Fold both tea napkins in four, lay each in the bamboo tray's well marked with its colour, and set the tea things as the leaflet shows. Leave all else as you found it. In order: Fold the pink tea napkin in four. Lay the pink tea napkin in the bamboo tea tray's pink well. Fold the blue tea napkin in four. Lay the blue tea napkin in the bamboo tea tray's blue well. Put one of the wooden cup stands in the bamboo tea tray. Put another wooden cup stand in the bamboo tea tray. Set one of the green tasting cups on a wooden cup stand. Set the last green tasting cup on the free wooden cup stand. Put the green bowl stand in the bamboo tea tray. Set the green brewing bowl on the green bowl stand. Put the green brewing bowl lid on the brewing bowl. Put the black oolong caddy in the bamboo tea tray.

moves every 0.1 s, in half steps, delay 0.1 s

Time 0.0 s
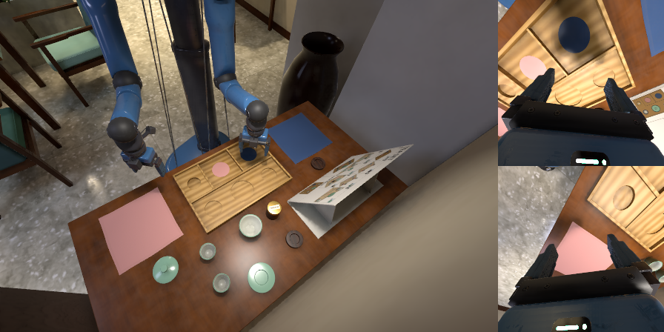C558 R410682362500600500599500483094e386642436 L508693395500600500599500483094e476657465

hold
B501498503
B504492511
B507483523
B511474534
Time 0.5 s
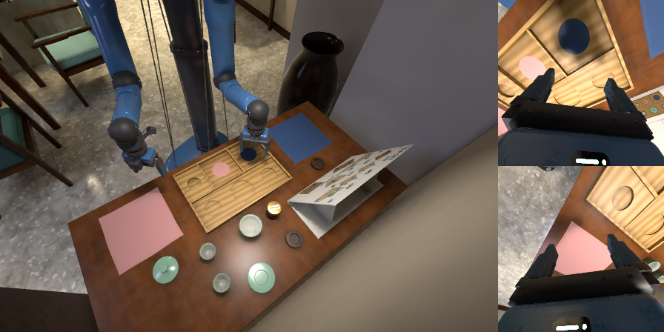C558 R412682361500600500599500486094e384642434 L509693397500600500599500486094e474657465

B515467544
B518461554
B521456562
B524451568
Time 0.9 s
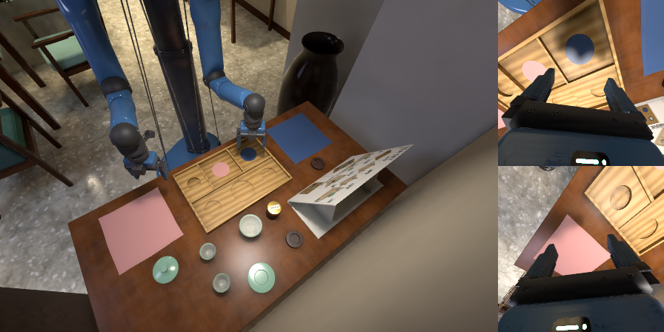C558 R415682355500600500600500502094e377642423 L505693406500600500600500502094e460657468

B526448573
B527446577
B527445578
B527445577
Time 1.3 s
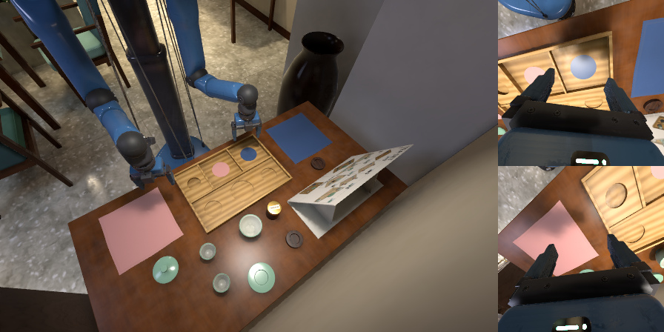C558 R422682347500600500597500525094e369642404 L498693418500600500597500525094e440657468

B526447574
B525450571
B523453566
B520459558
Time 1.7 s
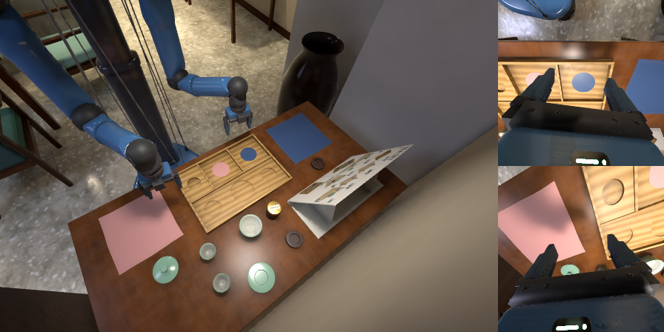C558 R430682342500600500589500546094e367642386 L489693427500600500589500546094e422657463

B516465549
B513472539
B509479529
B505487518
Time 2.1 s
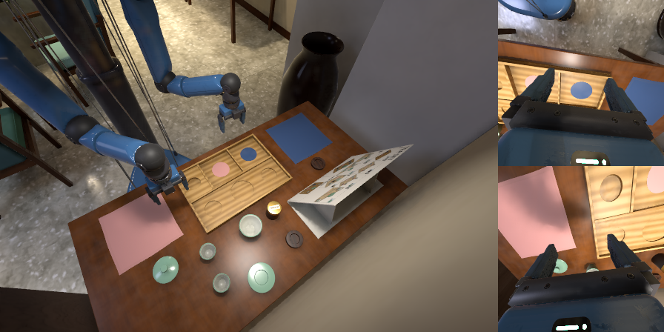C558 R436682339500600500583500556094e367642375 L484693431500600500583500556094e412657459

hold
hold
L501500502 B500500500
R496500500500496500500 L496502493500504500500
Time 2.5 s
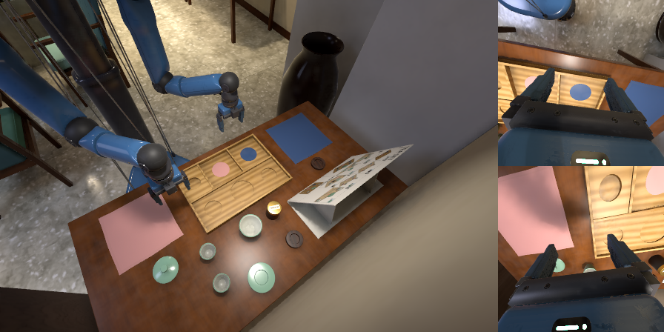C558 R437682340500600500582500557094e367642375 L483693432500600500582500557094e411657459

R487502493500490500496 L491502480500508500497
R474508487500482500500 L482502459500516500500
R466510484500476500493 L476502443500524500494
R460514481500470500500 L469504430500528500500
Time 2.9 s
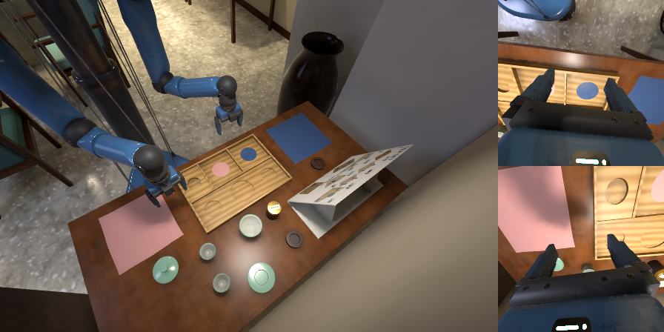C558 R432684337500600500574500567087e364644375 L480694424500600500588500547088e411657459

R457516480500464500496 L464504422500532500497
R454518477500464500500 L462504418498534501500
R454518477500464500497 L460504419498534501496
R452516478500464500500 L457506421498534501500
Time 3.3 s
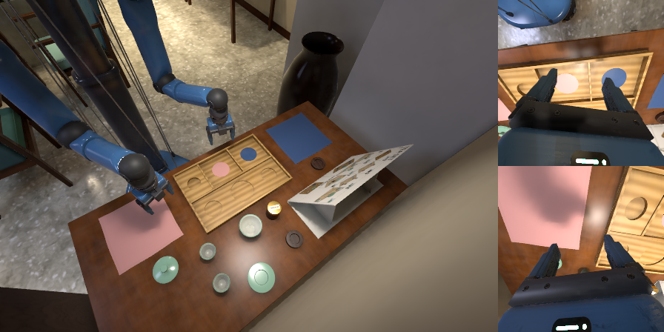C558 R422688333500600500553500585080e357647375 L471695406500600501597500524081e413657457

R452516478498462501496 L454508420498536501497
R455518479498462501500 L453508423500536500500
R455518479500464500496 L453506426498534501497
R455516479500464500500 L450506425498534501500
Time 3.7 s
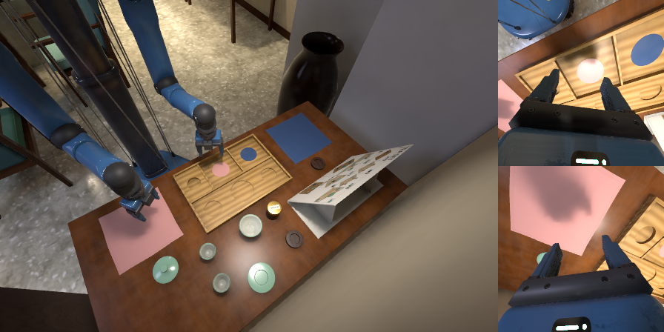C558 R412692328500600500527500596072e350650376 L461696389500600501600500498075e415656452

R456514478500464500497 L447506424498534501497
R455514477499464503500 L445506425498534501500
R454514475498462501496 L446508427498534501496
R454518477500462500500 L446508429500534500500
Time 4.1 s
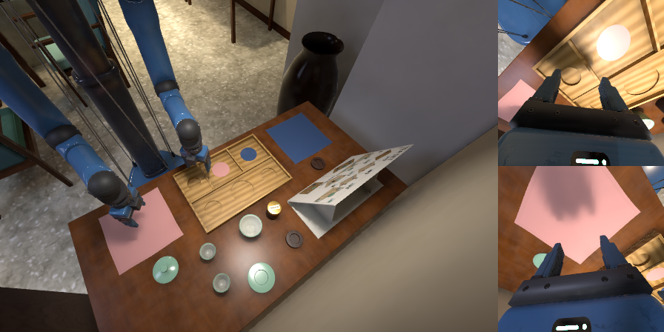C558 R403694324500600500503500600065e346651376 L450698375500600500597500475068e417656447

R454520477500464500497 L443508429498534501497
R454518477500464500500 L441506430498534501500
R453516476498464501496 L439504431498534501496
R453516476498464501500 L438504431498534501500
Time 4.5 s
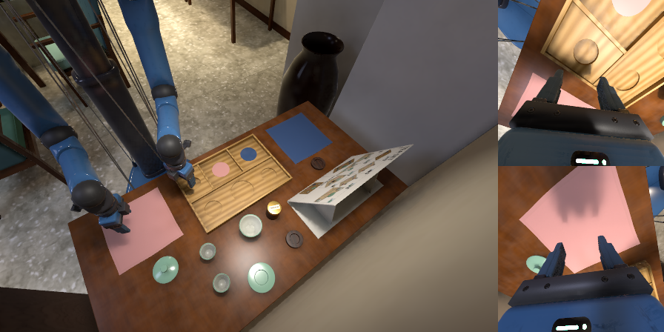C558 R391699318500600500471500596058e339653378 L436700358500600500585500448061e417653434

R454516477500464500500 L434508433500534500497
R461514478500466500500 L431510433500534500500
R467512481498472501496 L434508433498534501497
R477508487498480501500 L440506439498530501500
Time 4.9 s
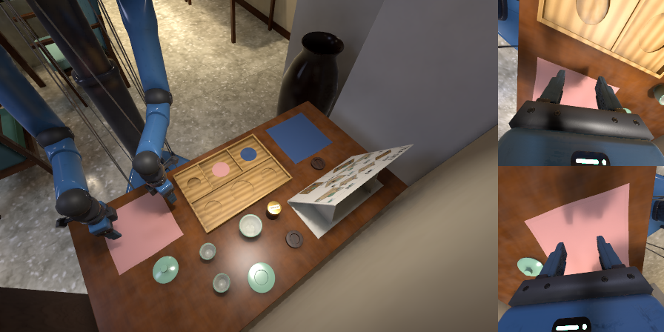C558 R382702313500600500448501586054e336654378 L421702343500600500569500427055e414649422

R485504492500488500500 L447504449498526501500
L465502465498518501500
L482500480500512500500
L492500493
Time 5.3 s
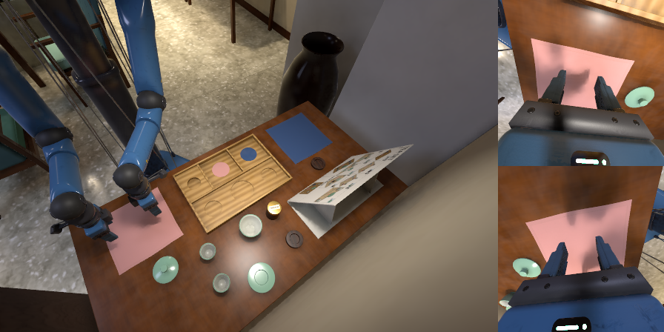C558 R380703312500600500444501583054e336654378 L413703335501600500557500418055e411645415

hold
hold
hold
R500506500500498500500 L500504500
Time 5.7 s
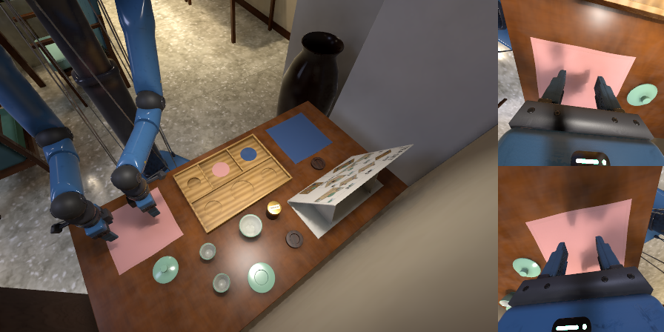C558 R381703312500600500444501583054e336654378 L412703335500600500557500418055e411645414

R500512500 L502512499
R500522500 L502522499
R499534498 L502532499
R501544497 L502542499498498501500
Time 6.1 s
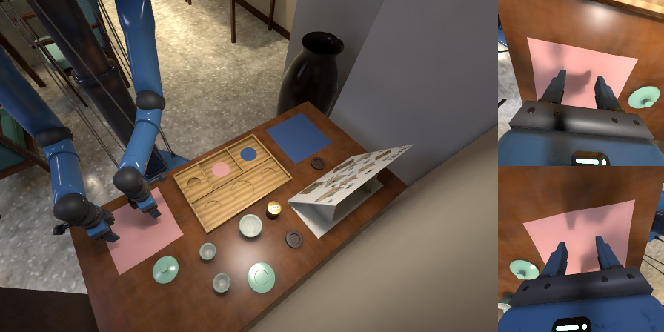C558 R381708312500600500443500582054e335654378 L413708334500600500557500418055e411645414

R503548496500498500500 L502548499
R501544497 L502544499
R499538498 L501536497
R499526498 L501524497
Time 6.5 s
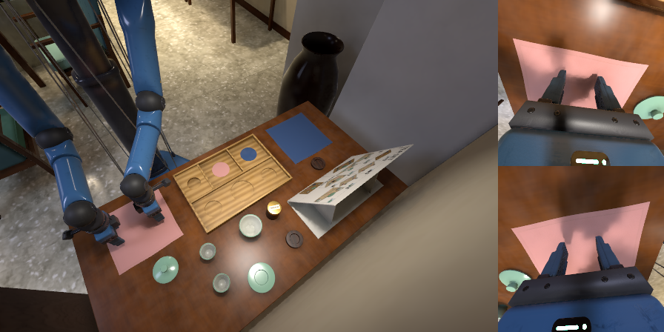C558 R381718311500600500442500582054e336654377 L413717334500600500558500418055e412644413

R499514498500498500500 L499514498
hold
R500502500500500500500
hold
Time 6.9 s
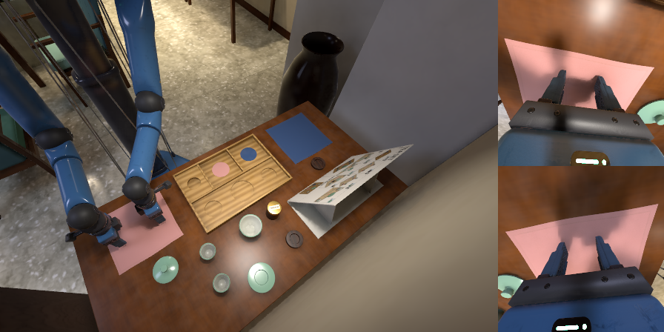C558 R381720311500600500442500581054e336653377 L413719334500600500558500418055e412644412

L501500502
hold
hold
R499500503 L499500498
R499502503 L499502498
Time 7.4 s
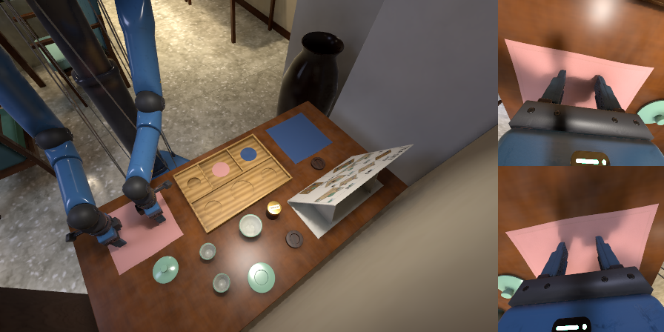C558 R381720311500600500442500581054e336653377 L413719334500600500558500418055e412644412

R498504501 L498504501
R498506501 L498508501
L500508500
R500504500 L499506498
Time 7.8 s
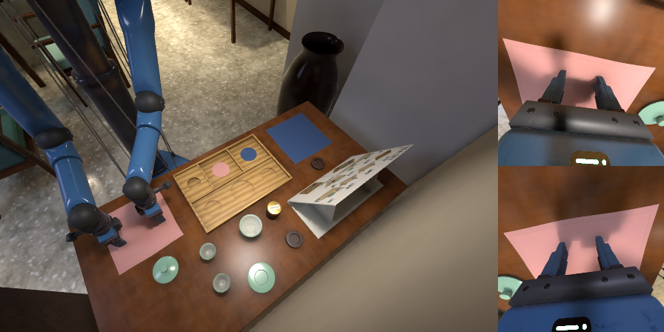C558 R380721311500600500442500581054e336653377 L413721334500600500558500418055e412643412

hold
L500502500
L500502500
L500502500500498500497
L500502500500498500496
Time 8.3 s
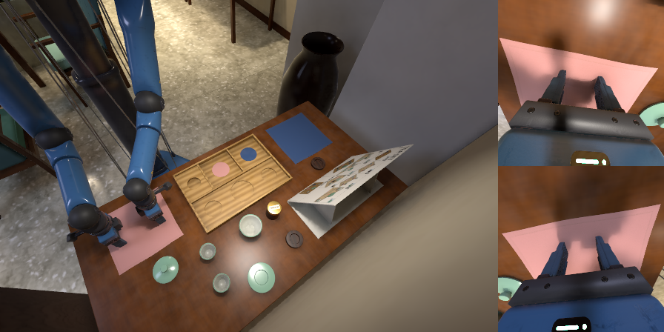C558 R380721311500600500442500581054e336653377 L413721333500600500558500419055e412643411

L500502500500500500509
hold
hold
hold
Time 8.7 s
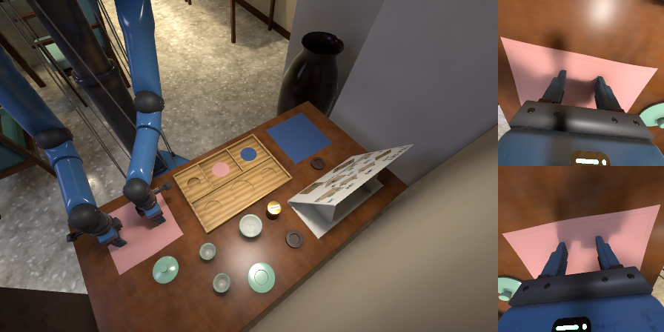C558 R380721311500600500442500581054e336653377 L413721333500600500558500419054e412643411

hold
R500500500500500500495 L500502500500500500495
hold
R500500500500500500495 L498502501500500500495
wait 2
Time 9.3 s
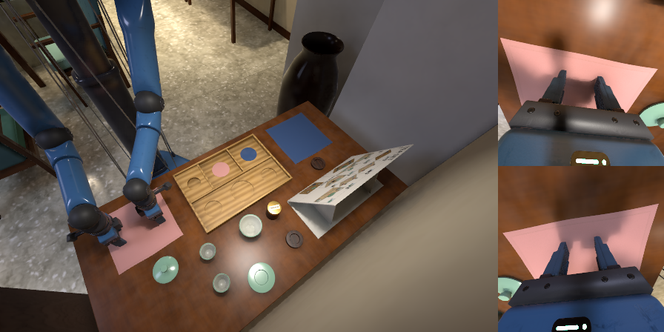C558 R380721311500600500442500581049e336653377 L413721333500600500558500419054e411643411

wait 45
R500500500500500500494 L500502500500500500494
hold
hold
hold
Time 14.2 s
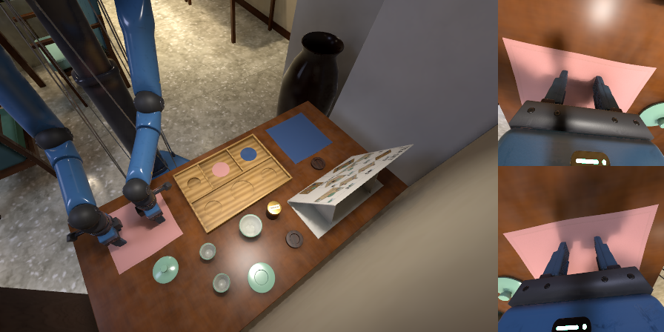C558 R380721311500600500442500581043e336653377 L412721333500600500558500419043e411643411

hold
hold
R500500500500500500494 L501502502500500500494
hold
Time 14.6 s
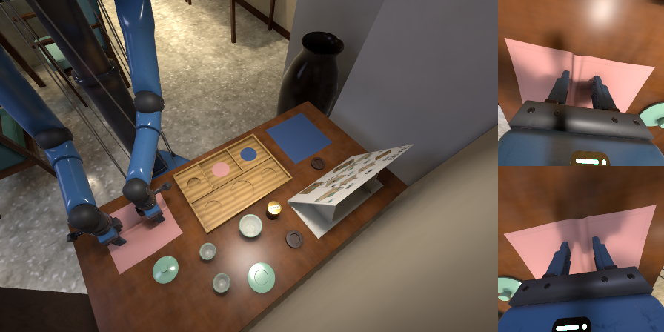C558 R380721311500600500442500581038e336653377 L412721333500600500558500419038e411643411

hold
hold
R500500500500500500495 L500502500500500500494
hold
hold
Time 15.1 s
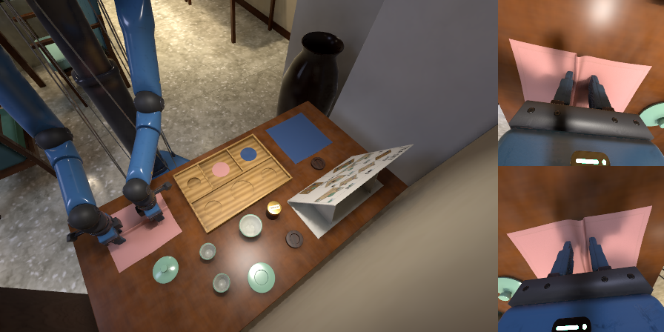C558 R380721311500600500442500581032e336653377 L412721333500600500558500419032e411643411

hold
R500500500500500500494 L500502500500500500495
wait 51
R500500500500500500495 L501502502500500500494
hold
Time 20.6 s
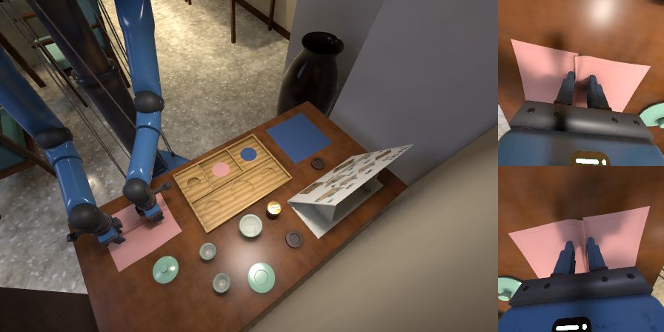C558 R380721311500600500442500581026e336653377 L412721333500600500558500419027e411643411

hold
L500502500
hold
hold
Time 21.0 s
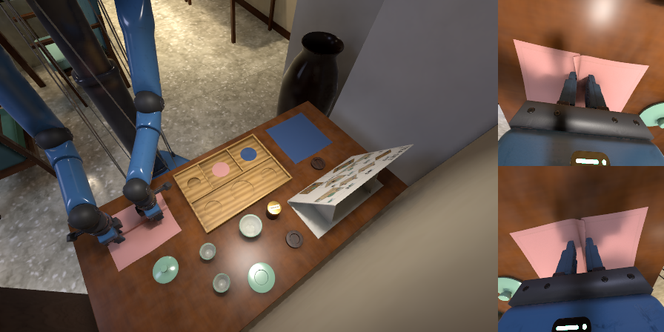C558 R380721311500600500442500581021e336653377 L413721333500600500558500419021e411643411

R500500500500500500494 L500502500500500500495
hold
hold
hold
R500500500500500500495 L500502500500500500494
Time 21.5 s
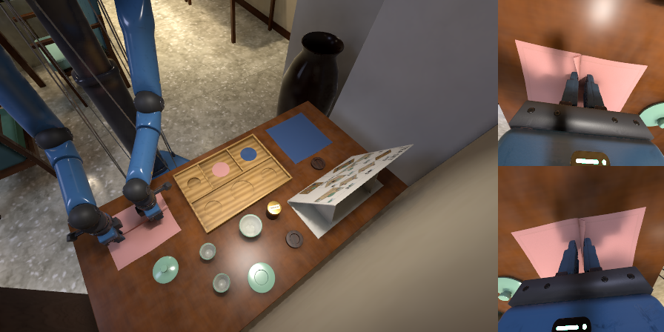C558 R380721311500600500442500581015e336653377 L413721333500600500558500419016e411643411

hold
hold
hold
R500500500500500500497 L500502500500500500497
hold
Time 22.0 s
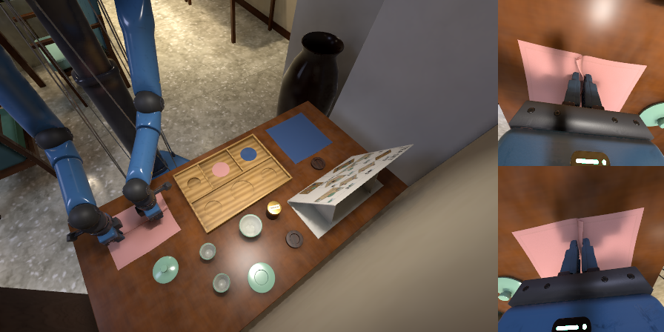C558 R380721311500600500442500581010e336653377 L412721333500600500558500419011e411643411

R500500500
R502500499500500500495 L500502500500500500495
hold
R499504503
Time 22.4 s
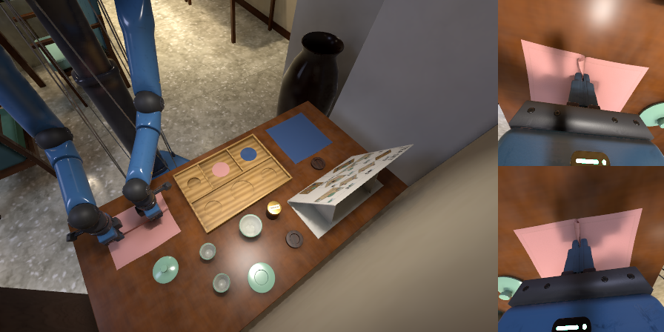C558 R381721311500600500442500581002e336653377 L412721333500600500558500419002e411643411

hold
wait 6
R501500502 L500498500
R500494500 L500492500
R500486500 L502484499
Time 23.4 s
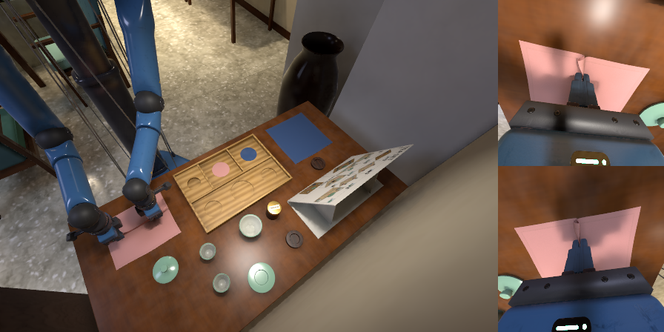C558 R381720311500600500442500581002e336654377 L412721333500600500558500419002e411643411

R500476500 L502476499
R502470499 L503468501
R501466497 L502462499
R503464496 L503462496
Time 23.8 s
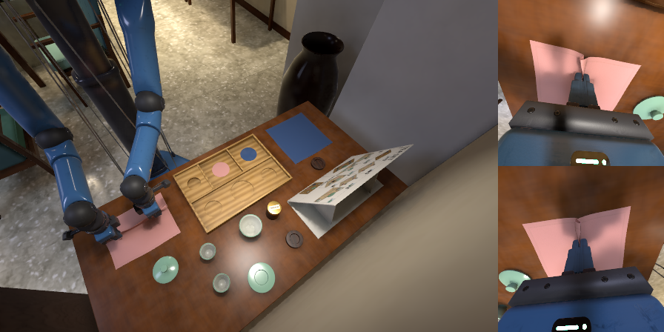C558 R381714311500600500442500581002e336654377 L413714333500600500558500419002e412644413

R503464496 L503464494
R503464494 L505466493
R505464493 L505466493
R507466492 L505464493
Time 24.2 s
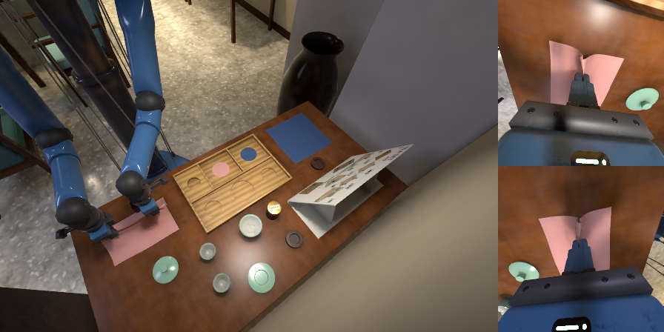C558 R382706310500600500442500581002e337653376 L414706332500600500558500419002e412643412

R507466492 L505466493
R506466490 L508466489
R507466487 L509468488
R508466486 L510468485
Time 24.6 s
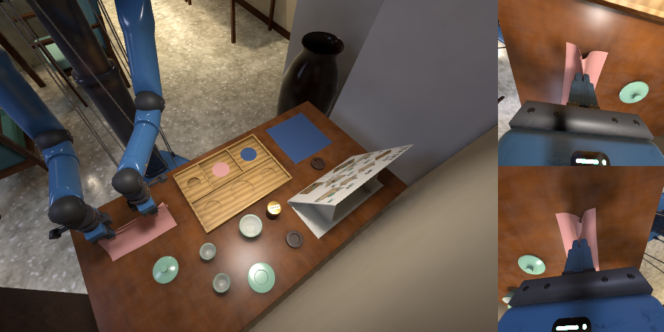C558 R383699307500600500442500581002e339652373 L415699329500600500558500419002e413642409

R511468487 L510468485
R511470487 L509470488
R509474488 L510474490
R506482490 L507482492
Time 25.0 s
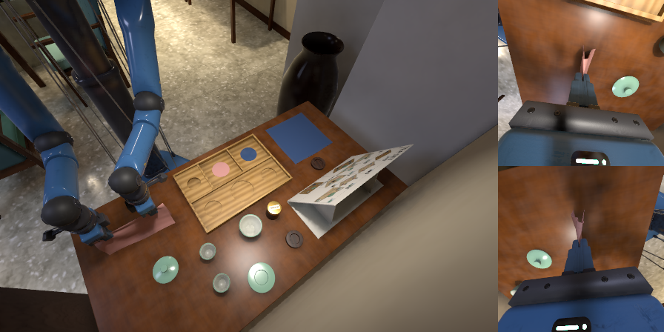C558 R385692305500600500442500581002e341650369 L418693327500600500558500419002e414640406

R502490495 L502488495
R499496498
L500498500
hold
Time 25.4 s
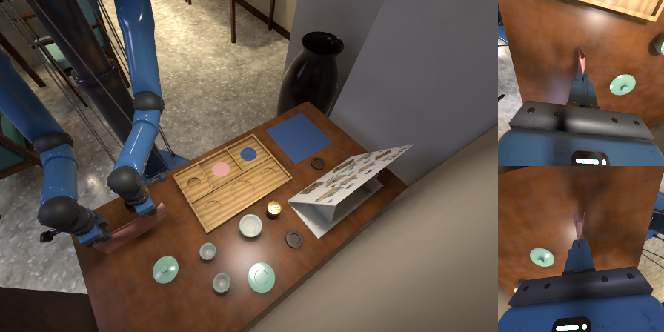C558 R386691304500600500442500581002e342650368 L418691326500600500558500419002e414639405

hold
hold
hold
hold
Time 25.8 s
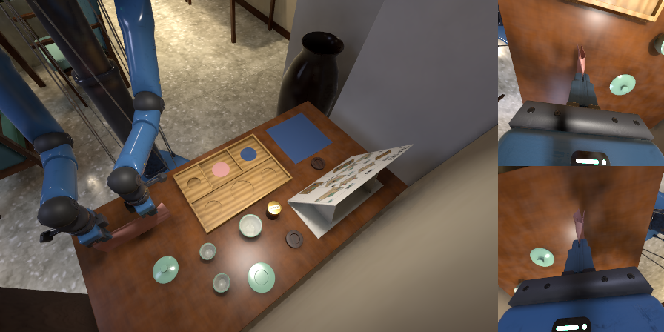C558 R386691304500600500442500581002e342650368 L418691326500600500558500419002e414639405

hold
hold
hold
hold
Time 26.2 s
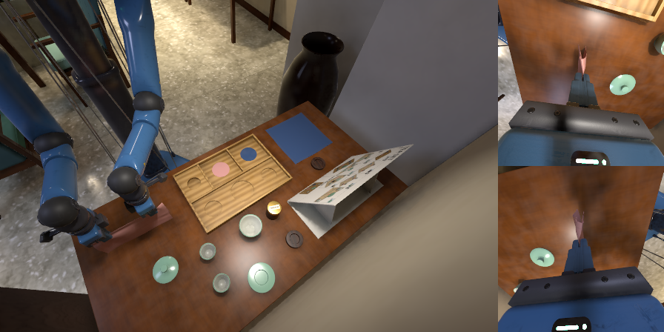C558 R386691304500600500442500581002e342650368 L418691326500600500558500419002e414639405

hold
hold
hold
hold
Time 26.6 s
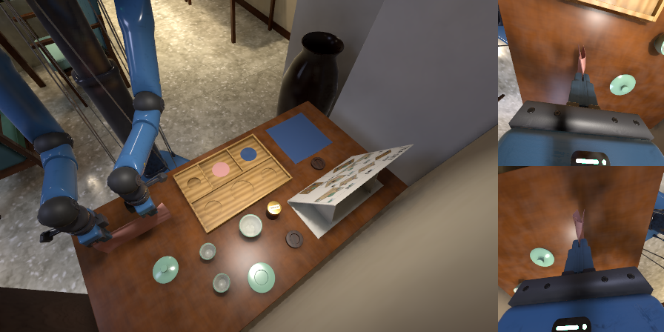C558 R386691304500600500442500581002e342650368 L418691326500600500558500419002e414639405

hold
R499500503 L499502503497500499500
R498502505496500497500 L497504504496500497500
R494506510493502495500 L493506508495500496500
R492508514490502494500 L491508512492502493500
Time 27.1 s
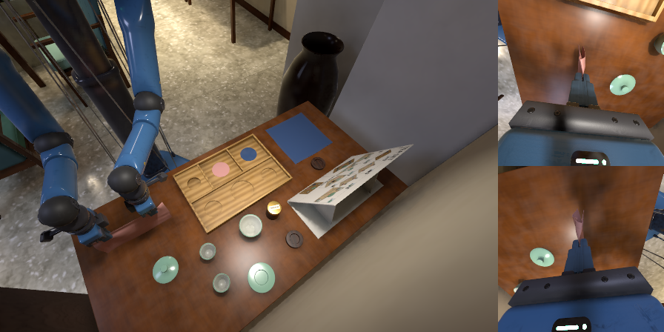C558 R386691304501600499442501581002e341650369 L418692326501600499558498419002e413640407

R488510516489500492500 L489512517488502491500
R489514517488500491500 L487514518486500492500
R487516518488500491500 L487516518486500492500
R487516518486500492500 L487514518486500492500
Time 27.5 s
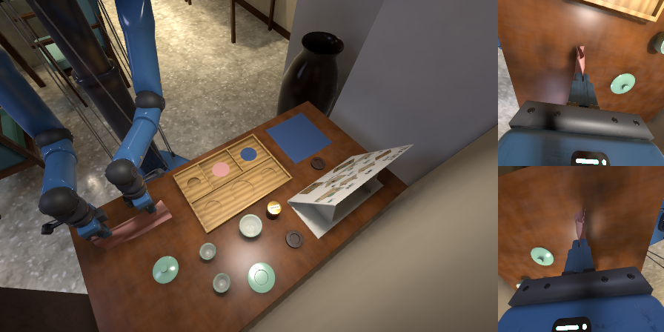C558 R383694308507599490443513581002e334654380 L415695330507599489557487419002e411646417

R489516517485500490500 L487516518486500492500
R489516517485500490500 L486516517488500491500
R488516516488500491500 L488516516488500491500
R487516518488500491500 L489516517486500492500
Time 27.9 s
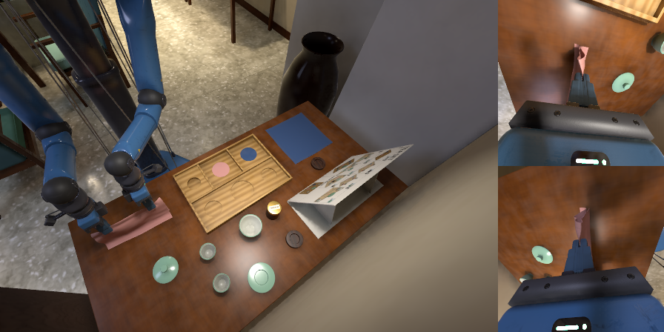C558 R381697311513597480444524579002e329656388 L413698333513597481556477421002e409650424

R487518518486500492500 L487518518486500492500
R487518518486500492500 L487518518488500491500
R486518517488500491500 L489518517488500491500
R488518516488500491500 L490516515486500492500
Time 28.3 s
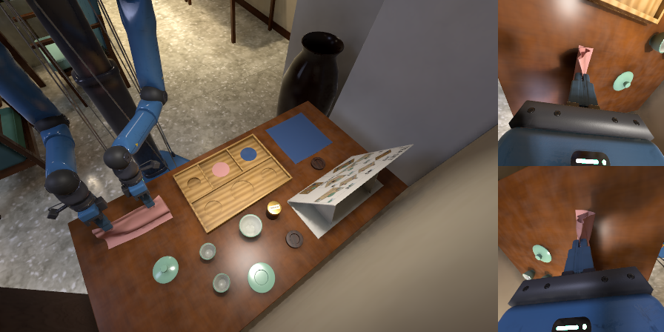C558 R378701315519594471446535577002e322657398 L410702337519594471554465423002e408653433

R488520516486500492500 L490518515486500492500
R491520516486500492500 L488518516486500492500
R491518516485500490500 L489518517485500490500
R491516516485500490500 L489518517487500489500
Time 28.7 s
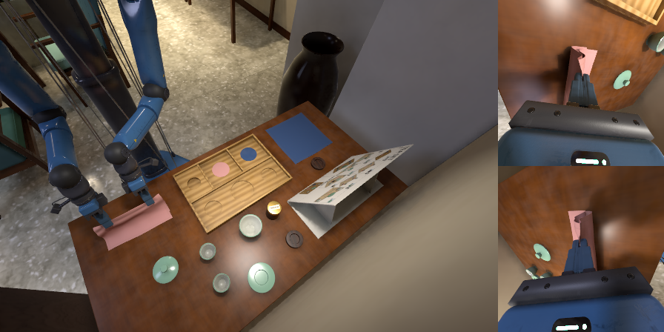C558 R376706319526589462449545573002e316656407 L408706340525589462552454428002e407655441

R489516517486500492500 L489518517488500491500
R488518516488500491500 L489518517486500492500
R488518516488500491500 L488518516486500492500
R489518517486500492500 L488518516486500492500
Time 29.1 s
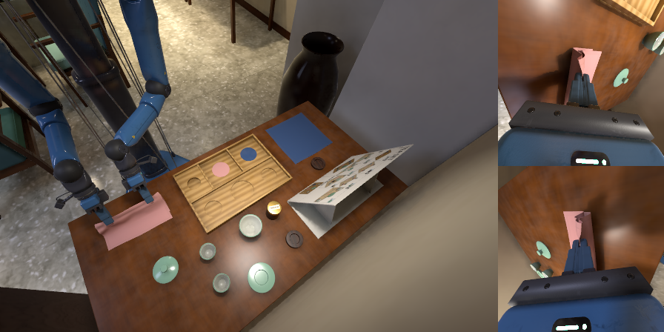C558 R373709322532583454452556568002e310654415 L405710344532582453548443433002e408656449

R489518517485500490500 L491518516486500492500
R489518517485500490500 L490518515485500490500
R488516516485500490500 L488518516485500490500
R488516516485500490500 L490516515488500491500
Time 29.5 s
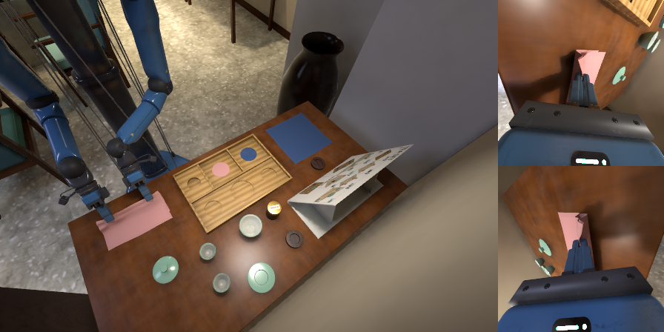C558 R371714326538574444457568560002e304651424 L403714348538573444543432441002e409657455

R491514512486500492500 L492512511492500493500
R492514511489500492500 L497508506494500497500
R495508507
hold
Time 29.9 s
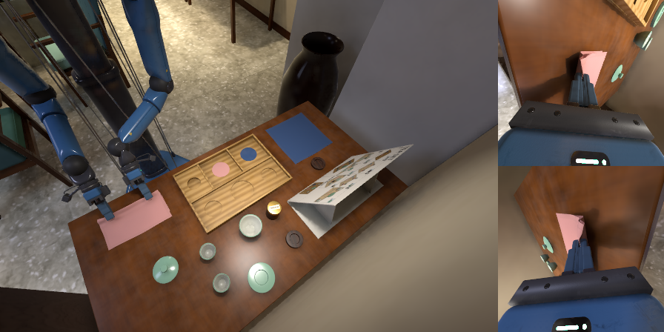C558 R369717329542566438462575554002e302649427 L401716350541568439540427445002e410657456

hold
hold
L498500501502500499500
R500500500504500503500 L497500504503500501500
R498502501507500505500 L496502505506500503500
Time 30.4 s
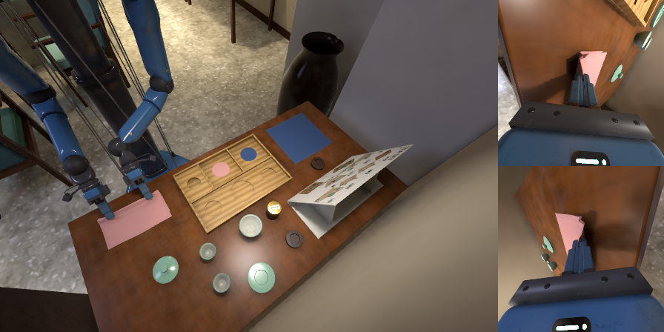C558 R368717329542566438462575554002e302649427 L401716350541568440540427444002e409657456

R498502501508500507500 L495504507509500504500
R497502504511500508500 L495504507510500506500
R497502506514498508500 L494506510512500509500
R495504507515498510500 L492506511512500509500
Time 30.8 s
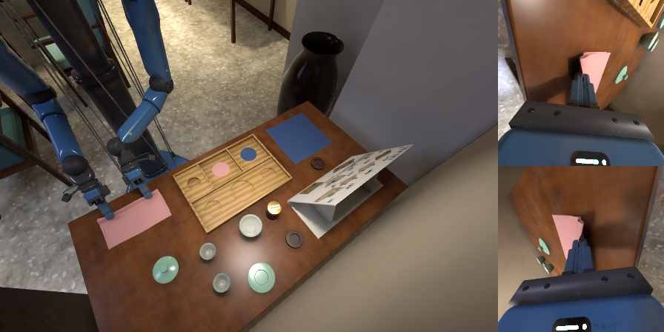C558 R368718330539572442458570558002e303650426 L400717352539573444542432440002e409657456

R493504508515500510500 L492506511514500508500
R492502511512500509500 L492504511511500508500
R493502513511500508500 L493502508508500507500
R496502509507500505500 L495502507507500505500
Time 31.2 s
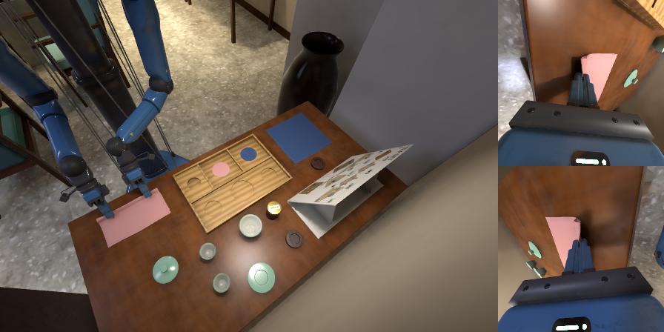C558 R367718332534581451453559565002e304650425 L398719354533581451547441434002e409657455

R497502504504500503500
R498500501503500501500 L499500503503500501500
R498500501
hold
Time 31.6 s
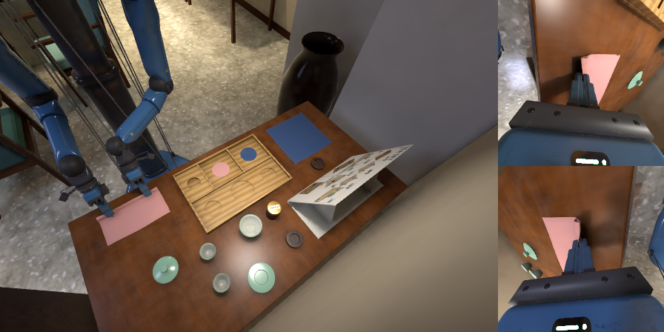C558 R366719333532583454452556567002e304651425 L398719355532583454548444432002e409657455

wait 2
R501500502500500500515 L500498500500500500515
hold
R498498501
hold
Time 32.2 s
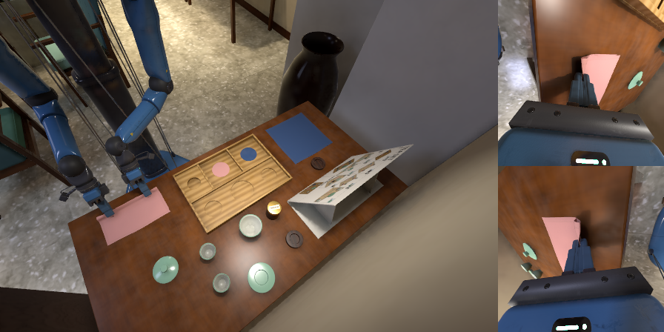C558 R366719333532583454452556567006e304650425 L398719355532583454548444432012e409657455

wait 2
L500498500
hold
R500498500 L498498501
hold
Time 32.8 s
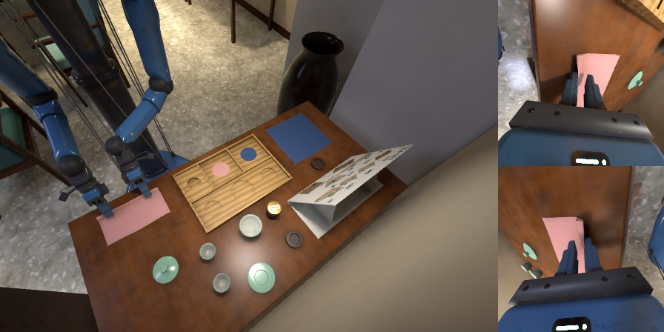C558 R366718333532583454452556567017e304650425 L398718355532583454548444432017e409657455

R500498500 L500498500
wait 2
R497500504501500502500 L497500504
R495500507504500503500 L495500507504500503500
R492498514505500504500 L491498512505500504500
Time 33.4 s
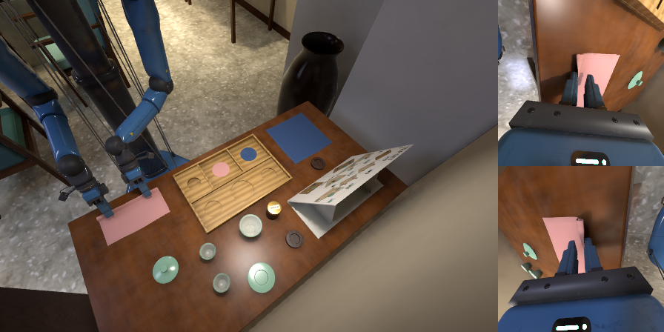C558 R366718333532583454452556568017e304650425 L397718355532583454548444432017e409657455

R488498516507500505504 L490498515507500505504
R488498516508500507500 L489498517510500506500
R490496515508500507500 L490494515508500507500
R493494513510500506500 L492494511508500507500
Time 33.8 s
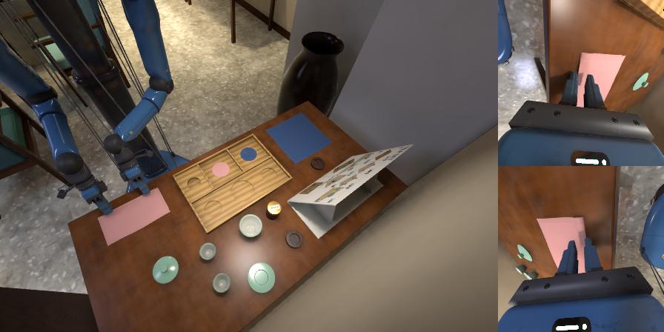C558 R363718337528587459449549571017e303650426 L395718359528587459550451429021e410657456

R496490509514500508505 L495492507514500508500
R496486505516500512500 L496486505515500510500
R497480504516500512500 L498482505517500511504
R497474504518500513500 L500474504518500513500
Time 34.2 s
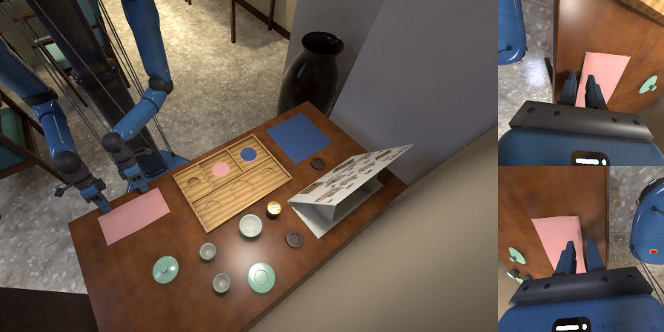C558 R362715339522592468446538575023e305651423 L394715361522592468553461425025e409656454

R497470504518500513505 L497468504517500514500
R497472504515500510500 L497470504515500510500
R497476504511500508500 L499474503513500507503
R498482501508500507500 L499480503509500504500
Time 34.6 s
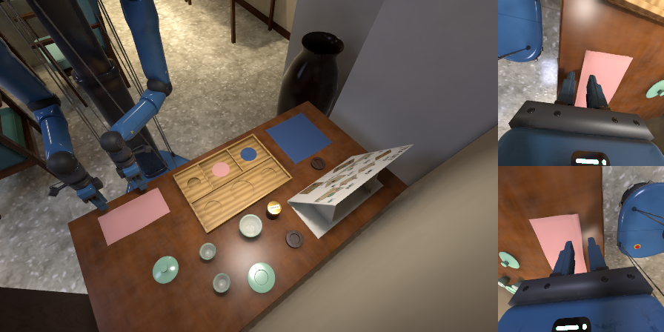C558 R362710339515597479444526579028e308653418 L394710361514597479556474421025e408656451

R500490500506500503500 L496490502
R500496500503500501500 L498496501501498502500
hold
hold
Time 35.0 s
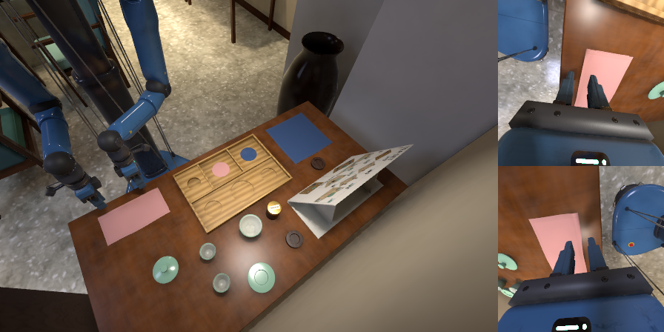C558 R361707339512598483443521580028e310654416 L393707362512598483557479420028e408656449

hold
R493498495501500502505 L501500497500498500504
R484496488 L502500495501492502500
R472494474504502503500 L502500492502484504500
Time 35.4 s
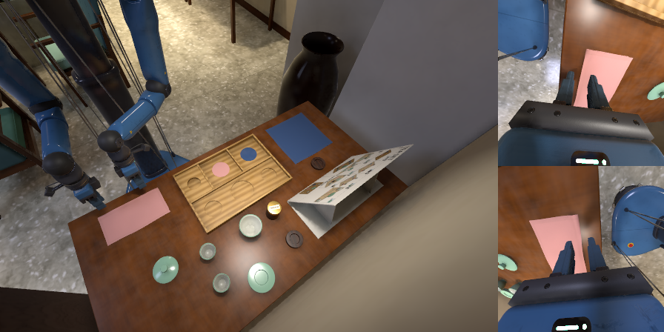C558 R360707338511598483443520580028e311654416 L393707361512598483559479422028e408656448

R463492461507502505510 L505498488503478505507
R459488450510500506500 L505498484501472506500
R459486442510500506504 L504500482501468506504
R463488440509502509500 L501500481502466508500
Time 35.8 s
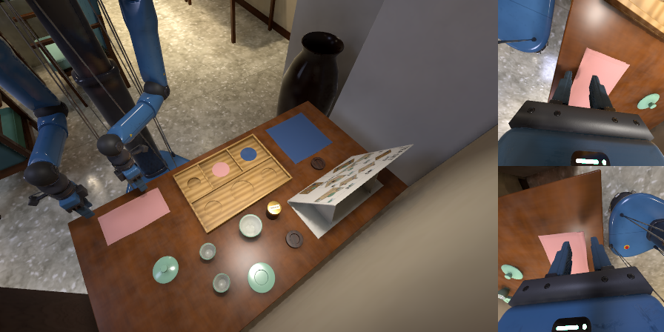C558 R351705328508599490443513581042e318656408 L394707358511599487574483435039e407655443

R469488439509502509507 L501498481502466508504
R476488435508500507500 L501498481502466508500
R484488433508500507504 L502500483502466508503
R492488436506500506500 L501500481501466506500
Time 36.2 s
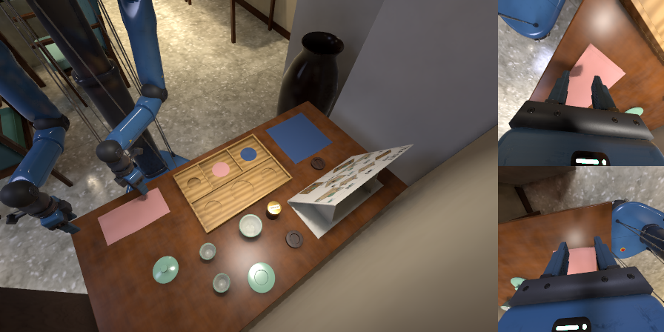C558 R346703316503600496443505582053e323657397 L395707354508599490588489454046e406654439

R499490444505500504500 L498500480501466506500
R500492459505500504500 L496498480501466506500
R500494475 L496498480501466506504
R501496490 L495500478502466504500
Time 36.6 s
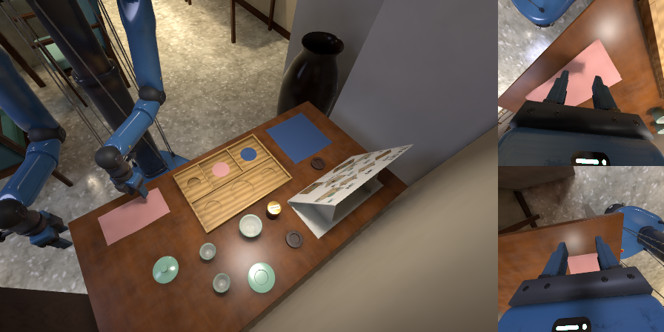C558 R345701305500600500443500582053e326655382 L394707350505600493597493479050e406653433

R501498497500500500505 L493502474502466504500
R500498500 L489502472502466504500
L488504470502466504500
L486506471501466502500
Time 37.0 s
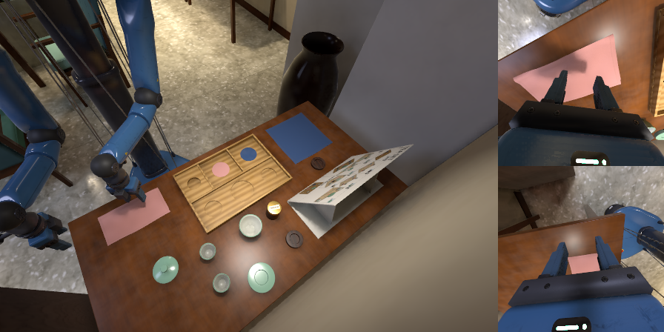C558 R345700304500600500443500582057e327655380 L392708344504600496600496505050e405650426

R500500500500500500497 L487506473501466502504
L488506474502466504500
L488508477500466504505
R501500502500500500507 L489508481500466504500
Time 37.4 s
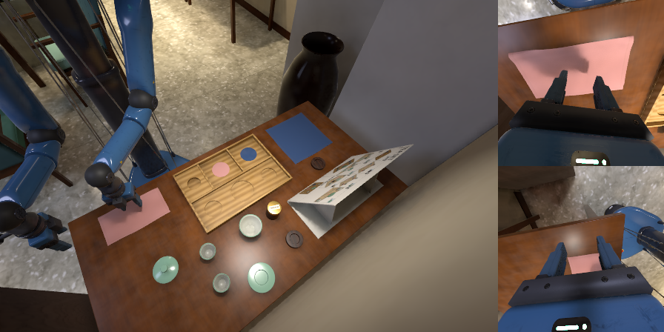C558 R345701304500600500443500582055e327655381 L389710337502600499594498534055e403646417

L490510485502468504500
L493512488501470502500
L497514495501474502500
L499520498501486502500
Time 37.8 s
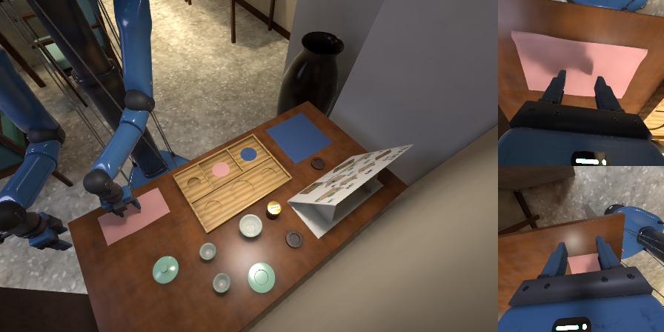C558 R345701304500600500443500582055e327655381 L388712335501600500584499554055e402644413

L500526500500496500504
L501528502
L501526502
L500520500
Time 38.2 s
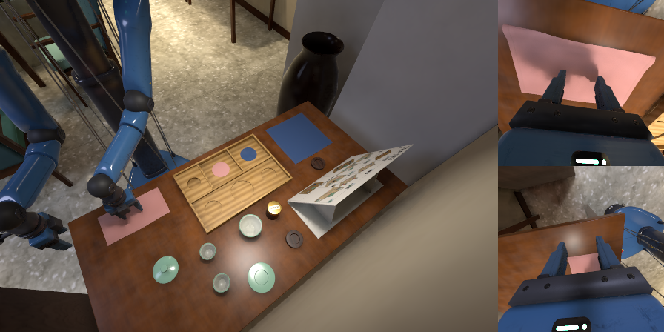C558 R345701304500600500443500582055e327655381 L388718335501600501583499556056e402643412

L499512498498500501504
hold
L501500502500500500497
hold
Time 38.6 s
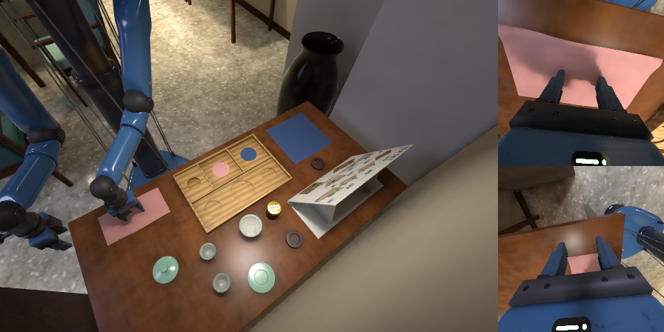C558 R345701304500600500443500582055e327655381 L388720335500600500583500556060e402643411

hold
hold
hold
L498502501
hold
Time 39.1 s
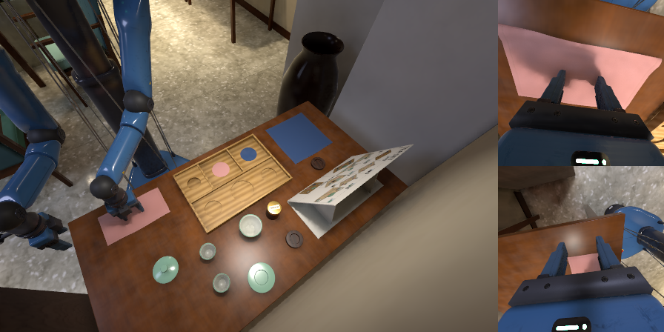C558 R345701304500600500443500582055e327655381 L388720335500600500583500556057e402643411

L500504500
L500506500
L500506500
hold
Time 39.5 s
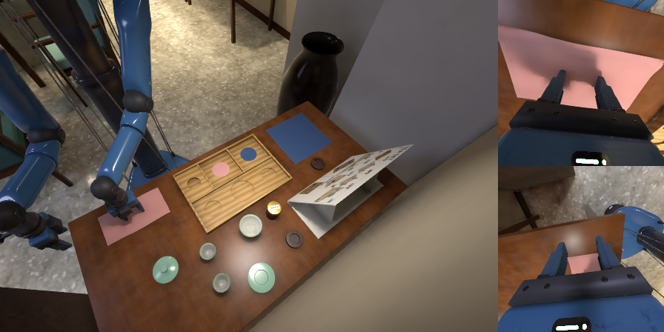C558 R345701304500600500443500582055e327655381 L387721335500600500583500556057e402643411

L500504500
L500504500500500500495
hold
R499500498
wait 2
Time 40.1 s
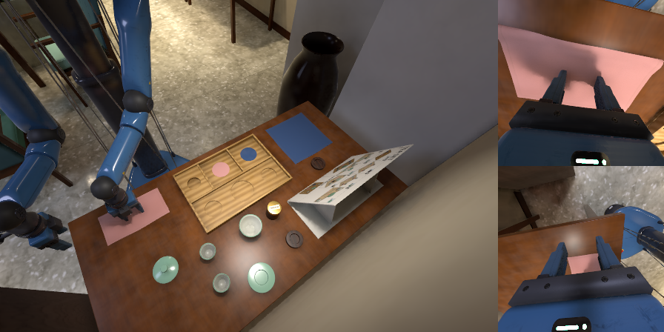C558 R345701304500600500443500582055e327655381 L387721335500600500583500556052e402642411

hold
L498504501500500500495
hold
L501504502
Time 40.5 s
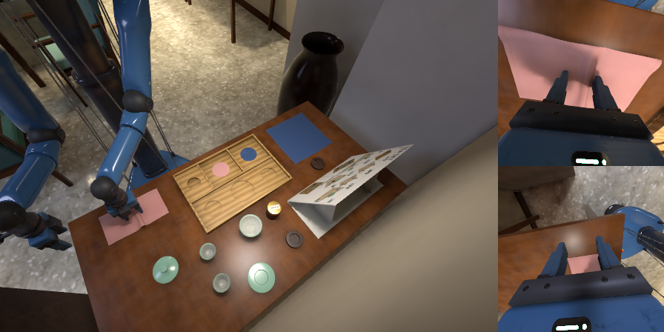C558 R345701304500600500443500582055e327655381 L387721335500600500583500556047e402642411

L501504502501500502495
hold
hold
L500504500500500500495
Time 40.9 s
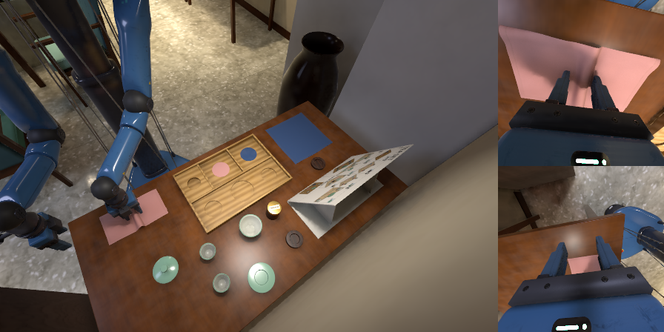C558 R345701304500600500443500582055e327655381 L387721335500600500583500556042e402642411

hold
hold
L499504503500500500496
hold
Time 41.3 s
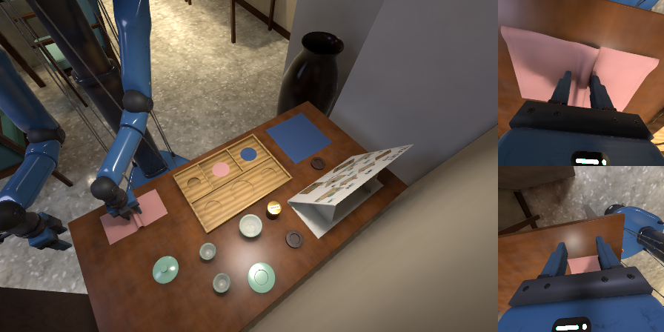C558 R345701304500600500443500582055e327655381 L387721335500600500583500556033e402642411

hold
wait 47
L499504503502500499495
hold
L499504503500500500495
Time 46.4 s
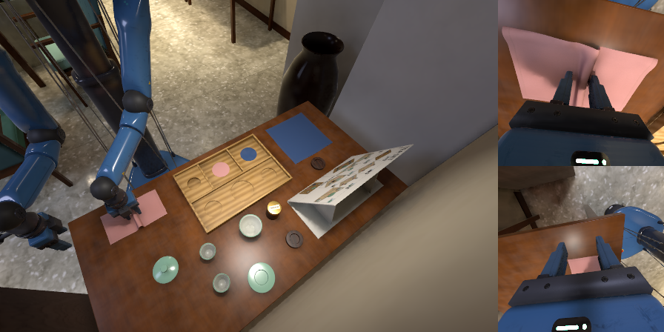C558 R345701304500600500443500582055e327655381 L387721335500600500583500556033e402642410

hold
hold
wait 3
L502504504501500502494
L502506504
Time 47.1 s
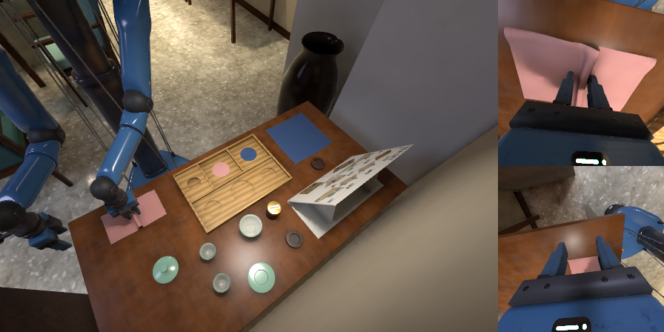C558 R345701304500600500443500582055e327655381 L387721335500600500583500556029e402642411

hold
hold
hold
hold
L499506503502500499494
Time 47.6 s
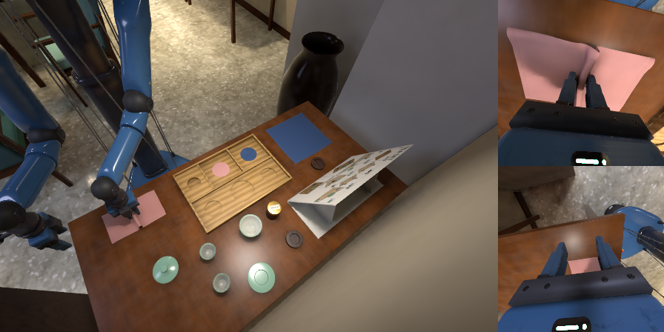C558 R345701304500600500443500582055e327655381 L387721335500600500583500556023e402642411

hold
hold
hold
L501506502500500500494
hold
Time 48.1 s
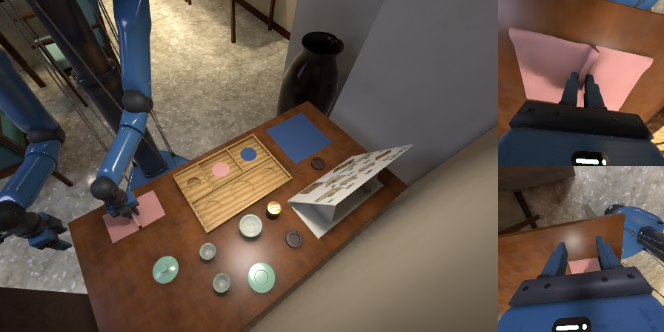C558 R345701304500600500443500582055e327655381 L387721335500600500583500556012e402642410

hold
hold
L500506504500500500496
hold
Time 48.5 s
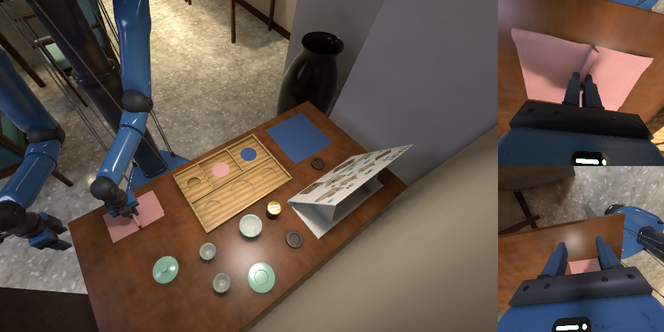C558 R345701304500600500443500582055e327655381 L387721334500600500583500556008e402642410

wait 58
L500504504
L500500504
L499492503
L500484500
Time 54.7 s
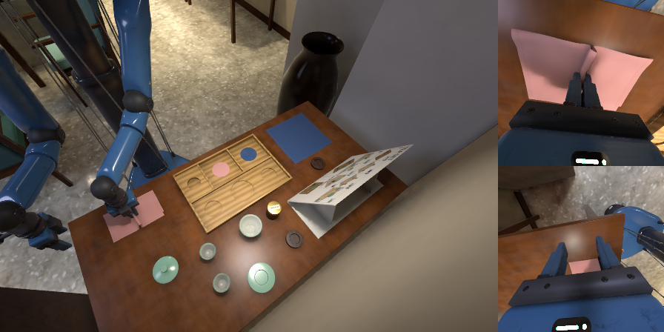C558 R345701304500600500443500582055e327655381 L387721335500600500583500556008e402643411

L501476497
L502470499
L500468500
L501468502
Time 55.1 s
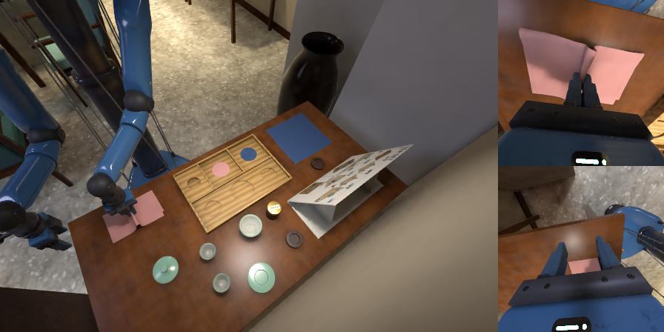C558 R345701304500600500443500582055e327655381 L387714335500600500583500556008e402643412

L501466502
L501464502
L500464500
L502462499
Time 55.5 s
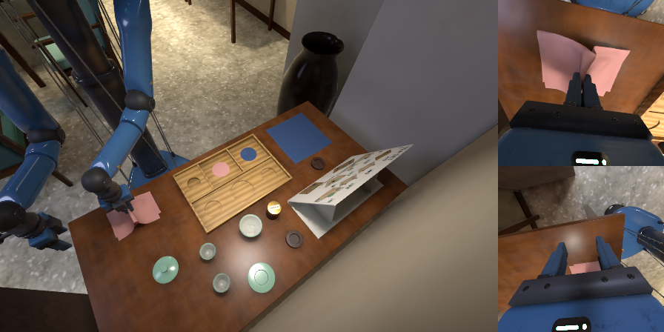C558 R345701304500600500443500582055e327655381 L388707335500600500583500556008e402644414

L506458499
L510456501
L513456502
L514458504
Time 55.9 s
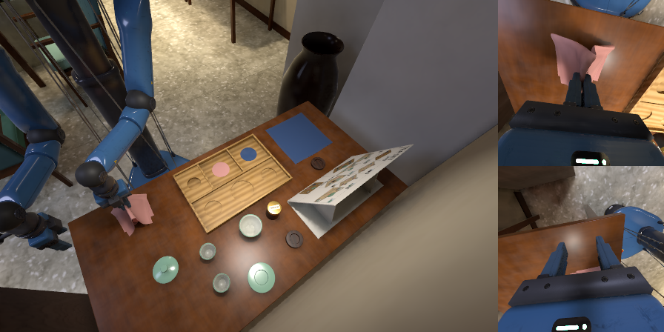C558 R345701304500600500443500582055e327655381 L389697335500600500583500556008e403644414

L511460503
L508464502
L505472502
L503484501
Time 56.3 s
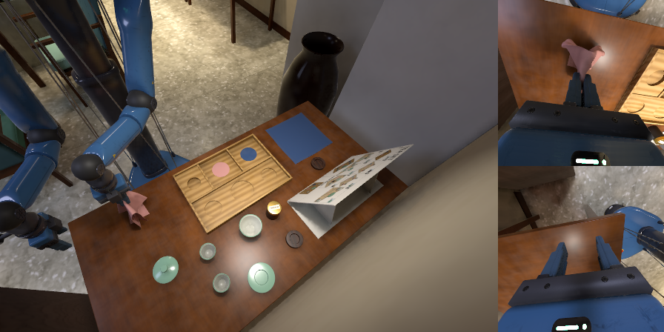C558 R345701304500600500443500582055e327655381 L391690335500600500583500556008e404644414

L502492499
hold
hold
hold
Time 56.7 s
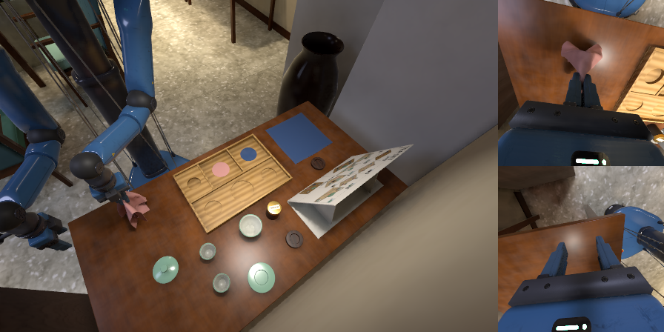C558 R345701304500600500443500582055e327655381 L392689335500600500583500556008e404644413

hold
hold
hold
hold
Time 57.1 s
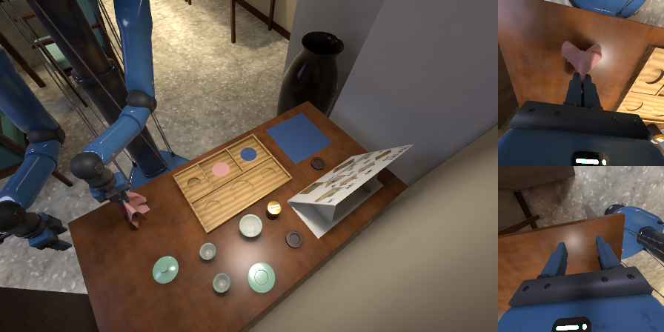C558 R345701304500600500443500582055e327655381 L392689335500600500583500556008e404644413

hold
hold
hold
R506502503501500497500
R515504508503500494504
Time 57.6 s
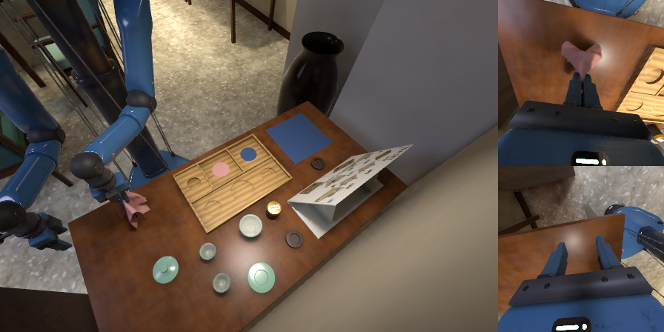C558 R345701304500600500443500582055e327655381 L392689335500600500583500556008e404644413

R526508515508500489500
R537512521511502483507
R544518526515502478500
R549520528517500477510
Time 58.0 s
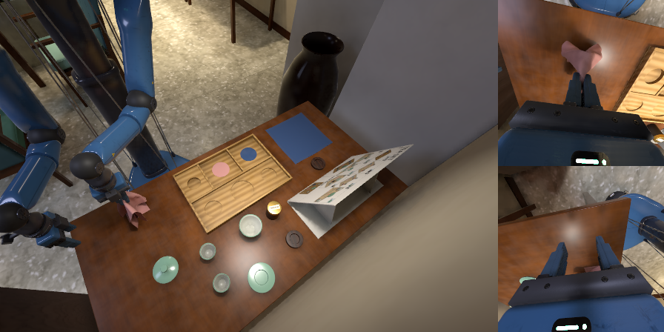C558 R353704309513599509444500583062e327655381 L392689335500600500583500556008e404644413

R548516526515500478500
R543514524512500480500
R530510518510500485500
R517506511507500492500
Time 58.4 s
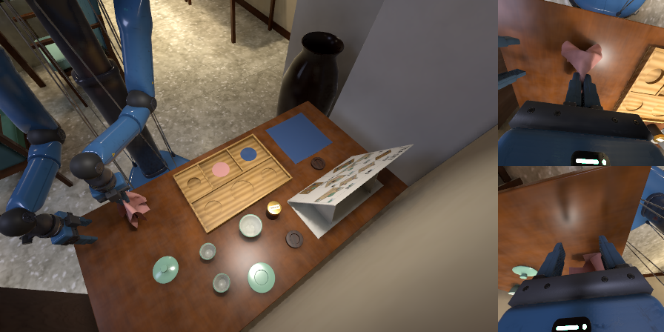C558 R362707313526595517444500583065e327655380 L392689335500600500583500556008e404644413

R509502504
R504500503499500498504
hold
hold
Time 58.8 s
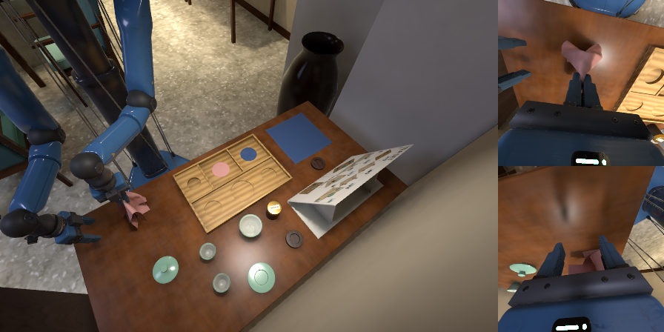C558 R364707314528594519444500583065e327655380 L392689335500600500583500556008e404644413

hold
R500500500500500500497
hold
hold
R504500503502500499492
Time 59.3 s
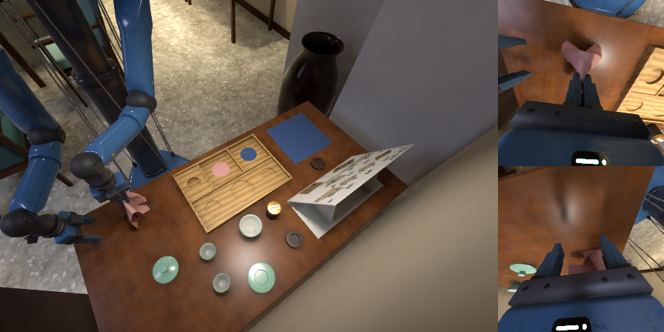C558 R364707314528594519444500583066e327655380 L392689335500600500583500556008e404644413

R511502508503500496481
R523506513505500493500
R531510519508500489481
R536512524510500485500
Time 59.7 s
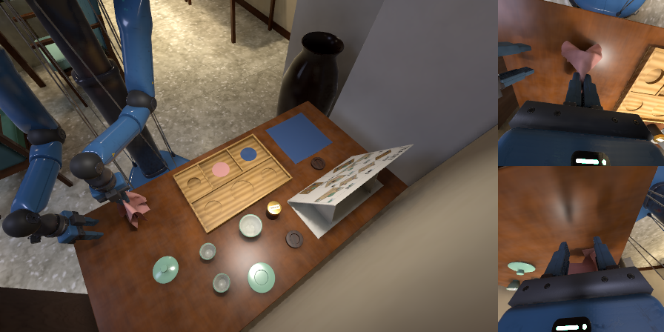C558 R366708316531593521444500583047e327655380 L392689335500600500583500556008e404644413

R537514526512500484477
R537512523512500484500
R537510521510500485486
R531510519508500486500
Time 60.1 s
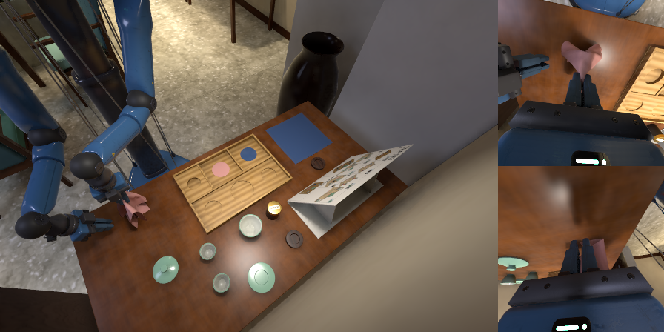C558 R376711321542586529443500582004e328655380 L392689335500600500583500556008e404644413

R527510520506500490500
R521510518504500495500
R518512515
R518512515
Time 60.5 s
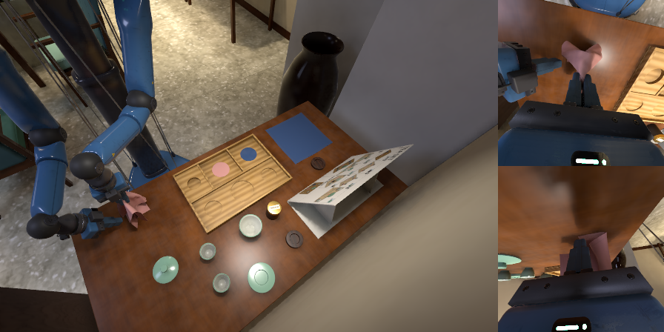C558 R381714325547582533443500582000e328655381 L392689335500600500583500556008e404644413

R517510514
R516510512
R516510512
R513508511
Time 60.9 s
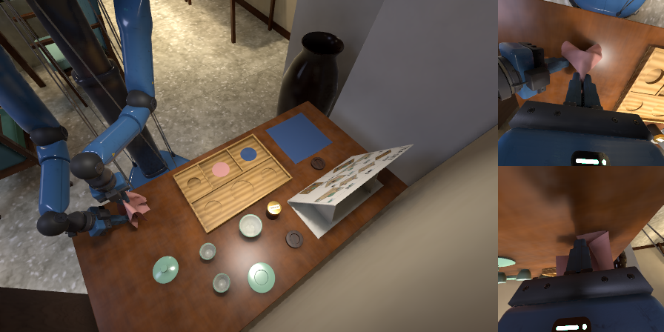C558 R385716328547582533443499582000e328655382 L392689335500600500583500556008e404644413

R512508509
R510508510
R509506509
R506506506
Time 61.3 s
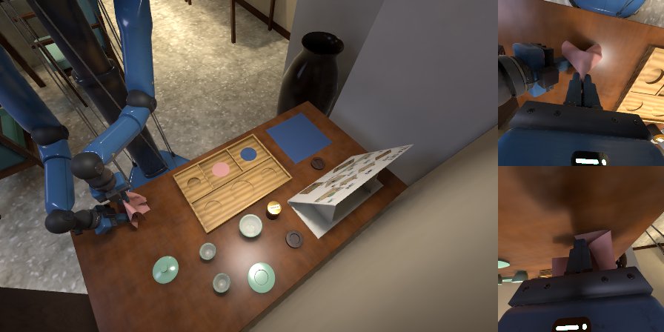C558 R387718330547582533443499582000e329655383 L392689335500600500583500556008e404644413

R505506504
R505506504
R504504503
R502504504
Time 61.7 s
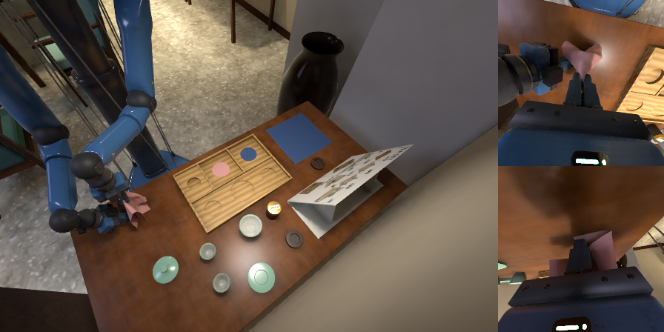C558 R388719331547582533443499582000e329655383 L392689335500600500583500556008e404644413

hold
L500500500
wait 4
R500504500 L500502500
R497504499 L497502499
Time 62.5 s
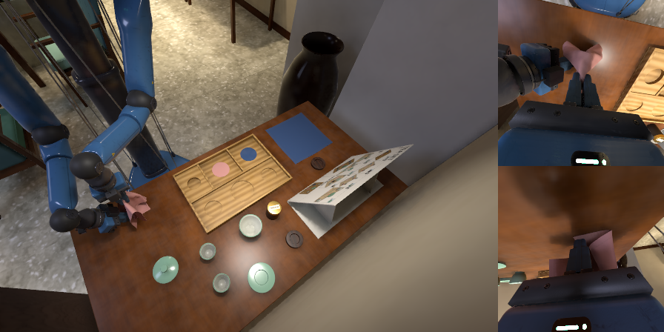C558 R389719331547582533443500582000e329655383 L392689335500600500583500556008e404644413

R493506495 L495506498
R488506491 L492508498
R484506488500500500500 L491512496
R482506487 L488512495
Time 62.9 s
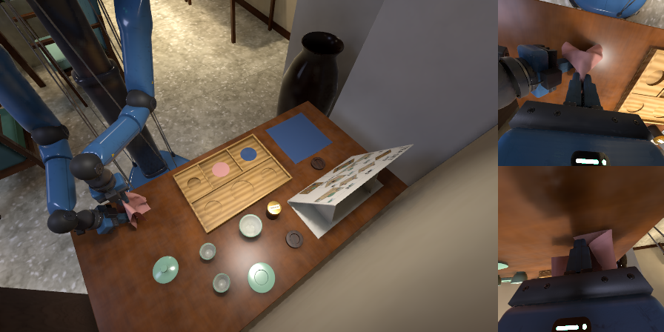C558 R387719329548582533443500582000e329655382 L390691335500600500583500556008e403644413

R480506488 L488514495
R480506488 L490514494
R481506485 L491514496
R481506485 L489512497
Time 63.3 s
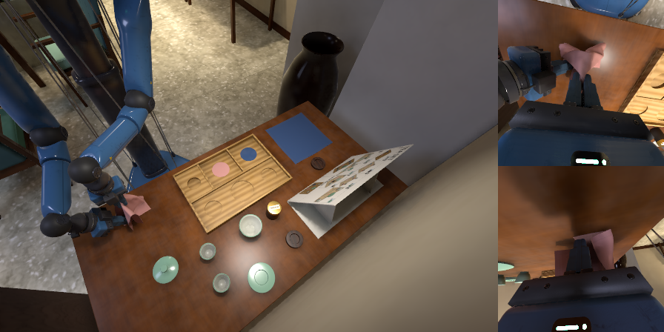C558 R383719327548581533443500582000e328655381 L388693334500600500583500556008e402644413

R482506487 L488512495
R480506488 L490512494
R479506486 L490512494
R479506486 L490512494
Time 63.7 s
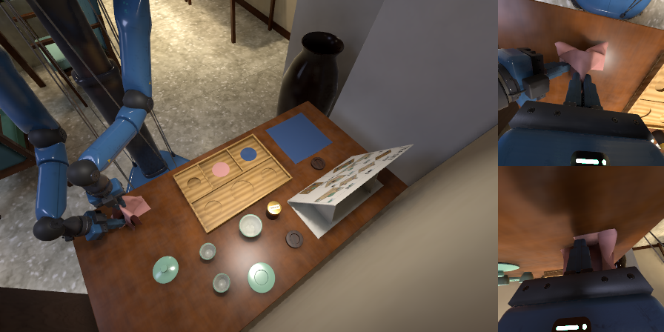C558 R379719324548581533443500582000e328655379 L385697333500600500583500556008e401643412

R482506487 L488512495
R482506487 L489512497
R482506487 L491512496
R485506490 L494510497
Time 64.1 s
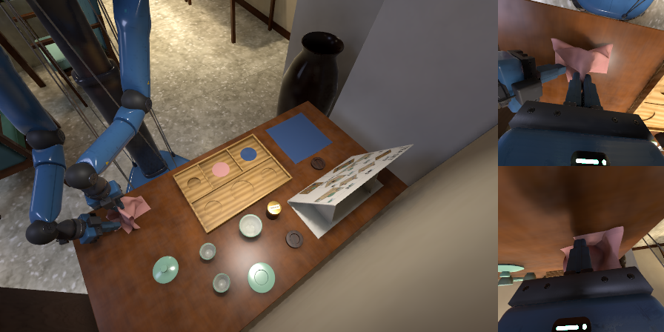C558 R376719322548581533443500582000e328654378 L383699333500600500583500556008e400642411

R489504492 L496506497
R493504495 L496504497
hold
hold
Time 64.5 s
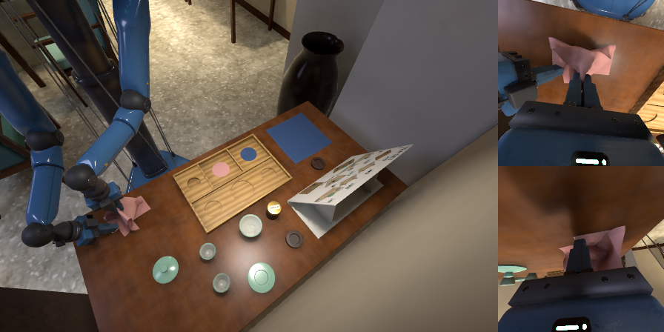C558 R374719320548582533443500582000e328654377 L382700332500600500583500556008e400642410

R497504499
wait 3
R496506497 L497502499
R494506497 L495504498
R490506494 L492508498
R485506490 L488512495
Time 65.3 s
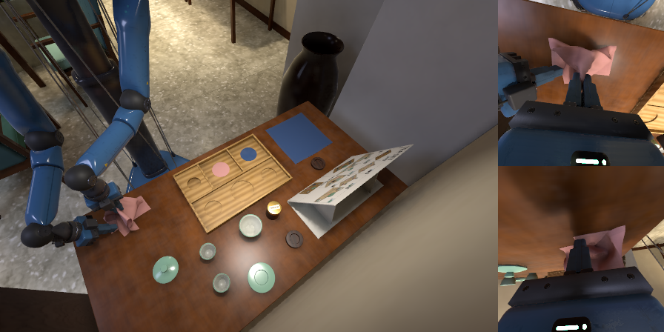C558 R374719320548582533443500582000e327654376 L382701332500600500583500556008e399642410

R482506487 L484516495
R479506486 L480518497
R479506486 L480518497
R480506488 L480518497
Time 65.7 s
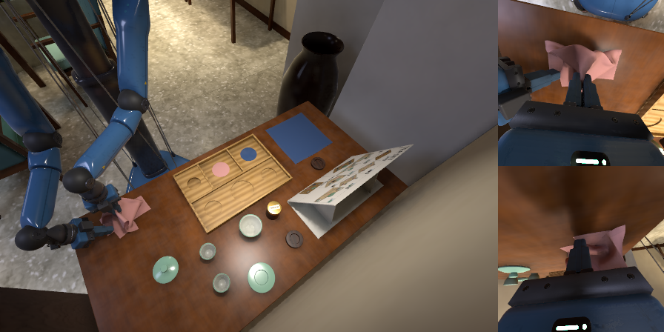C558 R370719317548582533443500582000e327654374 L378705332500600500583500556008e398640409

R480506488 L481518499
R481504485 L481520499
R480504484 L482518496
R478504485 L484518495
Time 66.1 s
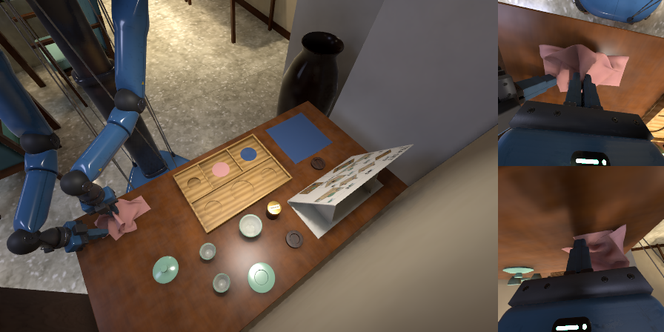C558 R366719314548582533443500582000e326653371 L374709332500600500583500556008e396639407

R479506486 L483518498
R481506485 L482518501
R479506486 L482518501
R479506486 L483518502
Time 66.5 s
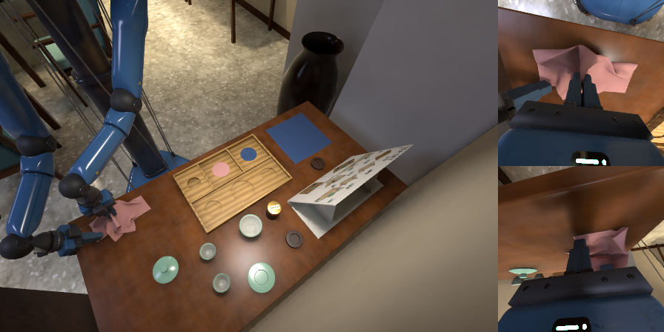C558 R363719312548581533443500582000e326652369 L371712331500600500583500556008e394638406

R482506487 L484516500
R483506489 L487514500
R486506492 L491510500
R493506495 L493508499
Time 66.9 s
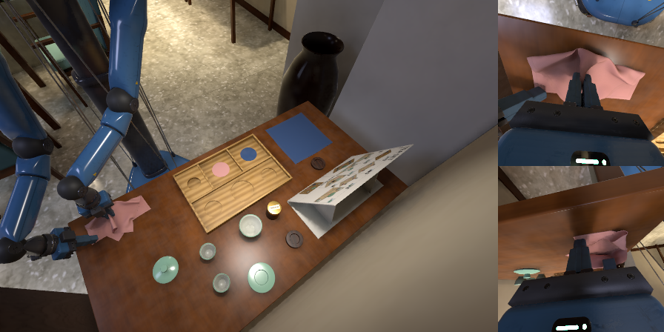C558 R359719309548581533443500582000e325651367 L367716332500600500583500556008e392636405

R496506497
hold
hold
hold
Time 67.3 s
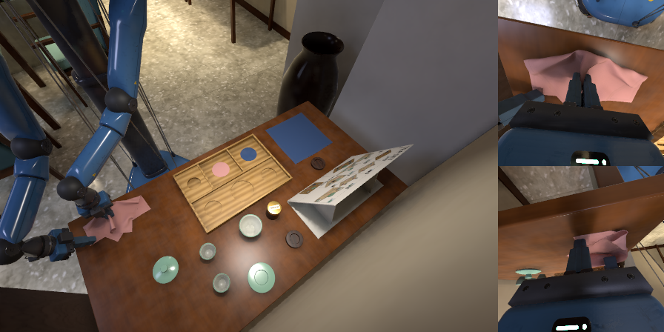C558 R358719308548582533443500582000e325651366 L366717332500600500583500556008e392636404

R498504501 L502498499500500500518
R498500501
R500494500 L499498498
R500488500 L499496498
R500484500
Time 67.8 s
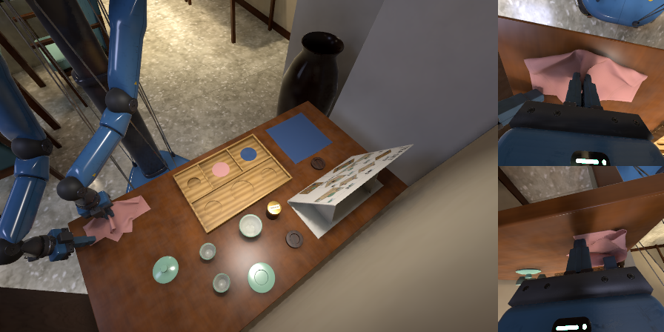C558 R358718308547582533443500582000e325651367 L366716332500600500583500556022e392636405

R501486502498500501514
R500490500493500508507 L501494502
R497494499488500516510 L501486502
R496496500487500518500 L504476503
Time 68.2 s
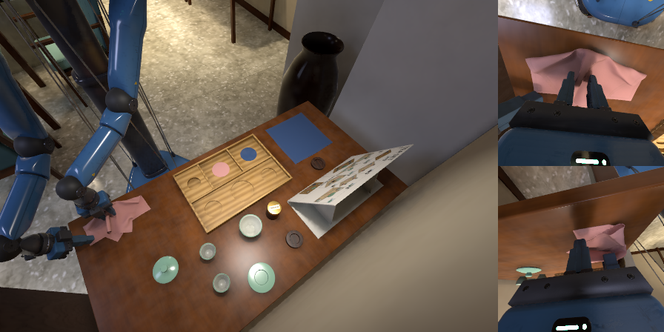C558 R358716308542586529443500582000e325652370 L366715332500600500583500556026e392637405

R494496501487498518514 L505468502500500500504
R494496501487498518500 L508468502500502500500
R496498500487500518504 L508474502502508499500
R496498502487500518500 L511486503502518499500
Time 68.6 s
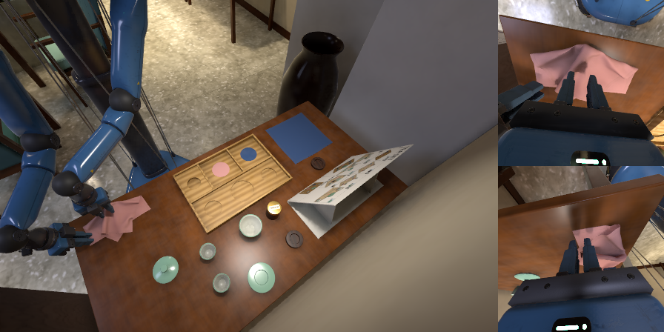C558 R357715308529594520443500582018e326654375 L368708332500600500584500554026e393638407

R496498505487500518505 L514496504500528500500
R496498505487500518500 L515498508500532500500
R496498505487498518504 L518498508500534500500
R496498505485498519500 L520498507500534500500
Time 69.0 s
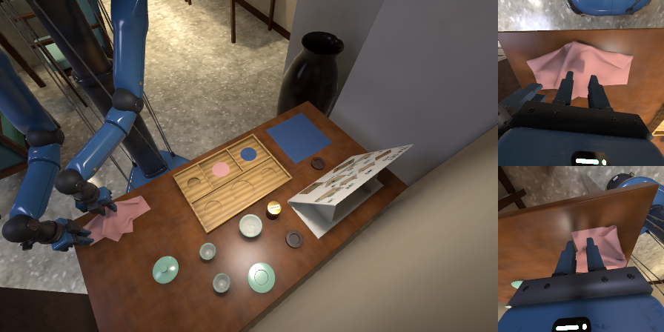C558 R356715309517598512443500582027e327655379 L371707333500600500593500536030e395640409

R495500507487500518504 L524498510500532500500
R495500507488500516500 L525498509500532500500
R494500506490500515500 L525498509500532500504
R496500505494500510500 L526500511500532500500
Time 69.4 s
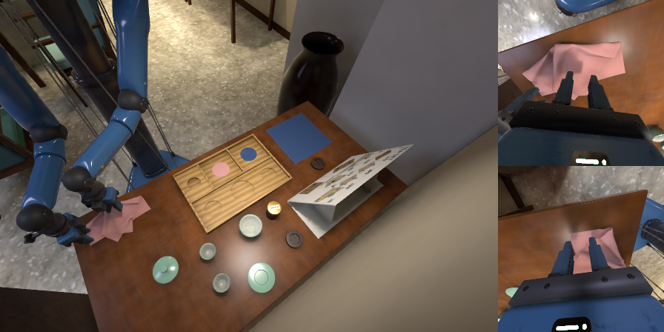C558 R354715310502600502442500582031e327656385 L377707335500600500600500508030e398643412

R499498503496498505500 L525500512500534500500
L525498512502534499500
R498500501498500501504 L526498511502532499503
L525498509500532500497
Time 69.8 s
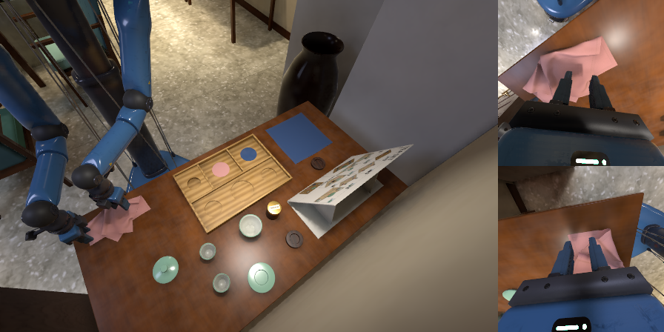C558 R354715311500600500442500581031e327656386 L383707337500600500599500483034e401645415

R501500502 L524500510500532500500
L524500510500532500500
R500500500502500499504 L523500508500534500508
R500500500502500499497 L520502507500534500500
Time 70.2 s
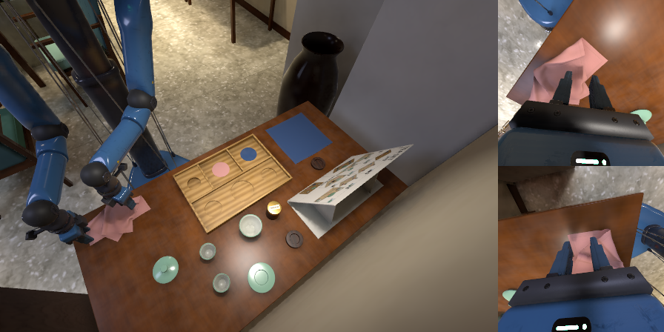C558 R354715311500600500442500581035e326656386 L387707339500600500592500462034e402646417

L520502507500532500500
L520506507500532500500
R500500500500500500507 L517512507500532500500
L517518507500532500500
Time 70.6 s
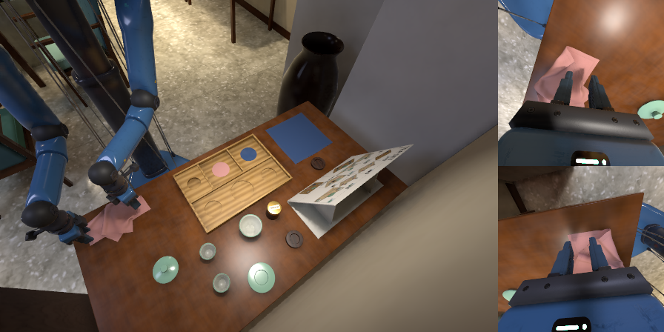C558 R354715311500600500442500581032e327656386 L392708341500600500578500437032e405648420

L517524507500532500500
L515524508500530500500
L512520505499526498500
L507514505499518498500
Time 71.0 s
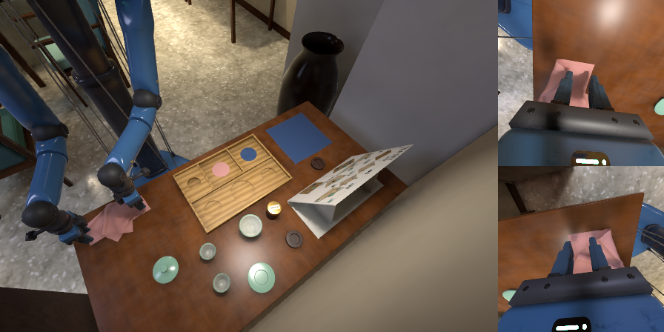C558 R354715311501600500442500581032e327656386 L395713342500600500563501423032e406648421

L504508503500510500500
hold
L500500500
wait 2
R500502500 L501502502
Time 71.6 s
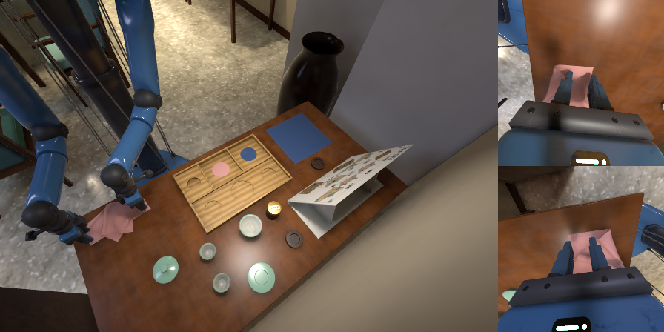C558 R354715311501600500442500581032e327656386 L396714342500600500558500419032e406648421

R500506500 L501506502
R499512498 L502514504500498500500
R498516496498498501500 L503518505500496500500
R500518496 L503520505500496500500
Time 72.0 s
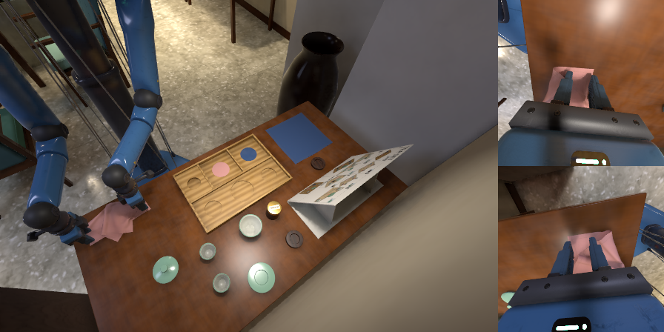C558 R354717310500600500441500581032e327656385 L396717343500600500559500420032e406649422

R499518498501498502500 L502518504500496500500
R499514498 L501514502
R500510500 L500512500
R500506500 L500508500
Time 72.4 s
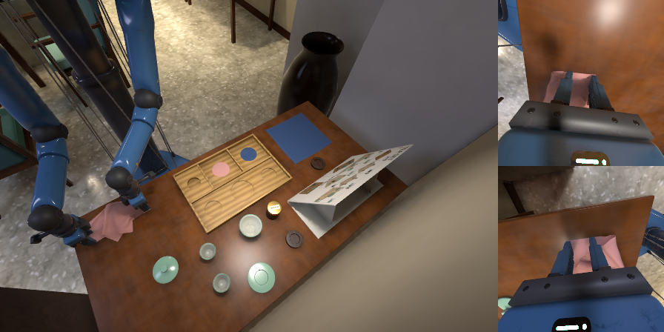C558 R354721310499600500441499580032e327656385 L396721343500600500561500421032e406648421

R500504500 L500504500
L500502500
L500502500
hold
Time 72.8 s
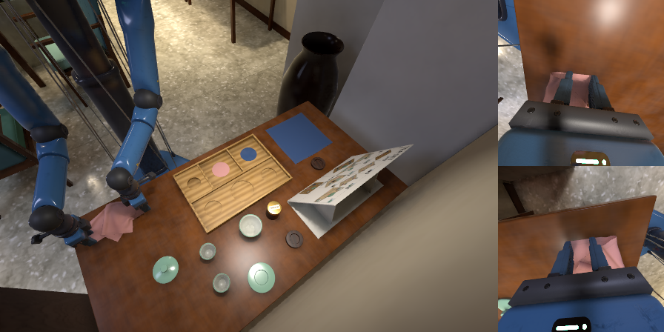C558 R354721310499600500441500581032e327656385 L396721343500600500561500421032e406648421

R500500500500500500494 L500502500500500500494
hold
hold
hold
hold
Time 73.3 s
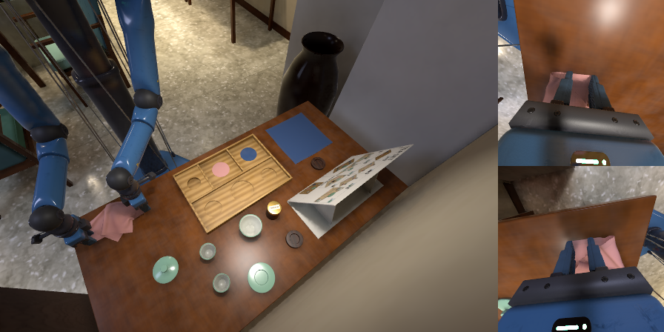C558 R354721310499600500441499581026e327656385 L396721343500600500561500421026e406648421

L500502500
R500500500500500500495 L500502500500500500495
hold
R500502500 L500502500
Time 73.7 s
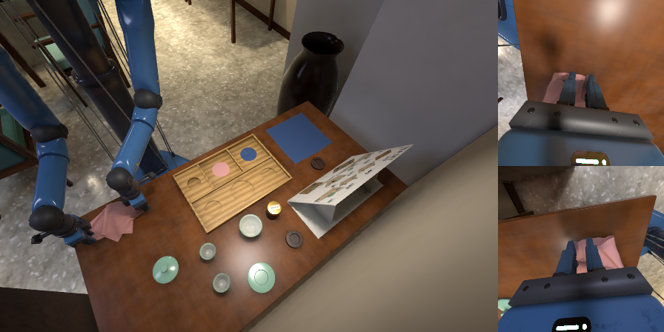C558 R354721310499600500441500580021e327656385 L396721343500600500561500421021e406648421

hold
hold
R500502500500500500495 L500502500500500500494
hold
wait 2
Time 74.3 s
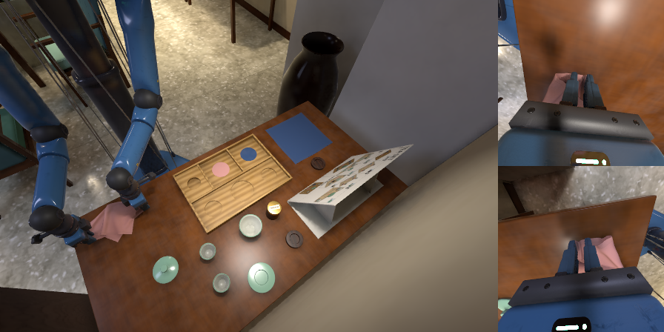C558 R354721310499600500441499580016e327656385 L396721343500600500561500421016e406648421

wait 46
R500502500500500500494 L500502500500500500495
hold
hold
hold
hold
hold
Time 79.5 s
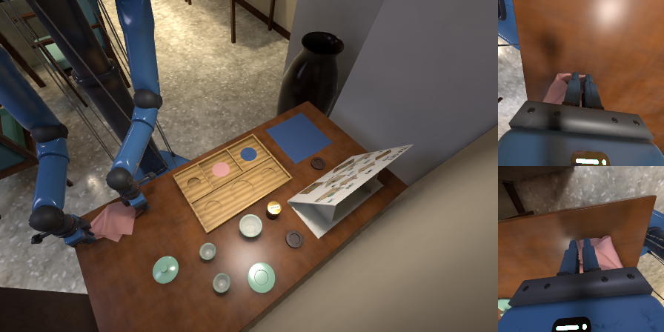C558 R354721310499600500441499580011e327656385 L396721343500600500561500421011e406648421

R500502500500500500497 L500502500500500500497
L500502500500500500497
R500502500500500500495 L500502500500500500495
hold
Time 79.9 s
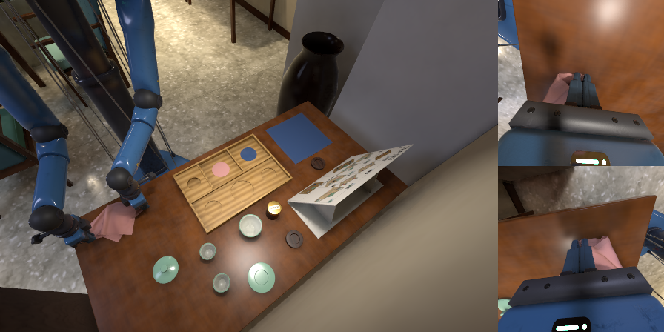C558 R354721310500600500441499580005e327656385 L396721343500600500561500421006e406648421

hold
hold
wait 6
R500500500 L500500500
R502496499 L500498500
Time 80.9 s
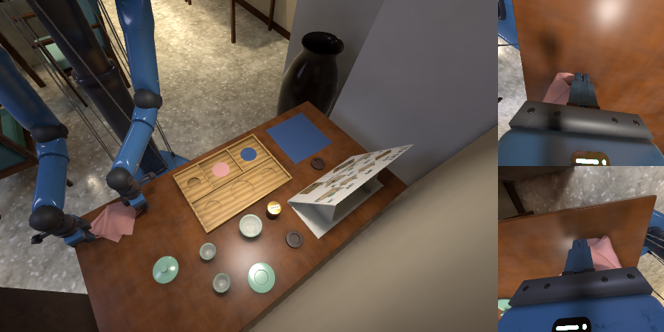C558 R354721310500600500441500580002e327656385 L396721343500600500561500421002e406648421

R502490499 L501490497
R502482499 L503482496
R504474498 L506474494
R506470494 L509470495500502500500
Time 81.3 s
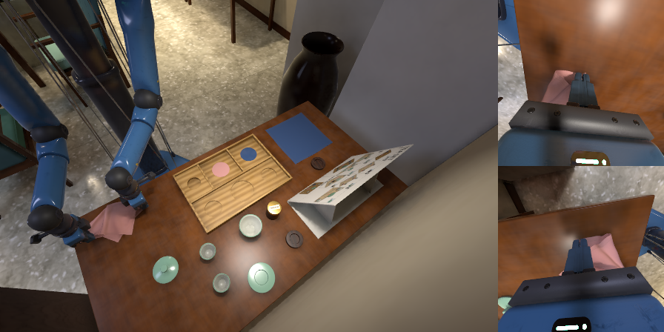C558 R354719310500600500441499580002e327656385 L397719343500600500561500421002e406648421

R508468493 L511468494
R509468495 L511468494
R509466495499502498500 L512466493
R510464493496502497500 L514462492499502498500
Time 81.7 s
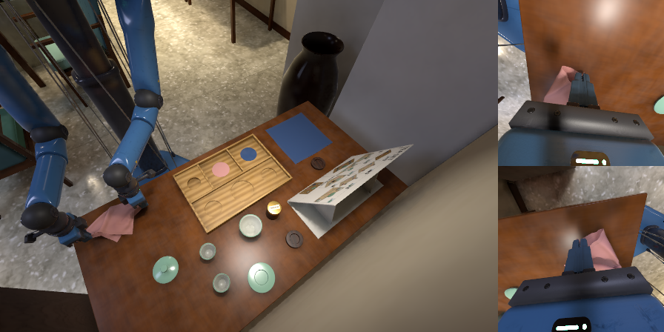C558 R356712309500600500441500580002e328655383 L399712341500600500560500420002e407648421

R514460492495500496500 L518458490495502496500
R519456492494500497500 L521454489493502495500
R521452489493500495500 L526452488493500495500
R523448488493500495500 L529450486492500493500
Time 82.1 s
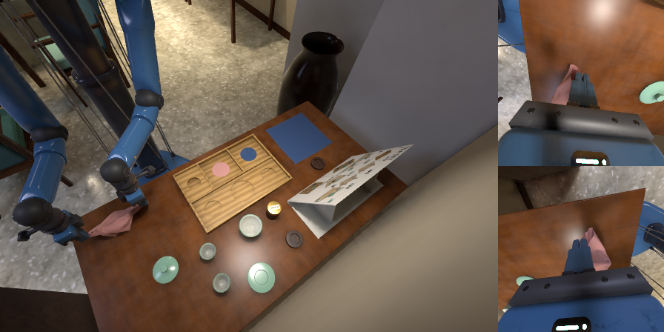C558 R359704307502600496441504581002e328655383 L403703339502600496559496419002e408648421

R527446487492500493500 L531448485492502493500
R530446488492502493500 L531446485493502495500
R527448487493502495500 L531446485493500495500
R527448487493500495500 L531448485492500493500
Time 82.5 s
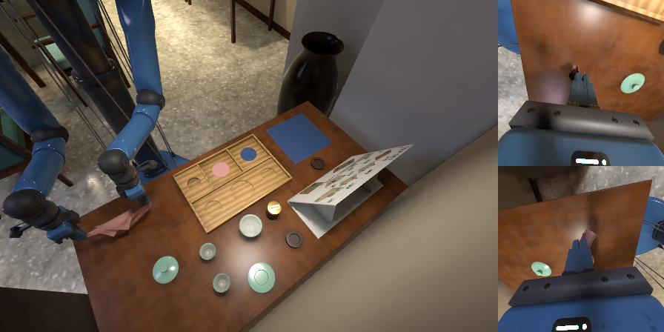C558 R365692304507599490442512581002e330655380 L409692336506599490558488419002e409648420

R526450486492500493500 L530450484492502493500
R526450486492500493500 L529450482492502493500
R526452486491500491500 L529450482491500491500
R527452483489502492500 L527452483491500491500
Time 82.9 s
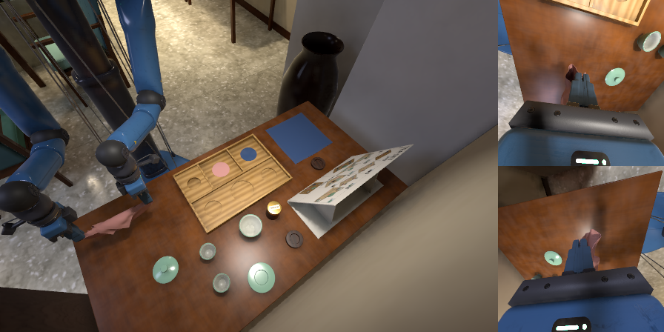C558 R370681301511598484443519580002e332654377 L416681332511598484557481420002e410647418

R527452483489502492500 L527452483489502492500
R527452483489502492500 L527454483489502492500
R525458484492500493500 L525460484492500493500
R522466486493500495500 L522466486493500495500
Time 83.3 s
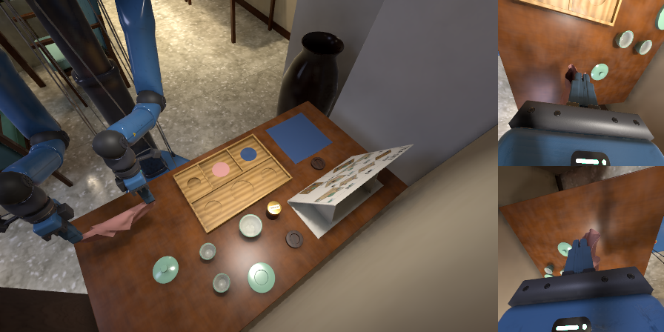C558 R377669297517595475446530578002e335652372 L422669328517595475554470422002e412645415

R517474489495500496500 L515474490495502496500
R510484493496500497500 L509484495496500497500
hold
L500498500499500498500
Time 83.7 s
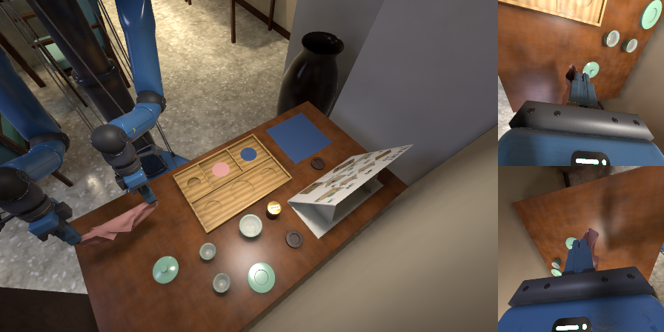C558 R380665294519594472446534577002e337652371 L425664326519594472554466423002e412645414

hold
hold
hold
hold
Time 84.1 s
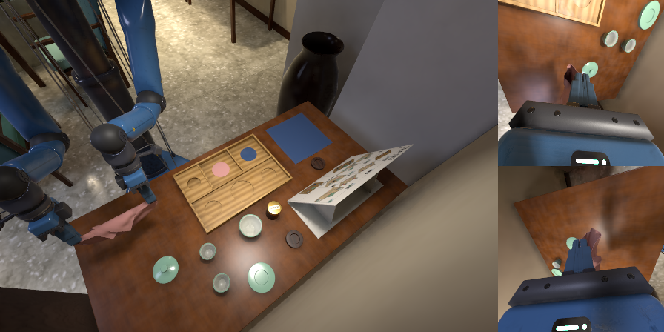C558 R380664294519594472446534577002e337652371 L425664326520594472553466423002e412645414

hold
hold
hold
R481498528 L481500528
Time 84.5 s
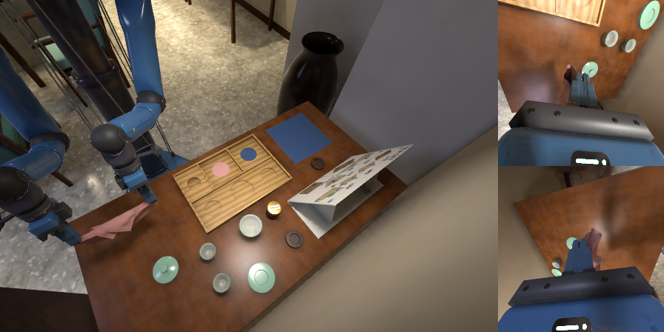C558 R380664294519594472446534577002e337652371 L425664326520594472553466423002e412645414

R470498541 L473500542
R510498485 L510498485
R551498431 L549496430
R515504481 L515500481
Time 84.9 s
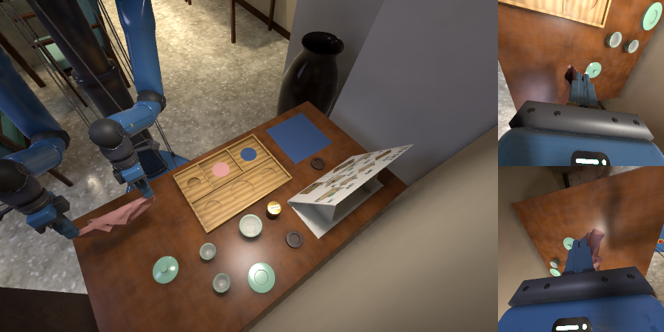C558 R378664297519594471446535577002e336652372 L424664328520594471553465423002e411646416

R464510551 L466502550
R488504516 L489498513
R534494450 L533492448
R508494486 L505496488
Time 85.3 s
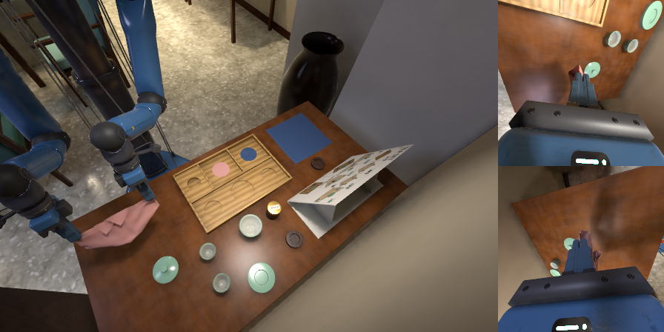C558 R380665294519594472446534577002e338650368 L426664325520594472553465423002e413643411

R462502555 L457504555
R474500539 L473504538
R512494489 L510498485
R522496474 L520498471
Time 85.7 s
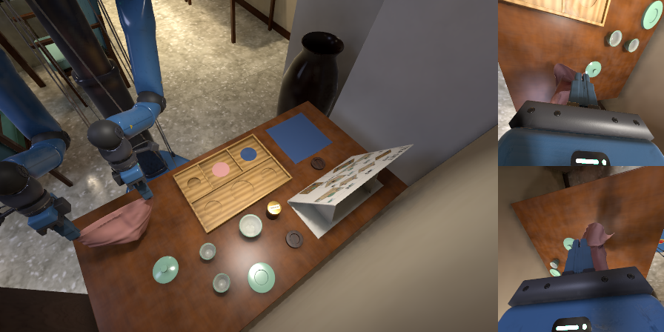C558 R378664297519594472446534577002e336652372 L423664328520594472553465423002e411645415

hold
R503502494
hold
hold
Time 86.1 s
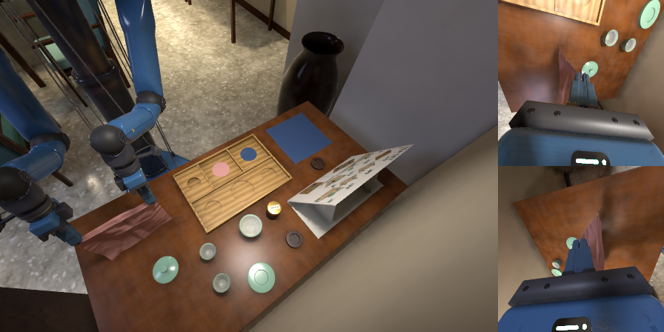C558 R381665294519594472446534577002e337652370 L425664325520594472553466423002e412644413

hold
hold
hold
hold
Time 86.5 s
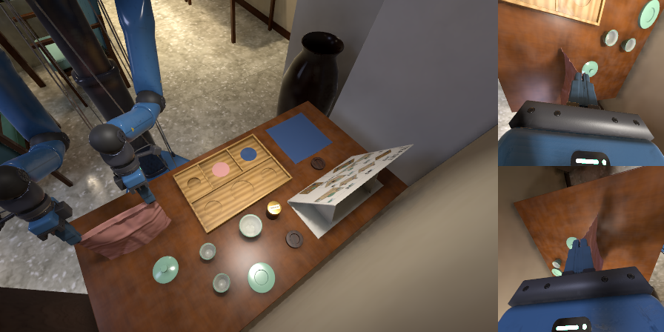C558 R380664295519594472446534577002e337652371 L425664326520594472553466423002e412644413

hold
hold
hold
hold
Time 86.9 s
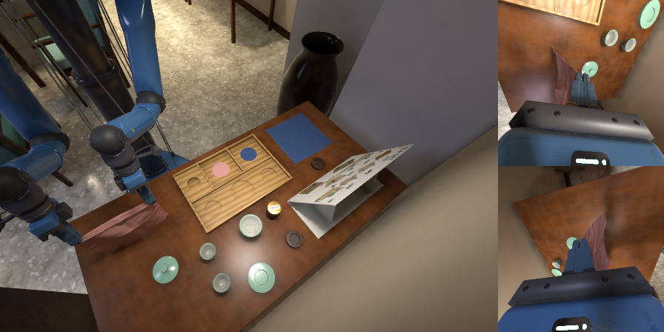C558 R380664294519594472446534577002e337652370 L425664325520594472553466423002e412644413

hold
hold
hold
hold
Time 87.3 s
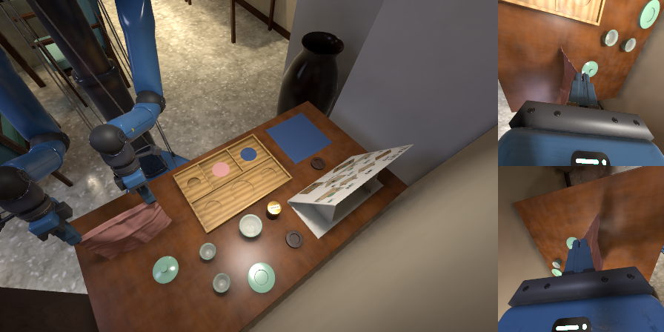C558 R380664294519594472446534577002e337652371 L425664325520594472553466423002e412644413

hold
hold
hold
hold
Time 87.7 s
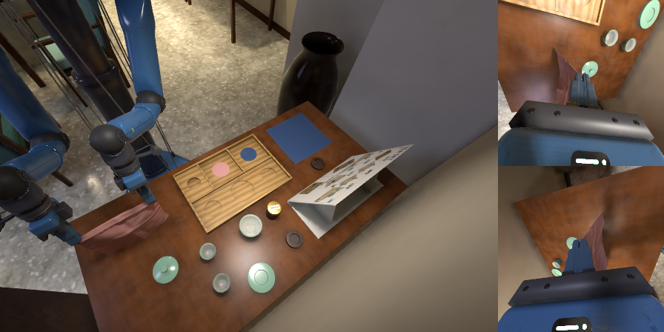C558 R380664294519594472446534577002e337652371 L425664325520594472553466423002e412644413

hold
hold
hold
hold
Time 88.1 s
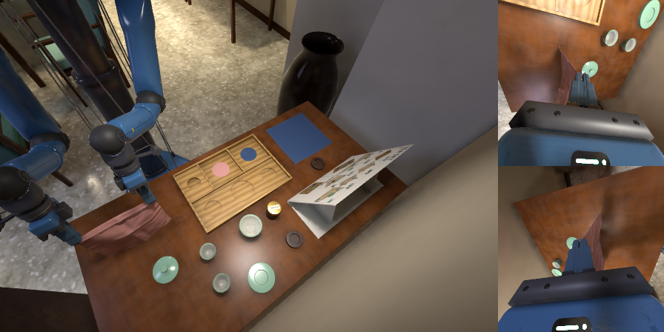C558 R380664294519594472446534577002e337652371 L425664325520594472553466423002e412644413

hold
hold
R497502504 L499502503
R495504507 L498506508501500502500
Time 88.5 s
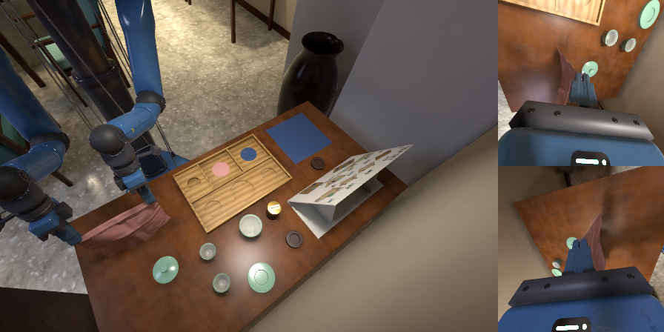C558 R380664294519594472446534577002e337652371 L425664325520594472553466423002e412644413

R489508513503500501500 L492510515
R485514519 L487512523501500502500
R484518525504500503500 L484516525503500501500
R482520526 L483520527504500503500
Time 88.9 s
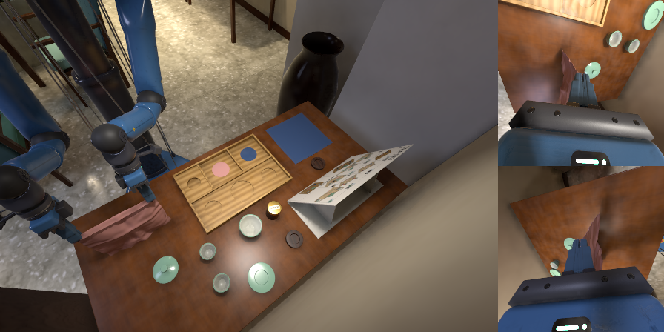C558 R378667298518595473446532578002e335653374 L423667329518594473554467422002e411647417

R482520526504500503500 L483522527504500503500
R482520526 L482522526504500503500
R481522524504500503500 L482524526504500503500
R481522524 L482522526504500503500
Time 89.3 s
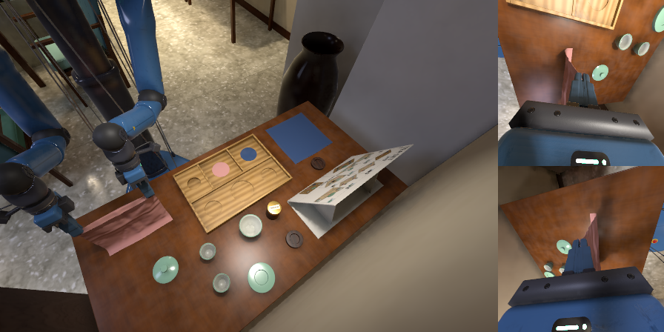C558 R374672303517595476446530578002e331655380 L419672335517595475554470422002e410649423

R484524525504500503500 L482524526
R484524525 L484526525503500501500
R484524525502500504500 L484528525504500503500
R482526526504500503500 L483528523
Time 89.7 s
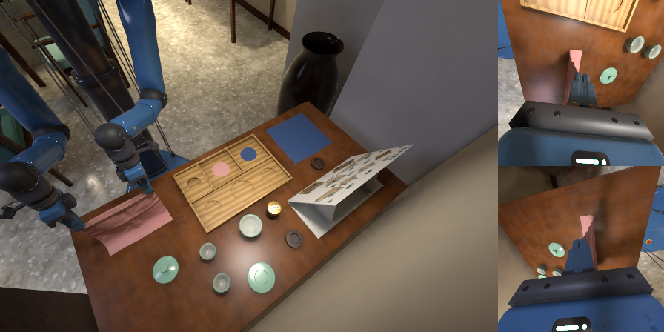C558 R370677309515596478445527579002e328656386 L416677340516596478555473421002e409651428

R484526525504500503500 L485528522504500503500
R485526522504500503500 L486524521505500504500
R485528522504500503500 L485524522505500504500
R484528520506500503500 L485526522505500504500
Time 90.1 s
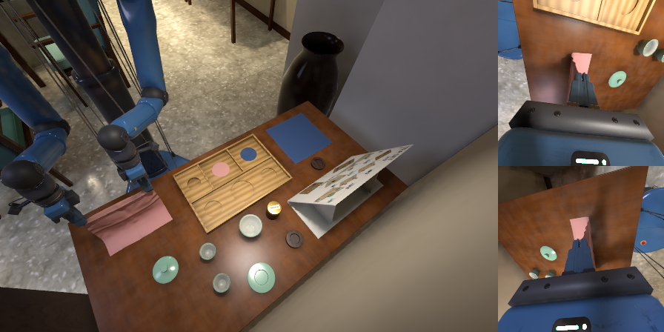C558 R367683314513597480445524580002e325656392 L412683345513597480555476420002e409653432

R483526523506500503500 L483528523506500503500
R483526523505500504500 L483528523506500503500
R484528525505500504500 L485528522505502504500
R484528525505500504500 L485528522505500504500
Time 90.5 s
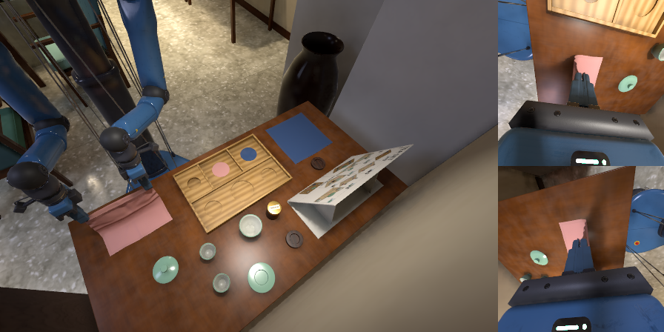C558 R363689319510598484444519581002e323657396 L409689350511598485556481419002e409654436

R483526523507502505500 L485528522507500505500
R483526523508502507500 L485526522507500505500
R485526519507500505500 L486526521507500505500
R488522516506500503500 L487522518507500505500
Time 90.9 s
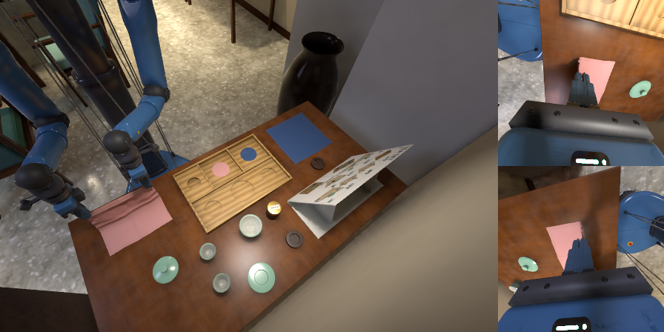C558 R360695324506599490444512582002e321657400 L406695355507599489556487418002e409654439

R492516511506500503500 L492514511505500504500
R495510507 L496508505504500503500
L496504502
hold
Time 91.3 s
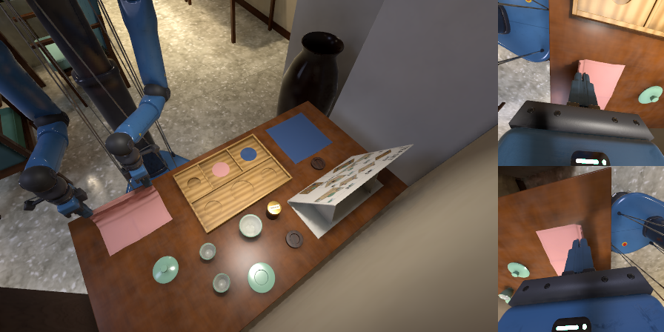C558 R358698326505600493444509582002e321657400 L404698357505600493557491418002e409655440

hold
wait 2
R502500499 L504500498
R504502495 L506502494
R509504488501500502500 L508502489
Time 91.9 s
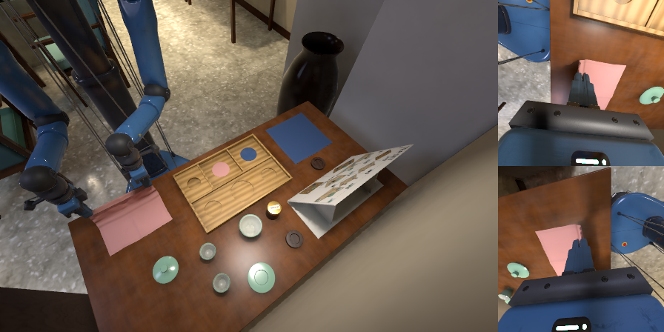C558 R358698326505600493444509582002e321657400 L404699357505600493557492418002e409654439

R512506484 L512502484501500502500
R514508479503500501500 L515506478
R515508474503500501500 L516508475503500501500
R515510474504500503500 L516508475503500501500
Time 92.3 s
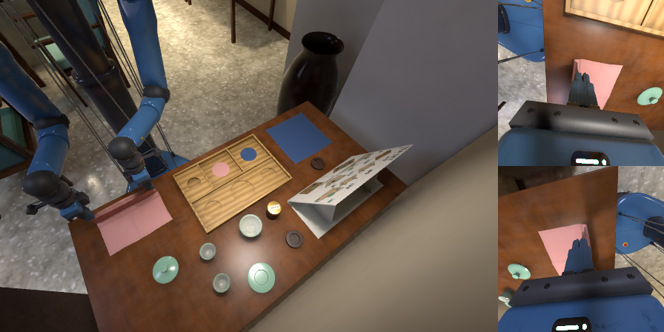C558 R361700323504600494443507582002e323657396 L406700354504600494557493418002e409654436

R516510475 L516510475
R517510477501500502500 L516512475501500502500
R518510479501500502500 L515512478504500503500
R518512479503500501500 L516514480504500503500
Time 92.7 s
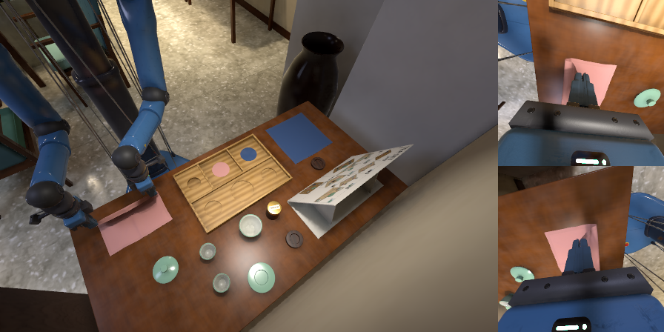C558 R364702317502600496443505582002e326656389 L410702348503600496557495418002e410652430

R515514478504500503500 L515516478
R514516479504500503500 L515518478501500502500
R515518481 L515516478504500503500
R513520482503500501500 L513518482504500503500
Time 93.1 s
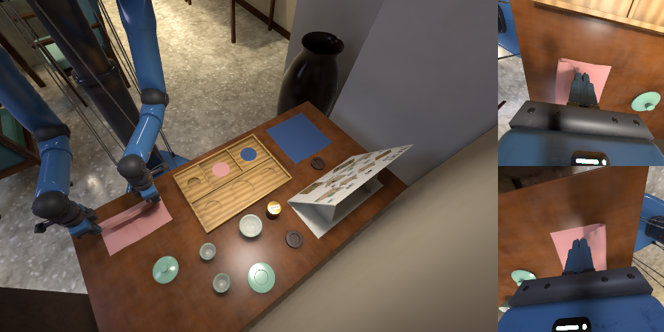C558 R368706312501600499443501582002e331655382 L414706343501600498557498418002e412649423

R513518482 L512518484
R512520484501500502500 L512520484
R510520485 L511518483500500500500
R510520485 L510520485
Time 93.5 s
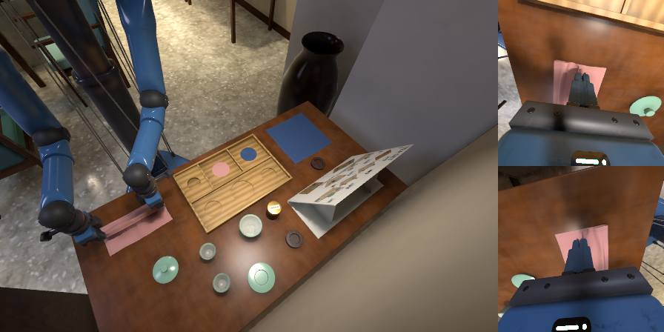C558 R370710308500600500443500582002e333654378 L416710339500600500557500418002e413648419

R510520485 L510520485
R509520488 L509520488
R506520490 L508518489
R504518491 L507518492
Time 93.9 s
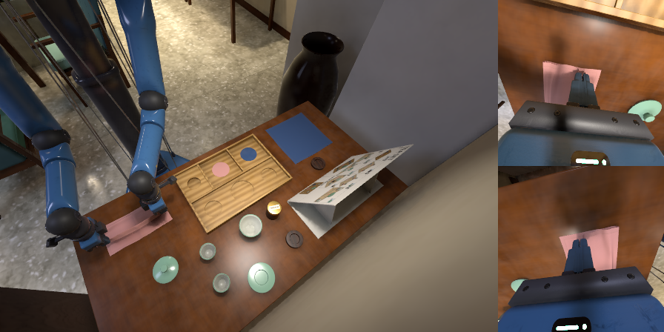C558 R373715305499600500443500582002e335653375 L418715336500600500557500418002e413645415

R505518493 L505518493
R504516495 L504514495
R503512496 L503510496
R502508499 L502508499
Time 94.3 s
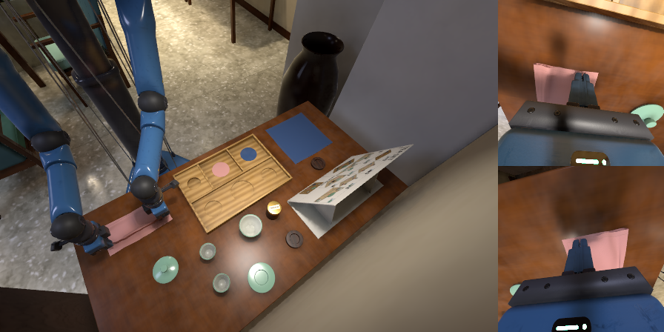C558 R374719303499600500443500582002e336652373 L420719334500600500557500418002e414644412

L501504497
L500502500
hold
R500500500
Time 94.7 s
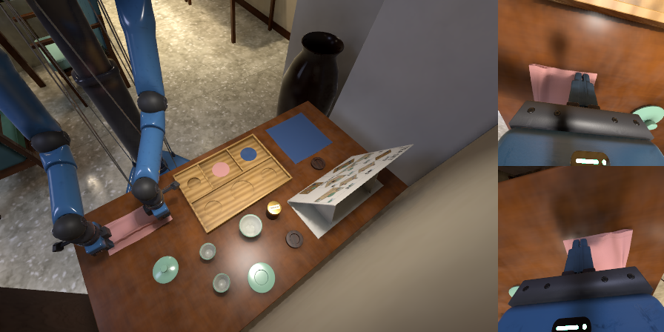C558 R374720303500600500443500582002e336652373 L420720334500600500557500418002e414643412

L500500500
hold
R500500500500500500515 L500500500500500500514
R502500499500500500511 L501500497500500500511
R504500495500500500523 L504500495500500500523
R505500493 L505500493
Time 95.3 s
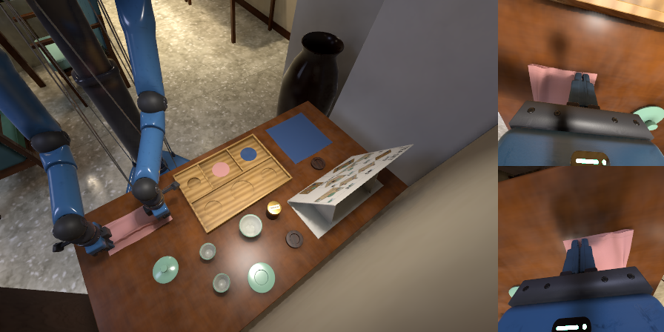C558 R374720303500600500443500582017e336652372 L420720333500600500557500418015e414643411

R505500493500500500521 L505500493500500500522
R504500495 L503498494
R504500495 L503498494
R503500494 L504500495
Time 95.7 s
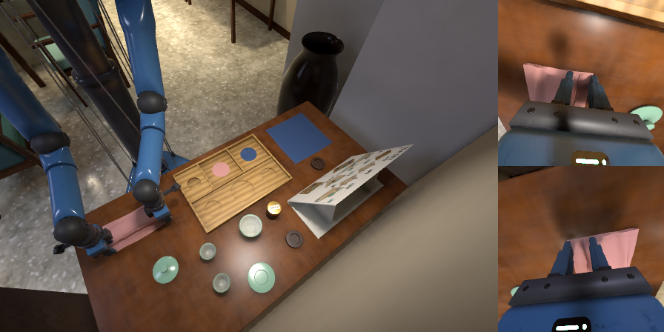C558 R375720301500600500443500582038e337651371 L421720332500600500557500418037e415642409

R503498494 L504500495
R503498496
L500498500
R500494500 L499492503
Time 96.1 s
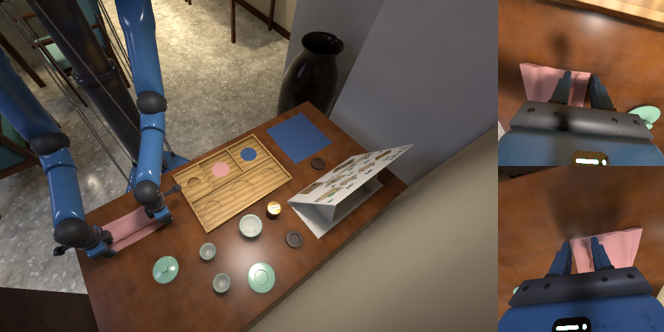C558 R376720300500600500443500582038e338651370 L422720331500600500557500418037e415641408

R500484500500500500505 L498484501500500500506
R501472502 L500474500
R501462502500500500504 L500464500500500500504
R500458500 L501460502
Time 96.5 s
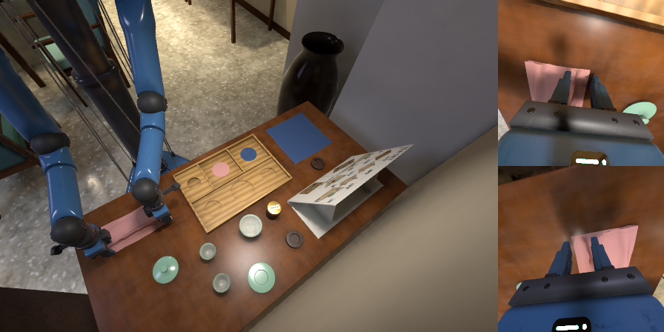C558 R376716300500600500443500582040e338651370 L422716331500600500557500418040e415642409

R500460500 L501460502
R500470500 L500470500
R500482500 L499480498
hold
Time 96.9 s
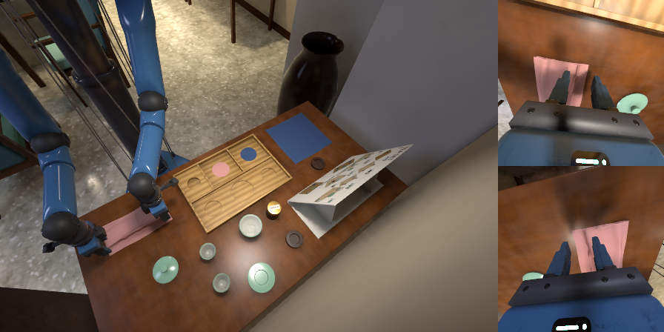C558 R376708300500600500443500582042e338651370 L422708331500600500557500418041e415643411

R500498500
L500500500
hold
R500498500500500500504
R494498497 L498498501500496500500
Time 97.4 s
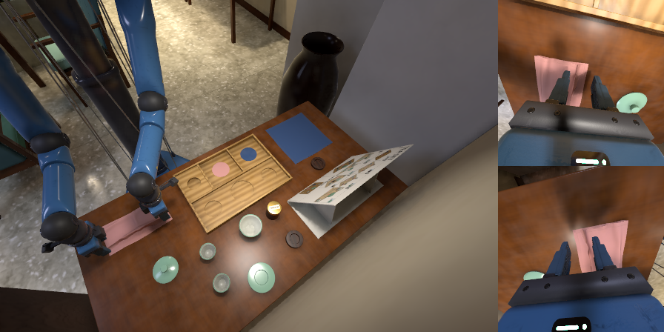C558 R376708300500600500443500582042e338651370 L422708331500600500557500418041e415643411

R485494494 L497498499500492500505
R474490489 L492500498500484500500
R461486483500500500504 L486500496500478500504
R451484477 L484500495500472500500
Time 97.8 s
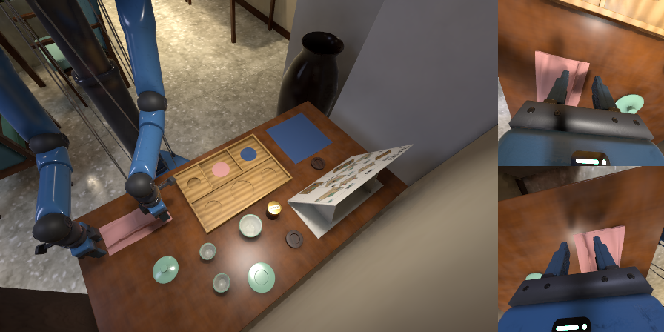C558 R372706298500600500443500582050e337651370 L421708331500600500564500423047e415643410

R444482473500500500503 L484500495500468500500
R445482475 L484498495500466500500
R455484479 L483498493500466500503
R467490486 L481498494500466500500
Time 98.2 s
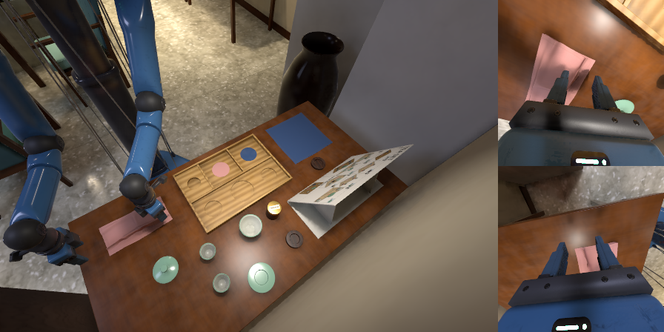C558 R360703293500600500443500582053e333651368 L417708329500600500581500441045e413642409

R482494492 L480498497500466500505
R492496498 L479498495500466500500
R497498499500500500505 L478500494499468503500
L480500493499468503500
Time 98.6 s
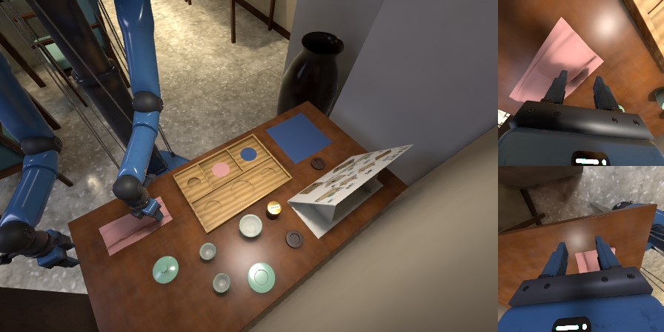C558 R357701291500600500443500582053e332651367 L412707328500600500594500466050e411641408

L481500494500466500500
R500500500500500500496 L478500494500466500500
L477500495500468500503
L474502494500468500500
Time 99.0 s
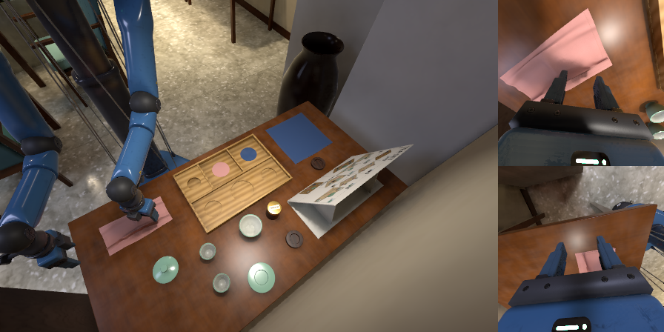C558 R357702291500600500443500582054e332651367 L407708327500600500600500491050e409640406

L471504493500466500500
L470504491500466500500
L472506490500466500500
L472508490500466500500
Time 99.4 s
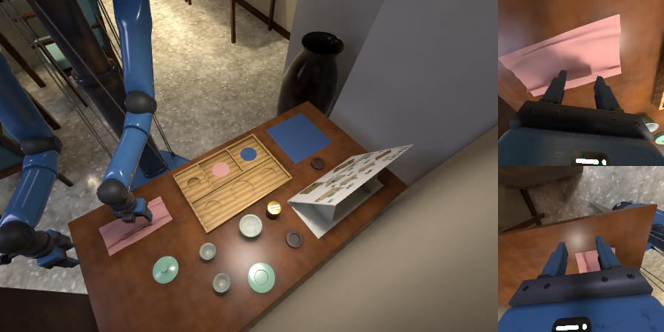C558 R357702291500600500443500582054e332651367 L401709325500600500598500518053e407638404

L473508492500468500500
L476508493500468500505
L478508494498466501503
L484510495498466501500
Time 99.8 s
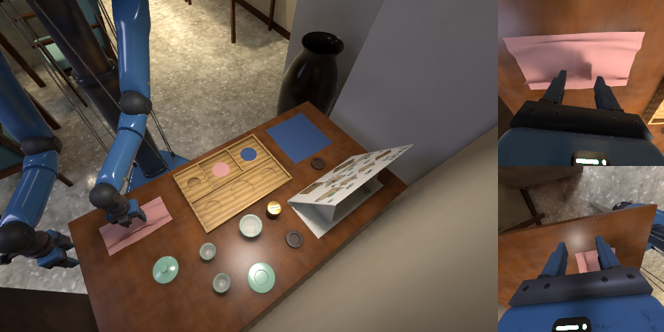C558 R357702291500600500443500582054e332651367 L395711323500600500591500542053e404636401

L489514497500468500500
L495518498500480500500
L498524501500490500500
L500528500
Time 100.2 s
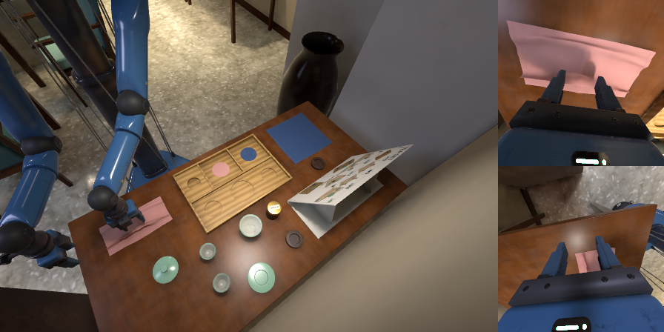C558 R357702291500600500443500582054e332651367 L394715323500600500582500557056e403634399

L502528499
L500522500
L500514500
L498510501
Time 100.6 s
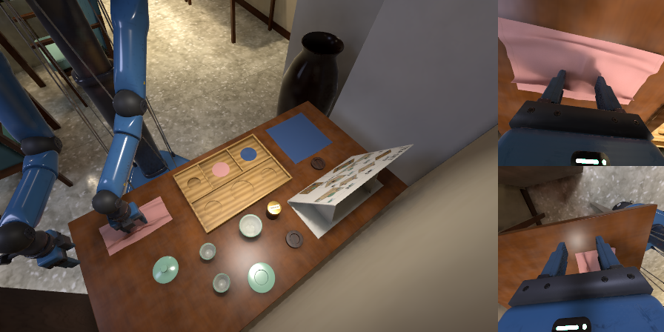C558 R357702291500600500443500582054e332651367 L394720323500600500582500557056e403631396

hold
L500502500
hold
L501500502
L501500502500500500494
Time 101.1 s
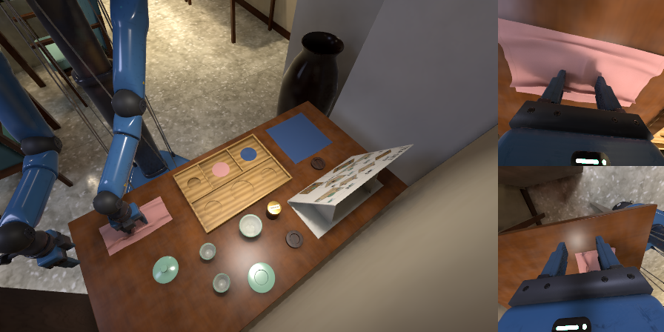C558 R357702291500600500443500582054e332651367 L394721323500600500582500557056e403631396

hold
L498500501
hold
hold
hold
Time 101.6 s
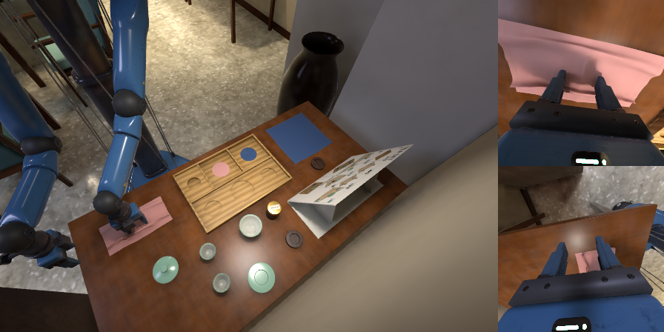C558 R357702291500600500443500582054e332651367 L394721323500600500582500557051e403631396

hold
hold
L501500502500500500494
hold
hold
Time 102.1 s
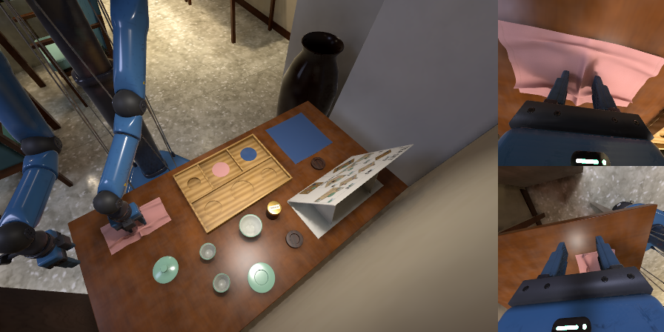C558 R357702291500600500443500582054e332651367 L394721323500600500582500557045e403631396

hold
L500502500500500500495
hold
hold
L500500500
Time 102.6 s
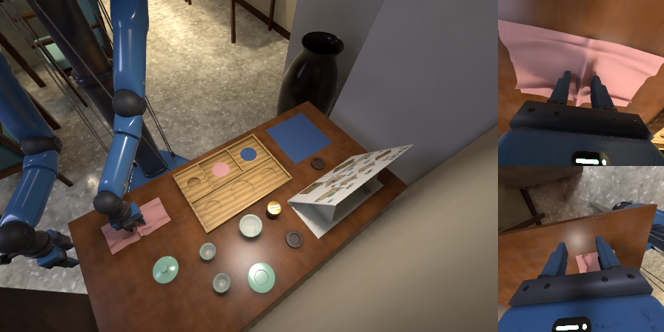C558 R357701291500600500443500582054e332651367 L394721323500600500582500557040e403631396

L500500500500500500494
hold
hold
hold
L501500502500500500494
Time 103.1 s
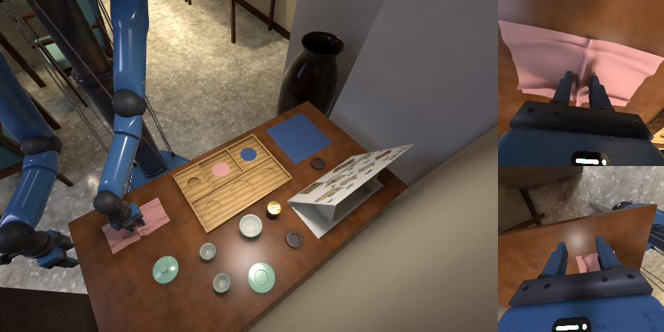C558 R357702291500600500443500582054e332651367 L394721323500600500582500557034e403631396

hold
L500502500
hold
hold
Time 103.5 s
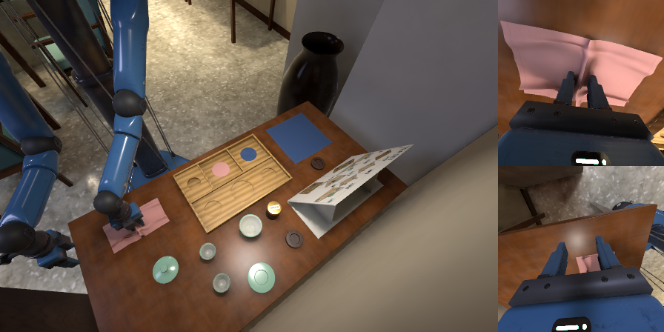C558 R357702291500600500443500582054e332651367 L394721323500600500582500557028e403631396

hold
L500500500500500500495
hold
L500502500500500500495
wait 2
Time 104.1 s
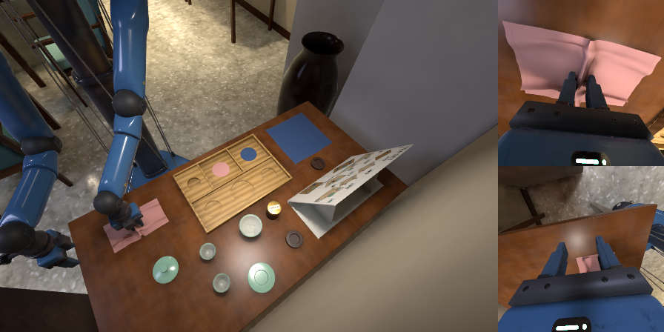C558 R357701291500600500443500582054e332651367 L394721323500600500582500557023e403631396

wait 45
L500502500500500500494
hold
hold
hold
hold
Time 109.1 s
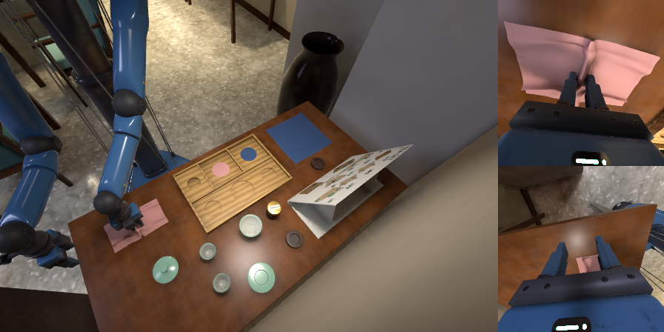C558 R357701291500600500443500582054e332651367 L394721323500600500582500557017e403631396

hold
L500502500500500500494
hold
hold
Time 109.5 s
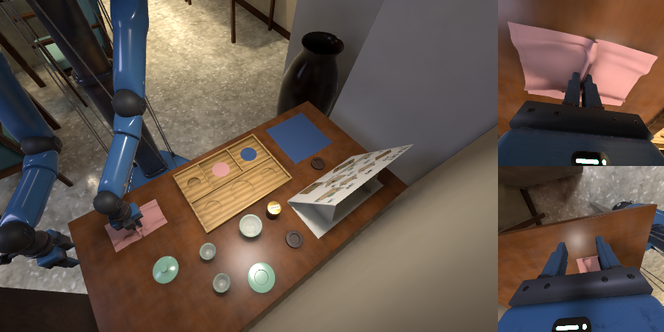C558 R357701291500600500443500582054e332651367 L394721323500600500582500557011e403631396

hold
L500502500500500500497
L500502500500500500504
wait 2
L500502500500500500490
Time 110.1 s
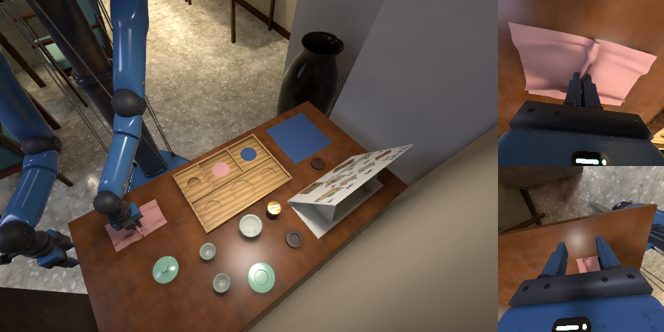C558 R357701291500600500443500582054e332651367 L394721323500600500582500557009e403630395

hold
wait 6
L498500501
L499498503
L499490503
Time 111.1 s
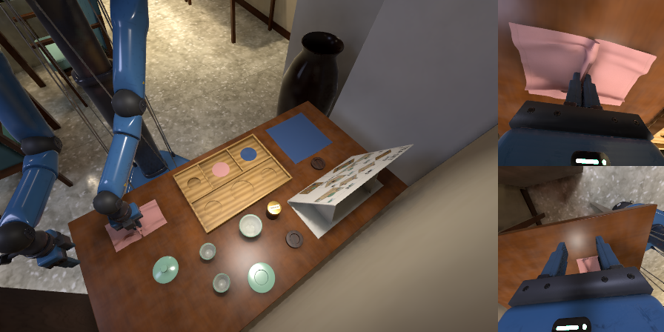C558 R357702291500600500443500582054e332651367 L394721323500600500582500557008e403631396

L501484502
L501480502
L500478500
L500478500
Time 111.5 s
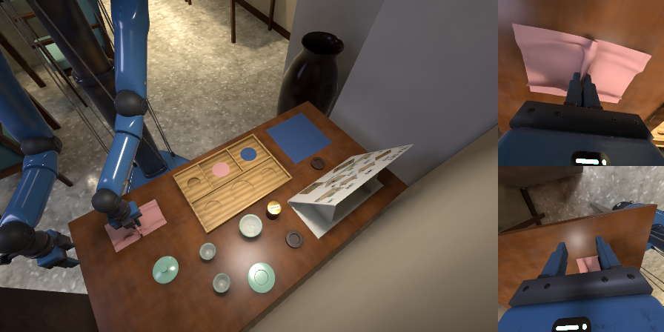C558 R357702291500600500443500582054e332651367 L394718323500600500582500557008e403634399

L501478502
L500480500
L500484500
L500488500
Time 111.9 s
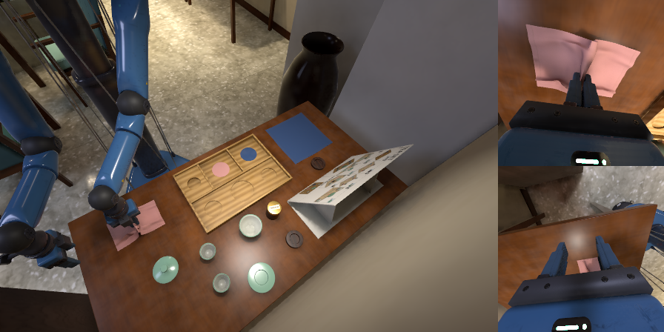C558 R357702291500600500443500582054e332651367 L394714323500600500582500557008e403635400

L500492500
hold
hold
hold
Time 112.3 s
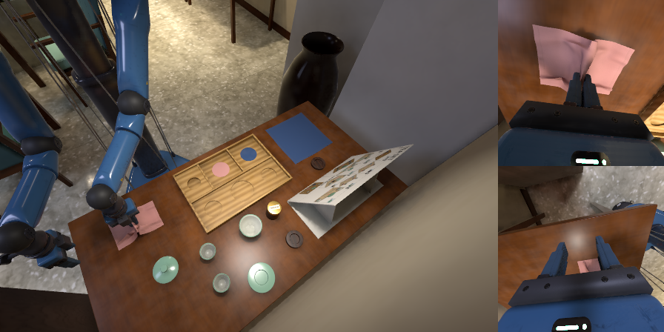C558 R357702291500600500443500582054e332651367 L394712323500600500582500557008e403635401

L500496500
L500492500
L501488502
L499482503
L499476503
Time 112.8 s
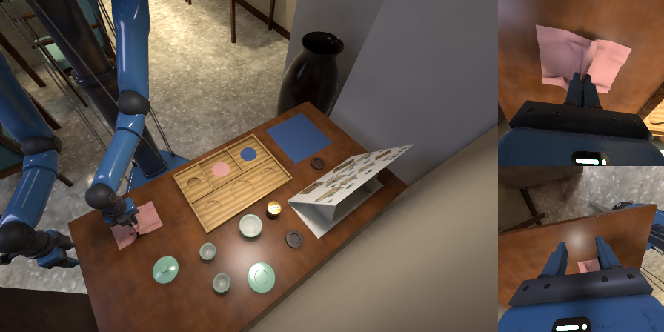C558 R357702291500600500443500582054e332651367 L394710323500600500582500557008e404636401

L499472503
L498472501
L496474502
L498476501
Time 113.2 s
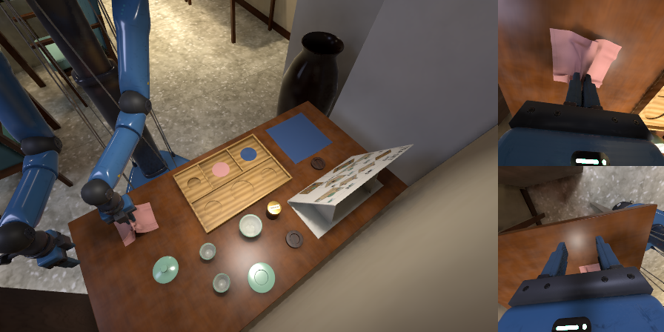C558 R357702291500600500443500582054e332651367 L394705323500600500582500557008e404637402

L500480500
L500486500
L501492502
L501496502
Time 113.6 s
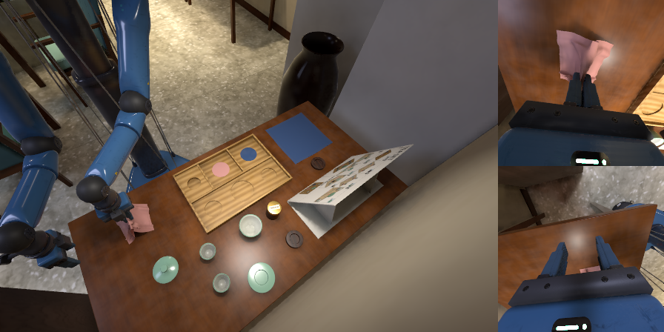C558 R357702291500600500443500582054e332651367 L393700323500600500582500557008e404637403

hold
hold
hold
L498496501
L497490504
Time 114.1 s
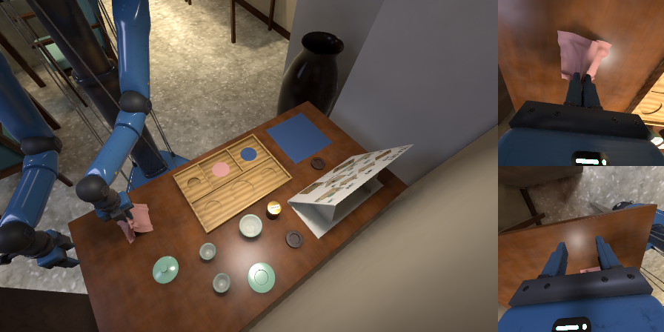C558 R357702291500600500443500582054e332651367 L393700324500600500582500557008e404637403

L498482505
L501476506
L502472508
L504472511
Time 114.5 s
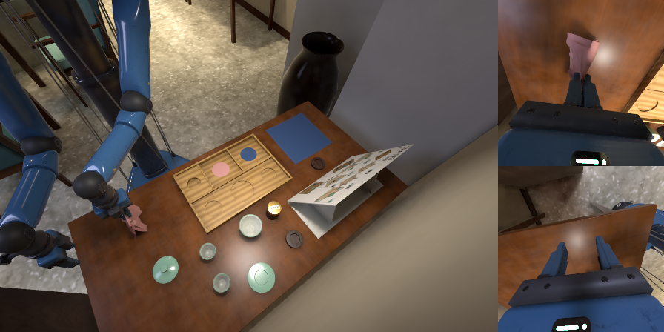C558 R357702291500600500443500582054e332651367 L394695325500600500582500557008e404638405

L508476514
L509482516
L512486518
L518488520
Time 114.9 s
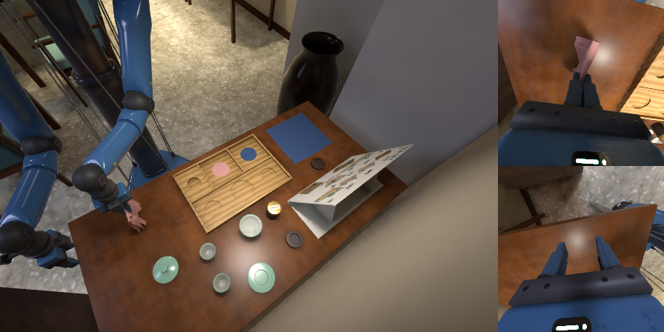C558 R357702291500600500443500582054e332651367 L395691328500600500582500557008e404640407

L524490523
L527490529
L530490534
L536490537
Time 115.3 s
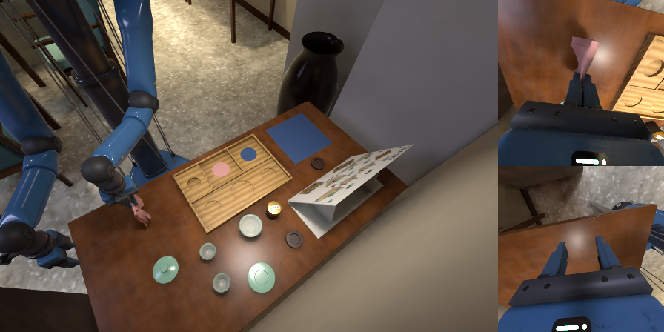C558 R357702291500600500443500582054e332651367 L401688334500600500582500557008e407644413

L543494541
L545498541
L543498541
L538498536
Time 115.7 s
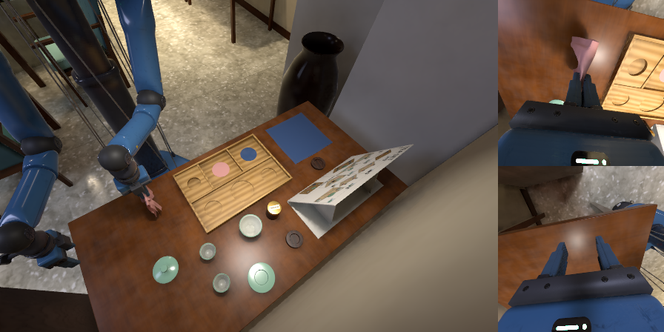C558 R357702291500600500443500582054e332651367 L410687342500600500582500557008e410647419

L528498526
L518500515
L508500507
hold
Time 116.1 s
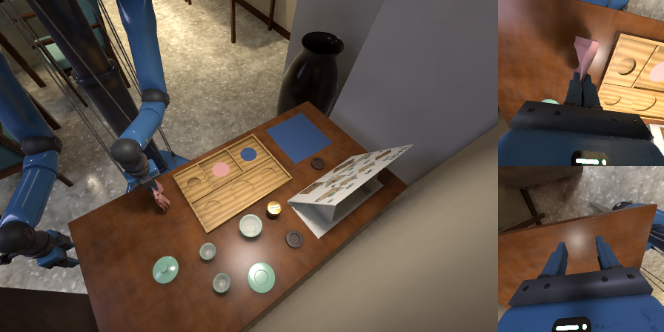C558 R357702291500600500443500582054e332651367 L415687347500600500582500557008e412650424

hold
hold
hold
hold
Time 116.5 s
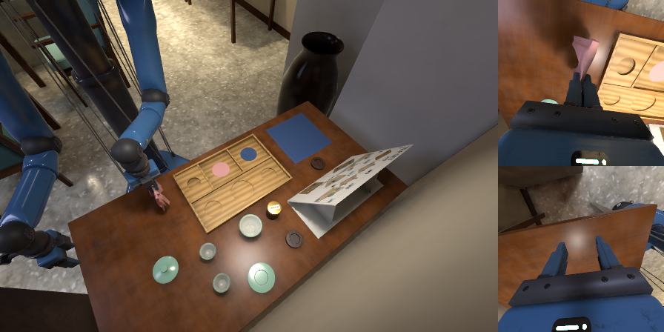C558 R357702291500600500443500582054e332651367 L415687347500600500582500557008e412650424

hold
hold
hold
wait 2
L503500505
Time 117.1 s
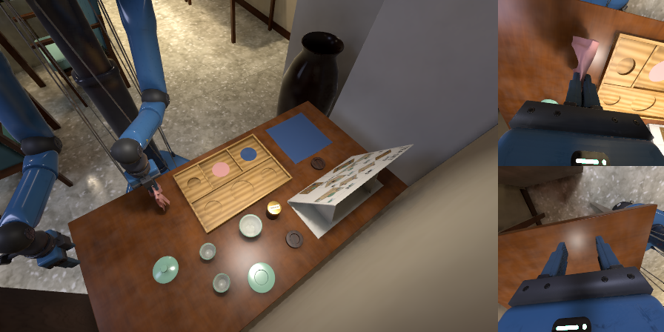C558 R357702291500600500443500582054e332651367 L415687347500600500582500557008e412650424

L508500507
L516504512499500503500
L524506519497500504500
L531508524497500504500
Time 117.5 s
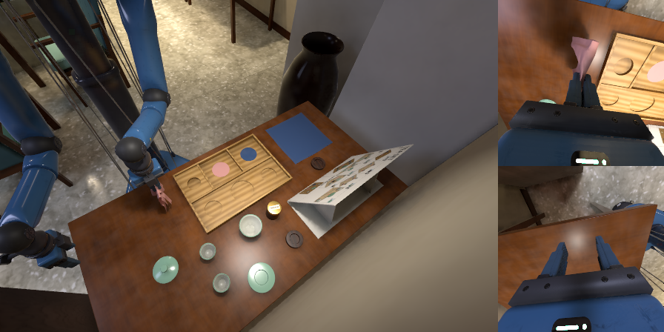C558 R357702291500600500443500582054e332651367 L419688350499600499582502557008e413651427

L537508526497500504500
L538508527
L535508527499500503500
L534508525497500504500
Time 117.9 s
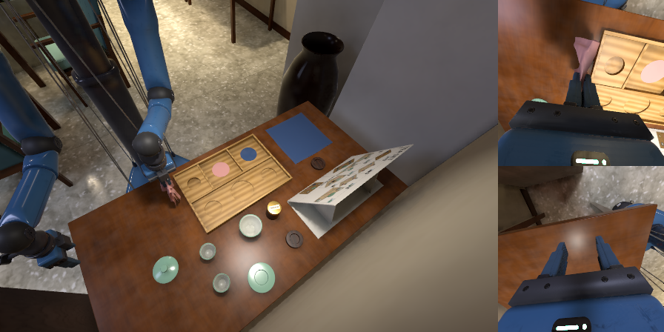C558 R357702291500600500443500582054e332651367 L426690355496600498582504557008e415652431

L534506525497500504500
L532506526497500504500
L531508524497500504500
L533508523496500505500
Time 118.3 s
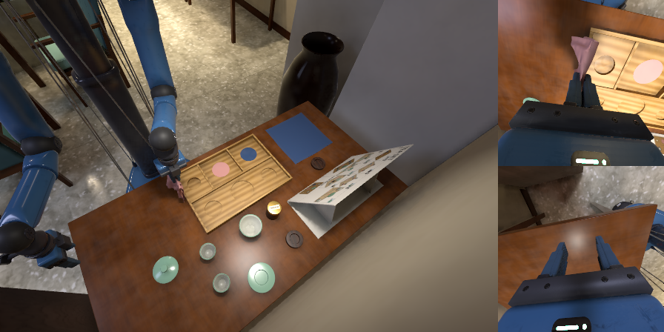C558 R357702291500600500443500582054e332651367 L434692361493600495582509556008e417654438

L535504522496500505500
L533504523496500505500
L531506524497500506500
L530506522497500506500
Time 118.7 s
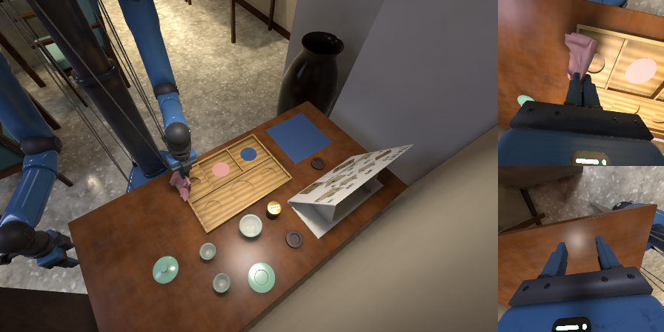C558 R357702291500600500443500582054e332651367 L441693365489599492582514556008e418655441

L532506521497500504500
L530508522497500504500
L528508521496500505500
L526508522495500507500
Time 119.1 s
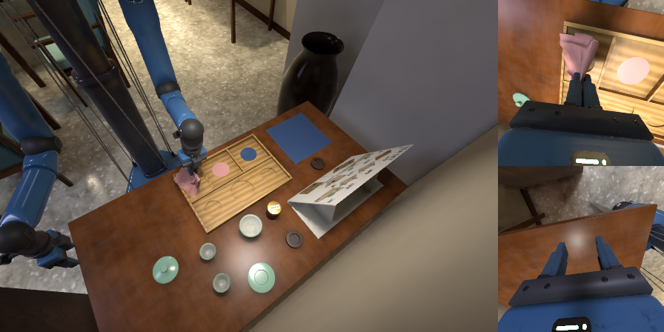C558 R357702291500600500443500582054e332651367 L447694370485598490581518556007e419655443

L528508521495498507500
L528508521497498506500
L527508520497500506500
L527510520495500507500
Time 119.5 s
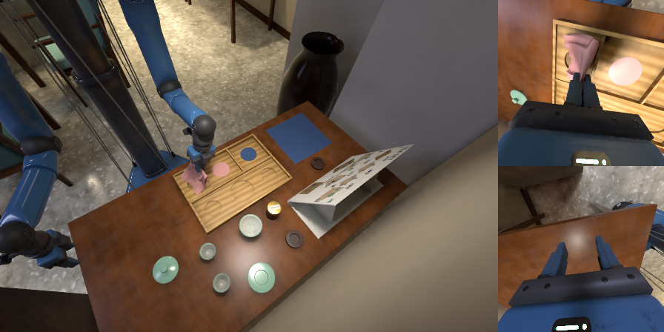C558 R357702291500600500443500582054e332651367 L453696374479597486580525555007e420655446

L528512519495500507500
L528512519494500506500
L528512519494500506500
L526514518495500507500
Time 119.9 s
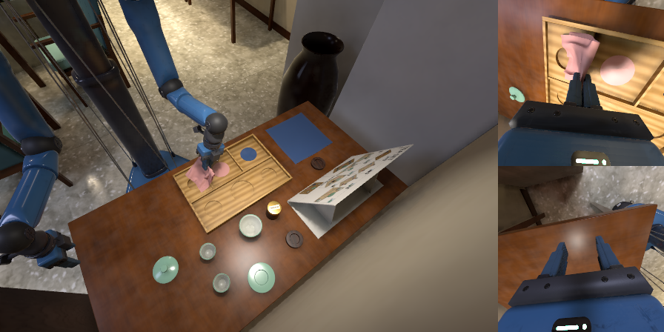C558 R357702291500600500443500582054e332651367 L460699379473595482578532554007e422655447

L526512518495500507500
L523512517495500507500
L522514515497500506500
L522514515497500506500
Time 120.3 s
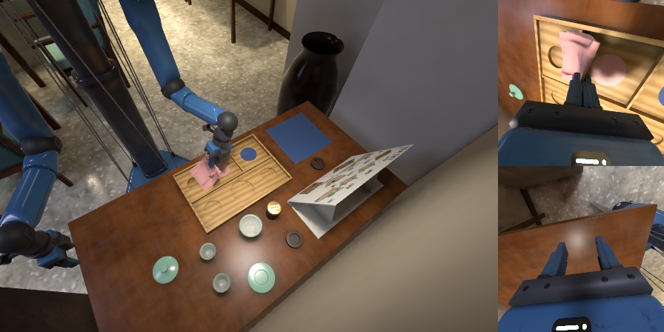C558 R357702291500600500443500582054e332651367 L466702382468592478576539552007e424655447

L523514517495500507500
L522516515494500506500
L521516514496500505500
L520516512497500506500
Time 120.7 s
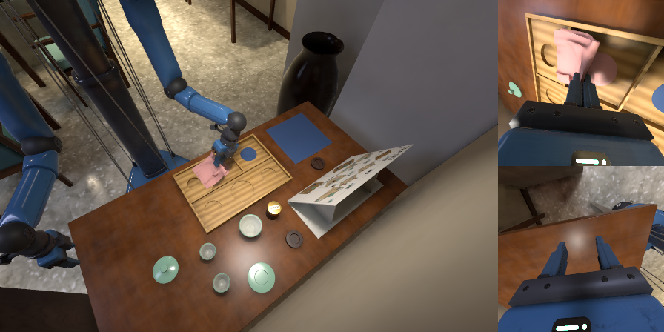C558 R357702291500600500443500582054e332651367 L471706386463590475574544551007e427654447

L518516513497500506500
L517518514497500506500
L515516515496500505500
L514516513496500505500
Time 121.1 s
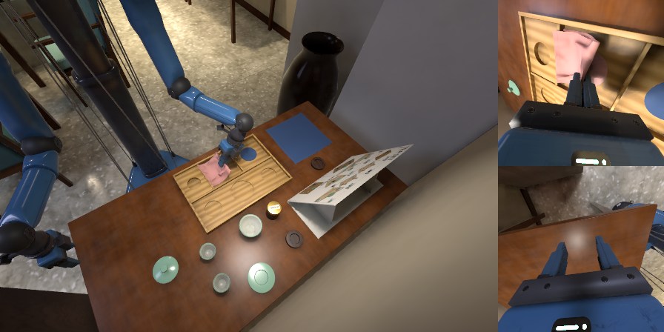C558 R357702291500600500443500582054e332651367 L474710388459587472571550549007e431654447

L514516513496500505500
L514514513497500504500
L515512510497500504500
L514512508497500504500
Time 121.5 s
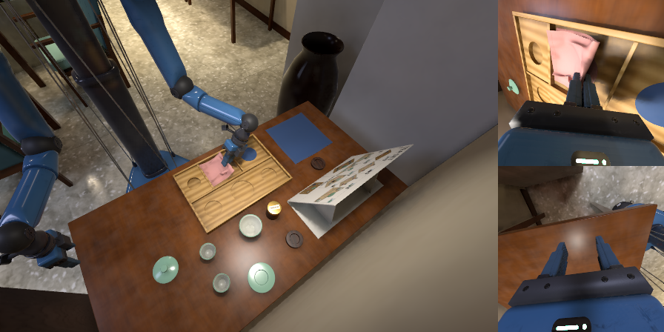C558 R357702291500600500443500582054e332651367 L478713391456584470570553548007e434653446

L514512508497498504500
L511512508497500504500
L508510507497500504500
L507506505
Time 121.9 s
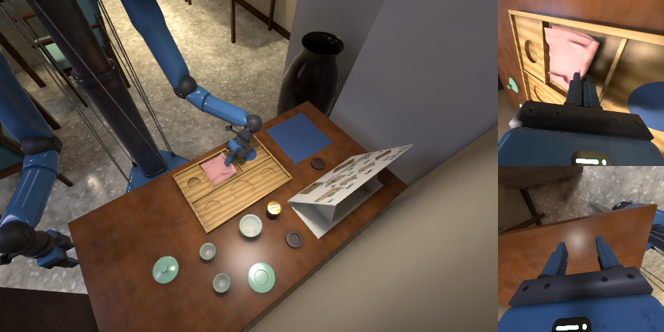C558 R357702291500600500443500582054e332651367 L480716392453582468568557547007e437652446

hold
L500500500
hold
hold
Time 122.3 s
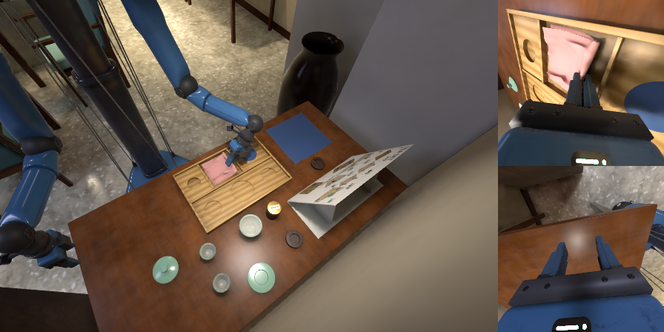C558 R357702291500600500443500582054e332651367 L481716393453582468568557547007e438652446

L500500500
R501498502
R507498505 L503498501498500501500
R514500508
R526500518 L505498502
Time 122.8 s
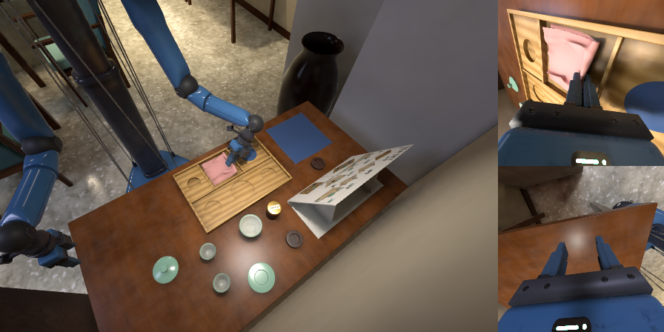C558 R358701292500600500443500582054e333651367 L481716393453582467567557547007e438651446

R538498525 L507498501
R547498531 L507498501
R552498538 L504498500500500500515
R554498541 L501498502500500500512
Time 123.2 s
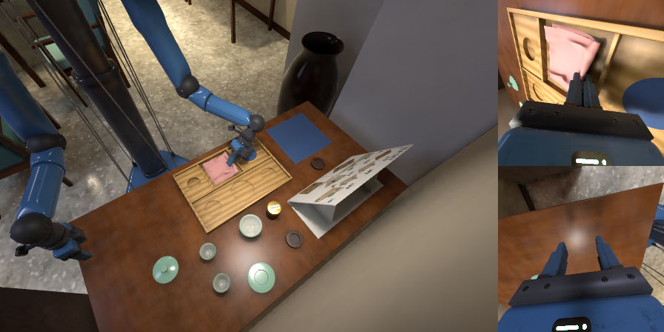C558 R368701299500600500443500582054e335652371 L482716393453582467567557546007e439651445

R554498541 L499496503
R553500539 L500496500
R554498537
R557498537
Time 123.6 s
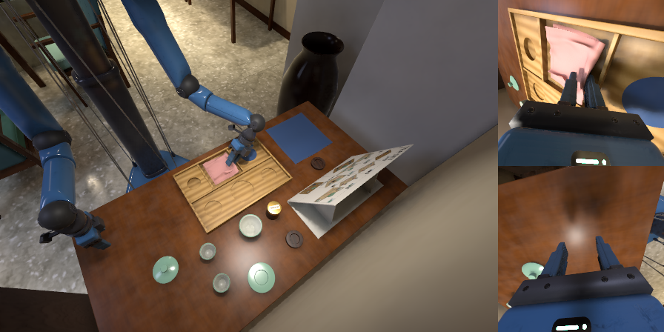C558 R379701306500600500443500582054e337652373 L482715393453582467567557546019e439651446

R560498538 L500498500
R558500539
R556500540
R556498540
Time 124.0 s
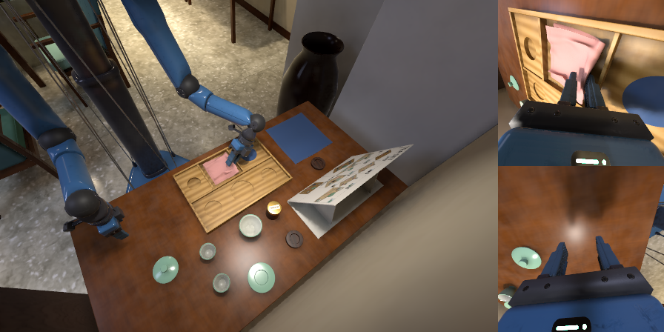C558 R392701315500600500443500582054e340652375 L482715393453582467567557546019e439651445

R558498539 L504498503
R557500537 L507498505502500499500
R556500536 L511496508
R552500533 L512492509503500496500
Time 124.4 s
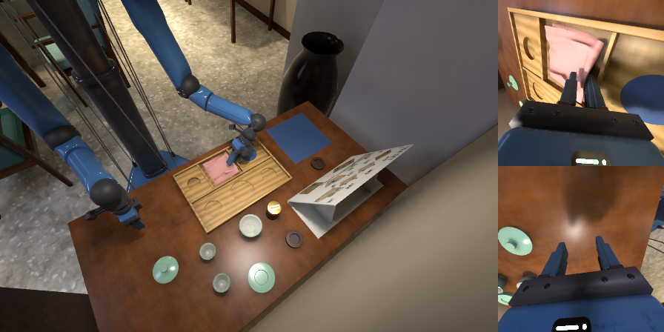C558 R406701324500600500443500582054e346651376 L484715394453582468568557547019e440651445

R543500529 L512488509
R529498520 L509486509503500496500
R516498512 L508484507503502494504
R507500505 L506482506507506487500
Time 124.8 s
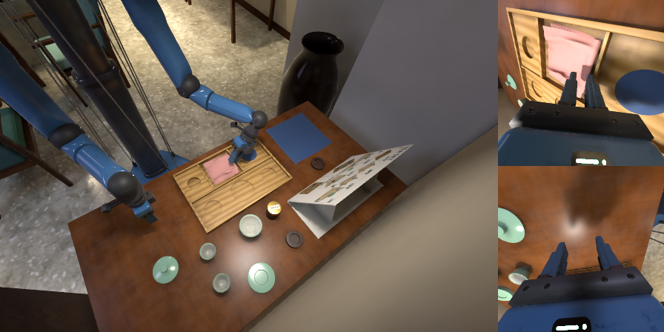C558 R413701328500600500443500582054e350650376 L486712395456585470570553548019e440651446

L505482504509510479509
L504476500512512473500
R498498501 L505470497514514472509
L505468497513514474500
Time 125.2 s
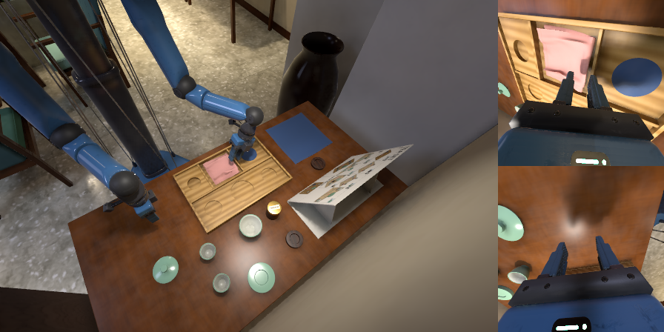C558 R413701329500600500443500582054e350650376 L487707396471594481582535545032e435653446

L505470497510512476500
L503480501508508485500
L501488502504506491500
R500500500 L502492499
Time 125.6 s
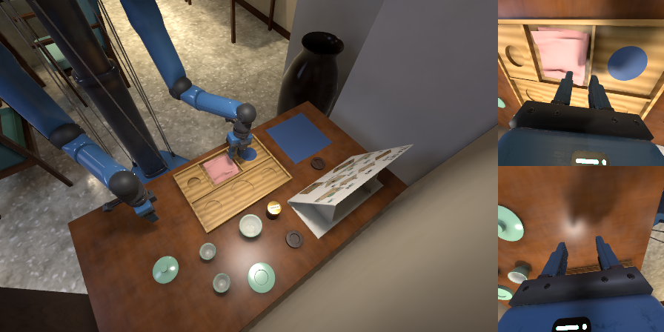C558 R413701329500600500443500582054e350650377 L488702396482598488589521540032e432653446

L502496499502500499504
L500500500500500500500
hold
hold
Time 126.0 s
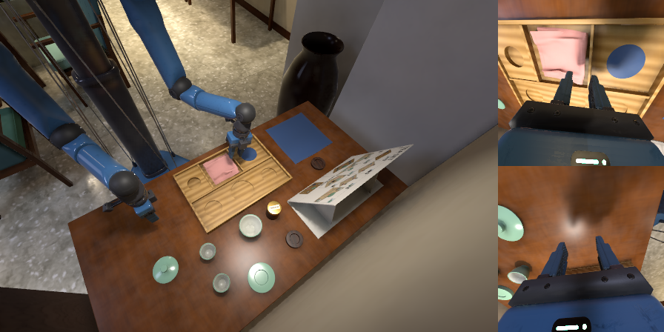C558 R413701329500600500443500582054e350650376 L488702395482598488589521540036e432653446

L500498500500500500497
hold
hold
L500500500500500500507
hold
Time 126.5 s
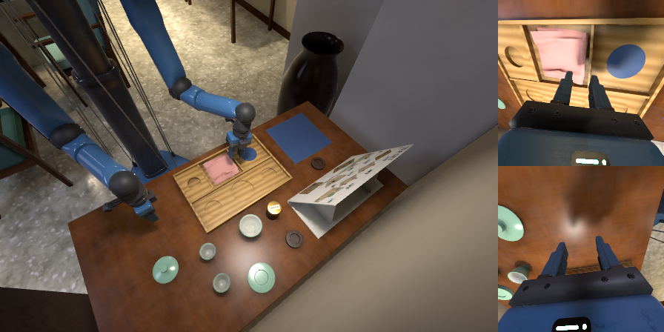C558 R413701329500600500443500582054e350650376 L488701395482598488589521540033e432653445

B500501500
B500505500
B500510500
B499515500
R504500503498500501500 B499521500
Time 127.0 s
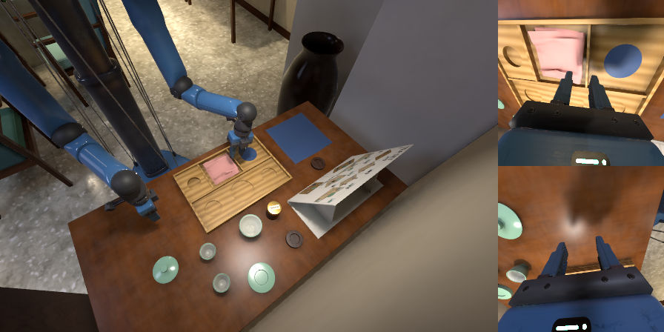C558 R416701331500600500443500582054e353650379 L491701397483598488589521540033e435653448

B499526500
R502498504 B500530499
B499534499
B499539500
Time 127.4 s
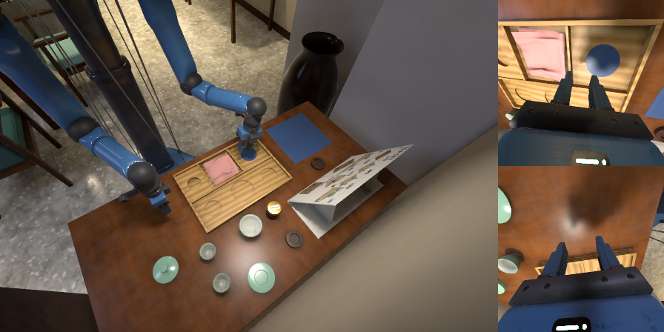C558 R425701337500600500443500582054e360650384 L500701404483598488589521540033e442653453

B499543500
B499546499
B498549499
B498552500
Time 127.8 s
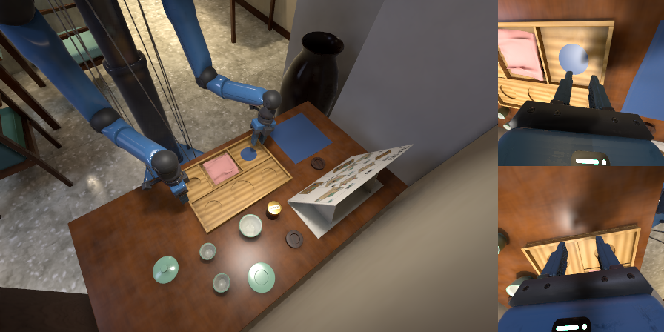C558 R440701349500600500444500583054e375650395 L515701415482598488589521540033e457653464

B498555500
B498557499
B499558499
B499559499
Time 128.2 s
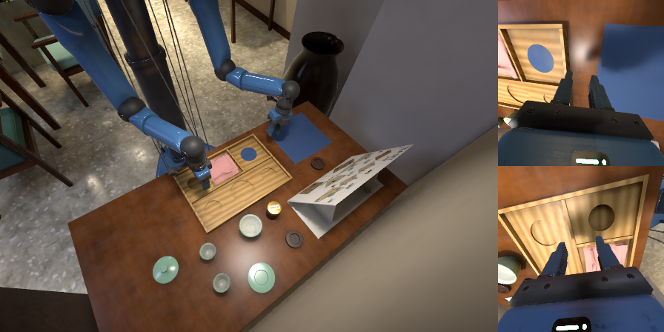C558 R459701363500600500444500583054e394650410 L535701430482598488589521540033e476653478

B498560499
B498560499
B498560500
B498559500
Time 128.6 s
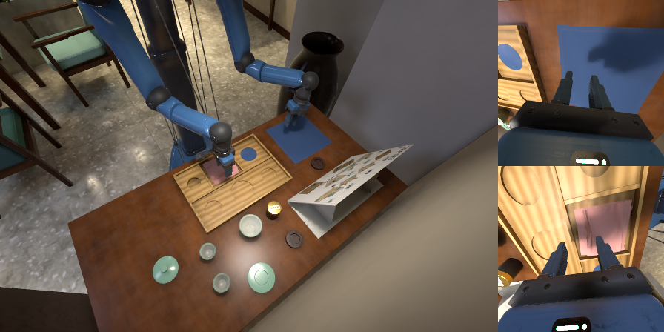C558 R483701381500600500444500583054e420650429 L559701447482598488589521539033e503653497

B498557499
B499555499
B499554499
B499551499
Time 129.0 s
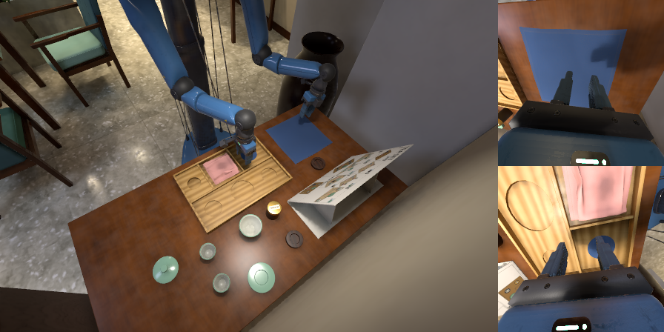C558 R501701394500600500444500583054e435650440 L576701460482598488590521539033e518653508

B498548500
B498544500
B499541499
B499537499
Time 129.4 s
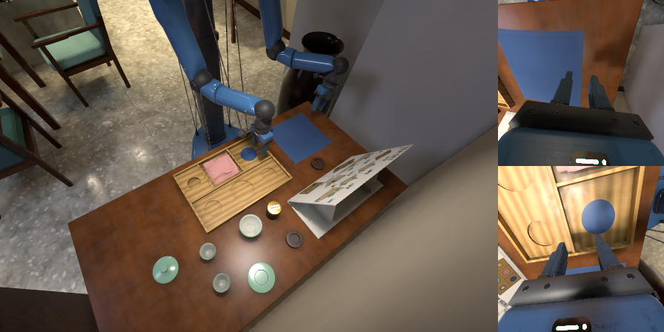C558 R519701407500600499444500583054e456650456 L595702473482598488590521539033e539653523

B499532500
B499527500
B500523500
B500518500
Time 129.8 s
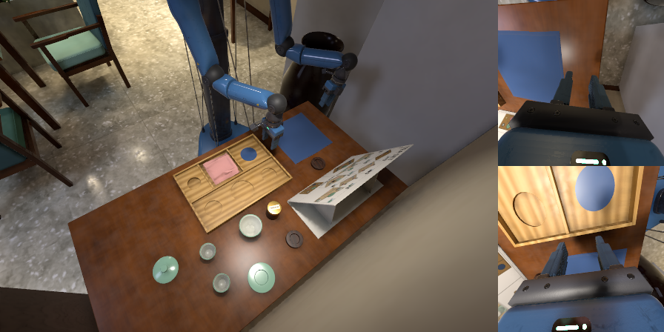C558 R528701414500600500444500583054e464650462 L604702480482598488590521539033e547653529

B499513500
B499507500
hold
hold
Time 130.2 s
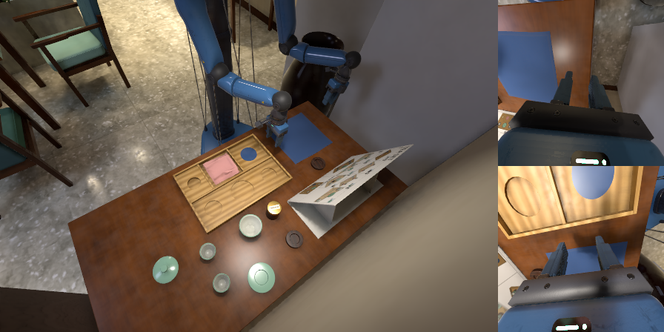C558 R532701417500600499444500583054e469650465 L608702483482598488590521539033e552653533

hold
hold
hold
hold
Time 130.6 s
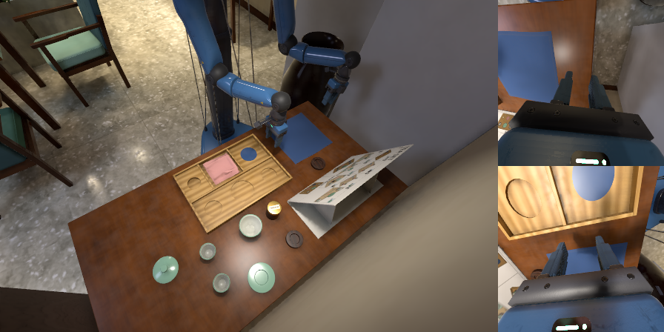C558 R532701416500600500444500583054e469650465 L607701482482598488590521539033e552653533

hold
hold
hold
R504500503 L498500496500504500500
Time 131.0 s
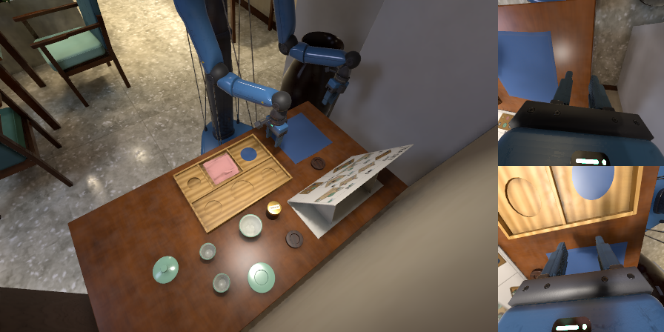C558 R532701416500600500444500583054e469650465 L608701482482598488590521539033e552653533

R510500506 L497500495499508498506
R517500511 L492500489500514496500
R522502515 L489502483500522496505
R527502520 L486502478500528496500
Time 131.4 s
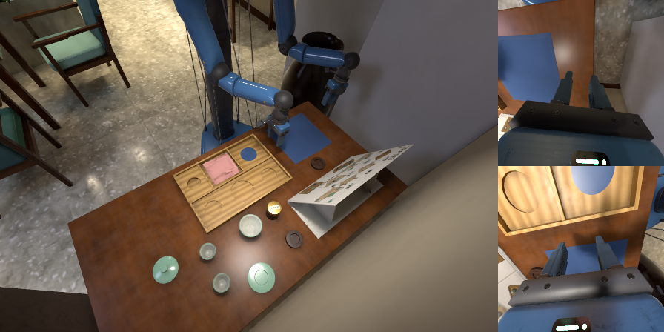C558 R534701418500600500444500583054e470650465 L606702480483598490593519531033e551653533

R532502521 L484500475499532494500
R532504521 L484500475499532494500
R529504520 L486502474499532494505
R527506517 L486502474499532494500
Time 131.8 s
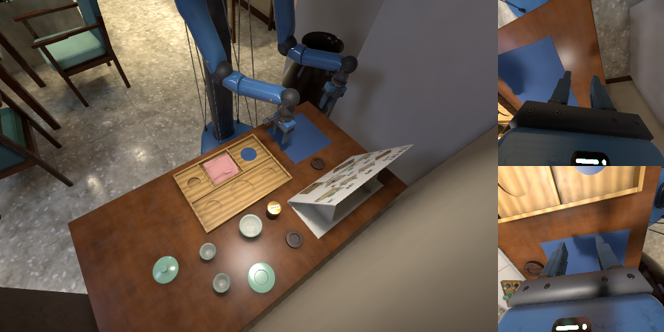C558 R542702423499600500444500583054e474648466 L603702474486599493599514505038e550653530

R527508517 L484504475499532494507
R525510516502502499500 L484504475499534494500
R523508517 L484504475499534494500
R522510515 L482506476499532494500
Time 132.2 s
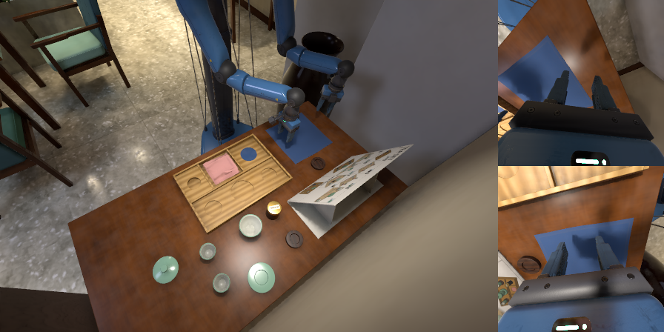C558 R548704427500600500445500583054e478647466 L599703468489599496597510480045e550653528

R522514515 L482506476499532494504
R522522515 L482504476497532495500
R519530515 L482504476497532495503
R515530510 L482506476499532494500
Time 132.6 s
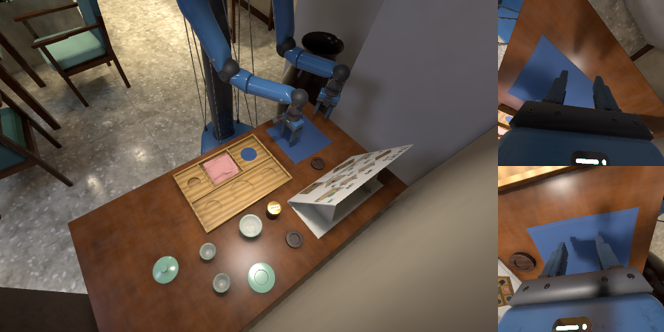C558 R552709430500600500445500583054e481645466 L595704463493600497590505456052e548653526

R511526508 L482506476499532494500
R505522504 L481510474499532494500
R500518500 L478514473502534495500
R499516498 L476518472502534495500
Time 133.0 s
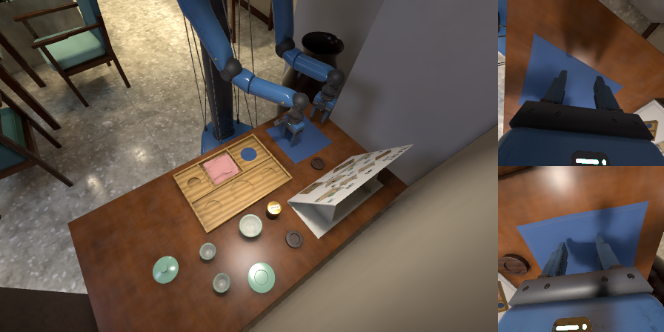C558 R554714431500600500445500583054e483644466 L591707457497600498576501435052e547652524

R500514500 L476522472500532496503
R500514500 L482524476501532497500
R500512500 L488526482503530496500
R500510500 L493528492501520497500
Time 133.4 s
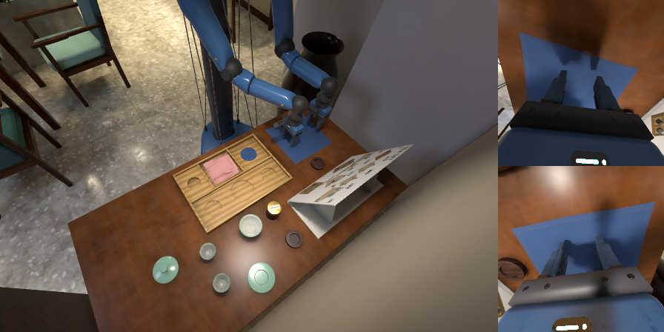C558 R554718431500600500445500583054e483644465 L587712452499600500558500419055e546652521

R500508500 L496528497499508498500
R498506501 L498526501500502500500
R498504501 L499522503
R500502500 L501516502
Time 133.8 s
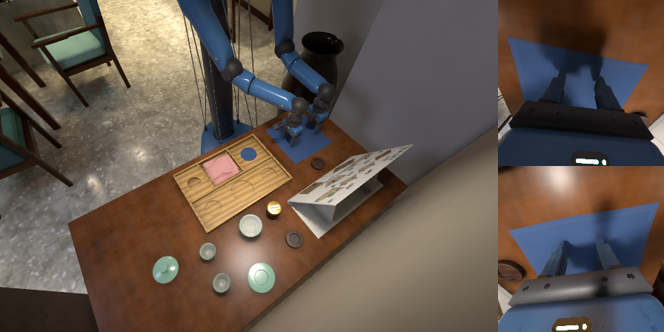C558 R554719431500600500445500583054e483644465 L586718452500600500555500416055e546651520

L500510500
hold
hold
L500500500
L500500500
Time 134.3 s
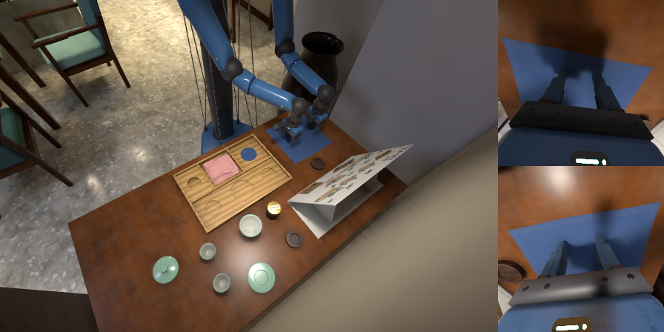C558 R554719431500600500445500583054e484644465 L586720452500600500555500416055e546651520

hold
R500502500 L500500500
R500504500 L500502500
R500504500 L500506500
R500506500 L501508502
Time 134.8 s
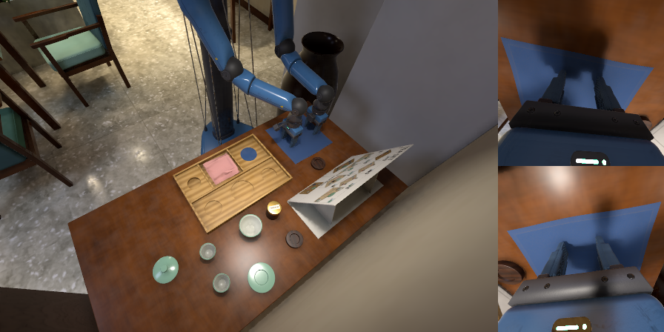C558 R554720431500600500445500583054e484644465 L586720452500600500555500416055e546651520

R501508502 L501506502
R499506503 L499504503
R500504500
R500504500
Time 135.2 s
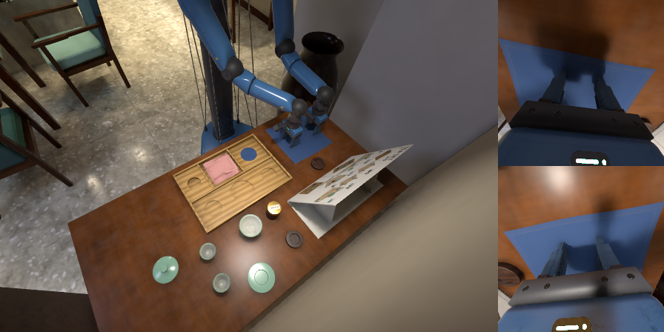C558 R554721431500600500445500583054e484643465 L586721452500600500555500416055e546651520

L500502500
R500504500500500500495 L500502500500500500494
hold
hold
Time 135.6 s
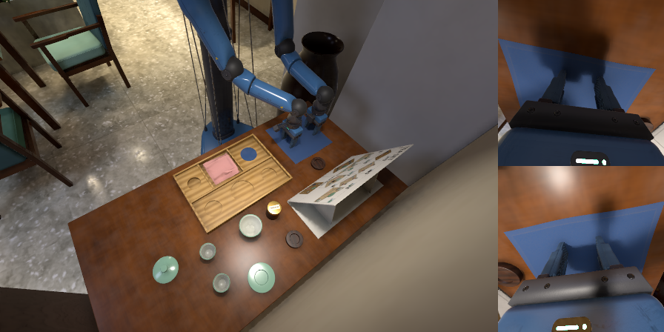C558 R554721431500600500445500583051e484643465 L586721452500600500555500416051e546651520

hold
R498504501500500500494 L502502499500500500495
hold
hold
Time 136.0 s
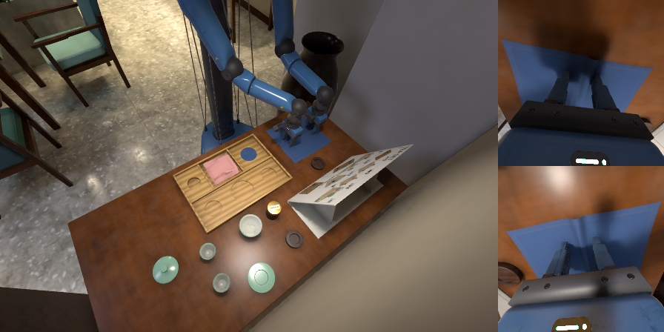C558 R554721431500600500445500583044e484643465 L586721452500600500555500416044e546651520

hold
R498504501500500500495 L500504500500500500494
hold
hold
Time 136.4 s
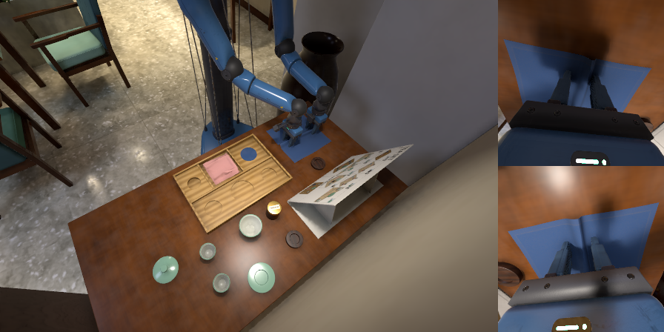C558 R554721431500600500445500583039e484643465 L586721452500600500555500416038e546651520

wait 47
R500504500500500500494 L500504500500500500494
hold
hold
hold
hold
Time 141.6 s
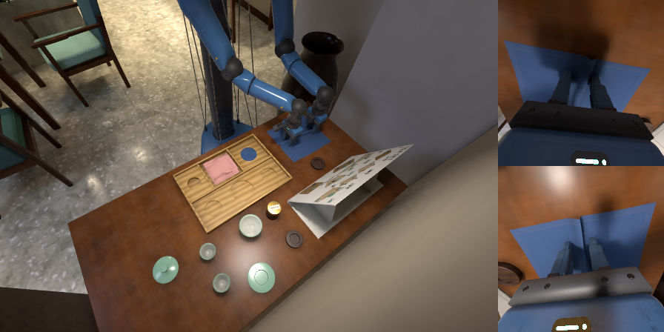C558 R554721431500600500445500583033e484643465 L586721452500600500555500416032e546651520

hold
R499504498500500500494 L500504500500500500495
hold
R500506500 L500502500
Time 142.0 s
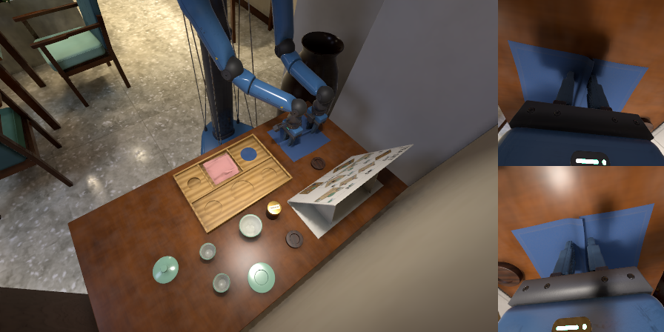C558 R554721431500600500445500583027e484643465 L586721452500600500555500416027e546651520

hold
hold
R499506498500500500495 L500502500500500500494
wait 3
R497506499500500500494 L502502499500500500495
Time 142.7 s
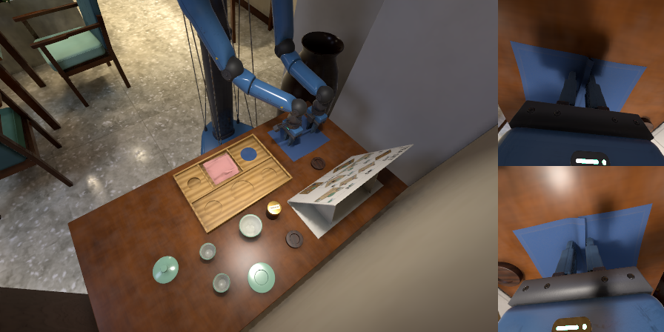C558 R554721431500600500445500583022e484643465 L586721452500600500555500416021e546651520

hold
R498506501
hold
R498506501498500501495 L500504500500500500494
hold
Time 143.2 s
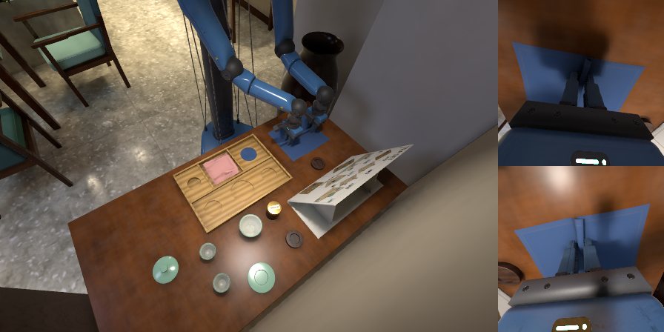C558 R554721431500600500445500583016e484643465 L586721452500600500555500416016e546651520

hold
hold
R498506501500500500497 L500504500500500500497
R497506499500500500504
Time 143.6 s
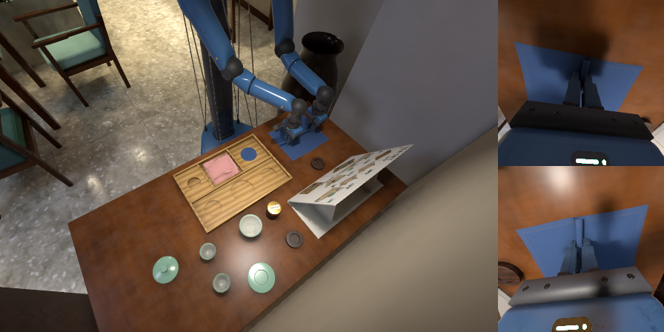C558 R554721431500600499445501583008e484643465 L586721452500600500555500416008e546651521

L502504499
hold
R499506498501500502500
R499506498501500502490
hold
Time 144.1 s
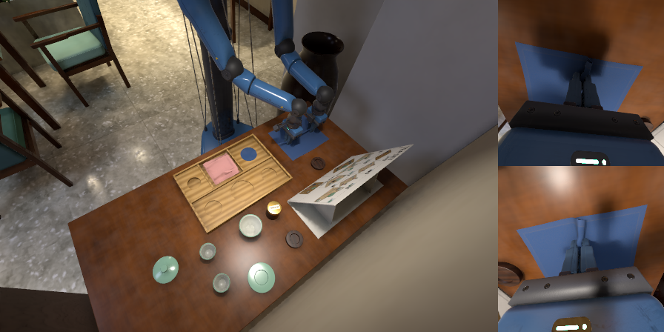C558 R554721431500600500445500583007e484643465 L586721452500600500555500416008e546651520

R497506499
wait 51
R497502499 L502500499
R499498498 L502494499
R501488497 L502486499
R501476497 L502478499
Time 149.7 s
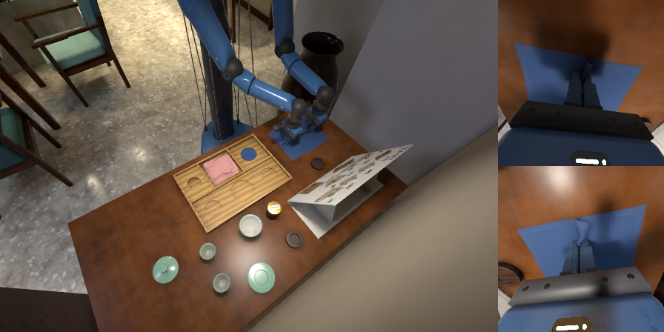C558 R554721430500600500445500583007e484644465 L587721452500600500555500416008e546652521

R499468498 L501470497
R501464497 L501464497
R504464495 L503462496
R506466494 L504466495
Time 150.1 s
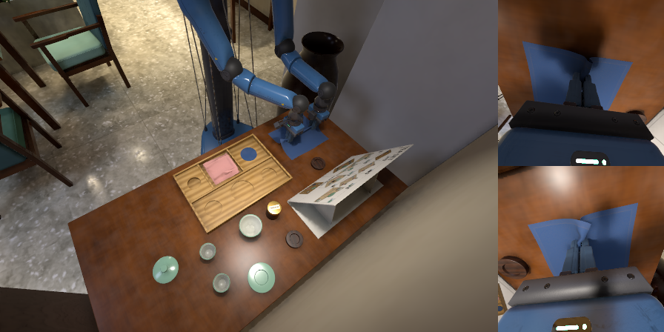C558 R554714430500600500445500583007e484644465 L587714452500600500555500416008e546651521

R506466494 L504468495
R506468494 L504470495
R505468493 L503470494
R505468493 L504468491
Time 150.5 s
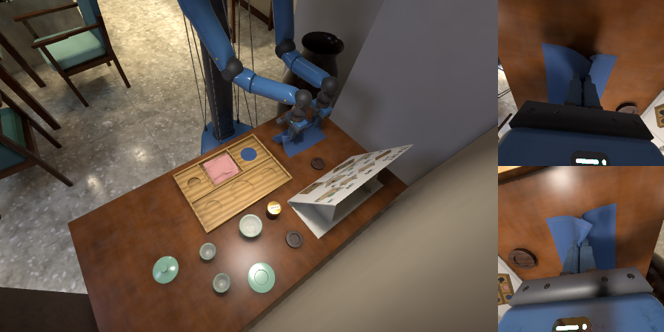C558 R556707429500600500445500583007e484643465 L588708451500600500555500417008e547651520

R507470492500498500500 L506468490
R509472488 L509468488500498500500
R511472487 L511470487
R511472487 L511472487
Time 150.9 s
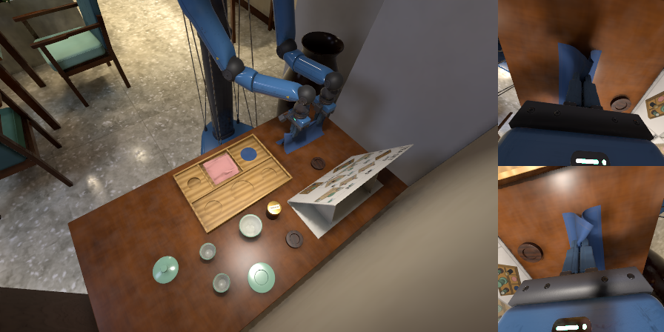C558 R557701426500600500444500583007e486642463 L589700448500600499555499417008e548650517

R512472484500498500500 L510472485
R511472483 L509472484
R509476484 L510474485500498500500
R510478485 L510476485
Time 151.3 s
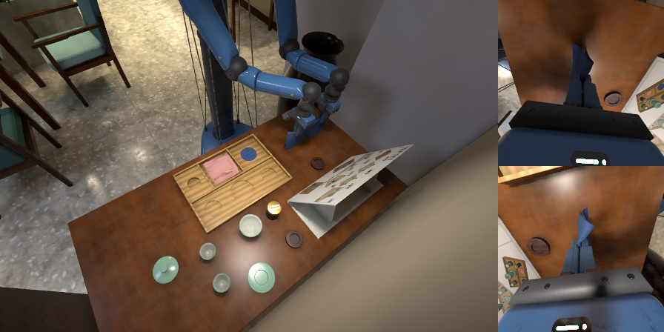C558 R560694423500600500443500582007e490639460 L592694445500600499556499417008e551647512

R506484490 L506484490
R503490494 L503492494
L502496499
hold
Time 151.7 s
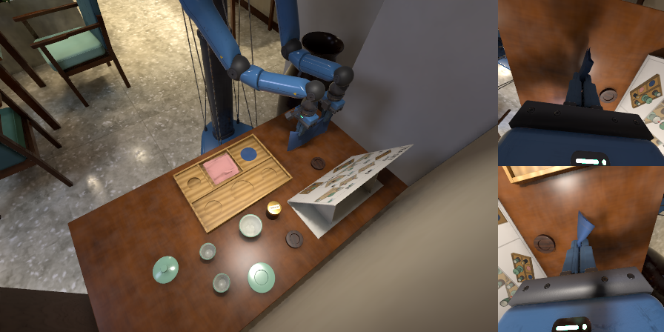C558 R561691420500600500443500582007e491637459 L593691443500600500557500417008e553646510

hold
L500500500
hold
hold
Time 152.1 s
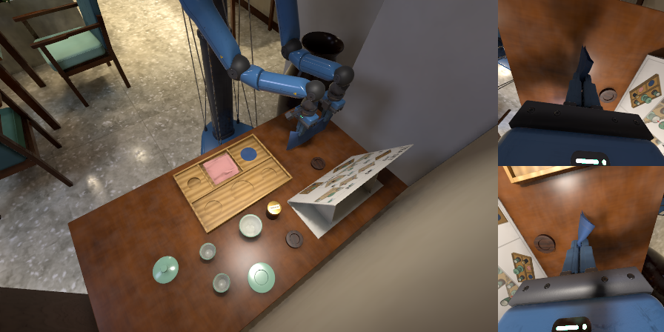C558 R561691421500600500443500582007e491637459 L593691443500600500556500417008e553646510

R500498500
hold
R498500501 L498500501
R497500504499498498500 L497502504499500498500
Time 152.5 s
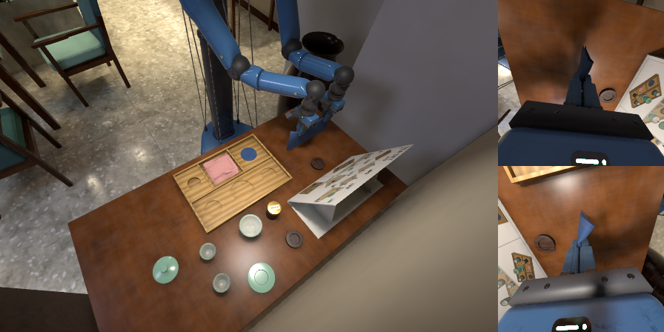C558 R561691421500600500443500582007e491637459 L593691443500600500557500417008e553646510

R497502506495498496500 L496506505496500497500
R492506511493500495500 L493508508493500495500
R489510513490502494500 L491510512492500493500
R488512516489500492500 L488512516489500492500
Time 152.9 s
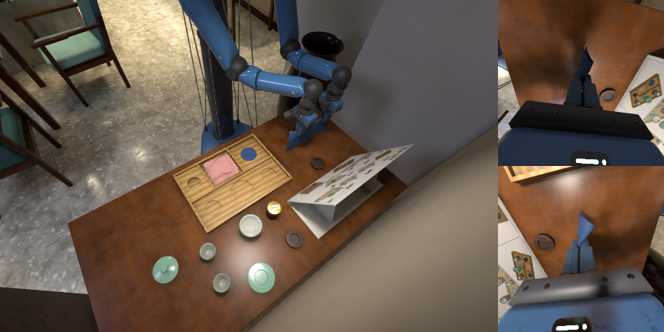C558 R560692422503600496443505582007e487641462 L592692444503600496556495418008e550649515

R487514518488500491500 L488514516486500492500
R487514518486500492500 L488516516488500491500
R489514517486500492500 L488516516488500491500
R489516517488500491500 L488516516488500491500
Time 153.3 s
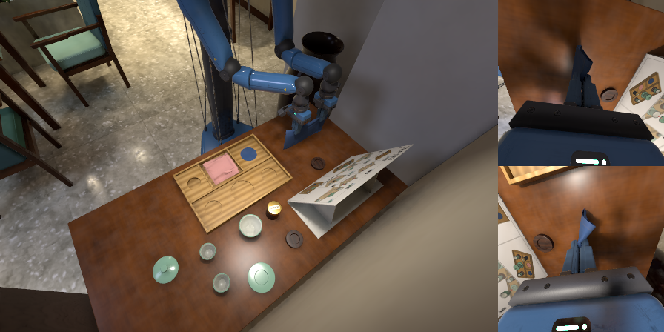C558 R558695426508599488444515581007e481646467 L590695447509599488556485418008e545652522

R487518518488500491500 L489516517489500492500
R488516516488500491500 L489516517487500493500
R489516517489500492500 L488516516486500492500
R488516516489500492500 L486516517488500491500
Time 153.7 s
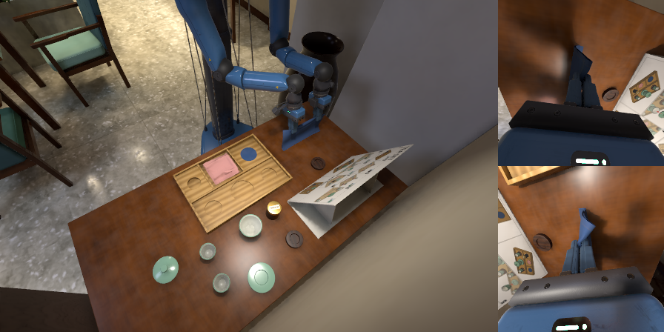C558 R555699430516596477445528579007e471651474 L587699451515596478555473421008e538655534

R490516515488500491500 L487516518489500492500
R490516515488500491500 L487516518489500492500
R488516516489500492500 L489514517488500491500
R488516516489500492500 L488514516486500492500
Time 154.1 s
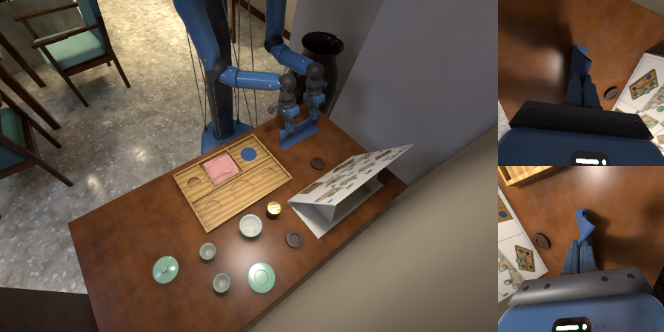C558 R553702433521593470447537577007e465653477 L585702454520593471553464423008e534656541

R488518516488500491500 L489516517487500493500
R489516517488500491500 L491516516489500492500
R488516516489500492500 L491516516488500491500
R488516516489500492500 L488516516488500491500
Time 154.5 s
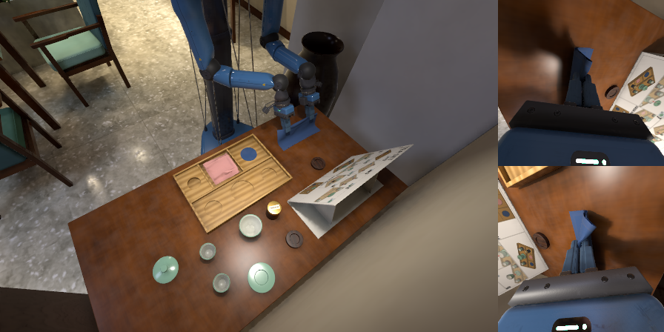C558 R550706437527588461450548572007e456655482 L582706458527588461550453427007e528656553

R488516516489500492500 L488518516489500492500
R490516515489500492500 L490518515489500492500
R490518515489500492500 L488518516489500492500
R488518516489500492500 L488516516489500492500
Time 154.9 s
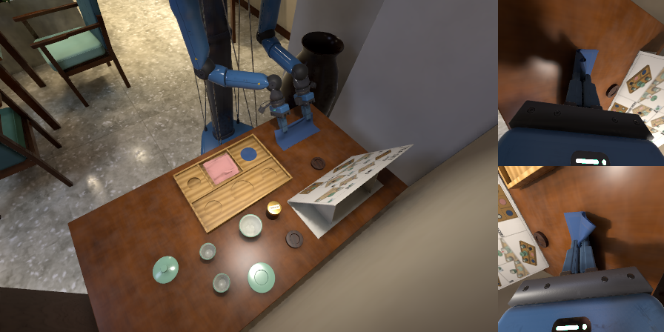C558 R548710440532583454453556568007e450656484 L580710462532583454547444432007e524655561

R488518516489500492500 L488516516489500492500
R489518517490498494500 L489518517490500494500
R489518517492498493500 L489520517492500493500
R489518517492500493500 L488518516492500493500
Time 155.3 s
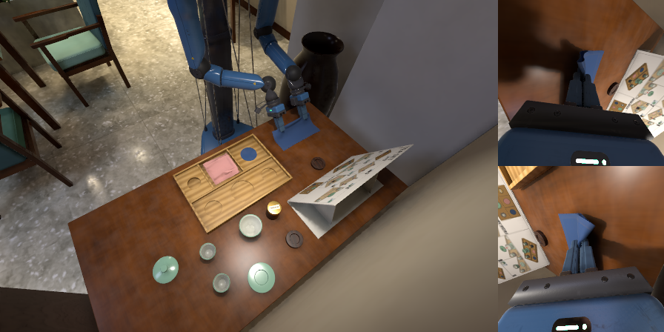C558 R545714444537577447456564563007e445657485 L577714465536577447544436437007e521654567

R486516517493500495500 L486516517492500493500
R487512518493500495500 L487512518493500495500
R487510518494500497500 L485510519494500497495
R487508518496500497500 L488508520
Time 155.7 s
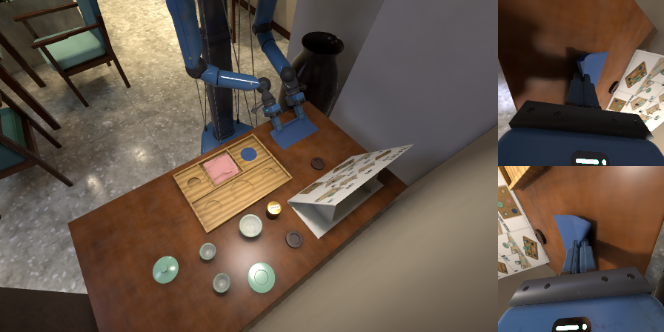C558 R543717447540572443459569559007e442657486 L575717469539573443541431440005e519652571

R490504515 L491506516497500499500
R493502508 L493502513
R496502505 L495502507499500498500
L499500503
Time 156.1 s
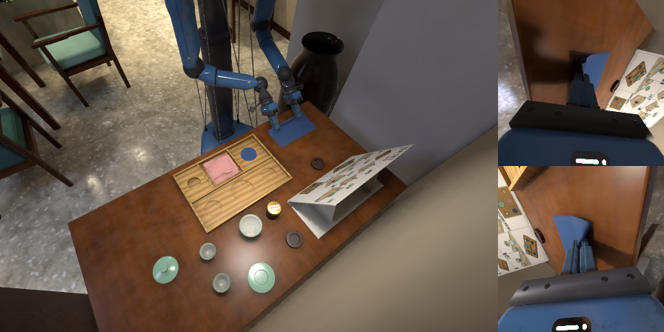C558 R541718450540571442460571558007e440657486 L573718472540571442540430442002e518651575

R498500501
hold
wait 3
R500498500500500500514 L500498500500500500517
R499496498500500500512
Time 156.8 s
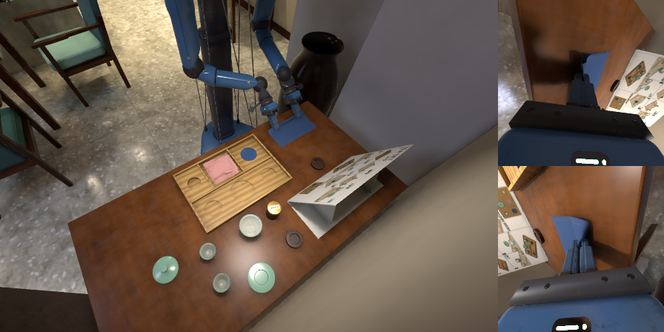C558 R541718450540571442459570558007e439657486 L573718473540570442540429442002e518651576

L500498500
R500498500 L500496500
R501496502 L499496498
hold
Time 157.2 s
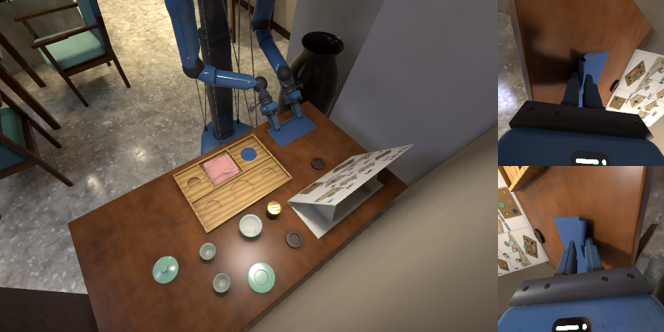C558 R540718450540571442459570558019e439657486 L573718473540571442540429442019e518651576

L500498500
L500498500
R498500501 L498498501503500501500
R496500505501500502500 L496500505504500503500
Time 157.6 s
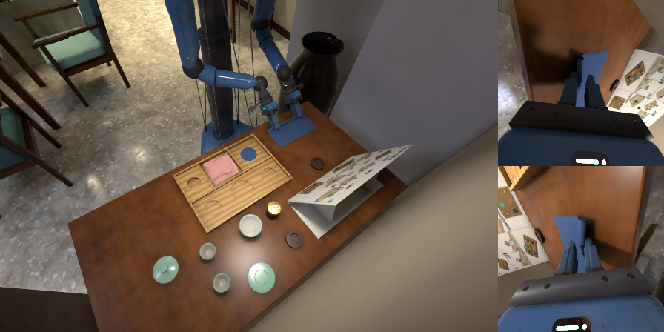C558 R540717451540571442459570558019e439657486 L572718473540571442540430441019e518651576

R492500511506502506500 L494500510507500505500
R490498515510502506500 L490500515510500506500
R489498517513500507500 L488498516511500508500
R487498518513500511500 L488496516513500511500
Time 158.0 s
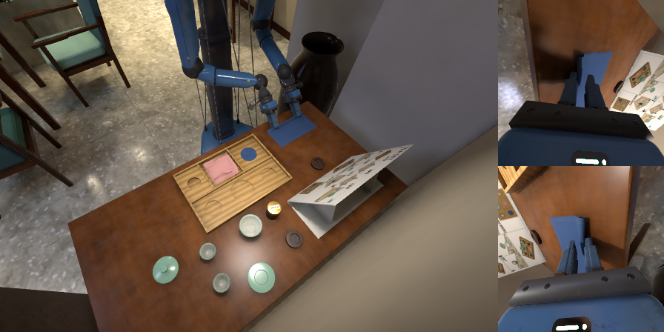C558 R539717453537575446458566562019e439657486 L571718475537576446542434438019e518651576

R490496515513500511500 L490494515515500510500
R494494510515500510504 L492492511515500510504
R494492506517500511500 L495492507516500512500
R496490505518500513508 L497490504518500513507
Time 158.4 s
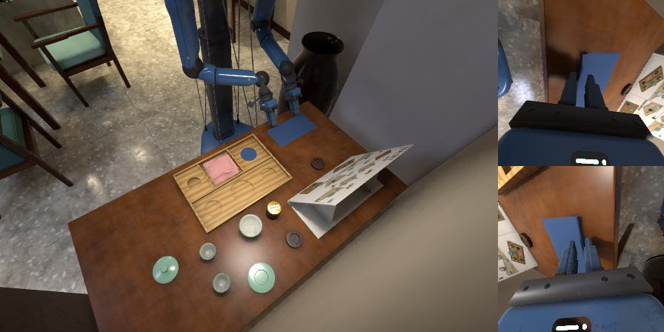C558 R537716456531583454453555569019e439657486 L569716478531584455547445431019e517651576

R496488505518500513500 L497486504518500513500
R497482504518500513503 L497482504518500513508
R497478504518500513500 L497478504518500513500
R497476504518500513503 L497476504518500513503
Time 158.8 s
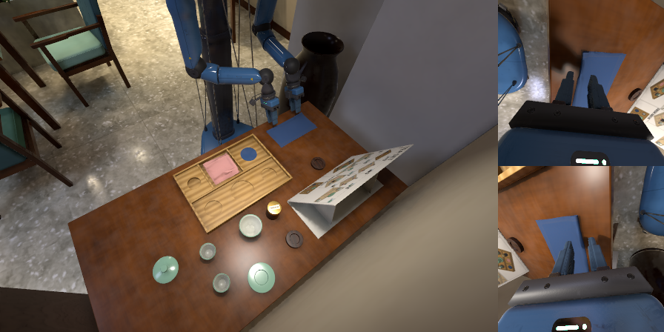C558 R536712457522592469448538576030e444657486 L568712479522592469552462424029e520653569

R496476502516500512500 L497478504517500511500
R498478501513500511500 L498478501515500510500
R498484501509500509500 L498484501511498508500
R500490500506500503500 L498490501507500505500
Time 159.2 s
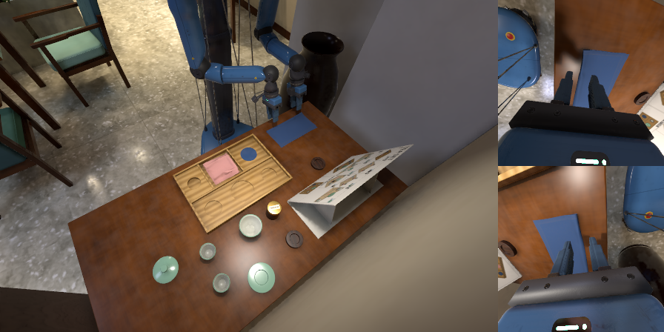C558 R535708457515596478445527579033e447656485 L568708479515596478555473421032e522655564

R499496503
L500498500500500500504
hold
hold
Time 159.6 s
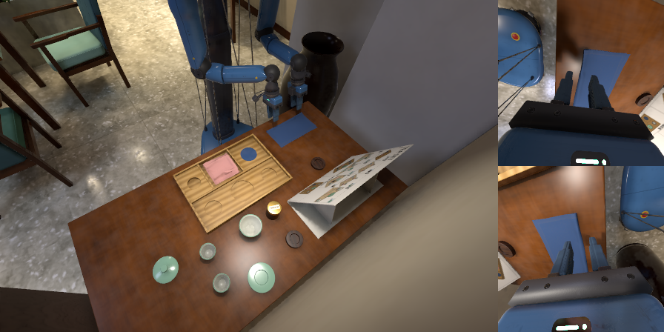C558 R535707458514597480445525580033e448656485 L567707479514597480555476420032e523655562

hold
L500500500500500500497
hold
hold
R502498499501504502504 L507498505503500501509
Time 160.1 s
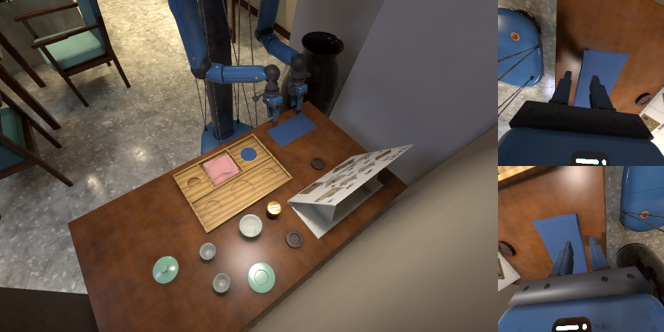C558 R535707458514597480445525580033e448656485 L567707479514597480555476420036e523655562

R505498497503508501503 L516496509504500503514
R508498493504516500500 L533494514505500504508
R510500490506522499500 L547492520508500507515
R515498490509528500500 L559488520511500508500
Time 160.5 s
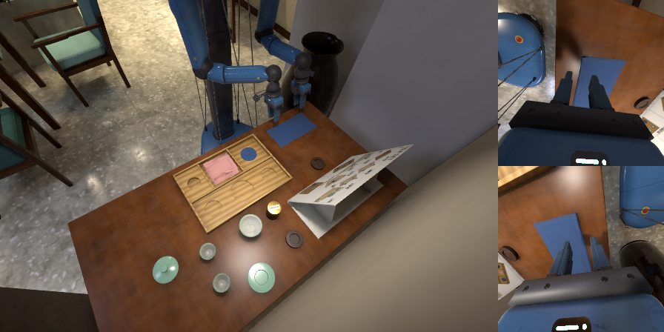C558 R536707457512597481452523585035e451656484 L573706482511598483555480419035e523655560

R518498490509532500505 L566486516513500507513
R519498492509534500500 L568486511513500507500
R519496492509534500508 L567486507514500508529
R519496492509532500500 L565486499511498508500
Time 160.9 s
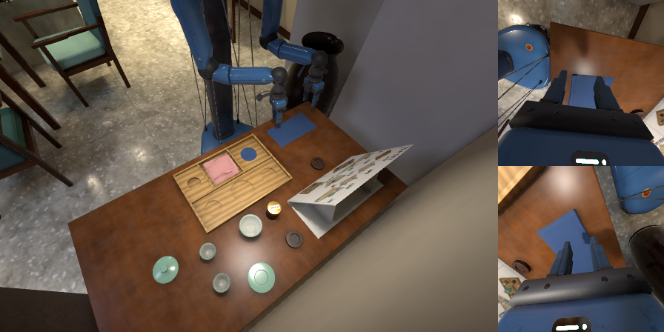C558 R541707454508599486478516596036e458655482 L589703485504600493556492418066e531657546

R519500492509532500510 L563488491510498506515
R518500495509532500500 L559492484509500504500
R520500496509532500500 L553492480506500503503
R520500496509534500500 L537494484
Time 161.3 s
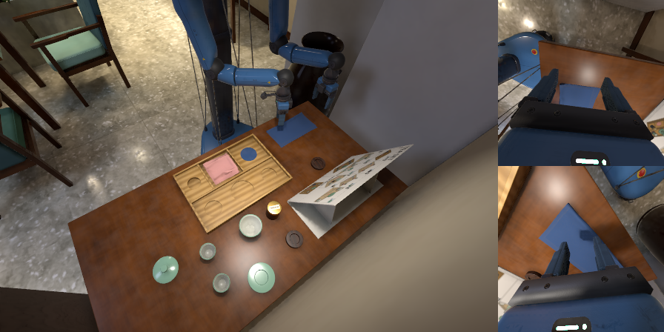C558 R545707453505599491502509600046e465653480 L602701482500600499557499418084e543655535

R520500496507534501503 L522496490503500501500
R523500497504534500500 L509498495
R524502498503534501500
R529502498503534501500
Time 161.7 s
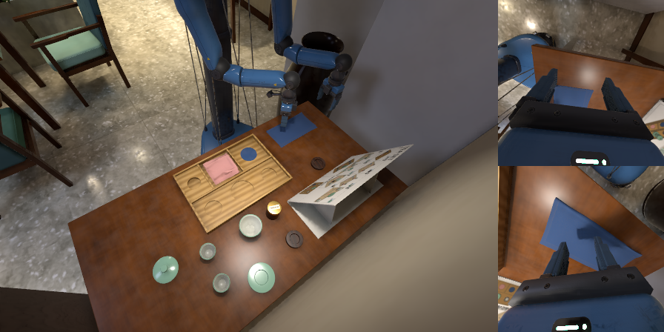C558 R550707452503600494528505596049e471651478 L605701480500600501557501418084e546654533

R533502498504534500503
R533504498504534500500
R531506499503534501500
R530508502503532501500
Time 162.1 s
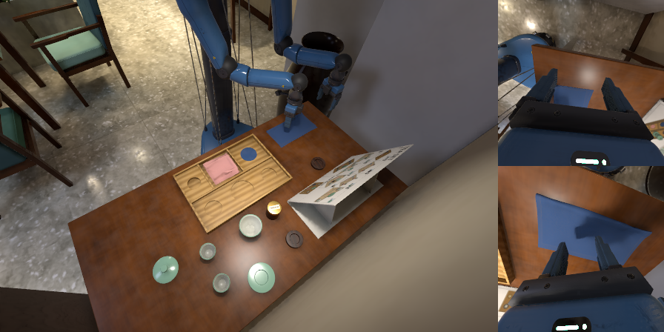C558 R557708452501600496552503585052e480648475 L605701480500600501557501418084e546654533

R529508503504532498503
R524508503504534498500
R519510501503534501500
R513512500503534501500
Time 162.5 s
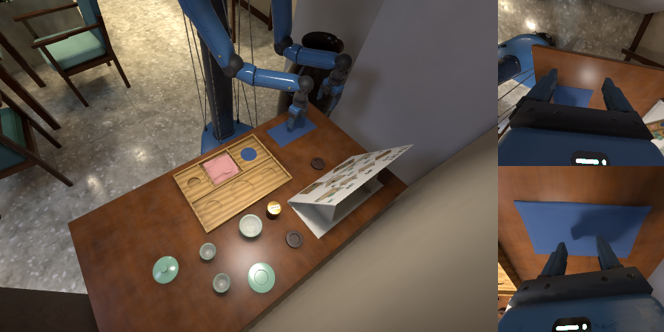C558 R563711452500600498572501569055e486644474 L605701480500600501557501418084e546654533

R509514500504532500500
R504518500502520499500
R500522500500508500504
R500528500
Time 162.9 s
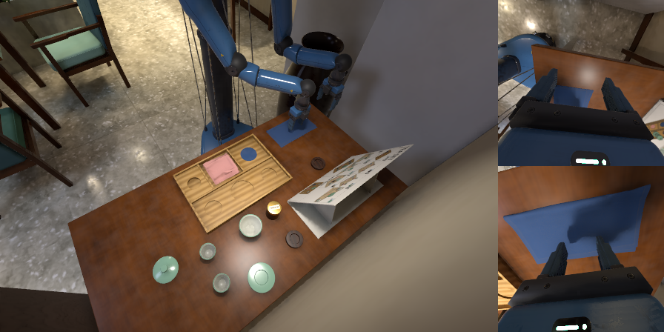C558 R564714452500600500582500557055e488643473 L605701480500600501557501418084e546654533

R500532500
R501526502
R500516500500500500497
R500510500
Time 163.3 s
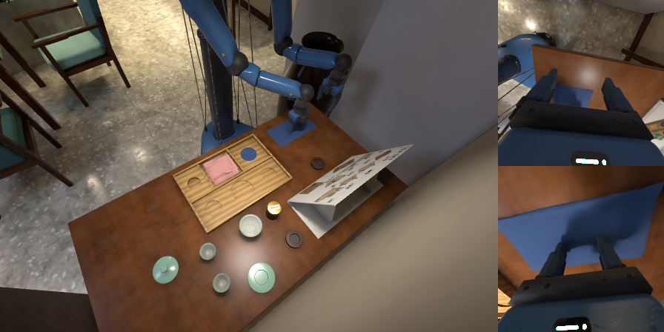C558 R564720452499600500582501557059e490642473 L605701480500600501557501418084e546654533

R498508501
hold
hold
hold
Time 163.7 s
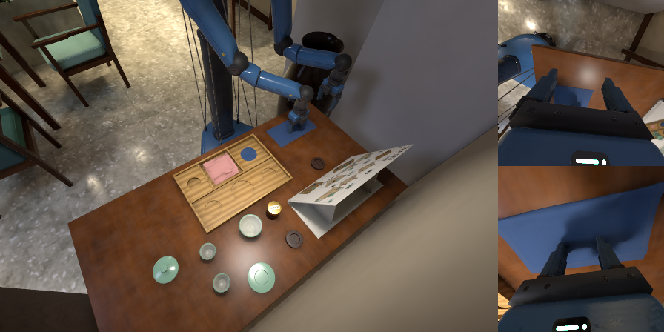C558 R564721452500600500582500557056e490642473 L605701480500600501557501418084e546654533

R498502501500500500495
hold
hold
hold
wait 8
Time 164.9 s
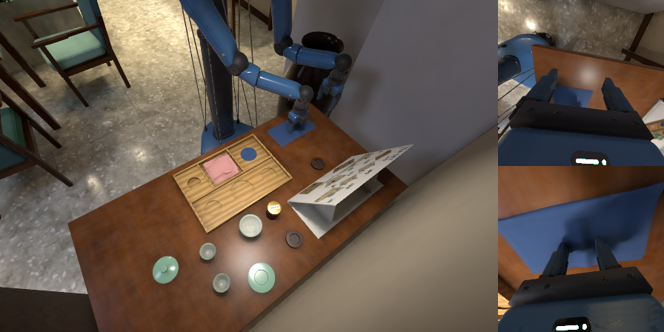C558 R564721452500600500582500557051e489642473 L605701480500600501557501418084e546654533

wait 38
R498504501500500500494
hold
hold
hold
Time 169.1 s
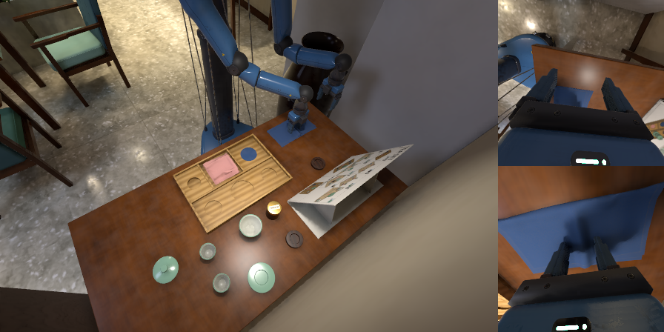C558 R564721452500600500582500557046e489642473 L605701480500600501557501418084e546654533

R500502500500500500494
hold
hold
hold
R500504500500500500494
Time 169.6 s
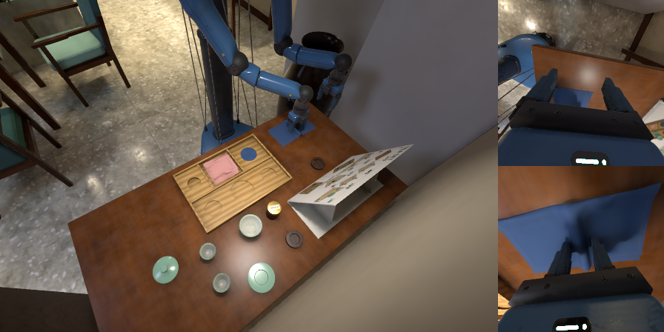C558 R564721452500600500582500557040e489642473 L605701480500600501557501418084e546654533

hold
hold
hold
R498504501501500502494
hold
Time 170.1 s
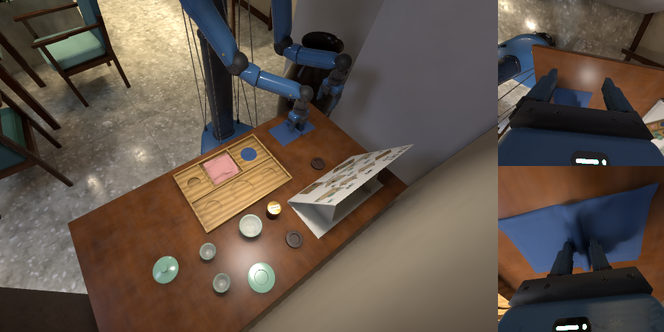C558 R564721452500600500582500557028e490642473 L605701480500600501557501418084e546654533

R498504501500500500500
hold
hold
hold
R498504501500500500494
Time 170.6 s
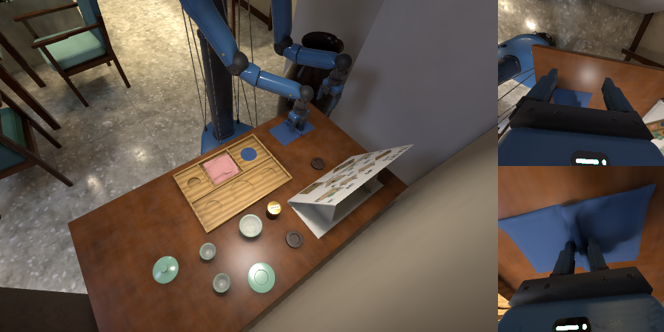C558 R564721452500600500582500557028e490642473 L605701480500600501557501418084e546654533

hold
hold
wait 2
R497504499
R497504499501500502495
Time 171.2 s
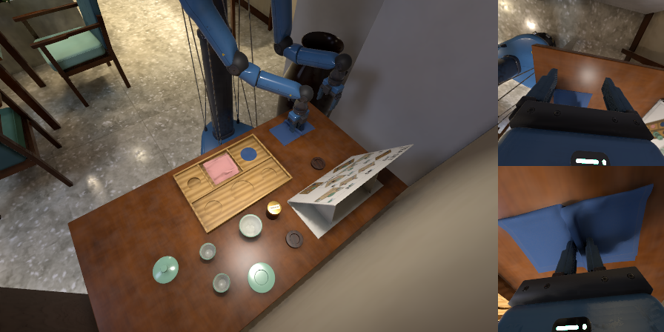C558 R564721452500600500582500557022e489642473 L605701480500600501557501418084e546654533

hold
R498504501500500500500
hold
R498504501500500500494
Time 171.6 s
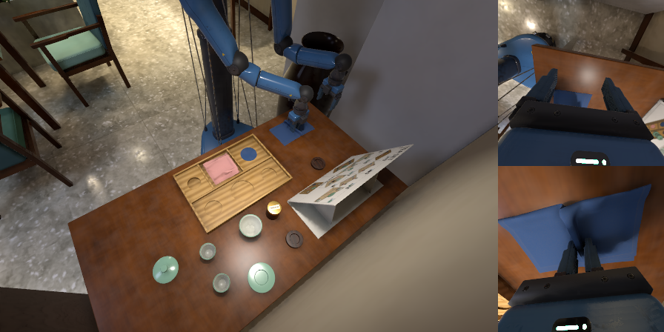C558 R564721452500600500582500557018e490642473 L605701480500600501557501418084e546654533

hold
hold
hold
R498504501500500500496
hold
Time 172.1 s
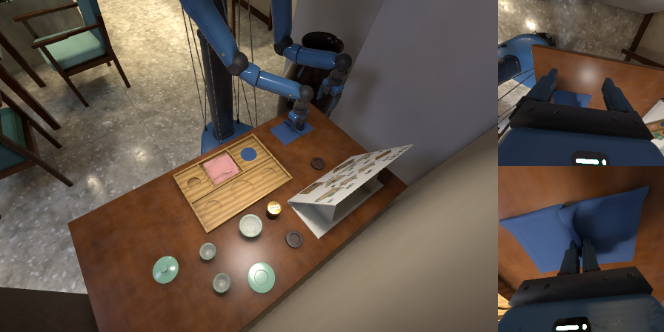C558 R564721452500600500583500557009e489642473 L605701480500600501557501418084e546654533

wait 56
R497504499
R497500499
R497496499
R499490498
R500484500
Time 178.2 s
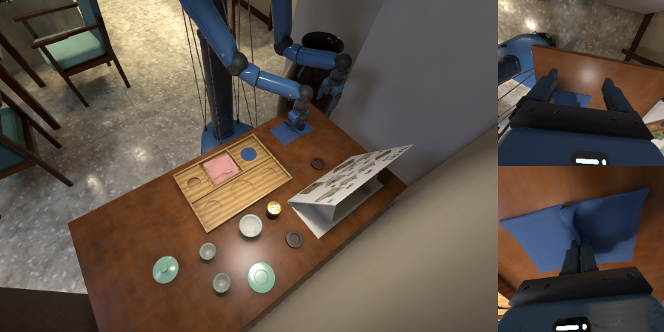C558 R564720452500600500583500557009e489643473 L605701480500600501557501418084e546654533

R501482502
R501482502
R500480500
R500482500
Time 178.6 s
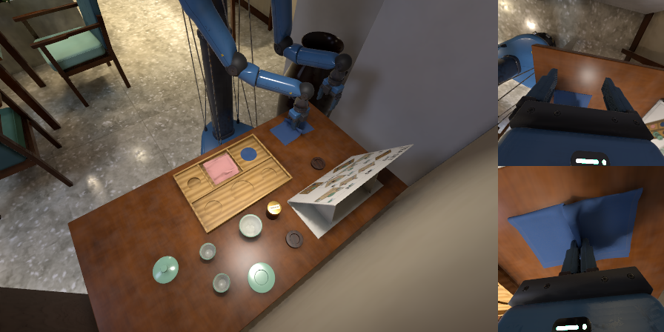C558 R564716452500600500582500557009e488643473 L605701480500600501557501418084e546654533

R498486501
R498490501
R498494501
R500496500
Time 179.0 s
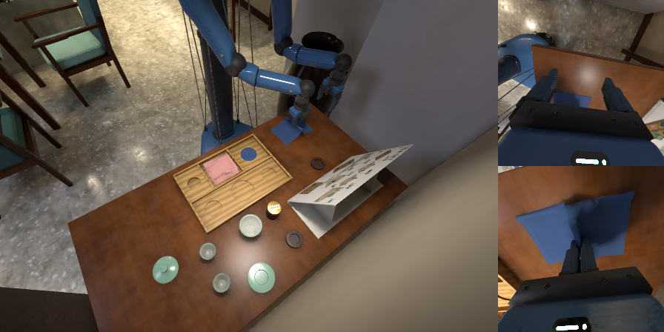C558 R564714452500600500582500557009e487644473 L605701480500600501557501418084e546654533

hold
hold
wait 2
R500498500
R500494500
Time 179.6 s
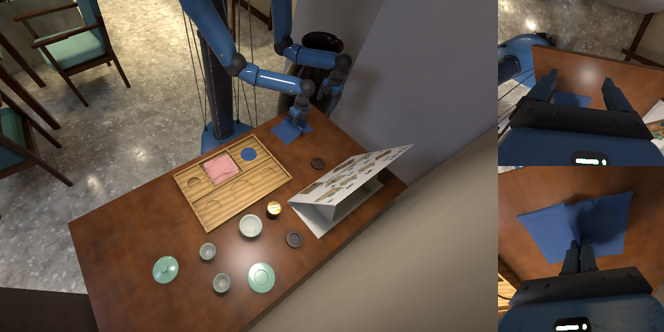C558 R564714452500600500583500557009e487643473 L605701480500600501557501418084e546654533

R500488500
R500484500
R499480498
R499478498
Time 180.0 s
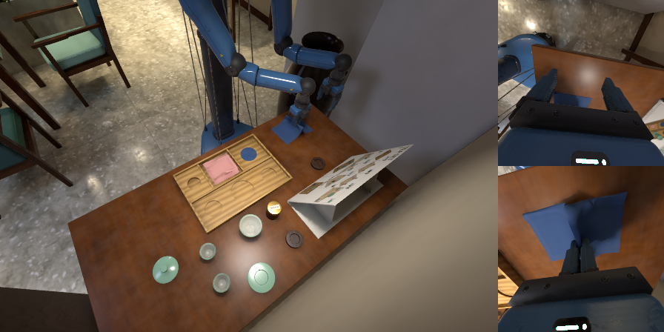C558 R564711452500600500582500557009e487644473 L605701480500600501557501418084e546654533

R500476500
R500476500
R500480500
R500484500
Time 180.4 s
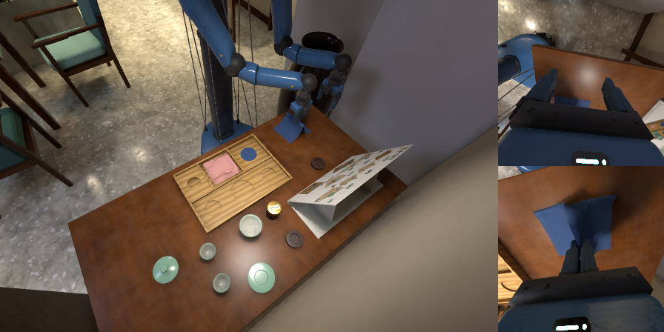C558 R564706452500600500582500557009e487644473 L605701480500600501557501418084e546654533

R500488500
R500492500
hold
R500498500
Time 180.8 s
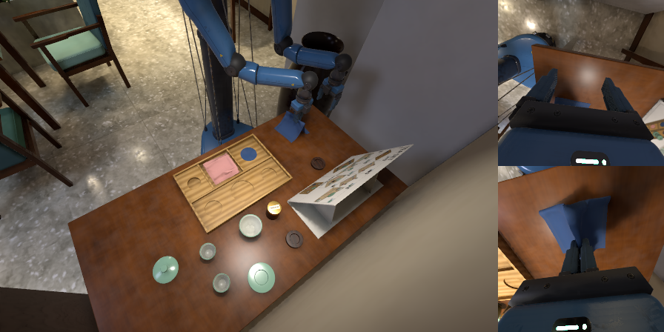C558 R564704452500600500583500557009e487644473 L605701480500600501557501418084e546654533

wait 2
R500496500
R500492500
R500486500
R497480499
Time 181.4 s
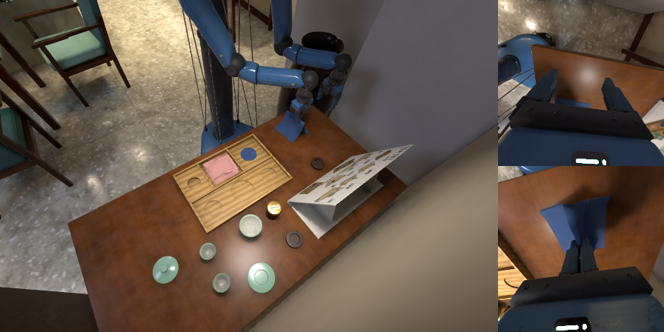C558 R564702452500600500583500557009e487644473 L605701480500600501557501418084e546654533

R496474497
R496472497
R498474496
R497476495
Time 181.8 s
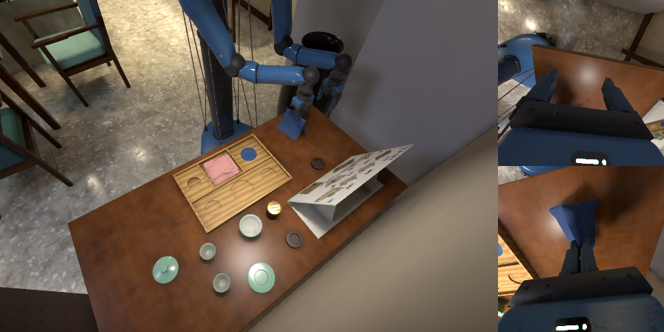C558 R564698451500600500583500557009e486644473 L605701480500600501557501418084e546654533

R496478493
R493482492
R491486491
R486488492
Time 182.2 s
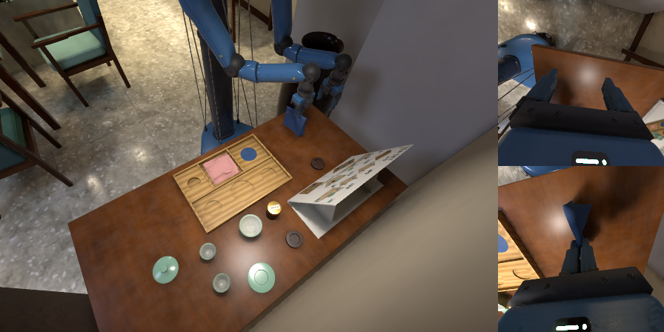C558 R563693450500600500582500557009e486644473 L605701480500600501557501418084e546654533

R481486485
R476486481
R471490477
R468492474
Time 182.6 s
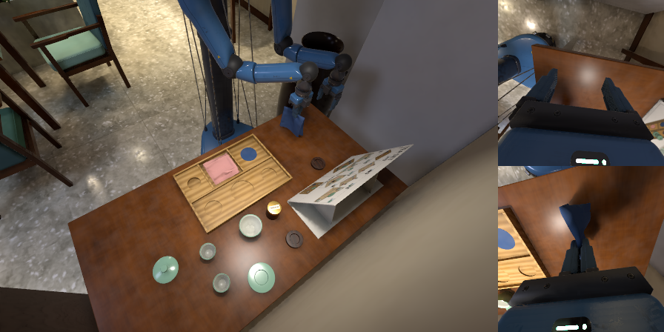C558 R558690446500600500582500557009e483646472 L605701480500600501557501418084e546654533

R470492473
R472494479
R480498484
R490500490
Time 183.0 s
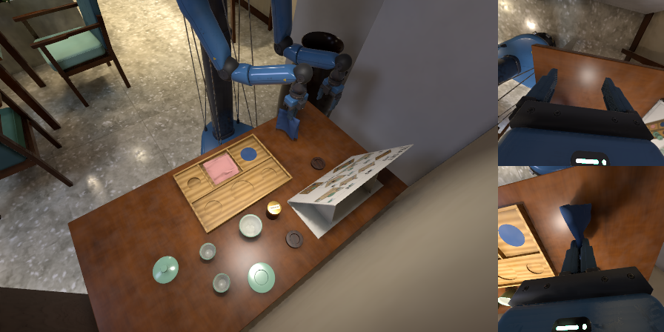C558 R552689441500600500582500557009e479647471 L605701480500600501557501418084e546654533

R494500494
hold
hold
hold
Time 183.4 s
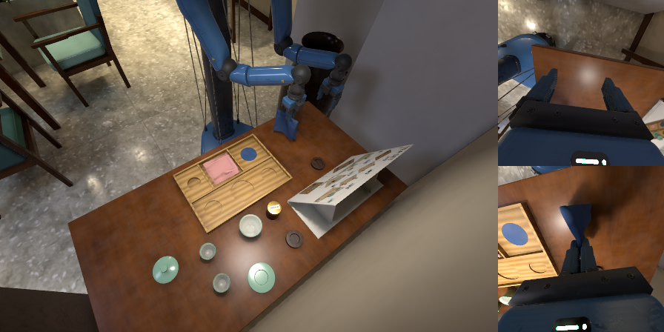C558 R551689440500600500583500557009e478648470 L605701480500600501557501418084e546654533

hold
hold
hold
hold
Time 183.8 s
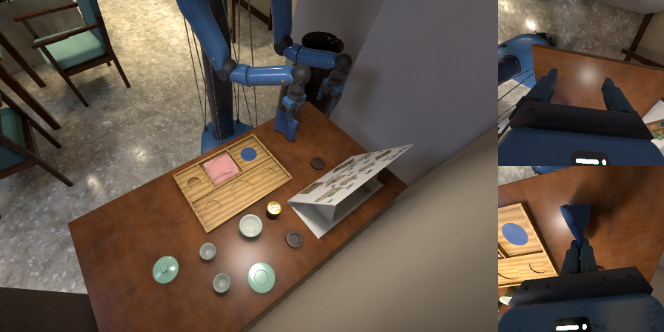C558 R551689440500600500583500557009e478648470 L605701480500600501557501418084e546654533

hold
hold
hold
hold
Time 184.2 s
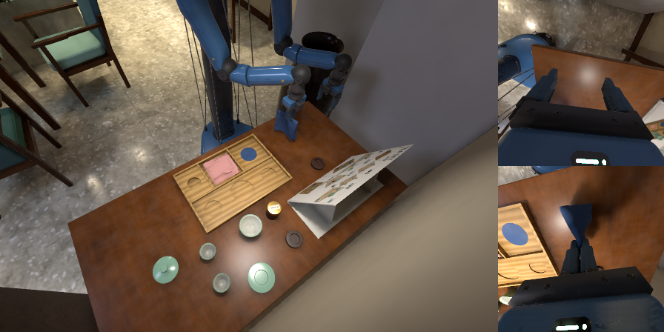C558 R551689440500600500582500557009e478648470 L605701480500600501557501418084e546654533

hold
hold
hold
hold
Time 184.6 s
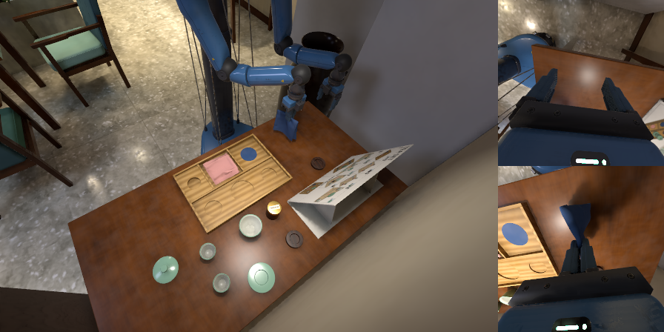C558 R551689440500600500583500557009e478648470 L605701480500600501557501418084e546654533

hold
hold
hold
hold
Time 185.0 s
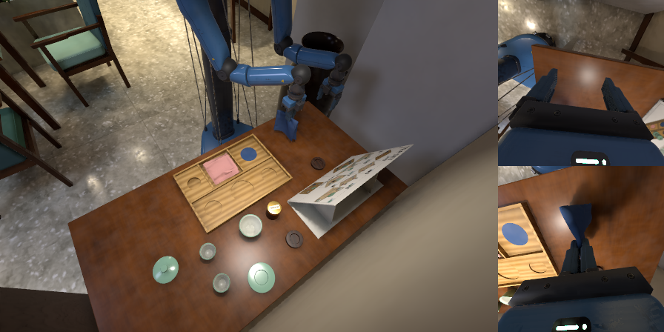C558 R551689440500600500583500557009e478648470 L605701480500600501557501418084e546654533

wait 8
R497500499
R494500497
R485500492502500499500
R478500489503500496500
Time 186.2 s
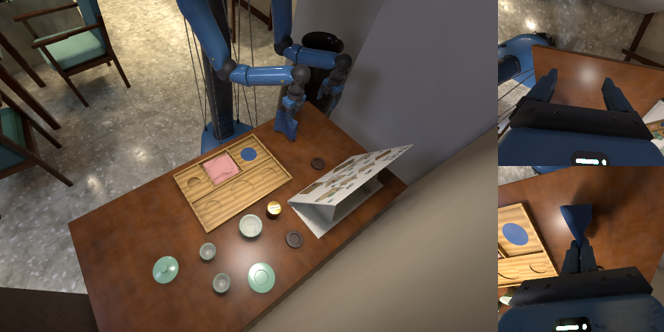C558 R550689439500600500582500557009e478648470 L605701480500600501557501418084e546654533

R475502484504500495500
R472504479504500495500
R470506478503500496500
R471506480503500496500
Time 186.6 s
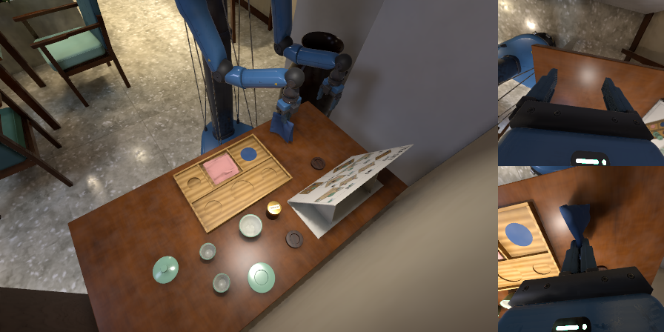C558 R544690435504600503582495556009e472650470 L605701480500600501557501418084e546654533

R471506480503500496500
R472508481503500496500
R472506481503500494500
R473506483
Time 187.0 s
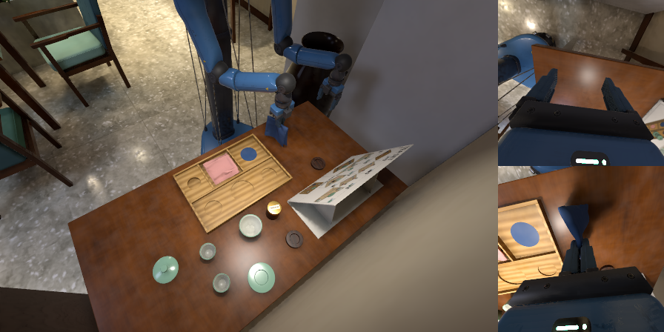C558 R537691431507600505582491556009e467652470 L605701480500600501557501418084e546654533

R474508482503500496500
R474508482504500495500
R474508482503500494500
R474506482503500494500
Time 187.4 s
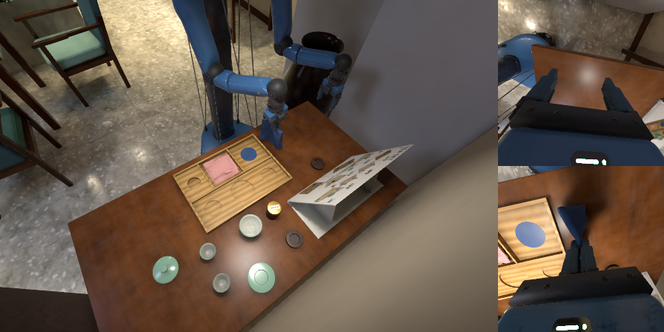C558 R532693427511599508582487556009e462653470 L605701480500600501557501418084e546654533

R474506482504500495500
R477506483505500493500
R474508482505500493500
R474510482505500493500
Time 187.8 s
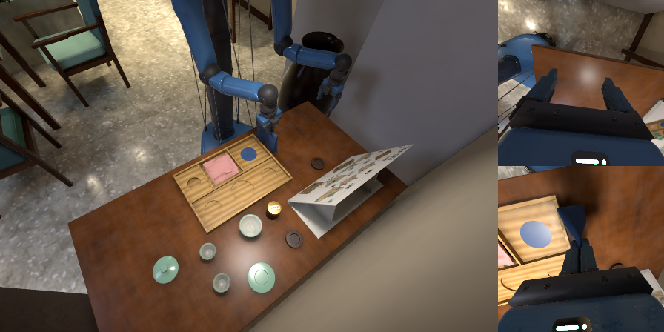C558 R526694423516598511581480556008e459654470 L605701480500600501557501418084e546654533

R474510482505500493500
R477508483505500493500
R479508482503500494500
R478510485503500494500
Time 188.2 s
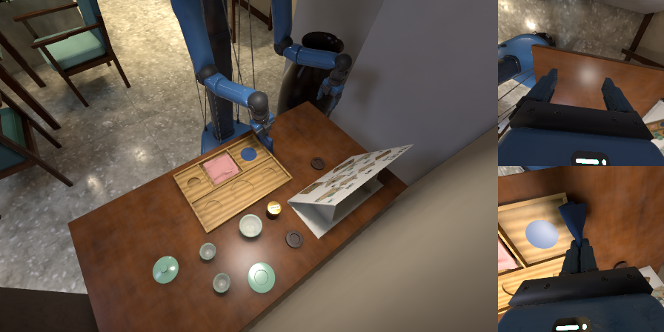C558 R521696419522596515579474555008e456654470 L605701480500600501557501418084e546654533

R476512486505500493500
R476512486505500493500
R478512485505500493500
R478512485506500494500
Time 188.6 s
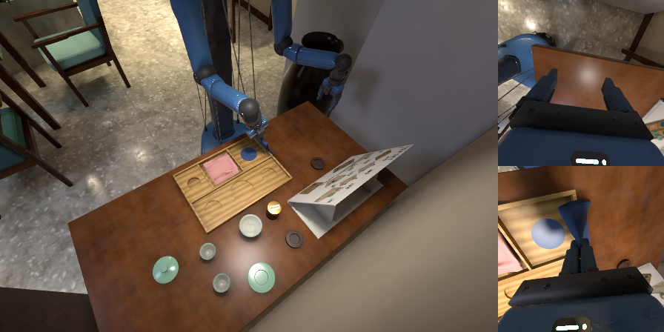C558 R516699416527595518578467554008e453654469 L605701480500600501557501418084e546654533

R479512486505500493500
R481514485503500494500
R479516486503500494500
R478514485505500493500
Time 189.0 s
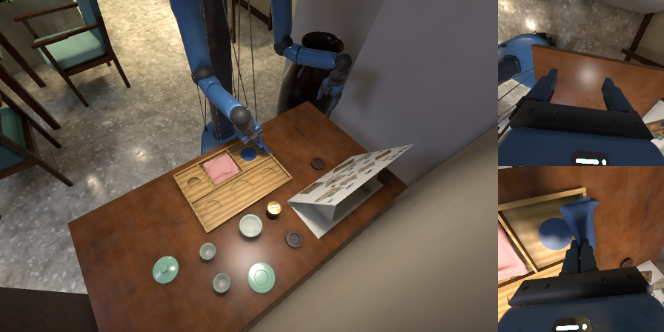C558 R512702413531592522576462553008e452654469 L605701480500600501557501418084e546654533

R479514486505500493500
R482514487503500494500
R484516488504500495500
R484516488506500494500
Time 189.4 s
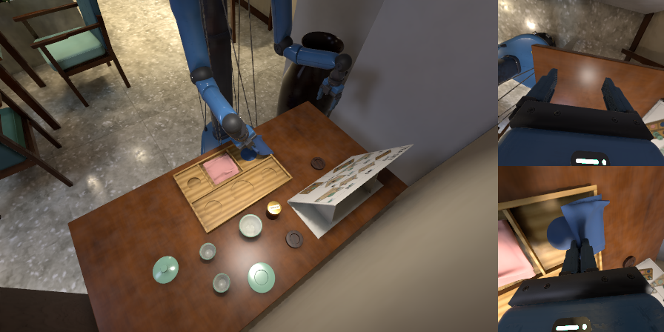C558 R507705410536590525574456551008e451654468 L605701480500600501557501418084e546654533

R484514488505500493500
R484512488503500494500
R485512490503500494500
R485512490
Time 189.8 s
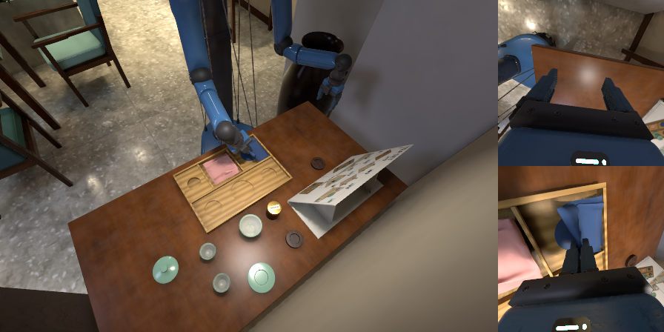C558 R504708408541587528571451550008e450654465 L605701480500600501557501418084e546654533

R485512490503500496500
R486512492
R487512493503500496500
R486512492
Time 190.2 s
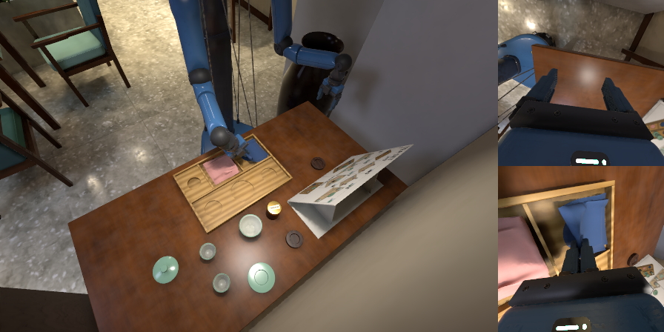C558 R500712405544585530570447549008e449653463 L605701480500600501557501418084e546654533

R488510491503500496500
R489510492
R490508494501500497500
R491508496503500496500
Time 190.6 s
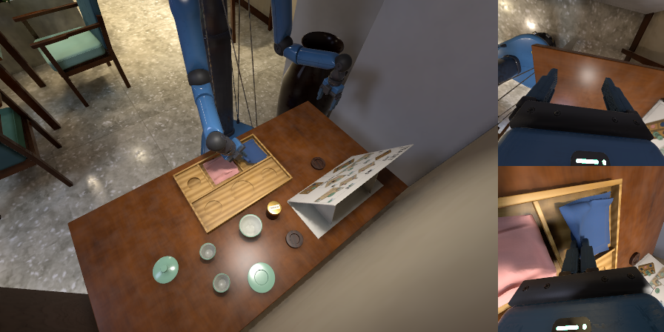C558 R498714404546583532568444548008e449653461 L605701480500600501557501418084e546654533

R494506497
hold
R500502500
hold
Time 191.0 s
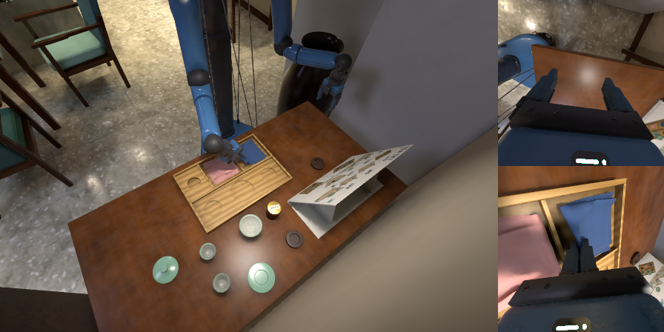C558 R497715403547582533567443547008e449653460 L605701480500600501557501418084e546654533

hold
hold
R498500501
R496500502
R496500502
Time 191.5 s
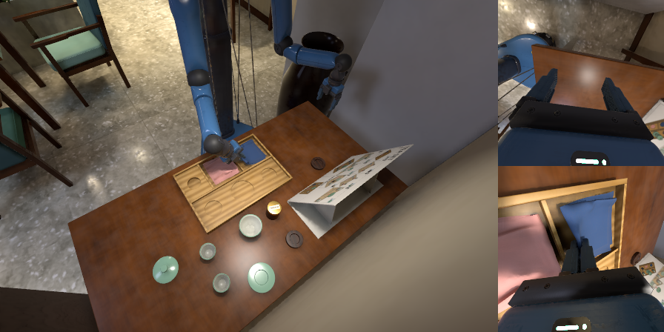C558 R497715403547582533567443547008e449653460 L605701480500600501557501418084e546654533

R496500502500502500512
R496500502
hold
hold
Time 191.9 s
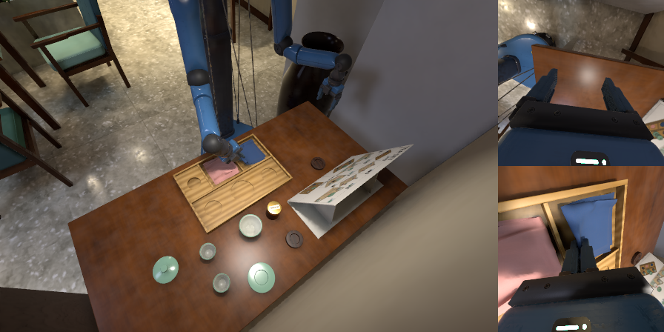C558 R496716403547582532568443546008e448653461 L605701480500600501557501418084e546654533

hold
hold
R500498500
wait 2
R501498502
R500498500
hold
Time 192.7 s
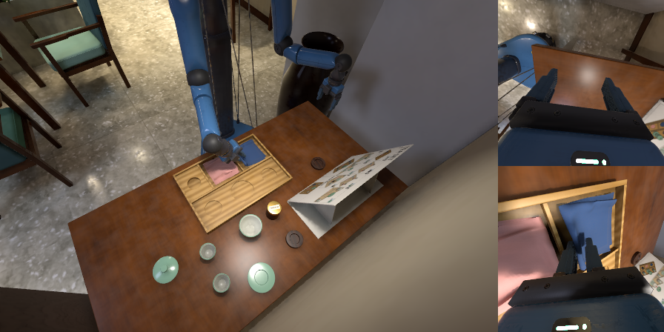C558 R496715403547582532568443546020e448653461 L605701480500600501557501418084e546654533

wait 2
R497498499
R494496497
R490494494499500503500
R489492492497500504500
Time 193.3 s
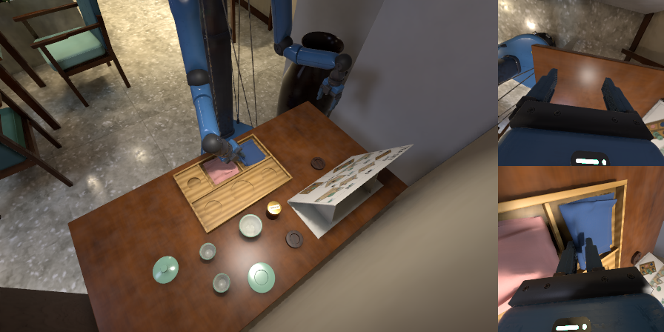C558 R495715403547582532568443546020e448653460 L605701480500600501557501418084e546654533

R489490492497500504500
R490490494
R491490496497500504504
R493488495493500508500
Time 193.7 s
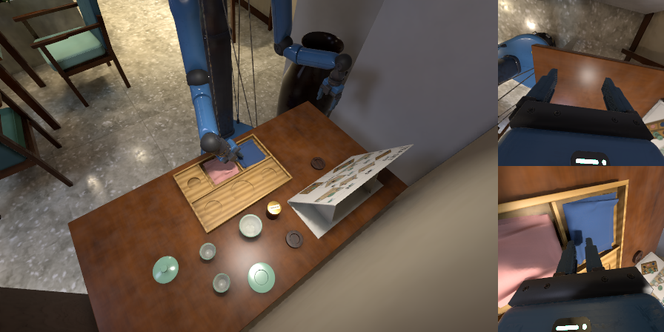C558 R493713401545584531569445547020e448653461 L605701480500600501557501418084e546654533

R494486497491498512514
R495484496487500518500
R494482494484500525518
R494480494481500528500
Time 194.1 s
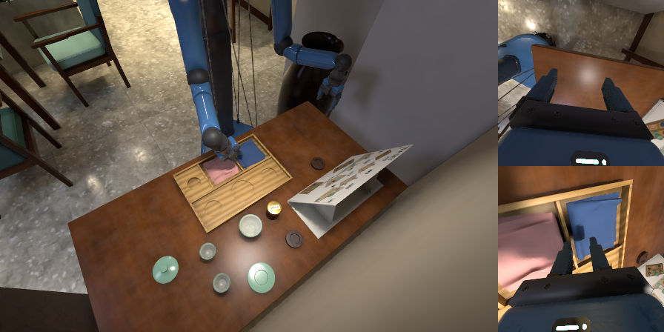C558 R492710400537589525574455551034e448653463 L605701480500600501557501418084e546654533

R496478493480500527510
R498474492482500526500
R498472492482500526508
R499472494484500525500
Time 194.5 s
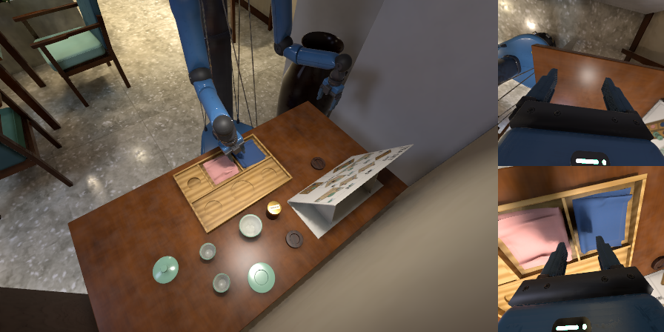C558 R491705399517598512581479555055e450654466 L605701480500600501557501418084e546654533

R498474496486500521503
R500480496490500515500
R499488498493500508500
R499494498497500504500
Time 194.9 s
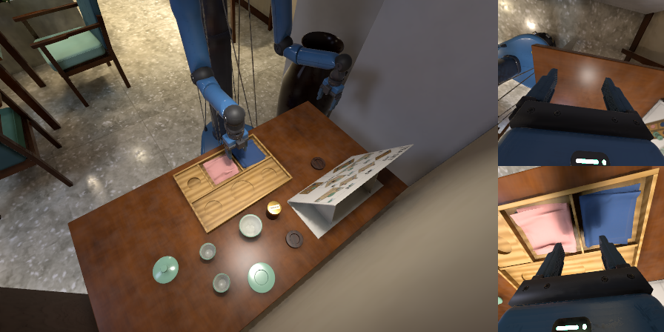C558 R490700398501600501583499556066e452654467 L605701480500600501557501418084e546654533

R500498500
hold
hold
B501498503
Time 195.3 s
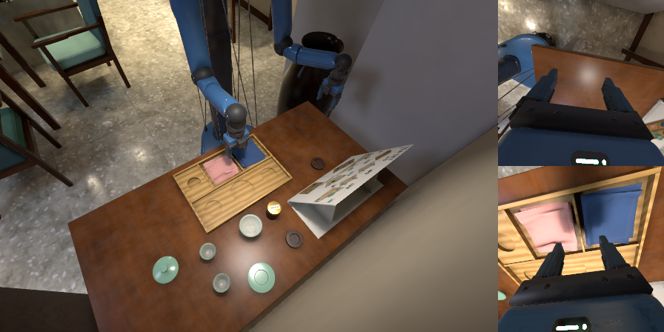C558 R490699398500600500583500556066e452654467 L605701480500600501557501418084e546654533

B504490511
B509479522
B514468534
B519459544
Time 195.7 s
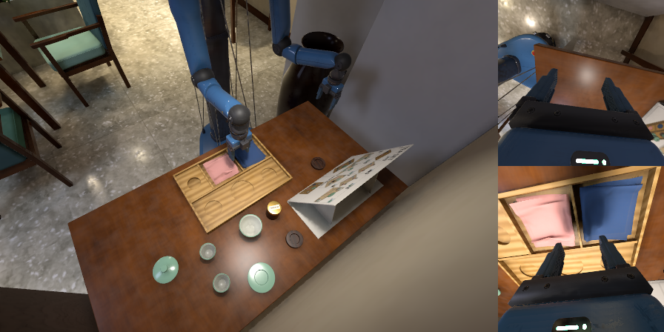C558 R495698392500600500579500562066e452654458 L604701482500600500562500422084e541654530

B522451552
B525446558
B527443562
B527442563
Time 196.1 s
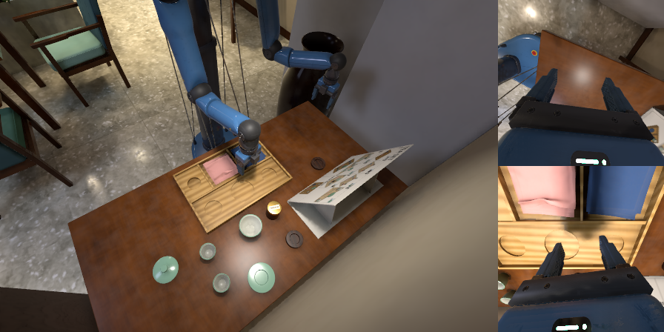C558 R506699374500600500567500574066e453654432 L597700481500600501575500434084e529654519

B527444562
B525447559
B523451553
B519458545
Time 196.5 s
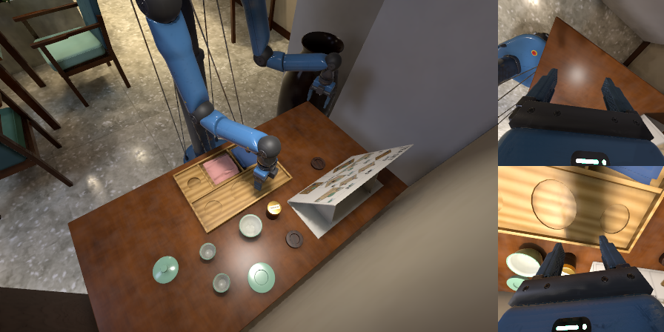C558 R521699359500600501553500585066e459654407 L592701481500600501585501448084e518654506

B515467535
B509478525
B504489513
hold
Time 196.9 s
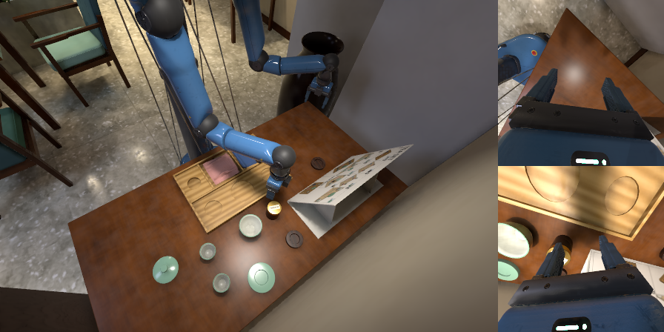C558 R529700353500600501546499589066e463654396 L590701480500600501589501455084e514654499

hold
hold
hold
hold
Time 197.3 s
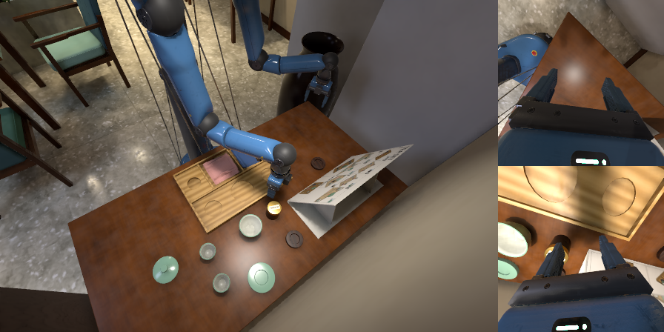C558 R529699354500600500546500589066e463654397 L590701482500600500589500455084e514654500

R497500495500496500500 L500498488500496500500
R492496493500492500506 L499498478500492500500
R486494487500484500500 L499496460500484500500
R481494478500476500500 L498494442500476500500
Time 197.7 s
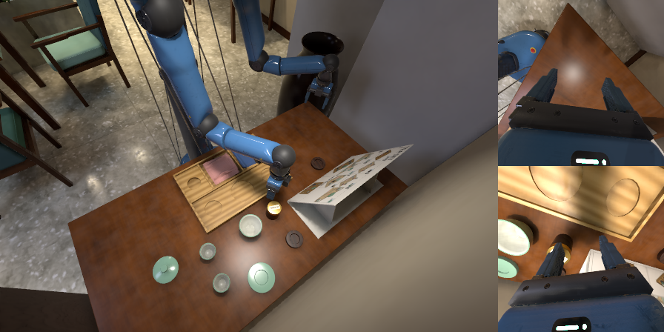C558 R527699352500600500540500592070e462654396 L590700476500600501592501461084e515654498

R482494467500470500500 L501492427500470500500
R486494458500466500500 L501490415500466500500
R494494455500466500500 L499492410499464498500
R498496455500466500505 L496494409499464498500
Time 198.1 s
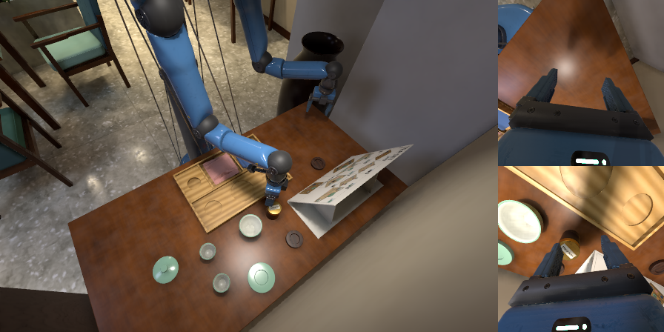C558 R524697345500600500519500598072e462654394 L590699461500600501598500482084e518653494

R504496457500464500500 L494494410500464500500
R511496458500464500503 L494494410498464501500
R517498456498466501500 L496496409497466499500
R523500455498466501500 L499496407499466498500
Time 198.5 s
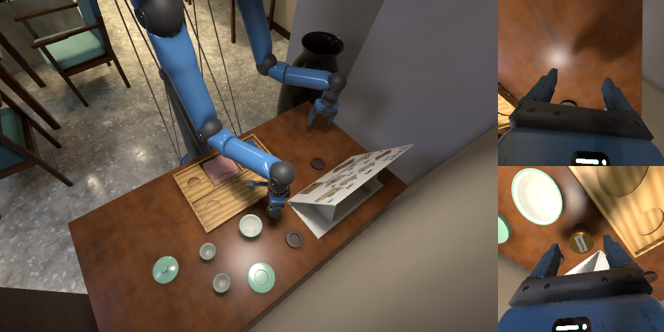C558 R526697334500600501489499599080e468651387 L589698438500600501599500512084e524649483

R531502453500466500500 L501498406500466500500
R538504448499466498503 L498500405498466501500
R544504439499466498500 L497498402498466501500
R549504435500466500500 L497498402499466498500
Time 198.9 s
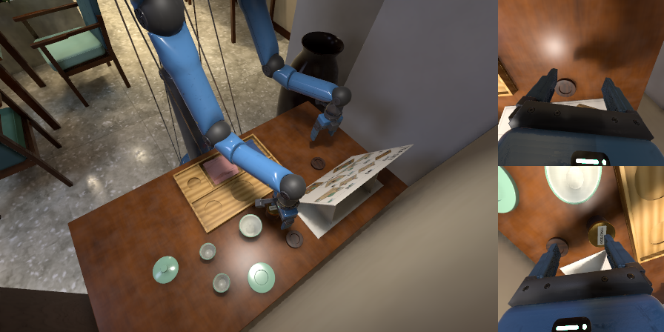C558 R534698322500600501463499593083e477645377 L588698417500600501593500538084e530642471

R551504438500468500500 L496500409499470498500
R549506448499472498500 L495502423498474501500
R537504464499482498500 L498502446498482501500
R524500478497490499504 L499502469499488498500
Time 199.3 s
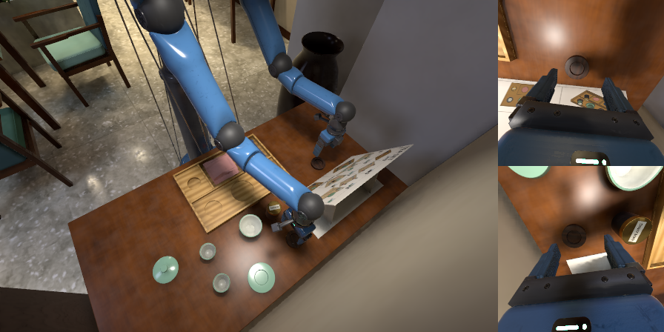C558 R544699311500600501445499584083e487634366 L587698400500600501584500555084e534634459

R511498492 L500500487
R503498501499498498500
hold
R500500500500500500497
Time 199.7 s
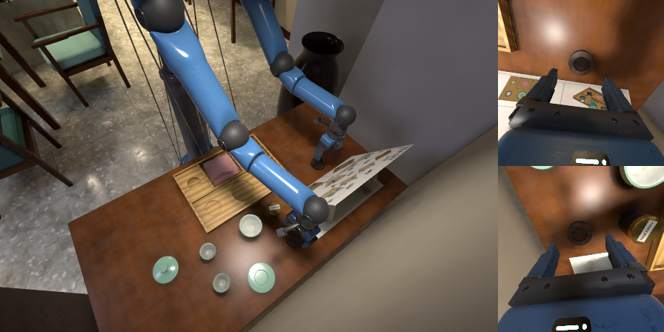C558 R546699310500600500443500582087e489632365 L587698398501600501582499557084e534632458

hold
hold
R500500500500500500507
R498498501
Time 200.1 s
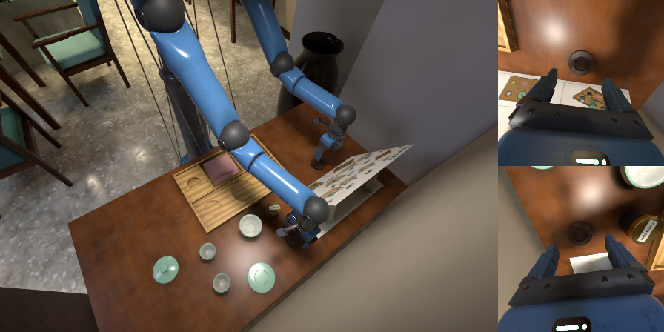C558 R546699310500600500443500582084e489632365 L587699398500600501582499557084e534633458

hold
hold
hold
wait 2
R501500502
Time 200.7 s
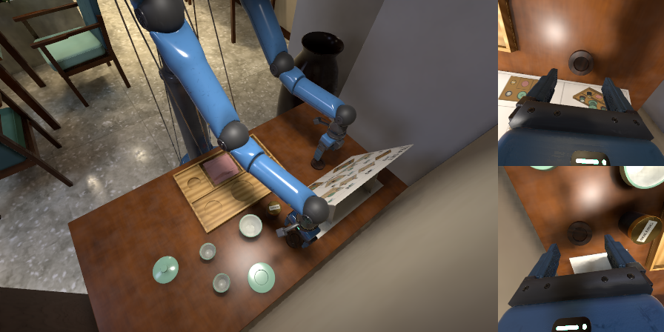C558 R546699310500600500443500582084e489632365 L587699398501600500582499557084e534633458

L501500502
hold
hold
hold
R500504500 L500504500
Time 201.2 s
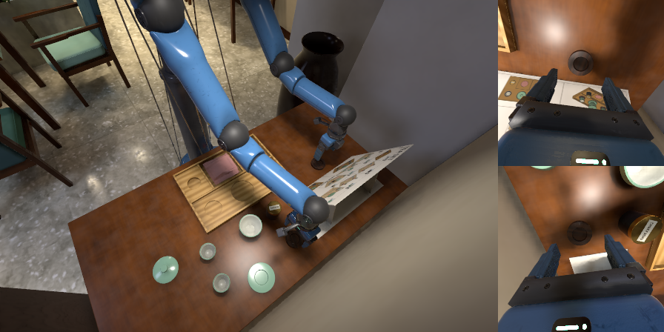C558 R546699310500600500443500582084e489632365 L587699398501600500582499557084e534633458

R500516500e500518500 L500516500e502516499
R500532500e500536500 L500532500e502534499
R500542500e500544500 L498542501e500542500
R500540500e500540500 L500540500e500540500
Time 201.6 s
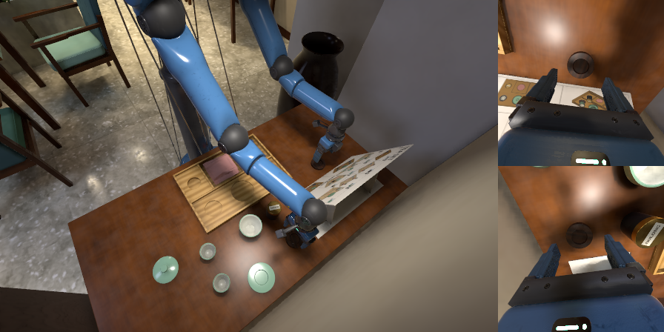C558 R546706310500600500443500582084e489638365 L587705398500600501582499557084e535638458

R500530500e500536500 L500530500e500534500
hold
hold
hold
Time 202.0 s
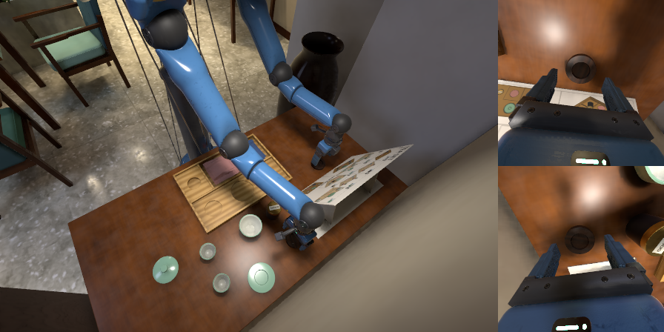C558 R546710310500600500443500582084e489643365 L588709398500600501582499557084e534643458

hold
hold
R503504501 L500506500
R505508502500500500503 L498512501498500501503
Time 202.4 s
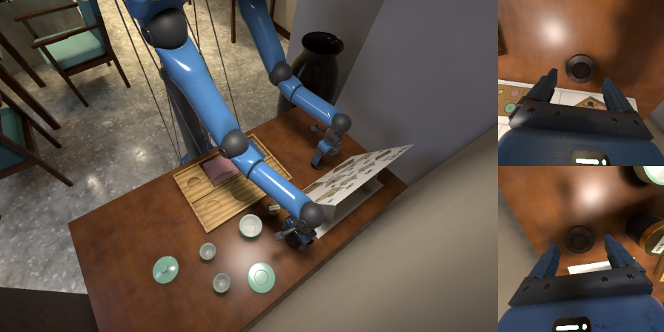C558 R546710310500600500443500582084e489642365 L587709398501600500582499557084e534643458

R510514501 L497518504
R513522502 L497524504501500502497
R509528504 L498530501
R505528502500500500494 L502530499
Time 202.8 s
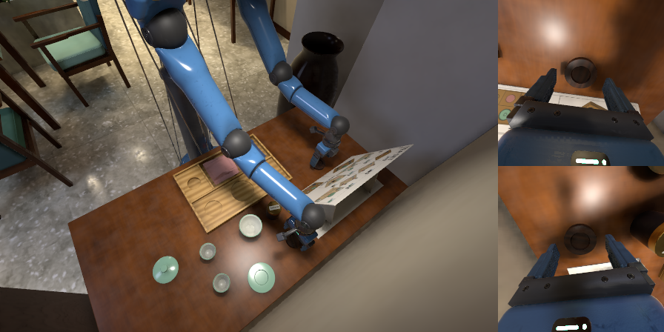C558 R548714310500600500443500582087e491640364 L587714399499600501582500557087e535643458

R501528502 L500526500
R500522500 L500520500
R500512500 L497514499
R500506500 L497508499
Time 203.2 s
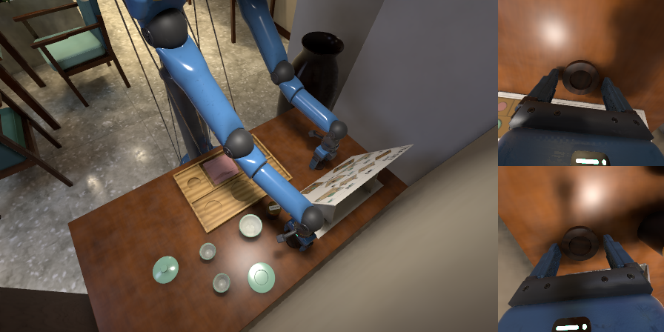C558 R549719310500600500443500582081e493638363 L587720399499600501582500557081e536641456

hold
R500500500 L500500500498500501503
R500498500500500500494 L500498500498500501494
hold
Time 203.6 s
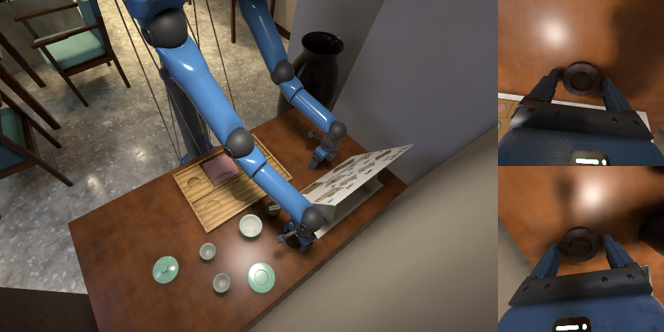C558 R549720310500600500443499582081e493638363 L587720399499600500582501557081e536641457

R500500500
L501500502500500500494
hold
R500498500500500500494 L500500500500500500494
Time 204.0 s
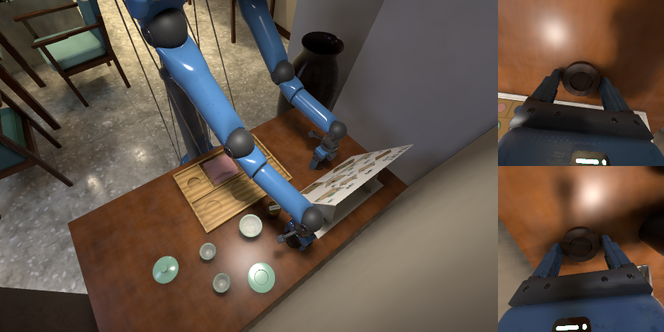C558 R549720310500600500443499582075e493637362 L587720399499600500582501557076e536641457

hold
R500500500500500500494 L498498501500500500494
hold
L500500500500500500494
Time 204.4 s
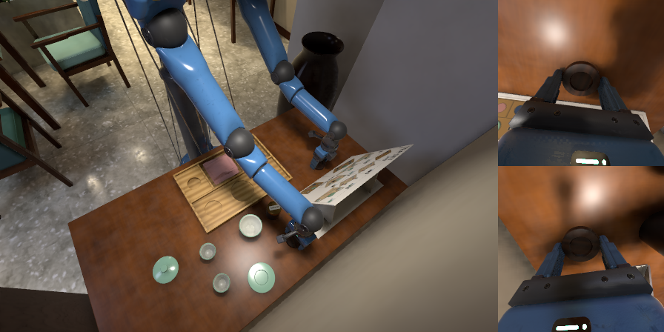C558 R549720310500600500443499582067e493637362 L587720399499600500582501557073e536641457

L500500500500500500494
R500500500500500500494
hold
L500500500499500498494
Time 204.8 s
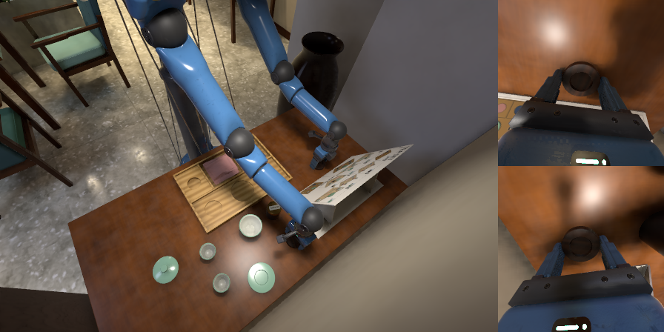C558 R549720310500600500443499582067e493637362 L587720399499600500582501557067e536641457

hold
hold
L500500500501500502494
hold
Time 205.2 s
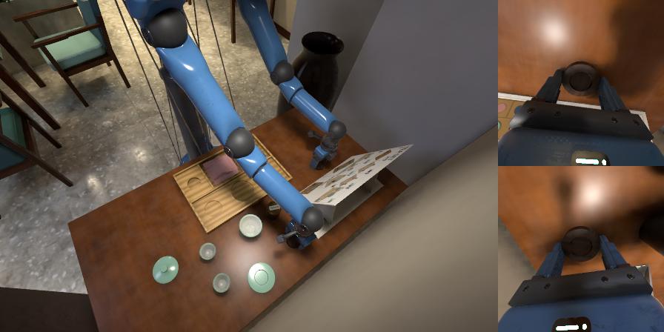C558 R549720310500600500443499582067e493637362 L587720399499600500582501557067e536641457

hold
hold
R500492500 L498494501
R497484499 L498488501
R495470498 L497476499
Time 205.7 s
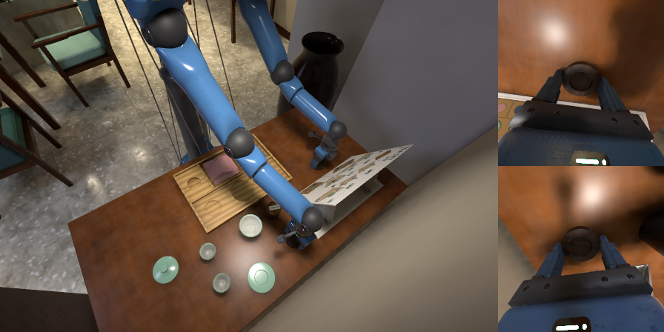C558 R549719310500600500443500582067e493638363 L587719399499600500582501557067e536641457

R490460499 L493468499
R485456497500502500500 L486468499
R475458496500504500500 L482472496
R458458493500510500500 L473476492
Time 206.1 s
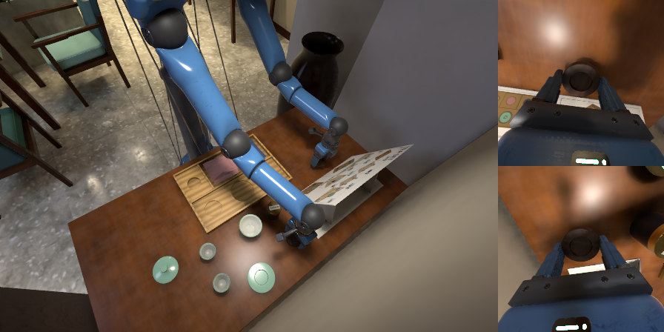C558 R546711310500600500444500583067e488643365 L585713398499600500582501557067e533644459

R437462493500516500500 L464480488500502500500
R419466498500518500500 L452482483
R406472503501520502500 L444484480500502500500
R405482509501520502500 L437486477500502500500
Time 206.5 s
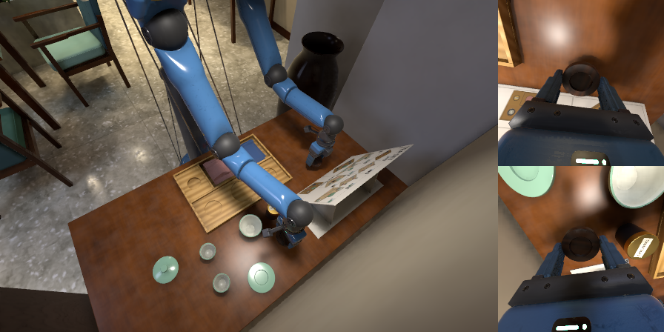C558 R534703309501600500452501588067e480649368 L578709396499600500583501556067e529647459

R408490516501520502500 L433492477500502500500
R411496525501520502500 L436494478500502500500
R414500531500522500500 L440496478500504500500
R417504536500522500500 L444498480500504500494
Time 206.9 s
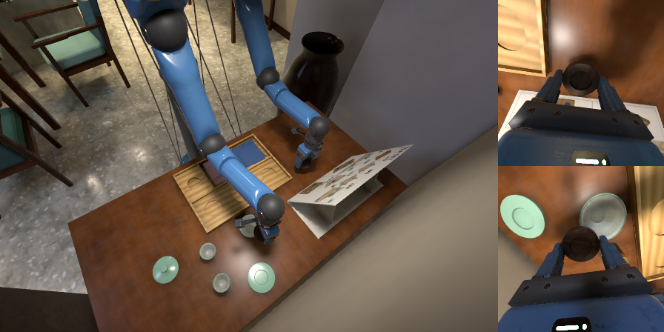C558 R514700312500600500466500594067e468658376 L564707391500600500584500555061e522650459

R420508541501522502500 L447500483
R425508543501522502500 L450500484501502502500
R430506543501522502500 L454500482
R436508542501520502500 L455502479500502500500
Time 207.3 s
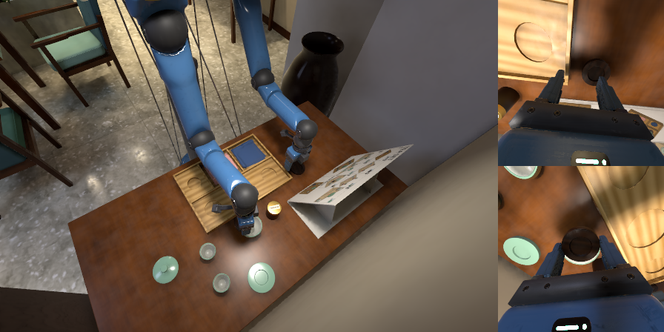C558 R495702322500600500485500599067e455665390 L551707387500600500585500553058e516651458

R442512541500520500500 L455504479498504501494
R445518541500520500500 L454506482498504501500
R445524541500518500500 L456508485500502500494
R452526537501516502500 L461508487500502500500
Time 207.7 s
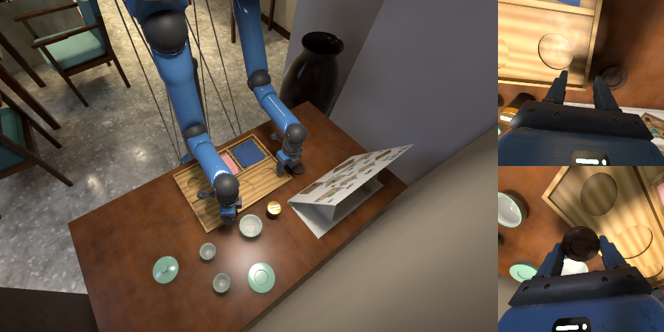C558 R482705331500600500500500600067e447667403 L541708382499600500586501551044e511652457

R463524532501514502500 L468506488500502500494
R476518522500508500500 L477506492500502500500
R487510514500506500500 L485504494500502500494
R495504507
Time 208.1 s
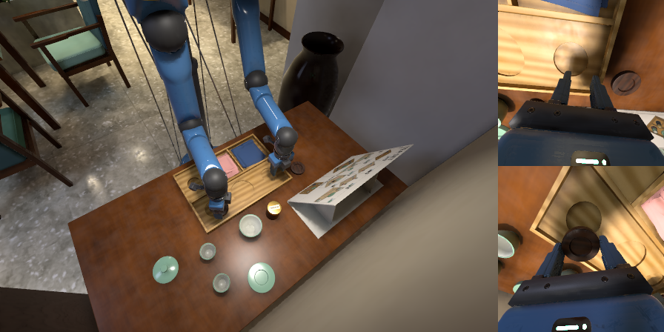C558 R475709337500600500508500600067e444667409 L535709380500600500587500550037e510652456

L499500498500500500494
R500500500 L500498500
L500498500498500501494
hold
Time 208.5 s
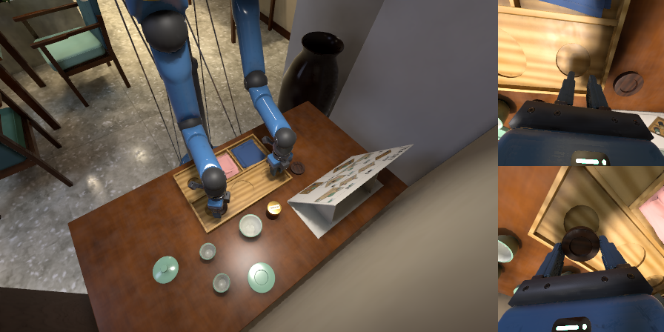C558 R474710338500600500510500600067e444667410 L534710380500600500587500549025e509652456

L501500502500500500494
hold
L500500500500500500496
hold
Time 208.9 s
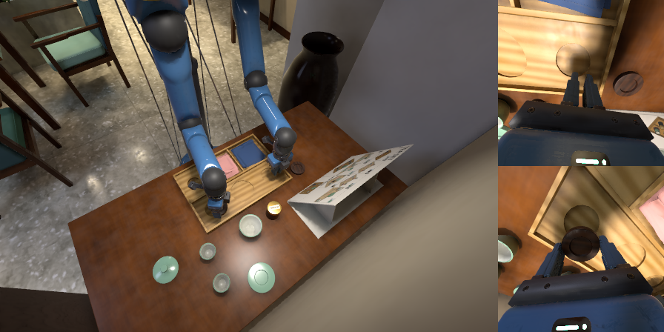C558 R474710338500600500510500600067e444667410 L534710380499600500587501549009e509652456

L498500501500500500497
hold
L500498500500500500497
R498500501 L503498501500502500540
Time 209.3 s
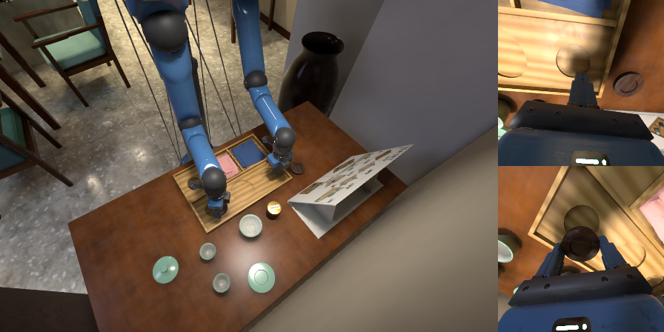C558 R474710338500600500510500600067e444667410 L534710380499600500587501549001e509652456

R492502502 L509498504500506500540
R485506506 L521496509500512500540
R480508509 L534494516500520500540
R477512508 L543494520500526500540
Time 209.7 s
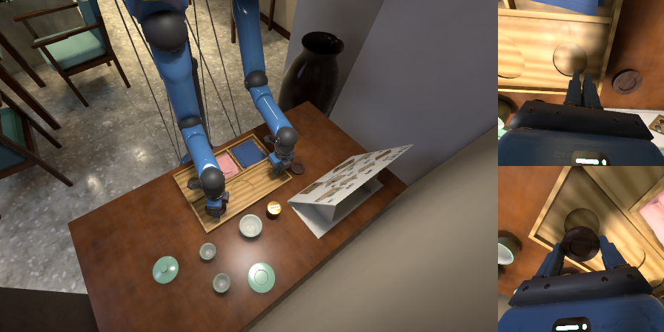C558 R473711339500600500510500600067e443667411 L536709381499600500589501545016e510652457

R481516506 L546496523500532500540
R487518505 L548498522502536499540
R490518503 L546500518502536499530
R496516502 L544502517500534500500
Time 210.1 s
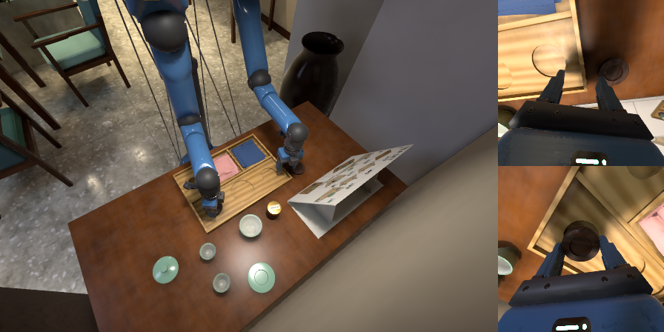C558 R469714340500600500510500600067e442667414 L546708385499600500597501523067e514652458

R499514503 L539504517500534500500
R501510502 L535506518499536498500
R500506500 L532508517499536498500
L528510514500536500500
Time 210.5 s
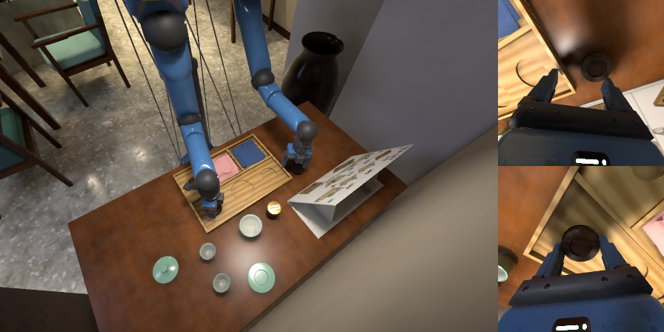C558 R468718340500600500510500600067e442667415 L556710390500600500600500493082e518652460

L525510512500536500500
R500500500 L518516508500532500500
L513524507500528500500
L508526502500524500500
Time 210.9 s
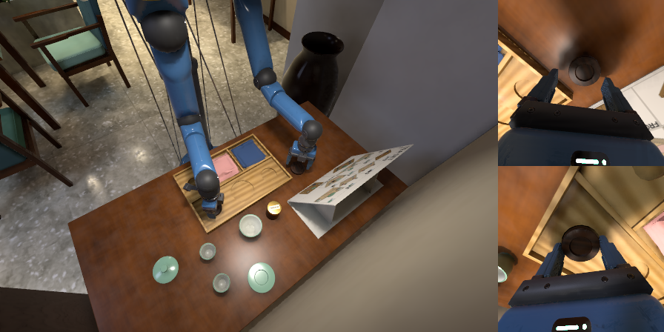C558 R468718340500600500510500600067e442667415 L560712392499600500595501470082e520651460

L504528503500516500500
L501526502499508498500
L500520500
L500514500
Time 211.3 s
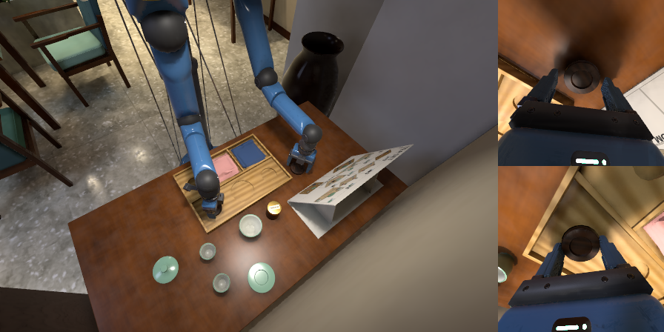C558 R468718340500600500510500600067e442667415 L561718392500600500591500458082e520651460

L500508500500500500500
hold
L500500500
hold
hold
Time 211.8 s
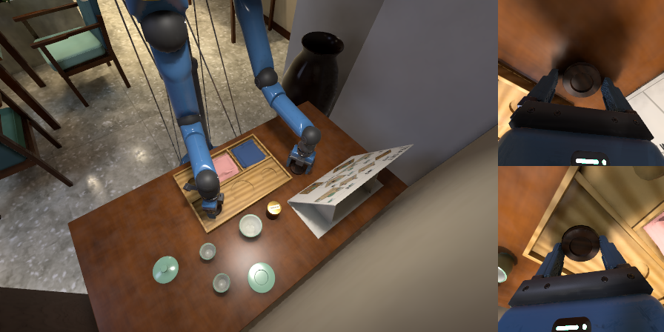C558 R468718340500600500510500600067e442667415 L561721392500600500590500457082e521651460

R500500500500500500514 L500498500500500500491
R500500500500500500510 L502498499
hold
L500500500500500500491
hold
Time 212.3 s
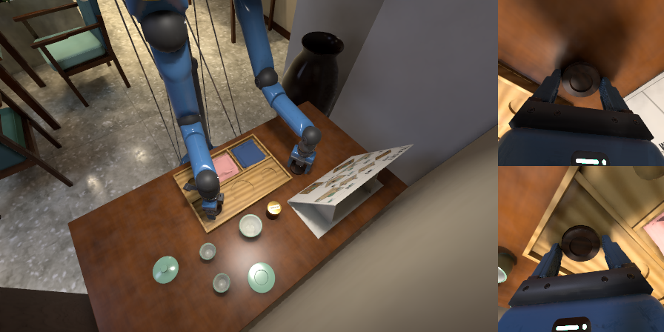C558 R468718340500600500510500600077e442667415 L562720392500600500590500457067e521650460

L500500500500500500491
R498494501
R498488501
R500482500
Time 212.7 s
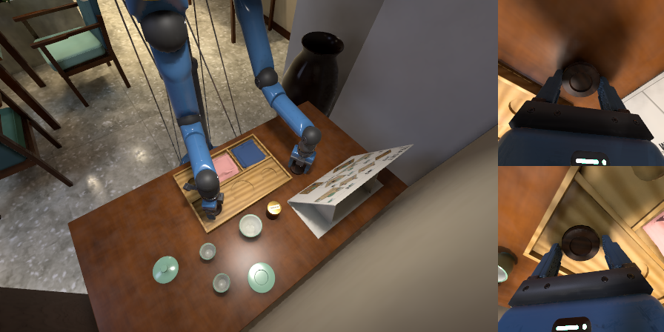C558 R468717341500600500510500600077e442667415 L562720392500600500590500457066e521650460

R499478498
R499480498
R500486500
hold
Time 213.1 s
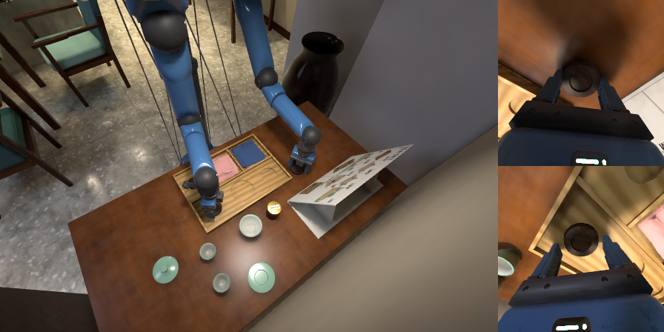C558 R468713340500600500510500600077e442667415 L562720392500600500590500457066e521650460

hold
hold
R501494497 L500496500
R499488494 L499490498
R497480490 L497480499
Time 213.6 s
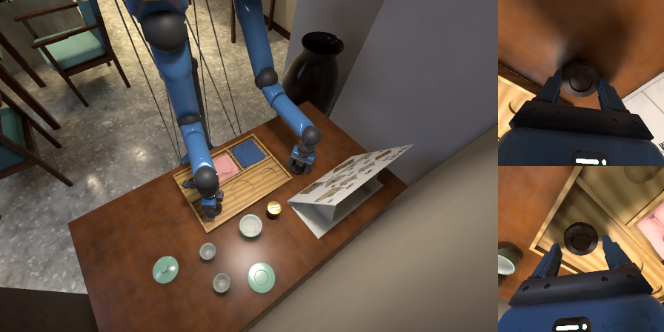C558 R468712340500600500510500600077e442667414 L562720392500600500590500457066e521650460

R498474488 L495472498
R498472480 L493470499
R500476470500498500500 L490472499
R498482462 L481478494
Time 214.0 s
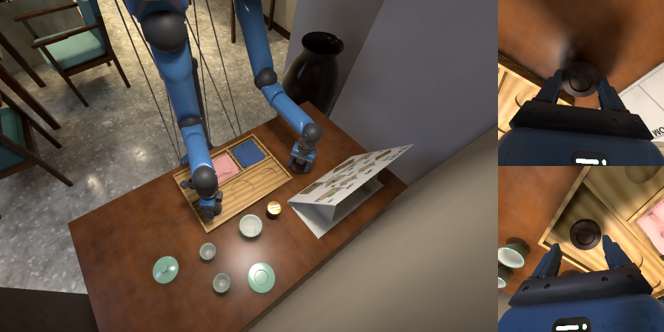C558 R468707337500600500510500600077e444667411 L561715392500600500590500457066e520651460

R498486458500498500500 L470484491
R498488451 L458488486
R497490445500498500500 L446490480
R496492443 L439492481
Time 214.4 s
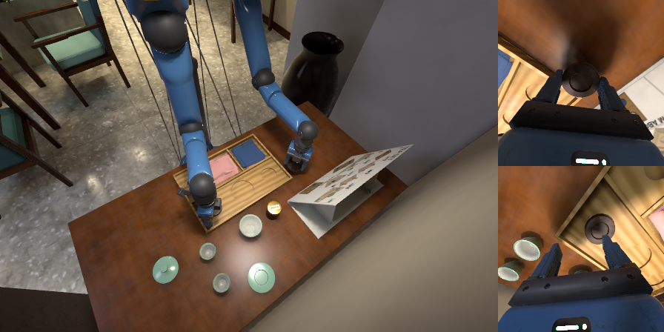C558 R467703326500600500508500600077e447666399 L553711389500600500590500457066e516652460

R496494443500498500500 L438496482
R497496445 L439498481
R497496449498498501500 L440500482
R499498453498496501500 L444504485
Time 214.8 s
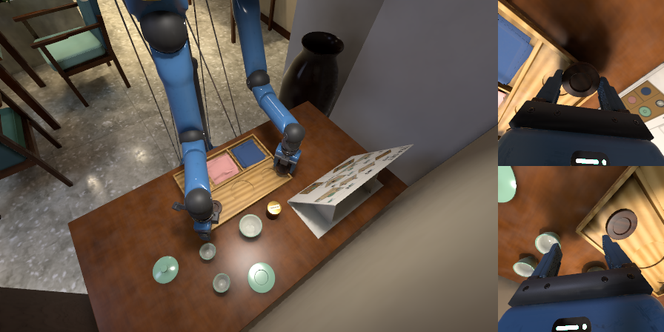C558 R466703314500600501507499600077e449664387 L539710385500600500590500457066e510653460

R501500456 L449506487
R502502458500496500500 L460506490
R500504459500494500500 L471508493
R500506462 L481512494
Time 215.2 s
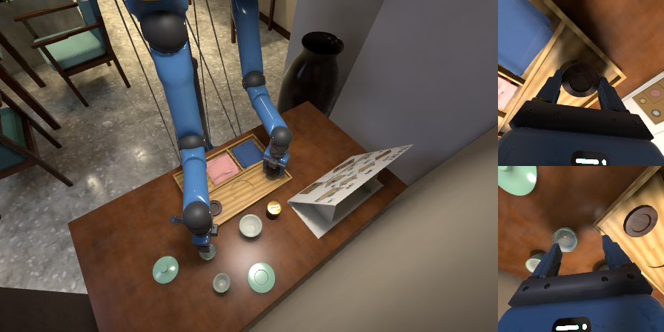C558 R466703304500600501503499600077e451662379 L529711382500600500590500457066e507654459

R501504468497496499500 L487512498
R502504478 L495508498
R500502488 L497506499
R500500496500500500500 L500502500
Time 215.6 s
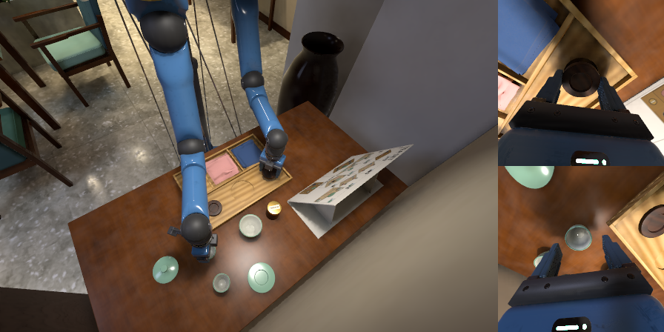C558 R467704298500600500501500600077e451660375 L527714382500600500590500457066e506654459

hold
hold
hold
R500504500 L500502500
R500508500 L501504502
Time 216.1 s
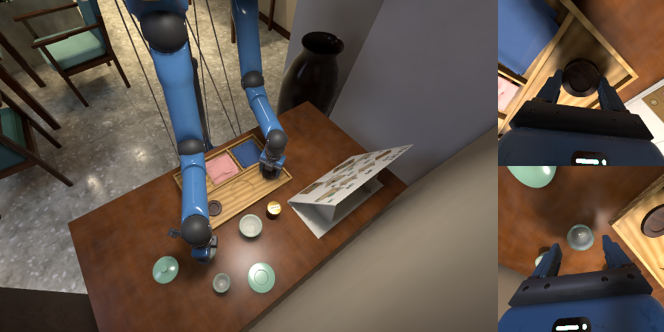C558 R467704297500600500501500600077e451660374 L527714382500600500590500457066e506654459

R499518503 L499506503
R499526503500500500503 L498508501
R500530500 L498510501
R499532498 L500510500
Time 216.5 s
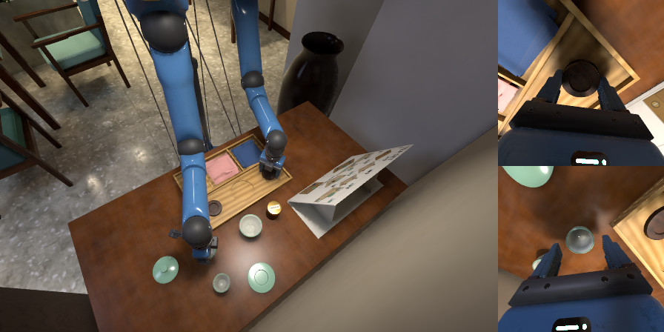C558 R466708298500600500501500600077e451660375 L527716382500600500590500457066e506654459

R500530500500500500495 L500508500
R500528500500500500494 L500506500
R500522500 L500506500
R500518500500500500504 L498504501
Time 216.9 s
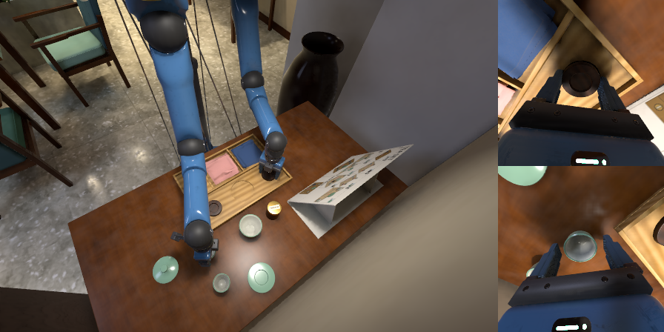C558 R466716297500600500501500600080e451660375 L527718382500600500590500457066e506654459

R500512500
R500506500
hold
hold
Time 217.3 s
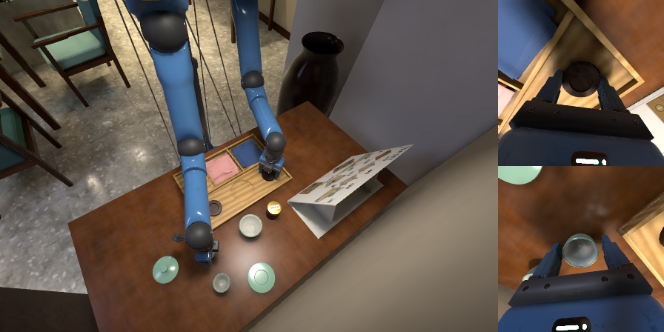C558 R467718297500600500501500600074e451660375 L527718382500600500590500457066e506654459

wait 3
R500500500500500500494 L500500500500500500514
L500500500500500500511
R499502498
hold
R500500500
R500498500500500500494
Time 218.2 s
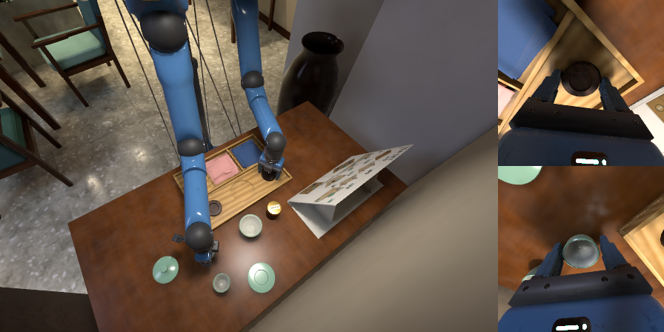C558 R466718297500600500501500600068e451660375 L527718382500600500590500457077e506654459

hold
R500498500500500500494
hold
R500500500500500500494
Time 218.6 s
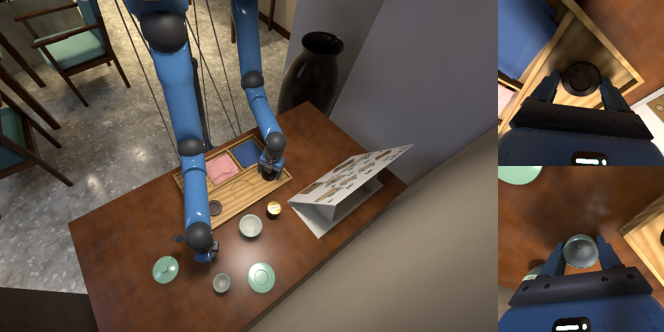C558 R466718297500600500501500600058e451660375 L527718382500600500590500457077e506654459

hold
R500500500500500500494
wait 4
L500498500
L500492500
L500480500
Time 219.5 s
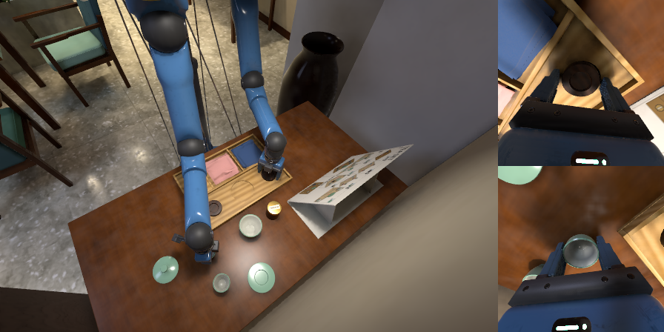C558 R466718297500600500501500600057e451660375 L527717382500600500590500457077e506654459

L500468500
L499468498
L500478500
L500488500
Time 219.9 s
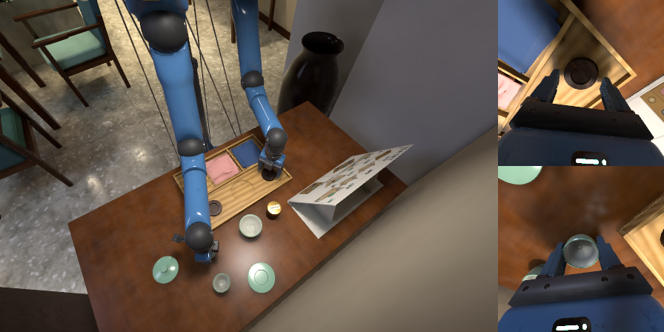C558 R466718297500600500501500600057e451660375 L527711382500600500590500457077e506654459

hold
hold
hold
R501494502 L501494502
R501488502 L503488505
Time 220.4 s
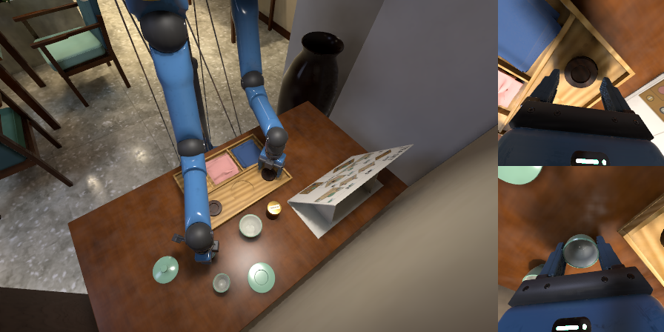C558 R466718297500600501501499600057e451660375 L527711382500600500590500457077e506654459

R502476504 L509480513
R501468506 L516474521
R501466511 L522474531
R504470520 L524478539500498500500
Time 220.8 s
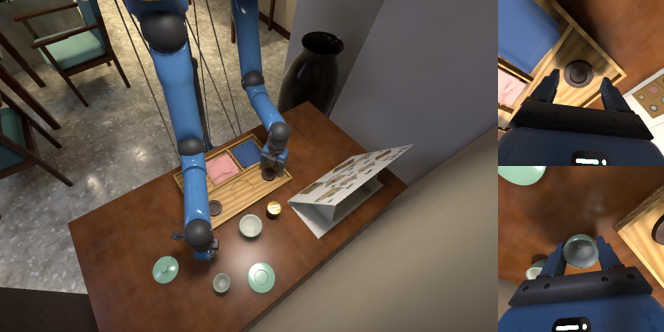C558 R467713298500600500501500600057e451661376 L530706385500600500590500457077e506655461

R509474541500502500500 L528484551500494500500
R510478561500504500500 L533490560500490500500
R514484579500506500500 L537494569500486500500
R517488586500506500500 L543492575500486500500
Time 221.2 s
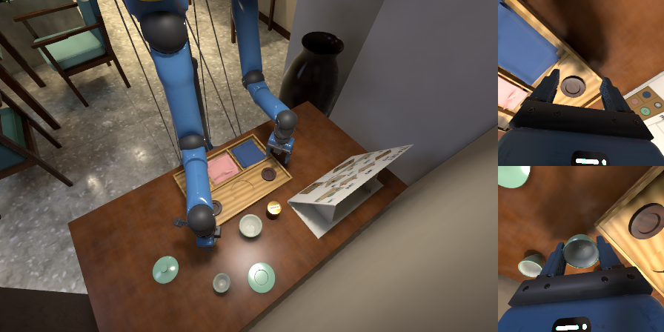C558 R469707308500600500503500600057e450663383 L536703397500600499593500463077e507659469

R523492583500504500500 L545492583503486501500
R529496578502504499500 L547494586503486501500
R533498573502504499500 L548496588500486500500
R536500569500504500500 L548498588502486499500
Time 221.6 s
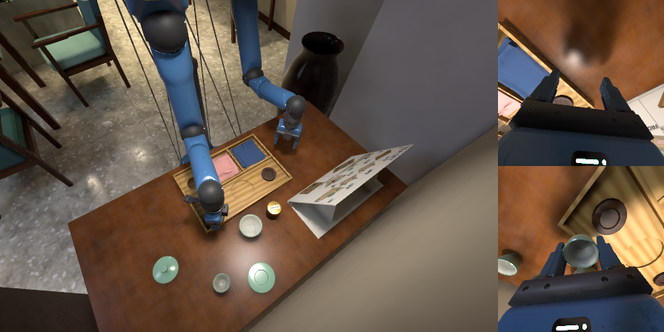C558 R475706328500600500507500600057e447667401 L548701417499600499597501474077e507663483

R539500568500504500500 L547500586502486499500
R541500567502504499500 L546500584502486499500
R543500566502504499500 L542500582502484499500
R546500564502504499500 L541500580500484500500
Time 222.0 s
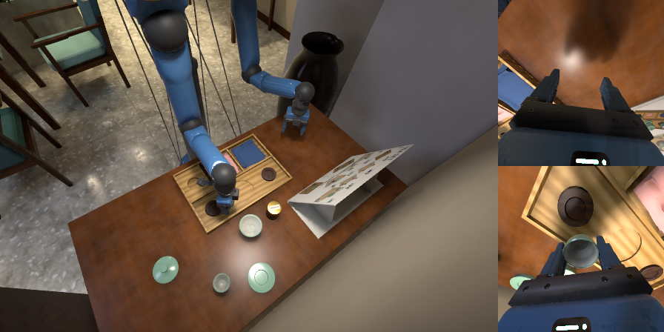C558 R485706343500600499510501599057e444667409 L558701436500600500599500485077e506665492

R550500562502504499500 L543498579500484500500
R552498558502504499500 L545498578502484499500
R557498558502504499500 L543500579502484499500
R563500557500504500500 L542500577502484499500
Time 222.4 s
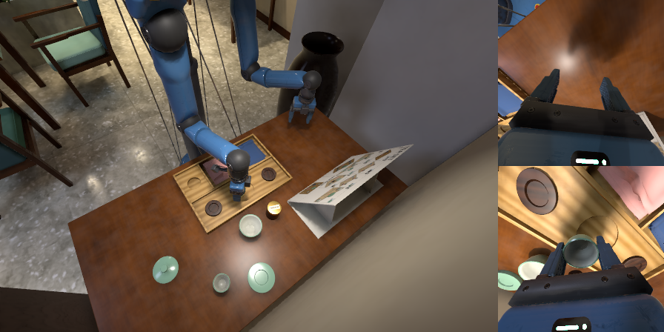C558 R494706354499600500513500599057e442667411 L567701451499600500600501496077e505666496

R566500558 L538500570502486499500
R566500558501502497500 L531500561502488499500
R563504557501504497500 L520500541502492499500
R559504554502504499500 L513498525500494500500
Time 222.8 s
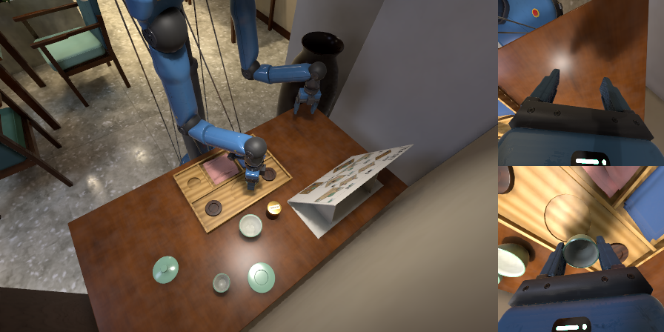C558 R510706369500600499516501599057e444667409 L575701466500600500600500506077e506666499

R554504548 L508498511
R548504542502502499500
R544506535 L500500500502500499500
R538508532
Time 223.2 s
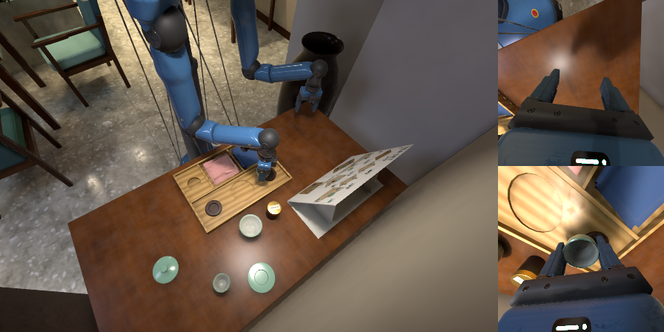C558 R520707377500600500518500598057e447667407 L576701468499600500600501508077e506666499

R530510525
R523510517
R515508510
R507504505
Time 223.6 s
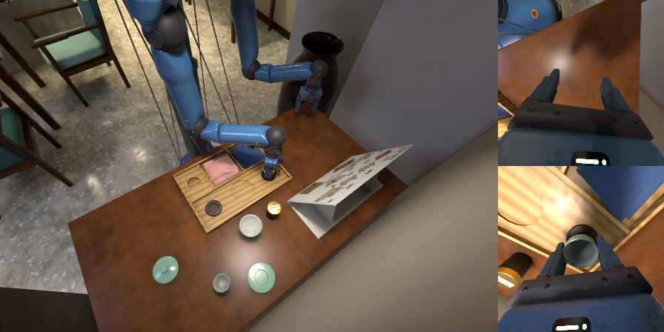C558 R526710382500600500518500598057e451667406 L576701468500600500600500508077e506666499

hold
hold
R500498500
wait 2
R500502500
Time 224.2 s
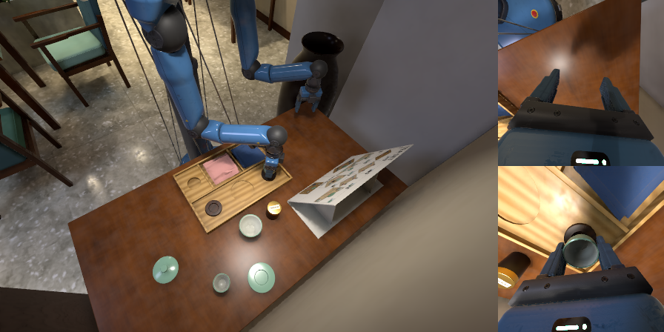C558 R527710382500600500518500598057e452667406 L576701468500600500600500508077e506666499

R502504499500502500500
R501506497
R501508497
R500510500
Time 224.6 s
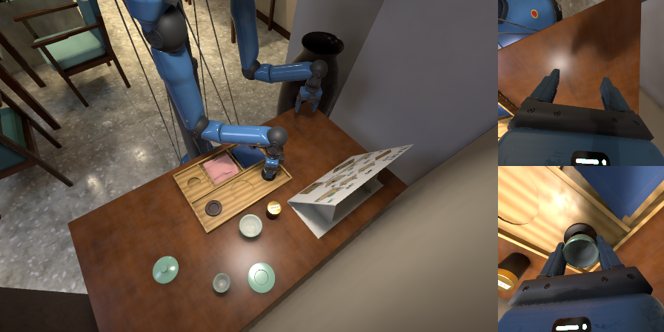C558 R527711382500600500518500598057e452667406 L576701468500600500600500508077e506666499

R500510500
R500510500
R500508500
R500506500
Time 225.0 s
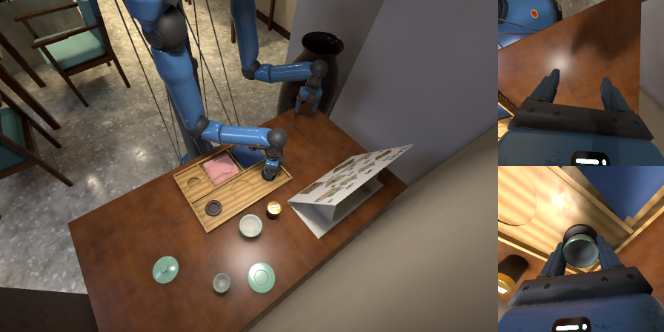C558 R527713382500600500518500598057e452667406 L576701468500600500600500508077e506666499

R500506500
hold
R499506498
hold
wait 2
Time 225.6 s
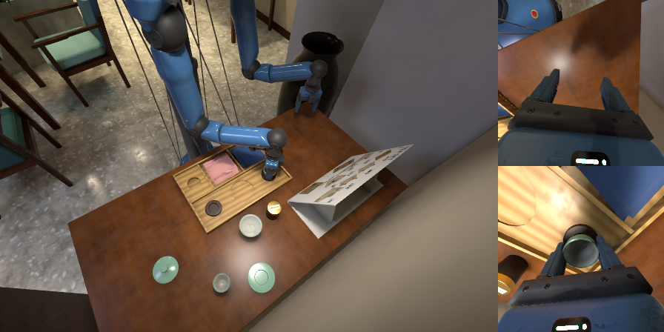C558 R527713382500600500518500598057e452667406 L576701468500600500600500508077e506666499

R497506499
hold
R496506502
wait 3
R498504501501500502518
R500502500
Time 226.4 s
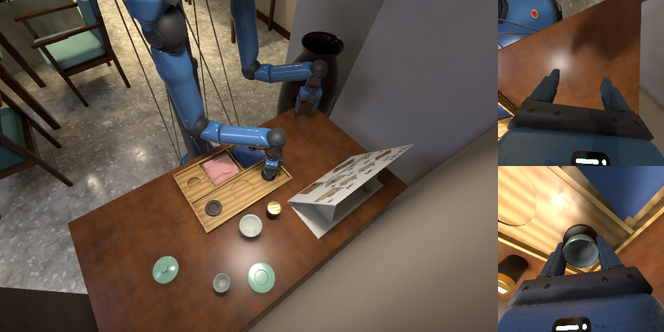C558 R527713382500600500518500598057e452667406 L576701468500600500600500508077e506666499

R500500500
hold
hold
hold
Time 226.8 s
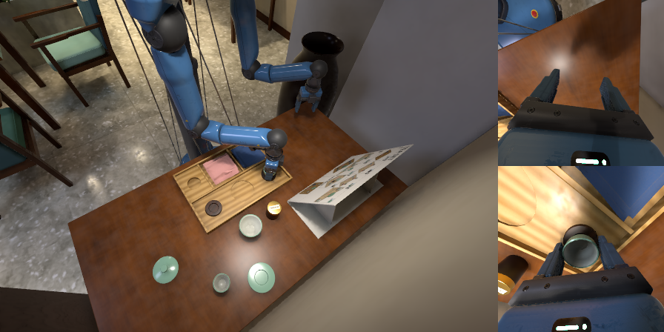C558 R527713382500600500518500598071e452667406 L576701468500600500600500508077e506666499

R500494500
R500488500
R500480500
R500472500
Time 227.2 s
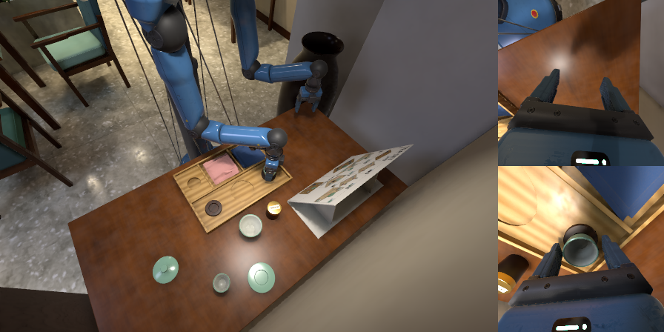C558 R527712382500600500518500598075e452667406 L576701468500600500600500508077e506666499

R500468500
R500468500
R499474498
R500484500
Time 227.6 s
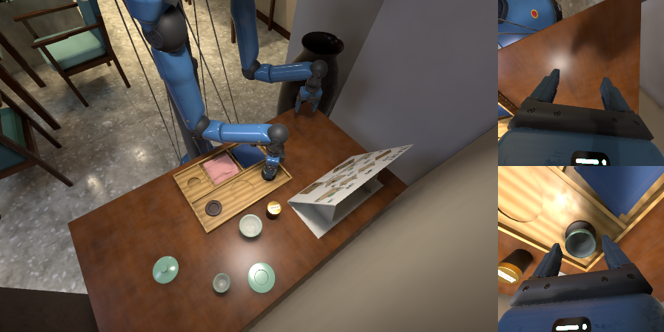C558 R527705382500600500518500598075e454666405 L576701468500600500600500508077e506666499

R500494500
R500498500
hold
hold
R497498495
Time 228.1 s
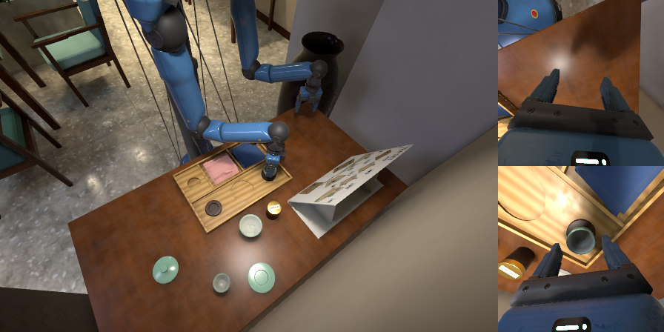C558 R527704382500600500518500598075e454666405 L576701468500600500600500508077e506666499

R492496486500498500500
R486492474500496500500
R479490461500494500500
R473492446500494500500
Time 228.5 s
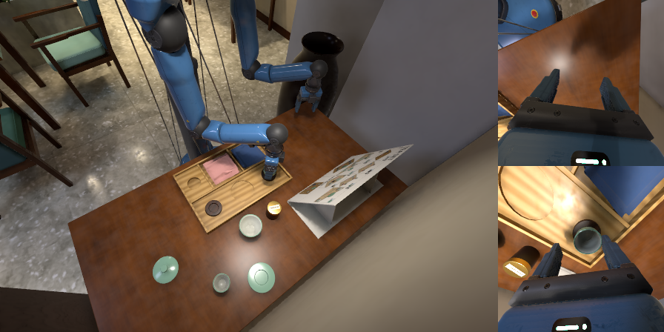C558 R524702376500600500516500599075e453666405 L576701468500600500600500508077e506666499

R467492436498494501500
R464494426497494499500
R464496417499492498500
R463496411500492500500
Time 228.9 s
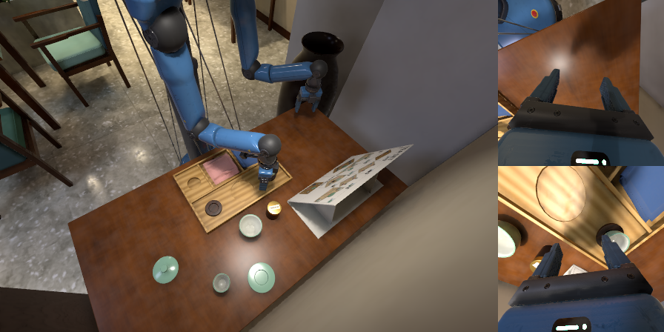C558 R517701363500600500511500599075e453666404 L576701468500600500600500508077e506666499

R460494406498494501500
R460496401498494501500
R458498398498494501500
R460500397498494501500
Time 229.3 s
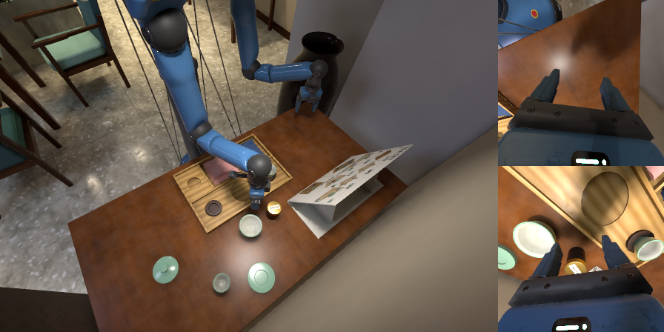C558 R507700339501600500506500600075e456665396 L576701468500600500600500508077e506666499

R461500396498494501500
R462498397498494501500
R462496400498494501500
R462498405498494501500
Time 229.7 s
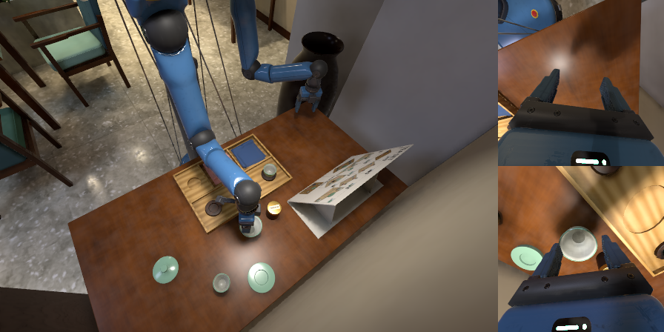C558 R499700317500600500501500600075e459662383 L576701468500600500600500508077e506666499

R462498409498494501500
R464500413498494501500
R467502415498494501500
R470504420500494500500
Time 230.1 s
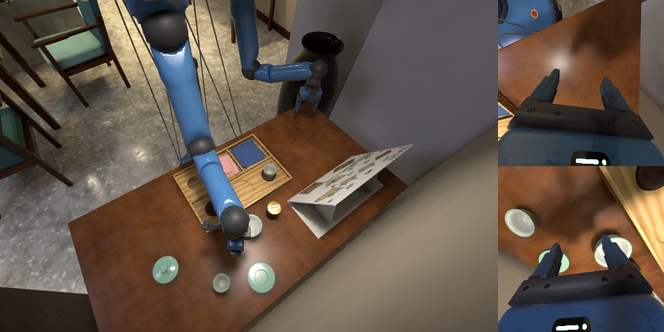C558 R490700298500600500496500600075e460657370 L576701468500600500600500508077e506666499

R471506422500494500500
R470508423498494501500
R471508427498494501500
R475508434497494499500
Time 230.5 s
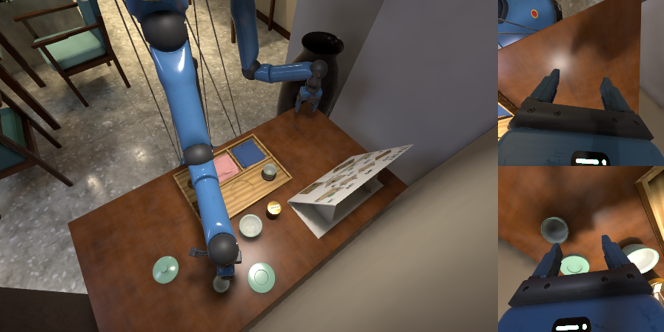C558 R484702283500600501492499600075e460651360 L576701467500600500600500508077e506666499

R481508444497494499500
R486506462
R493504479
R497502490
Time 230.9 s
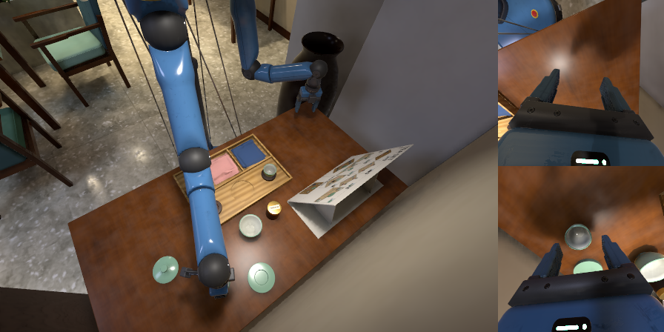C558 R480704272500600500489500599075e460644350 L576701467500600500600500508077e506666499

hold
R500498500
hold
hold
R501504502
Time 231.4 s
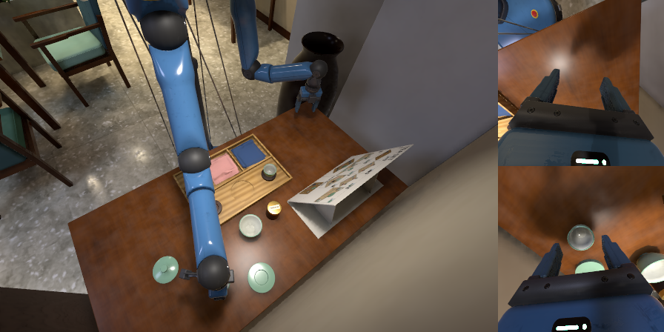C558 R480704272500600500489500599075e460643349 L576701468500600500600500508077e506666499

R501510502
R501520502
R500526500
R500530500
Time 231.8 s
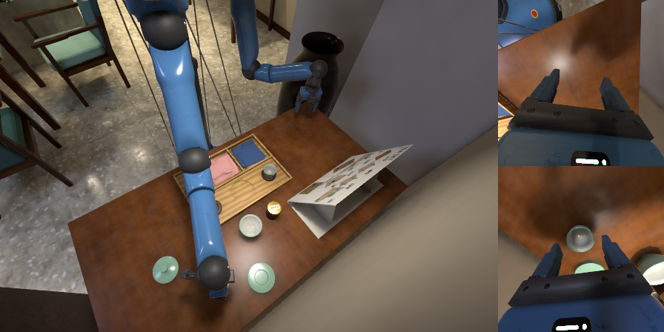C558 R480707272500600500489500599075e460643349 L576701468500600500600500508077e506666499

R500532500500500500503
R500530500
R500526500500500500497
R501522502
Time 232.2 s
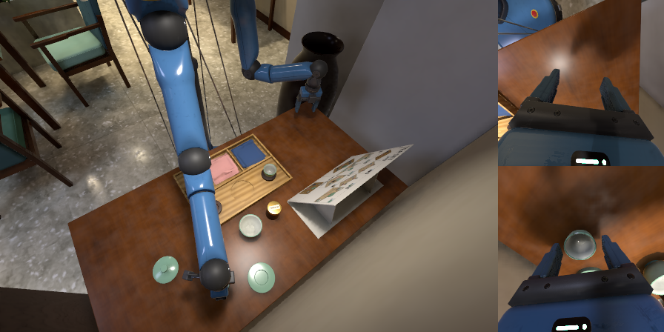C558 R480714272500600500489500599075e460642348 L576701467500600500600500508077e506666499

R499518503
R498512501
R500506500
R500502500
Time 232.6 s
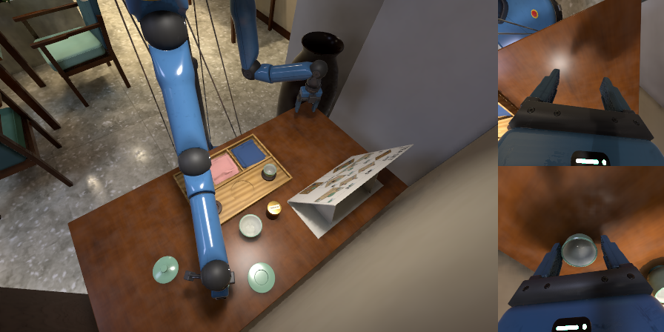C558 R480718272500600500489500599072e460642348 L576701468500600500600500508077e506666499

hold
R500500500
R500500500500500500494
hold
hold
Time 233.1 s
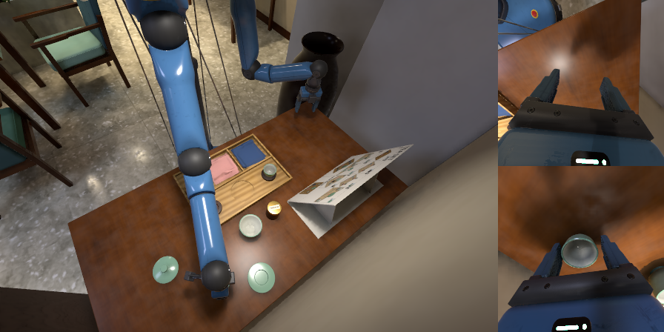C558 R480718272500600500489500599070e460642347 L576701468500600500600500508077e506666499

hold
R500498500500500500494
hold
R500500500500500500494
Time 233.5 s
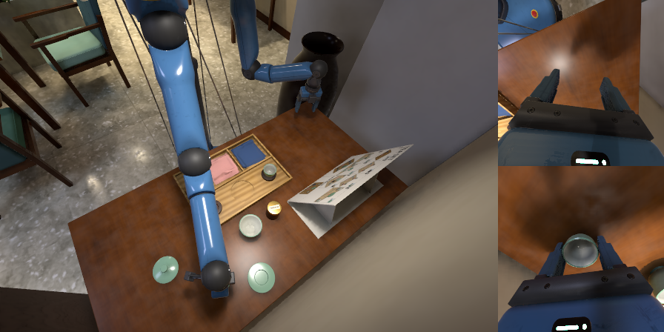C558 R480718272500600500489500599060e460642347 L576701468500600500600500508077e506666499

hold
R500500500500500500494
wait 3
R500496500
R498488501
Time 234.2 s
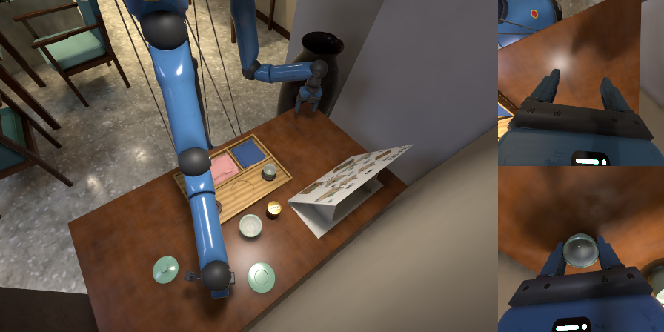C558 R480718272500600500489500599057e460641347 L576701468500600500600500508077e506666499

R498478505
R499472507
R500470512
R496472518
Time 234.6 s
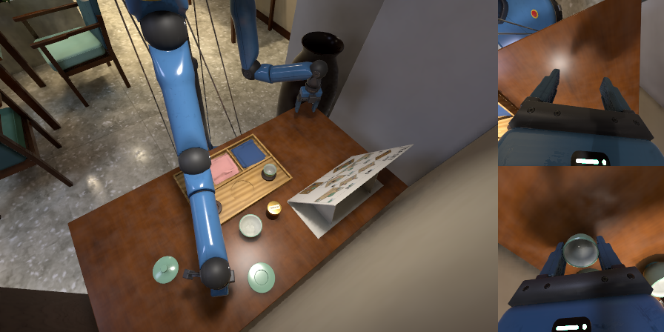C558 R480712273500600500489500599057e460644350 L576701468500600500600500508077e506666499

R493478533501502502500
R490484549501504502500
R485488565500504500500
R483492578502504499500
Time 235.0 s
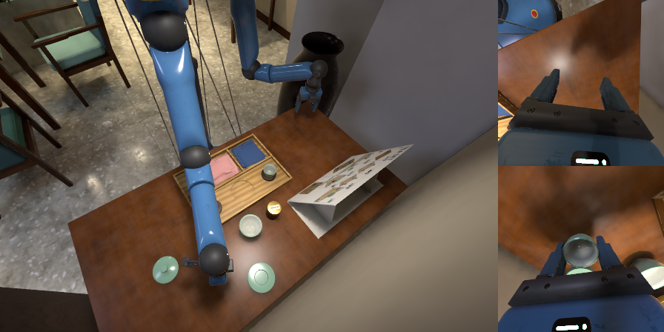C558 R479709281499600500491500600057e458650357 L576701467500600500600500508077e506666499

R482492587502504499500
R481492590500504500500
R482494587500504500500
R481498583503504501500
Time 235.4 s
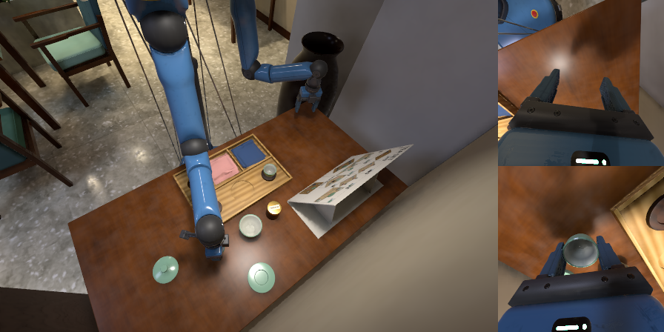C558 R475707300500600499494501600057e454660375 L576701468500600500600500508077e506666499

R483500582503504501500
R487500580
R488498582500504500500
R488496582502506499500
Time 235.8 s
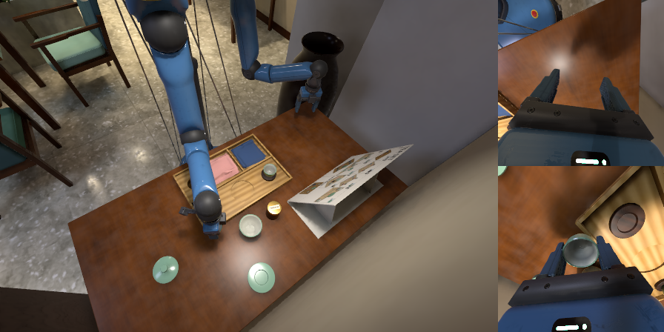C558 R472706318500600500497500600057e450665391 L576701467500600500600500508077e506666499

R489498576
R492502568500502500500
R491506555501504502500
R491508541
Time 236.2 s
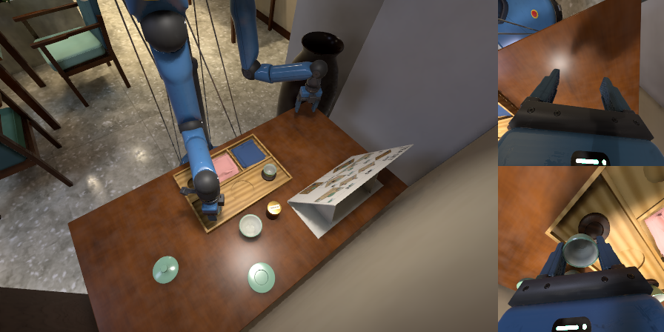C558 R469706336500600500500500600057e444667409 L576701468500600500600500508077e506666499

R493510529
R494512522
R496510514
R498506508
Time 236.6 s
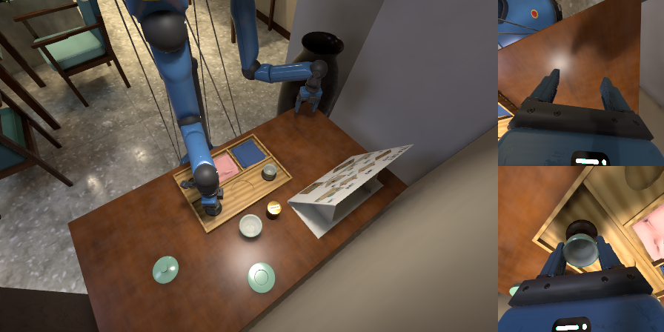C558 R468709340499600500501500600057e443667413 L576701468500600500600500508077e506666499

hold
hold
hold
R500502500
R501504497
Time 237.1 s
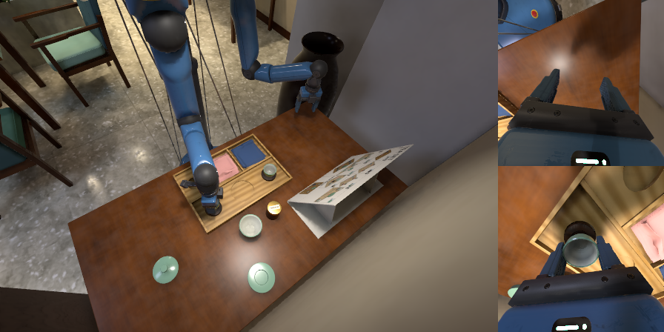C558 R468709341499600500501500600057e442667415 L576701468500600500600500508077e506666499

R501508497499500498500
R503512496
R502512499
R502510499
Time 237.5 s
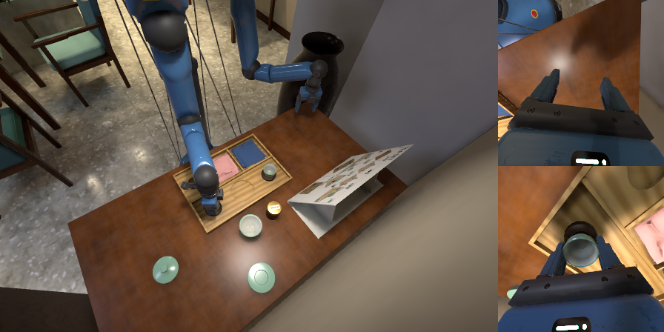C558 R468712340500600500501500600057e442667415 L576701468500600500600500508077e506666499

R500508500
R500506500
hold
hold
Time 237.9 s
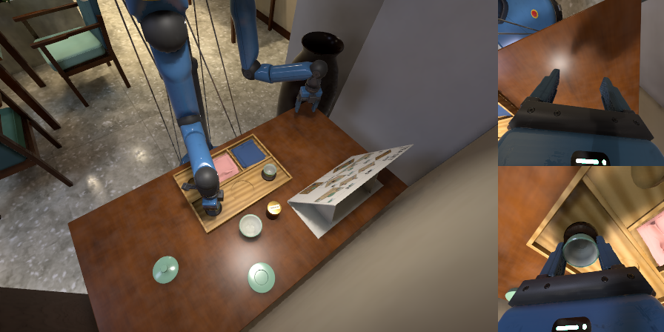C558 R468713340500600500501500600057e442667415 L576701468500600500600500508077e506666499

hold
R499500498500500500516
hold
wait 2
R500500500
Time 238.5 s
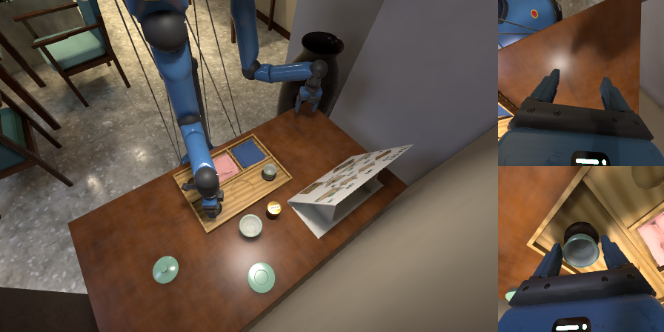C558 R468713340500600500501500600073e442667415 L576701468500600500600500508077e506666499

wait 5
R500496500
R498492501
R498484501
R500474500
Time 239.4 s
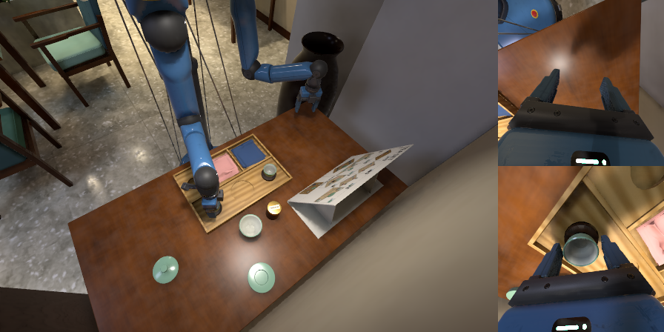C558 R468711340500600500501500600073e442667415 L576701468500600500600500508077e506666499

R502468499
R500464500
R511466483500494500495
R535470451497484499500
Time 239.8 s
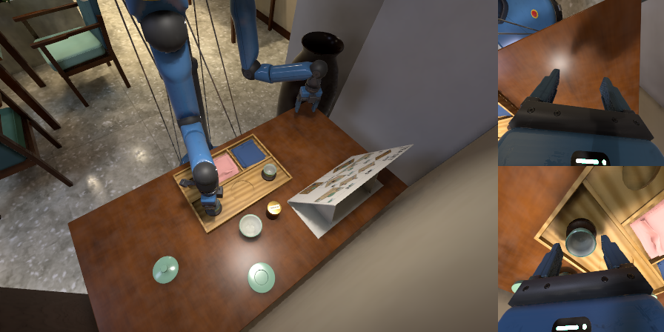C558 R469704339500600500499500600073e443667411 L576701468500600500600500508077e506666499

R553480426495478498494
R559490416494478497494
R562496414494480497500
R565500414491480496494
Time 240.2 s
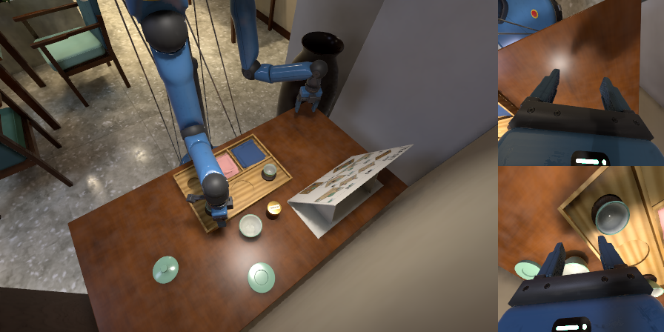C558 R481701321502600496483505598062e450666394 L576701467500600500600500508077e506666499

R567502418489478497500
R567502422489478497494
R564504429492480498500
R556508435492482498494
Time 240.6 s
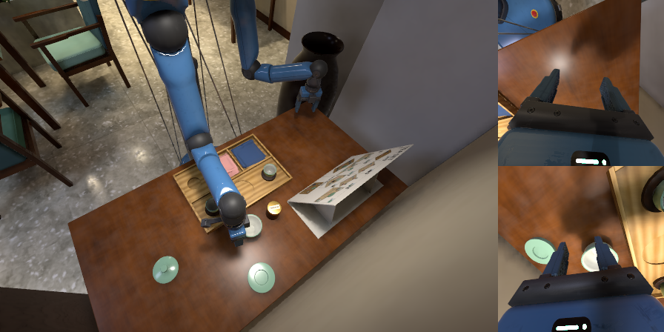C558 R494702306505599490469511594050e456663383 L576701468500600500600500508077e506666499

R548512442492486498500
R542518448494490497496
R538522452495492498500
R532526455495490498500
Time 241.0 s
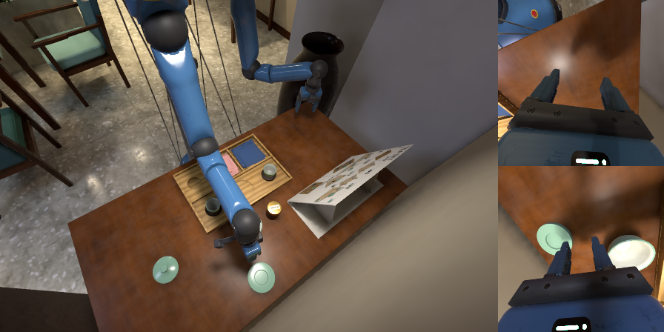C558 R506706292507599486459515590040e464656370 L576701468500600500600500508077e506666499

R529526461495492498500
R522526470495494498500
R514522479497494499500
R509514488497496499500
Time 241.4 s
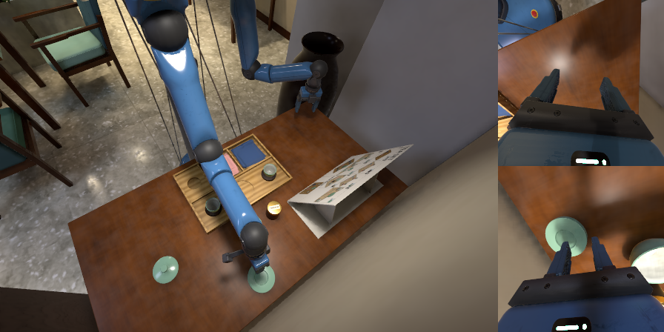C558 R510711285508598484455518587040e467653366 L576701467500600500600500508077e506666499

R504508495
hold
hold
hold
R500502500
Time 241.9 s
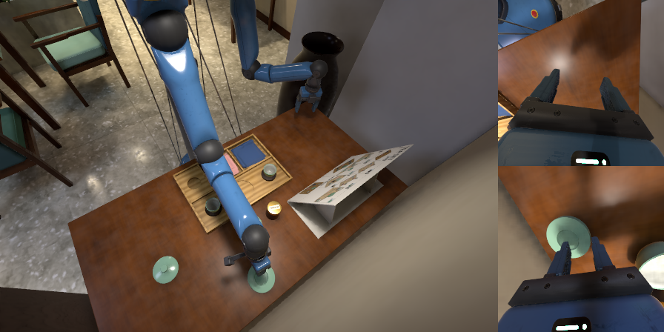C558 R511712284509598483454519587040e468652364 L576701468500600500600500508077e506666499

R500506500
R500514500
R500518500
R500520500
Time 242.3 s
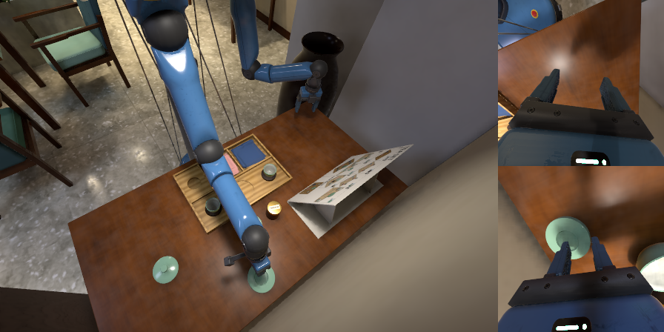C558 R511714284509598483454519587040e468652364 L576701468500600500600500508077e506666499

R500518500
R500514500
R500512500
R500510500
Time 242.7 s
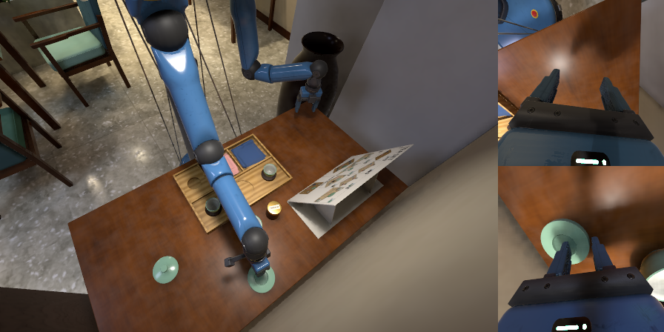C558 R511718284509598483454519587040e468651364 L576701468500600500600500508077e506666499

R498506501
R498504501
R498502501
hold
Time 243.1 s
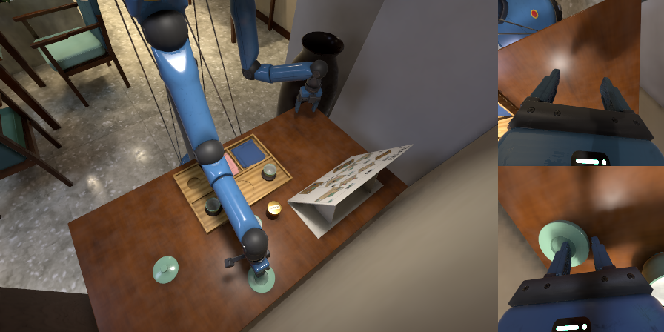C558 R511720284509598483454519587040e468651364 L576701468500600500600500508077e506666499

hold
R500502500500500500495
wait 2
R500502500500500500505
R498502501500500500514
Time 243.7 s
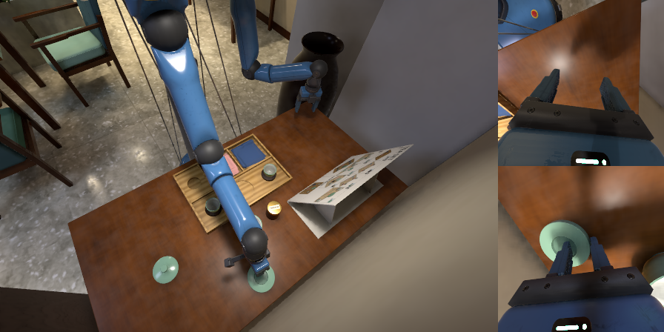C558 R511720284509598483454520587036e468652364 L576701468500600500600500508077e506666499

hold
hold
R500502500503500501494
hold
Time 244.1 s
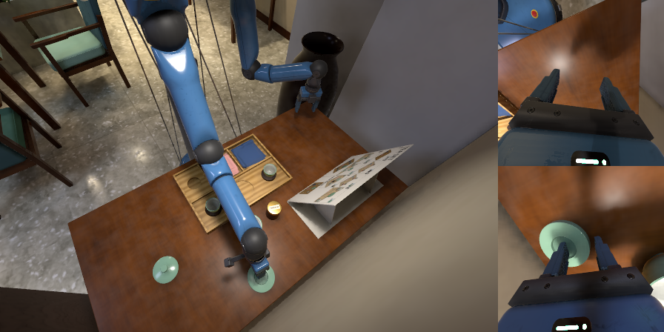C558 R511720284509598483454519587050e468651364 L576701468500600500600500508077e506666499

R500502500500500500500
hold
hold
hold
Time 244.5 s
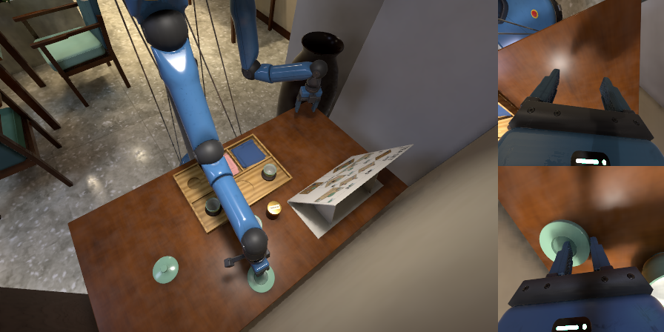C558 R511720284509598483454519587033e468651364 L576701468500600500600500508077e506666499

hold
R500502500500500500495
hold
hold
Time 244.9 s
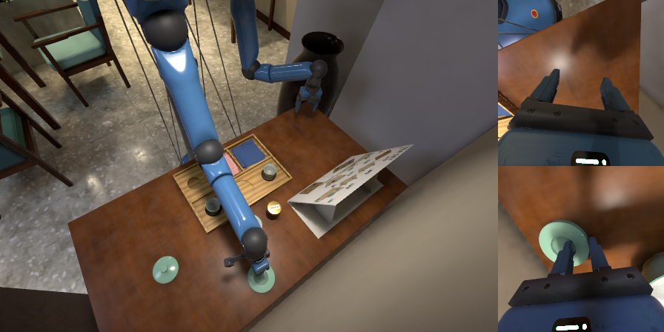C558 R511720284509598483454520587032e468652364 L576701468500600500600500508077e506666499

hold
R500504500500500500490
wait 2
R500504500503498501500
hold
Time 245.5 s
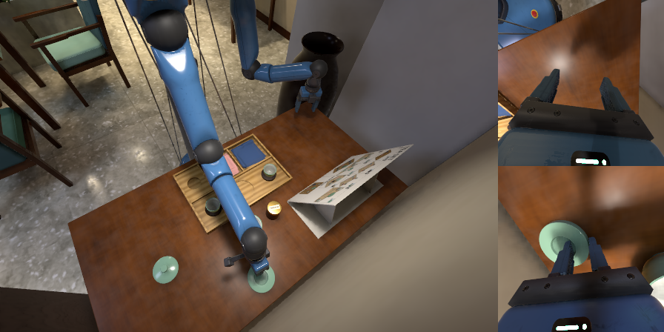C558 R511720284509598482454520587031e468652364 L576701468500600500600500508077e506666499

hold
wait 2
R500500500
R500498500
R500494500
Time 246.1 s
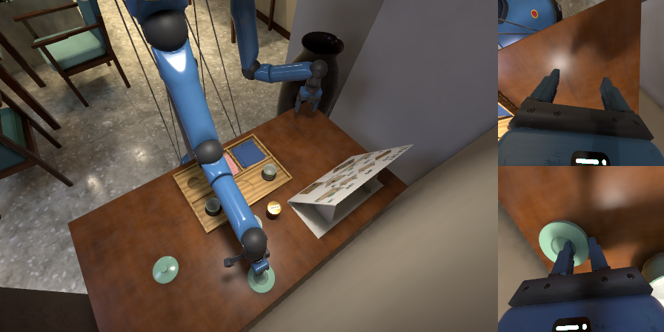C558 R511720284509598483454520586031e468652364 L576701468500600500600500508077e506666499

R500488500
R500484500
R500486500
R500490500
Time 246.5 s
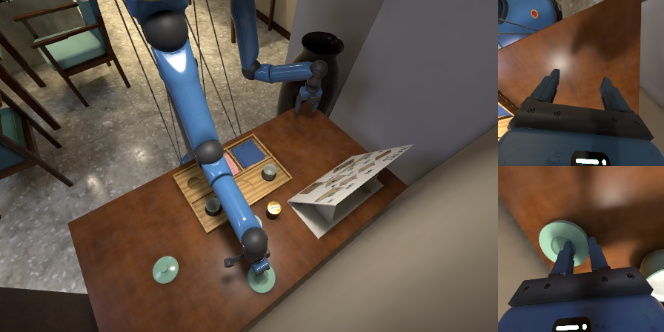C558 R511717284509598483454519587031e468652364 L576701468500600500600500508077e506666499

R500492500
hold
hold
R500494500
R500488500
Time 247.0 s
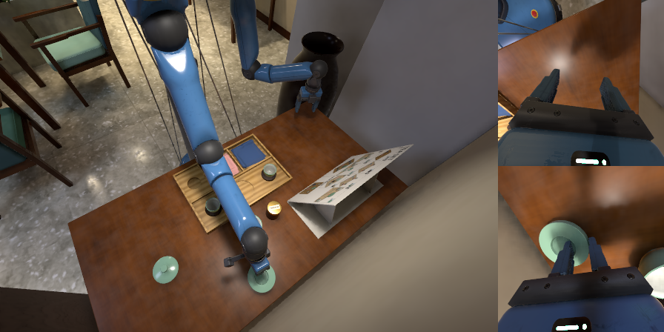C558 R511717284509598483454519587031e468652364 L576701467500600500600500508077e506666499

R499478503
R500470504
R499466507
R497466511
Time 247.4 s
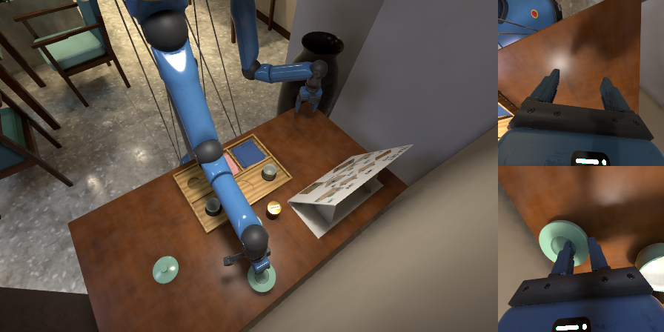C558 R511711284509598483454519586031e468652365 L576701467500600500600500508077e506666499

R497468515500502500500
R497472520500504500500
R495474532500504500500
R489476547500506500500
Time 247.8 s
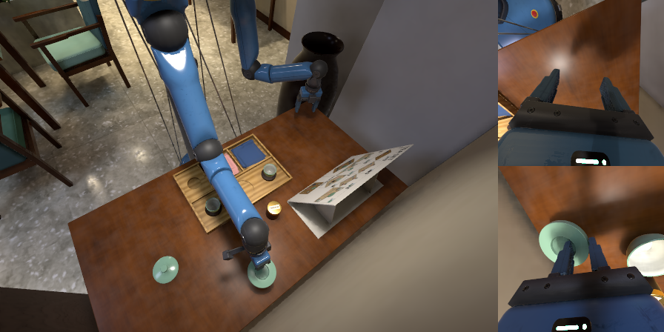C558 R510705288509598483455519587031e466655369 L576701467500600500600500508077e506666499

R488480557500508500500
R490486560500508500500
R490492560500510500500
R488498561500510500500
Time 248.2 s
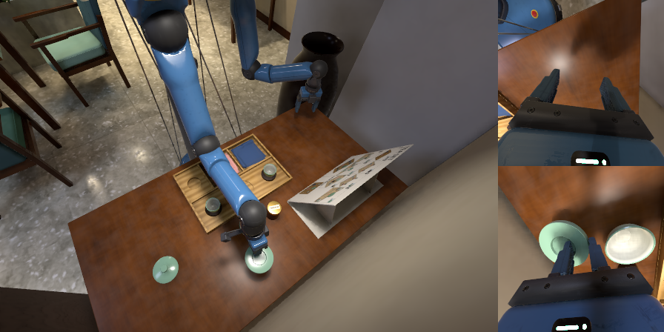C558 R508701301508598482460520590031e462660379 L576701468500600500600500508077e506666499

R488498566500510500500
R487498568500512500500
R486498571500512500500
R487498573500512500500
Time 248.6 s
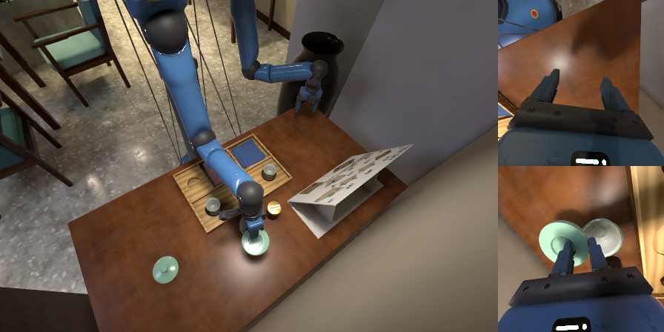C558 R506701315506598481469520593031e457664391 L576701467500600500600500508077e506666499

R488498570500512500500
R488500570500512500500
R488500570502512499500
R488500570502514499500
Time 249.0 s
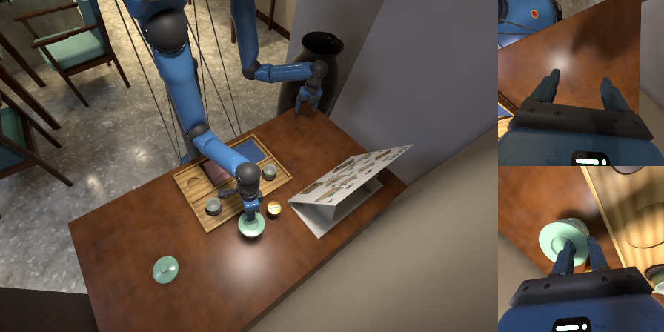C558 R503701331505598481477520595031e450667402 L576701468500600500600500508077e506666499

R491500571500514500500
R491502571500514500500
R491502567500514500500
R491504562500514500500
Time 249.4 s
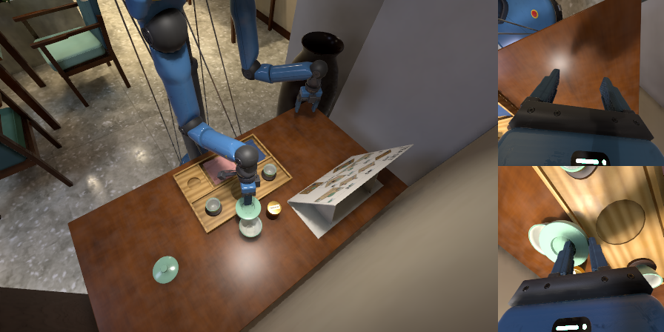C558 R501701345503598480487520597031e444667409 L576701468500600500600500508077e506666499

R489508559502512499500
R490512558502512499500
R492516552500514500500
R493520545500512500500
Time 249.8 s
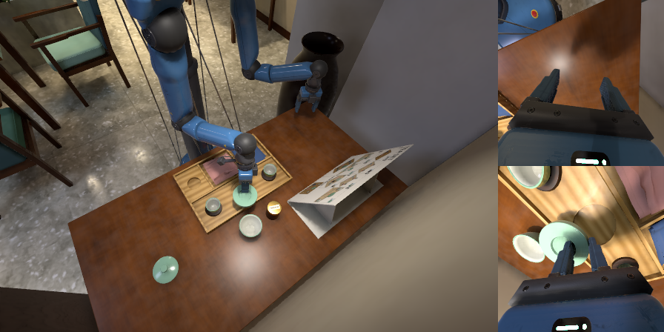C558 R499703358501598480497520598031e436666415 L576701468500600500600500508077e506666499

R494524535500508500500
R494524526
R496522518500502500500
R496520514
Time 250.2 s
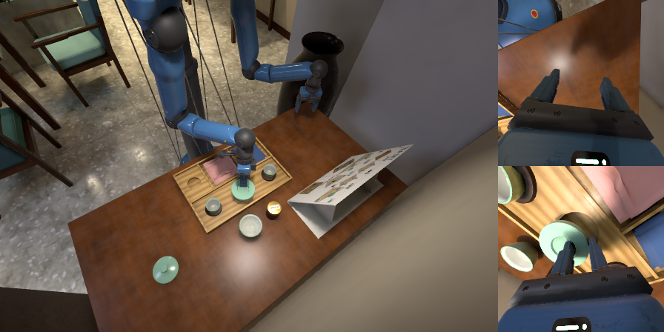C558 R498709367499598480503520598031e429665417 L576701468500600500600500508077e506666499

R499516510502502499500
R500510504
hold
hold
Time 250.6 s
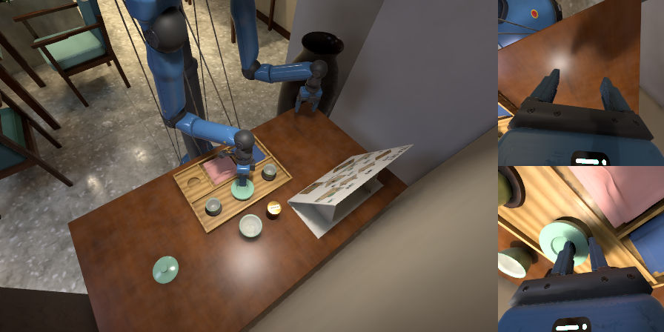C558 R498712368500598481504519598031e428665417 L576701468500600500600500508077e506666499

hold
R501500502498500501500
R500504504
R499508507
R499510507
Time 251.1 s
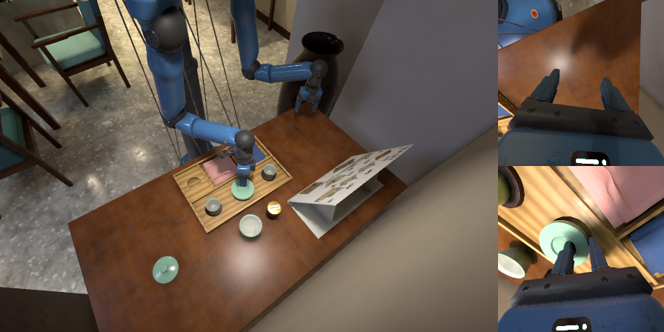C558 R498713369499598481504519598031e428665417 L576701468500600500600500508077e506666499

R500510504
R501510502
R500506500
R499502498
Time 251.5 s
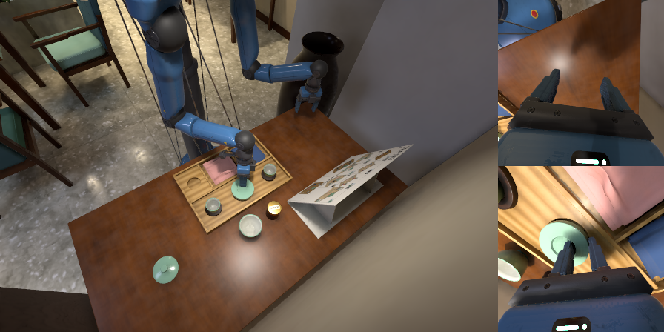C558 R498715370499598481504519598031e427665417 L576701468500600500600500508077e506666499

hold
hold
hold
R500500500
R500502500
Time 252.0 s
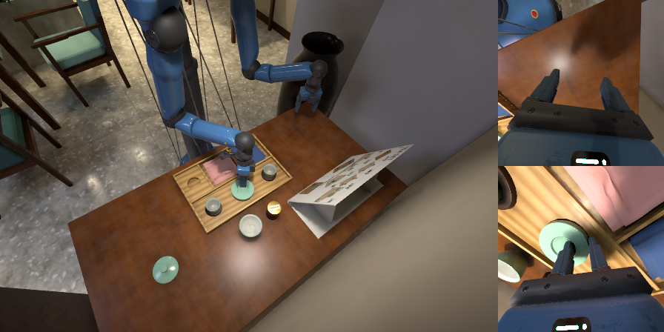C558 R498716369499598481504519598031e427665417 L576701468500600500600500508077e506666499

R501502502
R501502502
R500504500
R500504500
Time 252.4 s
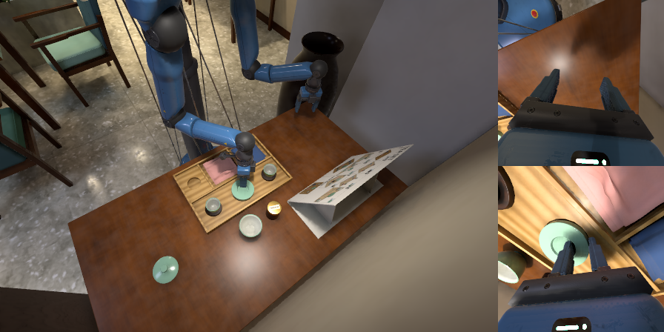C558 R498717370499598481504519598031e427665417 L576701468500600500600500508077e506666499

hold
R499502503
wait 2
R498502501500500500515
R498502501500500500507
hold
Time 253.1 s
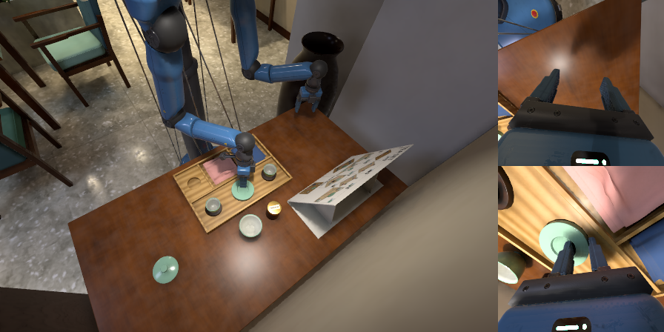C558 R498717370499598480504520598031e427665417 L576701467500600500600500508077e506666499

hold
R499504503
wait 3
R499502503
hold
R499500503
R499496503
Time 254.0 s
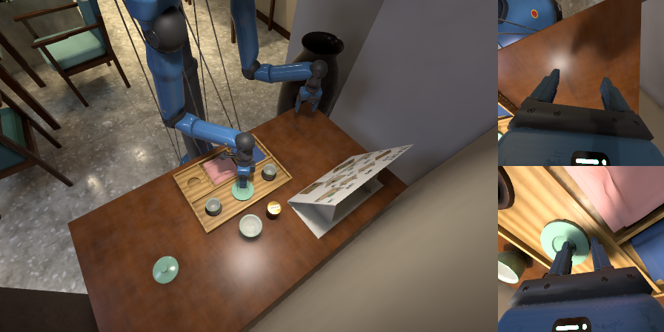C558 R498717369499598480504520598037e427665417 L576701467500600500600500508077e506666499

R498490501
R498482501
R499474498502500499507
R502468492504498500500
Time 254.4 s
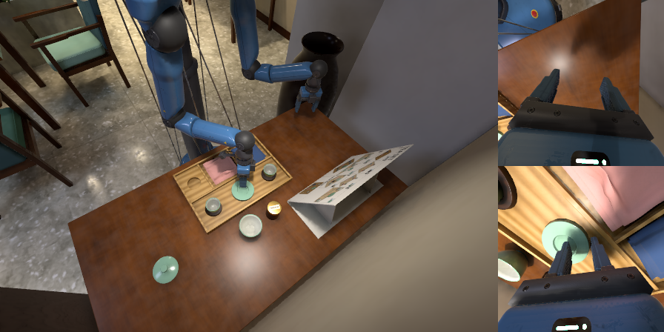C558 R498715370499598480504520598038e427665417 L576701468500600500600500508077e506666499

R506464474507498501523
R512460446510498501500
R513462424510496501538
R514470413510496501500
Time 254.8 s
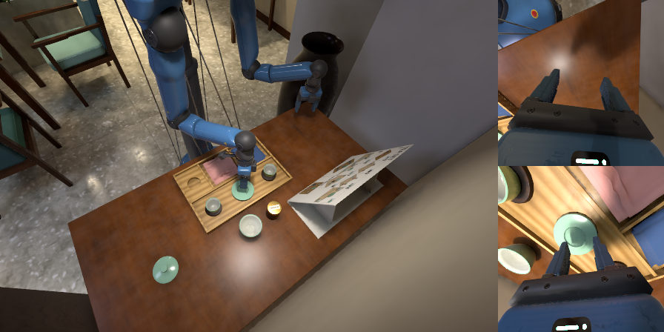C558 R499706361500599486502514599059e438667413 L576701468500600500600500508077e506666499

R512480409510496501516
R511490412509496500500
R512494414507498501507
R513494415507498501500
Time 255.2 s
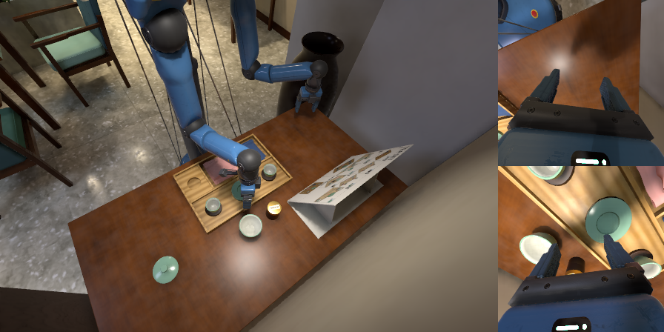C558 R502702342500600494499506600088e452666400 L576701467500600500600500508077e506666499

R513496423506496499505
R511500432506496499500
R509502445
R509506459
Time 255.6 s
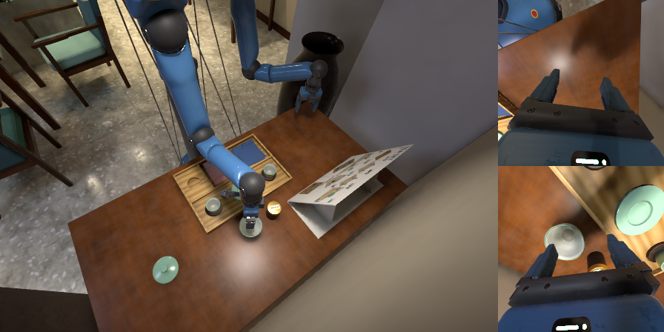C558 R504702326500600500497500600094e459663387 L576701467500600500600500508077e506666499

R506506474
R504504486
R502504495
R502502499
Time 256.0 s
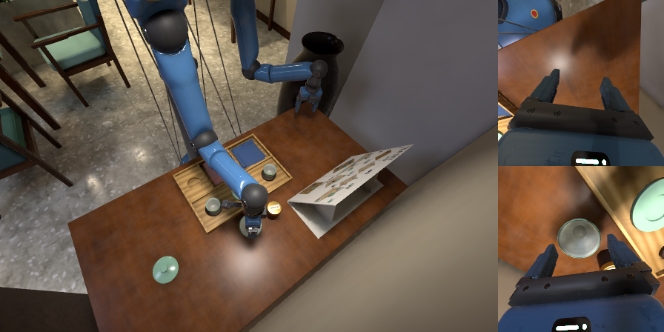C558 R506703320500600500497500600094e461662385 L576701468500600500600500508077e506666499

hold
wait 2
R498502501
R498504501
R499508498
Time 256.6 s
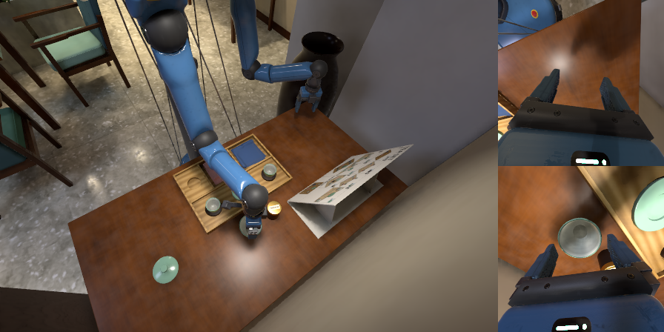C558 R506704320500600499497501600094e461662385 L576701468500600500600500508077e506666499

R499512498
R499514498
R500516500
R498516501
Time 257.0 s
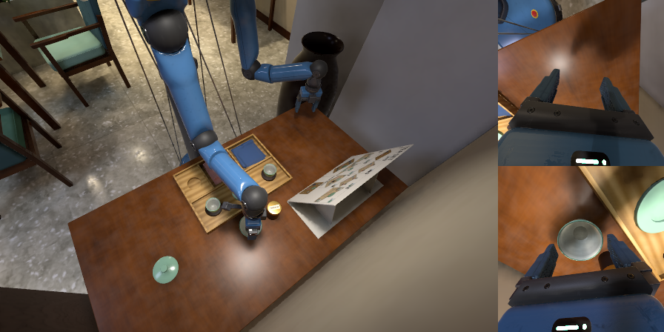C558 R506706320500600499497501600094e461662385 L576701468500600500600500508077e506666499

R500516500
R500518500
R500520500
R500518500
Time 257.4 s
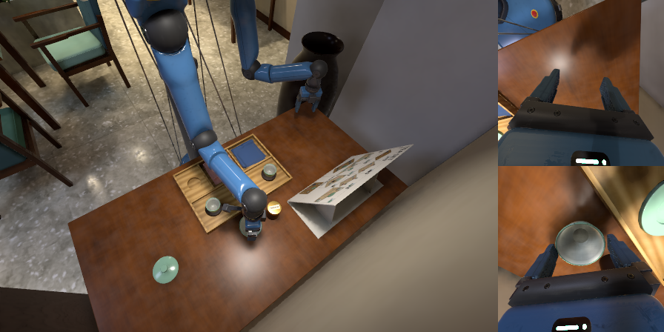C558 R505711320500600500497500600094e460663385 L576701468500600500600500508077e506666499

R500516500
R500512500
R500506500
R500502500
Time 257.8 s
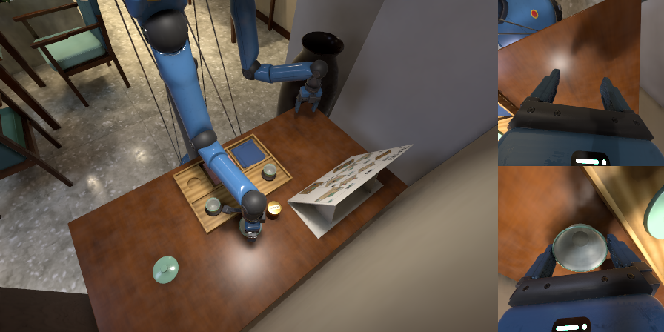C558 R506714320500600500497500600094e460663386 L576701468500600500600500508077e506666499

hold
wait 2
R499500498500500500492
hold
hold
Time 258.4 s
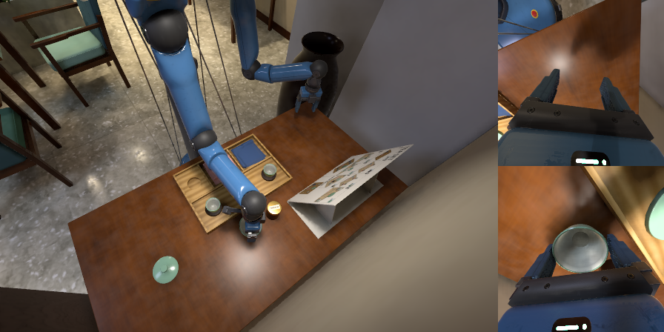C558 R505714320500600500497500600094e460663386 L576701468500600500600500508077e506666499

hold
R500500500502500499492
hold
hold
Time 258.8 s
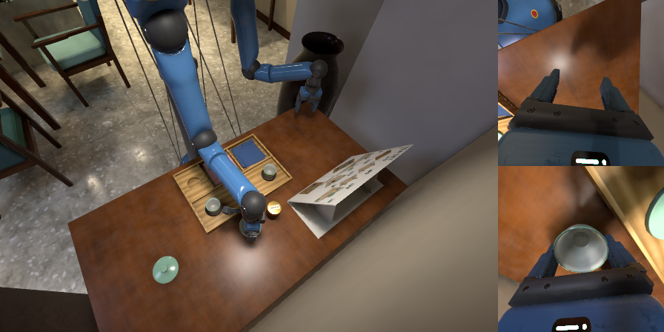C558 R505714320500600500497500600086e460662385 L576701468500600500600500508077e506666499

hold
R500500500500500500492
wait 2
R500496500
R500492500
R499482503
R498474505
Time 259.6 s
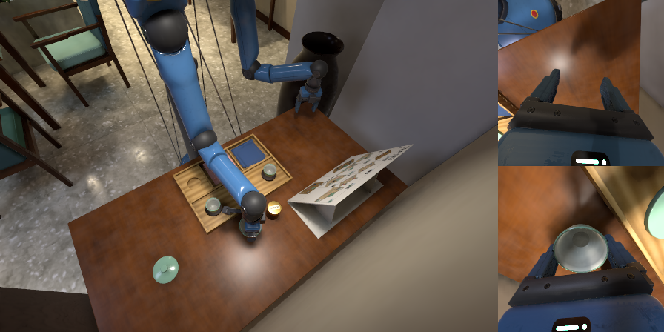C558 R505713320500600500497500600086e460663385 L576701467500600500600500508077e506666499

R498472505
R498470508
R496472518
R494476531
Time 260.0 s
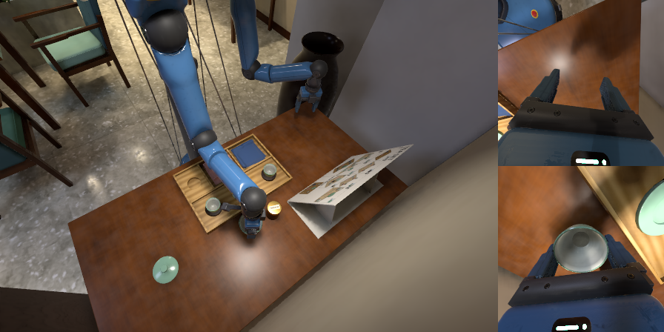C558 R505707321500600500497500600086e460663387 L576701468500600500600500508077e506666499

R492480543
R491484555
R489490559
R489496559
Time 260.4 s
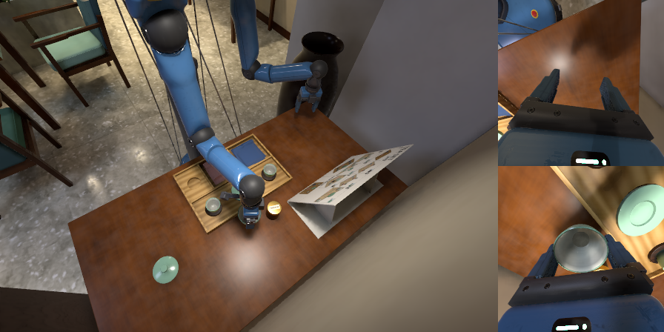C558 R504703330500600500497500600086e457665392 L576701467500600500600500508077e506666499

R488500561501500502500
R487502564
R488502561500500500500
R489502559
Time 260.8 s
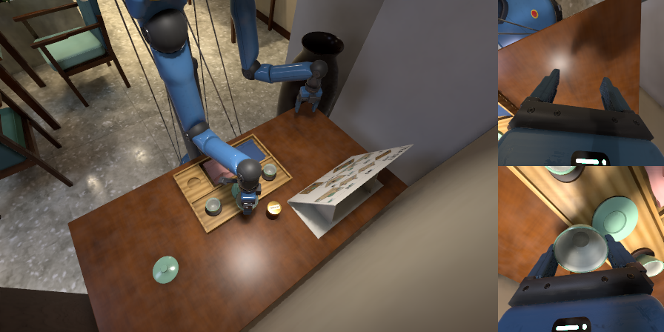C558 R501703344499600500497500600086e451666401 L576701467500600500600500508077e506666499

R489502551
R489502542
R492506536
R494510531
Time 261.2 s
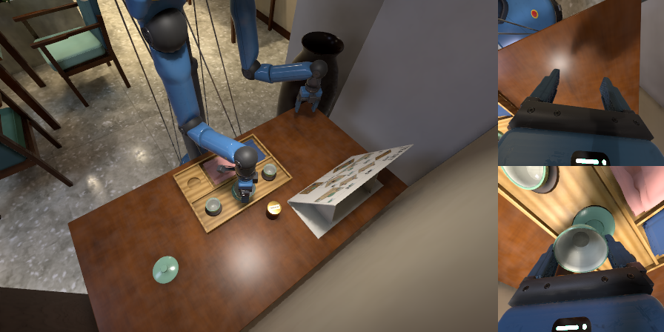C558 R499704356500600500497500600086e443667410 L576701468500600500600500508077e506666499

R496508523
R495508516
R497506511
R498504508
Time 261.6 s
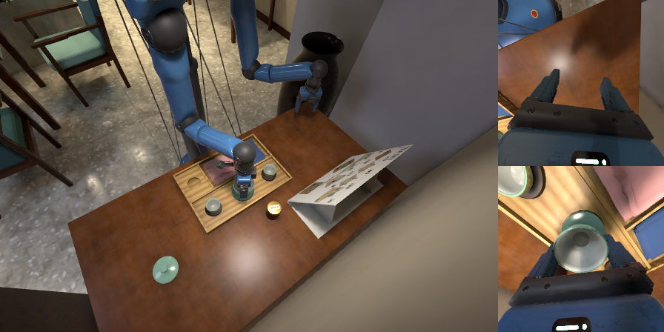C558 R498706360500600500497500600086e440667412 L576701468500600500600500508077e506666499

R499502503
hold
hold
hold
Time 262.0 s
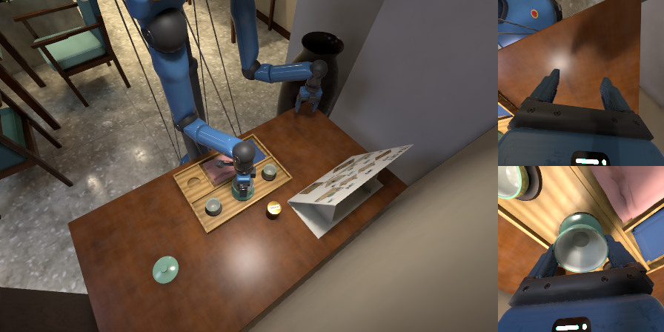C558 R498706361500600500497500600086e440667413 L576701468500600500600500508077e506666499

R501500502
R501502502
R500506500
R500508500
R498510501
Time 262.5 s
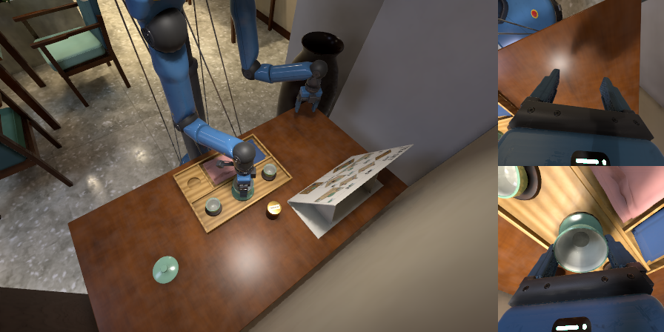C558 R498707361500600500497500600086e439667413 L576701468500600500600500508077e506666499

R498508501
R500506500
R500504500
hold
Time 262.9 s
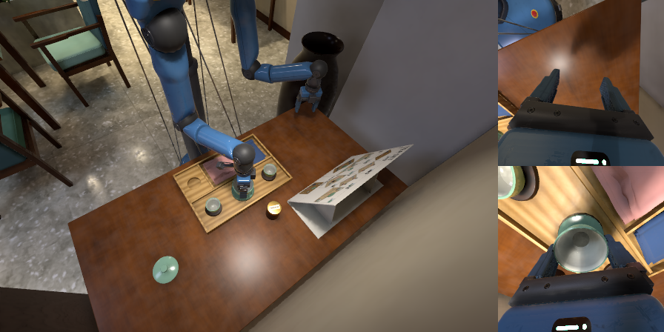C558 R498709361500600500497500600086e439667413 L576701468500600500600500508077e506666499

hold
hold
R500502500500500500514
hold
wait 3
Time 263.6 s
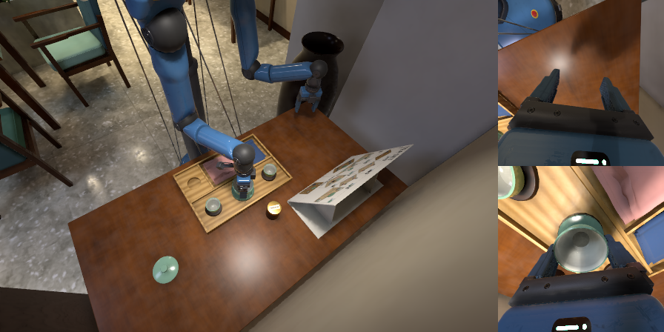C558 R498709361500600500497500600094e439667413 L576701468500600500600500508077e506666499

hold
hold
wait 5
R500494500 L500494500
R500482500e502484499 L500482500e500484500
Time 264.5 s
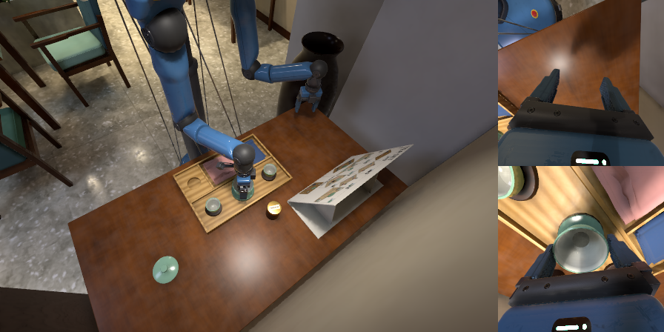C558 R498710361500600500497500600094e439667413 L576701468500600500600500508077e506666499

R500466500e500466500 L500466500e500466500
R500454500e500458500 L500454500e500456500
R498450501e502458499 L498450501e502458499
R500452500e502460499 L500452500e502460499
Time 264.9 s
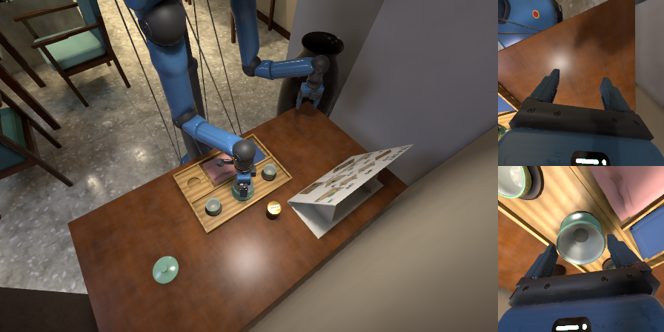C558 R498701361500600500497500600094e439659413 L576693468500600500600500508077e507658499

R500460500e500460500 L500460500e500460500
R500474500e498460501 L500474500e496462502
hold
hold
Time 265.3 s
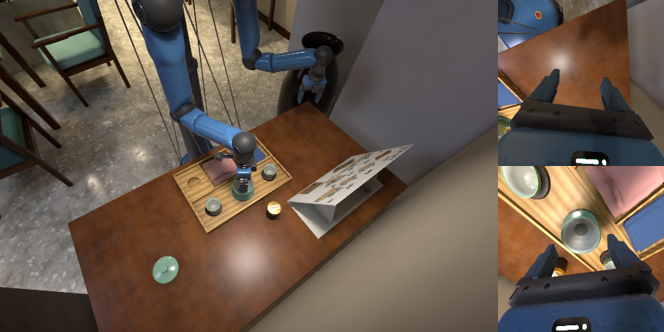C558 R498694361500600500497500600094e439651413 L576685467500600500600500508077e506650499

hold
hold
hold
R493498492
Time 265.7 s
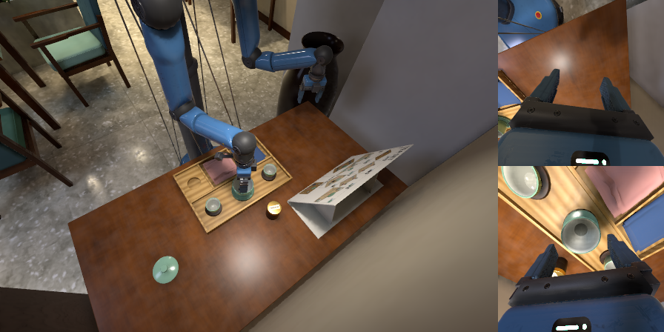C558 R498694361500600500497500600094e439651413 L576686468500600500600500508077e506651499

R484498484500502500494
R468498467500504500500
R455500451500504500492
R443502438500504500500
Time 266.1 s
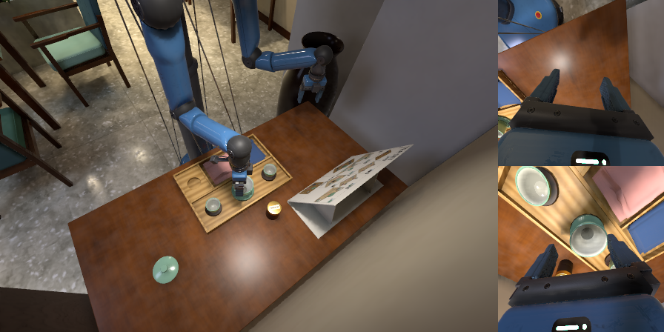C558 R493694356500600500499500600094e439651413 L576686468500600500600500508077e506651499

R437504430498504501500
R434504429498506501492
R434504429
R436508428499504503492
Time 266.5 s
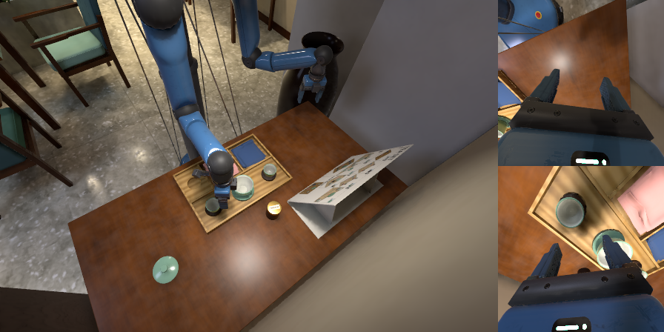C558 R477695339501600500503500600078e444652410 L576686468500600500600500508077e506651499

R437510430499506503500
R437508430498506501494
R437506427498506501500
R435506422500506500496
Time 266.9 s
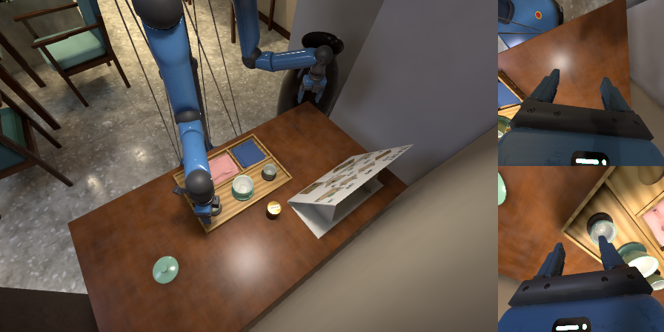C558 R465697326500600500506500600064e446652404 L576686468500600500600500508077e506651499

R433508418500506500492
R432510416499506503500
R430510417499504503497
R434512420498504501500
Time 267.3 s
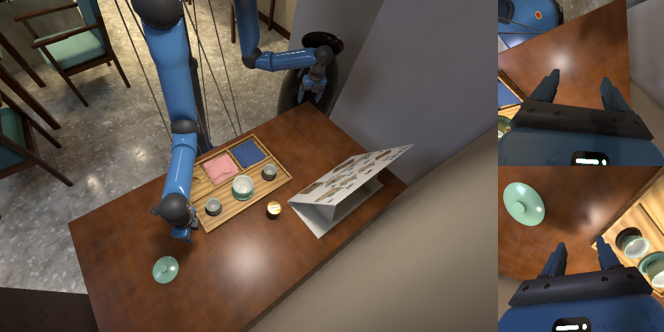C558 R450699308500600501511499599053e446650389 L576686468500600500600500508077e506651499

R438514424498506501496
R443514433498506501500
R449514439498506501500
R459516450
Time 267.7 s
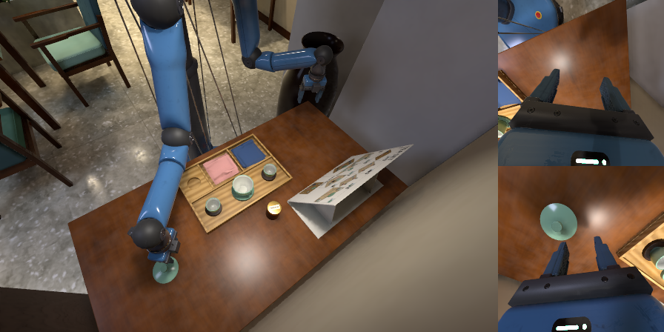C558 R435703291500600500515500599049e441643371 L576686467500600500600500508077e506651499

R470518457500504500500
R478520469500504500500
R484520479498504501503
R489516488
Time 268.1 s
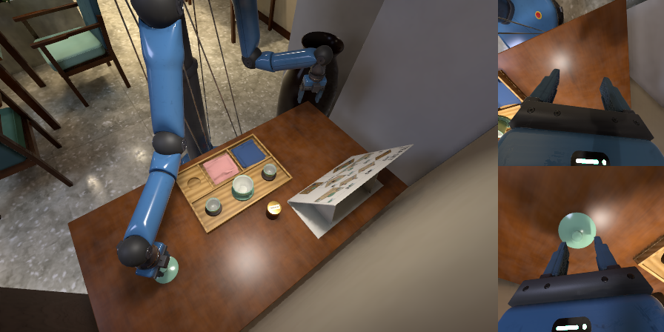C558 R430707284500600500518499598049e439639363 L576686467500600500600500508077e506651499

R494508494
R499504498
R500500500500500500503
R500498500500500500495
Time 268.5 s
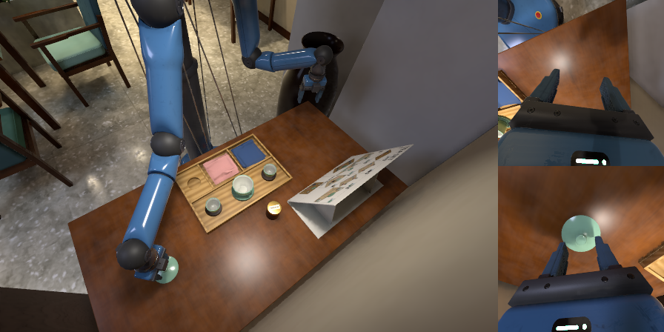C558 R429708283500600500518500598053e439638362 L576686468500600500600500508077e506651499

hold
R500500500
R500500500500500500505
hold
hold
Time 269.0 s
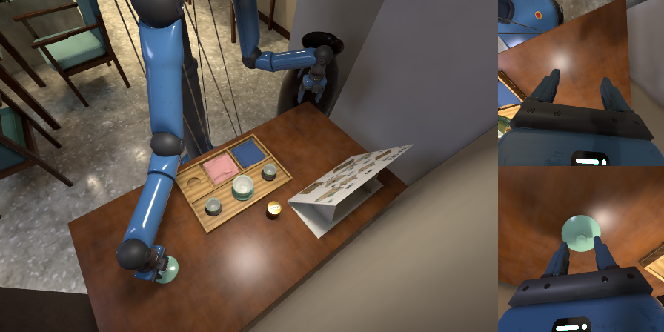C558 R429708283500600500518500598048e439638362 L576686468500600500600500508077e506651499

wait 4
R500504500
R500508500500500500503
R501516502
R502524504500500500496
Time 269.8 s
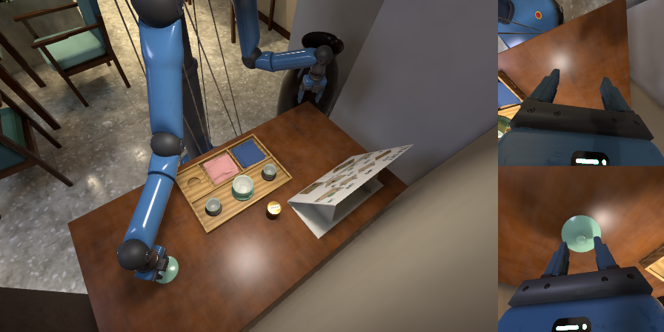C558 R429710283500600500518500598048e439638361 L576686468500600500600500508077e506651499

R503528501
R500526500
R499520498
R499516498498500501496
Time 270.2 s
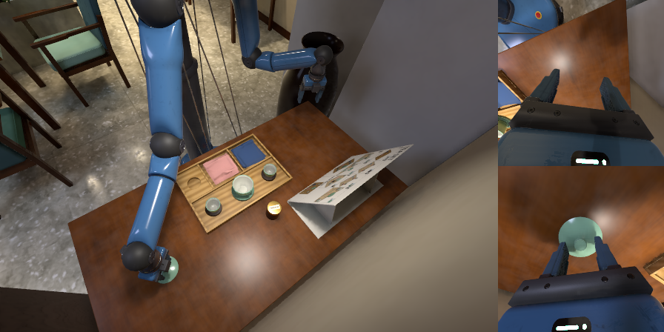C558 R429716283500600500518500598044e438637360 L576686468500600500600500508077e506651499

R500510500
R499506503
hold
hold
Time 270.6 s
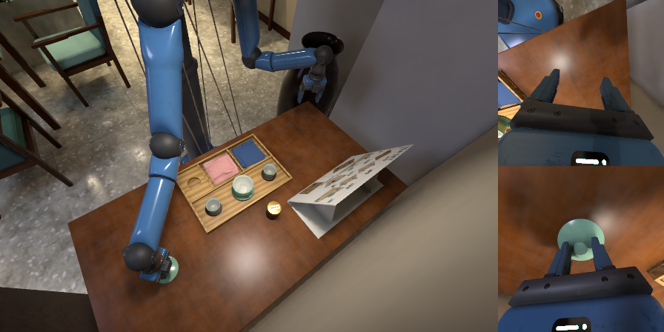C558 R429718283500600500518500598040e438637360 L576686468500600500600500508077e506651499

R500500500500500500492
hold
R500500500500500500492
hold
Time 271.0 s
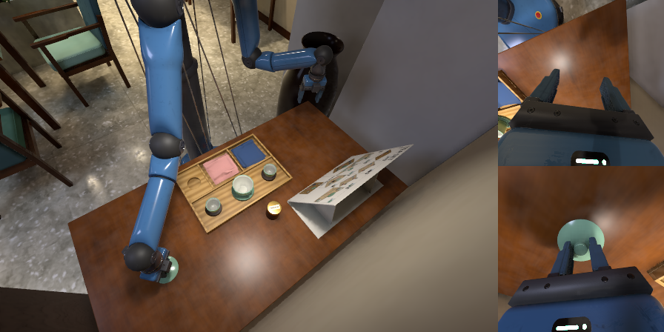C558 R429718283500600500518500598032e438637360 L576686468500600500600500508077e506651499

R500500500500500500492
hold
hold
hold
R498496501
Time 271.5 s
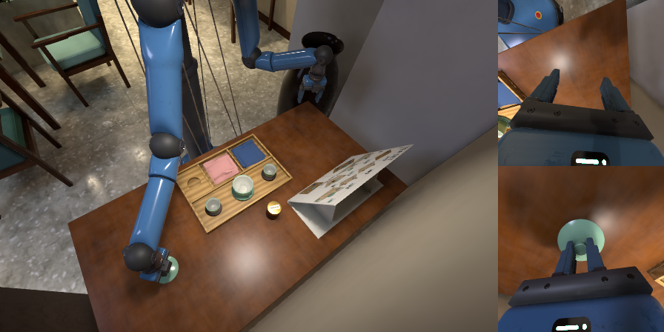C558 R429718283500600500518500598023e438637360 L576686468500600500600500508077e506651499

R498492501
R501484502
R505474504
R508468507502498499500
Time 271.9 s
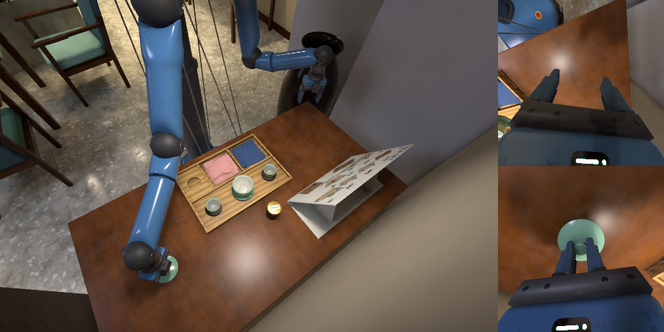C558 R430714284500600499518501598023e439638362 L576686467500600500600500508077e506651499

R513468511
R523472517
R534474525500496500500
R546474534
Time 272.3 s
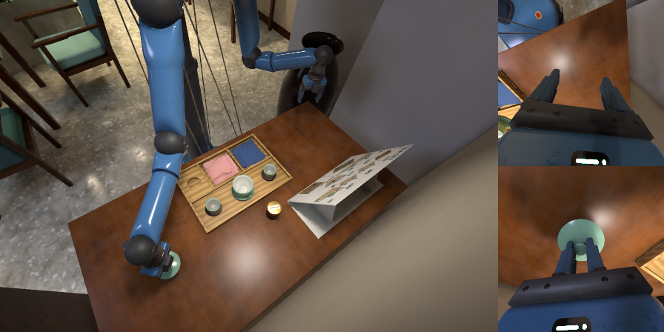C558 R433709286500600500517500599023e440640365 L576686467500600500600500508077e506651499

R552474542500496500500
R562476551500494500500
R567478557
R571480559502496499500
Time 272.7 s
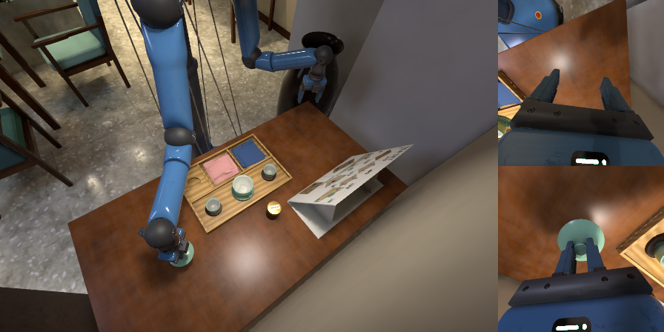C558 R448703298499600499513501599023e445646378 L576686468500600500600500508077e506651499

R574482560502494499500
R573482558
R569482556502496499500
R564482554502494499500
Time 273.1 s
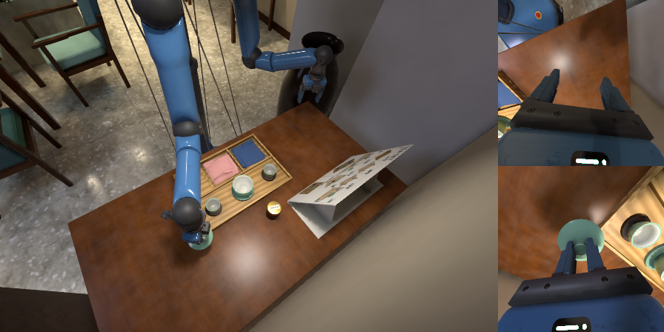C558 R464699310499600500510500600023e448649388 L576686468500600500600500508077e506651499

R557482551500494500500
R556486554500494500500
R558488557502494499500
R557488558501494497500
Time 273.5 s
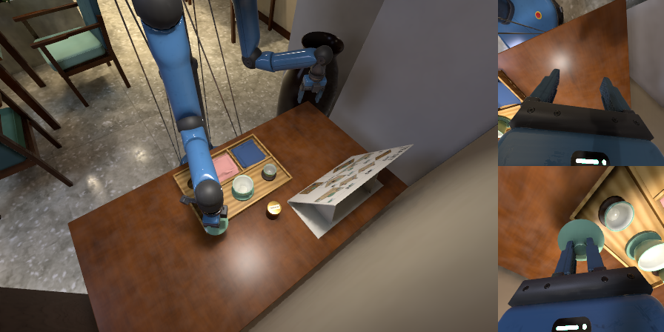C558 R477695322499600500505500600023e449651396 L576686468500600500600500508077e506651499

R550490559501494497500
R545494557502494499500
R542498557500494500500
R540500560
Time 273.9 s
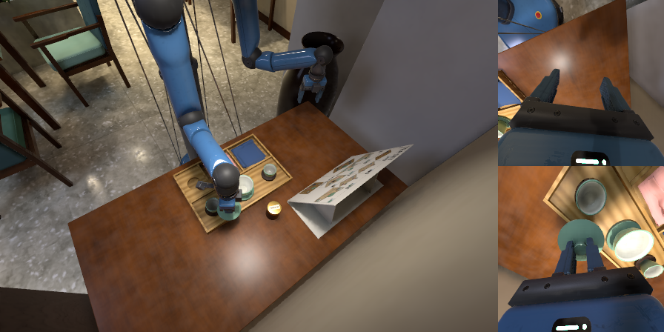C558 R487694335500600500500500600023e448651403 L576686468500600500600500508077e506651499

R536500562502498499500
R532500562502498499500
R526500561502496499500
R520500557
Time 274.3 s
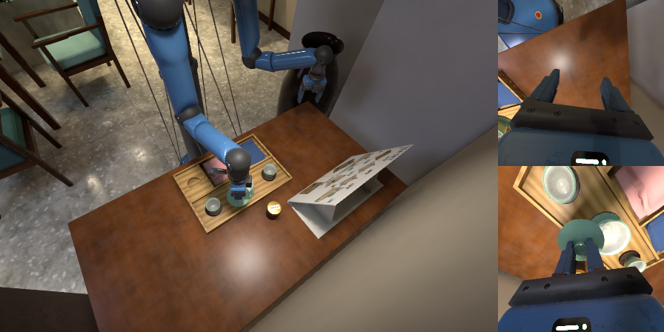C558 R494694347500600500499500600023e445652407 L576686468500600500600500508077e506651499

R515500553500498500500
R512504543
R507506533
R503508523
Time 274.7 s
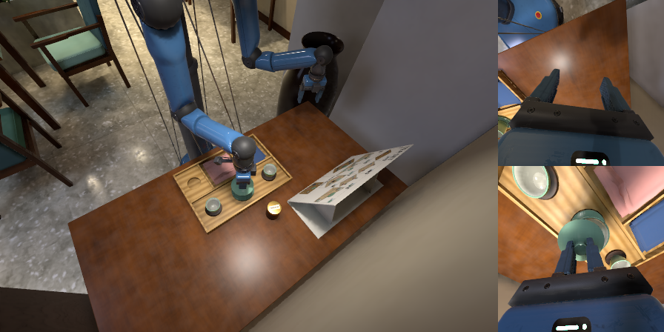C558 R497695358499600500498500600023e440652412 L576686468500600500600500508077e506651499

R502508517
R500506512
R499504507
hold
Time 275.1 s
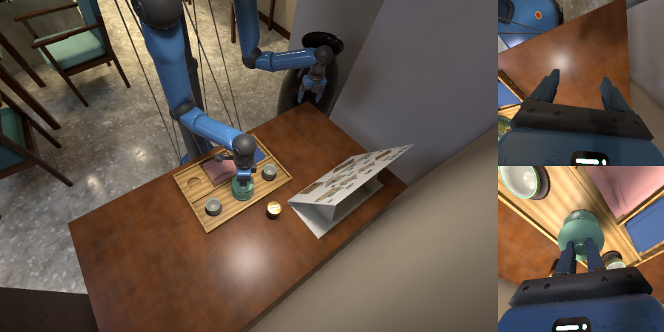C558 R498696361500600500498500600023e439651413 L576686468500600500600500508077e506651499

R498500501
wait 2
R500500500
R498504501
R498508501
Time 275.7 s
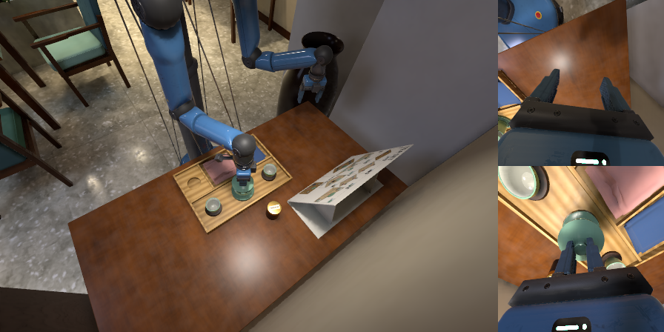C558 R497697361500600500498500600023e439651414 L576686468500600500600500508077e506651499

R500508500
R500508500
R500508500
R500506500
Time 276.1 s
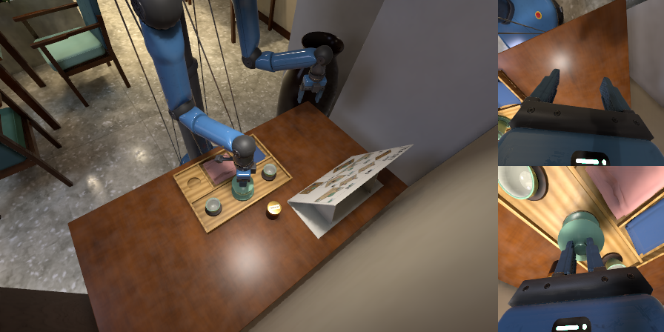C558 R497699361500600500498500600023e438651414 L576686468500600500600500508077e506651499

R500504500
R500502500
R500502500
hold
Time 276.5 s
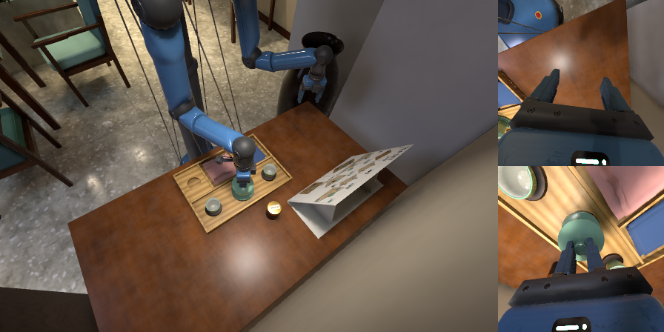C558 R497700361500600500498500600023e438651414 L576686468500600500600500508077e506651499

hold
R500500500500500500515
hold
hold
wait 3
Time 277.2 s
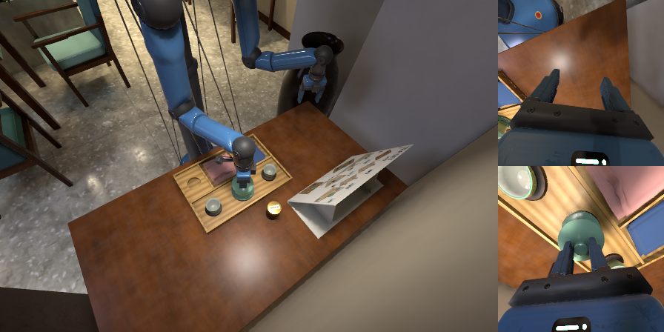C558 R497700361500600500498500600038e438651414 L576686468500600500600500508077e506651499

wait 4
R500498500
R500492500
R498484501500500500505
R498478501
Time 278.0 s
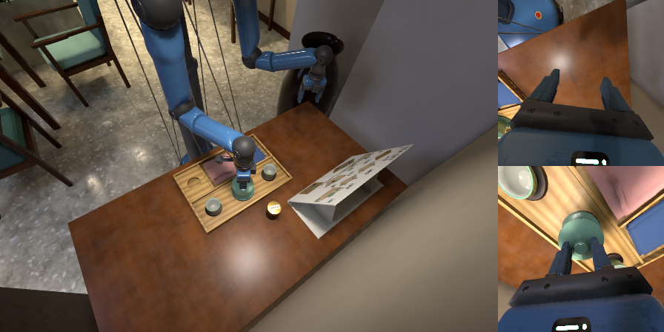C558 R497699361500600500498500600038e438651414 L576686468500600500600500508077e506651499

R500476500500500500509
R504478498
R517484486502504499517
R544492464502510499500
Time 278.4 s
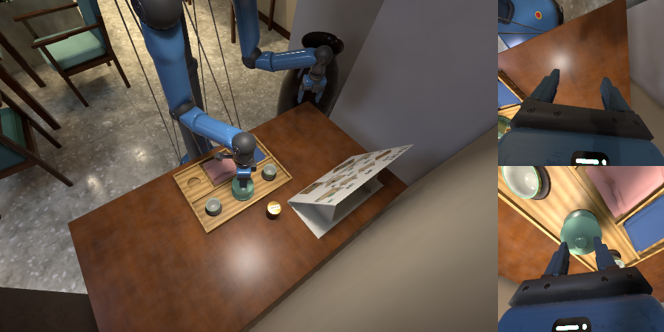C558 R499694360500600500499500600061e440652412 L576686468500600500600500508077e506651499

R565496448500512500515
R578496442500512500500
R579500441500512500500
R576510443500514500500
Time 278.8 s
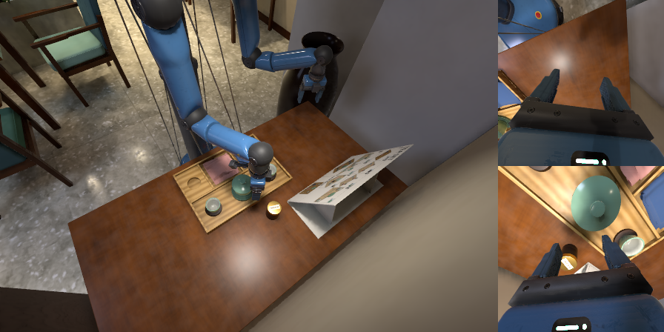C558 R515693348500600501508499600076e455651399 L576686467500600500600500508077e506651499

R565516448499512498500
R550520459499510498500
R537520471499508498505
R523520480500506500500
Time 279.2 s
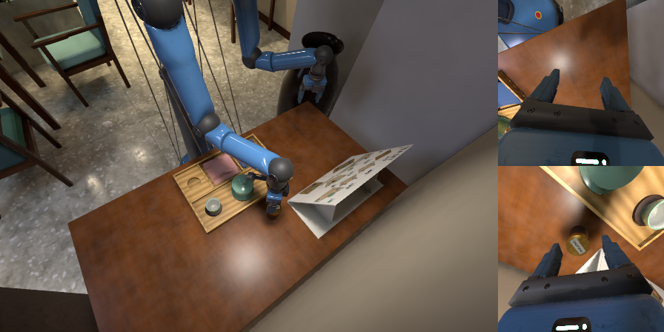C558 R526697339500600501515499599076e464648391 L576686468500600500600500508077e506651499

R513518491
R505512497497502499500
R502506499497502499497
hold
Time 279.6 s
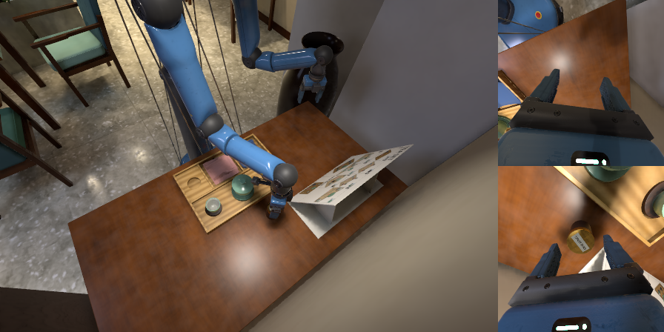C558 R528701337500600500518500598081e468646389 L576686467500600500600500508077e506651499

hold
hold
hold
hold
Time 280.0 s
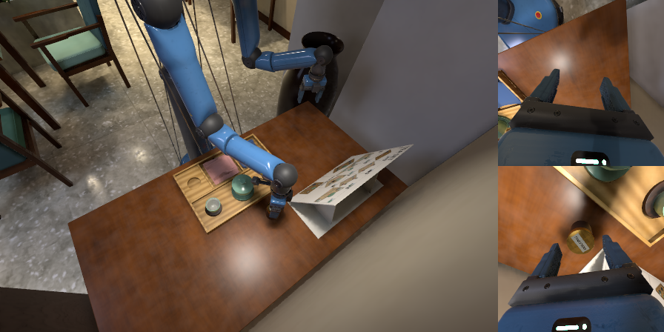C558 R528701337500600500518500598078e467646389 L576686468500600500600500508077e506651499

hold
R500504500
R500510500
R501516497500500500503
R501522497500500500497
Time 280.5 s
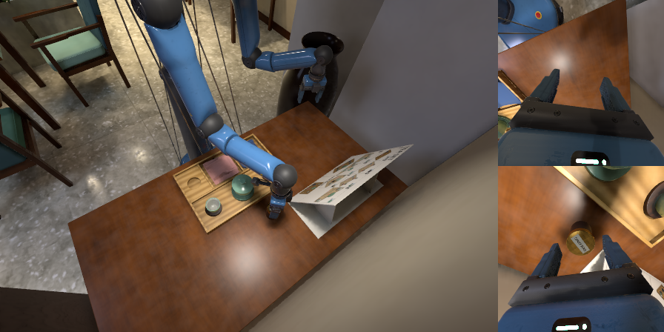C558 R528703337500600500518500598078e468646389 L576686468500600500600500508077e506651499

R502526499
R502530499500500500495
R500532500500500500505
R500532500
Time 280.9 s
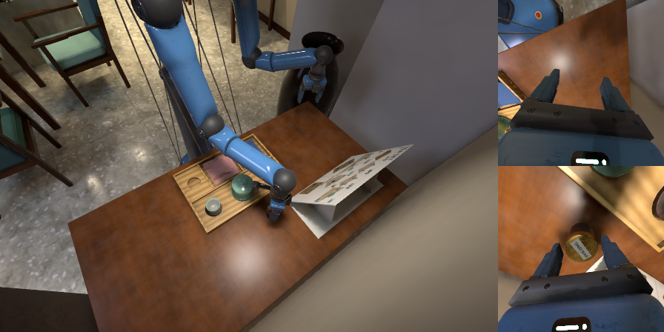C558 R529710336500600500518500598073e468646388 L576686468500600500600500508077e506651499

R500528500
R501522502
R501514502
R503508501
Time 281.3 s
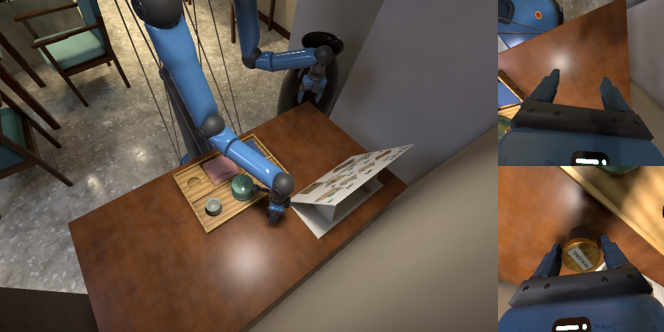C558 R529715336500600500518500598073e469646388 L576686468500600500600500508077e506651499

hold
hold
R500500500500500500491
R498500501
hold
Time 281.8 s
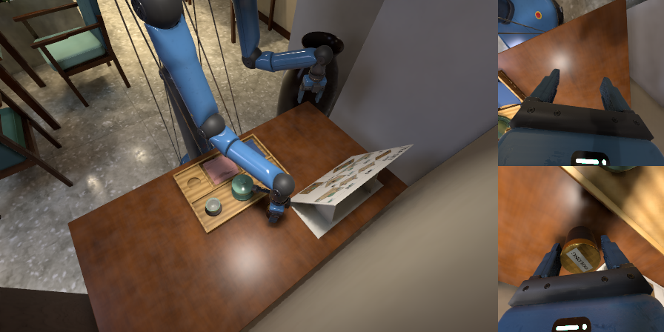C558 R529715337500600500518500598072e469646388 L576686468500600500600500508077e506651499

hold
R500500500500500500491
hold
R500500500500500500491
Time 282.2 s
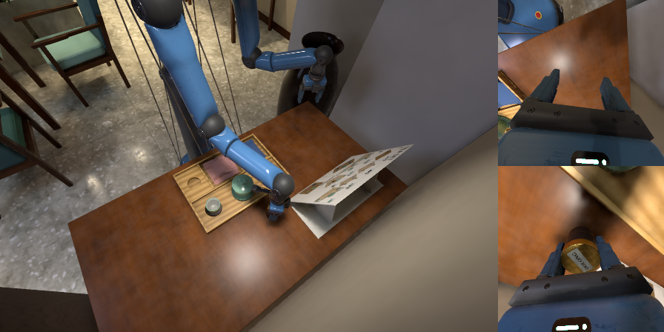C558 R529715337500600500518500598057e469646388 L576686468500600500600500508077e506651499

hold
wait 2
R500494500500498500500
R500490500
R497480499500498500500
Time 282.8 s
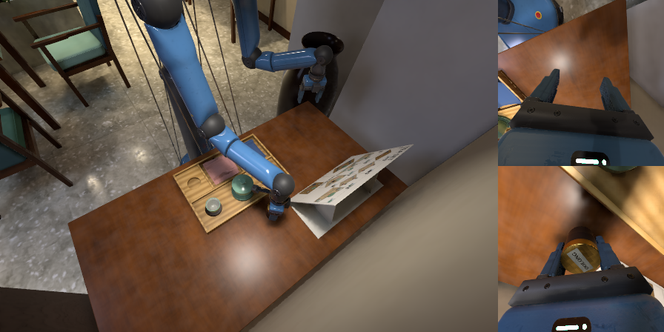C558 R529715336500600500517500598056e469646388 L576686468500600500600500508077e506651499

R493472499500496500500
R491464500500496500500
R488458502500494500500
R474454498500486500500
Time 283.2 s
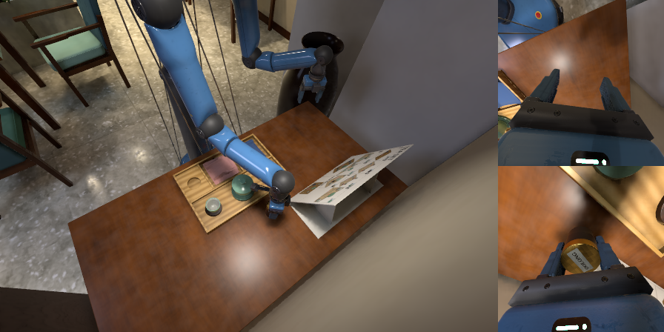C558 R528708337500600500515500599056e467647389 L576686468500600500600500508077e506651499

R457452492500480500500
R440456490500478500500
R432460489500476500500
R431468494500478500500
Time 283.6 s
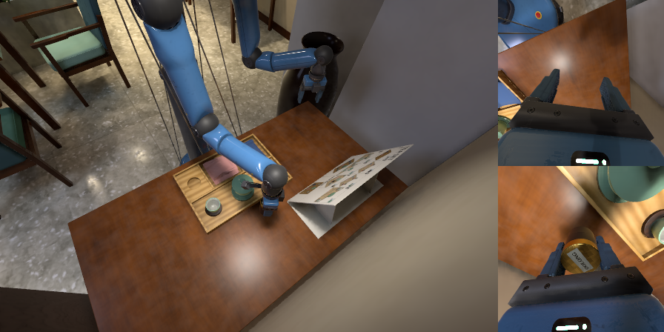C558 R517698335500600500500500600056e460649392 L576686467500600500600500508077e506651499

R435476497501480502500
R442484498501482502500
R452490499500484500500
R467496502500490500500
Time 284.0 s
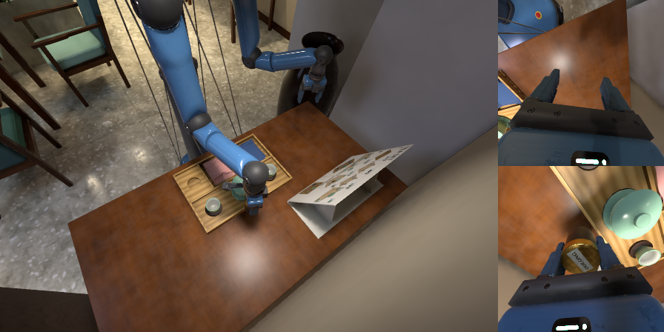C558 R505694334501600500486500599056e455650395 L576686468500600500600500508077e506651499

R480498502498494501500
R491498500
hold
hold
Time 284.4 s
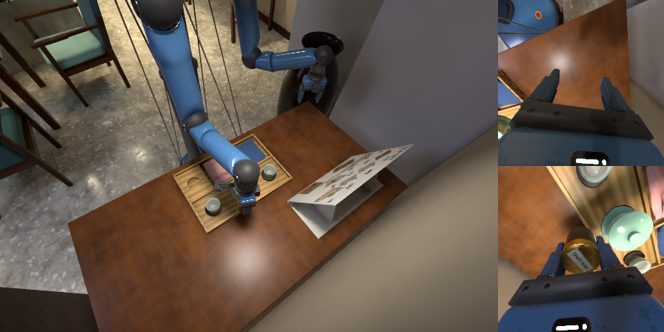C558 R500693335500600500480500598056e453651397 L576686468500600500600500508077e506651499

R500500500
B499500500
B491501500
B477502501
B463503501
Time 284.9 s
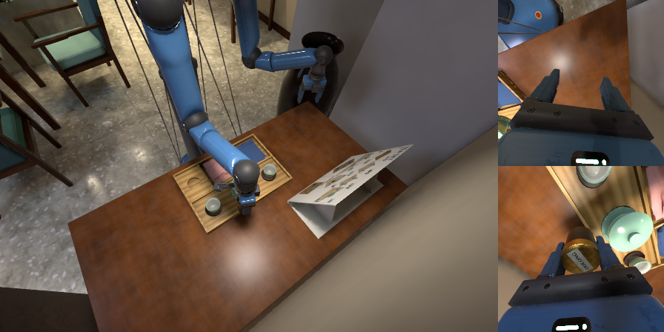C558 R498694335500600500481500598056e449651400 L574686468499600501600501508077e502651501

B452503500
B445504500
B445504500
B451503500
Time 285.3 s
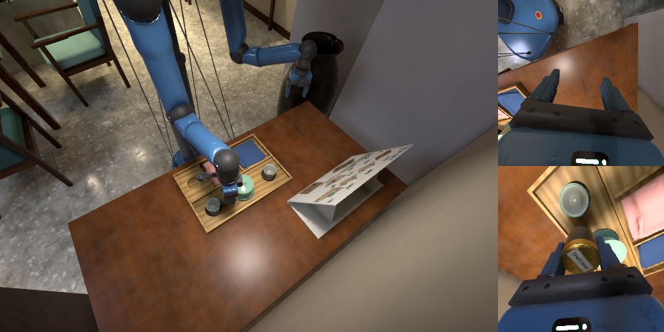C558 R479693348500600500480500598056e429651412 L555685481500600500600500508077e483651513

B462502500
B476502500
B491501500
hold
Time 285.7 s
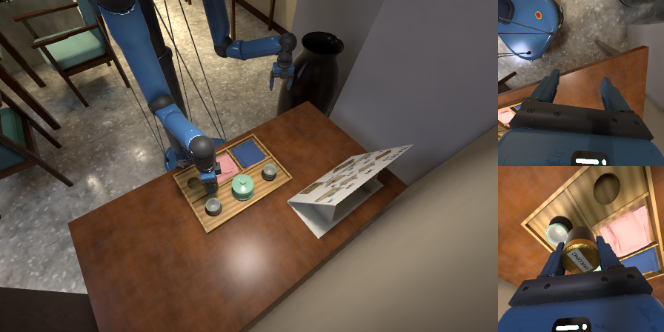C558 R466693355501600499480501598056e419651418 L542685488500600500600500508077e473651519

hold
hold
hold
hold
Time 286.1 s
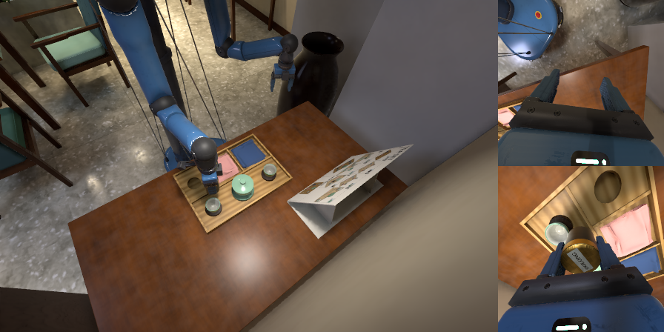C558 R468693354500600500480500598056e420651417 L543686487500600500600500508077e473651519

hold
hold
hold
R493500504
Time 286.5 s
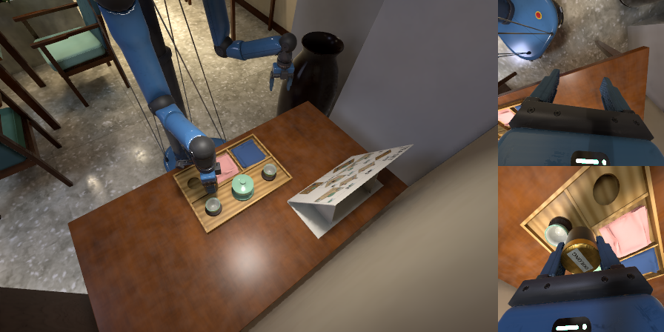C558 R467693355500600500480500598056e420651418 L542686488500600500600500508077e473651519

R482500512
R462502523
R448506530
R445510532
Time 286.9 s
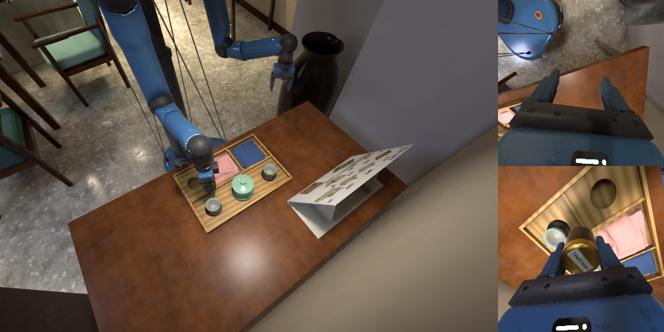C558 R463694357500600500480500598056e417651421 L543686488500600500600500508077e473651519

R447514531501500502500
R454522528
R462530526
R469536522
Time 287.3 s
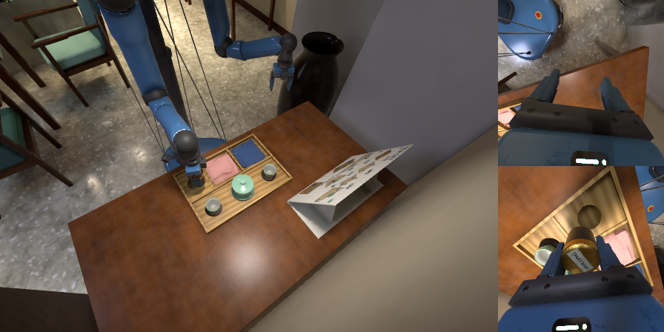C558 R451697364500600500480500598056e410652431 L543686488500600500600500508077e473651519

R475536516
R483532511
R489528508
R493522504
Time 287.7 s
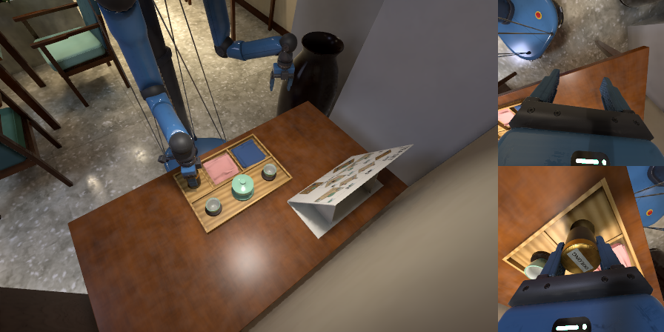C558 R446705368500600500480500598056e407651437 L543686488500600500600500508077e473651519

R496516502
R498510501
R500504500
hold
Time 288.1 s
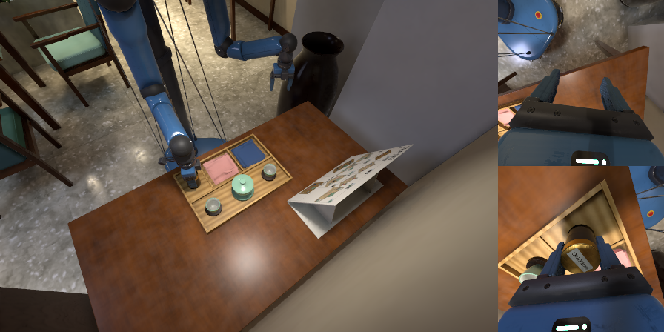C558 R445709368500600500480500598056e406651438 L543686488500600500600500508077e473651519

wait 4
R499498498
hold
hold
hold
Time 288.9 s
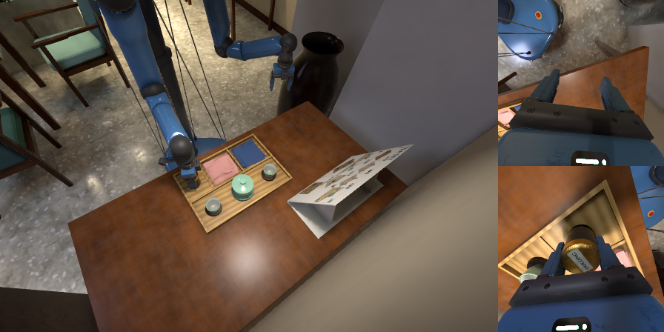C558 R445709368500600500480500598056e406651438 L543686488500600500600500508077e473651519

R499500503
R497502504
R497504504
R499504503
R500504500
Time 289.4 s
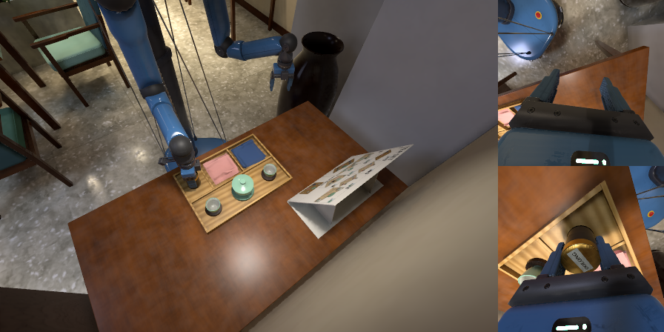C558 R444710369500600500480500598056e406651439 L543686488500600500600500508077e473651519

R500506500
R500506500
R500504500
hold
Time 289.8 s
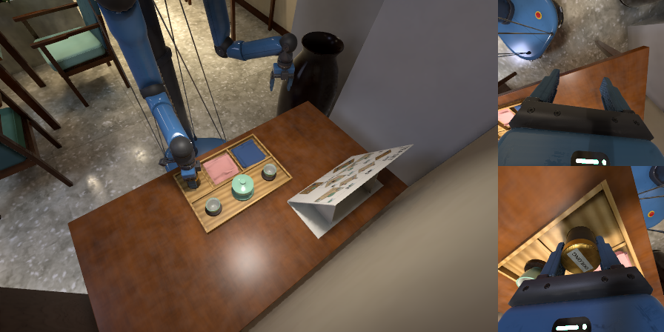C558 R445711369500600500480500598056e406651439 L543686488500600500600500508077e473651519

hold
R500500500
R500502500
R500506500
R502506499
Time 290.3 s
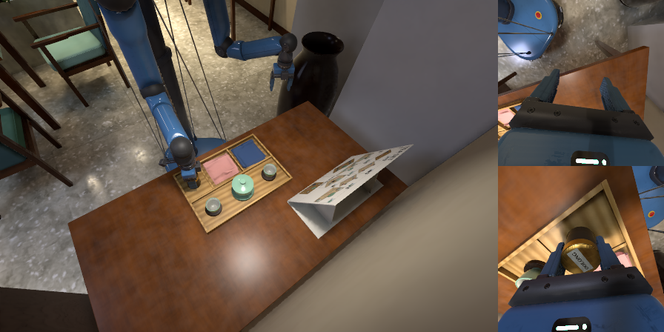C558 R445712369500600500480500598056e406651438 L543686488500600500600500508077e473651519

R500506500
R498508501
R498506501
R500502500
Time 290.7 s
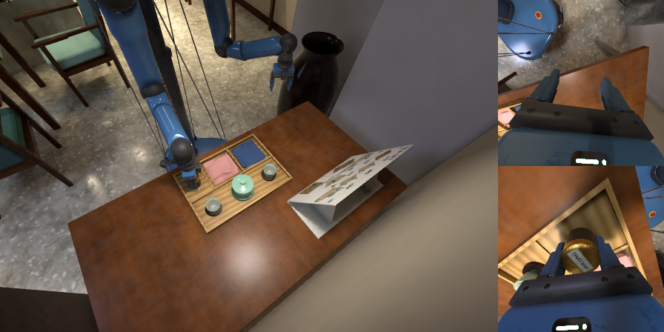C558 R445713369500600500480500598056e406651438 L543686488500600500600500508077e473651519

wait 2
R500502500500500500524
hold
R502500499
hold
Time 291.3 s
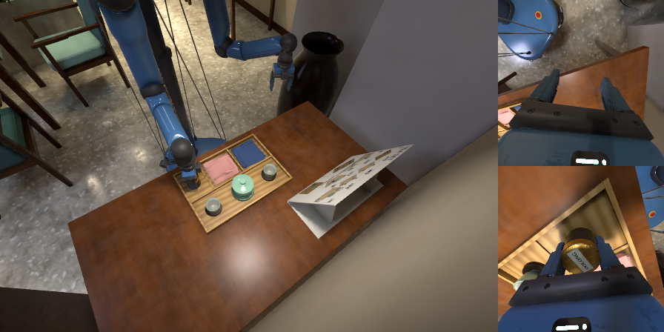C558 R445713369500600500480500598057e406651438 L543686488500600500600500508077e473651519

R500500500
hold
R498494501
R500488500
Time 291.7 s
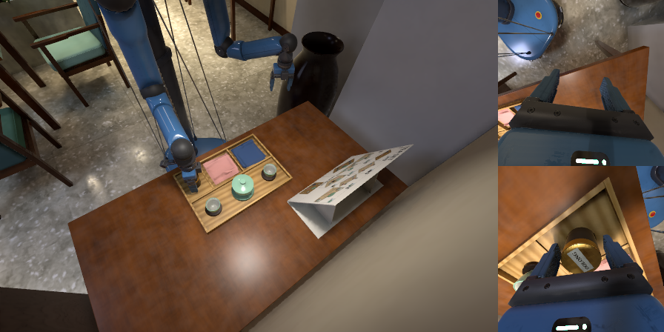C558 R445713368500600500480500598080e406651438 L543686488500600500600500508077e473651519

R500478500
R500466500500500500504
R498458501
R498454501500502500505
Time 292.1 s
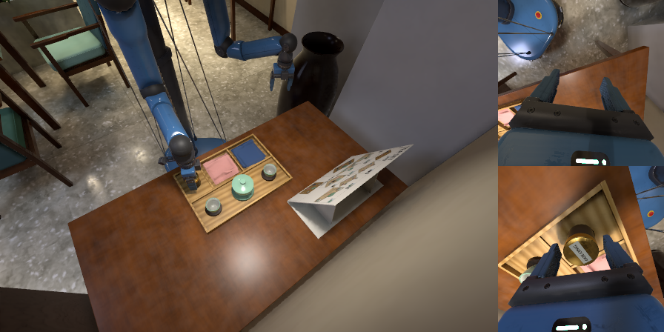C558 R445706369500600500480500598084e406651438 L543686488500600500600500508077e473651519

R498454501
R494454497500502500503
R471454488500504500500
R446456477500508500500
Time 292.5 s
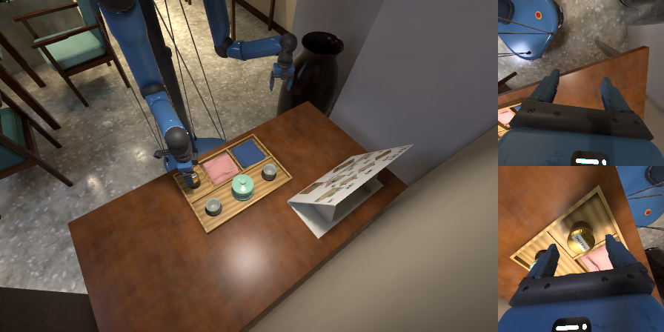C558 R443697368500600500482500598088e406651438 L543686488500600500600500508077e473651519

R428462469500510500500
R420470466500510500500
R420478466501510502500
R423484467499510503505
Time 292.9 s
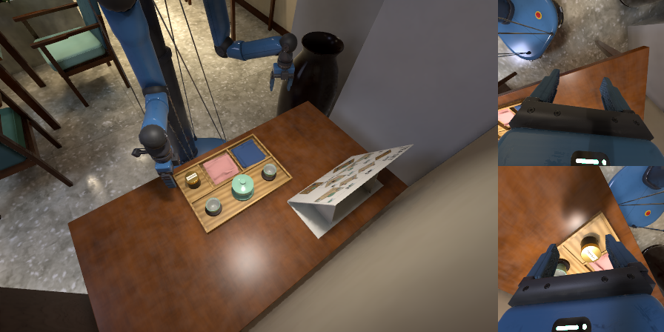C558 R425689361501600500490500600088e410651436 L543686488500600500600500508077e473651519

R425492470499512503500
R426496472501512502500
R431496474500510500500
R438498479498508501497
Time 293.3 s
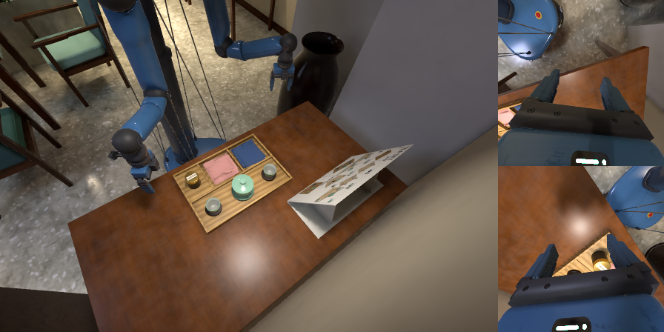C558 R409687355501600500498500600093e411652431 L543686488500600500600500508077e473651519

R456498485499506503500
R473500492501504502500
R486500496500502500507
hold
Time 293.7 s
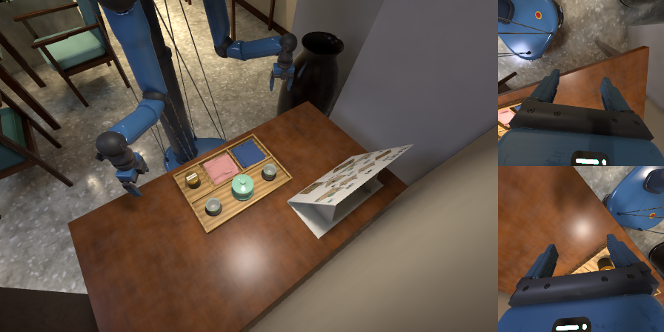C558 R402687353500600500502500600090e411652429 L543686488500600500600500508077e473651519

hold
hold
hold
hold
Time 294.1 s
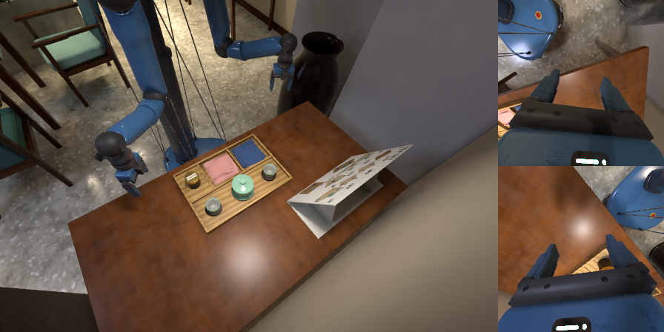C558 R402687353500600500502500600090e411652429 L543686488500600500600500508077e473651519

hold
hold
hold
hold
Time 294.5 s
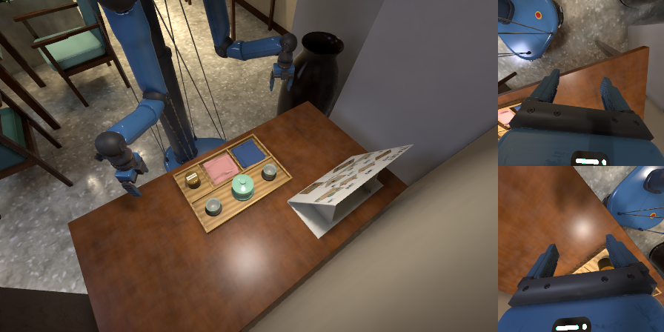C558 R402687353500600500502500600090e411652429 L543686488500600500600500508077e473651519

done
